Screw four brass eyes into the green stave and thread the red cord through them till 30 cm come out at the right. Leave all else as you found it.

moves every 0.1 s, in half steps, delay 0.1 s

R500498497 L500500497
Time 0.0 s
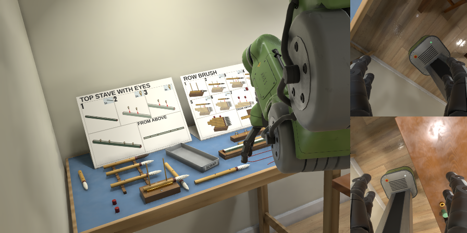C518 R629589438497600503600503500126t518426647i518574647m482574647r482426647e631548362 L547588420507600502585495448126t518574647i518426647m482426647r482574647e536542343

R500504497 L500504497
R499520498e500520500 L500518497e500518500
R499536498e500536500 L500534500e500536500
R499542498e500544500 L499544498e500546500
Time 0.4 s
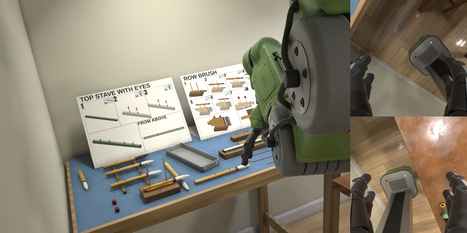C518 R629593438497600503600503500126t518426647i518574647m482574647r482426647e631552362 L547592419507600502586495448126t518574647i518426647m482426647r482574647e536545343

R500538497e500542500 L499538498e500542500
R500526497e500530500 L500526497e500530500
hold
hold
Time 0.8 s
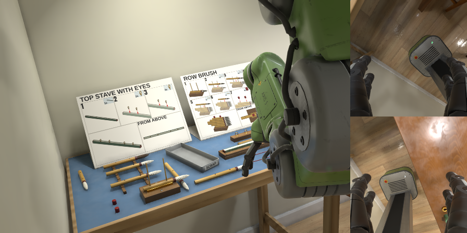C518 R629598438497600503600503500126t518426647i518574647m482574647r482426647e631558362 L547598420507600502586495448126t518574647i518426647m482426647r482574647e536551343

hold
hold
R500498500
R496498505504508502500 L492496506503500500500
R490498514509522506500 L478490518504500502500
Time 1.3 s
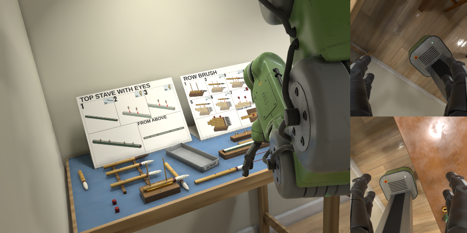C518 R629598438497600503600503499126t518426647i518574647m482574647r482426647e631558363 L547598420507600502585495448126t518574647i518426647m482426647r482574647e536551343

R484496523516540509500 L460484533508500504500
R477496533522556511500 L444478549512500506500
R471496539526568513500 L434472559516498509500
R468496545529574514500 L427468563517498507500
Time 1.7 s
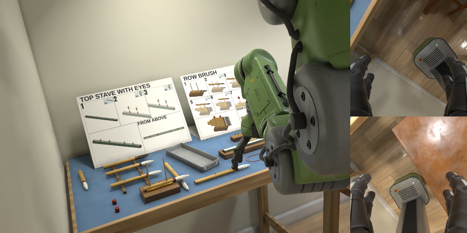C518 R626598445494598517594512469126t518426647i518574647m482574647r482426647e631564362 L538594428504600508586501448126t518574647i518426647m482426647r482574647e535551349

R466494546530576515500 L422468567519500509500
R466494546531576517500 L419468566519500509500
R468496545530576515500 L417466563518498512500
R468496545530572515500e502508499 L415466557518498512500e480506541
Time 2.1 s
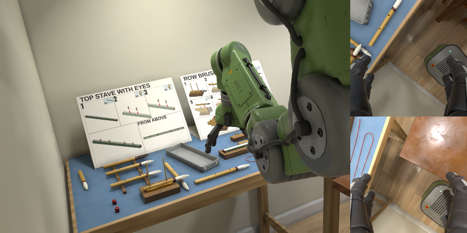C518 R619597455499592539564531429126t518426647i518574647m482574647r482426647e632569360 L521588442499598520586511450126t518574647i518426647m482426647r482574647e532551359

R471496539526564513500e500502500 L411466550518500512500e479508537
R476496529522552511500 L407464541519500513500
R484496519515534507500 L404464533518498515500
R493498507507516503500 L404466530518498515500
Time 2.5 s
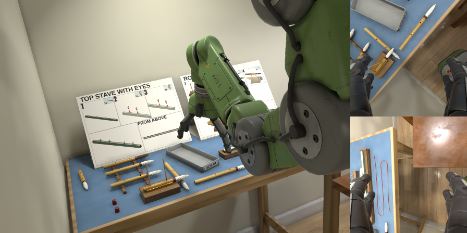C518 R614596463511584552527548417126t518426647i518574647m482574647r482426647e631569362 L502581453491595531584524452126t518574647i518426647m482426647r482574647e527552365

Re498512504 L406466529518498515500
L411468526516498513500
L423472522515498511500
L438478516512500511500
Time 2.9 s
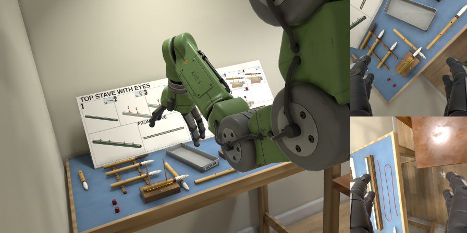C518 R613596464512584553524550417126t518426647i518574647m482574647r482426647e631570363 L483574459482589541582536457126t518574647i518426647m482426647r482574647e521551369

L461486510509500509500
L481492504
L497496500
hold
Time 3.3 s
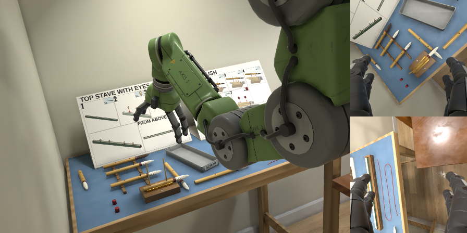C518 R613596464512584553524550416126t518426647i518574647m482574647r482426647e631570363 L475572461479587545581542458126t518574647i518426647m482426647r482574647e520551370

hold
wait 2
R500498497
L502498496
hold
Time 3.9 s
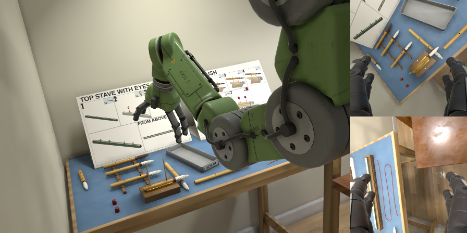C518 R613596464512584553524550416126t518426647i518574647m482574647r482426647e631570363 L476572461478587545581542459126t518574647i518426647m482426647r482574647e520551370

hold
hold
B502500500
B508500502
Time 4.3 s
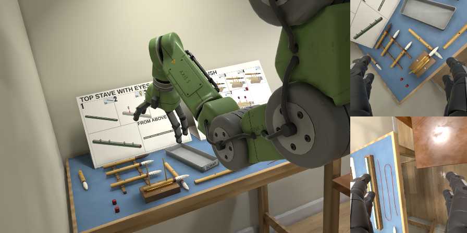C518 R613596464512584553524550416126t518426647i518574647m482574647r482426647e631570363 L476572461478586545581542459126t518574647i518426647m482426647r482574647e520551370

R502500499 B518499505
B528499508
B537499510
B544499511
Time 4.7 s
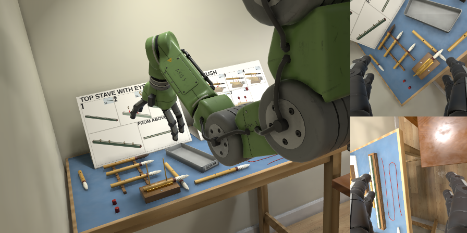C518 R609595474511583554525550417126t518426647i518574647m482574647r482426647e628570374 L471571468477586545581542460126t518574647i518426647m482426647r482574647e517551379

B550498513
B555498514
B557498515
B557499514
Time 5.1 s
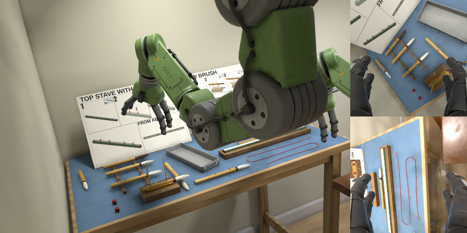C518 R598596497509584554528550418126t518426647i518574647m482574647r482426647e622570397 L461572486476587544583542463126t518574647i518426647m482426647r482574647e510551398

B554499514
B551499513
B545498512
B538498510
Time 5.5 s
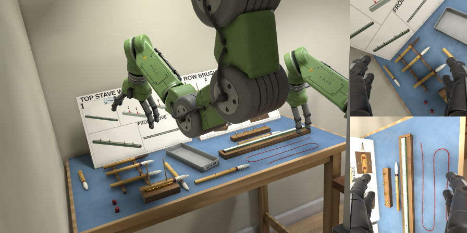C518 R586596518507584554532549419126t518426647i518574647m482574647r482426647e614570418 L450572502474587543584542466126t518574647i518426647m482426647r482574647e503551415

R504496495501500502500 B529499508
B520500505
B510500502
hold
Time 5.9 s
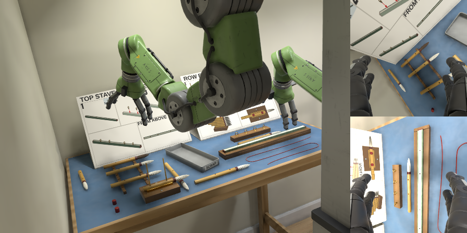C518 R581596527506584554533550420126t518426647i518574647m482574647r482426647e611570427 L445572508473587542585542468126t518574647i518426647m482426647r482574647e499551422

R501498494
hold
hold
hold
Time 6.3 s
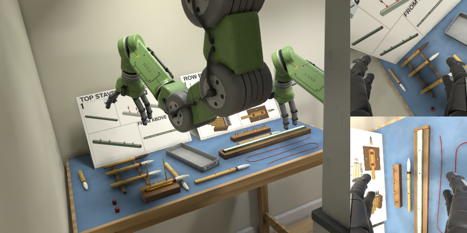C518 R582596526506584555533550420126t518426647i518574647m482574647r482426647e611570427 L445572507473586543585542468126t518574647i518426647m482426647r482574647e499551422

hold
hold
hold
hold
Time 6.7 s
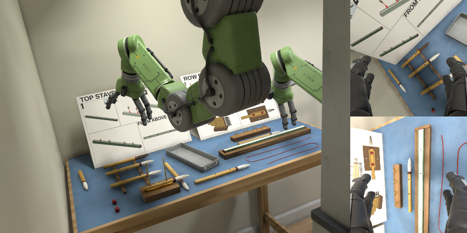C518 R581596526506584554533550420126t518426647i518574647m482574647r482426647e611570427 L445572508473587542585542468126t518574647i518426647m482426647r482574647e499551422

R500506514493490497500t500504500i500496500m500496500r500504500
R498514536484482494500t500510500i500490500m500490500r500510500
R497520551478478493500t500512500i500489500m500488500r500511500
R497520551478476493500t500510500i500489500m500489500r500511500
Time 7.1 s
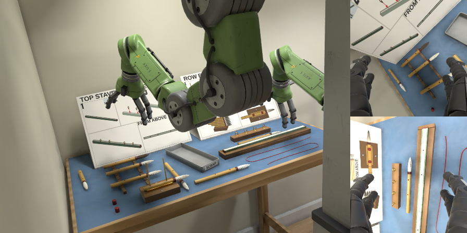C518 R581599532504588547542541419113t518436647i518564647m482564647r482436647e607569436 L445572508473586543585542468126t518574647i518426647m482426647r482574647e499551422

R497518548478474493500t500507500i500489500m500489500r500511500
R498516546478474493500t500505500i500489500m500489500r500511500
R498518546478476493500t500505500i500489500m500489500r500511500
R499518547479476495500t500506500i500489500m500489500r500511500
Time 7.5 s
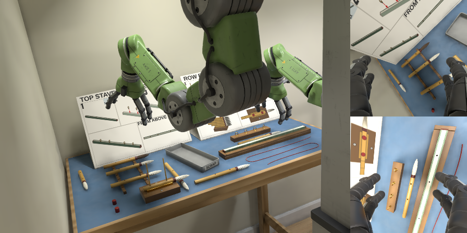C518 R580603542501595532558526423091t518444647i518551647m482551647r482449647e603565451 L445572508473586543585542468126t518574647i518426647m482426647r482574647e499551422

R497518548479476495500t500507500i500489500m500489500r500511500
R496518549478474493500t500508500i500489500m500489500r500511500
R496518549480474492500t500509500i500489500m500489500r500511500
R497518548481476494500t500509500i500488500m500488500r500512500
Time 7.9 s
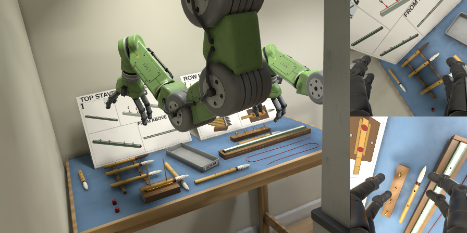C518 R579608552502599517573510432068t518454647i518538647m482538647r482462647e599558468 L445572508473586543585542468126t518574647i518426647m482426647r482574647e499551422

R498516546481478494500t500509500i500488500m500488500r500512500
R498514538484480494500t500510500i500487500m500487500r500513500
R498508521491488497500t500512499i500487499m500487499r500513499
Rt500512499i500494499m500494499r500506499
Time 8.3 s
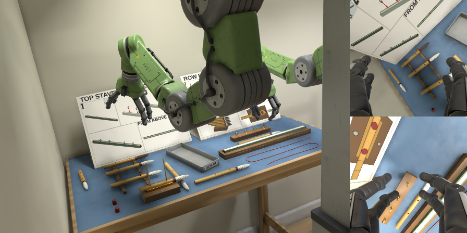C518 R578611560504600505581500442040t518467647i518523647m482523647r482477647e596549482 L445572508473587542585542468126t518574647i518426647m482426647r482574647e499551422

R500496497t500512500i500494500m500494500r500506500
Rt500511500i500496500r500504500
Rt500502500i500494499m500494499r500506499
Rt500512496i500479492m500479492r500521492
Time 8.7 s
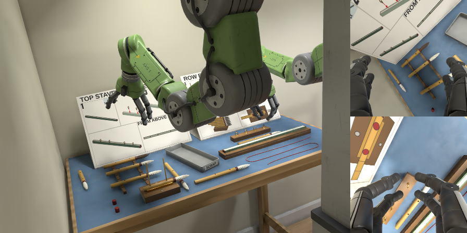C518 R578611560504600506581500442021t518480647i518517646m482517647r482483646e596549482 L445572508473586543585542468126t518574647i518426647m482426647r482574647e499551422

R500504500500502500500t500504500i500500501m500499500r500500501
R502512499500508500500t500509498i500491497m500491497r500509497
R503522498500512500500t500498502i500510503m500510503r500491503
R502532496500514500500
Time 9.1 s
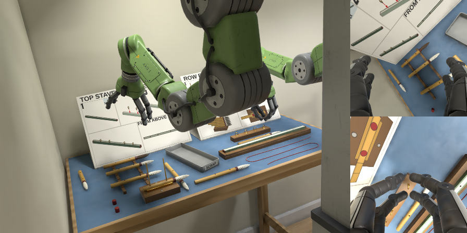C518 R578614560504600505579500438005t518487645i518508644m482508644r482492644e596550482 L445572508473587542585542468126t518574647i518426647m482426647r482574647e499551422

R500536497500512500500
R500532497501508502500
R500520497
R502510496
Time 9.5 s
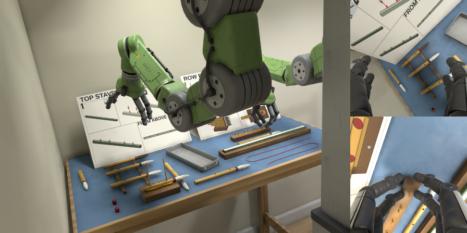C518 R578620560504600505574500433016t518484647i518516646m482517646r482484646e596550482 L445572508473587542585542468126t518574647i518426647m482426647r482574647e499551422

hold
hold
Rr500499501
Rt500505500i500496500m500496500r500504500
hold
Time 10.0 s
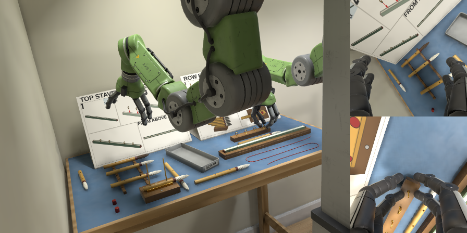C518 R578620560504600505575501433012t518486647i518515646m482516646r482485646e596550482 L445572508473587543585542468126t518574647i518426647m482426647r482574647e499551422

Rt500505500i500496500r500505500
Rt500505500i500496500m500496500r500504500
R500500497t500505500i500496500m500496500r500504500
Rt500505500i500496500m500495500r500505500
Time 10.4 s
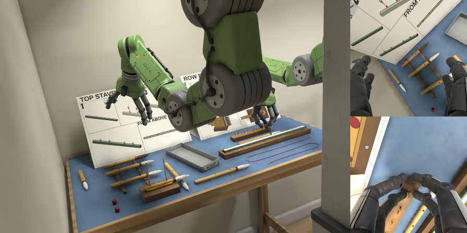C518 R579620560504600505575500433001t518493647i518510646m482514647r482491646e596550482 L445572508473586543585542468126t518574647i518426647m482426647r482574647e499551422

Rt500504500i500496500m500495500r500505500
Ri500496500m500494500r500505500
Ri500495500m500494500
Rm500493499r500501500
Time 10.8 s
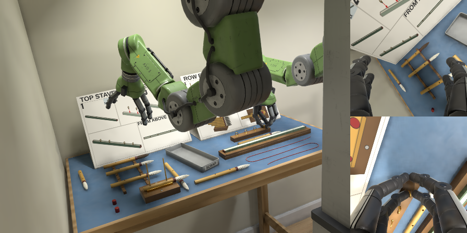C518 R579620560504600505575500433000t518494647i518508647m482513648r482495647e596550482 L445572508473586543585542468126t518574647i518426647m482426647r482574647e499551422

R499494498m500492499
R499474498t500504498i500495497m500493497r500504498
R495452493502496499500t500508496i500490495m500490495r500510495
R485438479502486499500t500509496i500488495m500491495r500511495
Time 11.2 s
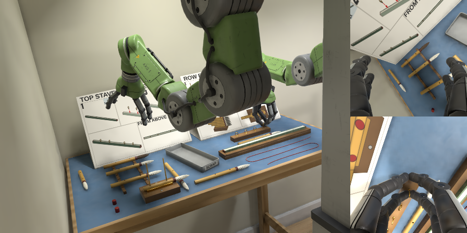C518 R578615560504600505575500434000t518495647i518507647m482507646r482495646e596550481 L445572508473587542585542468126t518574647i518426647m482426647r482574647e499551422

R464446459500472500500t500510496i500487494m500489495r500512495
R445468438499456498500t500510495i500486493m500488494r500513494
R430490424499444498500t500511495i500484493m500487494r500514494
R425500421497440500500t500511494i500483492m500486493r500515493
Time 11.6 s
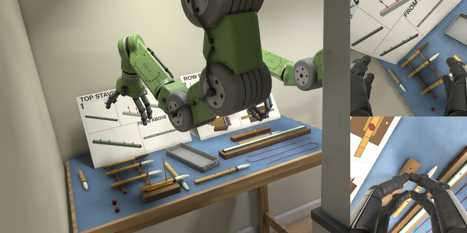C518 R566608547503600507593500463000t518496647i518507647m482507646r482497646e593553473 L445572508473587542585542468126t518574647i518426647m482426647r482574647e499551422

R425500421498440501500t500512494i500482491m500485492r500516492
R426500422498442501500t500513493i500481490m500483491r500517490
R425500421498442501500t500514493i500480489m500482491r500518490
R426498422498442501500t500515492i500478488m500481490r500519489
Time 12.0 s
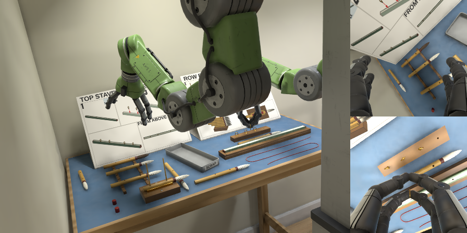C518 R550608531500600507600500504000t518496647i518506647m482507646r482497646e591557462 L445572508473587542585542468126t518574647i518426647m482426647r482574647e499551422

R430500424498444501500i500477488m500480489r500520488
R436506430498448501500t500516491i500476487m500478488r500522487
R452516446500460500500t500517491i500475486
R474530469500478500500t500518490i500474485m500476486r500524485
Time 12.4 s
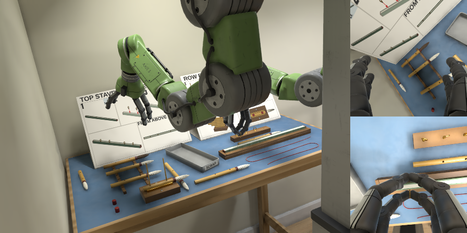C518 R539610519498600507594499534000t518496647i518506647m482507646r482497646e588558455 L445572508473587543585542468126t518574647i518426647m482426647r482574647e499551422

R493532490t500519489i500473484m500475485r500525484
R500518500i500472483m500474485r500526484
Rt500520488i500471482m500473483r500527482
Rt500521487i500470481m500472482r500528481
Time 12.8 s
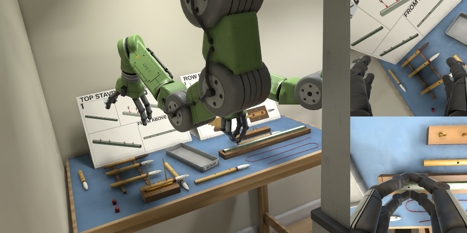C518 R538614518498600507593500537000t518496646i518506647m482507646r482497646e588559455 L445572508473587542585542468126t518574647i518426647m482426647r482574647e499551422

Rt500522487i500469480m500471481r500529480
Ri500468480m500470481r500530480
R503500498
R502502499
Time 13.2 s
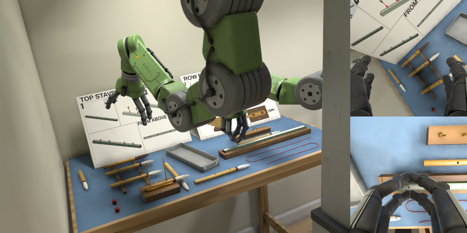C518 R538614518498600507593500537000t518497646i518506647m482507646r482497646e588559454 L445572508473587543585542468126t518574647i518426647m482426647r482574647e499551422

R499504498498500501500
R497506500
R500506497
R502506499
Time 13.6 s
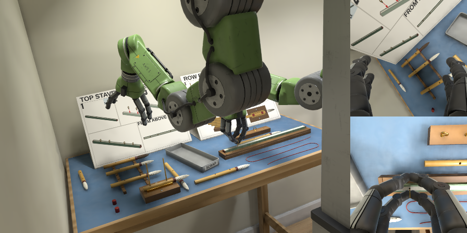C518 R537615518497600506593500537000t518497646i518506647m482507646r482497646e588559455 L445572508473587542585542468126t518574647i518426647m482426647r482574647e499551422

R502504499
R502504499
R503504498
R502504499
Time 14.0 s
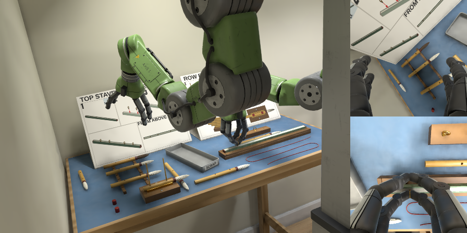C518 R537616518497600506593500537000t518497646i518506647m482507646r482497646e588560455 L445572508473587543585542468126t518574647i518426647m482426647r482574647e499551422

hold
hold
R502504496
R503504498500502500500
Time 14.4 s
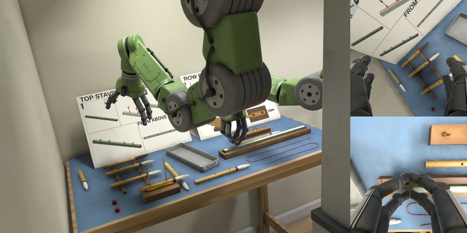C518 R537617518497600506593500537000t518497646i518506647m482507646r482497646e588560455 L445572508473587543585542468126t518574647i518426647m482426647r482574647e499551422

R506504498500520500500
R510504498500544500500
R516504499500576500500
R520504498500602500500
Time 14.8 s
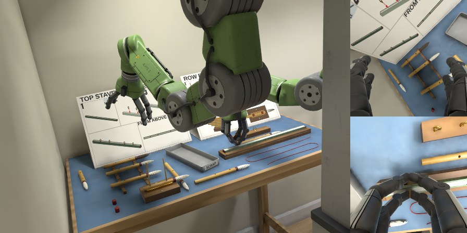C518 R539617519499600507600501499000t518497646i518506647m482507646r482497646e588560455 L445572508473587543585542468126t518574647i518426647m482426647r482574647e499551422

R523504494500614500500
R522504490499616498500
R520504486499618498500
R517504483499618498500
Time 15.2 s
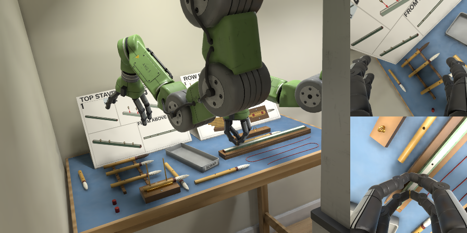C518 R542617518503600505575501434000t518497646i518506647m482507646r482497646e589561455 L445572508473587542585542468126t518574647i518426647m482426647r482574647e499551422

R515504480499618498500
R511504478499616498500
R507504478496616498500
R504504478496618498500
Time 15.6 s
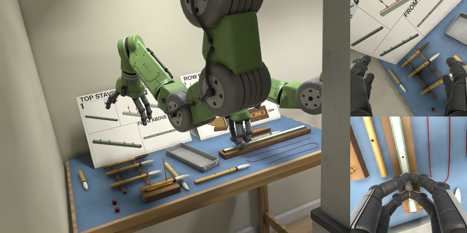C518 R544617515506600501501501400000t518497646i518506647m482507646r482497646e589563454 L445572508473587542585542468126t518574647i518426647m482426647r482574647e499551422

R500504478497618500500
R495502479499618498500
R492502481497616500500
R489502484497616500500
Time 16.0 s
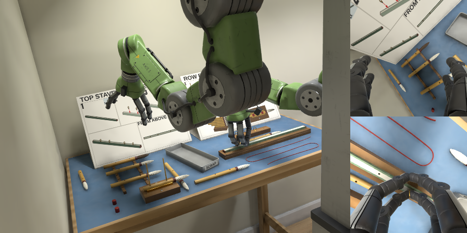C518 R543617511504600496427500432000t518497646i518506647m482506646r482496646e589564454 L445572508473587543585542468126t518574647i518426647m482426647r482574647e499551422

R486502488497616500500
R486502490497616500500
R485502496497618500500
R484502499498618501500
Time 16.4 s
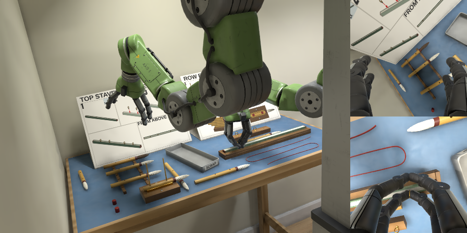C518 R539617510500600493400500507000t518497646i518506647m482507646r482497646e588565455 L445572508473587543585542468126t518574647i518426647m482426647r482574647e499551422

R487502502498616501500
R487502506498616501500
R490502510498616501500
R494502512500614500500
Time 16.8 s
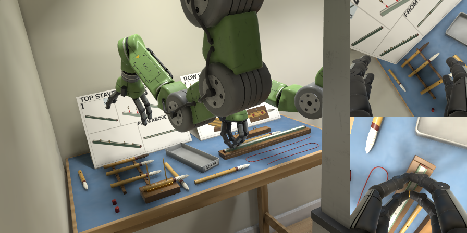C518 R536617512494600496446500584000t518497646i518506647m482507646r482497646e588566455 L445572508473587543585542468126t518574647i518426647m482426647r482574647e499551422

R498502511500596500500
R499502508498572501500
R501502504500540503500
R503502500501516502500
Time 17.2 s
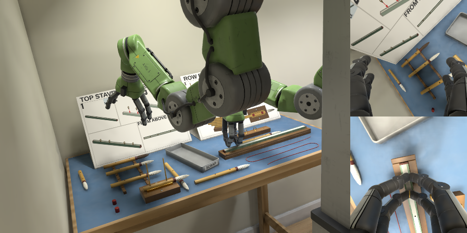C518 R535617513492600499487500599000t518497646i518506647m482507646r482497646e588566455 L445572508473587543585542468126t518574647i518426647m482426647r482574647e499551422

hold
R503502498500500500500
hold
R502498499500500500500
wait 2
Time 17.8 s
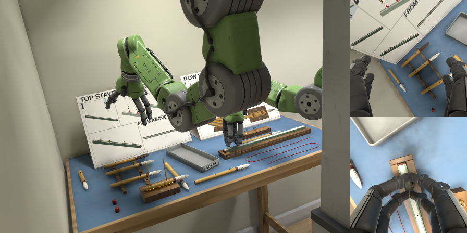C518 R535617513493600499488500599000t518497646i518506647m482507646r482497646e588567455 L445572508473587542585542468126t518574647i518426647m482426647r482574647e499551422

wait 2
Rt500517490i500474484m500476485r500525484
Rt500502496i500491493m500492494r500507493
Rt500489500i500508499m500508500r500489499
Rt500486501i500513501m500512501r500485501
Ri500512502m500514502r500483502
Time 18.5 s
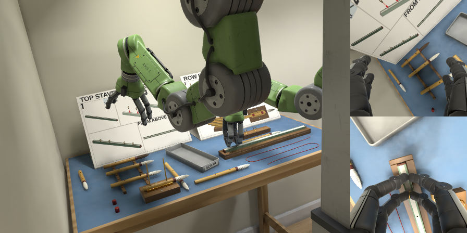C518 R535617513493600499488500599008t518487646i518511645m482512645r482489645e588567455 L445572508473587543585542468126t518574647i518426647m482426647r482574647e499551422

Rm500508501r500491501
Rm500502500r500497500
Rr500501500
R502500496500482500500m500499500
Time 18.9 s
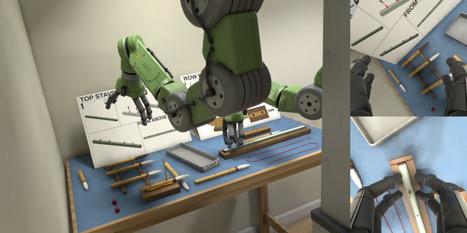C518 R535617513493600499487500599021t518481647i518518647m482519646r482481646e588567455 L445572508473587543585542468126t518574647i518426647m482426647r482574647e499551422

R504502492500460500500
R508502490500430500500
R510500486500404500500
R512500486500388500500
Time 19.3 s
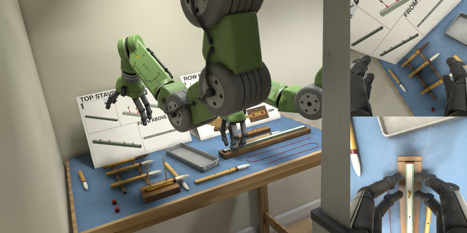C518 R536617512494600496445500584021t518481647i518518647m482519646r482482646e588566455 L445572508473587543585542468126t518574647i518426647m482426647r482574647e499551422

R512498486500384500500
R516498491500384500500
R517500493498384501500
R518500497500384500500
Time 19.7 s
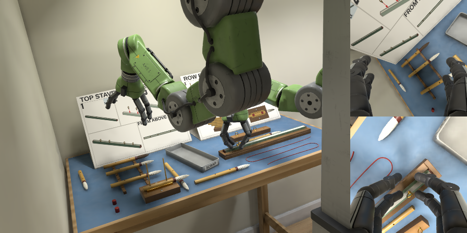C518 R539617510499600493401500516021t518481647i518518647m482519646r482482646e588565455 L445572508473587543585542468126t518574647i518426647m482426647r482574647e499551422

R517498500501384502500
R518498502500384500500
R516498506500384500500
R514498510500384500500
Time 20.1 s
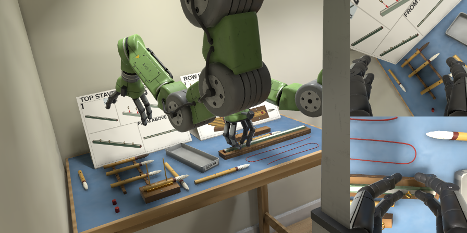C518 R543617511504600495428499431021t518481647i518518647m482519646r482482646e588564455 L445572508473587543585542468126t518574647i518426647m482426647r482574647e499551422

R512500511500384500500
R509500513501384502500
R505498514501382502500
R501498516503382500500
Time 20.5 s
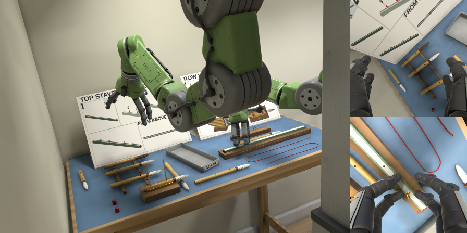C518 R544617514506600499503499400021t518481647i518518647m482519646r482482646e589563455 L445572508473587543585542468126t518574647i518426647m482426647r482574647e499551422

R499498516503384500500
R496498512501386502500
R494498512500384500500
R490498510500384500500
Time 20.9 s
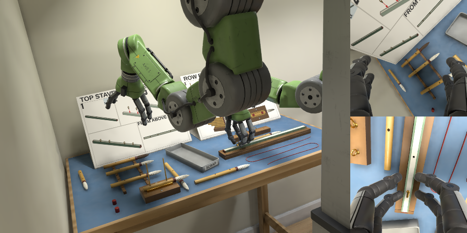C518 R542617517505600505576500435021t518481647i518518647m482519646r482482646e589561455 L445572508473587543585542468126t518574647i518426647m482426647r482574647e499551422

R487498506501384502500
R486498505501384502500
R486500500501384502500
R486498498501384502500
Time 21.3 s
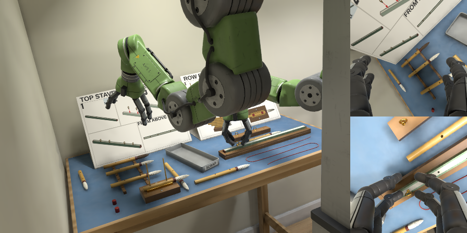C518 R539617518500600506600500501021t518481647i518518647m482519646r482482646e588560455 L445572508473587543585542468126t518574647i518426647m482426647r482574647e499551422

R488498494501384502500
R487498492501384502500
R489498488501386502500
R492498489501402502500
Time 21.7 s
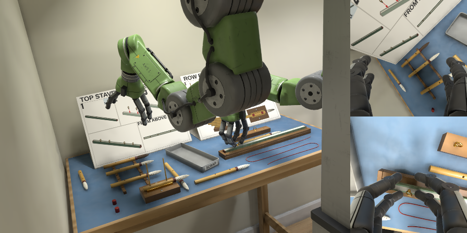C518 R536617517495600505567500574021t518481647i518518647m482519646r482482646e589559454 L445572508473587543585542468126t518574647i518426647m482426647r482574647e499551422

R495498489501424502500
R500500493500454500500
R502498496500480500500
R502498499
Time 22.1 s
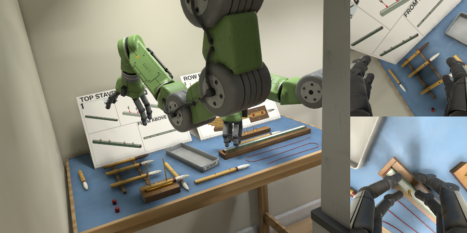C518 R535617516493600503535500594021t518481647i518518647m482519646r482482646e589558454 L445572508473587543585542468126t518574647i518426647m482426647r482574647e499551422

hold
Rt500502499i500499500
Rt500506499i500495500m500496500r500504500
hold
Rt500504500i500495500m500495500r500504500
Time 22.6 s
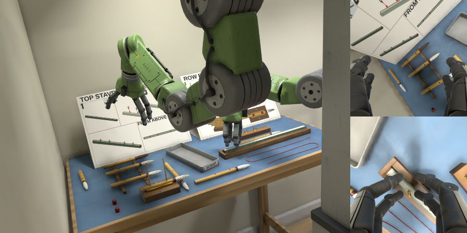C518 R535617516493600503535500594013t518486646i518515647m482516646r482484646e589558454 L445572508473587543585542468126t518574647i518426647m482426647r482574647e499551422

Rt500504500i500495500m500495500r500504500
Rt500504500i500495500m500495500r500504500
Rt500504500i500495500m500495500r500504500
Rt500504500i500495500m500495500r500504500
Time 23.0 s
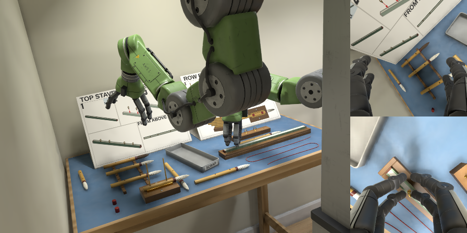C518 R535617516493600503535500594001t518491646i518509647m482511647r482489646e589558454 L445572508473587543585542468126t518574647i518426647m482426647r482574647e499551422

Rt500504500i500495500m500499500r500505500
Rt500504500i500496500m500501500r500505500
Rt500503500r500505500
R503498500500516500500t500503498i500493496m500492497r500505497
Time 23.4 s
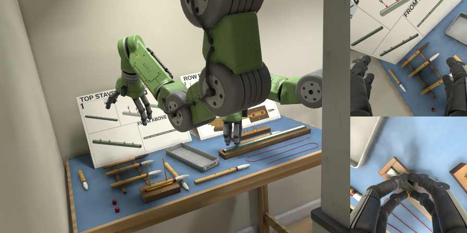C518 R535617516493600503536500593000t518494647i518507648m482511647r482494647e589558454 L445572508473587543585542468126t518574647i518426647m482426647r482574647e499551422

R505498504500540500500t500510494i500482490m500481491r500514492
R507498507500570500500t500518489i500472483m500471484r500523485
R511500509500594500500t500521488i500469480m500471482r500527483
R515500507500610500500
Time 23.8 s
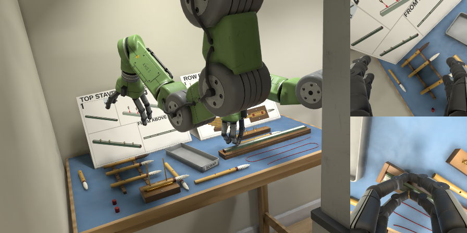C518 R537617517495600505579500562000t518495646i518505646m482506645r482495645e589559454 L445572508473587543585542468126t518574647i518426647m482426647r482574647e499551422

R516500506500616500500
R519498503500614500500
R520498501500614500500
R519500496499616498500
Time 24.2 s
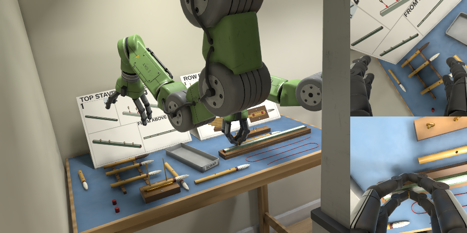C518 R540617518500600507599501485000t518495646i518505646m482506645r482495645e589560454 L445572508473587542585542468126t518574647i518426647m482426647r482574647e499551422

R517500493499616498500
R518500490499614498500
R515500487499614498500m500472482
R513500484499614498500
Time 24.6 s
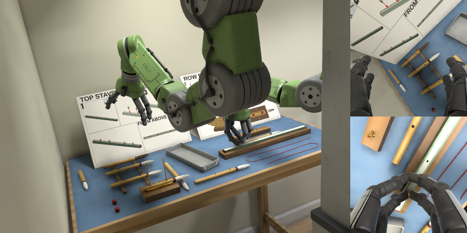C518 R543617517505600504556500417000t518495646i518505646m482505645r482495645e589561454 L445572508473587542585542468126t518574647i518426647m482426647r482574647e499551422

R509500481499614498500r500527482
R506498481499616498500
R503498481499616498500
R499500481499614498500m500473483r500528482
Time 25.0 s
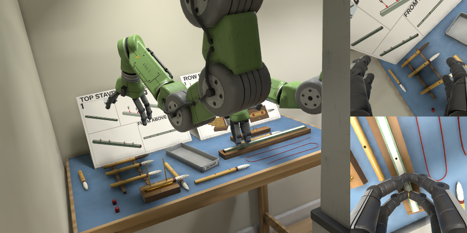C518 R544617513506600499477500403000t518495646i518505646m482505645r482494646e589563454 L445572508473587542585542468126t518574647i518426647m482426647r482574647e499551422

R497500482499614498500
R494500485498614501500
R492500486498614501500
R489498488498614501500
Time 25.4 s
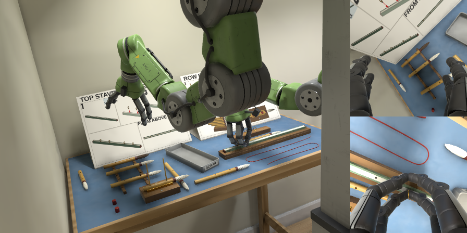C518 R542617511503600495419500441000t518495646i518505646m482505645r482494646e589564454 L445572508473587543585542468126t518574647i518426647m482426647r482574647e499551422

R487500492497616500500
R487500495497614500500
R486500498499616498500
R488500501500616500500
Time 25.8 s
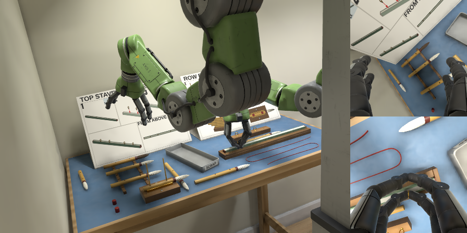C518 R538617510499600493402500519000t518495646i518505646m482505645r482494646e588565455 L445572508473587542585542468126t518574647i518426647m482426647r482574647e499551422

R488500504498616501500
R490498507498614501500
R494500509500614500500
R497500509500600500500
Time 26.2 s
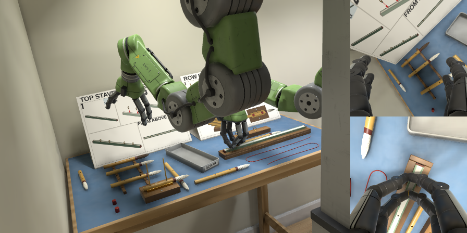C518 R536617512494600496447500585000t518495646i518505646m482505645r482495645e588566455 L445572508473587542585542468126t518574647i518426647m482426647r482574647e499551422

R500500507500576500500
R502500503500546500500
hold
hold
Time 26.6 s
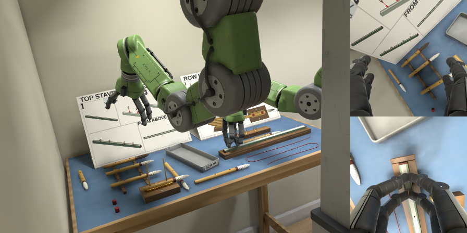C518 R535617513493600499481500598000t518495646i518505646m482505645r482495645e588566455 L445572508473587542585542468126t518574647i518426647m482426647r482574647e499551422

R503498498500500500500
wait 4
Rt500517490i500473483m500476485r500524485
Rt500505495i500489492m500490493r500510493
Rt500492500i500507499m500507500r500493500
Rt500487501i500514501m500513501r500486501
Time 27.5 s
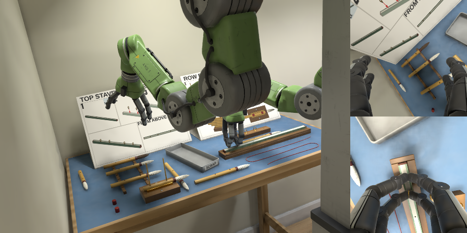C518 R535617513493600499482500598000t518492645i518505645m482506644r482494645e588567455 L445572508473587542585542468126t518574647i518426647m482426647r482574647e499551422

Rt500489502m500515502r500485502
Rm500510502r500490502
Rm500503501r500497501
hold
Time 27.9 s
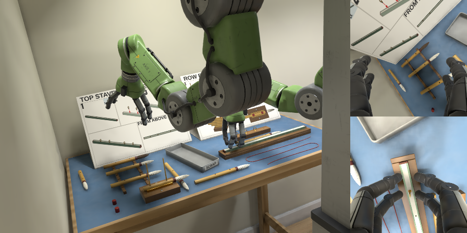C518 R535617513493600499482500598020t518482646i518518647m482520647r482481647e588566455 L445572508473587543585542468126t518574647i518426647m482426647r482574647e499551422

R500500497500488500500r500501500
R503500493501466502500
R506498488501436502500
R510498486500408500500
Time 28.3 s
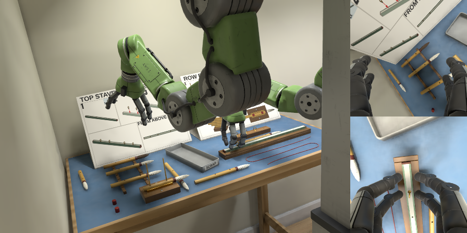C518 R536617512493600497459500591021t518481647i518518647m482519647r482481647e588567455 L445572508473587542585542468126t518574647i518426647m482426647r482574647e499551422

R512498486500390500500
R514498488500384500500
R516498491500384500500
R517500493500384500500
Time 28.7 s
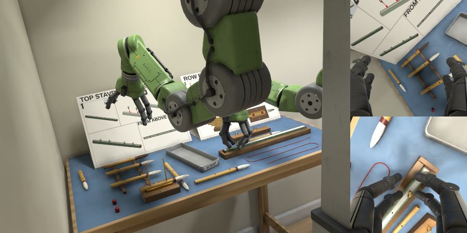C518 R538617510497600494406500534021t518481647i518518647m482519647r482481647e589566455 L445572508473587543585542468126t518574647i518426647m482426647r482574647e499551422

R518498497500384500500
R517498500500384500500
R516498506500384500500
R515500507500384500500
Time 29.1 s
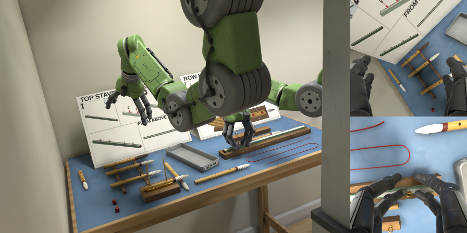C518 R541617510502600494411499454021t518481647i518518647m482519647r482481647e588564455 L445572508473587543585542468126t518574647i518426647m482426647r482574647e499551422

R514500510500382500500
R512498511501384502500
R509498513501384502500
R506500513500384500500
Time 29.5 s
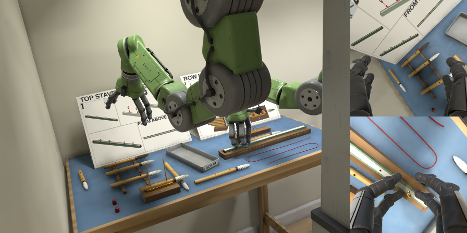C518 R544617513506600498484499401021t518481647i518518647m482519647r482481647e589563455 L445572508473587543585542468126t518574647i518426647m482426647r482574647e499551422

R500498514502384499500
R498498514503384500500
R495498513501384502500
R494498512501384502500
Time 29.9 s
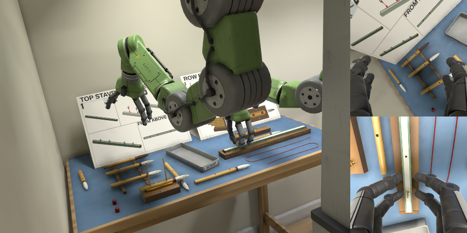C518 R543617516506600503553500415021t518481647i518518647m482519647r482481647e589561455 L445572508473587543585542468126t518574647i518426647m482426647r482574647e499551422

R490498510501384502500
R487500506501384502500
R486498505501384502500
R486498500501384502500
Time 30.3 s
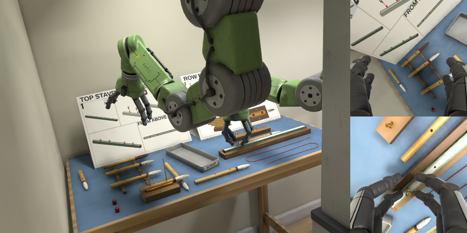C518 R540617518501600506598500482021t518481647i518518647m482519647r482481647e589560455 L445572508473587543585542468126t518574647i518426647m482426647r482574647e499551422

R486496498501384502500
R488498494501384502500
R489498491501384502500
R489498488501384502500
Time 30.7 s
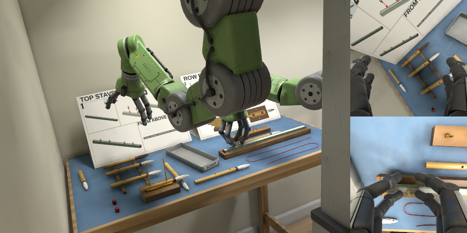C518 R537617517495600505580501561021t518481647i518518647m482519647r482481647e589559454 L445572508473587543585542468126t518574647i518426647m482426647r482574647e499551422

R492498489500398500500
R495500489500420500500
R499498491500448500500
R501498494500476500500
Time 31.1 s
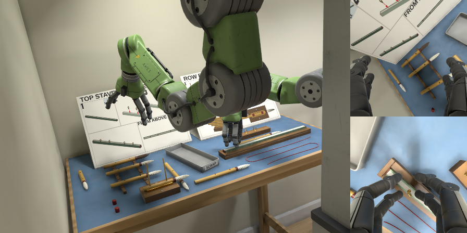C518 R535617515493600502530500595021t518481647i518518647m482519647r482481647e589558454 L445572508473587542585542468126t518574647i518426647m482426647r482574647e499551422

hold
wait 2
Rt500505500i500495500m500495500r500506500
hold
Rt500505500i500495500m500495500r500506500
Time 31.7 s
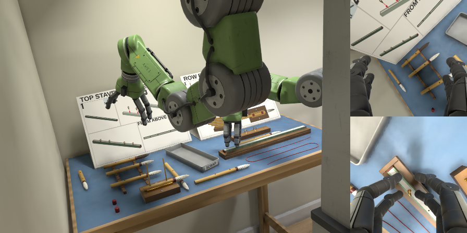C518 R535617515493600502530500595014t518485647i518515647m482516647r482485647e589557454 L445572508473587543585542468126t518574647i518426647m482426647r482574647e499551422

Rt500505500i500495500m500495500r500506500
Rt500505500i500495500m500495500r500506500
Rt500505500i500495500m500494500r500506500
Rt500505500i500495500m500494500r500506500
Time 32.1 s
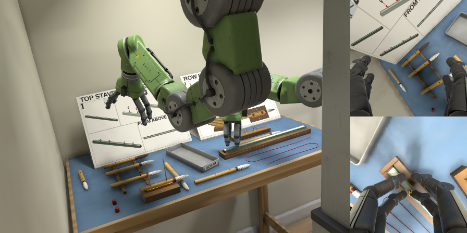C518 R535617515493600502530500595004t518490647i518510647m482511647r482491647e589557454 L445572508473587543585542468126t518574647i518426647m482426647r482574647e499551422

Rt500505500i500495500m500500499
R502500499501512502500t500502499i500496498m500494497r500506497
R504500502500534500500t500508495i500486492m500485492r500515492
R507500507500562500500t500515490i500476485m500474486r500524485
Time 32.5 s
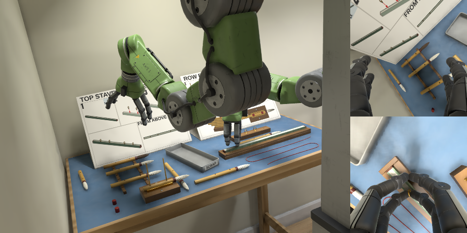C518 R535617515493600502536500593000t518494647i518507647m482509646r482495647e589558454 L445572508473587543585542468126t518574647i518426647m482426647r482574647e499551422

R510498510500590500500t500520488i500472482m500470482r500529481
R514498510500610500500
R517498507500616500500
R518500505500616500500t500518489
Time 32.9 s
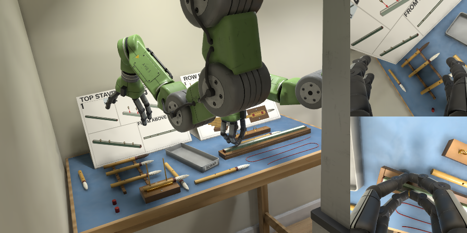C518 R537617518496600505585501552000t518495645i518505645m482506645r482496646e589559454 L445572508473587543585542468126t518574647i518426647m482426647r482574647e499551422

R520500501499616498500r500529480
R520500498499616498500
R520498493499616498500
R518498490500618497500
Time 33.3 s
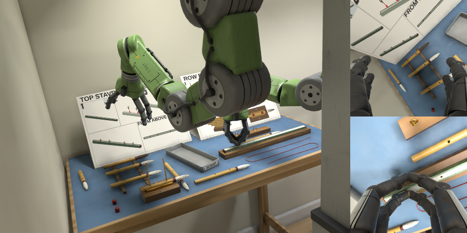C518 R540617518501600506596501473000t518495645i518505645m482505645r482495646e589561454 L445572508473587542585542468126t518574647i518426647m482426647r482574647e499551422

R515498487499616498500
R514498485499616498500
R512498482499616498500
R508498480499616498500
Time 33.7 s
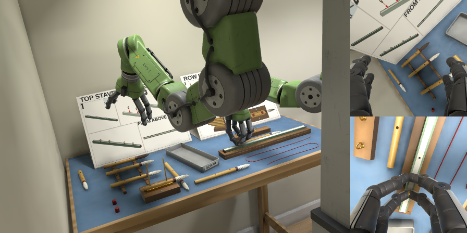C518 R543617516506600503535501406000t518495645i518505645m482505645r482495646e589562454 L445572508473587542585542468126t518574647i518426647m482426647r482574647e499551422

R503500481497616500500
R501500480497616500500
R498498480497616500500
R495498482499616498500
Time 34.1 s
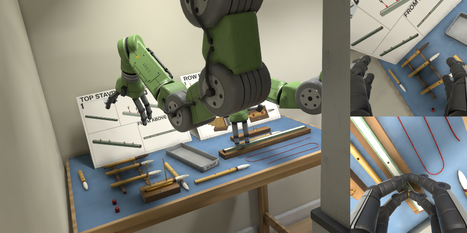C518 R543617513506600498464500407000t518495645i518505645m482505645r482495646e589563454 L445572508473587542585542468126t518574647i518426647m482426647r482574647e499551422

R491498484497616500500
R489498488498616501500
R488498489498614501500
R485498493498616501500
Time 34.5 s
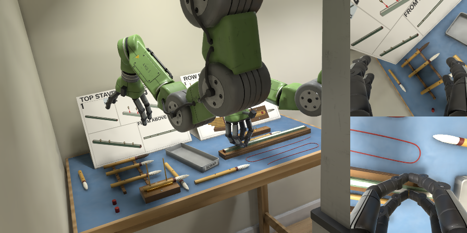C518 R541617510502600494407500464000t518495645i518505645m482505645r482495646e588565455 L445572508473587542585542468126t518574647i518426647m482426647r482574647e499551422

R486500498497616500500
R486500500497616500500
R488500504500616500500
R490500507500616500500
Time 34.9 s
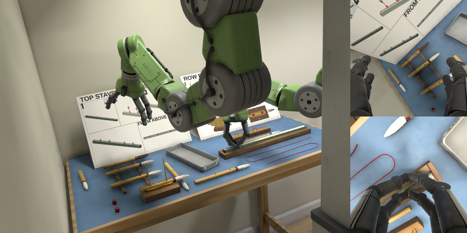C518 R537617510497600493410500544000t518495645i518505645m482505645r482495646e588566455 L445572508473587543585542468126t518574647i518426647m482426647r482574647e499551422

R492500510500616500500
R495500511498604501500
R499498508501582502500
R501498504501552502500
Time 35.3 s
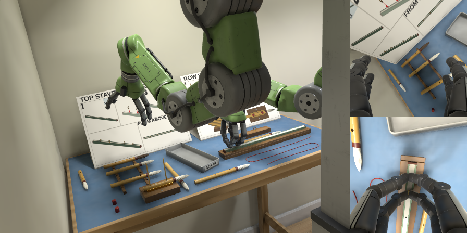C518 R535617513493600497466501594000t518495645i518505645m482505645r482495646e588566455 L445572508473587543585542468126t518574647i518426647m482426647r482574647e499551422

R503498500500524500500
hold
hold
Rm500473483r500529481
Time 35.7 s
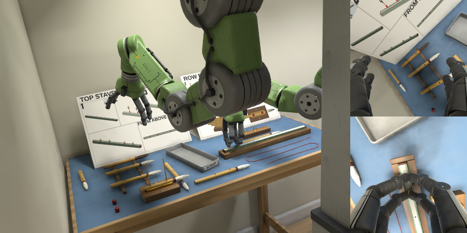C518 R535617513493600498483500598000t518495645i518505645m482505645r482495646e588566455 L445572508473587542585542468126t518574647i518426647m482426647r482574647e499551422

Rt500511493i500482489m500482489r500520487
Rt500497499i500499497m500499497r500501496
Rt500488501i500512501m500512501r500488500
Rt500488502i500514502m500514502r500485501
Rm500514503r500485502
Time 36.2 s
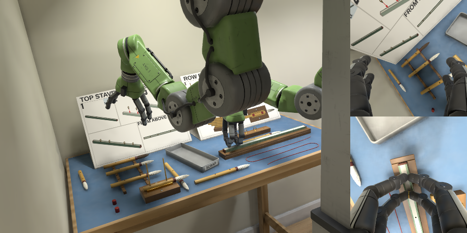C518 R535617513493600498482500598007t518488645i518510645m482511645r482490645e588566455 L445572508473587543585542468126t518574647i518426647m482426647r482574647e499551422

R502500499m500506501r500494501
Rm500501500
R500500497500496500500r500501500
R502498496500478500500
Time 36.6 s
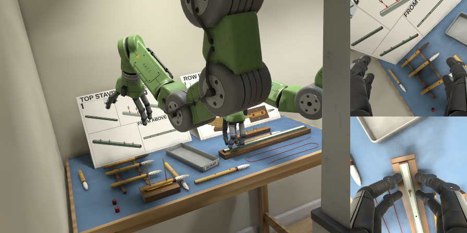C518 R535617513493600498482500598021t518482647i518519646m482519647r482481646e588566455 L445572508473587543585542468126t518574647i518426647m482426647r482574647e499551422

R504498492501456502500
R506498488501428502500
R508498487500408500500
R509498489500396500500
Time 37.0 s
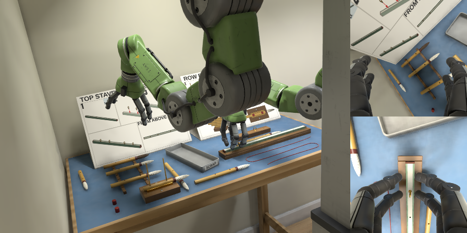C518 R536617512493600496447500585021t518482647i518519646m482519647r482481646e588566455 L445572508473587543585542468126t518574647i518426647m482426647r482574647e499551422

R512498489500394500500
R516500491500394500500
R515498494501394502500
R516498499501394502500
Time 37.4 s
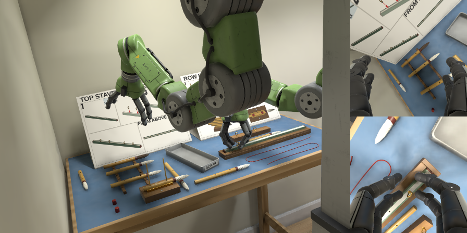C518 R539617510498600493401499516021t518482647i518519646m482519647r482481646e588565455 L445572508473587542585542468126t518574647i518426647m482426647r482574647e499551422

R517498500500394500500
R517498503500394500500
R515498504500394500500
R515500507500392500500
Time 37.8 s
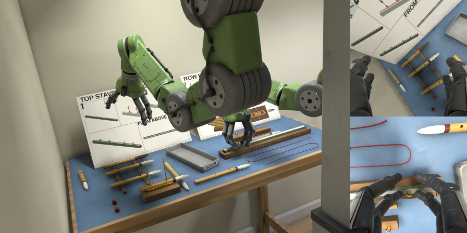C518 R542617510502600493412499452021t518482647i518519646m482519647r482481646e588564455 L445572508473587543585542468126t518574647i518426647m482426647r482574647e499551422

R511500509502396499500
R509498509503414500500
R506498505501438502500
R504498502500466500500
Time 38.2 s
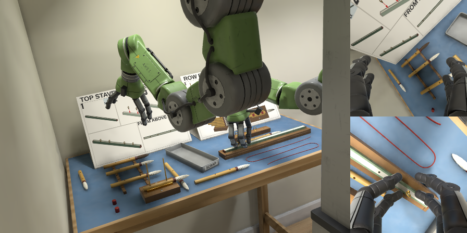C518 R544617512506600497461500408021t518482647i518519646m482519647r482481646e589563455 L445572508473587542585542468126t518574647i518426647m482426647r482574647e499551422

hold
hold
hold
R502498499t500505500i500496500m500495500r500504500
hold
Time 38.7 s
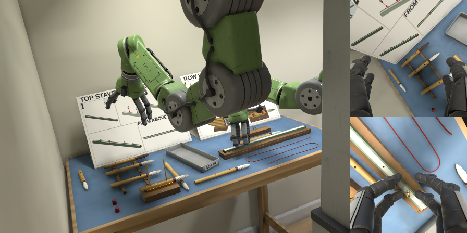C518 R544617513507600497470500405021t518482647i518519646m482519647r482481646e588563455 L445572508473587542585542468126t518574647i518426647m482426647r482574647e499551422

Rt500505500i500496500m500495500r500504500
Rt500505500i500496500m500495500r500505500
Rt500505500i500496500m500495500
Rt500505500i500496500m500495500r500505500
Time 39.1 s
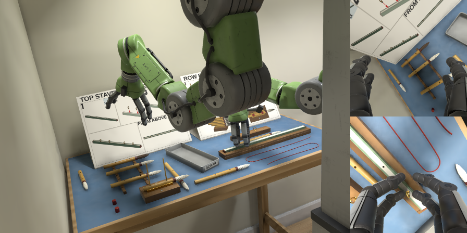C518 R544617513506600498469500405009t518489647i518514646m482512647r482487646e588563455 L445572508473587543585542468126t518574647i518426647m482426647r482574647e499551422

Rt500505500i500496500m500495500r500505500
Rt500505500i500496500m500495500r500505500
R500498497500510500500t500503500i500496500m500495500r500499500
R501498494500530500500i500495500m500500499
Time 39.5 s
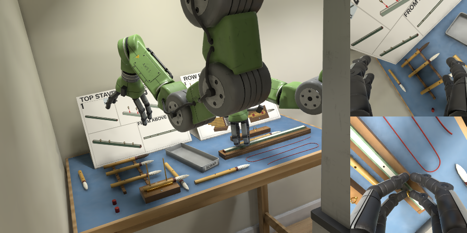C518 R544617513506600497469500405000t518495647i518509647m482508647r482490647e588563455 L445572508473587543585542468126t518574647i518426647m482426647r482574647e499551422

R499500491500556500500i500495500
R495500489500582500500t500507497i500492496m500491496r500511496
R492498489500598500500t500514492i500482489m500479490r500522490
R490498490500604500500t500521487i500473482m500470483r500531483
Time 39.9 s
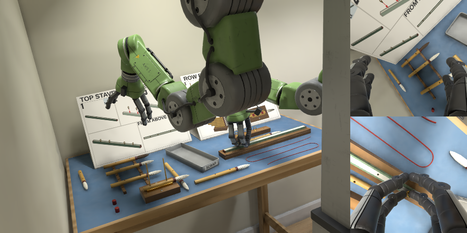C518 R543617511505600495430500428000t518496647i518507647m482505646r482492646e588564455 L445572508473587543585542468126t518574647i518426647m482426647r482574647e499551422

R490498492500592500500t500522486i500471481m500470481r500529482
R494500495500572500500
R497500495500548500500t500521488i500471482
hold
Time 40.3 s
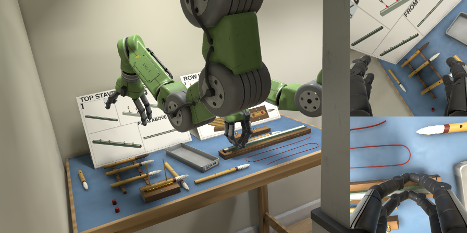C518 R540617510501600493402500479000t518497646i518507646m482504646r482494645e588565455 L445572508473587543585542468126t518574647i518426647m482426647r482574647e499551422

R502498499500506500500
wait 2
Rt500518489i500474484m500474483r500525485
Rt500506495i500487492m500488492r500512493
Rt500491500i500503499m500506499r500495500
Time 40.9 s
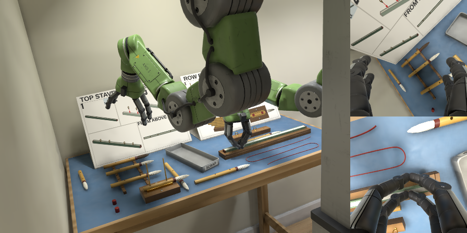C518 R540617510501600493401500484000t518497646i518507645m482504646r482494645e588565455 L445572508473587543585542468126t518574647i518426647m482426647r482574647e499551422

Rt500487501i500510501m500512501r500489501
Rm500513502r500488502
hold
Rm500503501r500497501
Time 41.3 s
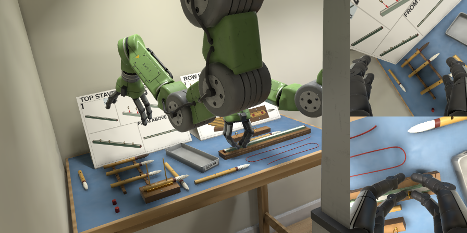C518 R540617510501600493401500485015t518484647i518515646m482515646r482484646e588565455 L445572508473587543585542468126t518574647i518426647m482426647r482574647e499551422

hold
R503486500501498502500r500501500
R505464504501496502500
R519458523500476500500
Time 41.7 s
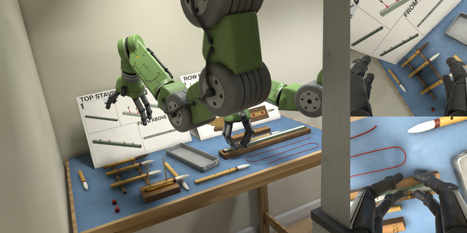C518 R540615510500600493401499484017t518484647i518517646m482517647r482483647e588564455 L445572508473587542585542468126t518574647i518426647m482426647r482574647e499551422

R541474555500444500500
R558492579500420500500
R564498592500408500500
R566500595500404500500
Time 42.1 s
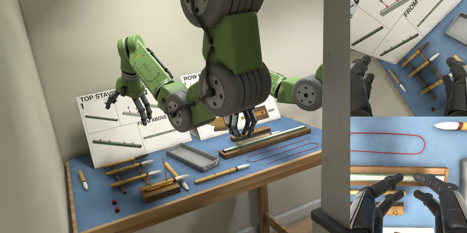C518 R549611522503600494416499445017t518484647i518517646m482517647r482483647e588559463 L445572508473586543585542468126t518574647i518426647m482426647r482574647e499551422

R566500595502402499500
R567500592503404500500
R562498586503410500500
R554498574503422500500
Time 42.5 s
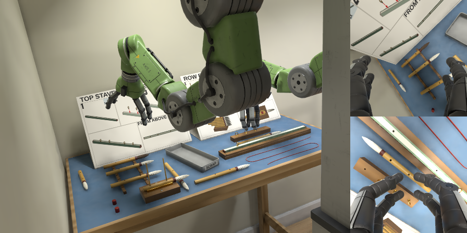C518 R563611544506600497477499403017t518484647i518517646m482517647r482483647e590553475 L445572508473587543585542468126t518574647i518426647m482426647r482574647e499551422

R543500558503438500500
R528500537503460500500
R513498515503482500500
hold
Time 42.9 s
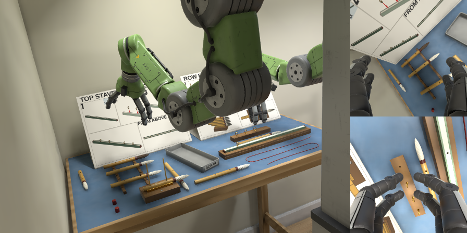C518 R569612553506600499507499400017t518484647i518517646m482517647r482483647e592550480 L445572508473587542585542468126t518574647i518426647m482426647r482574647e499551422

hold
hold
hold
R500518500502492499500
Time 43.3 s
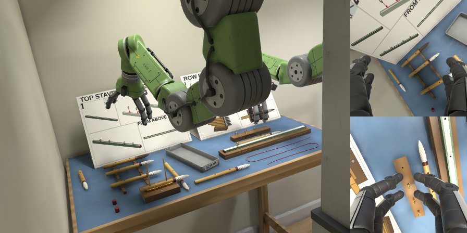C518 R569611553506600500508500400017t518484647i518517646m482517647r482483647e592550480 L445572508473586543585542468126t518574647i518426647m482426647r482574647e499551422

R498534501500486497500
R500542500500488497500
R500538500500494500500
R500524497501498502500
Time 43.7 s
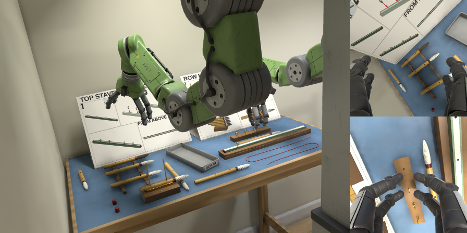C518 R569619554508600501515499401017t518484647i518517646m482517647r482483647e591550481 L445572508473587542585542468126t518574647i518426647m482426647r482574647e499551422

hold
hold
hold
R502500496t500503500i500498500m500497500r500503500
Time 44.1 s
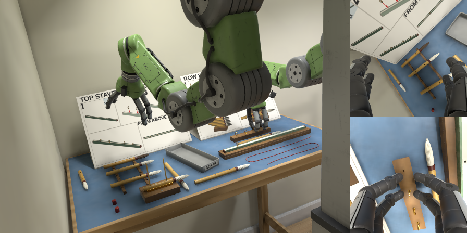C518 R569620554507600501516500401017t518484647i518517646m482516647r482483647e591551480 L445572508473586543585542468126t518574647i518426647m482426647r482574647e499551422

Rt500505500i500495500m500495500r500505500
R502500496t500505500m500495500r500501500
Rt500505500i500495500m500495500
Rt500505500i500495500m500495500
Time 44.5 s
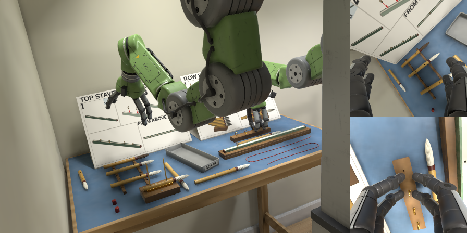C518 R569620554507600501516500401007t518489647i518512646m482511647r482484647e591551480 L445572508473587542585542468126t518574647i518426647m482426647r482574647e499551422

Rt500505500i500495500m500495500
Rt500505500i500495500m500495500
Ri500495500m500496500
Rt500505497i500493496m500493496r500510496
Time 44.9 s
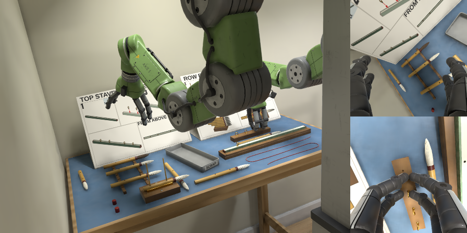C518 R569620553507600501516500401000t518494647i518508647m482506647r482483647e591551480 L445572508473587543585542468126t518574647i518426647m482426647r482574647e499551422

R502498496t500505497i500492496m500493496r500511496
R502480496t500507497i500491496m500492497r500511497
R499456498500496500500i500490496m500493497r500507498
R495442489500480500500t500508497i500489496m500492497r500507498
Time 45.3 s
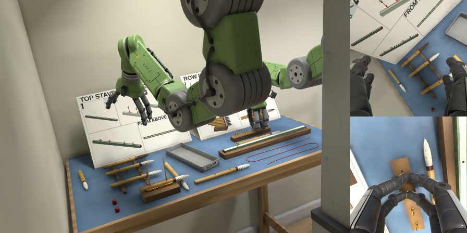C518 R569618553507600501516500401000t518495646i518507646m482502645r482490645e592551479 L445572508473587542585542468126t518574647i518426647m482426647r482574647e499551422

R489442474500460500500t500508496i500488495m500491496r500508497
R483460461500436500500t500509495i500486493m500490495r500510496
R477482453499420498500t500510495i500485493m500489494r500511495
R473496448499412498500t500511495i500484492m500488494r500512495
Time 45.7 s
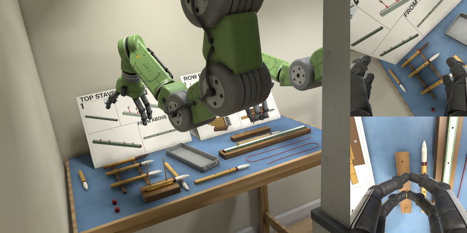C518 R567608548506600504548501412000t518496646i518507646m482502645r482491645e592553473 L445572508473587542585542468126t518574647i518426647m482426647r482574647e499551422

R473500448497408500500t500512494i500483491m500487493r500513494
R476502448497410500500i500482491m500486492r500515493
R474500450498410501500t500513493i500480490m500484491r500516493
R473500448500410500500t500514493i500479489m500483490r500517492
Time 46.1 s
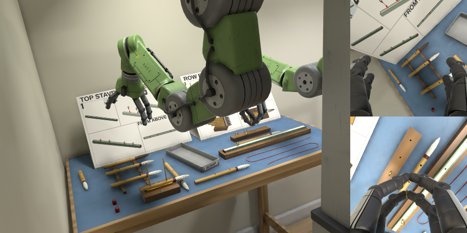C518 R561608537504600506591499458000t518496646i518506646m482502645r482491645e593556463 L445572508473587542585542468126t518574647i518426647m482426647r482574647e499551422

R474498450500410500500t500515492i500478488m500482489r500518491
R477502450500414500500t500516491i500477487m500481488r500519490
R479508456498424501500i500476487m500480488r500520490
R485524469498448501500t500517491i500475486m500479487r500522489
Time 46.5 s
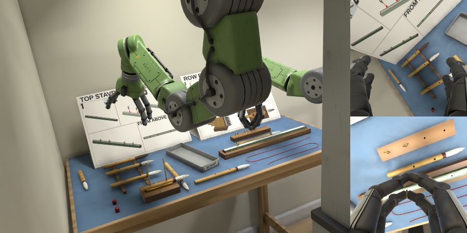C518 R555609526499600508597499526000t518496646i518506646m482502645r482491645e594557455 L445572508473587543585542468126t518574647i518426647m482426647r482574647e499551422

R495536486498474501500t500518490i500474485m500477486r500523488
R499528496i500473484m500476485r500524487
R502512499500498500500t500519489i500472483m500475484r500525486
Rt500520488i500471482m500474483r500526485
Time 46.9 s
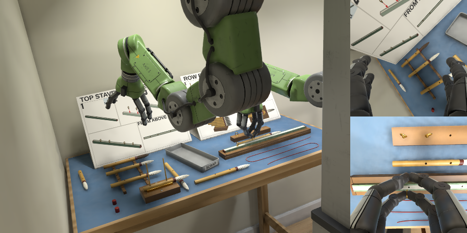C518 R554614525498600507593500537000t518496646i518506646m482502645r482491645e595559454 L445572508473587542585542468126t518574647i518426647m482426647r482574647e499551422

Rt500521488i500470481m500473482r500527484
Rt500521487i500469480
hold
hold
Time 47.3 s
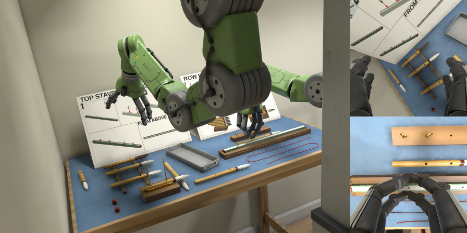C518 R554614524498600507593500537000t518497646i518506646m482502645r482491645e595559454 L445572508473586543585542468126t518574647i518426647m482426647r482574647e499551422

R504500502
R508502504500502500500
R507504503
R504504499
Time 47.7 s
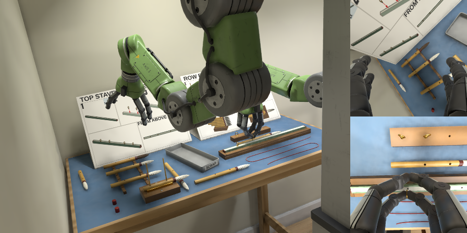C518 R555615525498600507593500536000t518497646i518506646m482502645r482491645e595559455 L445572508473587542585542468126t518574647i518426647m482426647r482574647e499551422

R503506498
R502506496
R500506497
hold
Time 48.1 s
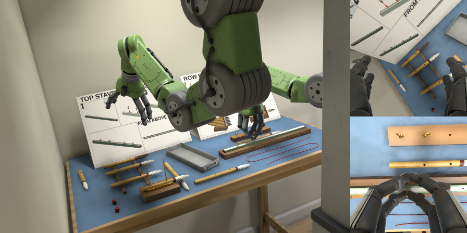C518 R555616525498600507593500536000t518497646i518506646m482502645r482491645e595559454 L445572508473587543585542468126t518574647i518426647m482426647r482574647e499551422

R502502499
R502502499
hold
hold
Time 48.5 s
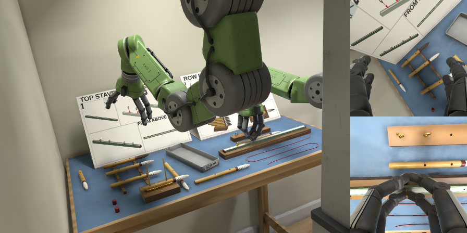C518 R555617525498600507593500536000t518497646i518506646m482502645r482491645e595559454 L445572508473587543585542468126t518574647i518426647m482426647r482574647e499551422

R503500498500524500500
R506500498500550500500
R510500498500582500500
R515500497500606500500
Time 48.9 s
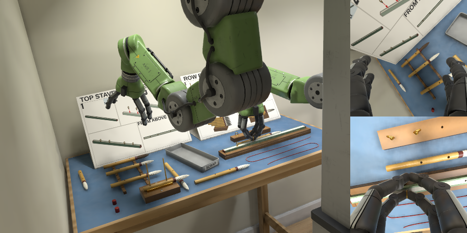C518 R556617525500600507600500504000t518497646i518506646m482502645r482491645e595560454 L445572508473587543585542468126t518574647i518426647m482426647r482574647e499551422

R516500491500616500500
R515500490502620499500
R512500486502620499500
R510500486502620499500
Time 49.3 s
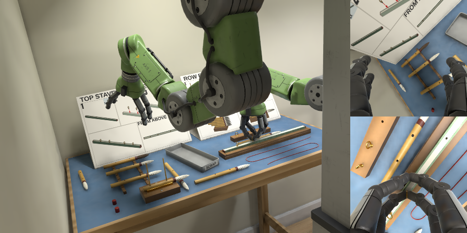C518 R559617523505600505570500428000t518497646i518506646m482502645r482491645e595561454 L445572508473587543585542468126t518574647i518426647m482426647r482574647e499551422

R509500484500620500500
R507500485500618500500
R504500485500620500500
R500498486499620498500
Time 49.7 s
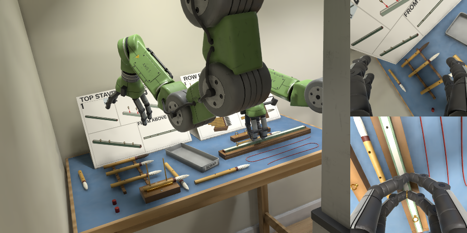C518 R560617520506600500492500400000t518497646i518506646m482502645r482491645e595563454 L445572508473587543585542468126t518574647i518426647m482426647r482574647e499551422

R497500485499620498500m500473481
R495500486502620499500
R494500487502620499500
R491498491500620500500m500472481
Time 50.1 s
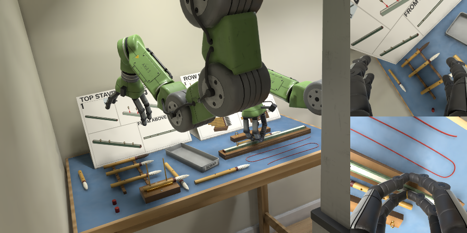C518 R558617517504600495420500440000t518497646i518506646m482503645r482492645e595565454 L445572508473587542585542468126t518574647i518426647m482426647r482574647e499551422

R489498495500620500500
R491500497500620500500
R490500500500620500500
R490500502500620500500
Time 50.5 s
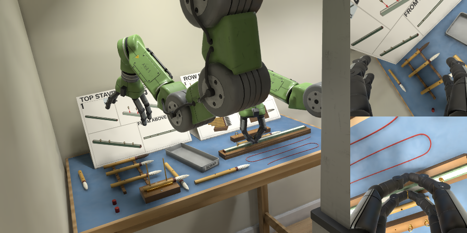C518 R554617516499600494402500521000t518497646i518506646m482503646r482493645e595566455 L445572508473587542585542468126t518574647i518426647m482426647r482574647e499551422

R492500506500620500500
R493500507500620500500
R495500511500620500500
R498500511500616500500
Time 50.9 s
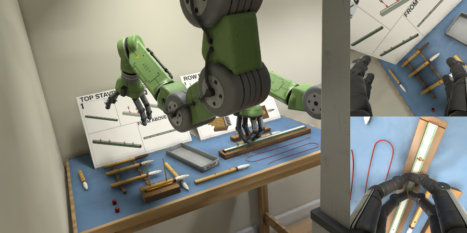C518 R552617519494600497451500587000t518497646i518506646m482503646r482493645e594567455 L445572508473587542585542468126t518574647i518426647m482426647r482574647e499551422

R501500509498596501500
R503500505498572501500
R504500499500540500500
hold
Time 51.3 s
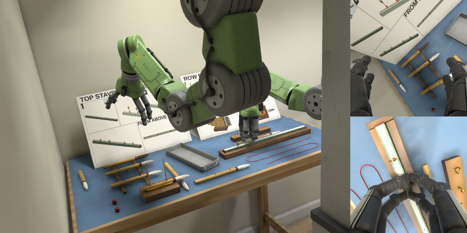C518 R551617521493600500502500600000t518497646i518506646m482503646r482493645e594568455 L445572508473587542585542468126t518574647i518426647m482426647r482574647e500551422

hold
R503500493
R503498498500500500500
hold
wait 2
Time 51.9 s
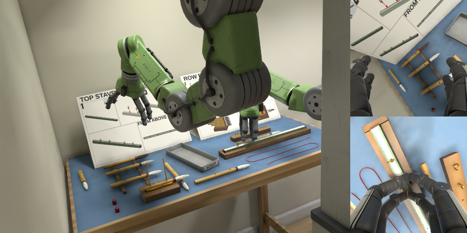C518 R551617521493600501503499600000t518497646i518506646m482503646r482493645e595568455 L445572508473587542585542468126t518574647i518426647m482426647r482574647e499551422

hold
Rt500515491i500476486m500478486r500519489
Rt500500497i500493495m500496495r500505497
Rt500488500i500509500m500512500r500491501
Rt500486501i500513501m500516501r500488502
R502498499m500517503r500487503
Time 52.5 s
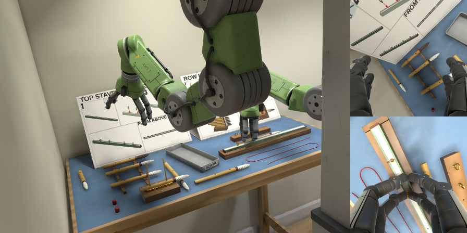C518 R551617521493600501503499600010t518486646i518512646m482511645r482487645e595568455 L445572508473587543585542468126t518574647i518426647m482426647r482574647e499551422

Rt500495501m500508501r500493501
Rm500502500r500498500
R502498499500498500500m500499500r500501500
R501498494500482500500
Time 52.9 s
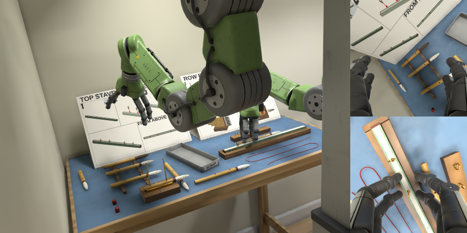C518 R551617521493600501503499600021t518481647i518518647m482519646r482481647e594568455 L445572508473587542585542468126t518574647i518426647m482426647r482574647e499551422

R502500489498458501500
R504500485497426500500
R507500483500402500500
R509498484500388500500
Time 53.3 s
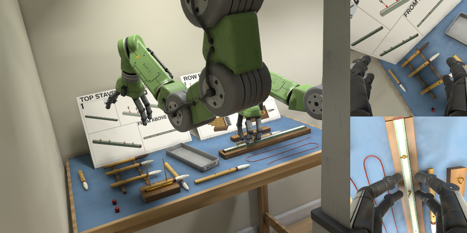C518 R552617519494600497457500590021t518481647i518519647m482519647r482482647e595568455 L445572508473587543585542468126t518574647i518426647m482426647r482574647e499551422

R511500485500384500500
R514498488500384500500
R516500491500384500500
R517498496500384500500
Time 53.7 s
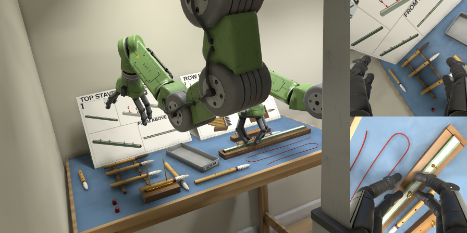C518 R555617516499600493402500520022t518481647i518519647m482519647r482482647e595566454 L445572508473587542585542468126t518574647i518426647m482426647r482574647e499551422

R518498497500382500500
R518498502500384500500
R518500505499384498500
R516498509500384500500
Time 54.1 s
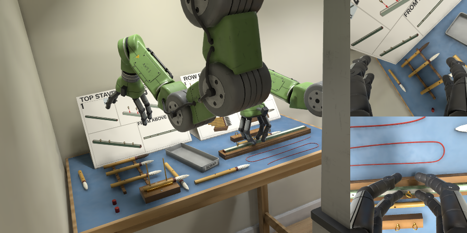C518 R558617517504600494419500441022t518481647i518519647m482519647r482482647e595565455 L445572508473587543585542468126t518574647i518426647m482426647r482574647e499551422

R511498509500384500500
R510498510500384500500
R506498513500384500500
R503500515500384500500
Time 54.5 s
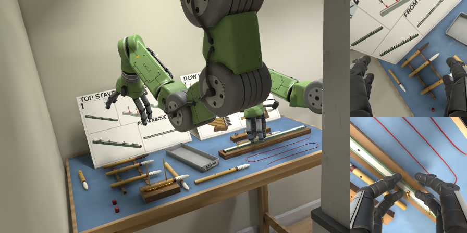C518 R560617519507600498479499402022t518481647i518519647m482519647r482482647e595563455 L445572508473587543585542468126t518574647i518426647m482426647r482574647e499551422

R501500516500384500500
R498498514501384502500
R495498513501384502500
R492498510501384502500
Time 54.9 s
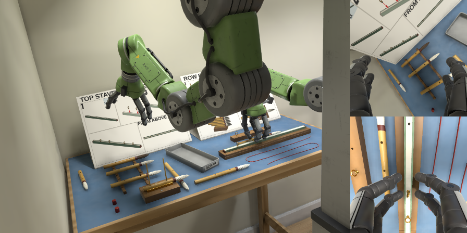C518 R559617523506600503558500419022t518481647i518519647m482519647r482482647e595562454 L445572508473587542585542468126t518574647i518426647m482426647r482574647e499551422

R490498510500384500500
R487498506501384502500
R485498503501384502500
R486498498501386502500
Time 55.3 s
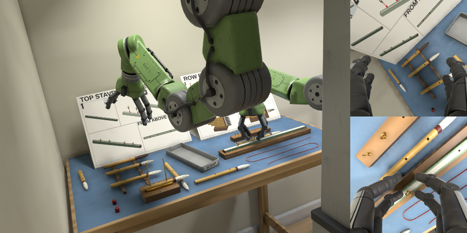C518 R556617525501600506599500488022t518481647i518519647m482519647r482482647e595560454 L445572508473587542585542468126t518574647i518426647m482426647r482574647e499551422

R485498496500386500500
R485498493500384500500
R489498491500384500500
R490498490501402502500
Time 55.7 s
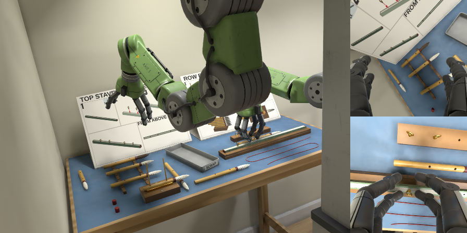C518 R553617523496600505570499571022t518481647i518519647m482519647r482482647e595559454 L445572508473587542585542468126t518574647i518426647m482426647r482574647e499551422

R494500492501426502500
R498498494498458501500
R502500496498484501500
hold
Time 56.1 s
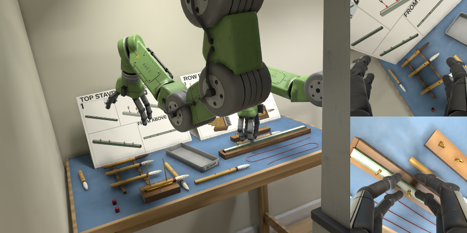C518 R552617523494600503549500587022t518481647i518519647m482519647r482482647e595558454 L445572508473587543585542468126t518574647i518426647m482426647r482574647e499551422

R500500497500500500500
R500498497t500502500i500498500m500498500r500502500
Rt500505500i500495500m500495500r500505500
Rt500505500i500495500m500495500r500505500
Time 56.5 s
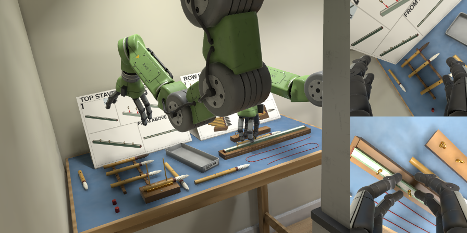C518 R552617523494600503549500587018t518483647i518517647m482517647r482483647e595558454 L445572508473587543585542468126t518574647i518426647m482426647r482574647e499551422

Rt500505500i500495500m500495500r500506500
Rt500505500i500495500m500495500r500506500
Rt500505500i500495500m500495500r500506500
Rt500505500i500494500m500495500r500506500
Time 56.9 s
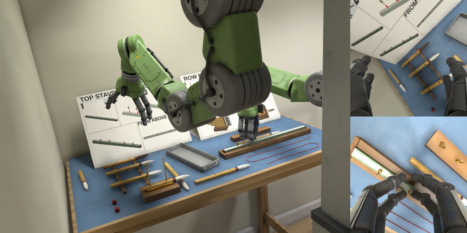C518 R552617523494600503549500587003t518491647i518510647m482511647r482491647e595558454 L445572508473587542585542468126t518574647i518426647m482426647r482574647e499551422

Rt500505500i500494500m500494500r500506500
Rt500501499i500498499m500497499r500502499
R503498500500518500500t500506497i500490495m500489495r500511495
R505498504500542500500t500514492i500480488m500479488r500521488
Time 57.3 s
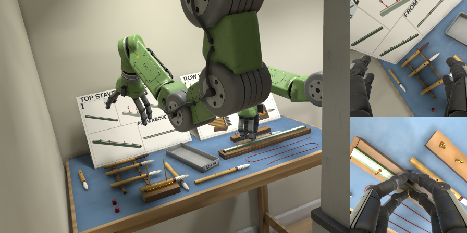C518 R552617523494600503553500585000t518493646i518506646m482508647r482494647e595558454 L445572508473587543585542468126t518574647i518426647m482426647r482574647e499551422

R509498506502572499500t500521488i500471481m500470481r500530480
R513500508502598499500i500472482
R516500506500612500500t500519489
R519498503500616500500
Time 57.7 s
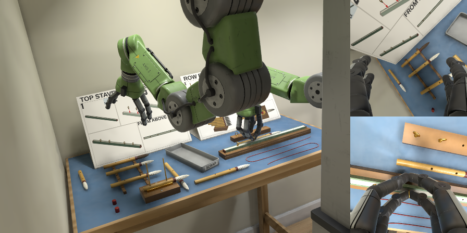C518 R554617525498600506593500537000t518495645i518505645m482506646r482496646e595559454 L445572508473587543585542468126t518574647i518426647m482426647r482574647e499551422

R520498501500614500500
R519500496502616499500
R517500493502616499500
R518500490499616498500
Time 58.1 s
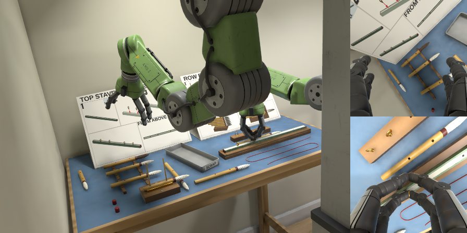C518 R557617525503600507590500457000t518495645i518505645m482506646r482496646e595561454 L445572508473587542585542468126t518574647i518426647m482426647r482574647e499551422

R515500487499614498500
R513500484499614498500
R509498481500614500500
R506498481500614500500
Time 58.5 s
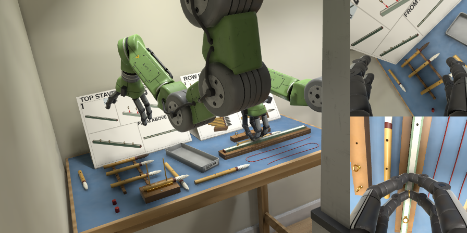C518 R560617522506600502520501402000t518495645i518505645m482505646r482495646e595562454 L445572508473587542585542468126t518574647i518426647m482426647r482574647e499551422

R503498481499614498500
R499500481499616498500
R495500482499616498500
R493500483500616500500
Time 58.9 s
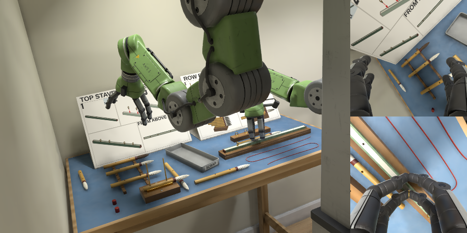C518 R559617519506600497450501413000t518495645i518505645m482505645r482495646e595564454 L445572508473587543585542468126t518574647i518426647m482426647r482574647e499551422

R490498485498614501500
R489498488498614501500
R486498490498616501500
R485500493500616500500
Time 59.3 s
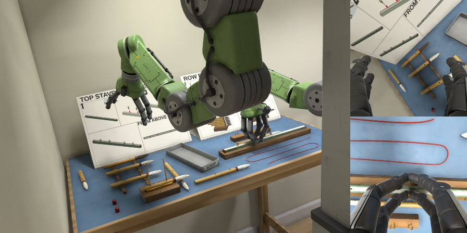C518 R557617516502600494403500477000t518495645i518505645m482505645r482495646e595565454 L445572508473587542585542468126t518574647i518426647m482426647r482574647e499551422

R484500499500616500500
R486500500500616500500
R486498505500616500500
R489498508500616500500
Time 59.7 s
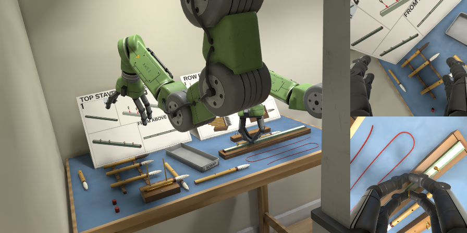C518 R553617517497600494417500556000t518495645i518505645m482505645r482495646e594567455 L445572508473587542585542468126t518574647i518426647m482426647r482574647e499551422

R492498510500616500500
R494498512501614502500
R498498511501596502500
R500498507501574502500
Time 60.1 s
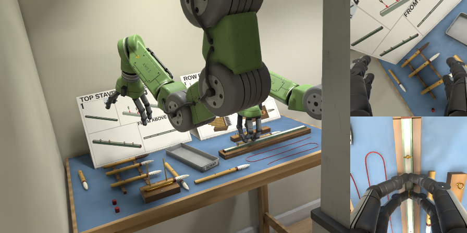C518 R551617520493600498480500598000t518495645i518505645m482505645r482496646e594568455 L445572508473587542585542468126t518574647i518426647m482426647r482574647e499551422

R502498503500544500500
hold
hold
hold
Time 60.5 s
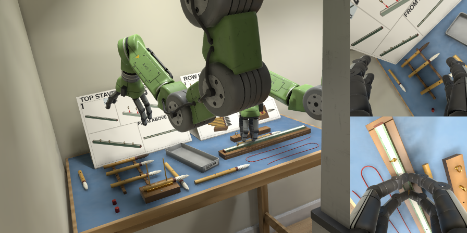C518 R551617520493600500499500600000t518495645i518505645m482505645r482496646e594568455 L445572508473587542585542468126t518574647i518426647m482426647r482574647e499551422

Rt500517490i500474484m500474484r500526483
Rt500507495i500486492m500486492r500514491
Rt500493500i500504499m500504499r500496498
Rt500487501i500513501m500513501r500486500
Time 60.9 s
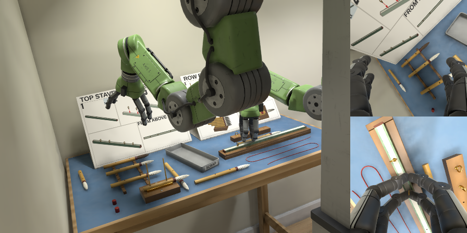C518 R551617520493600500499500600000t518493645i518505644m482506645r482495645e595568455 L445572508473587542585542468126t518574647i518426647m482426647r482574647e499551422

R502498499m500514502r500485502
Ri500510502m500511502r500488502
Rm500504501r500496501
hold
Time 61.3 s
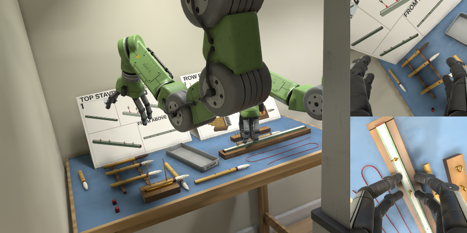C518 R551617520493600500499500600020t518482646i518518646m482519647r482481647e594568455 L445572508473587543585542468126t518574647i518426647m482426647r482574647e499551422

R502498499500492500500
R501498494500470500500
R503498491500444500500
R507498485500414500500
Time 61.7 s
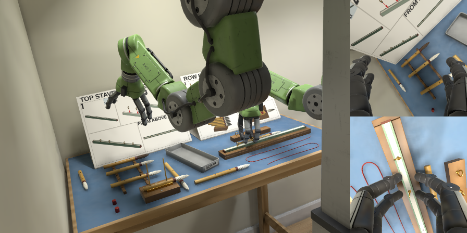C518 R551617519494600498471500596021t518482646i518518646m482519647r482481647e594568455 L445572508473587542585542468126t518574647i518426647m482426647r482574647e499551422

R509498484501394502500
R511500485501384502500
R514500488500384500500
R516500491499384498500
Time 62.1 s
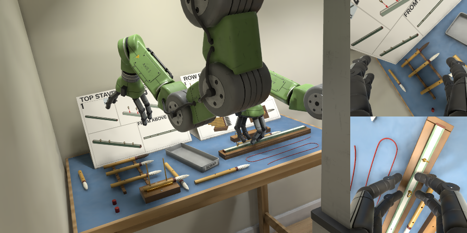C518 R554617517496600495416500554021t518482646i518518646m482519647r482481647e595567454 L445572508473587543585542468126t518574647i518426647m482426647r482574647e499551422

R515498494500384500500
R518498497500384500500
R519498499500384500500
R517498503500384500500
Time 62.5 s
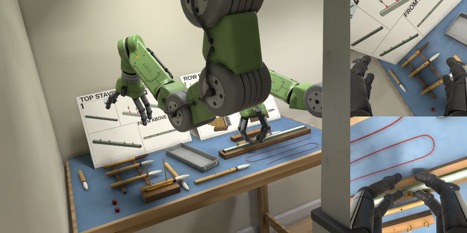C518 R557617516502600494403500475021t518482646i518518646m482519647r482481647e595566455 L445572508473587542585542468126t518574647i518426647m482426647r482574647e499551422

R516498506500384500500
R514498510500384500500
R511500512500384500500
R506498513500384500500
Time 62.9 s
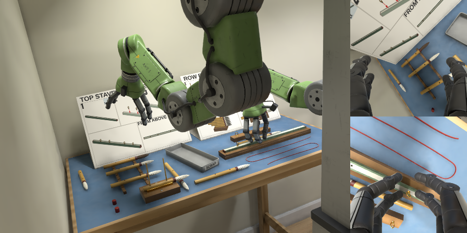C518 R560617519506600496453500412021t518482646i518518646m482519647r482481647e595564455 L445572508473587543585542468126t518574647i518426647m482426647r482574647e499551422

R505498514502382499500
R502498513502382499500
R499498516500384500500
R495498513500386500500
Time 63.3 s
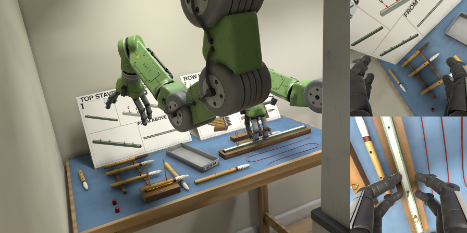C518 R560617522507600503543499410021t518482646i518518646m482519647r482481647e595562455 L445572508473587543585542468126t518574647i518426647m482426647r482574647e499551422

R494500512500384500500
R491500509501384502500
R487498506501384502500
R485498503500384500500
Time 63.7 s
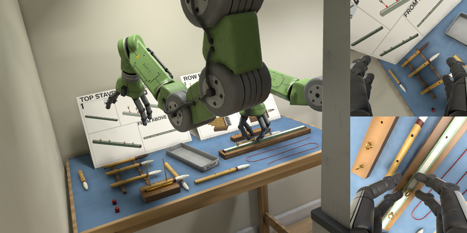C518 R557617525502600507596500471021t518482646i518518646m482519647r482481647e595561454 L445572508473587542585542468126t518574647i518426647m482426647r482574647e499551422

R486498500500384500500
R486498498498384501500
R487498495500384503500
R487498492501386502500
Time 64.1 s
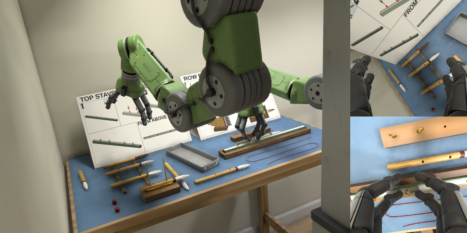C518 R554617524497600506591500542021t518482646i518518646m482519647r482481647e595559454 L445572508473587542585542468126t518574647i518426647m482426647r482574647e499551422

R489498488500394500500
R492498489500414500500
R496498491498442501500
R499500496500470500500
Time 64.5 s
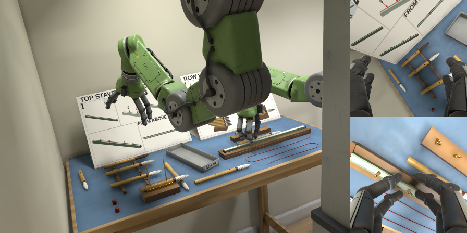C518 R552617522494600503550500587021t518482646i518518646m482519647r482481647e595558454 L445572508473587543585542468126t518574647i518426647m482426647r482574647e499551422

hold
hold
hold
Rt500504500i500496500m500495500r500504500
Rm500494500r500505500
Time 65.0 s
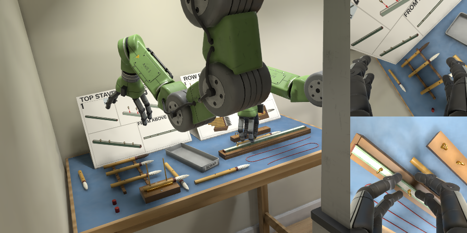C518 R552617522494600503546500589017t518484646i518517646m482517647r482483647e595558454 L445572508473587543585542468126t518574647i518426647m482426647r482574647e499551422

R502498499t500504500i500496500m500494500r500505500
Rt500504500i500496500m500494499r500505500
Rt500504500i500496500m500494499r500505500
Rt500504500i500496500m500495500r500505500
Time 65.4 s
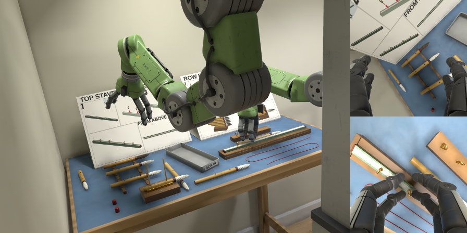C518 R552617523494600503546500589008t518488646i518513646m482511647r482488647e595558454 L445572508473587542585542468126t518574647i518426647m482426647r482574647e499551422

Rt500504500i500496500m500495500r500505500
Rt500504500i500496500m500501500r500505500
Rt500504500i500495500r500501499
Rt500504500i500495500m500501499r500500499
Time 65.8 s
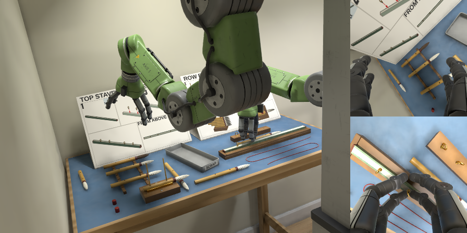C518 R552617523494600503546500589000t518493646i518508647m482510647r482492647e595558454 L445572508473587543585542468126t518574647i518426647m482426647r482574647e499551422

R502498499500508500500t500501499i500497498m500495498r500505498
R504498502500530500500t500507496i500489494m500485494r500514494
R506498505501558502500t500514492i500479488m500475488r500524488
R510498508501586502500t500520488i500472482m500470482r500530481
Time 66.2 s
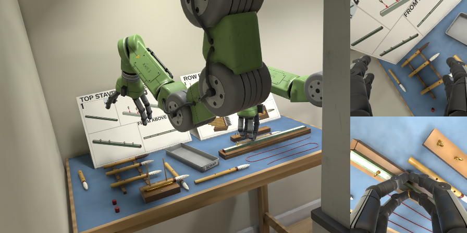C518 R552617523495600505569500572000t518495645i518505645m482506645r482496645e595559454 L445572508473587542585542468126t518574647i518426647m482426647r482574647e499551422

R515498507500606500500i500472482
R516498506500614500500
R518500502500618500500
R519500499500618500500
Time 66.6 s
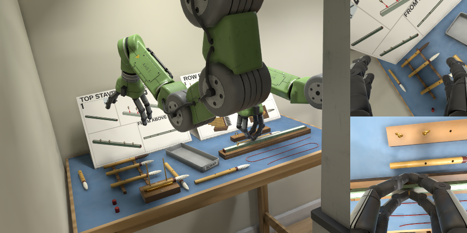C518 R556617525499600507600501500000t518495645i518505645m482506645r482496645e595560454 L445572508473587542585542468126t518574647i518426647m482426647r482574647e499551422

R519500496500616497500
R519500492500616497500
R516498489499616498500
R514498485500616500500
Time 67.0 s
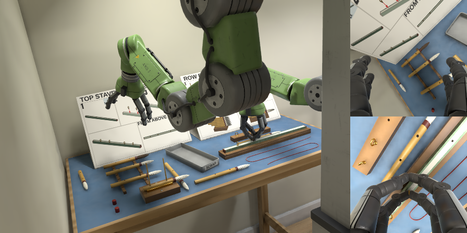C518 R558617524504600505574500433000t518495645i518505645m482505645r482496645e595562454 L445572508473587542585542468126t518574647i518426647m482426647r482574647e499551422

R512498482500616500500
R508498480499616498500
R503500481499616498500
R501500480499616498500
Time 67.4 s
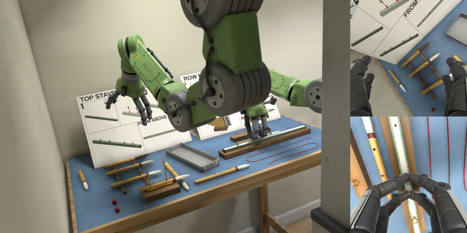C518 R560617521507600501501501400000t518495645i518505645m482505645r482496645e595563454 L445572508473587542585542468126t518574647i518426647m482426647r482574647e499551422

R498498480500616500500
R495498482498616501500
R491498484498616501500
R488500486497616500500
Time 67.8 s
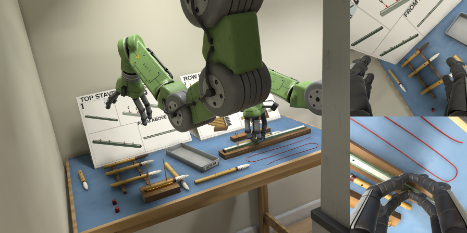C518 R558617517504600495420500440000t518495645i518505645m482505645r482496645e595565454 L445572508473587542585542468126t518574647i518426647m482426647r482574647e499551422

R486500490499616498500
R485498493500614500500
R485498496501616502500
R486498500500616500500
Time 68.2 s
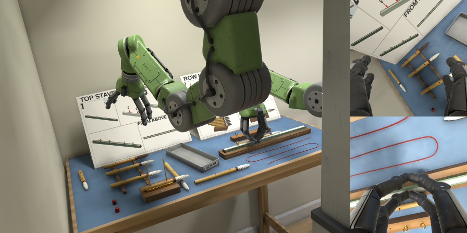C518 R555617516500600493400500507000t518495645i518505645m482505645r482496645e595566455 L445572508473587542585542468126t518574647i518426647m482426647r482574647e499551422

R485498503500616500500
R487498506500616500500
R490498510501618502500
R494498512501616502500
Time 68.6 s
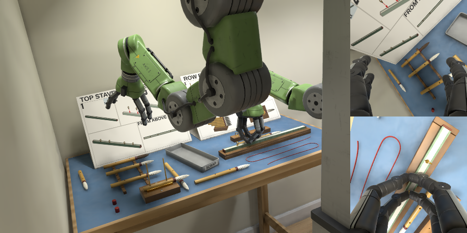C518 R552617518494600496447500585000t518495645i518505645m482505645r482496645e594567455 L445572508473587542585542468126t518574647i518426647m482426647r482574647e499551422

R496498512500608500500
R500498510500586500500
R502498506500560500500
R501498502502530499500
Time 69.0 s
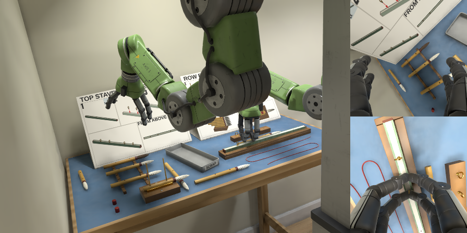C518 R551617520493600499496501600000t518495645i518505645m482505645r482496645e594568455 L445572508473587542585542468126t518574647i518426647m482426647r482574647e499551422

hold
hold
hold
Ri500473483
Rt500513492i500479487m500479487r500522486
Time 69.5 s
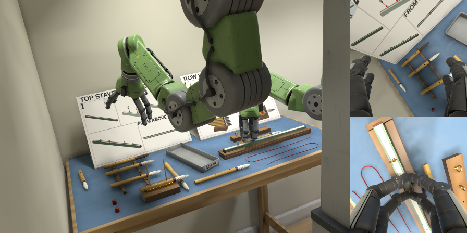C518 R551617521494600500500500600000t518495645i518505645m482505645r482496645e594568455 L445572508473587542585542468126t518574647i518426647m482426647r482574647e499551422

Rt500500498i500495496m500495496r500504496
Rt500489501i500510501m500510501r500489501
Rt500487502i500514502m500513502r500485502
Rt500490502m500514502r500484502
Ri500507501m500507501r500492501
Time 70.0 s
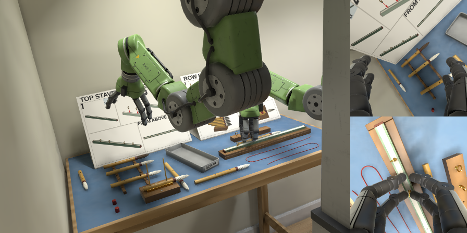C518 R551617520494600500500500600015t518484646i518514646m482515646r482485646e594568455 L445572508473587543585542468126t518574647i518426647m482426647r482574647e499551422

Rr500498500
hold
R502500496501484502500r500501500
R503500493501462502500
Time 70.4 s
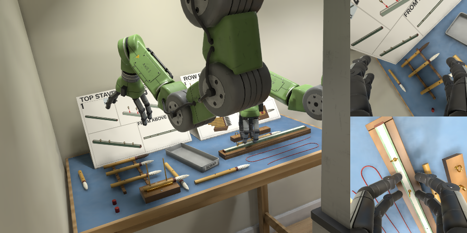C518 R551617520494600500499500600021t518482647i518519646m482519647r482481647e594568455 L445572508473587542585542468126t518574647i518426647m482426647r482574647e499551422

R505498489500434500500m500499500
R507498485500410500500
R509500484498396501500
R510500486498394501500
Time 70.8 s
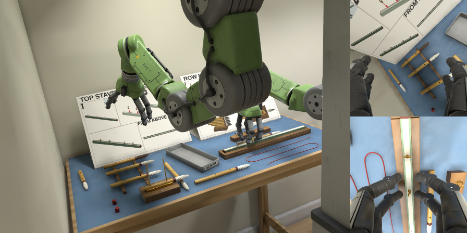C518 R552617518494600497449500586021t518482647i518519646m482518647r482481647e595568455 L445572508473587543585542468126t518574647i518426647m482426647r482574647e499551422

R512498489500394500500
R516498491500394500500
R515498494500392500500
R515498497500394500500
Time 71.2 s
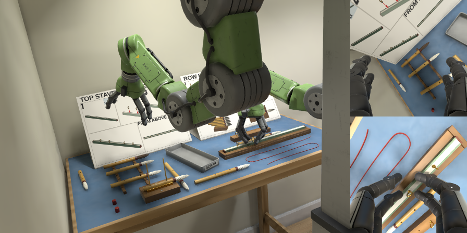C518 R555617516498600493404500528021t518482647i518519646m482518647r482481647e595566455 L445572508473587542585542468126t518574647i518426647m482426647r482574647e499551422

R516500499500394500500
R516498501500394500500
R515500504500394500500
R515500507500396500500
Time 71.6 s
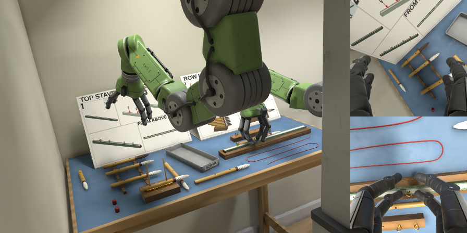C518 R558617517503600494411500454021t518482647i518519646m482518647r482481647e595565455 L445572508473587542585542468126t518574647i518426647m482426647r482574647e499551422

R512498506502410499500
R508498504502432499500
R502498503500460500500
R503500500500484500500
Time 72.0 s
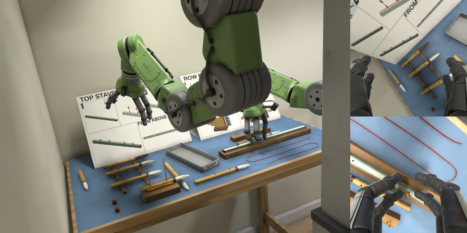C518 R560617518506600497450500413021t518482647i518519646m482518647r482481647e595564454 L445572508473587543585542468126t518574647i518426647m482426647r482574647e499551422

hold
R502498499
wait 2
Rt500505500i500496500m500496500r500505500
Rm500495500
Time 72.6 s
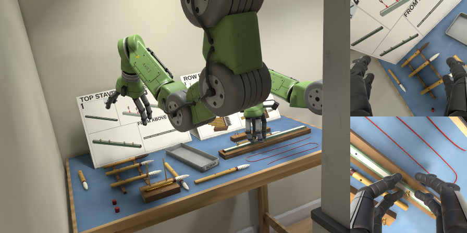C518 R560617518506600497453500412021t518482647i518519646m482518647r482481647e595564454 L445572508473587543585542468126t518574647i518426647m482426647r482574647e499551422

Rt500505500i500496500m500495500r500505500
Rt500505500i500495500m500495500r500505500
Rt500505500m500495500r500505500
Rt500505500i500495500m500495500r500505500
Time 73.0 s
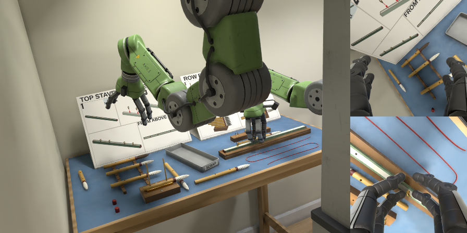C518 R560617518506600497453500412008t518489647i518513646m482512647r482488647e595564454 L445572508473587542585542468126t518574647i518426647m482426647r482574647e499551422

Rt500505500i500495500m500495500r500506500
Rt500505500i500495500m500495500r500506500
R500498497500506500500t500503500i500495500m500499500r500501499
R499500496500522500500t500502499i500498499m500497499r500504498
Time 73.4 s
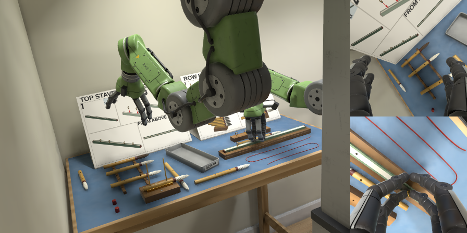C518 R560617518506600497453500412000t518495647i518509647m482508647r482492648e595564454 L445572508473587542585542468126t518574647i518426647m482426647r482574647e499551422

R497500492500544500500t500508496i500489495m500488494r500513494
R494498492500566500500t500515492i500479488m500477488r500524488
R493498490500580500500t500521487i500470481m500470481r500531481
R491498491500586500500m500471481r500530481
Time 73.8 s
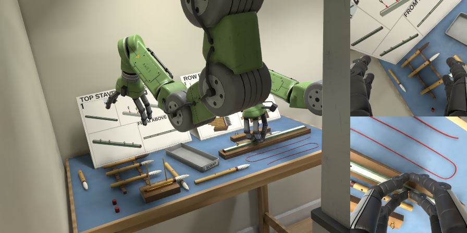C518 R558617517505600495425500434000t518496646i518507646m482505646r482495646e595565455 L445572508473587542585542468126t518574647i518426647m482426647r482574647e499551422

R491500491500582500500
R492498496500566500500
R495498496500544500500
R499498498500522500500
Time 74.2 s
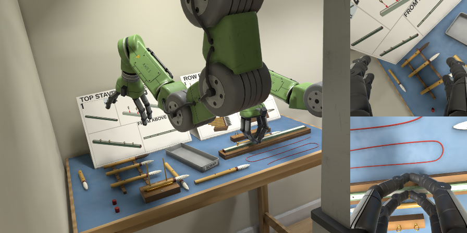C518 R556617516502600493402501480000t518497645i518507646m482505646r482495646e595566455 L445572508473587542585542468126t518574647i518426647m482426647r482574647e499551422

hold
hold
Rr500529481
Rt500514491i500477486m500477485r500523485
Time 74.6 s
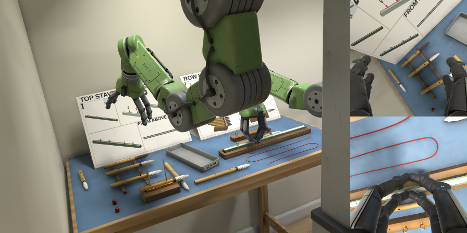C518 R556617516501600493401500486000t518497645i518507646m482505646r482495646e595566455 L445572508473587543585542468126t518574647i518426647m482426647r482574647e499551422

Rt500501497i500493495m500493495r500506495
Rt500489501i500507500m500508500r500491500
Rt500488501i500510501m500512501r500488501
Ri500510502m500513502r500488502
Rm500507501r500493501
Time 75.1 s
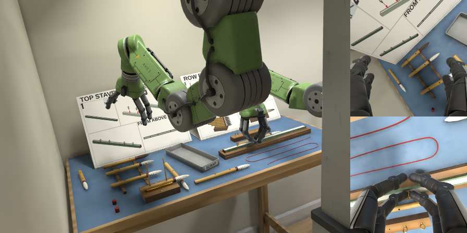C518 R556617516502600493401500486011t518486646i518513646m482513646r482487646e595566455 L445572508473587543585542468126t518574647i518426647m482426647r482574647e499551422

Rm500502501r500498501
Rm500499500
R502482499501498502500r500501500
R501464502501492502500
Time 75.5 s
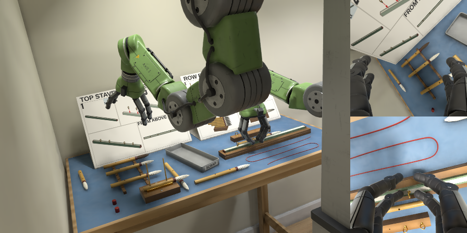C518 R556616516501600493401500485017t518483646i518517646m482517647r482483647e595566455 L445572508473587542585542468126t518574647i518426647m482426647r482574647e499551422

R502462520501468502500
R505476538500438500500
R506488554501416502500
R505496560503408500500
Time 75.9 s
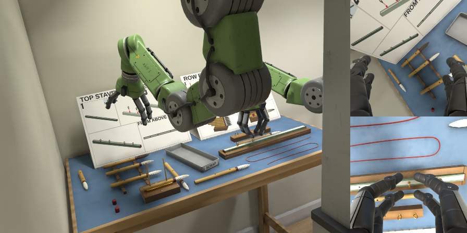C518 R557611523503600494414499450017t518483646i518517646m482517647r482483647e592561460 L445572508473586543585542468126t518574647i518426647m482426647r482574647e499551422

R505500563503404500500
R506500561503402500500
R505498560501402502500
R505498560502402499500
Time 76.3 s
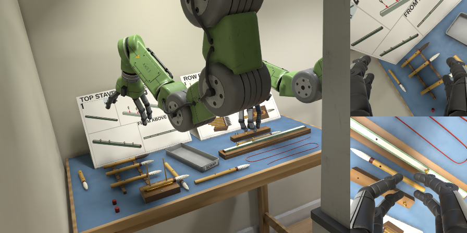C518 R558611535505600497458500409017t518483646i518517646m482517647r482483647e589556469 L445572508473587542585542468126t518574647i518426647m482426647r482574647e499551422

R506498557502408499500
R507498551502416499500
R505498543502430499500
R505500531502446499500
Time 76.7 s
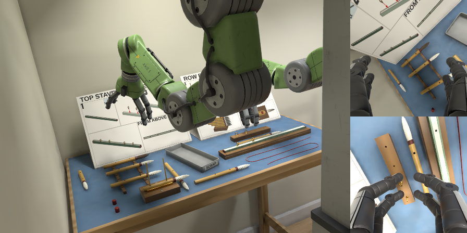C518 R558611547507600501519499402017t518483646i518517646m482517647r482483647e587550477 L445572508473587543585542468126t518574647i518426647m482426647r482574647e499551422

R501498516503470500500
hold
R502498499501498502500
hold
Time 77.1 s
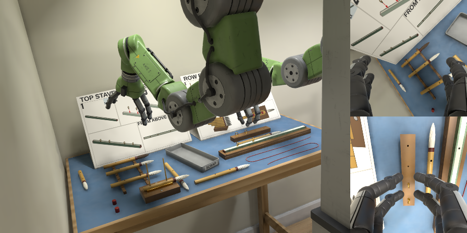C518 R558611550507600503538500407017t518483646i518517646m482517647r482483647e587549478 L445572508473587542585542468126t518574647i518426647m482426647r482574647e499551422

R502498499500500500500
R502498499
R502506499500496500500
R502514499500490500500
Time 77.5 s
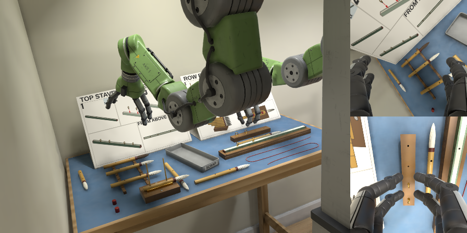C518 R559611550507600503538500408017t518483646i518517646m482517647r482483647e587549478 L445572508473587542585542468126t518574647i518426647m482426647r482574647e499551422

R502524499500486500500
R501532502500484500500
R501532502500488500500
R502528499
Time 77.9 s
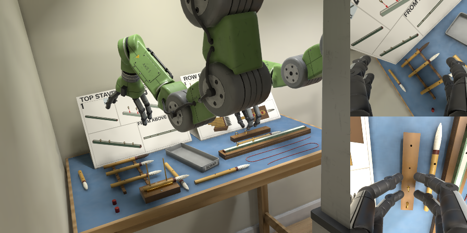C518 R558617551507600503547499412017t518483646i518517646m482517647r482483647e587550479 L445572508473586543585542468126t518574647i518426647m482426647r482574647e499551422

R500518497
hold
hold
hold
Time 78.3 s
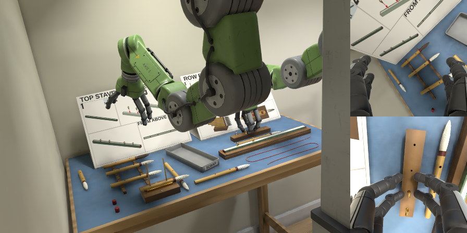C518 R558620551506600503548499412017t518483646i518517646m482517647r482484646e587550479 L445572508473587542585542468126t518574647i518426647m482426647r482574647e499551422

hold
Rt500504500i500496500m500495500r500504500
Rr500505500
Rt500504500i500495500m500495500r500505500
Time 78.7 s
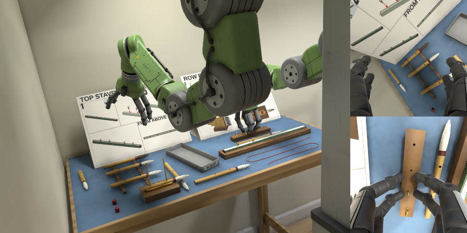C518 R558620551506600503548499412011t518487646i518514646m482513647r482487647e587550479 L445572508473587542585542468126t518574647i518426647m482426647r482574647e499551422

Rt500504500i500495500m500495500r500505500
Rt500504500i500495500m500495500r500505500
Rt500504500i500495500m500495500r500505500
Rt500504500i500495500m500495500r500505500
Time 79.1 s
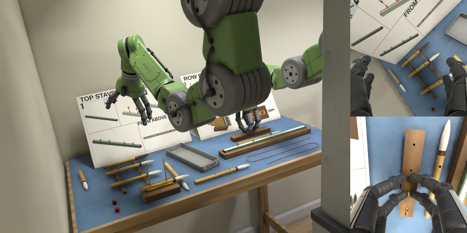C518 R558620551506600503548499412002t518491646i518509647m482508647r482492647e587550479 L445572508473587543585542468126t518574647i518426647m482426647r482574647e499551422

Rt500504500i500495500m500496500r500504500
Rt500501500i500498499m500497499r500503499
Rt500506496i500489494m500488494r500511494
Rt500514492i500479487m500478487r500522487
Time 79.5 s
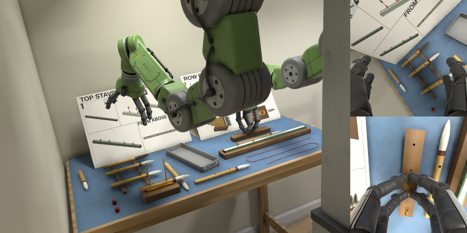C518 R558620551506600503548499412000t518494646i518505646m482505646r482495646e587550479 L445572508473587543585542468126t518574647i518426647m482426647r482574647e499551422

Rt500520488i500471481m500470480r500530480
hold
R502490499
R502470499
R507450495500492500500
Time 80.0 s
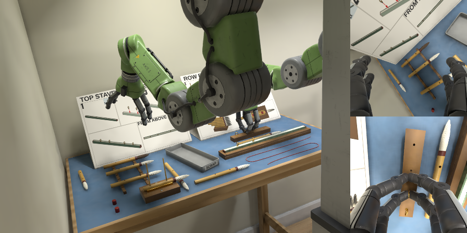C518 R558619551506600503548499412000t518495645i518504645m482505646r482495646e587550479 L445572508473587542585542468126t518574647i518426647m482426647r482574647e499551422

R516440489500472500500
R530448479500452500500
R541470471500430500500
R549490466500416500500
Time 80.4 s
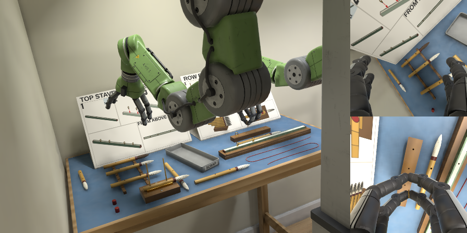C518 R562608548505600505567500426000t518495645i518504645m482505646r482495646e591552473 L445572508473587542585542468126t518574647i518426647m482426647r482574647e499551422

R554500462497410500500
R554500465499410498500
R552500466499410498500
R549500466500412500500
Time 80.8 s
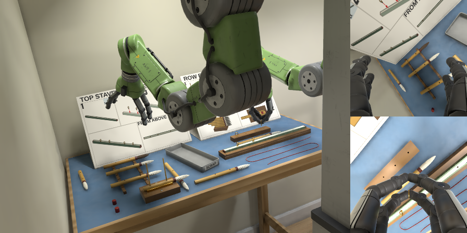C518 R573608542502600507598500480000t518495645i518504645m482505646r482495646e598556463 L445572508473587543585542468126t518574647i518426647m482426647r482574647e499551422

R548504467498418501500
R541514471497432500500
R525528483499458498500
R510534493500482500500
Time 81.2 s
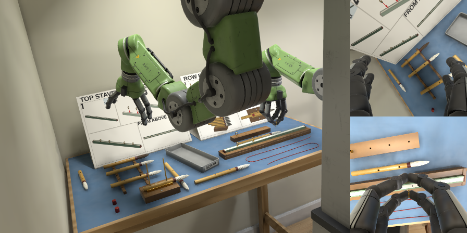C518 R582611535498600507594500534000t518495645i518504645m482505646r482495646e603557457 L445572508473586543585542468126t518574647i518426647m482426647r482574647e499551422

R502522499
hold
hold
hold
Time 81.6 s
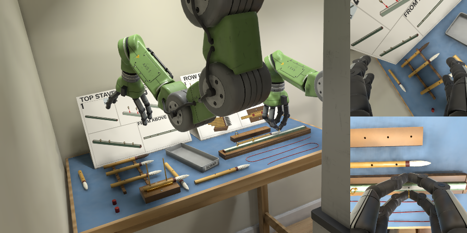C518 R582614536497600506593500536000t518495645i518504645m482505646r482495646e603558457 L445572508473587542585542468126t518574647i518426647m482426647r482574647e499551422

hold
hold
R500502500
R501506502
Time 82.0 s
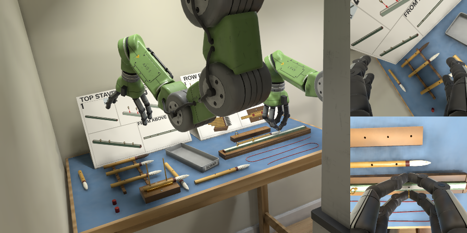C518 R582614536497600506593500536000t518495645i518504645m482505646r482495646e603558457 L445572508473586543585542468126t518574647i518426647m482426647r482574647e499551422

R500508500
R502506499
R500504497
R500504497
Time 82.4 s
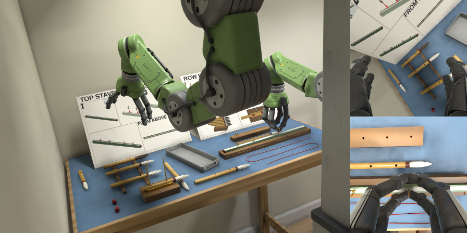C518 R582616536497600506593500536000t518495645i518504645m482505646r482495646e603559457 L445572508473587542585542468126t518574647i518426647m482426647r482574647e499551422

R500506497
R502504499
R502502499
R502502499
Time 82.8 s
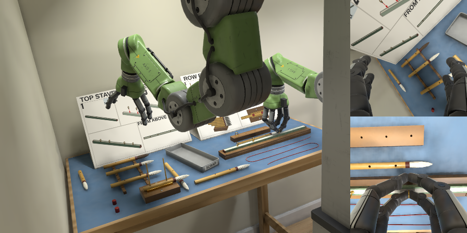C518 R582617536497600506593500536000t518495645i518504645m482505646r482495646e603559457 L445572508473587542585542468126t518574647i518426647m482426647r482574647e499551422

hold
hold
R505502497499522498500
R509502499500548497500
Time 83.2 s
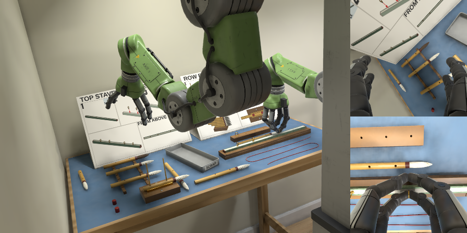C518 R582617536498600506594500535000t518495645i518504645m482505646r482495646e603559457 L445572508473586543585542468126t518574647i518426647m482426647r482574647e499551422

R515502497502580499500
R518502495500602500500
R519502492500614500500
R518502487500618500500
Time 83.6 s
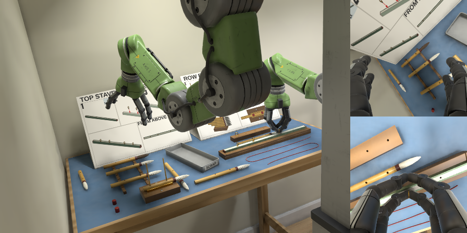C518 R585617536502600506597500476000t518495645i518504645m482505646r482495646e603560457 L445572508473587542585542468126t518574647i518426647m482426647r482574647e499551422

R516502484502616499500
R515502482500616497500
R511502480499616498500
R508502480499616498500
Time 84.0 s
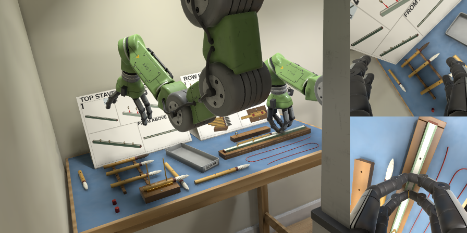C518 R588617534506600504548500413000t518495645i518504645m482505646r482495646e603562457 L445572508473587542585542468126t518574647i518426647m482426647r482574647e499551422

R504502478500618500500
R500502478500616500500
R496502481499616498500
R495502482497616500500
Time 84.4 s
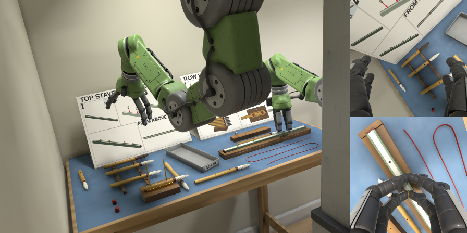C518 R588617530507600499468501405000t518495645i518504645m482505646r482495646e603563457 L445572508473587542585542468126t518574647i518426647m482426647r482574647e499551422

R491502484500616500500
R490502485500616500500
R488500489500616500500
R487500492498618501500
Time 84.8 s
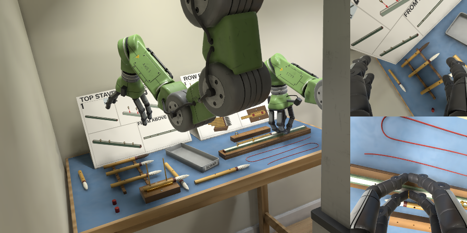C518 R585617527503600495409501460000t518495645i518504645m482505646r482495646e603565457 L445572508473587542585542468126t518574647i518426647m482426647r482574647e499551422

R486500498498616501500
R486502500498616501500
R488500504500616500500
R489500505500618500500
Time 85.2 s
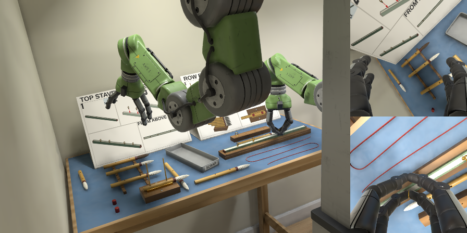C518 R581617528497600494413500549000t518495645i518504645m482505646r482495646e603567457 L445572508473587543585542468126t518574647i518426647m482426647r482574647e499551422

R491500509500618500500r500529481
R495500511500618500500
R498500511500616500500
R501500512500612500500
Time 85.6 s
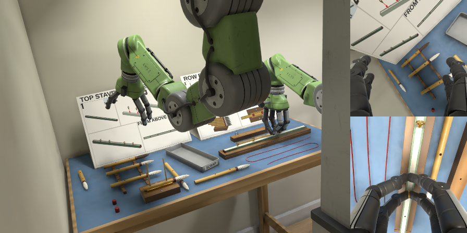C518 R579617530494600498468500595000t518495645i518504645m482505646r482495646e603568458 L445572508473587542585542468126t518574647i518426647m482426647r482574647e499551422

R504500509500594500500
R505500507500570500500
R506500501500538500500
hold
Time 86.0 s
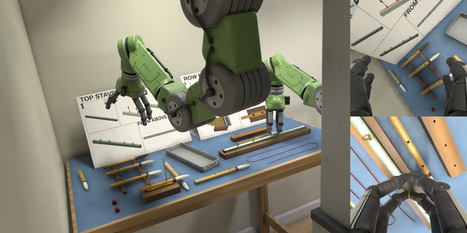C518 R579617533493600502527500596000t518495645i518504645m482506646r482495646e603568458 L445572508473587542585542468126t518574647i518426647m482426647r482574647e499551422

hold
hold
R502498499500500500500
hold
hold
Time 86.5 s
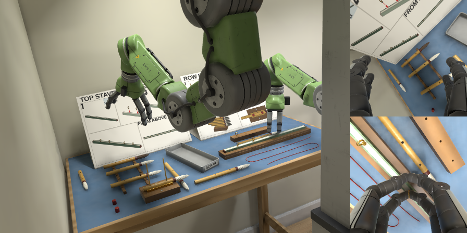C518 R579617533493600502529500596000t518495645i518504645m482505646r482495646e603568458 L445572508473587542585542468126t518574647i518426647m482426647r482574647e499551422

hold
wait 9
Rt500513493i500480488m500478487r500521487
Rt500499498i500498497m500496496r500503496
Rt500489501i500512501m500511500r500489500
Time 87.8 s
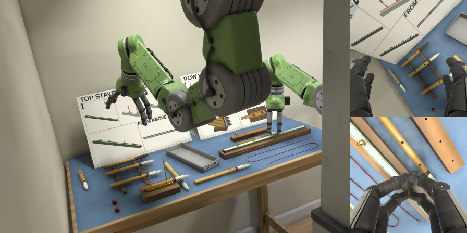C518 R579617533493600502529500596000t518493645i518505645m482505646r482495646e603568458 L445572508473587542585542468126t518574647i518426647m482426647r482574647e499551422

Rt500488502i500514502m500514501r500486501
Rm500515502r500485502
Rt500496501m500507501r500493501
Rm500502500r500498500
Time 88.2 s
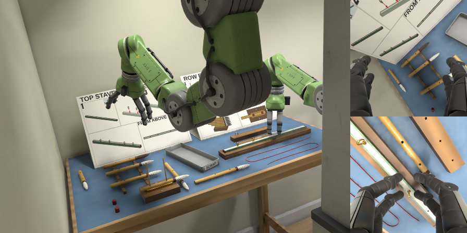C518 R579617533493600502529500596020t518482647i518518647m482520647r482480647e603568458 L445572508473587543585542468126t518574647i518426647m482426647r482574647e499551422

R500500497500498500500m500499500r500501500
R501500494500480500500
R502500489500456500500
R502500486500424500500
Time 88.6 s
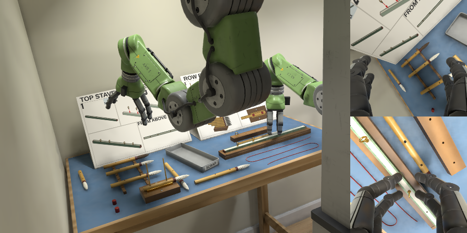C518 R579617532493600500508500600021t518482647i518518647m482519647r482481646e603568458 L445572508473587542585542468126t518574647i518426647m482426647r482574647e499551422

R503500483500400500500
R505498482500388500500
R507498483500384500500
R511500485500384500500
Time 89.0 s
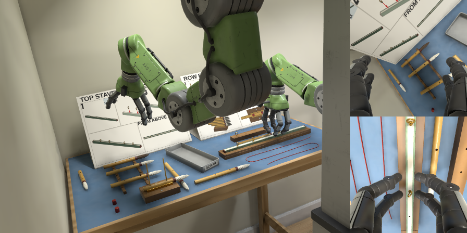C518 R580617529495600496443500582021t518482647i518518647m482519647r482481646e603567457 L445572508473587542585542468126t518574647i518426647m482426647r482574647e499551422

R512498489500384500500
R516498491499384498500
R515498494499384498500
R517500496497384500500
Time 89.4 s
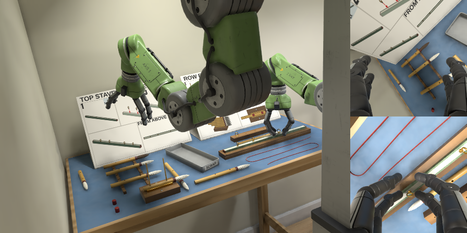C518 R583617527500600493401501513021t518482647i518518647m482519647r482481646e603566457 L445572508473587542585542468126t518574647i518426647m482426647r482574647e499551422

R517498500498384501500
R517498503500384500500
R515498507500384500500
R512498511500382500500
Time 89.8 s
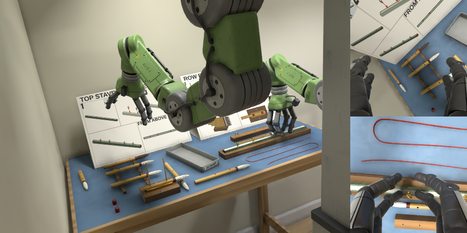C518 R587617528505600495423500436021t518482647i518518647m482519647r482481646e603564457 L445572508473587542585542468126t518574647i518426647m482426647r482574647e499551422

R511498512500384500500
R508500511500384500500
R505498514500384500500
R500498514500384500500
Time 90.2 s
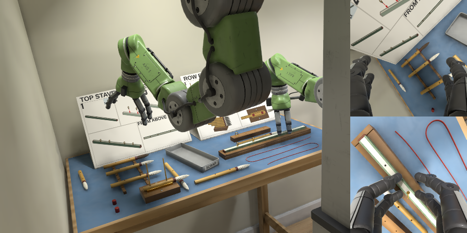C518 R588617532508600500506500400021t518482647i518518647m482519647r482481646e603563457 L445572508473587542585542468126t518574647i518426647m482426647r482574647e499551422

R498498514500384500500
R495498513501384502500
R491498511501384502500
R489498508500384500500
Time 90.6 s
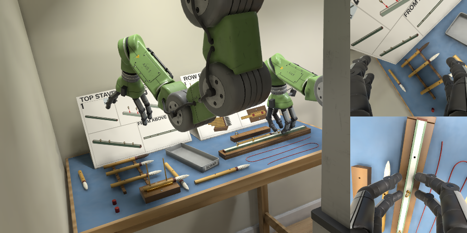C518 R587617534505600505571500429021t518482647i518518647m482519647r482481646e603561457 L445572508473587542585542468126t518574647i518426647m482426647r482574647e499551422

R487498506500384500500
R485498503500384500500
R486500500501384502500
R485498496501384502500
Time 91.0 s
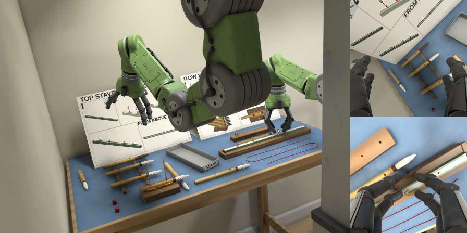C518 R583617536500600507599499515021t518482647i518518647m482519647r482481646e603560457 L445572508473587542585542468126t518574647i518426647m482426647r482574647e499551422

R485498493498386501500
R488498494500406500500
R493500493500430500500
R497500495500460500500
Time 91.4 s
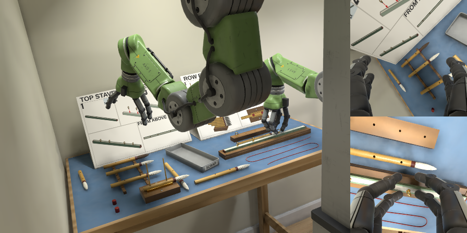C518 R581617535496600505575499566021t518482647i518518647m482519647r482481646e603558456 L445572508473587542585542468126t518574647i518426647m482426647r482574647e499551422

hold
hold
Rt500503500i500498500m500498500r500502500
Rt500506500i500495500m500495500r500505500
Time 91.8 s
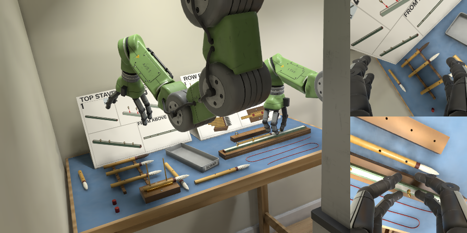C518 R581617534496600505571499571020t518482647i518518647m482518647r482482646e603558457 L445572508473587542585542468126t518574647i518426647m482426647r482574647e499551422

Ri500495500m500495500
Rt500506500i500495500m500495500r500505500
R500498497t500506500i500495500m500495500r500505500
Rt500506500i500495500m500495500r500505500
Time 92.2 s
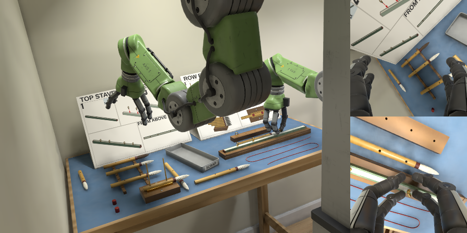C518 R581617534496600505571499570006t518490647i518512647m482512647r482487647e603558457 L445572508473587542585542468126t518574647i518426647m482426647r482574647e499551422

Rt500506500i500495500m500495500r500505500
Ri500495500m500494500r500505500
R502498499i500495500m500500499r500505500
R503498500500520500500t500503499i500496498m500495498r500503499
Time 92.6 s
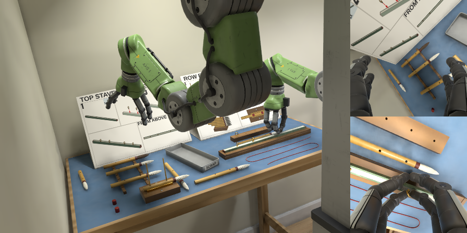C518 R581617534496600505572499570000t518495647i518508648m482510647r482493647e603558457 L445572508473587542585542468126t518574647i518426647m482426647r482574647e499551422

R506498501500544500500t500510495i500486493m500486493r500512494
R509498503500576500500t500518490i500476486m500475487r500522487
R515500504501600502500t500522486i500469480m500470481r500529481
R518500502503612500500
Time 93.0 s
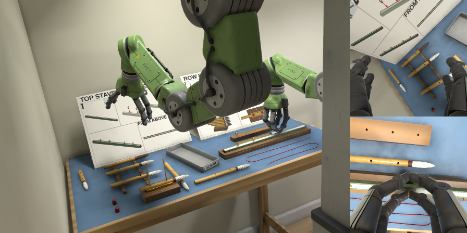C518 R582617535498600506596500529000t518497646i518507646m482505645r482495646e603559457 L445572508473587542585542468126t518574647i518426647m482426647r482574647e499551422

R519498499502616499500i500470481
R517498496499618498500
R517498493500616500500
R516500489502616499500
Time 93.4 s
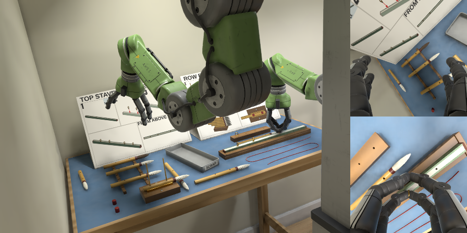C518 R586617535504600506581500441000t518497646i518507646m482505645r482495646e603561457 L445572508473587542585542468126t518574647i518426647m482426647r482574647e499551422

R514500485500616497500
R510500483499616498500
R509500481499616498500
R505500479499614498500
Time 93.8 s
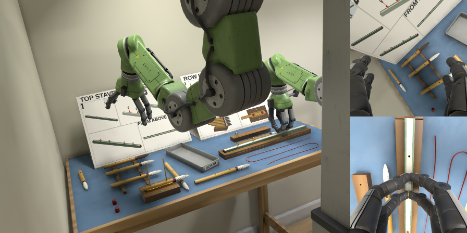C518 R588617532507600502521500402000t518497646i518507646m482504645r482494646e603562457 L445572508473587542585542468126t518574647i518426647m482426647r482574647e499551422

R502500479499614498500m500473483
R499500481500614500500
R496500481500616500500
R493500483499616498500
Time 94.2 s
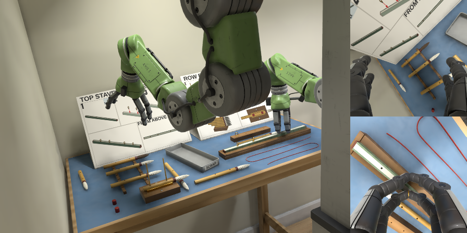C518 R587617529506600497443501418000t518497646i518507646m482504645r482494646e603564457 L445572508473587542585542468126t518574647i518426647m482426647r482574647e499551422

R491500487499616498500
R488500489500616500500
R487500492500616500500
R488500496498616501500
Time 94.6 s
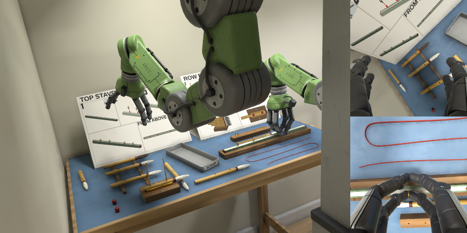C518 R584617527502600494401501487000t518497646i518507646m482505645r482495646e603565457 L445572508473587542585542468126t518574647i518426647m482426647r482574647e499551422

R487500499498616501500
R487500502500616500500
R489500505500616500500
R491500509500616500500
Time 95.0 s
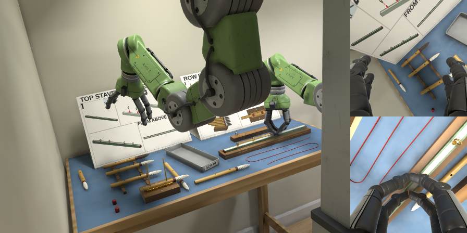C518 R581617528496600495423501564000t518497646i518507646m482505645r482495646e603567458 L445572508473587542585542468126t518574647i518426647m482426647r482574647e499551422

R494502509500616500500
R498502511500616500500
R501500512501614502500
R502500510500596500500
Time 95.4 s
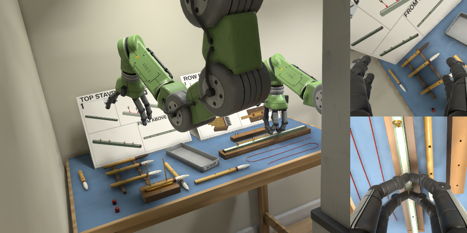C518 R579617531494600500494500600000t518497646i518507646m482505645r482495646e603568458 L445572508473587542585542468126t518574647i518426647m482426647r482574647e499551422

R505500507500572500500r500527482
R504500502500540500500
R503500498500516500500
hold
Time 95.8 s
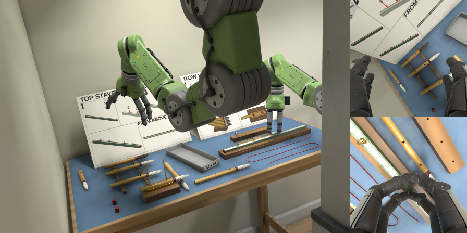C518 R579617533494600502528500596000t518497646i518507646m482505645r482495646e603568458 L445572508473587542585542468126t518574647i518426647m482426647r482574647e499551422

hold
R502498499500500500500
hold
hold
hold
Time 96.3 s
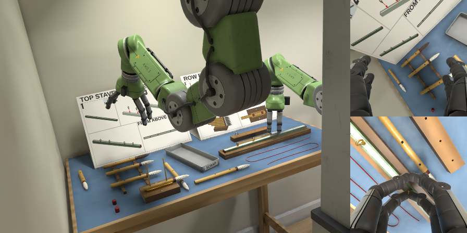C518 R579617533494600502529500596000t518497646i518507646m482505645r482495646e603568458 L445572508473587542585542468126t518574647i518426647m482426647r482574647e499551422

R502498499500500500500
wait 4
Rt500517489i500473483m500476485r500524484
Rt500505495i500488492m500490493r500510493
Rt500490500i500505499m500507500r500493500
Rt500486501i500512501m500514502r500487501
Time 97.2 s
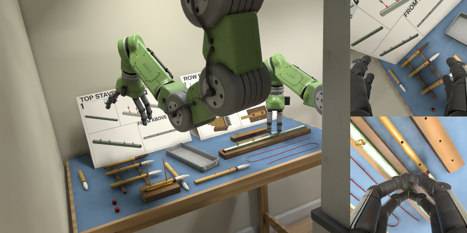C518 R579617533494600502529500596000t518494645i518506645m482505644r482494645e603568458 L445572508473587542585542468126t518574647i518426647m482426647r482574647e499551422

R500498497i500512502m500516503r500486502
Rm500510502
Rm500503500r500497500
hold
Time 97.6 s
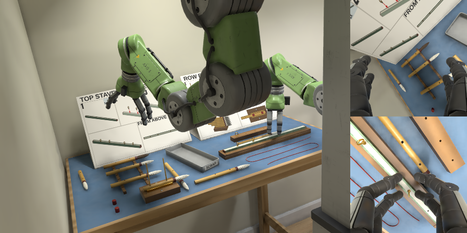C518 R579617533494600502529500596020t518482647i518518646m482519647r482481646e603568458 L445572508473587543585542468126t518574647i518426647m482426647r482574647e499551422

R502500496500486500500r500501500
R501500492500464500500
R502500486500436500500
R502500482500408500500
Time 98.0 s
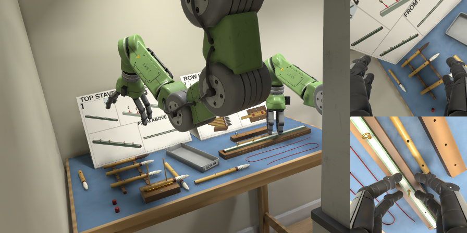C518 R580617531494600500497500600020t518482647i518518646m482519646r482482646e603568458 L445572508473587542585542468126t518574647i518426647m482426647r482574647e499551422

R503500481500390500500
R506498484500384500500
R510498486498384501500
R512500486498384501500
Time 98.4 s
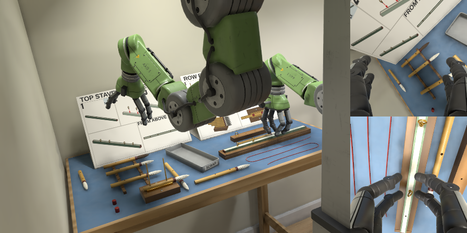C518 R581617528495600495425500566020t518482647i518518646m482519646r482482646e603567457 L445572508473587542585542468126t518574647i518426647m482426647r482574647e499551422

R515498490500384500500
R516500491500384500500
R517498496500382500500
R518498497499384498500
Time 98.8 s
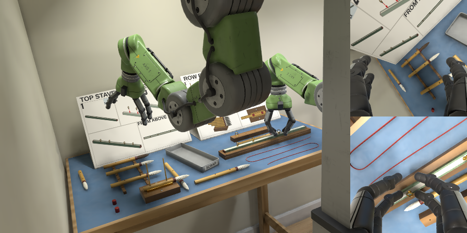C518 R584617527501600493401500489020t518482647i518518646m482519646r482482646e603566457 L445572508473587542585542468126t518574647i518426647m482426647r482574647e499551422

R517498503499384498500
R515500507500384500500
R514498510500384500500
R512498511500384500500
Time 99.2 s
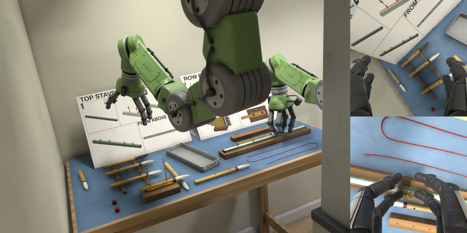C518 R587617528505600495433500426020t518482647i518518646m482519646r482482646e603564457 L445572508473587542585542468126t518574647i518426647m482426647r482574647e499551422

R508498511500384500500
R505498514500384500500
R502498513500384500500
R498498514500384500500
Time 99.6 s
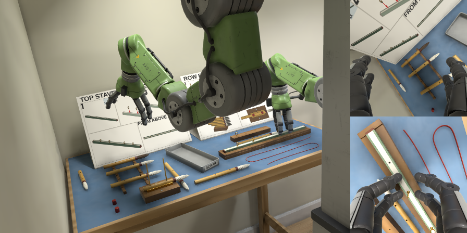C518 R588617532508600500509500400020t518482647i518518646m482519646r482482646e603563457 L445572508473587542585542468126t518574647i518426647m482426647r482574647e499551422

R495498513500384500500
R492498513500384500500
R490498510501384502500
R487498506500384503500
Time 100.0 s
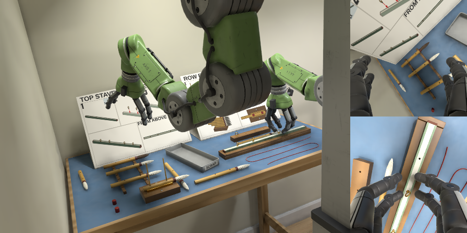C518 R586617535505600505580499439020t518482647i518518646m482519646r482482646e603561457 L445572508473587542585542468126t518574647i518426647m482426647r482574647e499551422

R488498504500384500500
R487498502500384500500
R483500497500384500500
R485498496500384503500
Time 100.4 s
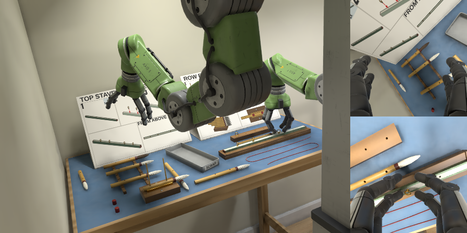C518 R583617535499600507596499528020t518482647i518518646m482519646r482482646e603560457 L445572508473587542585542468126t518574647i518426647m482426647r482574647e499551422

R487498492498396501500
R493498493500418500500
R495500493500448500500
R499500496501476502500
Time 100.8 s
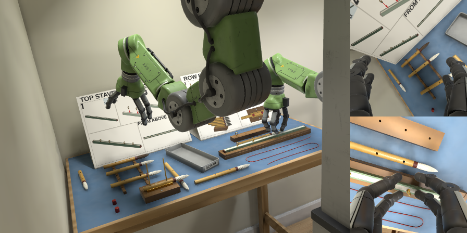C518 R581617534496600505570500571020t518482647i518518646m482519646r482482646e603558457 L445572508473587542585542468126t518574647i518426647m482426647r482574647e499551422

hold
hold
hold
Rt500505500i500495500m500496500r500505500
hold
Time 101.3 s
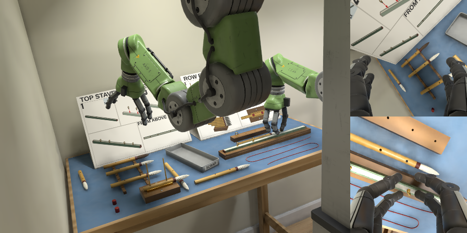C518 R581617534495600505569500572019t518483647i518517647m482518646r482482647e603558456 L445572508473587542585542468126t518574647i518426647m482426647r482574647e499551422

Rt500505500i500495500m500496500r500505500
Rt500505500i500495500m500496500r500505500
Rt500505500i500495500m500496500r500505500
Rt500505500i500495500m500496500r500505500
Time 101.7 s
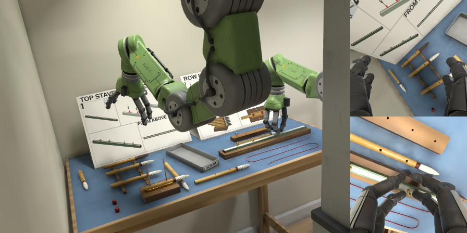C518 R581617534495600505570500572005t518490647i518511647m482513646r482489647e603558456 L445572508473587542585542468126t518574647i518426647m482426647r482574647e499551422

Rt500505500i500495500m500496500r500505500
Rt500504500i500495500m500496500r500505500
R502498499500512500500t500503500i500496500m500495500r500504500
R504498502500534500500t500505497i500492496m500493497r500507496
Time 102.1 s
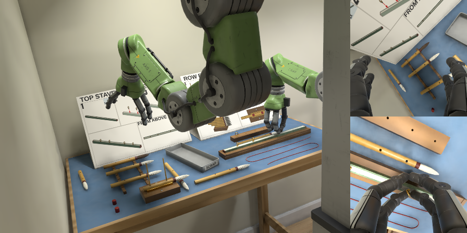C518 R581617534495600505572500570000t518494647i518507647m482510647r482493647e603558456 L445572508473587542585542468126t518574647i518426647m482426647r482574647e499551422

R508498504500564500500t500512493i500482490m500483491r500517490
R512498504500592500500t500519488i500472482m500473483r500527482
R516498501500610500500t500521487i500471480m500472482r500529481
R519500499502616499500t500520488i500471481m500474484r500528482
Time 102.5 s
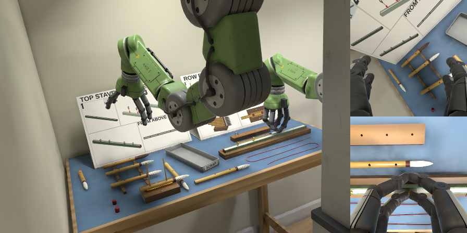C518 R583617535499600507598500518000t518496645i518505646m482505645r482495645e603560457 L445572508473587542585542468126t518574647i518426647m482426647r482574647e499551422

R519498496502616499500
R520498493499616498500
R518498490499616498500
R515500487500616497500
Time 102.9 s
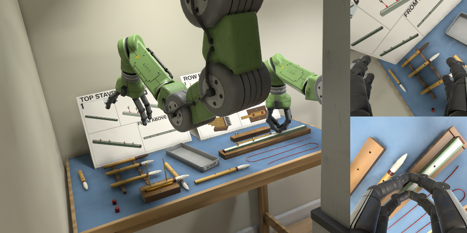C518 R586617535504600505580500440000t518496645i518505646m482505645r482495645e603561457 L445572508473587542585542468126t518574647i518426647m482426647r482574647e499551422

R513500484500616497500
R511498480499616498500
R508500480500616500500
R505500479500616500500
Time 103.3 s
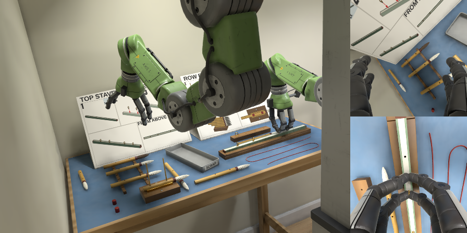C518 R588617532507600501510501400000t518496645i518505646m482505645r482495645e603563457 L445572508473587542585542468126t518574647i518426647m482426647r482574647e499551422

R500500478499616498500
R496500481497616500500
R495500482497616500500
R491500484498616501500
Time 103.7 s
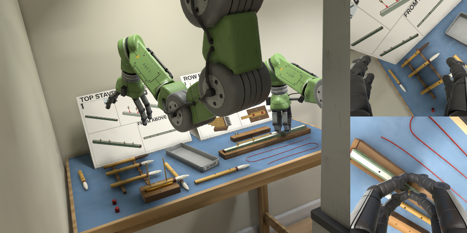C518 R587617528505600495426501433000t518496645i518505646m482505645r482496645e603564457 L445572508473587542585542468126t518574647i518426647m482426647r482574647e499551422

R488500486500616500500
R488500489500616500500
R485500493498616501500
R486500498498616501500
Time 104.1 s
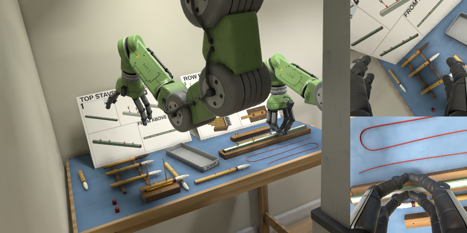C518 R584617527501600494400501499000t518496645i518505646m482505645r482496645e603566457 L445572508473587543585542468126t518574647i518426647m482426647r482574647e499551422

R486500500500616500500
R488500504500616500500
R490500507500616500500
R492500510500616500500
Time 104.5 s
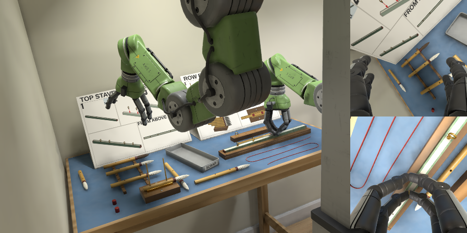C518 R580617528496600495431500572000t518496645i518505646m482505645r482496645e603567457 L445572508473587542585542468126t518574647i518426647m482426647r482574647e499551422

R495500511500618500500
R499500513501618502500
R501500512501604502500
R504500509500580500500
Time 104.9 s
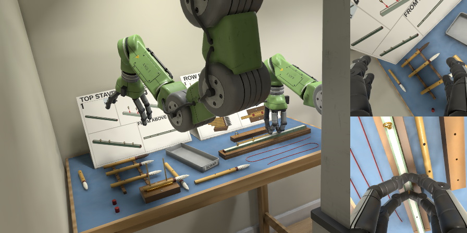C518 R579617532493600500504500600000t518496645i518505646m482505645r482496645e603568458 L445572508473587542585542468126t518574647i518426647m482426647r482574647e499551422

R505500504500552500500
R504500499500524500500
hold
hold
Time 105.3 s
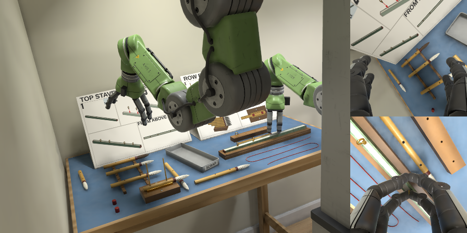C518 R579617533493600502528500596000t518496645i518505646m482505645r482496645e603568458 L445572508473587542585542468126t518574647i518426647m482426647r482574647e499551422

R502498499500500500500
hold
hold
hold
R502498499500500500500
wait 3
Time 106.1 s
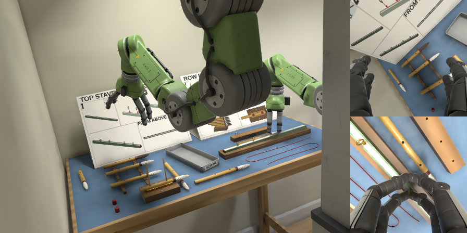C518 R579617533493600502528500596000t518496645i518505646m482505645r482496645e603568458 L445572508473587542585542468126t518574647i518426647m482426647r482574647e499551422

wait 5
Rt500517489i500474483m500477485r500525484
Rt500506495i500487492m500489493r500511493
Rt500492500i500505499m500506500r500494500
Rt500487502i500513502m500513502r500486502
Ri500513502m500514503r500484502
Rt500493501m500510502r500489502
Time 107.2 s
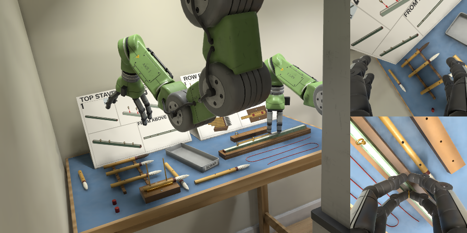C518 R579617533493600502528500596011t518486646i518512646m482513646r482488646e603568458 L445572508473587542585542468126t518574647i518426647m482426647r482574647e499551422

Rm500503500r500496500
hold
R499500496500490500500r500501500
R501500492500470500500
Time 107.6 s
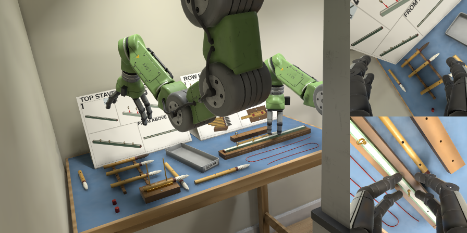C518 R579617533493600502528500596021t518482646i518518647m482519646r482481646e603568458 L445572508473587542585542468126t518574647i518426647m482426647r482574647e499551422

R504500488500444500500
R504500485500418500500
R503500483500402500500
R504498485500394500500
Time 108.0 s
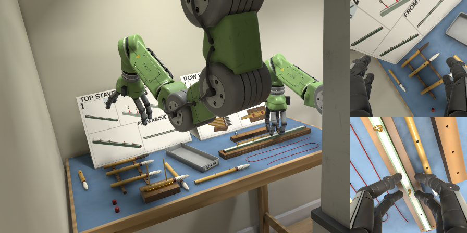C518 R580617530493600499483500599021t518481646i518518647m482518646r482481647e603568457 L445572508473587542585542468126t518574647i518426647m482426647r482574647e499551422

R507498485500394500500
R510498486499394498500
R512498489500392500500
R513500491500394500500
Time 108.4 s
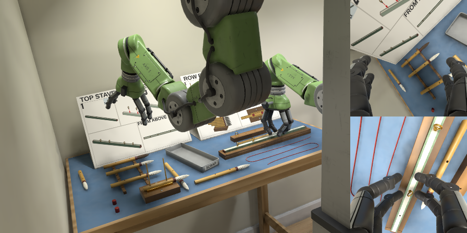C518 R581617528496600495420500560021t518481646i518518647m482518646r482481647e603567457 L445572508473587542585542468126t518574647i518426647m482426647r482574647e499551422

R515500494500394500500
R517498496499394498500
R516498499499394498500
R516498501500394500500
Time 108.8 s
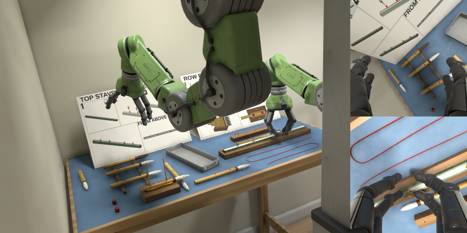C518 R584617527501600493401501488021t518481646i518518647m482518646r482481647e603565457 L445572508473587542585542468126t518574647i518426647m482426647r482574647e499551422

R512500504498402501500
R511498505500424500500
R507498503500450500500
R504498499500476500500
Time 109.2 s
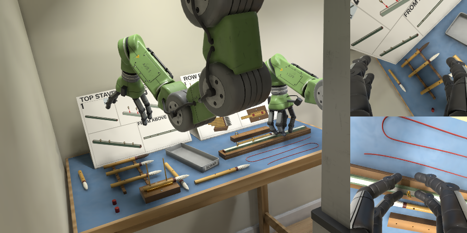C518 R587617528505600495426500433021t518481646i518518647m482518646r482481647e603564457 L445572508473587542585542468126t518574647i518426647m482426647r482574647e499551422

hold
hold
hold
Rt500505500i500495500m500496500r500505500
hold
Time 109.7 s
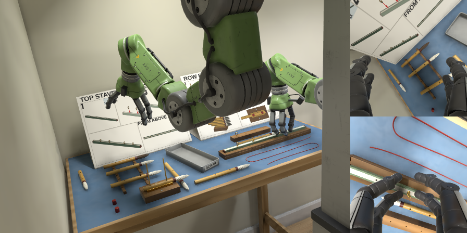C518 R587617528505600495430500428019t518483647i518518647m482518646r482482647e603564457 L445572508473587542585542468126t518574647i518426647m482426647r482574647e499551422

Rt500505500i500495500m500496500r500506500
Rt500505500i500495500m500496500r500506500
Rt500505500i500495500m500496500r500506500
Rt500505500i500495500m500496500r500506500
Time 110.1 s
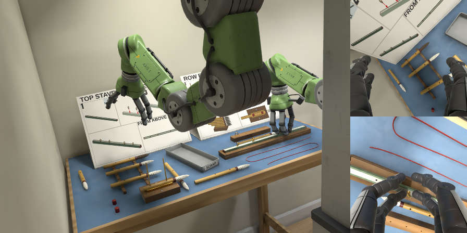C518 R587617528505600495430500428004t518490647i518510647m482512646r482490647e603564457 L445572508473587542585542468126t518574647i518426647m482426647r482574647e499551422

Rt500505500i500495500m500496500r500506500
Rt500505500i500495500m500496500r500500499
R498500497500508500500i500496500m500496500r500500499
R497500495500524500500m500495500
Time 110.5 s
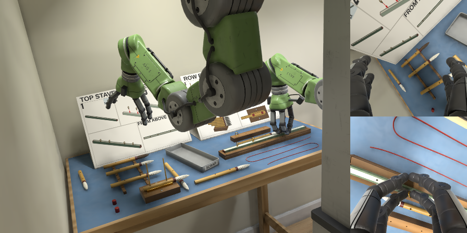C518 R587617528505600495427500431000t518494647i518508648m482508647r482490647e603564457 L445572508473587542585542468126t518574647i518426647m482426647r482574647e499551422

R495498493500546500500t500502499i500496498m500498499r500504499
R493498493500570500500t500509495i500486493m500489494r500514494
R491500494502578499500t500517491i500476486m500479488r500524487
R492498496502566499500t500523487i500468479m500471482r500531481
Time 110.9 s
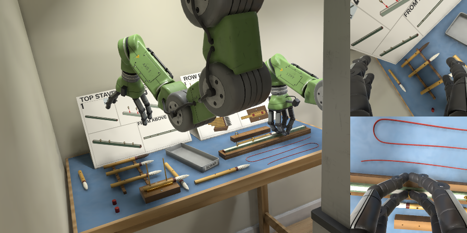C518 R585617527503600493406501466000t518495646i518506647m482506646r482494646e603565457 L445572508473587542585542468126t518574647i518426647m482426647r482574647e499551422

R495498496500544500500t500522487
R498498497m500472482
R500500497500506500500
hold
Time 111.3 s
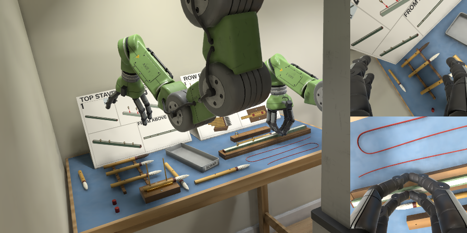C518 R584617527502600493401501485000t518496646i518506647m482506645r482496645e603566457 L445572508473587542585542468126t518574647i518426647m482426647r482574647e499551422

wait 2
Rt500519489i500471482m500474484r500525484
Rt500508494i500484490m500487492r500513492
Rt500493499i500502498m500503499r500496499
Rt500488500i500511500m500511501r500488501
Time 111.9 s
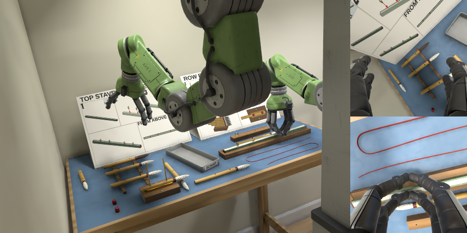C518 R585617527502600493401501485000t518494645i518506645m482506645r482494645e603566457 L445572508473587542585542468126t518574647i518426647m482426647r482574647e499551422

Rt500490501m500512502r500487502
hold
Rm500503501r500496501
Rr500500501
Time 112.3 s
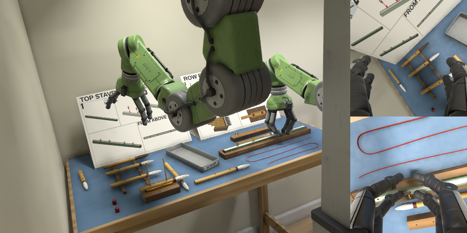C518 R585617527502600493401501485016t518484646i518516646m482517647r482482647e603566457 L445572508473587543585542468126t518574647i518426647m482426647r482574647e499551422

R500488500r500501500
R499470498500498500500
R486462505500484500500
R461472517500456500500
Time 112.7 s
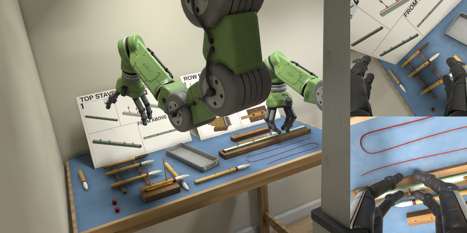C518 R584613527502600493402501481017t518484646i518517646m482517647r482483647e602564458 L445572508473587542585542468126t518574647i518426647m482426647r482574647e499551422

R436484530500430500500
R422494535498414501500
R417498538498408501500 L500500500
R415498540501406502500
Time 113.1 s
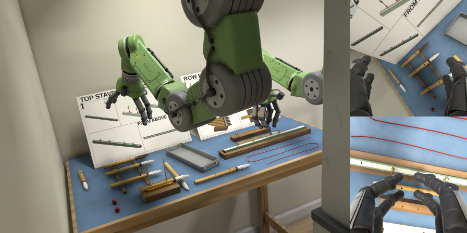C518 R569611534506600494427500431017t518484646i518517646m482517647r482483647e594558467 L445572508473587542585542468126t518574647i518426647m482426647r482574647e499551422

R419498537501410502500
R425498533501416502500
R436498527501428502500
R450498523502444503500
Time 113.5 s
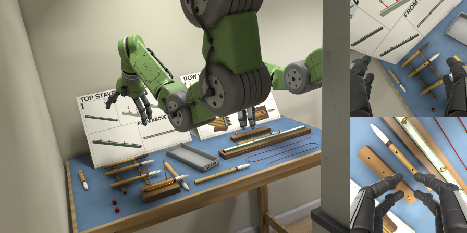C518 R553611542508600497478499402017t518484646i518517646m482517647r482483647e585551475 L445572508473586542585542468126t518574647i518426647m482426647r482574647e499551422

R469498515502462503500
R486500505501482502500
hold
hold
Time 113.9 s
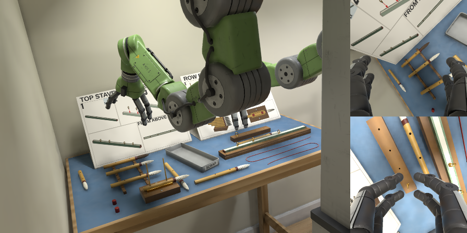C518 R548611544508600499496499400017t518484646i518517646m482517647r482483647e582549477 L445572508473587542585542468126t518574647i518426647m482426647r482574647e499551422

hold
hold
R503518500501500502500
R502536503501502502500
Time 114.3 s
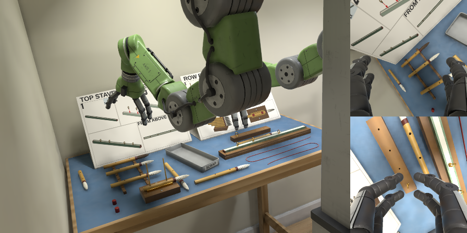C518 R548613544507600499495500400017t518484646i518517646m482517647r482483647e582550477 L445572508473587543585542468126t518574647i518426647m482426647r482574647e499551422

R504542502501502502500
R503534500
R502520496
R500506497
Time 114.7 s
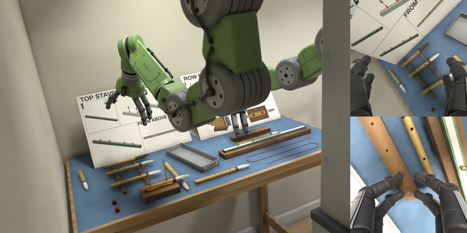C518 R549620545507600500494500400017t518484646i518517646m482517647r482483647e582550477 L445572508473587542585542468126t518574647i518426647m482426647r482574647e499551422

hold
hold
R502498496t500502500i500498500m500497500r500503500
Rt500504500i500495500m500495500r500505500
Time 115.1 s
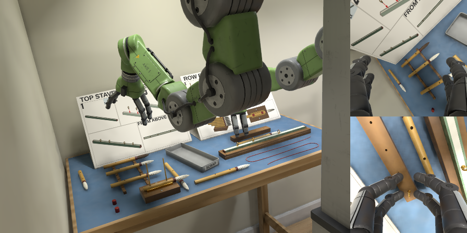C518 R548620544507600500494500400016t518484646i518517646m482516647r482484647e582551477 L445572508473587543585542468126t518574647i518426647m482426647r482574647e499551422

Rt500504500m500495500r500505500
Rt500504500i500495500m500494500r500505500
Rt500504500i500495500m500495500r500505500
Rt500504500i500495500m500494500r500505500
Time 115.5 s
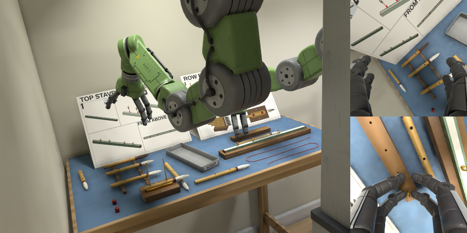C518 R548620544507600500494500400005t518490646i518511647m482510647r482490647e582551477 L445572508473587542585542468126t518574647i518426647m482426647r482574647e499551422

Rt500504500i500495500m500494500r500505500
Rt500504500i500495500r500505500
Rt500501500i500498499m500497499r500502499
R503496498t500506497i500490495m500489494r500511494
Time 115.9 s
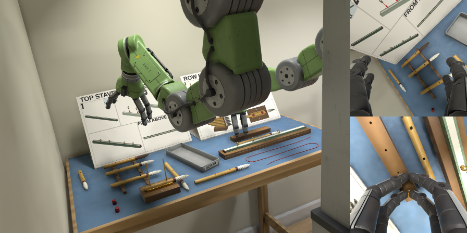C518 R548620544507600500494500400000t518493647i518507647m482506648r482493647e582551477 L445572508473587543585542468126t518574647i518426647m482426647r482574647e499551422

R502480496t500513492i500479488m500478487r500522487
R503458498500498500500t500520488i500471481m500469479r500530480
R516442499500482500500
R534440496500462500500
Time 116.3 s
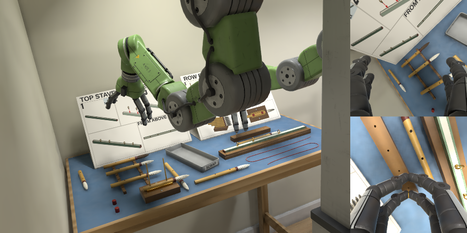C518 R550613544507600500499500400000t518495645i518505645m482504646r482494646e583551476 L445572508473587542585542468126t518574647i518426647m482426647r482574647e499551422

R554460494500440500500r500530481
R571484494500422500500
R579500494499414498500
R580500495499412498500
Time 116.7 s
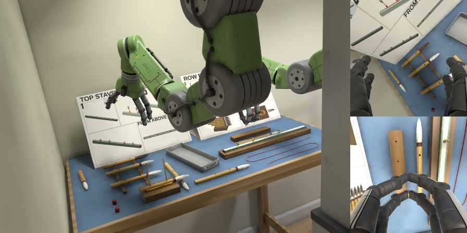C518 R562608543505600504547501412000t518495645i518505645m482505646r482494646e591554471 L445572508473587543585542468126t518574647i518426647m482426647r482574647e499551422

R578500497502412499500
R577500495502412499500
R576500493500412500500
R577500495499412498500
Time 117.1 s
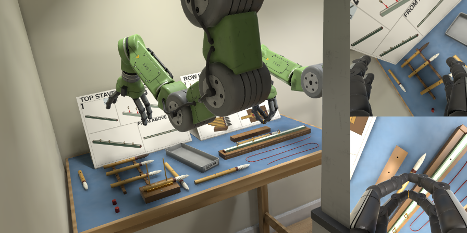C518 R578608543502600507590501457000t518495645i518505645m482505646r482494646e599556465 L445572508473587543585542468126t518574647i518426647m482426647r482574647e499551422

R577500495500412497500
R577500495502414499500
R571504494500418500500
R563510495500428500500
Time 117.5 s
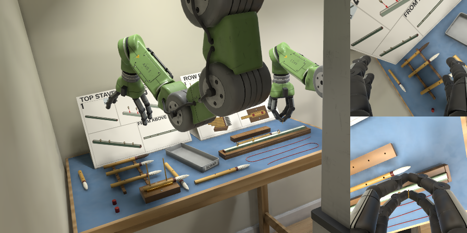C518 R593609542498600507599501516000t518495645i518505645m482505646r482494646e606556462 L445572508473587543585542468126t518574647i518426647m482426647r482574647e499551422

R539524497500454500500
R518534497502480499500
R503526498
hold
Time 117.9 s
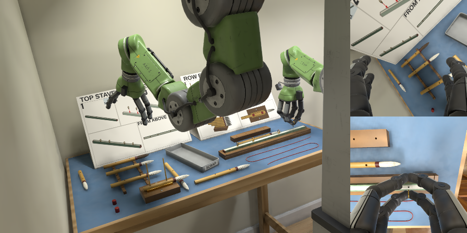C518 R599614542497600507593500537000t518495645i518505645m482505646r482494646e608557461 L445572508473587542585542468126t518574647i518426647m482426647r482574647e499551422

R499498498500500500500
hold
R502498499
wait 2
R502500499499500498500
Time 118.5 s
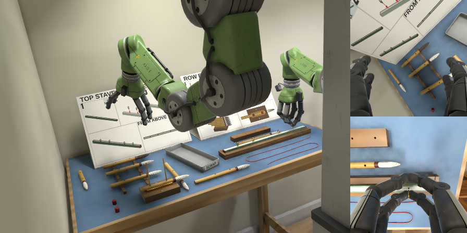C518 R598614542497600507593501537000t518495645i518505645m482505646r482494646e608557461 L445572508473587543585542468126t518574647i518426647m482426647r482574647e499551422

R502502499
R502504499
R500506497
R500506497
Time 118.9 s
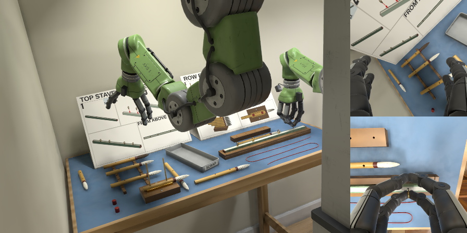C518 R599615542497600506593500537000t518495645i518505645m482505646r482494646e608557461 L445572508473587542585542468126t518574647i518426647m482426647r482574647e499551422

R500506497
R500506497
hold
R502504499m500471480
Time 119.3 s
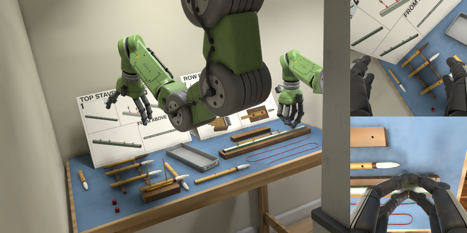C518 R598617542497600506593500537000t518495645i518505645m482504646r482494646e608558461 L445572508473587542585542468126t518574647i518426647m482426647r482574647e499551422

hold
hold
R506502498500524500500
R510502498500552500500
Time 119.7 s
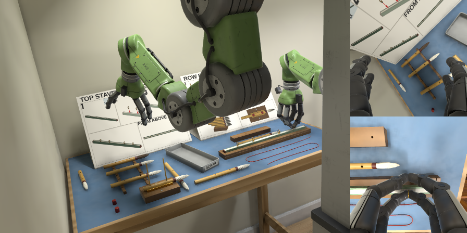C518 R598617542497600506593500536000t518495645i518505645m482504646r482494646e608558462 L445572508473587543585542468126t518574647i518426647m482426647r482574647e499551422

R515502497500582500500
R518502495502606499500
R519502492500618497500
R518502487499620498500
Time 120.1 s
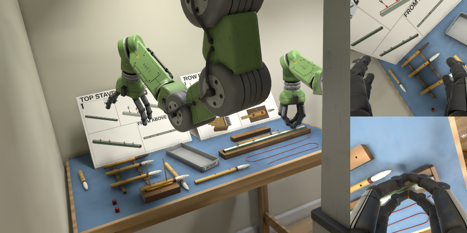C518 R601617542502600507597500474000t518495645i518505645m482504646r482494646e608559461 L445572508473587542585542468126t518574647i518426647m482426647r482574647e499551422

R516502484500620500500
R513502484500622500500
R511502480499622498500
R508502480499620498500
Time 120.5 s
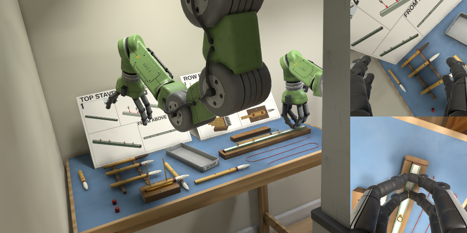C518 R604617540506600503545500410000t518495645i518505645m482504646r482494646e608561461 L445572508473587542585542468126t518574647i518426647m482426647r482574647e499551422

R503502481499620498500
R501502480499622498500
R496502481499620498500
R493502483499620498500
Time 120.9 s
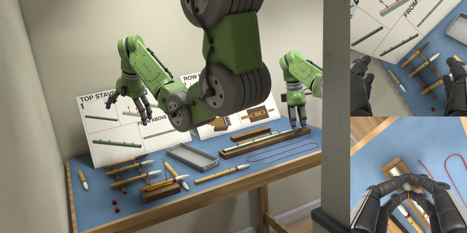C518 R604617536506600498462500408000t518495645i518505645m482504646r482494646e608562461 L445572508473587543585542468126t518574647i518426647m482426647r482574647e499551422

R492502486500620500500
R489502488500622500500
R487500492500622500500
R487500495499620498500
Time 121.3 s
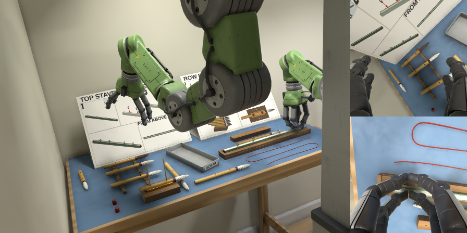C518 R601617534502600494405500468000t518495645i518505645m482505646r482495646e607564461 L445572508473587543585542468126t518574647i518426647m482426647r482574647e499551422

R487500499498620501500
R487500502498622501500
R489500505500622500500
R491500509500622500500
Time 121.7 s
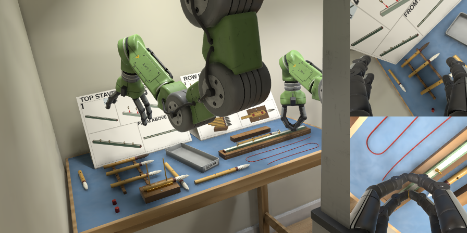C518 R598617534497600494413500550000t518495645i518505645m482505646r482495646e607565462 L445572508473587542585542468126t518574647i518426647m482426647r482574647e499551422

R495500511500622500500
R496500512500620500500
R500500514500622500500
R505500514500618500500
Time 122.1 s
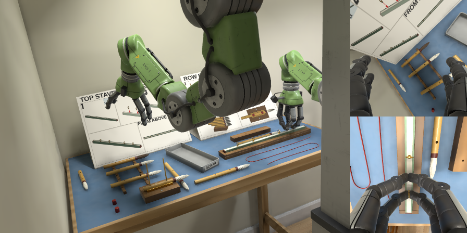C518 R595617537493600499480500598000t518495645i518505645m482505646r482495646e607566462 L445572508473587542585542468126t518574647i518426647m482426647r482574647e499551422

R507500510500600500500r500529481
R507500507502572499500
R506500501502540499500
R506500498
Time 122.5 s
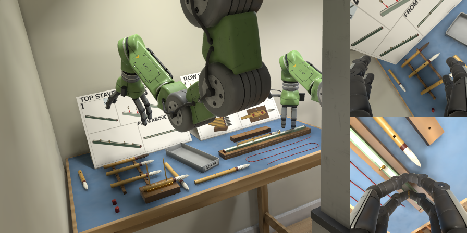C518 R596617540494600503541500591000t518495645i518505645m482505646r482495646e607567462 L445572508473587542585542468126t518574647i518426647m482426647r482574647e499551422

R505500497m500470480
hold
R502498499500500500500
hold
hold
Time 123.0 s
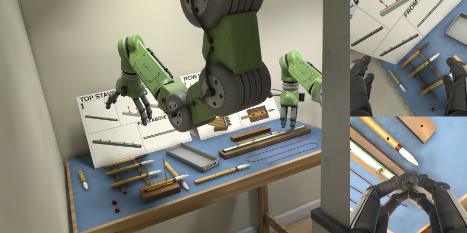C518 R596617540494600503544500590000t518495645i518505645m482505646r482495646e607567462 L445572508473587543585542468126t518574647i518426647m482426647r482574647e499551422

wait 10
Rt500516490i500475484m500473482r500527482
Rt500506495i500488492m500486491r500513491
Rt500493501i500506500m500505499r500495499
Rt500488502i500514502m500513501r500487501
R500498497t500489502m500515502r500486502
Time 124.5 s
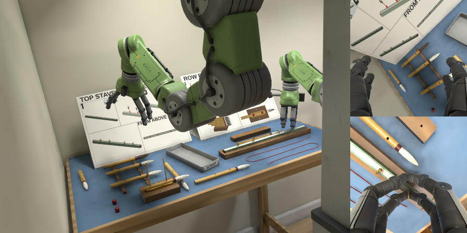C518 R596617540494600503544500590005t518488646i518509645m482509645r482490645e607567462 L445572508473587542585542468126t518574647i518426647m482426647r482574647e499551422

hold
Rm500504500r500496500
hold
R500498497500490500500
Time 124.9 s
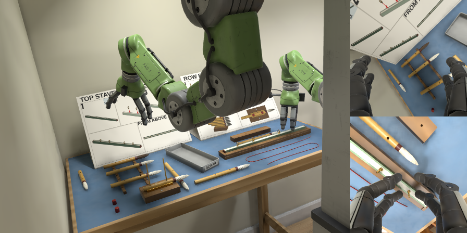C518 R596617540494600503544500590020t518482647i518518647m482519647r482481646e607567462 L445572508473587542585542468126t518574647i518426647m482426647r482574647e499551422

R501500492500468500500
R501500487500440500500
R501500484500412500500
R502500482500392500500
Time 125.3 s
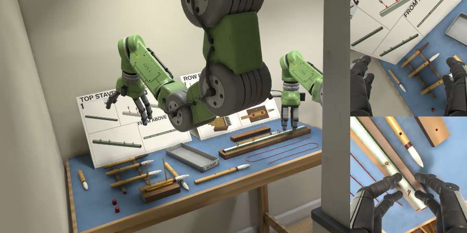C518 R596617538493600501506499600021t518482647i518518647m482519646r482481646e608567461 L445572508473587542585542468126t518574647i518426647m482426647r482574647e499551422

R503500481498386501500
R507498483499384498500
R510498486499384498500
R511498488500382500500
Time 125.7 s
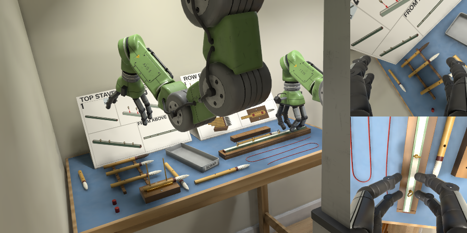C518 R597617535496600496431500573021t518482647i518518647m482519646r482481646e607566461 L445572508473587542585542468126t518574647i518426647m482426647r482574647e499551422

R515498490498382501500
R517498493500384500500
R517498496500384500500
R516500499500384500500
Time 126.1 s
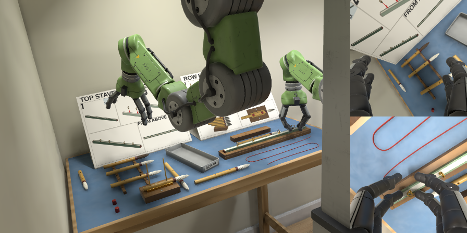C518 R601617533500600493400500498021t518482647i518518647m482519646r482481646e608564461 L445572508473587542585542468126t518574647i518426647m482426647r482574647e499551422

R516498501500384500500
R515498507500384500500
R513498508500384500500
R511498512500384500500
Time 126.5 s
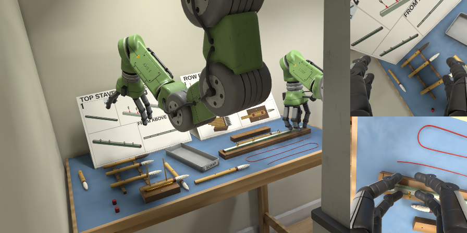C518 R604617535505600495434500425021t518482647i518518647m482519646r482481646e608562461 L445572508473587542585542468126t518574647i518426647m482426647r482574647e499551422

R508498511500384500500
R505498514502384499500
R502498513502384499500
R498498514500384500500
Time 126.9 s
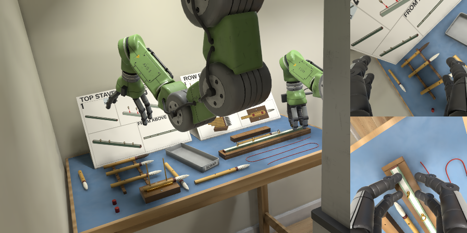C518 R605617538507600501511500401021t518482647i518518647m482519646r482481646e608561461 L445572508473587542585542468126t518574647i518426647m482426647r482574647e499551422

R495498513500384500500
R492498513501384502500
R490498510501384502500
R487498506500386500500
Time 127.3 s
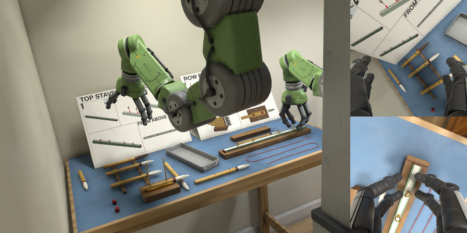C518 R603617541504600505581500441021t518482647i518518647m482519646r482481646e608560461 L445572508473587542585542468126t518574647i518426647m482426647r482574647e499551422

R485498503500386500500
R486500500501384502500
R483500497501384502500
R485498496500394500500
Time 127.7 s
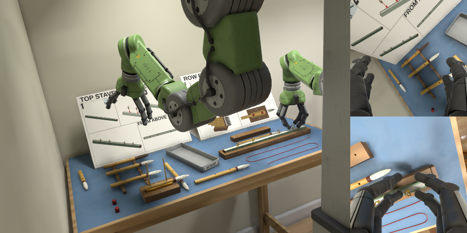C518 R600617542499600507598500519021t518482647i518518647m482519646r482481646e608558461 L445572508473587542585542468126t518574647i518426647m482426647r482574647e499551422

R488498494500416500500
R494498495500444500500
R499500496500474500500
hold
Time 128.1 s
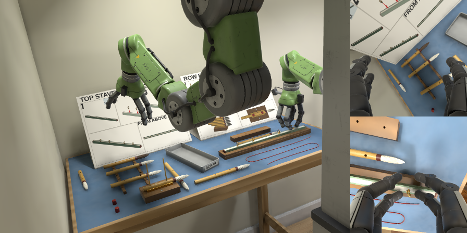C518 R598617541497600506581499559021t518482647i518518647m482519646r482481646e607557461 L445572508473587542585542468126t518574647i518426647m482426647r482574647e499551422

hold
hold
Rt500505500i500495500m500495500r500504500
hold
Rt500505500i500495500r500504500
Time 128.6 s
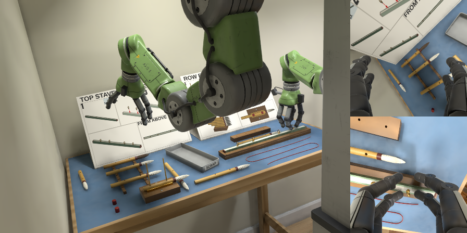C518 R598617541497600506581499558014t518485647i518515647m482516646r482484646e607557461 L445572508473587542585542468126t518574647i518426647m482426647r482574647e499551422

Rt500505500i500495500m500495500r500504500
Rt500505500i500495500m500495500r500504500
Rt500505500i500495500m500495500r500504500
Rt500505500i500494500m500495500r500505500
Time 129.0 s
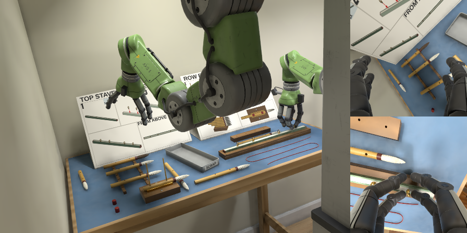C518 R598617541497600506581499558001t518492647i518509647m482510647r482488646e608557461 L445572508473587542585542468126t518574647i518426647m482426647r482574647e499551422

Rt500505500i500494500m500495500r500505500
R502498499500510500500m500500499r500505500
R504498499500530500500i500497499m500501500r500505500
R508498501500560500500t500504498i500493497m500494498r500504498
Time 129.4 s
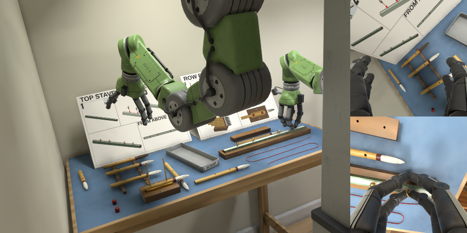C518 R598617542497600506589500546000t518494647i518507648m482510647r482493647e608557461 L445572508473587542585542468126t518574647i518426647m482426647r482574647e499551422

R513498501500588500500t500511494i500484491m500484493r500513493
R516500501500608500500t500518490i500474485m500473486r500523487
R516498499500614500500t500522486i500467478m500469480r500529481
R518498495502616499500t500522487i500468479m500472482
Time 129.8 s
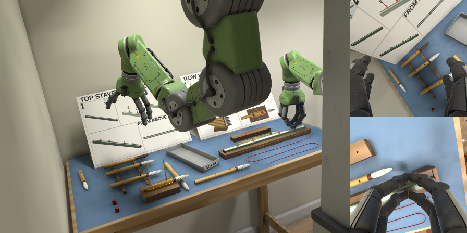C518 R601617542502600506596500473000t518496646i518506647m482504645r482494646e608559461 L445572508473587542585542468126t518574647i518426647m482426647r482574647e499551422

R518498490502616499500i500468479
R515500487502616499500
R512500486500614500500
R511500485499614498500
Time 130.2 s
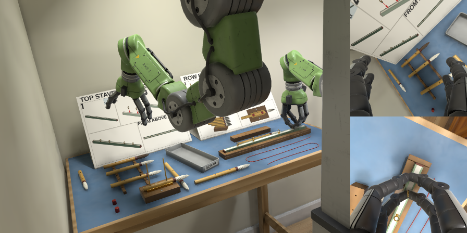C518 R604617540506600503546501411000t518496646i518506647m482503645r482493646e608561461 L445572508473587543585542468126t518574647i518426647m482426647r482574647e499551422

R507500483499616498500
R505498482499616498500
R502500482499614498500
R500500483499614498500
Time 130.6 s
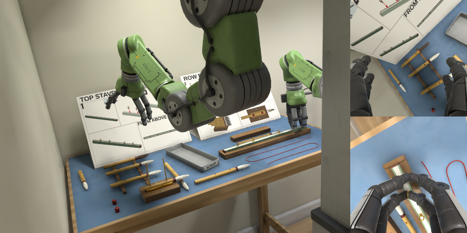C518 R604617536506600498466500406000t518496646i518506647m482504645r482493646e608562461 L445572508473587542585542468126t518574647i518426647m482426647r482574647e499551422

R496500483499616498500
R494500485499616498500
R492500489500616500500
R490500490500616500500
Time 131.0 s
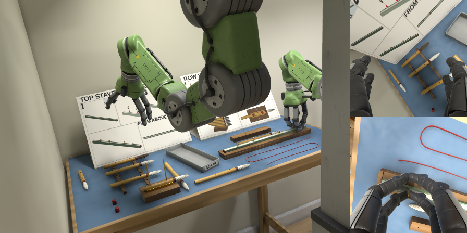C518 R602617534503600494412500452000t518496646i518506647m482504645r482494646e607563461 L445572508473587542585542468126t518574647i518426647m482426647r482574647e499551422

R490500492500616500500
R488500496499616498500
R488500501497616500500
R490500502498616501500
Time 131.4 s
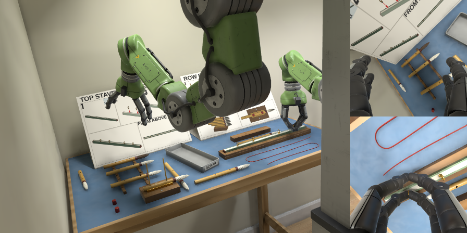C518 R598617534498600493405501531000t518496646i518506647m482504645r482495645e607565462 L445572508473587542585542468126t518574647i518426647m482426647r482574647e499551422

R492500506500616500500
R493500507500616500500
R495500511500616500500
R498500511500616500500
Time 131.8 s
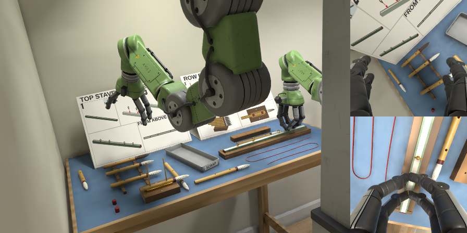C518 R596617536494600497458500591000t518496646i518506647m482504645r482495645e607566462 L445572508473587542585542468126t518574647i518426647m482426647r482574647e499551422

R502500510500616500500
R505500511500606500500
R506500508500586500500
R507500503500556500500
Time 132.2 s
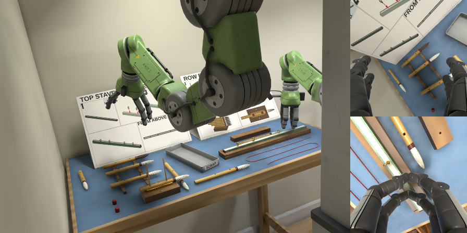C518 R596617540493600502535500594000t518496646i518506647m482504645r482495645e607567462 L445572508473587542585542468126t518574647i518426647m482426647r482574647e499551422

R504500499500526500500
hold
hold
R500498497500500500500
hold
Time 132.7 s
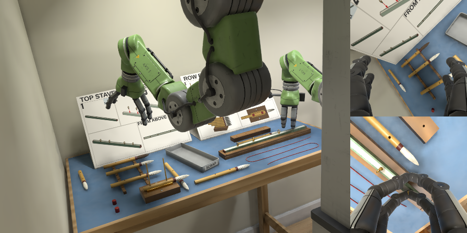C518 R596617540494600503541500591000t518496646i518506647m482504645r482495645e607567462 L445572508473587542585542468126t518574647i518426647m482426647r482574647e499551422

hold
hold
R500498497500500500500
hold
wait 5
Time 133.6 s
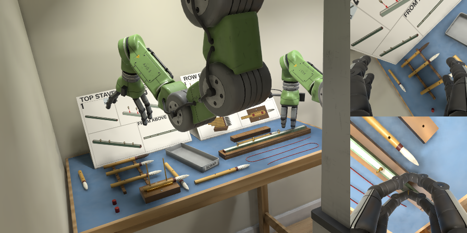C518 R596617540494600503541500591000t518496646i518506647m482504645r482495645e607567462 L445572508473587542585542468126t518574647i518426647m482426647r482574647e499551422

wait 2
Rt500519488i500470480m500474483r500526483
Rt500509494i500483489m500486491r500514491
Rt500493499i500503498m500505499r500496499
Rt500486500i500513500m500514501r500487501
Rt500488501m500516502r500486502
Rm500512502
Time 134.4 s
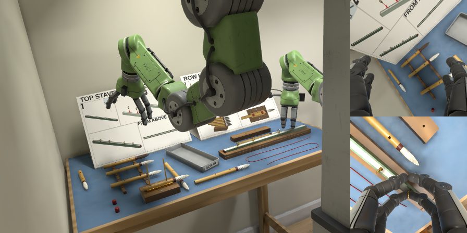C518 R596617540493600503541500591015t518484646i518514646m482515646r482485646e607567462 L445572508473587543585542468126t518574647i518426647m482426647r482574647e499551422

Rm500504501r500496501
hold
R500500497500490500500
R500500493500470500500
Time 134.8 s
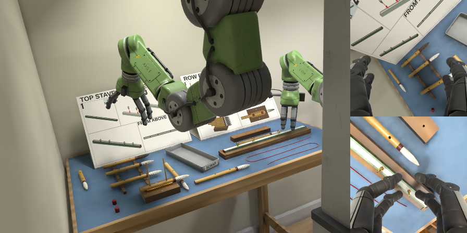C518 R596617540494600503541500591021t518482646i518518646m482519647r482481647e607567462 L445572508473587542585542468126t518574647i518426647m482426647r482574647e499551422

R501500487500442500500
R501500484500414500500
R502500482500394500500
R505498482500384500500
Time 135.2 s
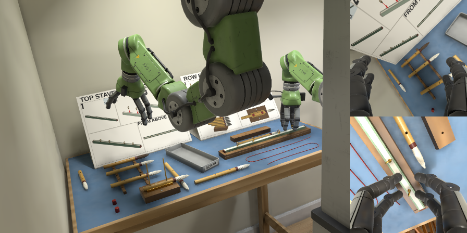C518 R596617537493600499485500599021t518482646i518518646m482519647r482481647e608566461 L445572508473587542585542468126t518574647i518426647m482426647r482574647e499551422

R507498483500382500500
R510498486500384500500
R512498486500384500500
R515498490500384500500
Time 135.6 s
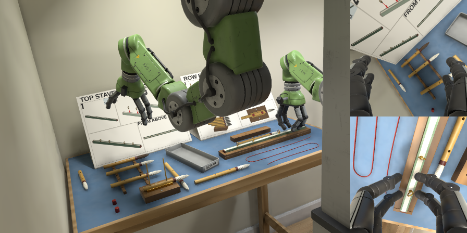C518 R598617535495600495423500564021t518482646i518518646m482519647r482481647e608565461 L445572508473587542585542468126t518574647i518426647m482426647r482574647e499551422

R516500491499384498500
R515498497499384498500
R517498500500384500500
R517498503500384500500
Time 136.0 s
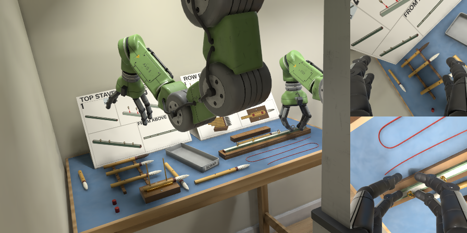C518 R601617534502600493403500476021t518482646i518518646m482519647r482481647e608564461 L445572508473587542585542468126t518574647i518426647m482426647r482574647e499551422

R516498506500384500500
R513498508500382500500
R511498512500382500500
R506498513500384500500
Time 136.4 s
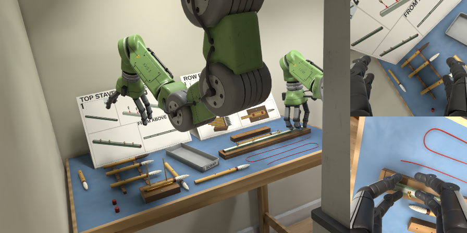C518 R604617535506600496443500418021t518482646i518518646m482519647r482481647e608562461 L445572508473587542585542468126t518574647i518426647m482426647r482574647e499551422

R504500512500384500500
R500500514500384500500
R498498514501384502500
R495496513501384502500
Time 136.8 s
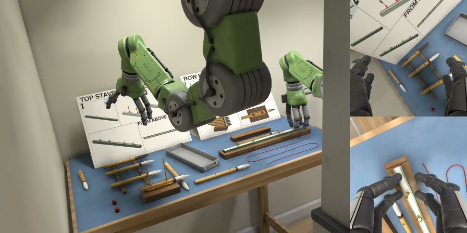C518 R604617539507600501523499403021t518482646i518518646m482519647r482481647e608561461 L445572508473587542585542468126t518574647i518426647m482426647r482574647e499551422

R492498510503384500500
R490498510502384499500
R487498506500384500500
R483498504500384500500
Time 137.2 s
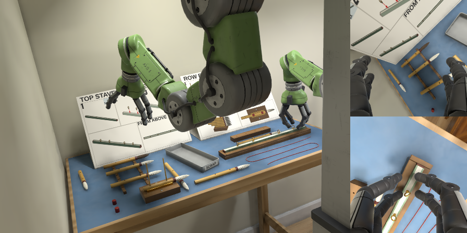C518 R602617542504600506587499451021t518482646i518518646m482519647r482481647e607559461 L445572508473587542585542468126t518574647i518426647m482426647r482574647e499551422

R486500500501386502500
R486498498501384502500
R487498495500392500500
R488498494500414500500
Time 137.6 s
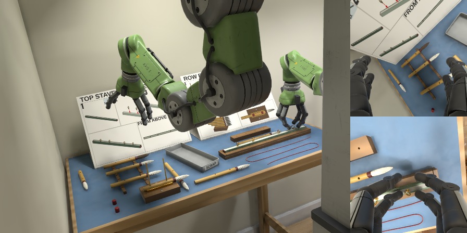C518 R599617542498600507595500530021t518482646i518518646m482519647r482481647e608558461 L445572508473587542585542468126t518574647i518426647m482426647r482574647e499551422

R494498495500442500500
R498498497498472501500
hold
hold
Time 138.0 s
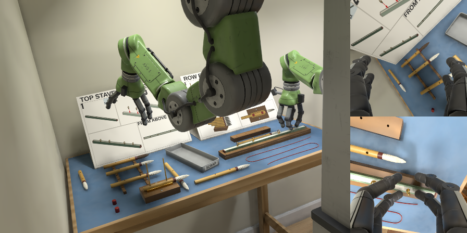C518 R598617541496600505579500562021t518482646i518518646m482519647r482481647e608557461 L445572508473587542585542468126t518574647i518426647m482426647r482574647e499551422

hold
Rt500504500i500496500m500495500r500505500
Rr500506500
Rt500504500i500496500m500495500r500506500
Rt500504500i500496500m500495500r500506500
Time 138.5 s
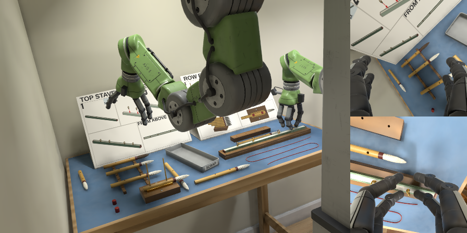C518 R598617541496600505579500561014t518485646i518515646m482515647r482485647e608557461 L445572508473587542585542468126t518574647i518426647m482426647r482574647e499551422

Rt500504500i500496500m500495500r500506500
Rt500504500i500496500m500494499r500506499
Rt500504500i500496500m500494499r500506499
Rt500504500i500496500m500495500r500505500
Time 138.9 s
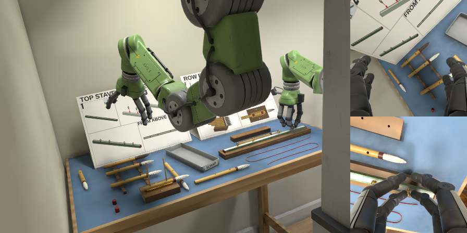C518 R598617541496600505579500561005t518490646i518511646m482510647r482492647e608557461 L445572508473587542585542468126t518574647i518426647m482426647r482574647e499551422

Rt500504500i500496500m500501500r500501500
Rt500504500i500495500r500500499
R500500497502508499500t500501499i500498499m500495498r500505498
R504500499502528499500t500507496i500489494m500485494r500515493
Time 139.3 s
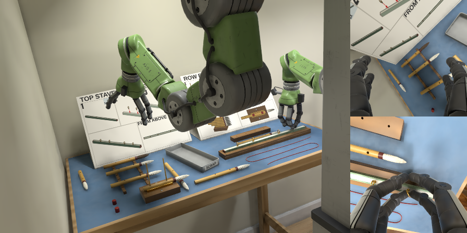C518 R598617541496600505579500561000t518494647i518507647m482510647r482492647e608557461 L445572508473587542585542468126t518574647i518426647m482426647r482574647e499551422

R508498501500556500500t500514492i500479488m500475488r500525487
R512498504500586500500t500520488i500471482m500468481r500532480
R517498503500606500500i500472482
R519498499502616499500r500531480
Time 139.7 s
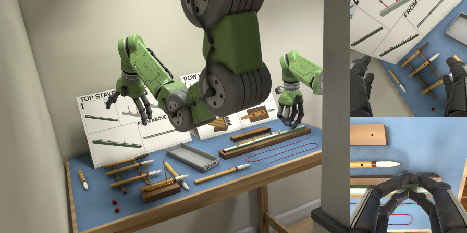C518 R600617542499600506600500509000t518495645i518505645m482505646r482495646e608559461 L445572508473587542585542468126t518574647i518426647m482426647r482574647e499551422

R519498496502616499500
R519498492502616499500
R516498489499616498500
R514498485499616498500
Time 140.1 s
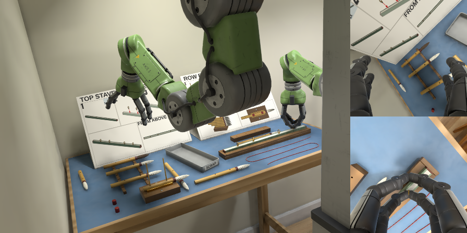C518 R603617541504600506581501441000t518495645i518505645m482504646r482495646e608560461 L445572508473587542585542468126t518574647i518426647m482426647r482574647e499551422

R513498484499616498500
R509500481500616497500
R506500481499616498500m500472481
R503500481499616498500
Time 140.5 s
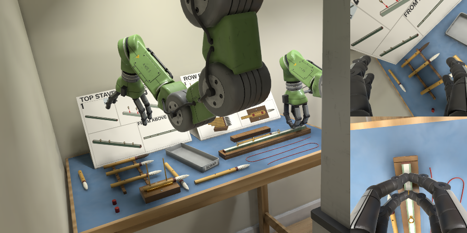C518 R604617538507600501511501401000t518495645i518505645m482504646r482495646e608561461 L445572508473587542585542468126t518574647i518426647m482426647r482574647e499551422

R499500481499616498500
R496500481499616498500
R493500483500616500500
R491500487498618501500
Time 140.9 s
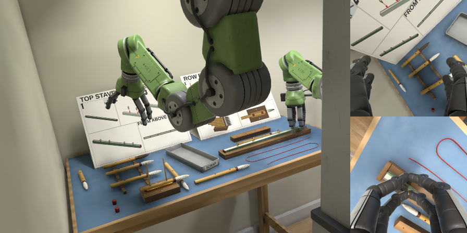C518 R603617535505600496434501425000t518495645i518505645m482504646r482495646e607563461 L445572508473587542585542468126t518574647i518426647m482426647r482574647e499551422

R489500488498616501500
R487500492497616500500
R487500495499616498500
R487500499500618500500
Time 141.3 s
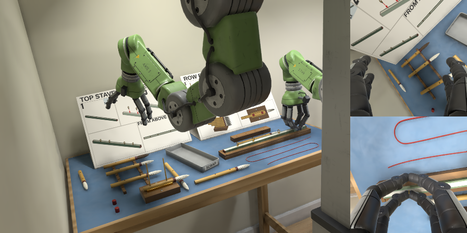C518 R600617534500600493400501508000t518495645i518505645m482505646r482496646e607564461 L445572508473587542585542468126t518574647i518426647m482426647r482574647e499551422

R488500504500618500500
R489500505498618501500
R491500509500616500500
R495500511500616500500
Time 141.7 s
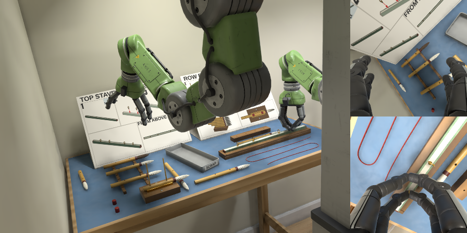C518 R597617535495600496439500579000t518495645i518505645m482505646r482496646e607566462 L445572508473587542585542468126t518574647i518426647m482426647r482574647e499551422

R496500512500616500500
R502500513500618500500
R504500512500608500500
R507500510502586499500
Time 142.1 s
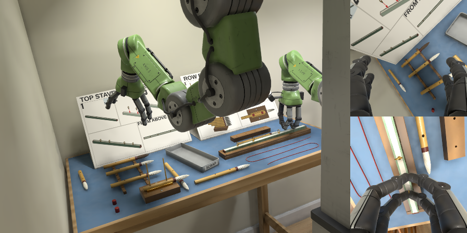C518 R595617538493600500506500600000t518495645i518505645m482505646r482496646e607567462 L445572508473587542585542468126t518574647i518426647m482426647r482574647e499551422

R506500505502560499500
R506500501500530500500
hold
hold
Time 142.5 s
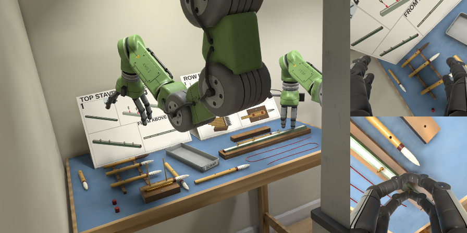C518 R596617540494600503541500591000t518495645i518505645m482505646r482496646e607567462 L445572508473587543585542468126t518574647i518426647m482426647r482574647e499551422

R502498499500500500500
hold
hold
hold
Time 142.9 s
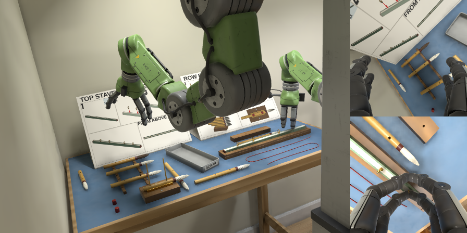C518 R596617540493600503542500591000t518495645i518505645m482505646r482496646e607567462 L445572508473587542585542468126t518574647i518426647m482426647r482574647e499551422

R502498499500500500500
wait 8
Rt500518490i500474484m500472482r500528482
Rt500509495i500485491m500483490r500517490
Rt500495500i500502499m500502498r500497498
Rt500487501i500513501m500513500r500486500
Ri500513502m500515502r500485501
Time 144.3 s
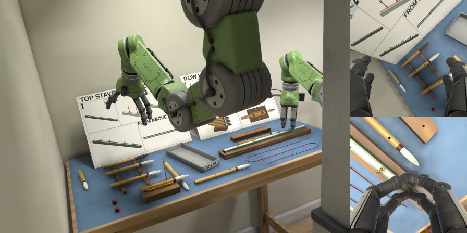C518 R596617540493600503542500591000t518492645i518506645m482506645r482494645e607567462 L445572508473587542585542468126t518574647i518426647m482426647r482574647e499551422

Rt500492501m500513502r500487501
Rm500505501r500495501
hold
R499500496500494500500m500499500r500501500
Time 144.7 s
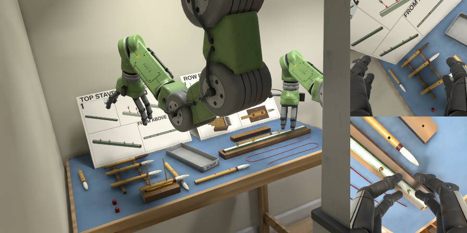C518 R596617540493600503542500591020t518482646i518518647m482520647r482480647e607567462 L445572508473587542585542468126t518574647i518426647m482426647r482574647e499551422

R500500493502474499500
R502500489502448499500r500501500
R502498486500422500500
R501498484500404500500
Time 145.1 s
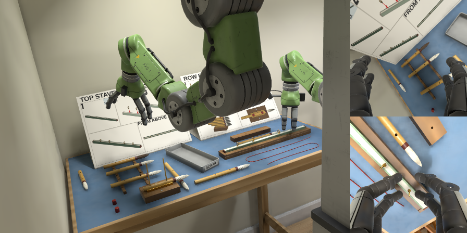C518 R596617539494600502518500598021t518482646i518518647m482519647r482481646e608567462 L445572508473587542585542468126t518574647i518426647m482426647r482574647e499551422

R502500482500396500500
R505500482500394500500
R507498485498392501500
R511498488497394500500
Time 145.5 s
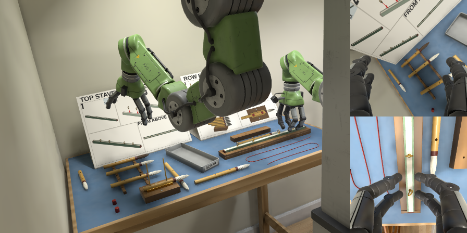C518 R597617535494600496439500579021t518482646i518518647m482519647r482481647e608566461 L445572508473587542585542468126t518574647i518426647m482426647r482574647e499551422

R512498489500394500500
R513500491500394500500
R514500492500394500500
R515498497500394500500
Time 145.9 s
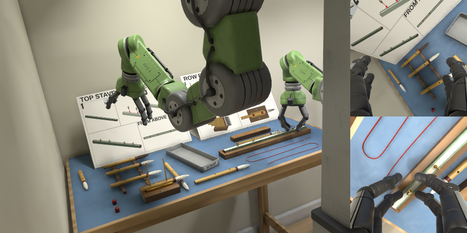C518 R599617533498600493403500525021t518482646i518518647m482519647r482481647e608565461 L445572508473587542585542468126t518574647i518426647m482426647r482574647e499551422

R514498500500394500500
R514498502500400500500
R511498502500418500500
R508498501500444500500
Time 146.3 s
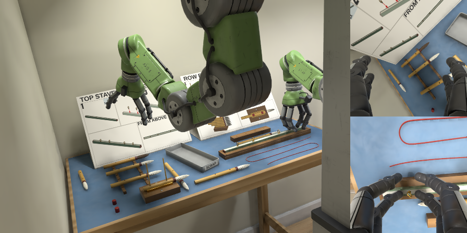C518 R602617534503600494411500454021t518482646i518518647m482519647r482481647e608563461 L445572508473587542585542468126t518574647i518426647m482426647r482574647e499551422

R504500499500472500500
hold
hold
hold
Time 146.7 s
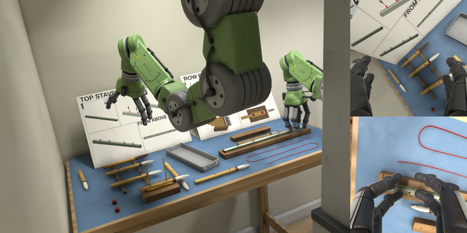C518 R603617534504600494421500439021t518482646i518518647m482519647r482481647e608563461 L445572508473587542585542468126t518574647i518426647m482426647r482574647e499551422

Rt500503500i500496500m500496500r500504500
Rt500504500i500495500m500495500r500505500
Rt500504500i500495500m500495500r500505500
Rt500504500i500495500m500495500r500505500
Rt500504500i500495500m500495500r500505500
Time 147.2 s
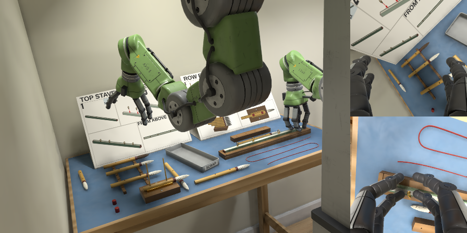C518 R603617534504600494421500439012t518486646i518514647m482514647r482486647e608563461 L445572508473587542585542468126t518574647i518426647m482426647r482574647e499551422

Rt500504500i500495500m500495500r500505500
Rt500504500i500495500m500495500r500505500
Rt500504500i500494500m500494500r500505500
Rt500504501r500501500
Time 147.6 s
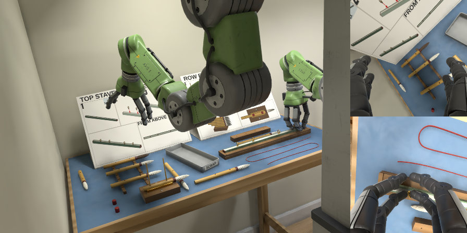C518 R603617534504600494421500439001t518491646i518508647m482509647r482491647e608563461 L445572508473587542585542468126t518574647i518426647m482426647r482574647e499551422

Rt500503500i500498499m500498499r500502499
R500498497500504500500t500505497i500490495m500490495r500511495
R498498497502516499500t500513492i500479488m500479488r500522488
R497498495502532499500t500519488i500470481m500470481r500531481
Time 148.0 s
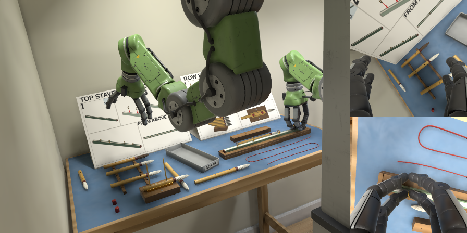C518 R603617534504600494419500441000t518493646i518505646m482506646r482494646e608563461 L445572508473587542585542468126t518574647i518426647m482426647r482574647e499551422

R494498495500552500500t500520488i500470480m500470480r500529481
R492498496500562500500i500471481
R493498497500554500500t500519489
R496498498500538500500
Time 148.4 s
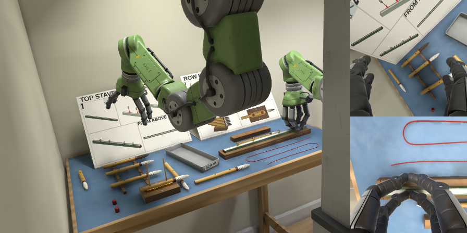C518 R601617533502600493404500473000t518495645i518504646m482505646r482495645e607564461 L445572508473587542585542468126t518574647i518426647m482426647r482574647e499551422

R499498498500520500500
hold
hold
Rr500528482
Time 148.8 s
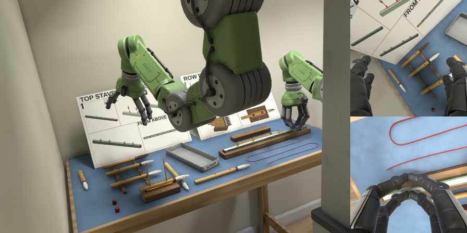C518 R601617533501600493401500485000t518494645i518504646m482506646r482496645e607564461 L445572508473587542585542468126t518574647i518426647m482426647r482574647e499551422

Rt500514492i500476485m500475485r500523486
Rt500502497i500493494m500492494r500507495
Rt500490501i500510500m500509500r500490501
Rt500488501i500515501m500513500r500486501
Ri500513502m500514501r500485502
Rm500508501r500491501
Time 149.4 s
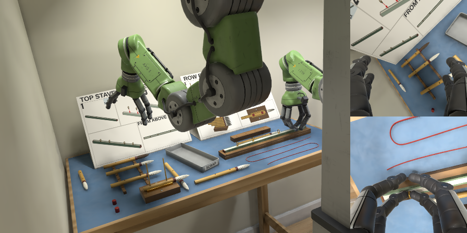C518 R601617534501600493401500485014t518484646i518514646m482514646r482486646e607564462 L445572508473587542585542468126t518574647i518426647m482426647r482574647e499551422

Rm500502501r500497501
hold
R500484497m500499500r500501500
R498462497
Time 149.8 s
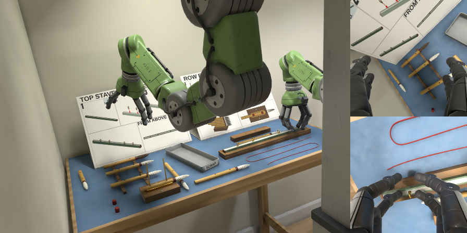C518 R601617533501600493401500485021t518481646i518518646m482519647r482480647e607564461 L445572508473587542585542468126t518574647i518426647m482426647r482574647e499551422

R483452490502478499500
R461456476500450497500
R443472467500428493500
R435484463501416492500
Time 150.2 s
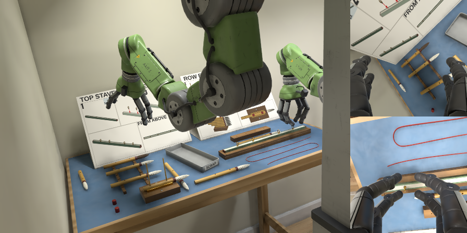C518 R594608530506600495410503457021t518481646i518518646m482518647r482481647e605562459 L445572508473587542585542468126t518574647i518426647m482426647r482574647e499551422

R433494459501410492500
R431494458500410493500
R435496453499410491500
R442496445499410491500
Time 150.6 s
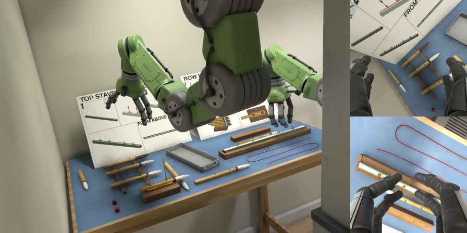C518 R580607521513599502455508411021t518481646i518518646m482518647r482481647e601562451 L445572508473587542585542468126t518574647i518426647m482426647r482574647e499551422

R454496430496412491500
R465494412494412487500
R476496402492416486500
R481496403492422486500
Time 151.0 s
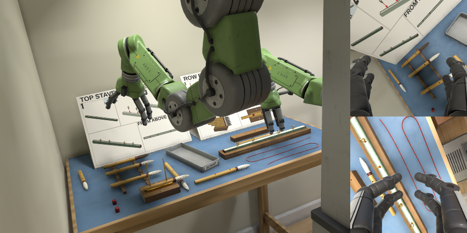C518 R573606507518598508509507401021t518481646i518518646m482518647r482481647e604561437 L445572508473587542585542468126t518574647i518426647m482426647r482574647e499551422

R484498418494436487500
R488498438495450489500
R494500463495470493500
R499500484
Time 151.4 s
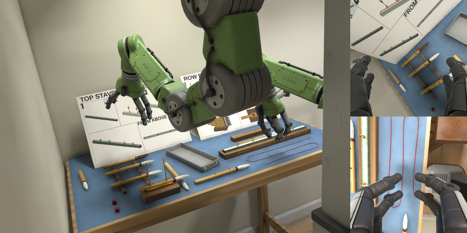C518 R570605492522596514550501414021t518481646i518518646m482518647r482481647e609560429 L445572508473587543585542468126t518574647i518426647m482426647r482574647e499551422

hold
hold
hold
Rt500496502i500505502m500505502r500496502
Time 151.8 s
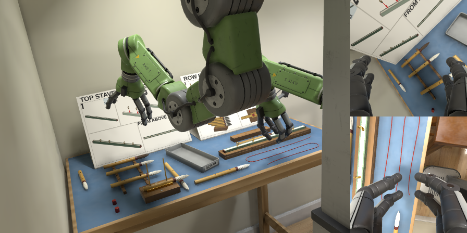C518 R570605491522596514552500414021t518481646i518518646m482518647r482481647e609560429 L445572508473587542585542468126t518574647i518426647m482426647r482574647e499551422

Rt500480505i500520505m500520504r500481504
Rt500465505i500539504m500539504r500461504
Rt500452498i500547498m500547498r500453498
Rt500467496i500536495m500536495r500464495
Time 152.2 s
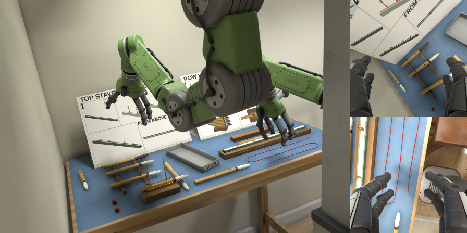C518 R570605491522597513552500414093t518445652i518554651m482554651r482446652e609560429 L445572508473587543585542468126t518574647i518426647m482426647r482574647e499551422

Rt500480495
hold
Rr500497499
Rt500502500i500499500m500499500r500500499
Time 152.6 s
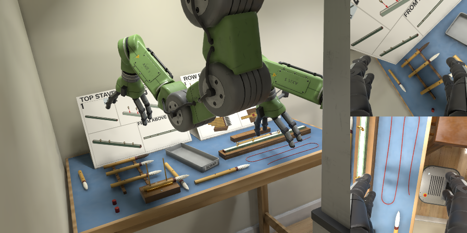C518 R570605491522597513552500414126t518425647i518573647m482573647r482427647e609560429 L445572508473587543585542468126t518574647i518426647m482426647r482574647e499551422

R502506499498500501500t500512500i500493500m500493500r500506500
R502518499498502504500t500513500i500488500m500488500r500512500
R502524499498504504500t500510500i500489500m500489500r500512500
R502526499499504506500t500506500i500490500m500489500r500511500
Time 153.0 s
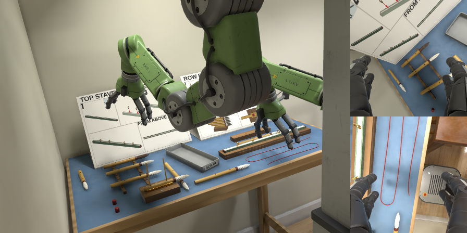C518 R570609491521597512550500413105t518439647i518561647m482561647r482440647e609561429 L445572508473587542585542468126t518574647i518426647m482426647r482574647e499551422

R503526498499504506500t500505500i500489500m500489500r500511500
R504526499498504504500t500505500i500489500m500489500r500511500
R503524500498504504500t500506500i500489500m500489500r500511500
R502524499498504504500t500507499i500489496m500489495r500511495
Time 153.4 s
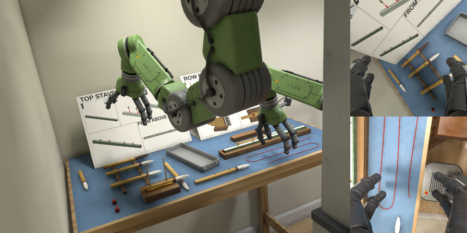C518 R570614492519598510548500412088t518446647i518549647m482549647r482451647e610563429 L445572508473587543585542468126t518574647i518426647m482426647r482574647e499551422

R503526498499502506500t500508499i500489492m500489491r500512491
R503526498499502506500t500508499i500488486m500488485r500512485
R503528498t500509495i500489487m500488488r500512488
R502528499500502503500t500509492i500490492m500489493r500511493
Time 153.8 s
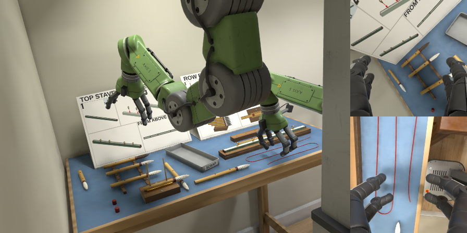C518 R570620491516598508546500411060t518457645i518533634m482532633r482468633e610565428 L445572508473587543585542468126t518574647i518426647m482426647r482574647e499551422

R502530499t500509489i500490497m500489498r500511498
R502532499t500511488i500489499m500489499r500511499
R500532497t500510493i500488500m500488500r500511500
R500528497t500508496i500495500m500495500r500505500
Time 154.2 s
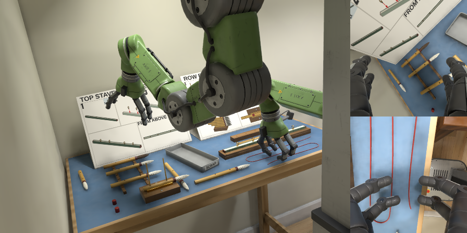C518 R570626491515598508546500411034t518470631i518520631m482519631r482481631e611567428 L445572508473587542585542468126t518574647i518426647m482426647r482574647e499551422

R500518497t500506499i500495500m500495500r500505500
R502508499t500505500i500497500m500498500
Rt500507500
Rt500507500
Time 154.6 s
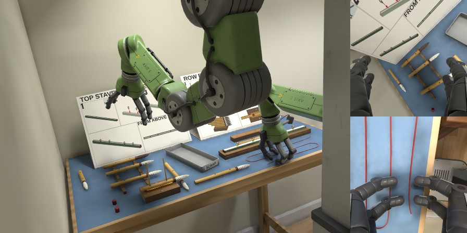C518 R570629491515599508546500411022t518478631i518515631m482515630r482485630e611568428 L445572508473586543585542468126t518574647i518426647m482426647r482574647e499551422

Rt500506500
Rt500501499i500499499
Rt500502499i500495498m500496499r500504499
Rt500504498i500492496m500492497r500507497
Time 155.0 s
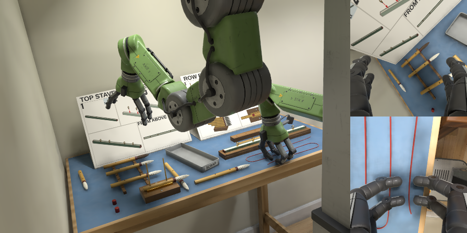C518 R570629491515599508546500411015t518483630i518514630m482514630r482486630e611568428 L445572508473587543585542468126t518574647i518426647m482426647r482574647e499551422

Rt500505498i500491496m500491497r500508497
Rt500504498i500493497r500507497
Rt500503499i500495499m500495499r500505499
Rt500503500i500496500r500504500
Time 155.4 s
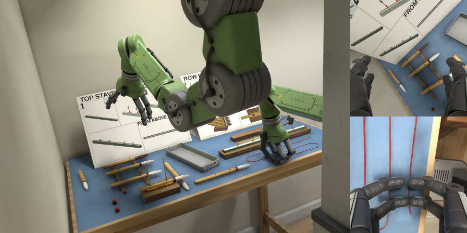C518 R570629491515599508546500411000t518488628i518505626m482507627r482493627e611568428 L445572508473587542585542468126t518574647i518426647m482426647r482574647e499551422

Rt500503500i500497500m500495499r500505499
Rt500503499i500497499m500494498r500506498
Rt500504499i500496499r500506498
Rm500493497r500507497
Ri500496499m500493497r500507497
R502500499t500504499i500495498
Ri500495498m500492497r500508497
hold
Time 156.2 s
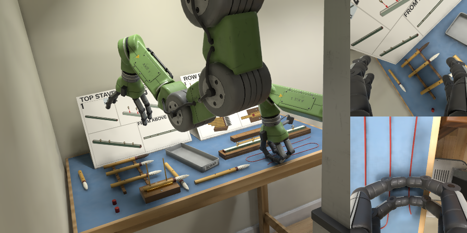C518 R570629491515599508546500411000t518491629i518503628m482506630r482494630e611568428 L445572508473587543585542468126t518574647i518426647m482426647r482574647e499551422

Rt500504498
Ri500494497r500508496
Rm500491496
R502496499t500504498
R502486499500502500500
R497472500500510500500t500505498r500508496
R492460503500520500500
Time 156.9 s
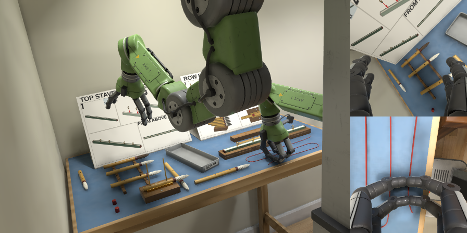C518 R570627491515599508545500411000t518491630i518503629m482505630r482495630e611567428 L445572508473587542585542468126t518574647i518426647m482426647r482574647e499551422

R487454506500530500500i500493497
R486454508499534498500m500492495
R489466505499526498500m500491495
R497486502500512500500t500505497r500509495
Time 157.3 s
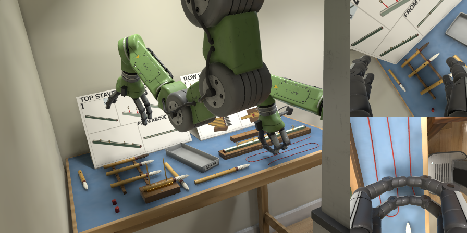C518 R567618493517599505526500403000t518492630i518503629m482506631r482495630e607565432 L445572508473587543585542468126t518574647i518426647m482426647r482574647e499551422

hold
hold
hold
R500498497
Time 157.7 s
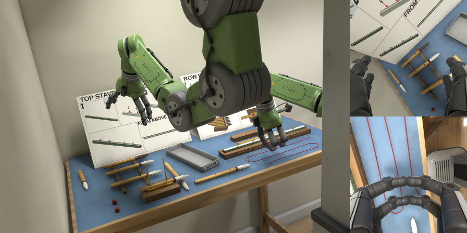C518 R567617493517599504523500403000t518492630i518503629m482506631r482495630e607565432 L445572508473587543585542468126t518574647i518426647m482426647r482574647e499551422

R502494496499496498500i500494496m500492495r500508495
R510482493501484494500t500499499i500501499m500499498r500500498
R516470489503472491500t500491500i500513501m500510499r500489500
R517466486503468491500t500486502i500519502m500516500r500483501
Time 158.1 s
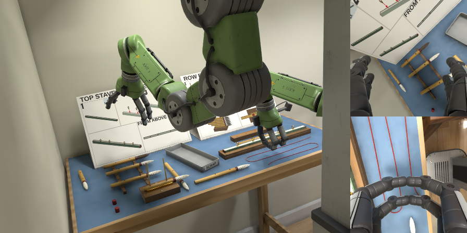C518 R569614492519598507533500406001t518489630i518506629m482508630r482492630e608563431 L445572508473587542585542468126t518574647i518426647m482426647r482574647e499551422

R515470487503472493500t500488502r500485501
R510484493501484494500t500494501
R503494498500494497500t500498499i500504500m500504500
R500500500
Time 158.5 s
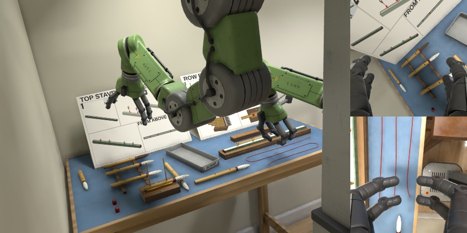C518 R571610490522597511545500411029t518477631i518522631m482522631r482478631e610562429 L445572508473586543585542468126t518574647i518426647m482426647r482574647e499551422

Rt500500499
R502504499t500508500i500495500m500496500r500504500
R502512499500498503500t500507500m500495500r500505500
R500522500499496506500i500494500m500495500r500505500
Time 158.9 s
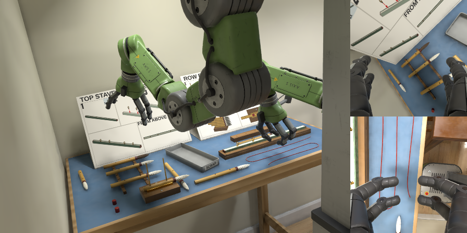C518 R571611491522597511545500411023t518481631i518520631m482521631r482479631e610562429 L445572508473587542585542468126t518574647i518426647m482426647r482574647e499551422

R500526503497494507500t500502500i500495500m500495500r500505500
R500526503497494507500
R500528503496494505500t500500498i500495497m500496498r500504498
R500530503498496504500t500499500i500499500m500499500r500501500
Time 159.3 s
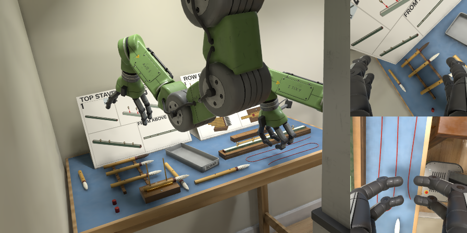C518 R570617491517598509549499413013t518485630i518514630m482515630r482485630e610564428 L445572508473587543585542468126t518574647i518426647m482426647r482574647e499551422

R501530502500496503500t500500499i500497499m500497499r500503499
R502530499501498504500t500505498i500493497m500493497r500507497
R502532499t500501501i500502501m500501501r500499501
R502532499
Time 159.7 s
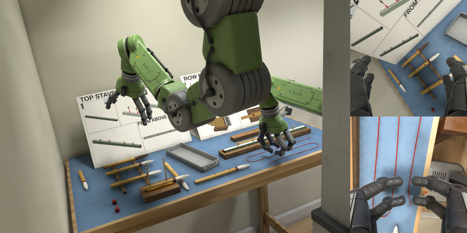C518 R570624492515598509551500414007t518487629i518510629m482511628r482489629e611566428 L445572508473587543585542468126t518574647i518426647m482426647r482574647e499551422

R500532497i500505502m500504502r500496502
R500528497
hold
hold
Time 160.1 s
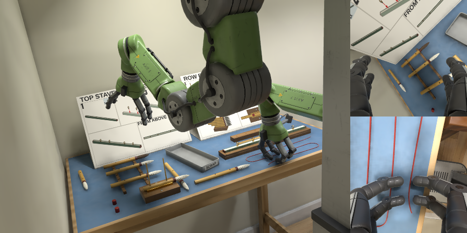C518 R570629492515599509551500414013t518485631i518515631m482514629r482487629e611567428 L445572508473587543585542468126t518574647i518426647m482426647r482574647e499551422

Rt500502500i500499500r500500501
Rt500506500i500495500m500496501r500504501
hold
Rt500505500i500495500m500496501r500504501
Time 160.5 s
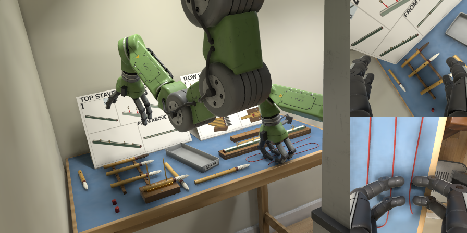C518 R570629492514599509551501414007t518489631i518512631m482512630r482488630e611568428 L445572508473587543585542468126t518574647i518426647m482426647r482574647e499551422

Rt500504500i500495500m500496501r500504501
Rt500504500i500495500m500496501r500504501
R503504498t500503500i500495500m500496501r500504501
Rt500500499i500499499m500498500r500501500
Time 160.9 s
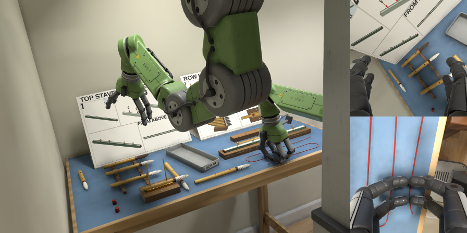C518 R570629492514599509551501414000t518494631i518507631m482508630r482493630e611568428 L445572508473587543585542468126t518574647i518426647m482426647r482574647e499551422

Rt500503498i500495497m500497499r500503499
Rt500505496i500492495m500494497r500506497
Rt500506496i500490495m500492496r500508496
Rt500506496i500491495
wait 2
R502496499
R500488497
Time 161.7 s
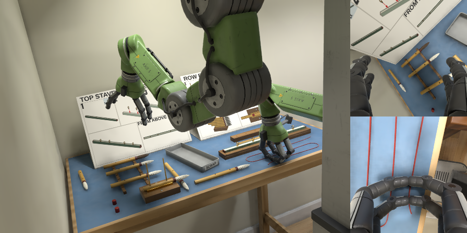C518 R570629492514599509551500414000t518494630i518506631m482506630r482494630e611568428 L445572508473587543585542468126t518574647i518426647m482426647r482574647e499551422

R496472501499508498500
R492460503500520500500
R489454508500530500500
R487454506500534500500
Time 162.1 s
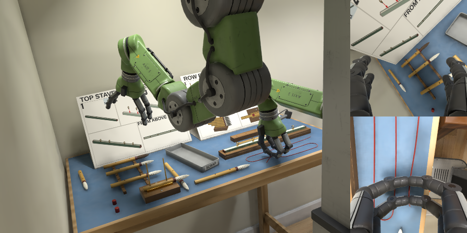C518 R568622493515599507540500408000t518494630i518506631m482506630r482494630e609566430 L445572508473587543585542468126t518574647i518426647m482426647r482574647e499551422

R489466505500526500500
hold
R502496499499504498500
hold
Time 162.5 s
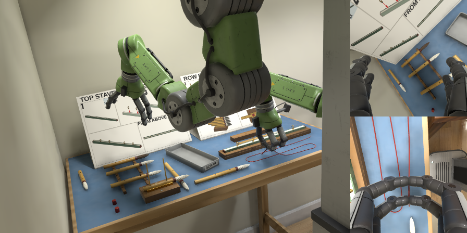C518 R567617493516599505529500404000t518494630i518506631m482506630r482494630e607565432 L445572508473587542585542468126t518574647i518426647m482426647r482574647e499551422

R502500499
hold
hold
hold
R481494497501512502500
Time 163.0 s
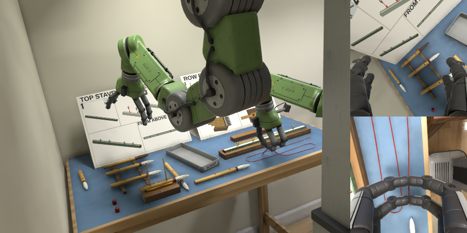C518 R567617493517598505528500404000t518494630i518506631m482506630r482494630e607565432 L445572508473587543585542468126t518574647i518426647m482426647r482574647e499551422

R457488491503526505500
R435482487505538507500
R422478486505546507500
R416478488505554507500
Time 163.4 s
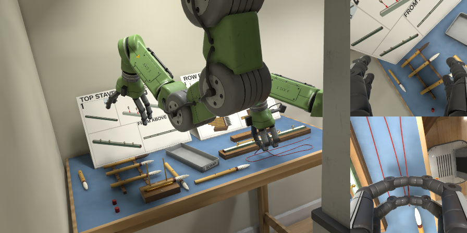C518 R557615492515599504509503400000t518494630i518506631m482506630r482494630e601565437 L445572508473587542585542468126t518574647i518426647m482426647r482574647e499551422

R417482492506562508500
R425486501505572511500
R435490511505580511500
R444492517504584512500
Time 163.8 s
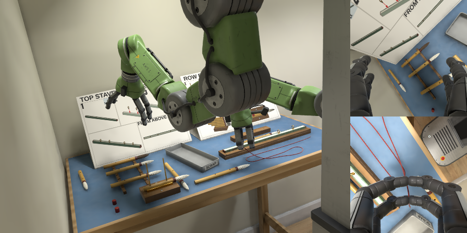C518 R538612492510599502456506411000t518494630i518506631m482506630r482494630e591564443 L445572508473587543585542468126t518574647i518426647m482426647r482574647e499551422

R450494520502586510500
R457496523502586510500
R463498524501586509500
R468500525499586508500
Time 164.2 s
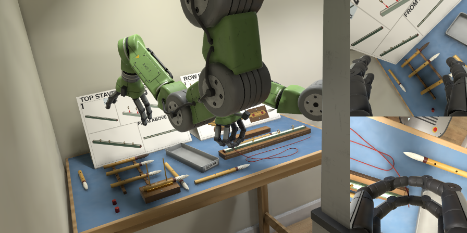C518 R529611496504600499416503446000t518494630i518506631m482506630r482494630e585564449 L445572508473587542585542468126t518574647i518426647m482426647r482574647e499551422

R473502524499586508500
R477504526499586508500
R478504525496586508500
R483506524496586508500
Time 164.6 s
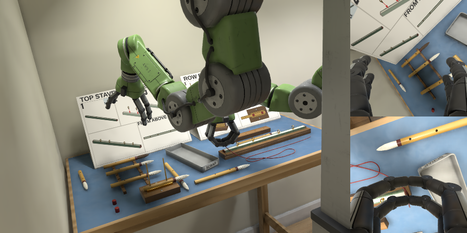C518 R522612501497600496401498512000t518494630i518506631m482506630r482494630e581564454 L445572508473587543585542468126t518574647i518426647m482426647r482574647e499551422

R492506523495586506500
R502508520493586505500
R510510518492584506500
R516512513492578506500
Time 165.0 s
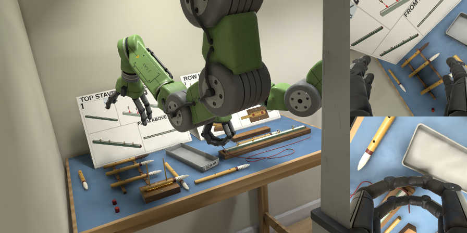C518 R521614506491599494425497567000t518494630i518506631m482506630r482494630e582564456 L445572508473587543585542468126t518574647i518426647m482426647r482574647e499551422

R520510511492568506500
R519510509492554503500
R513506505494538502500
R507502503498520501500
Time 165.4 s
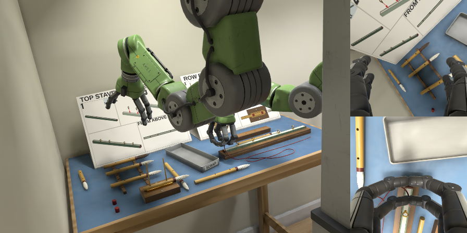C518 R524616508487599494455500589000t518494630i518506631m482506630r482494630e585565456 L445572508473587543585542468126t518574647i518426647m482426647r482574647e499551422

R504500499
hold
hold
hold
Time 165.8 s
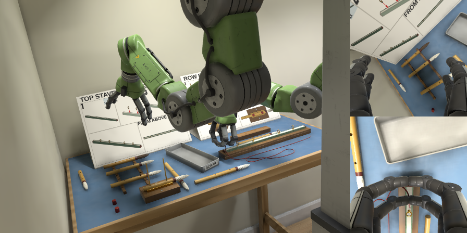C518 R524617508486599494460500592000t518494630i518506631m482506630r482494630e585566455 L445572508473587543585542468126t518574647i518426647m482426647r482574647e499551422

hold
R513498501
R521498502
R525498504
R521500505
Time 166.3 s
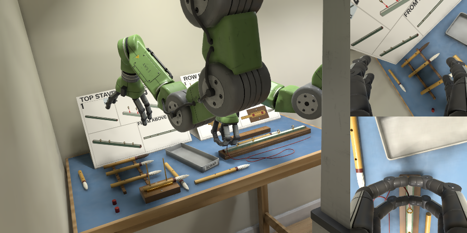C518 R527616509486599494460500592000t518494630i518506631m482506630r482494630e587566455 L445572508473587543585542468126t518574647i518426647m482426647r482574647e499551422

R522504507
R521508510
R521510510
R521510510
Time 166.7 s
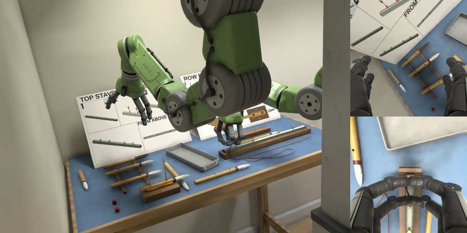C518 R531618511486599494460500592000t518494630i518506631m482506630r482494630e589567455 L445572508473587543585542468126t518574647i518426647m482426647r482574647e499551422

R515508504
hold
hold
hold
hold
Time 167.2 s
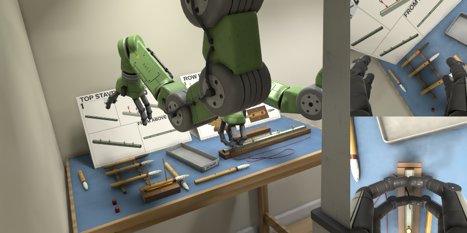C518 R533619512486599494460500592000t518494630i518506631m482506630r482494630e589567455 L445572508473587543585542468126t518574647i518426647m482426647r482574647e499551422

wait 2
R502498499t500500498i500498497m500498497r500502497
Rt500489500i500510500m500510500r500490500
Rt500481501i500520500m500519501r500480501
Rt500481502i500520501m500519502r500480502
hold
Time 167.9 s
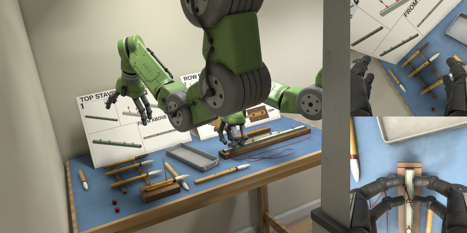C518 R533619512486599494460500592033t518475632i518524631m482523631r482476631e589567455 L445572508473587543585542468126t518574647i518426647m482426647r482574647e499551422

hold
hold
Rt500500499
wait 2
R506498501498500504500
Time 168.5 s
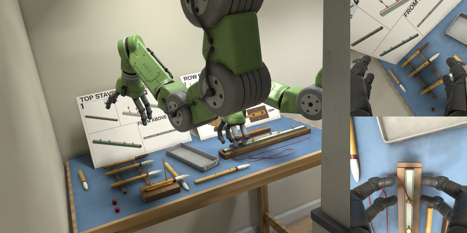C518 R533619512486599494460500592039t518473631i518527631m482527631r482473631e589567455 L445572508473587543585542468126t518574647i518426647m482426647r482574647e499551422

R509498503495500511500
R516500506493500515500
R523502506495500513500
R525506507497500509500
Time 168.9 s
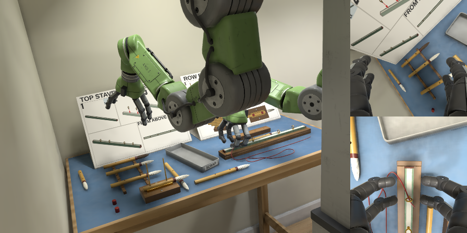C518 R536619513478597490460500592039t518473631i518527631m482527631r482473631e592568455 L445572508473587543585542468126t518574647i518426647m482426647r482574647e499551422

R521510505
R512508504
R506502501
hold
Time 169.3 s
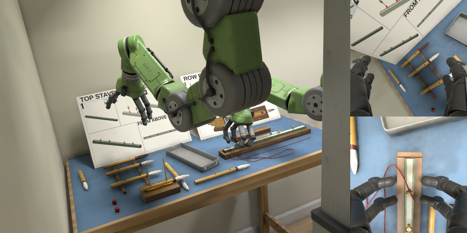C518 R538621514476597490460500592039t518473631i518527631m482527631r482473631e594568455 L445572508473587543585542468126t518574647i518426647m482426647r482574647e499551422

hold
R502498499500492500500
R503498498502482499500
R504498499502474499500
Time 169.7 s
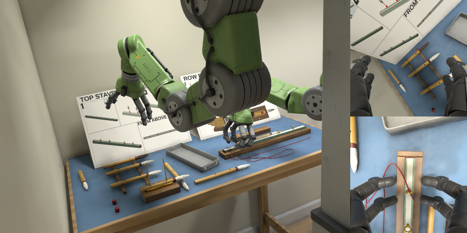C518 R538621514477597489455500589039t518473631i518527631m482527631r482473631e593568456 L445572508473587543585542468126t518574647i518426647m482426647r482574647e499551422

R503498498500468497500
R504498499500462497500
R503496498500460497500
R504496499502462499500
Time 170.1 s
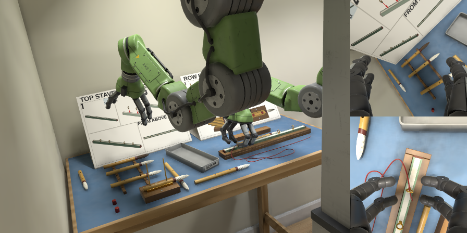C518 R539621514482597484434500575039t518473631i518527631m482527631r482473631e591566458 L445572508473587542585542468126t518574647i518426647m482426647r482574647e499551422

R504498499502464499500
R503498498502472499500
R503498498502478499500
hold
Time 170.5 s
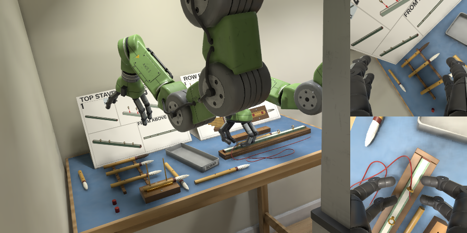C518 R540620514487597482419500559039t518473631i518527631m482527631r482473631e590565460 L445572508473587543585542468126t518574647i518426647m482426647r482574647e499551422

hold
R502498499
hold
Rt500504500i500497500m500497500r500503500
Rt500509500i500492500m500491500r500509500
Rt500512500i500488500m500487500r500513500
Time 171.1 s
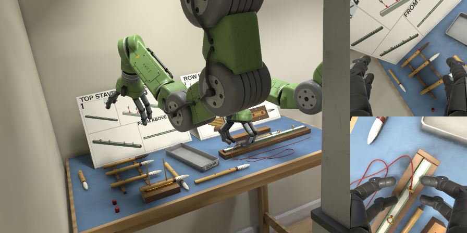C518 R540620514487597482418500558032t518477631i518524631m482524631r482476631e590565460 L445572508473587543585542468126t518574647i518426647m482426647r482574647e499551422

Rt500509500i500489500m500493500
Rt500506500i500495500m500494499
Rt500495499i500499499r500502498
Rt500497498i500495497m500493497r500506497
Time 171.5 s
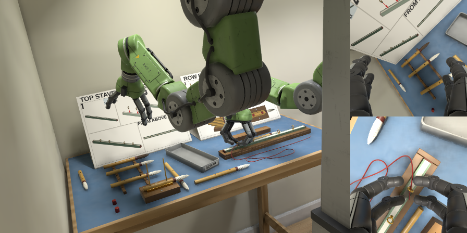C518 R540620514487597482418500558014t518485631i518515631m482514631r482486631e590565460 L445572508473587543585542468126t518574647i518426647m482426647r482574647e499551422

Rt500501500i500498500m500499500r500501500
Rt500502500i500499500m500499499r500501500
Rt500504499i500496499m500496499r500504499
Rt500500501i500500501m500501500r500499500
R502504499t500502500i500498500m500498500r500502500
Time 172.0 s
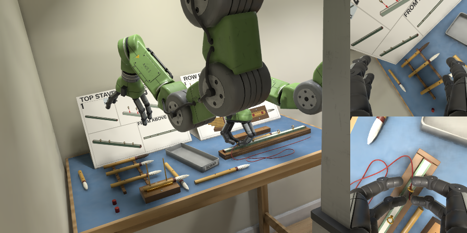C518 R540620514487597482418500558009t518486630i518511629m482510629r482490629e590565460 L445572508473587543585542468126t518574647i518426647m482426647r482574647e499551422

R502510499t500501501i500502501m500503501r500497501
hold
Ri500502501
Rm500501501r500497502
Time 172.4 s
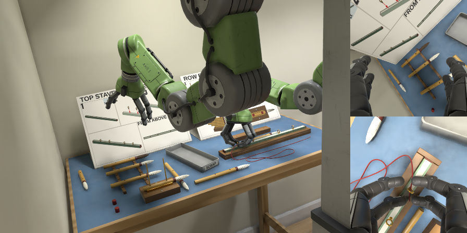C518 R539622514487597482418500558010t518487631i518513631m482513631r482489629e590565460 L445572508473587543585542468126t518574647i518426647m482426647r482574647e499551422

hold
Rt500503500i500497500m500498500r500500502
Rt500506500i500495500m500495500r500503502
Ri500495500
Rt500504500i500495500m500495500r500504501
Rt500504500i500495500m500495500r500504501
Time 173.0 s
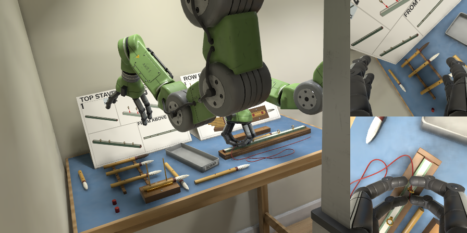C518 R540621514487598482419500558000t518492631i518508631m482508631r482491630e590565460 L445572508473586543585542468126t518574647i518426647m482426647r482574647e499551422

Rt500504500i500495500m500495500r500504501
Rt500504500i500494500m500495500r500504501
Rt500505500i500493499m500494500r500505501
R502504496t500506499m500494499r500505500
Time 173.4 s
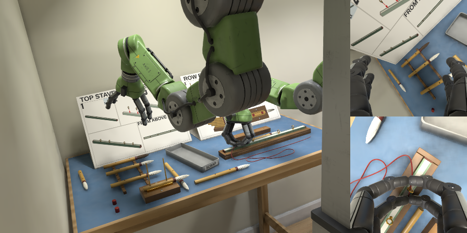C518 R540621514487598482419500558000t518494633i518506633m482506632r482493631e589565460 L445572508473587543585542468126t518574647i518426647m482426647r482574647e499551422

Rt500504497i500494496m500495497r500504498
Rt500506495i500489493m500491495r500508496
Rt500508494i500486491m500488493r500511494
Rt500508494m500488493r500511494
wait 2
R503496498498506501500
R506486501498514501500
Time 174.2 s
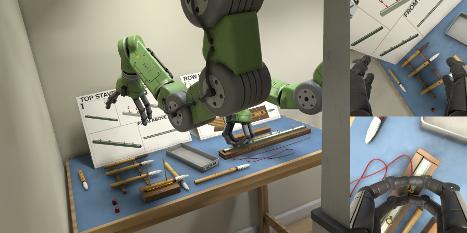C518 R540621514487598482419500559000t518495632i518506633m482505632r482494631e590565460 L445572508473587543585542468126t518574647i518426647m482426647r482574647e499551422

R507482503498526501500
R505486504498534501500
R506494501497538502500
R506496501498540504500
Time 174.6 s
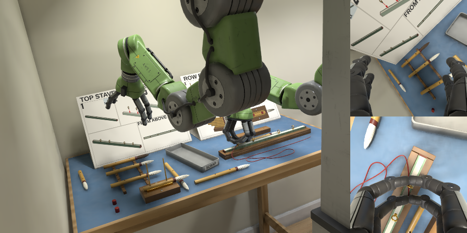C518 R540619515483597484431500573000t518495632i518506633m482505632r482494631e591566459 L445572508473587542585542468126t518574647i518426647m482426647r482574647e499551422

R506498501498540504500
R507496503498540504500
R519496503494532509500
R535496508491520519500
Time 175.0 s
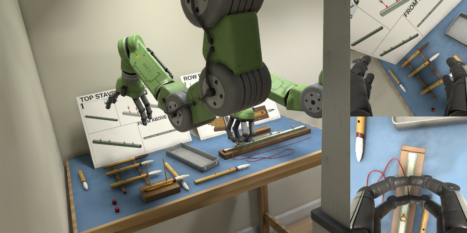C518 R542618516475596487457500590000t518495632i518506633m482505632r482494631e595568456 L445572508473587543585542468126t518574647i518426647m482426647r482574647e499551422

R536502509490510524500
R526512506490504524500
R512510504494500516500
R504504499
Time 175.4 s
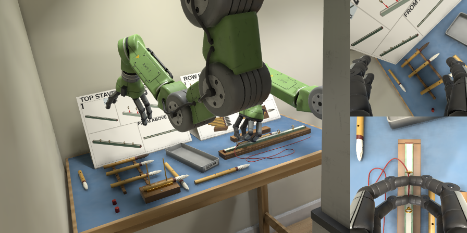C518 R547619517460590482461500592000t518495632i518506633m482505632r482494631e600569456 L445572508473587543585542468126t518574647i518426647m482426647r482574647e499551422

hold
hold
hold
hold
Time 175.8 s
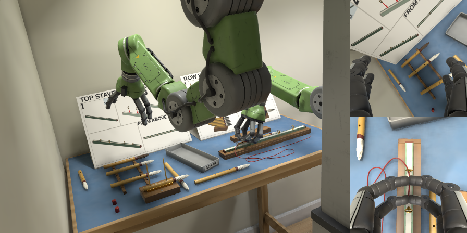C518 R547619517460590483460500592000t518495632i518506633m482505632r482494631e600569456 L445572508473587543585542468126t518574647i518426647m482426647r482574647e499551422

Rt500505496i500490493m500491494r500508495
Rt500498497i500499496m500500496r500500497
Rt500492499i500507498m500507498r500494499
Rt500492500i500509499m500509499r500492500
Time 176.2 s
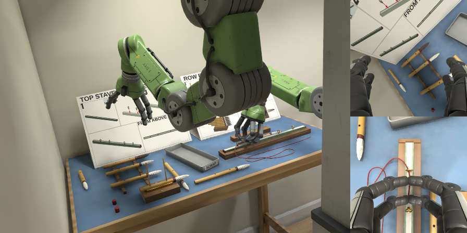C518 R547619517460590483460500592003t518490631i518509630m482508630r482491630e600569456 L445572508473587542585542468126t518574647i518426647m482426647r482574647e499551422

Rt500494500m500509500r500492501
Rm500504500r500496500
hold
hold
R495498496
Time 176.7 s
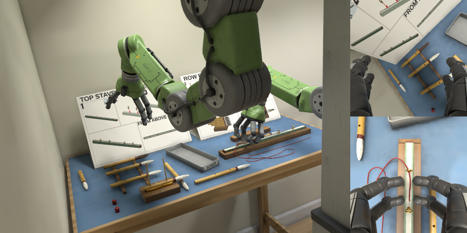C518 R547619517460590483460500592013t518486630i518514631m482514630r482485630e600569456 L445572508473587543585542468126t518574647i518426647m482426647r482574647e499551422

R487498492
R480498489
R479498490
R479498490
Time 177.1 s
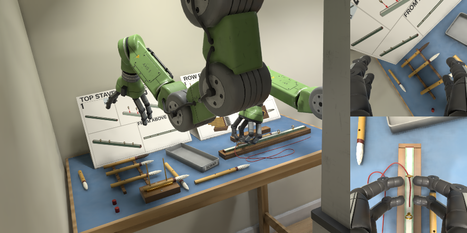C518 R543619516460590483460500592013t518486630i518514631m482514630r482485630e599569456 L445572508473587542585542468126t518574647i518426647m482426647r482574647e499551422

R481498491
R488498494
R497498495500500500500
R500498497
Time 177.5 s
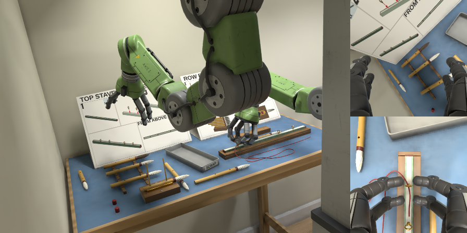C518 R540619514460590483460500592013t518486630i518514631m482514630r482485630e598569456 L445572508473587542585542468126t518574647i518426647m482426647r482574647e499551422

hold
Rt500501500i500498499r500501500
R502502499502500496500m500499500
R502504499505500489500t500503499i500495498m500496498r500504498
R500506500507500483500t500502500i500499500m500498500r500502500
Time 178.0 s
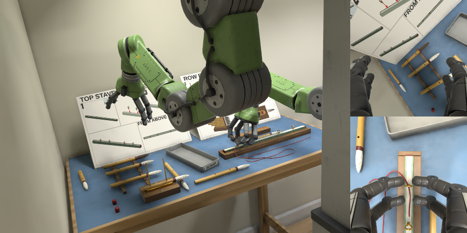C518 R540620515463591484460500592009t518487630i518512630m482513630r482487630e597569455 L445572508473587542585542468126t518574647i518426647m482426647r482574647e499551422

R499508498510500479500t500501499i500498499m500498499r500502499
R499508498509500481500t500499501i500501501m500501501r500499501
R499506498507500485500t500501500i500499500m500499500r500501500
R502504499503500491500t500502499i500496498m500496499r500504499
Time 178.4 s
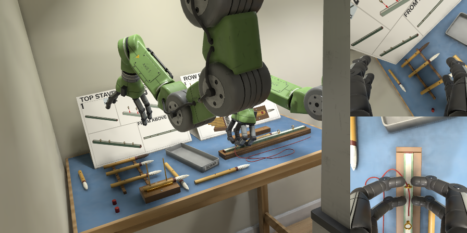C518 R540621515475596489460500592008t518488630i518511630m482512629r482488629e595568455 L445572508473587543585542468126t518574647i518426647m482426647r482574647e499551422

Rt500500501i500501501m500500502r500500502
Rt500499501i500502501
R502502499m500503503r500497503
Rt500501500i500499500m500501502r500499502
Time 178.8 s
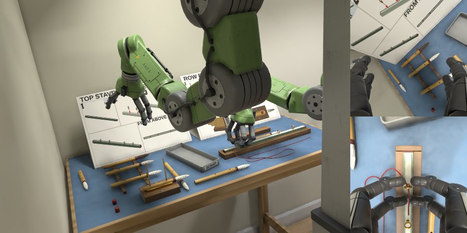C518 R540621515477597490460500592008t518488631i518512630m482510629r482490629e594568455 L445572508473587543585542468126t518574647i518426647m482426647r482574647e499551422

Rt500505500i500495500m500497501r500503501
Rt500505500m500496501r500504501
Rt500505500i500495500m500496501r500504501
Rt500504500i500495500m500496501r500504501
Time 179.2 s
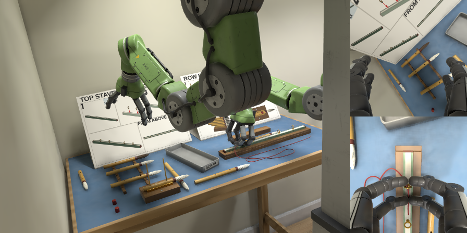C518 R540621515477597490460500592000t518493631i518507631m482507630r482493630e594568455 L445572508473587543585542468126t518574647i518426647m482426647r482574647e499551422

Rt500504500i500495500m500496501r500504501
Rt500505499i500494499m500495500r500505500
Rt500506499i500494499m500499500r500501500
Rt500503497i500495497m500497498r500503498
Rt500505495i500491494m500493496r500507496
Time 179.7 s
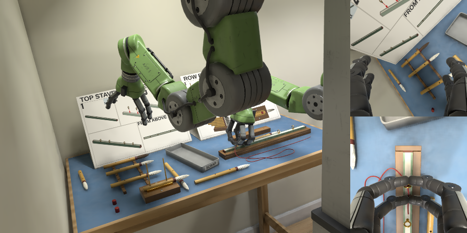C518 R540621515477597490460500592000t518495633i518507633m482506631r482493631e594568456 L445572508473586543585542468126t518574647i518426647m482426647r482574647e499551422

Rt500507494i500488492m500490495r500510495
Rr500511495
R502492496502500499500m500490495
R502476496503500493500
R500470497505500489500
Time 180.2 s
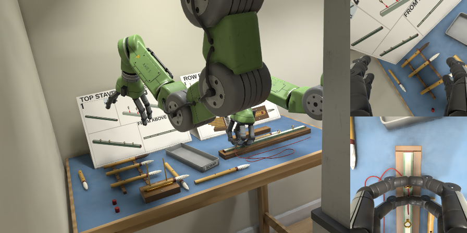C518 R540620515478597491461500592000t518495631i518506632m482506631r482494631e594568455 L445572508473587542585542468126t518574647i518426647m482426647r482574647e499551422

R500476497505498487500r500510494
R502488496505500489500
hold
hold
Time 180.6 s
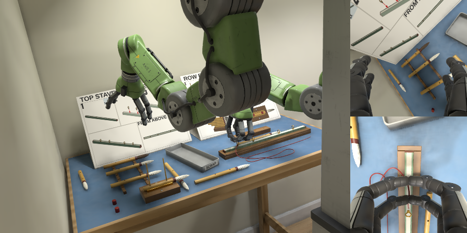C518 R540616515486599494460500592000t518495631i518506632m482506631r482494631e592567455 L445572508473587543585542468126t518574647i518426647m482426647r482574647e499551422

hold
hold
hold
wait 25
R511500502
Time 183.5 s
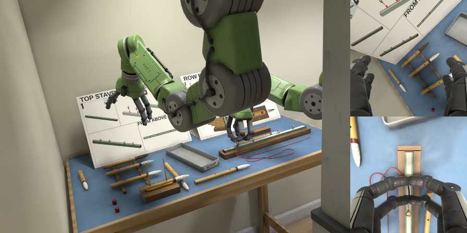C518 R541616515486599494460500592000t518495631i518506632m482506631r482494631e592567455 L445572508473587543585542468126t518574647i518426647m482426647r482574647e499551422

R521502505
R525500507
R522500507
R522504507
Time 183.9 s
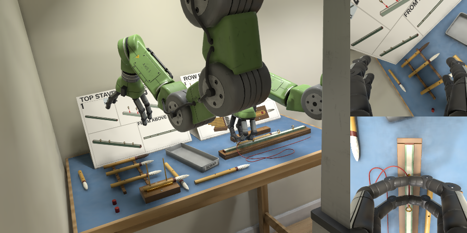C518 R545617516486599494461500592000t518495631i518506632m482506631r482494631e594567455 L445572508473587543585542468126t518574647i518426647m482426647r482574647e499551422

R523508506
R523510506
R521510505
R514508502
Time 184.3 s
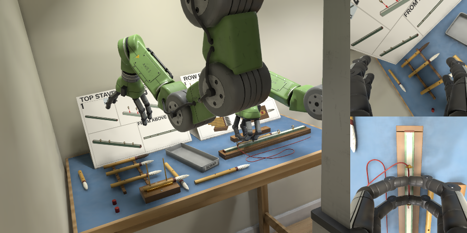C518 R549619518486599494460500592000t518495631i518506632m482506631r482494631e595568455 L445572508473587543585542468126t518574647i518426647m482426647r482574647e499551422

hold
hold
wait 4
Rt500503496i500494495m500494495r500506495
Rt500493500i500505498m500505498r500495498
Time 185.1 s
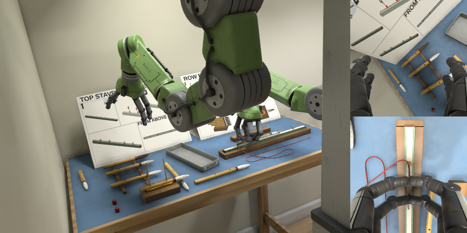C518 R549619518486599494460500592000t518495631i518506631m482506631r482494631e595568455 L445572508473587543585542468126t518574647i518426647m482426647r482574647e499551422

Rt500486500i500514499m500513499r500487499
Rt500485501i500515500m500515500r500485500
R503498498t500491500r500489501
hold
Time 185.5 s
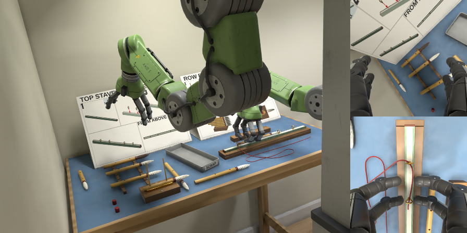C518 R550619518486599494460500592024t518479631i518519630m482520630r482480630e596568455 L445572508473587543585542468126t518574647i518426647m482426647r482574647e499551422

hold
hold
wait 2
R503498500498500504500
R508498501495500511500
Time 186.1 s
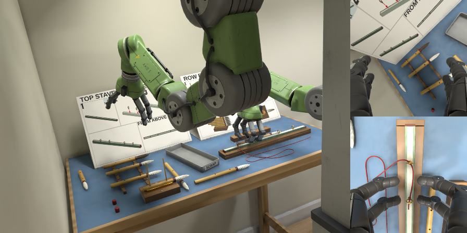C518 R550619518485599494460500592026t518479631i518521630m482522630r482479630e596568455 L445572508473587543585542468126t518574647i518426647m482426647r482574647e499551422

R515500504495500513500
R523502506495498513500
R525504507497498509500
R522508507498500504500
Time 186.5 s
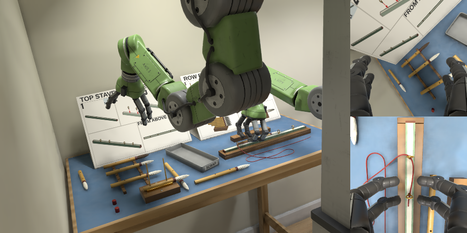C518 R553620519477597490460500592026t518479631i518521630m482522630r482479630e599569455 L445572508473587543585542468126t518574647i518426647m482426647r482574647e499551422

R514508502
hold
hold
hold
Rt500506499i500496500m500496500r500504500
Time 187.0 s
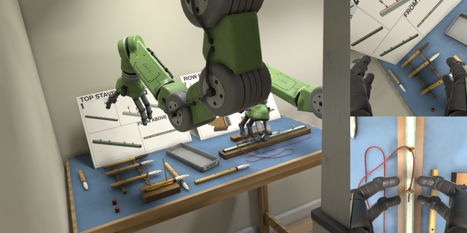C518 R555621520477597489460500592026t518479631i518521630m482522630r482479630e599569456 L445572508473587542585542468126t518574647i518426647m482426647r482574647e499551422

R502498499i500495500m500490500r500505500
Rt500505500m500495500r500505500
Ri500495500m500495500r500505500
Rt500502500i500495500m500497500r500505500
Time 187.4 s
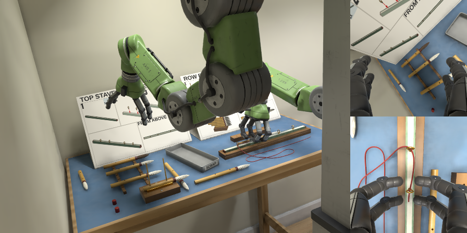C518 R555621520477597489460500592014t518485631i518515630m482514630r482485631e599569456 L445572508473587542585542468126t518574647i518426647m482426647r482574647e499551422

Rt500502500
Rt500499499i500499499r500501499
Rt500502499i500496498m500495498r500505498
R502500499t500499500i500500501m500500501r500500501
R500504497t500502499i500497499m500498499r500502499
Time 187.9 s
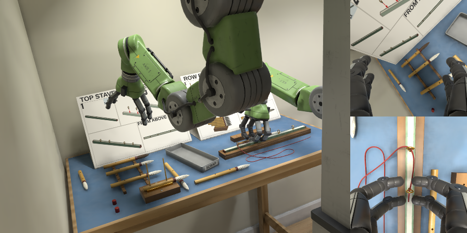C518 R555621520477597489460500592009t518487630i518511629m482510630r482489629e599569456 L445572508473587543585542468126t518574647i518426647m482426647r482574647e499551422

R502506496t500500501i500501501m500502501r500499501
Rt500502501
Rt500501501
Rm500502502r500498502
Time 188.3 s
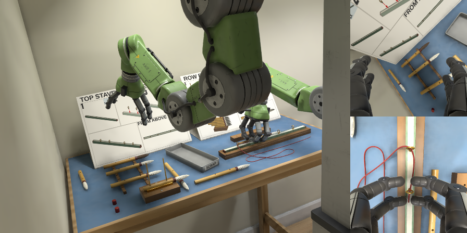C518 R555621520477597490460500592008t518488631i518512630m482511629r482489629e599569455 L445572508473587543585542468126t518574647i518426647m482426647r482574647e499551422

hold
Rt500505500i500496501m500497502r500503502
Ri500495500m500496501r500504501
Rt500505500i500495500m500496501
Rt500504500i500495500m500495501r500505501
Rt500504500i500495500
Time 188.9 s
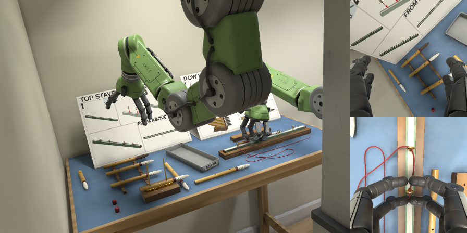C518 R555621520477597490460500592000t518493631i518507631m482508630r482492630e599569455 L445572508473587543585542468126t518574647i518426647m482426647r482574647e499551422

Rt500505499i500494499m500495500r500505500
R502504496t500505499i500493499m500494500r500506500
Rt500501498i500497498m500498499r500502499
Rt500504497i500493495m500495497r500505497
Rt500507495i500489493m500491495r500509495
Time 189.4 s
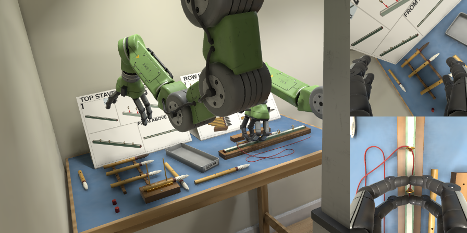C518 R555621520477597490460500592000t518494632i518506632m482506631r482494631e599569455 L445572508473587543585542468126t518574647i518426647m482426647r482574647e499551422

Rt500508495i500488493m500490494r500510494
hold
R506500498
R518486505498500504500
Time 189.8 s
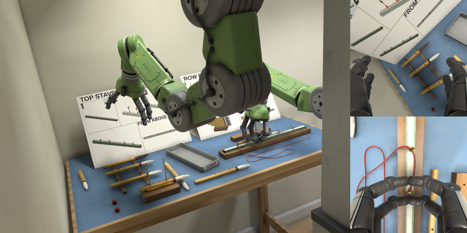C518 R555621520477597490460500592000t518495632i518506632m482506630r482495631e599569455 L445572508473587543585542468126t518574647i518426647m482426647r482574647e499551422

R535478515497500507500m500490495
R552480522497500509500
R565492523495500511500
R570496524494500512500
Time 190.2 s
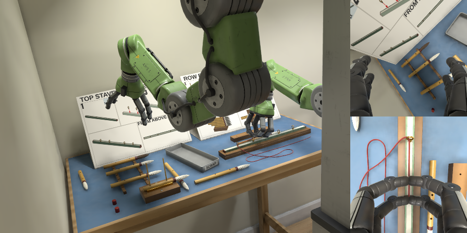C518 R564618524471595487460500592000t518495632i518506632m482506631r482494631e603568458 L445572508473587543585542468126t518574647i518426647m482426647r482574647e499551422

R565500523495500513500
R546508517494500516500
R526512509493500515500
R511508502496500508500
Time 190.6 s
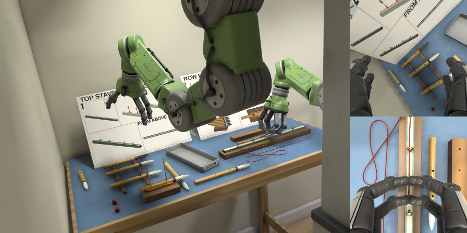C518 R574619528462591483460500592000t518495632i518506632m482506631r482494631e607567462 L445572508473586543585542468126t518574647i518426647m482426647r482574647e499551422

R504500499500500503500
R500498497
hold
hold
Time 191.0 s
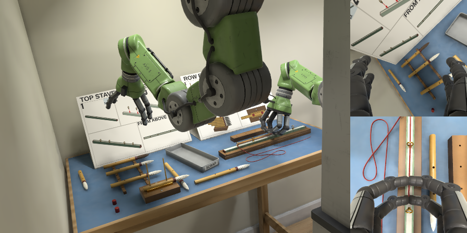C518 R574619528460590482460500592000t518495632i518506632m482506631r482494631e607567462 L445572508473587542585542468126t518574647i518426647m482426647r482574647e499551422

Ri500489493m500491494
Rt500502497i500495496m500496497r500504497
Rt500495499i500504498m500504499r500496499
Rt500491500i500509499m500509500r500491500
Rm500509500r500491500
Rt500495500
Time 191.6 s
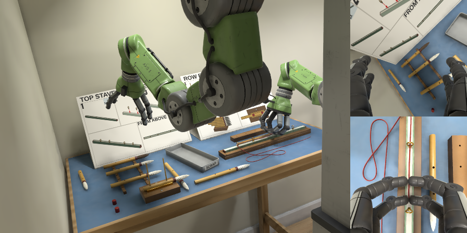C518 R574619528460590482460500592007t518488631i518511630m482511630r482489631e607567462 L445572508473587542585542468126t518574647i518426647m482426647r482574647e499551422

Rm500502500r500498500
hold
R498498497
R489498495
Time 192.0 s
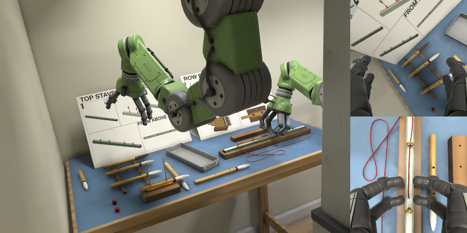C518 R574619528460590482460500592013t518485631i518515631m482515631r482485631e607567462 L445572508473587542585542468126t518574647i518426647m482426647r482574647e499551422

R483498493
R479498490
R480498489
R480498489
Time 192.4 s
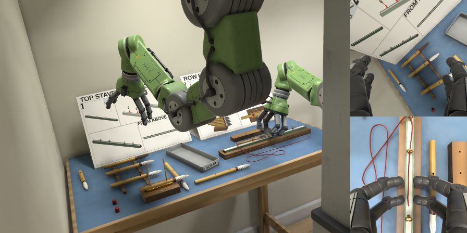C518 R570619526460590482460500592013t518485631i518515631m482515631r482485631e606567461 L445572508473587542585542468126t518574647i518426647m482426647r482574647e499551422

R484500491
R491500494
hold
hold
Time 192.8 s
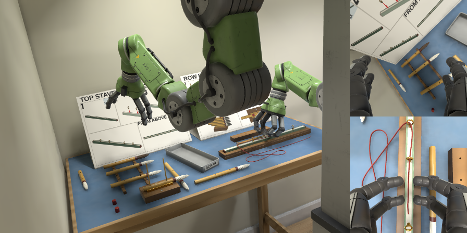C518 R568619525460590482460500592013t518485631i518515631m482515631r482485631e605568460 L445572508473587542585542468126t518574647i518426647m482426647r482574647e499551422

R498502497503502493500t500502500i500499500m500499500r500501500
R497504495505502487500t500502499i500498499r500502499
R497506495509500481500t500504499i500495498m500495498r500505498
R497506495511500480500t500501500i500499500m500499500r500501500
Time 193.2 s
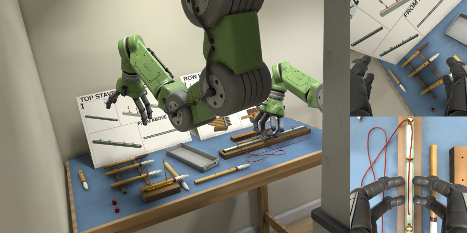C518 R568620525467593486461500592009t518488630i518513630m482514630r482487630e604568459 L445572508473587542585542468126t518574647i518426647m482426647r482574647e499551422

R497506495507500483500t500501500i500497499m500497499r500503499
R498504494505500487500t500503499i500495498m500494497r500505498
Rt500504497i500494496m500492496r500506497
R499502496t500499501i500502502m500498501r500498502
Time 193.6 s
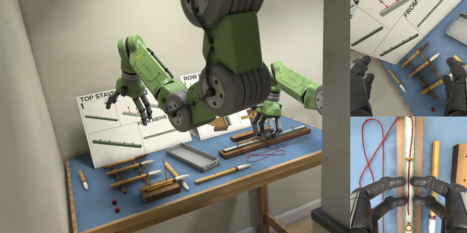C518 R567621525476597490460500592000t518491628i518507627m482512629r482493628e603568457 L445572508473587542585542468126t518574647i518426647m482426647r482574647e499551422

Ri500504503m500499501
hold
Rr500496502
Rm500498500r500496502
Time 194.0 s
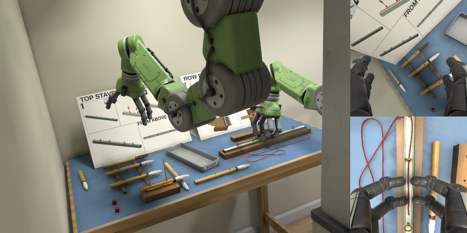C518 R567621525476597490460500592007t518488631i518511631m482513631r482490629e603568457 L445572508473586543585542468126t518574647i518426647m482426647r482574647e499551422

Rr500496503
R502504496r500496503
Rm500497499r500496503
Rr500495503
hold
Rr500495504
Rt500503500i500497500m500498499r500499503
Rt500505500i500495500m500499499r500503502
Rt500505500i500495500
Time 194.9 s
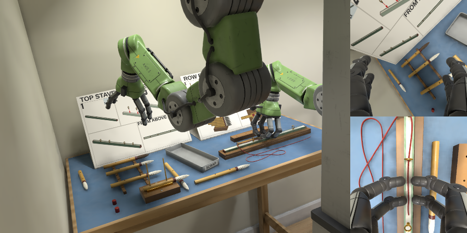C518 R567621525477597490460500592005t518490631i518510631m482513631r482490629e603568457 L445572508473587543585542468126t518574647i518426647m482426647r482574647e499551422

Rt500505500i500495500r500504501
R500504497m500498499r500504501
Rt500500499i500499499r500499501
R500502497t500501498i500496497m500494497r500501500
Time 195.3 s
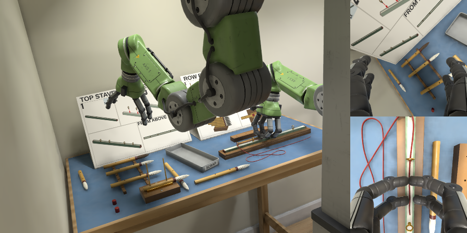C518 R567621525477597490461500592000t518494631i518507632m482514632r482494629e603568457 L445572508473587543585542468126t518574647i518426647m482426647r482574647e499551422

Rt500504496i500493495m500491495r500503498
Rt500505496i500491494m500490494r500505497
Rt500505497i500492495m500491495r500505498
hold
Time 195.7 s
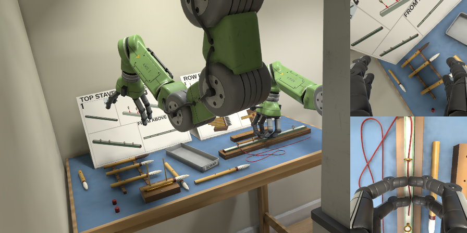C518 R567622525477597490460500592000t518494630i518505630m482511629r482497627e602568457 L445572508473587542585542468126t518574647i518426647m482426647r482574647e499551422

hold
R503484498502500496500i500492496
R504470499503500491500
R506468501505500487500m500492496
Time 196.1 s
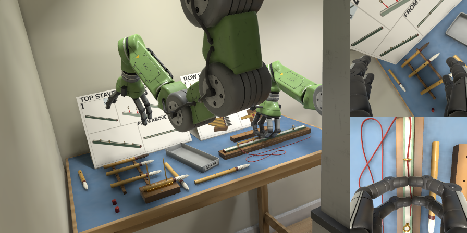C518 R567619525480597491460500592000t518494630i518505630m482511630r482497628e602568457 L445572508473587542585542468126t518574647i518426647m482426647r482574647e499551422

R506478501505500487500t500505497
R504490499503500491500
hold
hold
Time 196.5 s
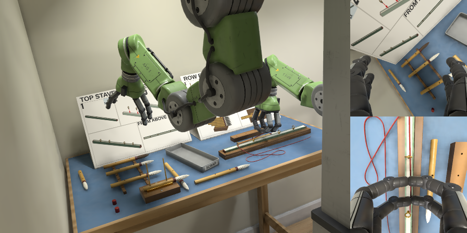C518 R568616525486599494460500592000t518494630i518505630m482510630r482497628e601568457 L445572508473587543585542468126t518574647i518426647m482426647r482574647e499551422

R502500499
hold
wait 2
R502506496
R504512495
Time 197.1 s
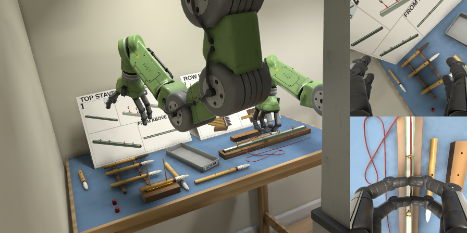C518 R568617525486599494460500592000t518494630i518505630m482510630r482497628e601568457 L445572508473587543585542468126t518574647i518426647m482426647r482574647e499551422

R504510495
hold
R502500499
hold
hold
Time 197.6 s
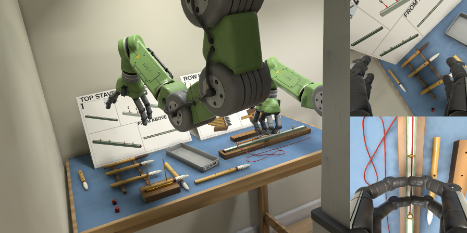C518 R569618525486599494460500592000t518494630i518505630m482510630r482497628e601568456 L445572508473587542585542468126t518574647i518426647m482426647r482574647e499551422

R508500501
R518504505
R522504507
R521500505
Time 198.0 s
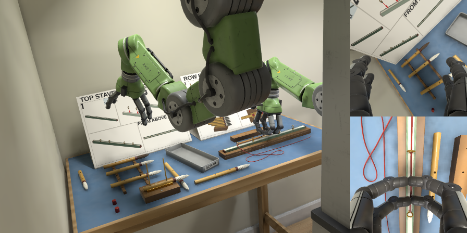C518 R571619526486599494460500592000t518494630i518505630m482510630r482497628e602568457 L445572508473587543585542468126t518574647i518426647m482426647r482574647e499551422

R522498507
R523500508
R522500511
R521500510
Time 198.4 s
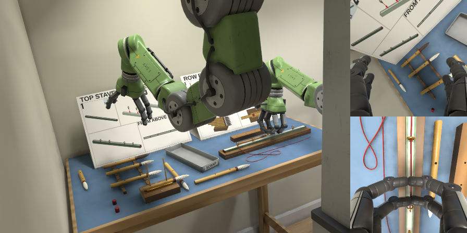C518 R576619528486599494460500592000t518494630i518505630m482510630r482497628e603568458 L445572508473587543585542468126t518574647i518426647m482426647r482574647e499551422

R513500505
R506500501
hold
hold
Rt500503498i500494496m500495497r500502499
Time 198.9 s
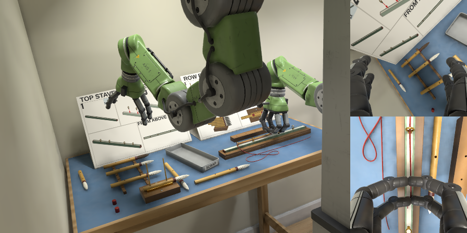C518 R577619529486599494460500592000t518494630i518505630m482510630r482497628e604568458 L445572508473587543585542468126t518574647i518426647m482426647r482574647e499551422

Rt500496500i500503499m500501499r500494501
Rt500488501i500512500m500508500r500485502
Rt500486501i500515501m500511501r500483503
Rr500487502
hold
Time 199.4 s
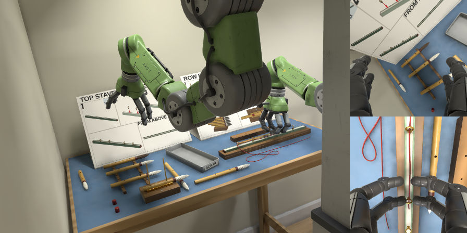C518 R577619529486599494460500592019t518481631i518517630m482518630r482483630e604568458 L445572508473587542585542468126t518574647i518426647m482426647r482574647e499551422

Ri500503500
hold
hold
hold
R503498498500500503500
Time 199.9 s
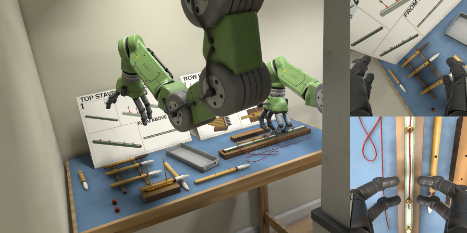C518 R577619529486599494460500592027t518479631i518521631m482521630r482478631e604568458 L445572508473587542585542468126t518574647i518426647m482426647r482574647e499551422

R507498500497500509500
R514498502496500512500
R521500505495500513500
R525504507495500511500
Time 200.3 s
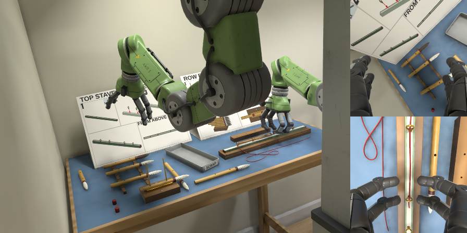C518 R580619530479597491460500592027t518479631i518521631m482521630r482478631e605567460 L445572508473587543585542468126t518574647i518426647m482426647r482574647e499551422

R522508507
R515506504
R508502501
hold
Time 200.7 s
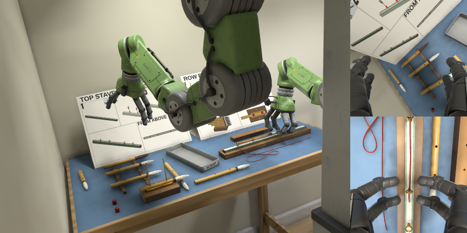C518 R583621531476597490460500592027t518479631i518521631m482521630r482478631e607567461 L445572508473587542585542468126t518574647i518426647m482426647r482574647e499551422

hold
hold
Rt500507500i500495500m500495500r500505500
hold
Ri500495500m500495500r500505500
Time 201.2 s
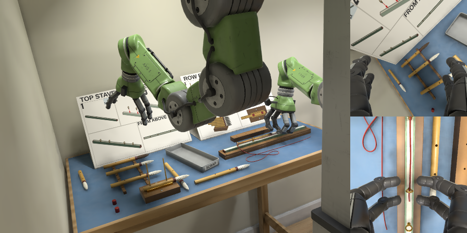C518 R583621531476597490460500592018t518484631i518518631m482518631r482482631e607567461 L445572508473587542585542468126t518574647i518426647m482426647r482574647e499551422

Rt500503500i500495500m500495500r500505500
Ri500495500m500496500r500505500
Rt500500499i500499500m500499500r500501500
Rt500501498i500496498m500496498r500504498
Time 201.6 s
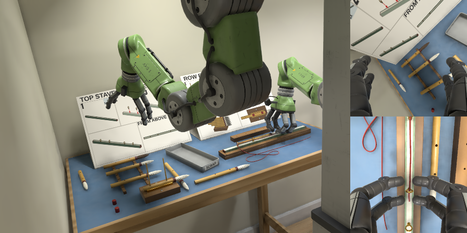C518 R583621531477597490460500592011t518486630i518513631m482513630r482486631e607567461 L445572508473587542585542468126t518574647i518426647m482426647r482574647e499551422

Rt500501500i500499500m500499500r500501500
Rt500501500i500498499m500498499r500502499
Rt500502499i500495498m500496498r500505498
R500500497t500501501i500500501m500500501r500500501
R500504497
R500506497t500499501
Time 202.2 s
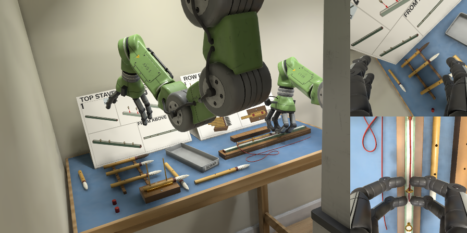C518 R583621531477597490460500592006t518488631i518511630m482511630r482489630e607567461 L445572508473587542585542468126t518574647i518426647m482426647r482574647e499551422

hold
Ri500501500m500502501
hold
hold
Rt500506500i500495500m500496501r500504501
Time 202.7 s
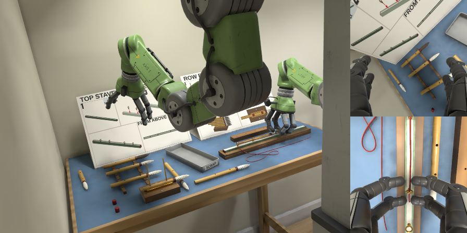C518 R583621531477597490460500592008t518488631i518512631m482511630r482489630e607567461 L445572508473587543585542468126t518574647i518426647m482426647r482574647e499551422

hold
Rt500505500i500495500m500496501r500504501
Rt500504500i500495500m500496501r500504501
Rt500501499i500497498m500498499r500502499
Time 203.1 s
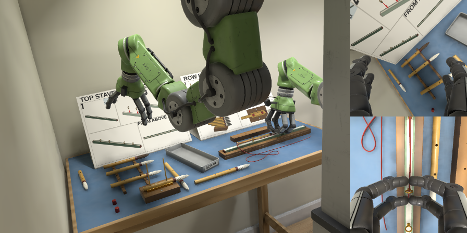C518 R583621531477597490460500592000t518494631i518507631m482507630r482493630e607567461 L445572508473586543585542468126t518574647i518426647m482426647r482574647e499551422

Rt500504497i500493496m500494497r500506497
Rt500506496i500490494m500491495r500509495
hold
Rt500505497
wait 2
R510488500498500504500
R523478506496500508500
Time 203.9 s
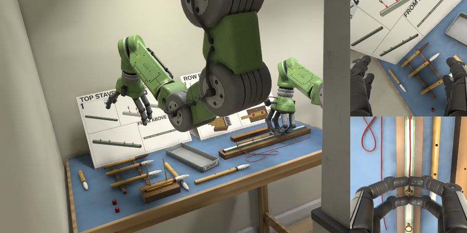C518 R583621531476597490460500592000t518494630i518506630m482506630r482493630e607567461 L445572508473587543585542468126t518574647i518426647m482426647r482574647e499551422

R536480514494500516500
R545492515490500521500
R535504512490500521500
R519508506493500517500
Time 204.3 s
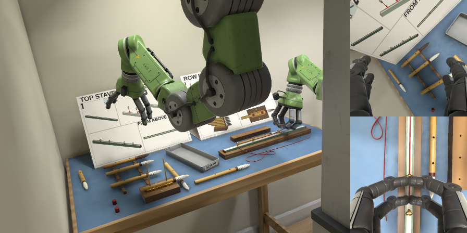C518 R590618534464592484460500592000t518494630i518506630m482506631r482493631e612564467 L445572508473587543585542468126t518574647i518426647m482426647r482574647e499551422

R506508498497500509500
hold
R499498496500500500500
R499498498
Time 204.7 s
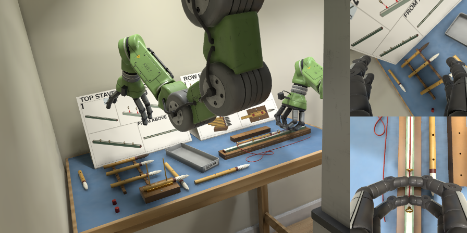C518 R591620534460590483460500592000t518494630i518506630m482506631r482493631e613564468 L445572508473587542585542468126t518574647i518426647m482426647r482574647e499551422

hold
Ri500492495
Rt500502498i500496497m500495497r500505497
Rt500496500i500503499m500503499r500498499
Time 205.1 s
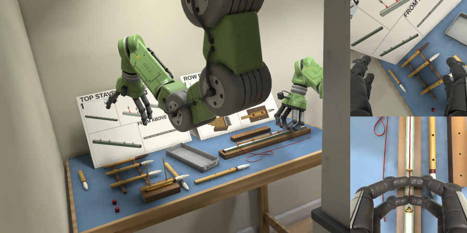C518 R591620535460590483460500592000t518494630i518506630m482506631r482493631e613564468 L445572508473587542585542468126t518574647i518426647m482426647r482574647e499551422

Rt500492501i500508500m500508500r500493500
Rt500492501i500508501m500508500r500492500
Rt500495500i500506501
hold
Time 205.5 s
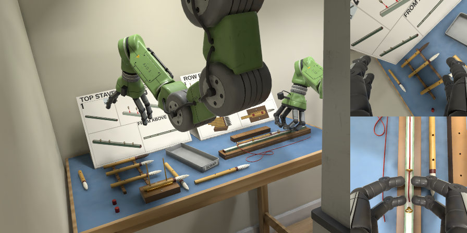C518 R591620534460590483460500592013t518486631i518514631m482514630r482485630e613564468 L445572508473587542585542468126t518574647i518426647m482426647r482574647e499551422

Rr500499500
hold
R492496496
R483496493
R478496489
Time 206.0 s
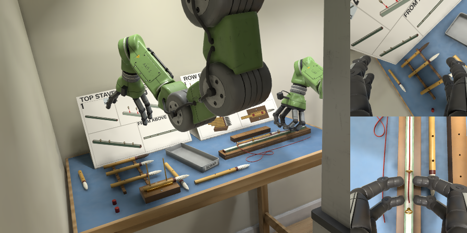C518 R589619534460590483460500592013t518485630i518514631m482515631r482485630e612564468 L445572508473587542585542468126t518574647i518426647m482426647r482574647e499551422

R480496489
R481496491
R483498493
R488498494
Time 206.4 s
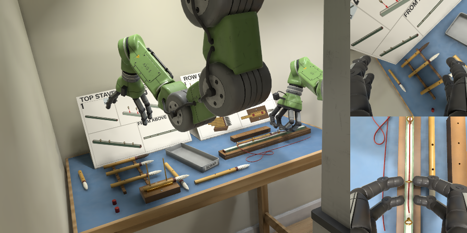C518 R585619532460590483460500592013t518485630i518514631m482515631r482485630e611565466 L445572508473587542585542468126t518574647i518426647m482426647r482574647e499551422

hold
hold
hold
R500502497504500495500t500501500i500498500m500499500r500501500
R500506497506500488500t500503499i500495498m500496498r500504498
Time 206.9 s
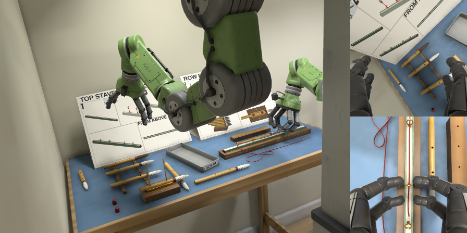C518 R585619532461591483460500592013t518486630i518514631m482515630r482485630e610565465 L445572508473587542585542468126t518574647i518426647m482426647r482574647e499551422

R500508497509500481500t500501500i500499500m500499500r500501500
R500506497508500480500t500502499i500497498m500497499r500503499
R499506496507500483500t500501501i500501501m500499501r500501501
R500504497505500487500t500501500i500498500m500498500r500502500
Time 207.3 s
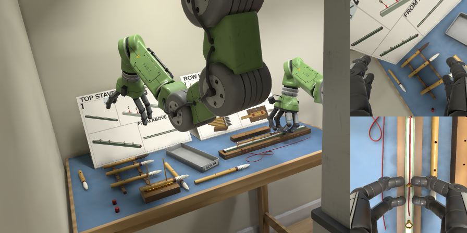C518 R585621532473596489460500592007t518488630i518511630m482512630r482488630e608566462 L445572508473587542585542468126t518574647i518426647m482426647r482574647e499551422

Rt500503499i500495498m500495498r500504498
Rt500500501i500501500m500501501r500499501
Rt500499501i500502501
Rm500504503
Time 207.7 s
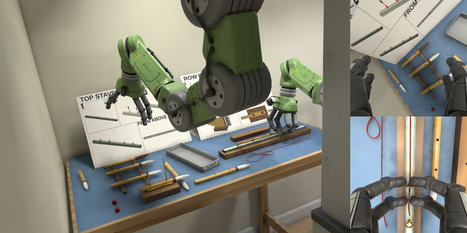C518 R585621532476597490460500592007t518488631i518511630m482510629r482490629e607567462 L445572508473587542585542468126t518574647i518426647m482426647r482574647e499551422

Rt500503500i500498501m500500502r500501502
Rt500506499i500495500m500497501r500503501
Rt500506500i500495500m500496501r500504501
R499502498500500500500t500504500i500495500m500496501r500504501
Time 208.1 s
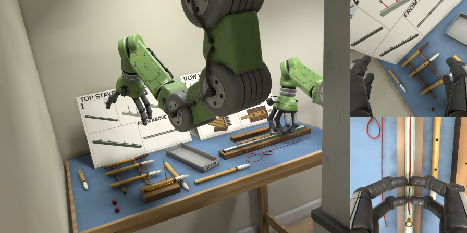C518 R585621532476597490460500592000t518493630i518508631m482508630r482492630e607567462 L445572508473586543585542468126t518574647i518426647m482426647r482574647e499551422

Rt500499500i500499500m500500501r500500501
Rt500502498i500495497m500497498r500503498
R500504497t500505497i500492495m500494496r500507496
Rt500506497i500491495m500492496r500508496
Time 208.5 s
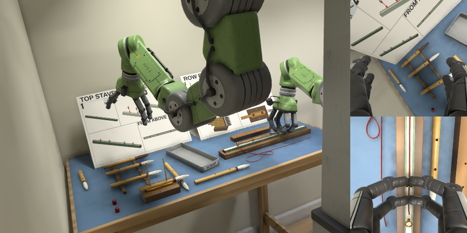C518 R585621532476597490460500592000t518494630i518506630m482507630r482493630e607567462 L445572508473587543585542468126t518574647i518426647m482426647r482574647e499551422

Rt500505497m500492496r500508496
Rt500505497
hold
R500500497500500500500
R500486497502500496500
R500472500504500492500
R499470498505500489500
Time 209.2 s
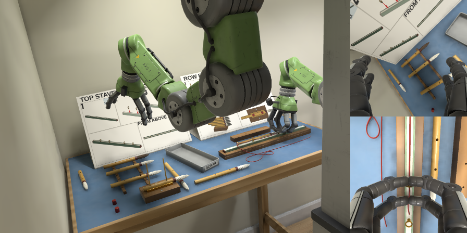C518 R585620532478597491460500592000t518494630i518506630m482506630r482493630e607567461 L445572508473587542585542468126t518574647i518426647m482426647r482574647e499551422

R498480497505500487500
R499488496
hold
hold
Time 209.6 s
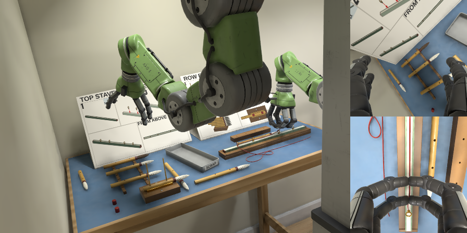C518 R585616532485599494460500592000t518494630i518506630m482506630r482493630e606567460 L445572508473587543585542468126t518574647i518426647m482426647r482574647e499551422

hold
hold
R508502504
R516506509
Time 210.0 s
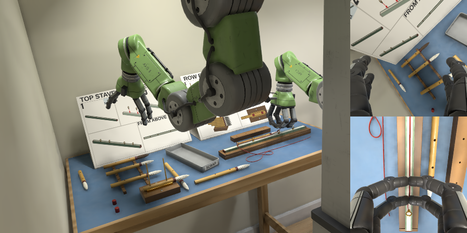C518 R585616533485599494460500592000t518494630i518506630m482506630r482493630e606566461 L445572508473587542585542468126t518574647i518426647m482426647r482574647e499551422

R521506510
R522504507
R522502507502500499500
R522504504
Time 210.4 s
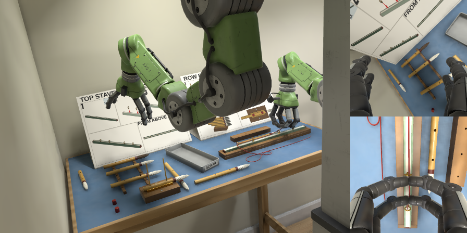C518 R590618535485599494460500592000t518494630i518506630m482506630r482493630e607566462 L445572508473587542585542468126t518574647i518426647m482426647r482574647e499551422

R522508504
R522508504
R514504502
hold
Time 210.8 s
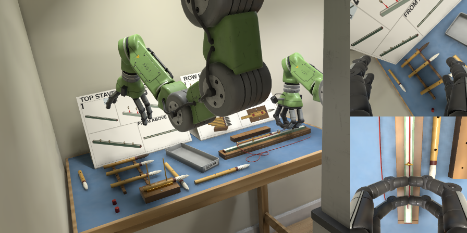C518 R594619536485599494460500592000t518494630i518506630m482506630r482493630e608566463 L445572508473587542585542468126t518574647i518426647m482426647r482574647e499551422

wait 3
Rt500500498i500498497m500498497r500502497
Rt500491502i500508500m500507500r500493500
Rt500485502i500515501m500514501r500486501
Rt500487502m500514502r500486502
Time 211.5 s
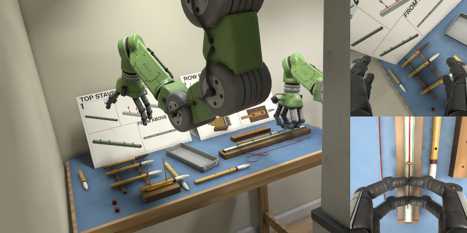C518 R594619536485599494460500592004t518489631i518509630m482509629r482490629e608566463 L445572508473587542585542468126t518574647i518426647m482426647r482574647e499551422

R502498499t500493500r500491501
Rt500498499i500504500m500504500
hold
hold
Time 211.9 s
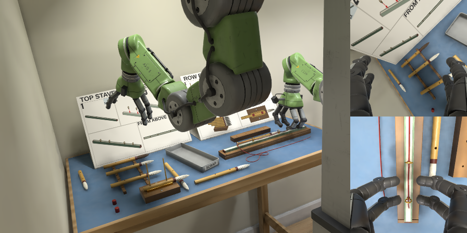C518 R594619536485599494460500592026t518479631i518521631m482521631r482479631e608566463 L445572508473587542585542468126t518574647i518426647m482426647r482574647e499551422

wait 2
R503500498496500505500
R510500500495500511500
R518500505494500512500
R523502506494500512500
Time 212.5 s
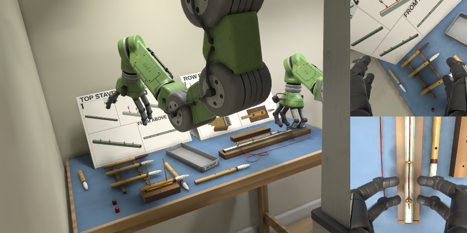C518 R595619536481598492460500592026t518479631i518521631m482521631r482479631e610565465 L445572508473587543585542468126t518574647i518426647m482426647r482574647e499551422

R523506506
R518508505
R511506502
hold
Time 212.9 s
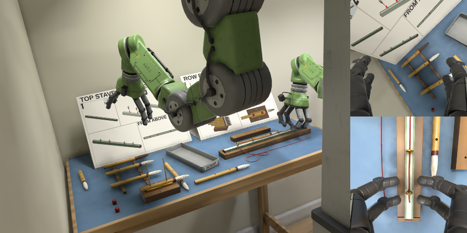C518 R599621538477597489460501592026t518479631i518521631m482521631r482479631e612564467 L445572508473587542585542468126t518574647i518426647m482426647r482574647e499551422

hold
hold
hold
Rt500505500i500497500m500497500r500503500
Rt500507500i500495500m500495500r500505500
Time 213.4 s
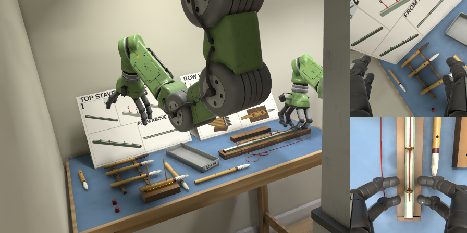C518 R599621538477597489460501592022t518482631i518520631m482520631r482480631e612564467 L445572508473587542585542468126t518574647i518426647m482426647r482574647e499551422

Ri500495500m500495500r500505500
Ri500495500m500495500r500505500
Rt500502500i500495500m500495500r500505500
Rt500502500m500496500
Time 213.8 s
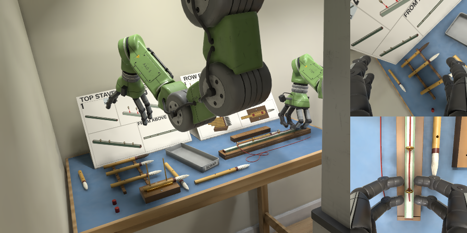C518 R599621538477597489460501592013t518486631i518514631m482515631r482486631e612564467 L445572508473587542585542468126t518574647i518426647m482426647r482574647e499551422

Rt500500498i500497498m500497498r500503498
Rt500500499i500499500m500499500r500501500
Ri500497499m500497499r500503499
R500502497t500503499i500495498m500494497r500506497
R500504497t500505498i500492496m500491495r500509495
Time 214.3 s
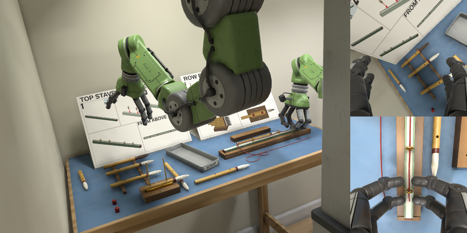C518 R599621538477597489460501592008t518487630i518511630m482513631r482487631e612564467 L445572508473587542585542468126t518574647i518426647m482426647r482574647e499551422

R500506497t500504498
Rt500499502i500504502m500499500r500501500
R500504497m500498500r500502500
Ri500506503
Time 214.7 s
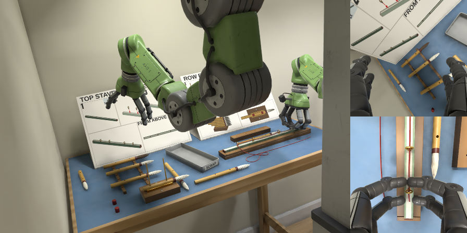C518 R599621538477597490460500592002t518490630i518508629m482513631r482487631e612564467 L445572508473586543585542468126t518574647i518426647m482426647r482574647e499551422

hold
hold
Rt500505500i500495501m500499500r500501500
Ri500495500
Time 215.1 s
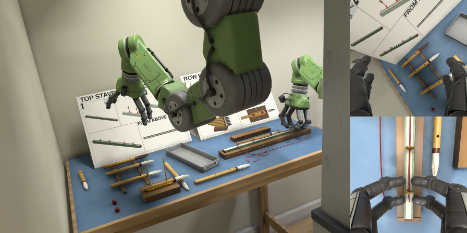C518 R599622538477597490460501592005t518490631i518511631m482513631r482487631e612564467 L445572508473587543585542468126t518574647i518426647m482426647r482574647e499551422

Rt500505500i500495500
Rt500499499i500499499m500499499r500501499
Rt500500499i500497498m500496498r500505498
Rt500503497i500494496m500492496r500508496
Rt500505497i500493495m500491495r500509495
Ri500494496
Rt500503498
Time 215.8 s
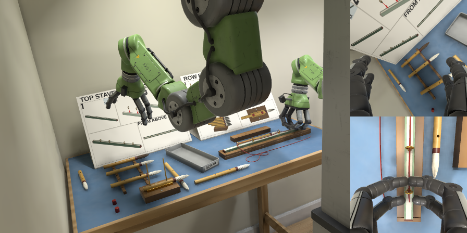C518 R599622538477597489460501592000t518494629i518505629m482513630r482487630e612564467 L445572508473587542585542468126t518574647i518426647m482426647r482574647e499551422

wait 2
R504490499
R507480500
R519476506501500502500
R531478513
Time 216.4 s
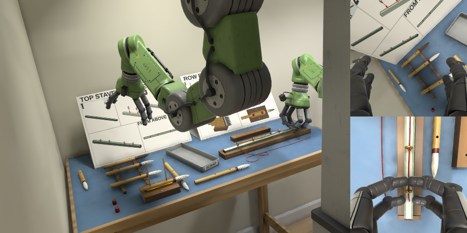C518 R600619538477597489460501592000t518494629i518505629m482512630r482488630e612564467 L445572508473587542585542468126t518574647i518426647m482426647r482574647e499551422

R540482516t500503498i500494497m500491496r500509496
R541488513t500504498
R527494508t500500502i500500502m500502504r500498504
Rt500502501i500499501m500499503r500501503
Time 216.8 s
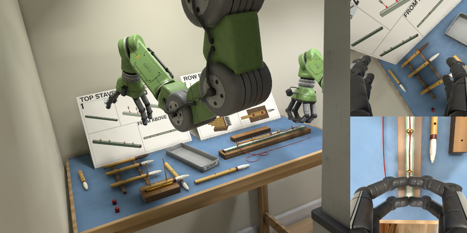C518 R608617541476597489460500592000t518493631i518506631m482507629r482493629e615562471 L446572508473586542585542468126t518574647i518426647m482426647r482574647e499551422

Ri500498501m500498502r500502502
Rt500501499i500497499m500499500r500501500
R500498497t500504497i500493496m500496497r500504497
Rt500506496i500490494m500492495r500508495
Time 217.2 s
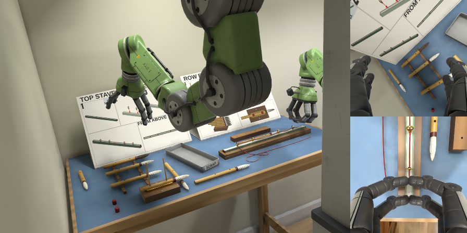C518 R608617541476597490460500592000t518494631i518506631m482506630r482494630e615562471 L445572508473587542585542468126t518574647i518426647m482426647r482574647e499551422

R502502499497500507500t500504497i500493495m500495496r500505496
R502506499493500517500t500494500i500505499m500506500r500494500
R498506497493500517500t500483500i500517500m500517501r500483501
R491502494t500480501i500521500m500520501r500480501
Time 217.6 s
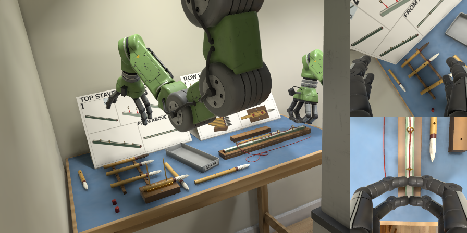C518 R607618541469594486460500592007t518487631i518510630m482512630r482488630e617560473 L445572508473587542585542468126t518574647i518426647m482426647r482574647e499551422

R484502491500500500500i500517501
R481500491504500495500
R483500490504500495500
R483498490504500495500
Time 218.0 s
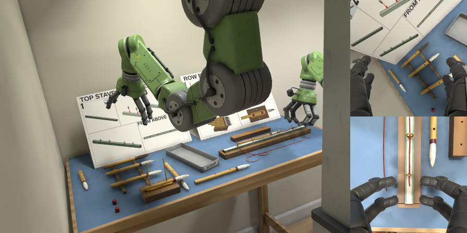C518 R604619540470595487460500592038t518473631i518527631m482526630r482474630e615562471 L445572508473587542585542468126t518574647i518426647m482426647r482574647e499551422

R484500491503500493500t500500499
R485500493503500493500
R484500491501500494500
R484500491502500496500
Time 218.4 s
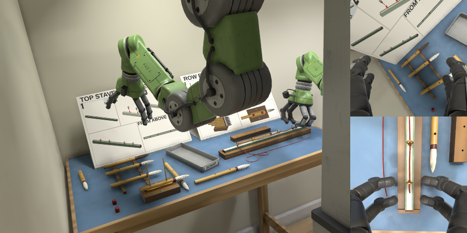C518 R601619538474596488460500592039t518473630i518527631m482527630r482473630e613563468 L445572508473587542585542468126t518574647i518426647m482426647r482574647e499551422

R485504493502500496500
R491508494502500496500
R497508495
hold
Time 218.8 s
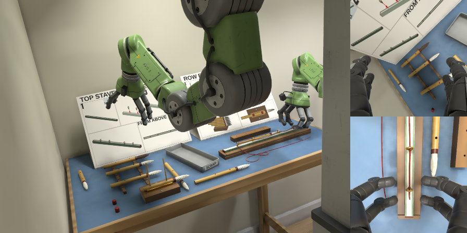C518 R599620537477597490460500592039t518473630i518527631m482527630r482473630e612564467 L445572508473587542585542468126t518574647i518426647m482426647r482574647e499551422

R499500498
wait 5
R500498497
hold
hold
Rt500506500i500494500m500495500r500505500
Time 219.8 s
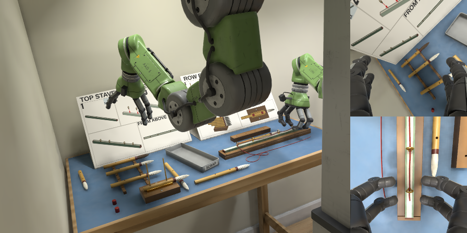C518 R599620537477597490460500592038t518473630i518527631m482527630r482473630e612564467 L445572508473587542585542468126t518574647i518426647m482426647r482574647e499551422

Rt500512500i500489500m500489500r500511500
Rt500511500i500488500m500488500r500512500
Rt500508500i500490500m500490500r500510500
Rt500505500i500495500m500495500r500505500
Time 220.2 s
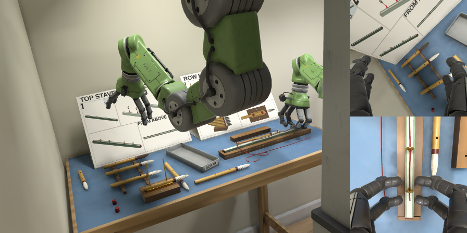C518 R599620537477597490460500592015t518485630i518515631m482515630r482485631e612564467 L445572508473587542585542468126t518574647i518426647m482426647r482574647e499551422

Rt500495500i500498499m500499500
Rt500498499i500494498m500495498r500506498
Rt500502500i500499500m500499500r500501500
Rt500502499i500498499m500498499r500502499
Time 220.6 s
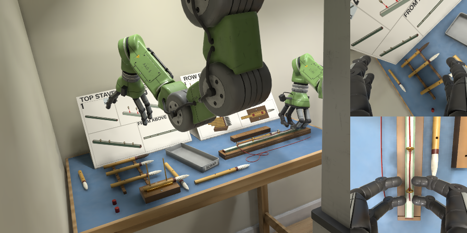C518 R599620537477597490460500592010t518484630i518511630m482511630r482490630e612564467 L445572508473587542585542468126t518574647i518426647m482426647r482574647e499551422

Rt500504499i500496498m500495498r500504498
R500500497t500500501i500500501m500500501r500500501
R500506497t500502500i500498500m500498500r500502500
R500508497t500501501i500503502m500503502r500497502
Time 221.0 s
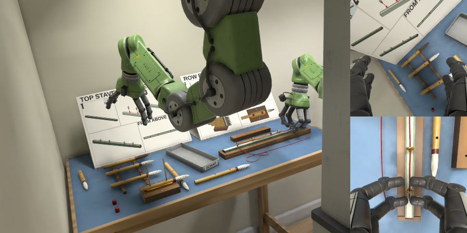C518 R599621537476597490460500592006t518487630i518509630m482509629r482491629e612564467 L445572508473587542585542468126t518574647i518426647m482426647r482574647e499551422

hold
R500504497r500496502
Rm500504502
Rr500496502
Rt500506500i500495500m500497502r500503502
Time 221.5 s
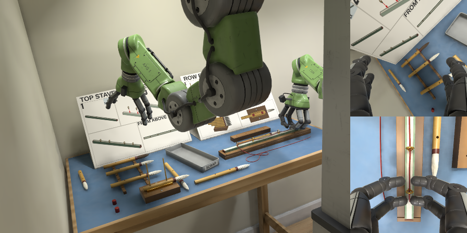C518 R599621538477597490460500592008t518488631i518512631m482510629r482490629e612564467 L445572508473586543585542468126t518574647i518426647m482426647r482574647e499551422

hold
Rt500505500i500495500m500496501r500504501
hold
Rt500502499i500496498m500497499r500503499
R502502496t500504497i500493495m500494497r500506497
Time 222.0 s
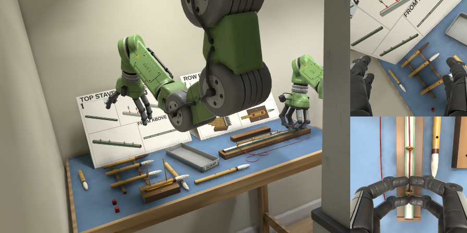C518 R599621538477597490460500592000t518494631i518507631m482507630r482493630e612564467 L445572508473586543585542468126t518574647i518426647m482426647r482574647e499551422

Rt500505496i500491494m500492495r500508495
Rm500492496r500508496
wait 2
R503492498
R507482500
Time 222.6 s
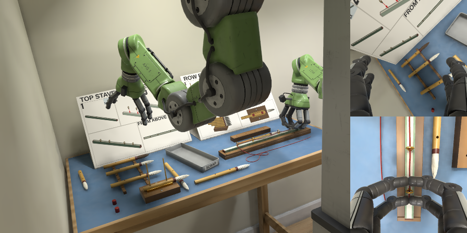C518 R599621537477597490460500592000t518494630i518506630m482507630r482494630e612564467 L445572508473587543585542468126t518574647i518426647m482426647r482574647e499551422

R519478506
R528482509
R537486511
R538490512
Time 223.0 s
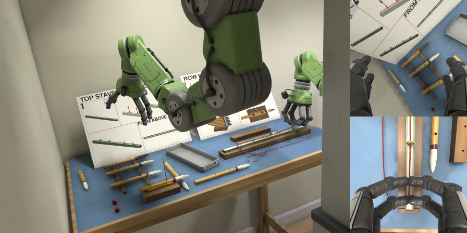C518 R603618539476597490460500592000t518494630i518506630m482507630r482494630e614563469 L445572508473587542585542468126t518574647i518426647m482426647r482574647e499551422

R526494509
hold
R502498499
hold
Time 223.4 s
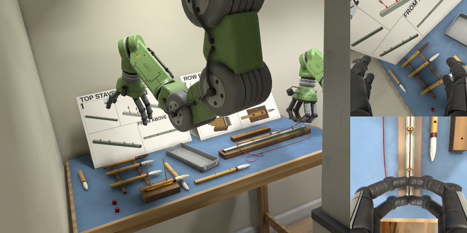C518 R607617541476597490460500592000t518494630i518506630m482507630r482494630e615562470 L446572508473587542585542468126t518574647i518426647m482426647r482574647e499551422

hold
hold
R509478503511498495500
R519456509521496488500
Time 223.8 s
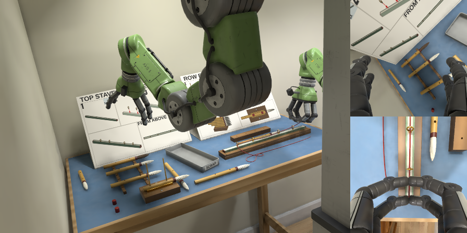C518 R608616541478597492460498592000t518494630i518506630m482507630r482494630e615562470 L445572508473587542585542468126t518574647i518426647m482426647r482574647e499551422

R528436515530492484500
R530426518533492482500
R531418520533492482500
R528416519532492483500
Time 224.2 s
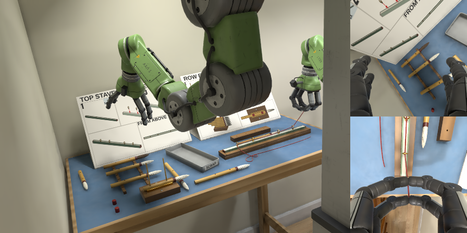C518 R615599546491598516453481586000t518494630i518506630m482507630r482494630e614563464 L445572508473587542585542468126t518574647i518426647m482426647r482574647e499551422

R523414518529492485500
R518414519524492486500
R513412518519494489500
R509410516518494490500
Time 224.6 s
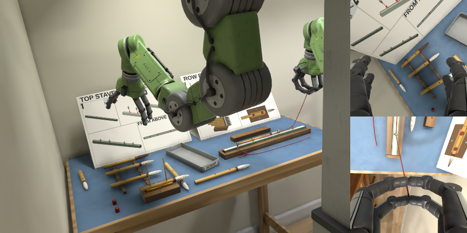C518 R619583551498595531447473581000t518494630i518506630m482507630r482494630e614562464 L445572508473587542585542468126t518574647i518426647m482426647r482574647e499551422

R508410514515496490500
R508410514513496491500
R506410515513494491500
R505414514514494492500
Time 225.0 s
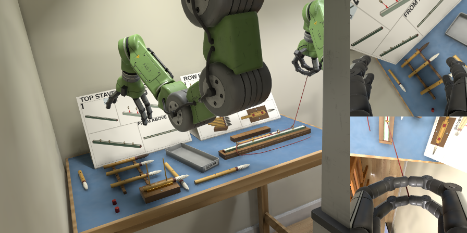C518 R620565554502591541443468575000t518494630i518506630m482507630r482494630e614556469 L445572508473587542585542468126t518574647i518426647m482426647r482574647e499551422

R505426511513496494500
R506444508508498494500
R502468503505498497500
hold
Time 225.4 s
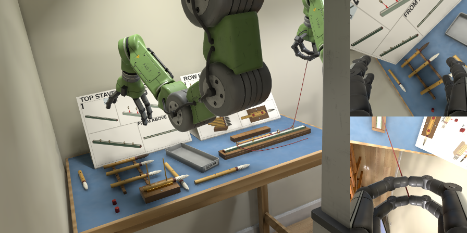C518 R621553557505588547440465572000t518494630i518506630m482507630r482494630e614552473 L445572508473587542585542468126t518574647i518426647m482426647r482574647e499551422

hold
hold
R500498497
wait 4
R496522505
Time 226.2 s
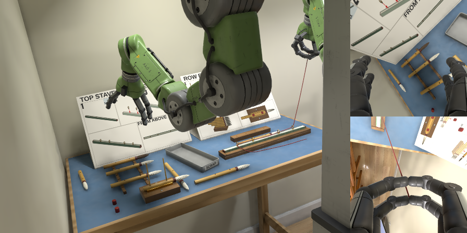C518 R621553557505588547440465572000t518494630i518506630m482507630r482494630e614552473 L445572508473587542585542468126t518574647i518426647m482426647r482574647e499551422

R489548512500500503500
R482576520496498505500
R478592525496498505500
R475606527497498507500
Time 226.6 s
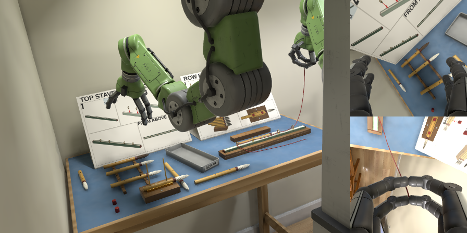C518 R618567561502589545440466572000t518494630i518506630m482507630r482494630e613557471 L445572508473587542585542468126t518574647i518426647m482426647r482574647e499551422

R473610528497498507500
R475610527497496507500
R476612524496496508500
R480614517494498509500
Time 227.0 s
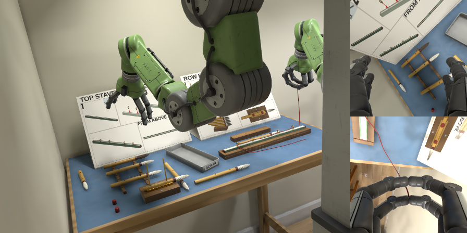C518 R612590567497591541440465572000t518494630i518506630m482507630r482494630e612562469 L445572508473586543585542468126t518574647i518426647m482426647r482574647e499551422

R486618508491498509500
R493612497489496508500
R499604491487496509500
R502584489489498508500
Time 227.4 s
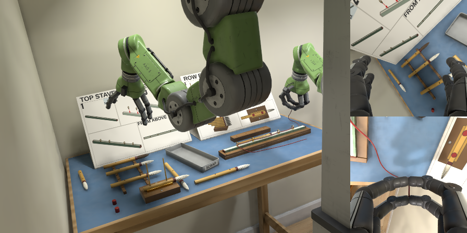C518 R610614568491594533440468574000t518494630i518506630m482507630r482494630e613563470 L445572508473587542585542468126t518574647i518426647m482426647r482574647e499551422

R500560490489498505500
R500532493
hold
hold
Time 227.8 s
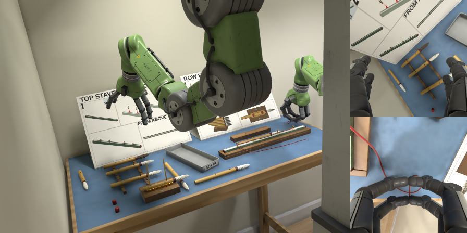C518 R610622567488595528440471575000t518494630i518506630m482507630r482494630e613563472 L445572508473587542585542468126t518574647i518426647m482426647r482574647e499551422

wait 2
Rt500500499i500498498m500497497r500502497
Rt500491502i500508500m500507500r500493500
Rt500486501i500515500m500514500r500486500
Rt500487502i500514501m500515501r500486501
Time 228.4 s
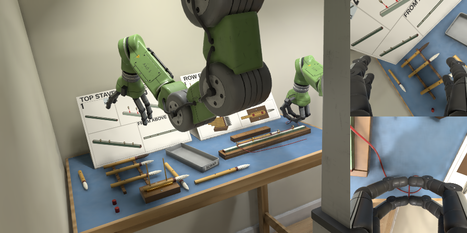C518 R610622566488595528440471575004t518489631i518509629m482509630r482491629e613563471 L445572508473587542585542468126t518574647i518426647m482426647r482574647e499551422

Rt500492500m500509501
hold
Rt500499499m500501500
hold
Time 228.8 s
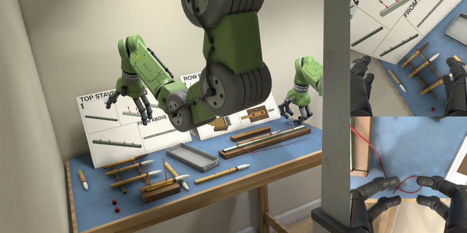C518 R610622566488595528440471575027t518478630i518521630m482521631r482479630e613563471 L445572508473587542585542468126t518574647i518426647m482426647r482574647e499551422

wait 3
R500494497
R497478495506500498500
R493456493513500494500
R490430492518498490500
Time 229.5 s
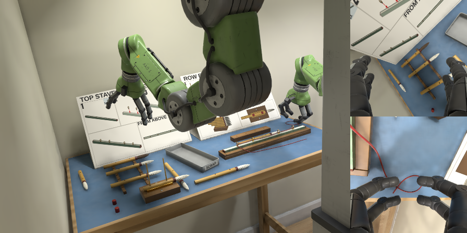C518 R610619566489595531440469574027t518478630i518521630m482521631r482479630e612564469 L445572508473587542585542468126t518574647i518426647m482426647r482574647e499551422

R490412492520492486500
R493406493520488483500
R495410493517488483500
R499426496514490485500
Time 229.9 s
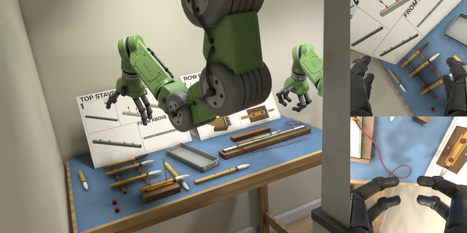C518 R608602565496590543433466566027t518478630i518521630m482521631r482479630e610566463 L445572508473587542585542468126t518574647i518426647m482426647r482574647e499551422

R499446498510492490500
R499470498505494494500
hold
hold
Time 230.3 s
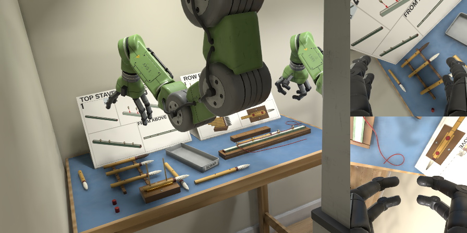C518 R608592565500587549427466560027t518478630i518521630m482521631r482479630e610566462 L445572508473587542585542468126t518574647i518426647m482426647r482574647e499551422

hold
hold
hold
hold
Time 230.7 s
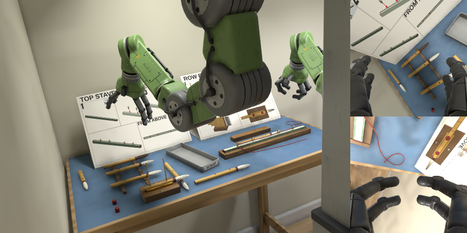C518 R608592565500587549427466560027t518478630i518521630m482521631r482479630e610566463 L445572508473587542585542468126t518574647i518426647m482426647r482574647e499551422

hold
hold
hold
hold
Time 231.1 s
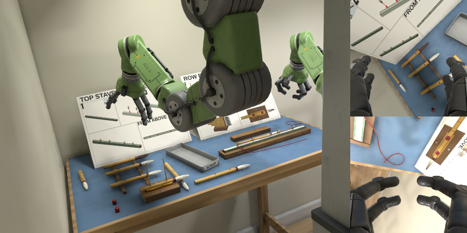C518 R608592565500587549427466560027t518478630i518521630m482521631r482479630e610566463 L445572508473587542585542468126t518574647i518426647m482426647r482574647e499551422

done
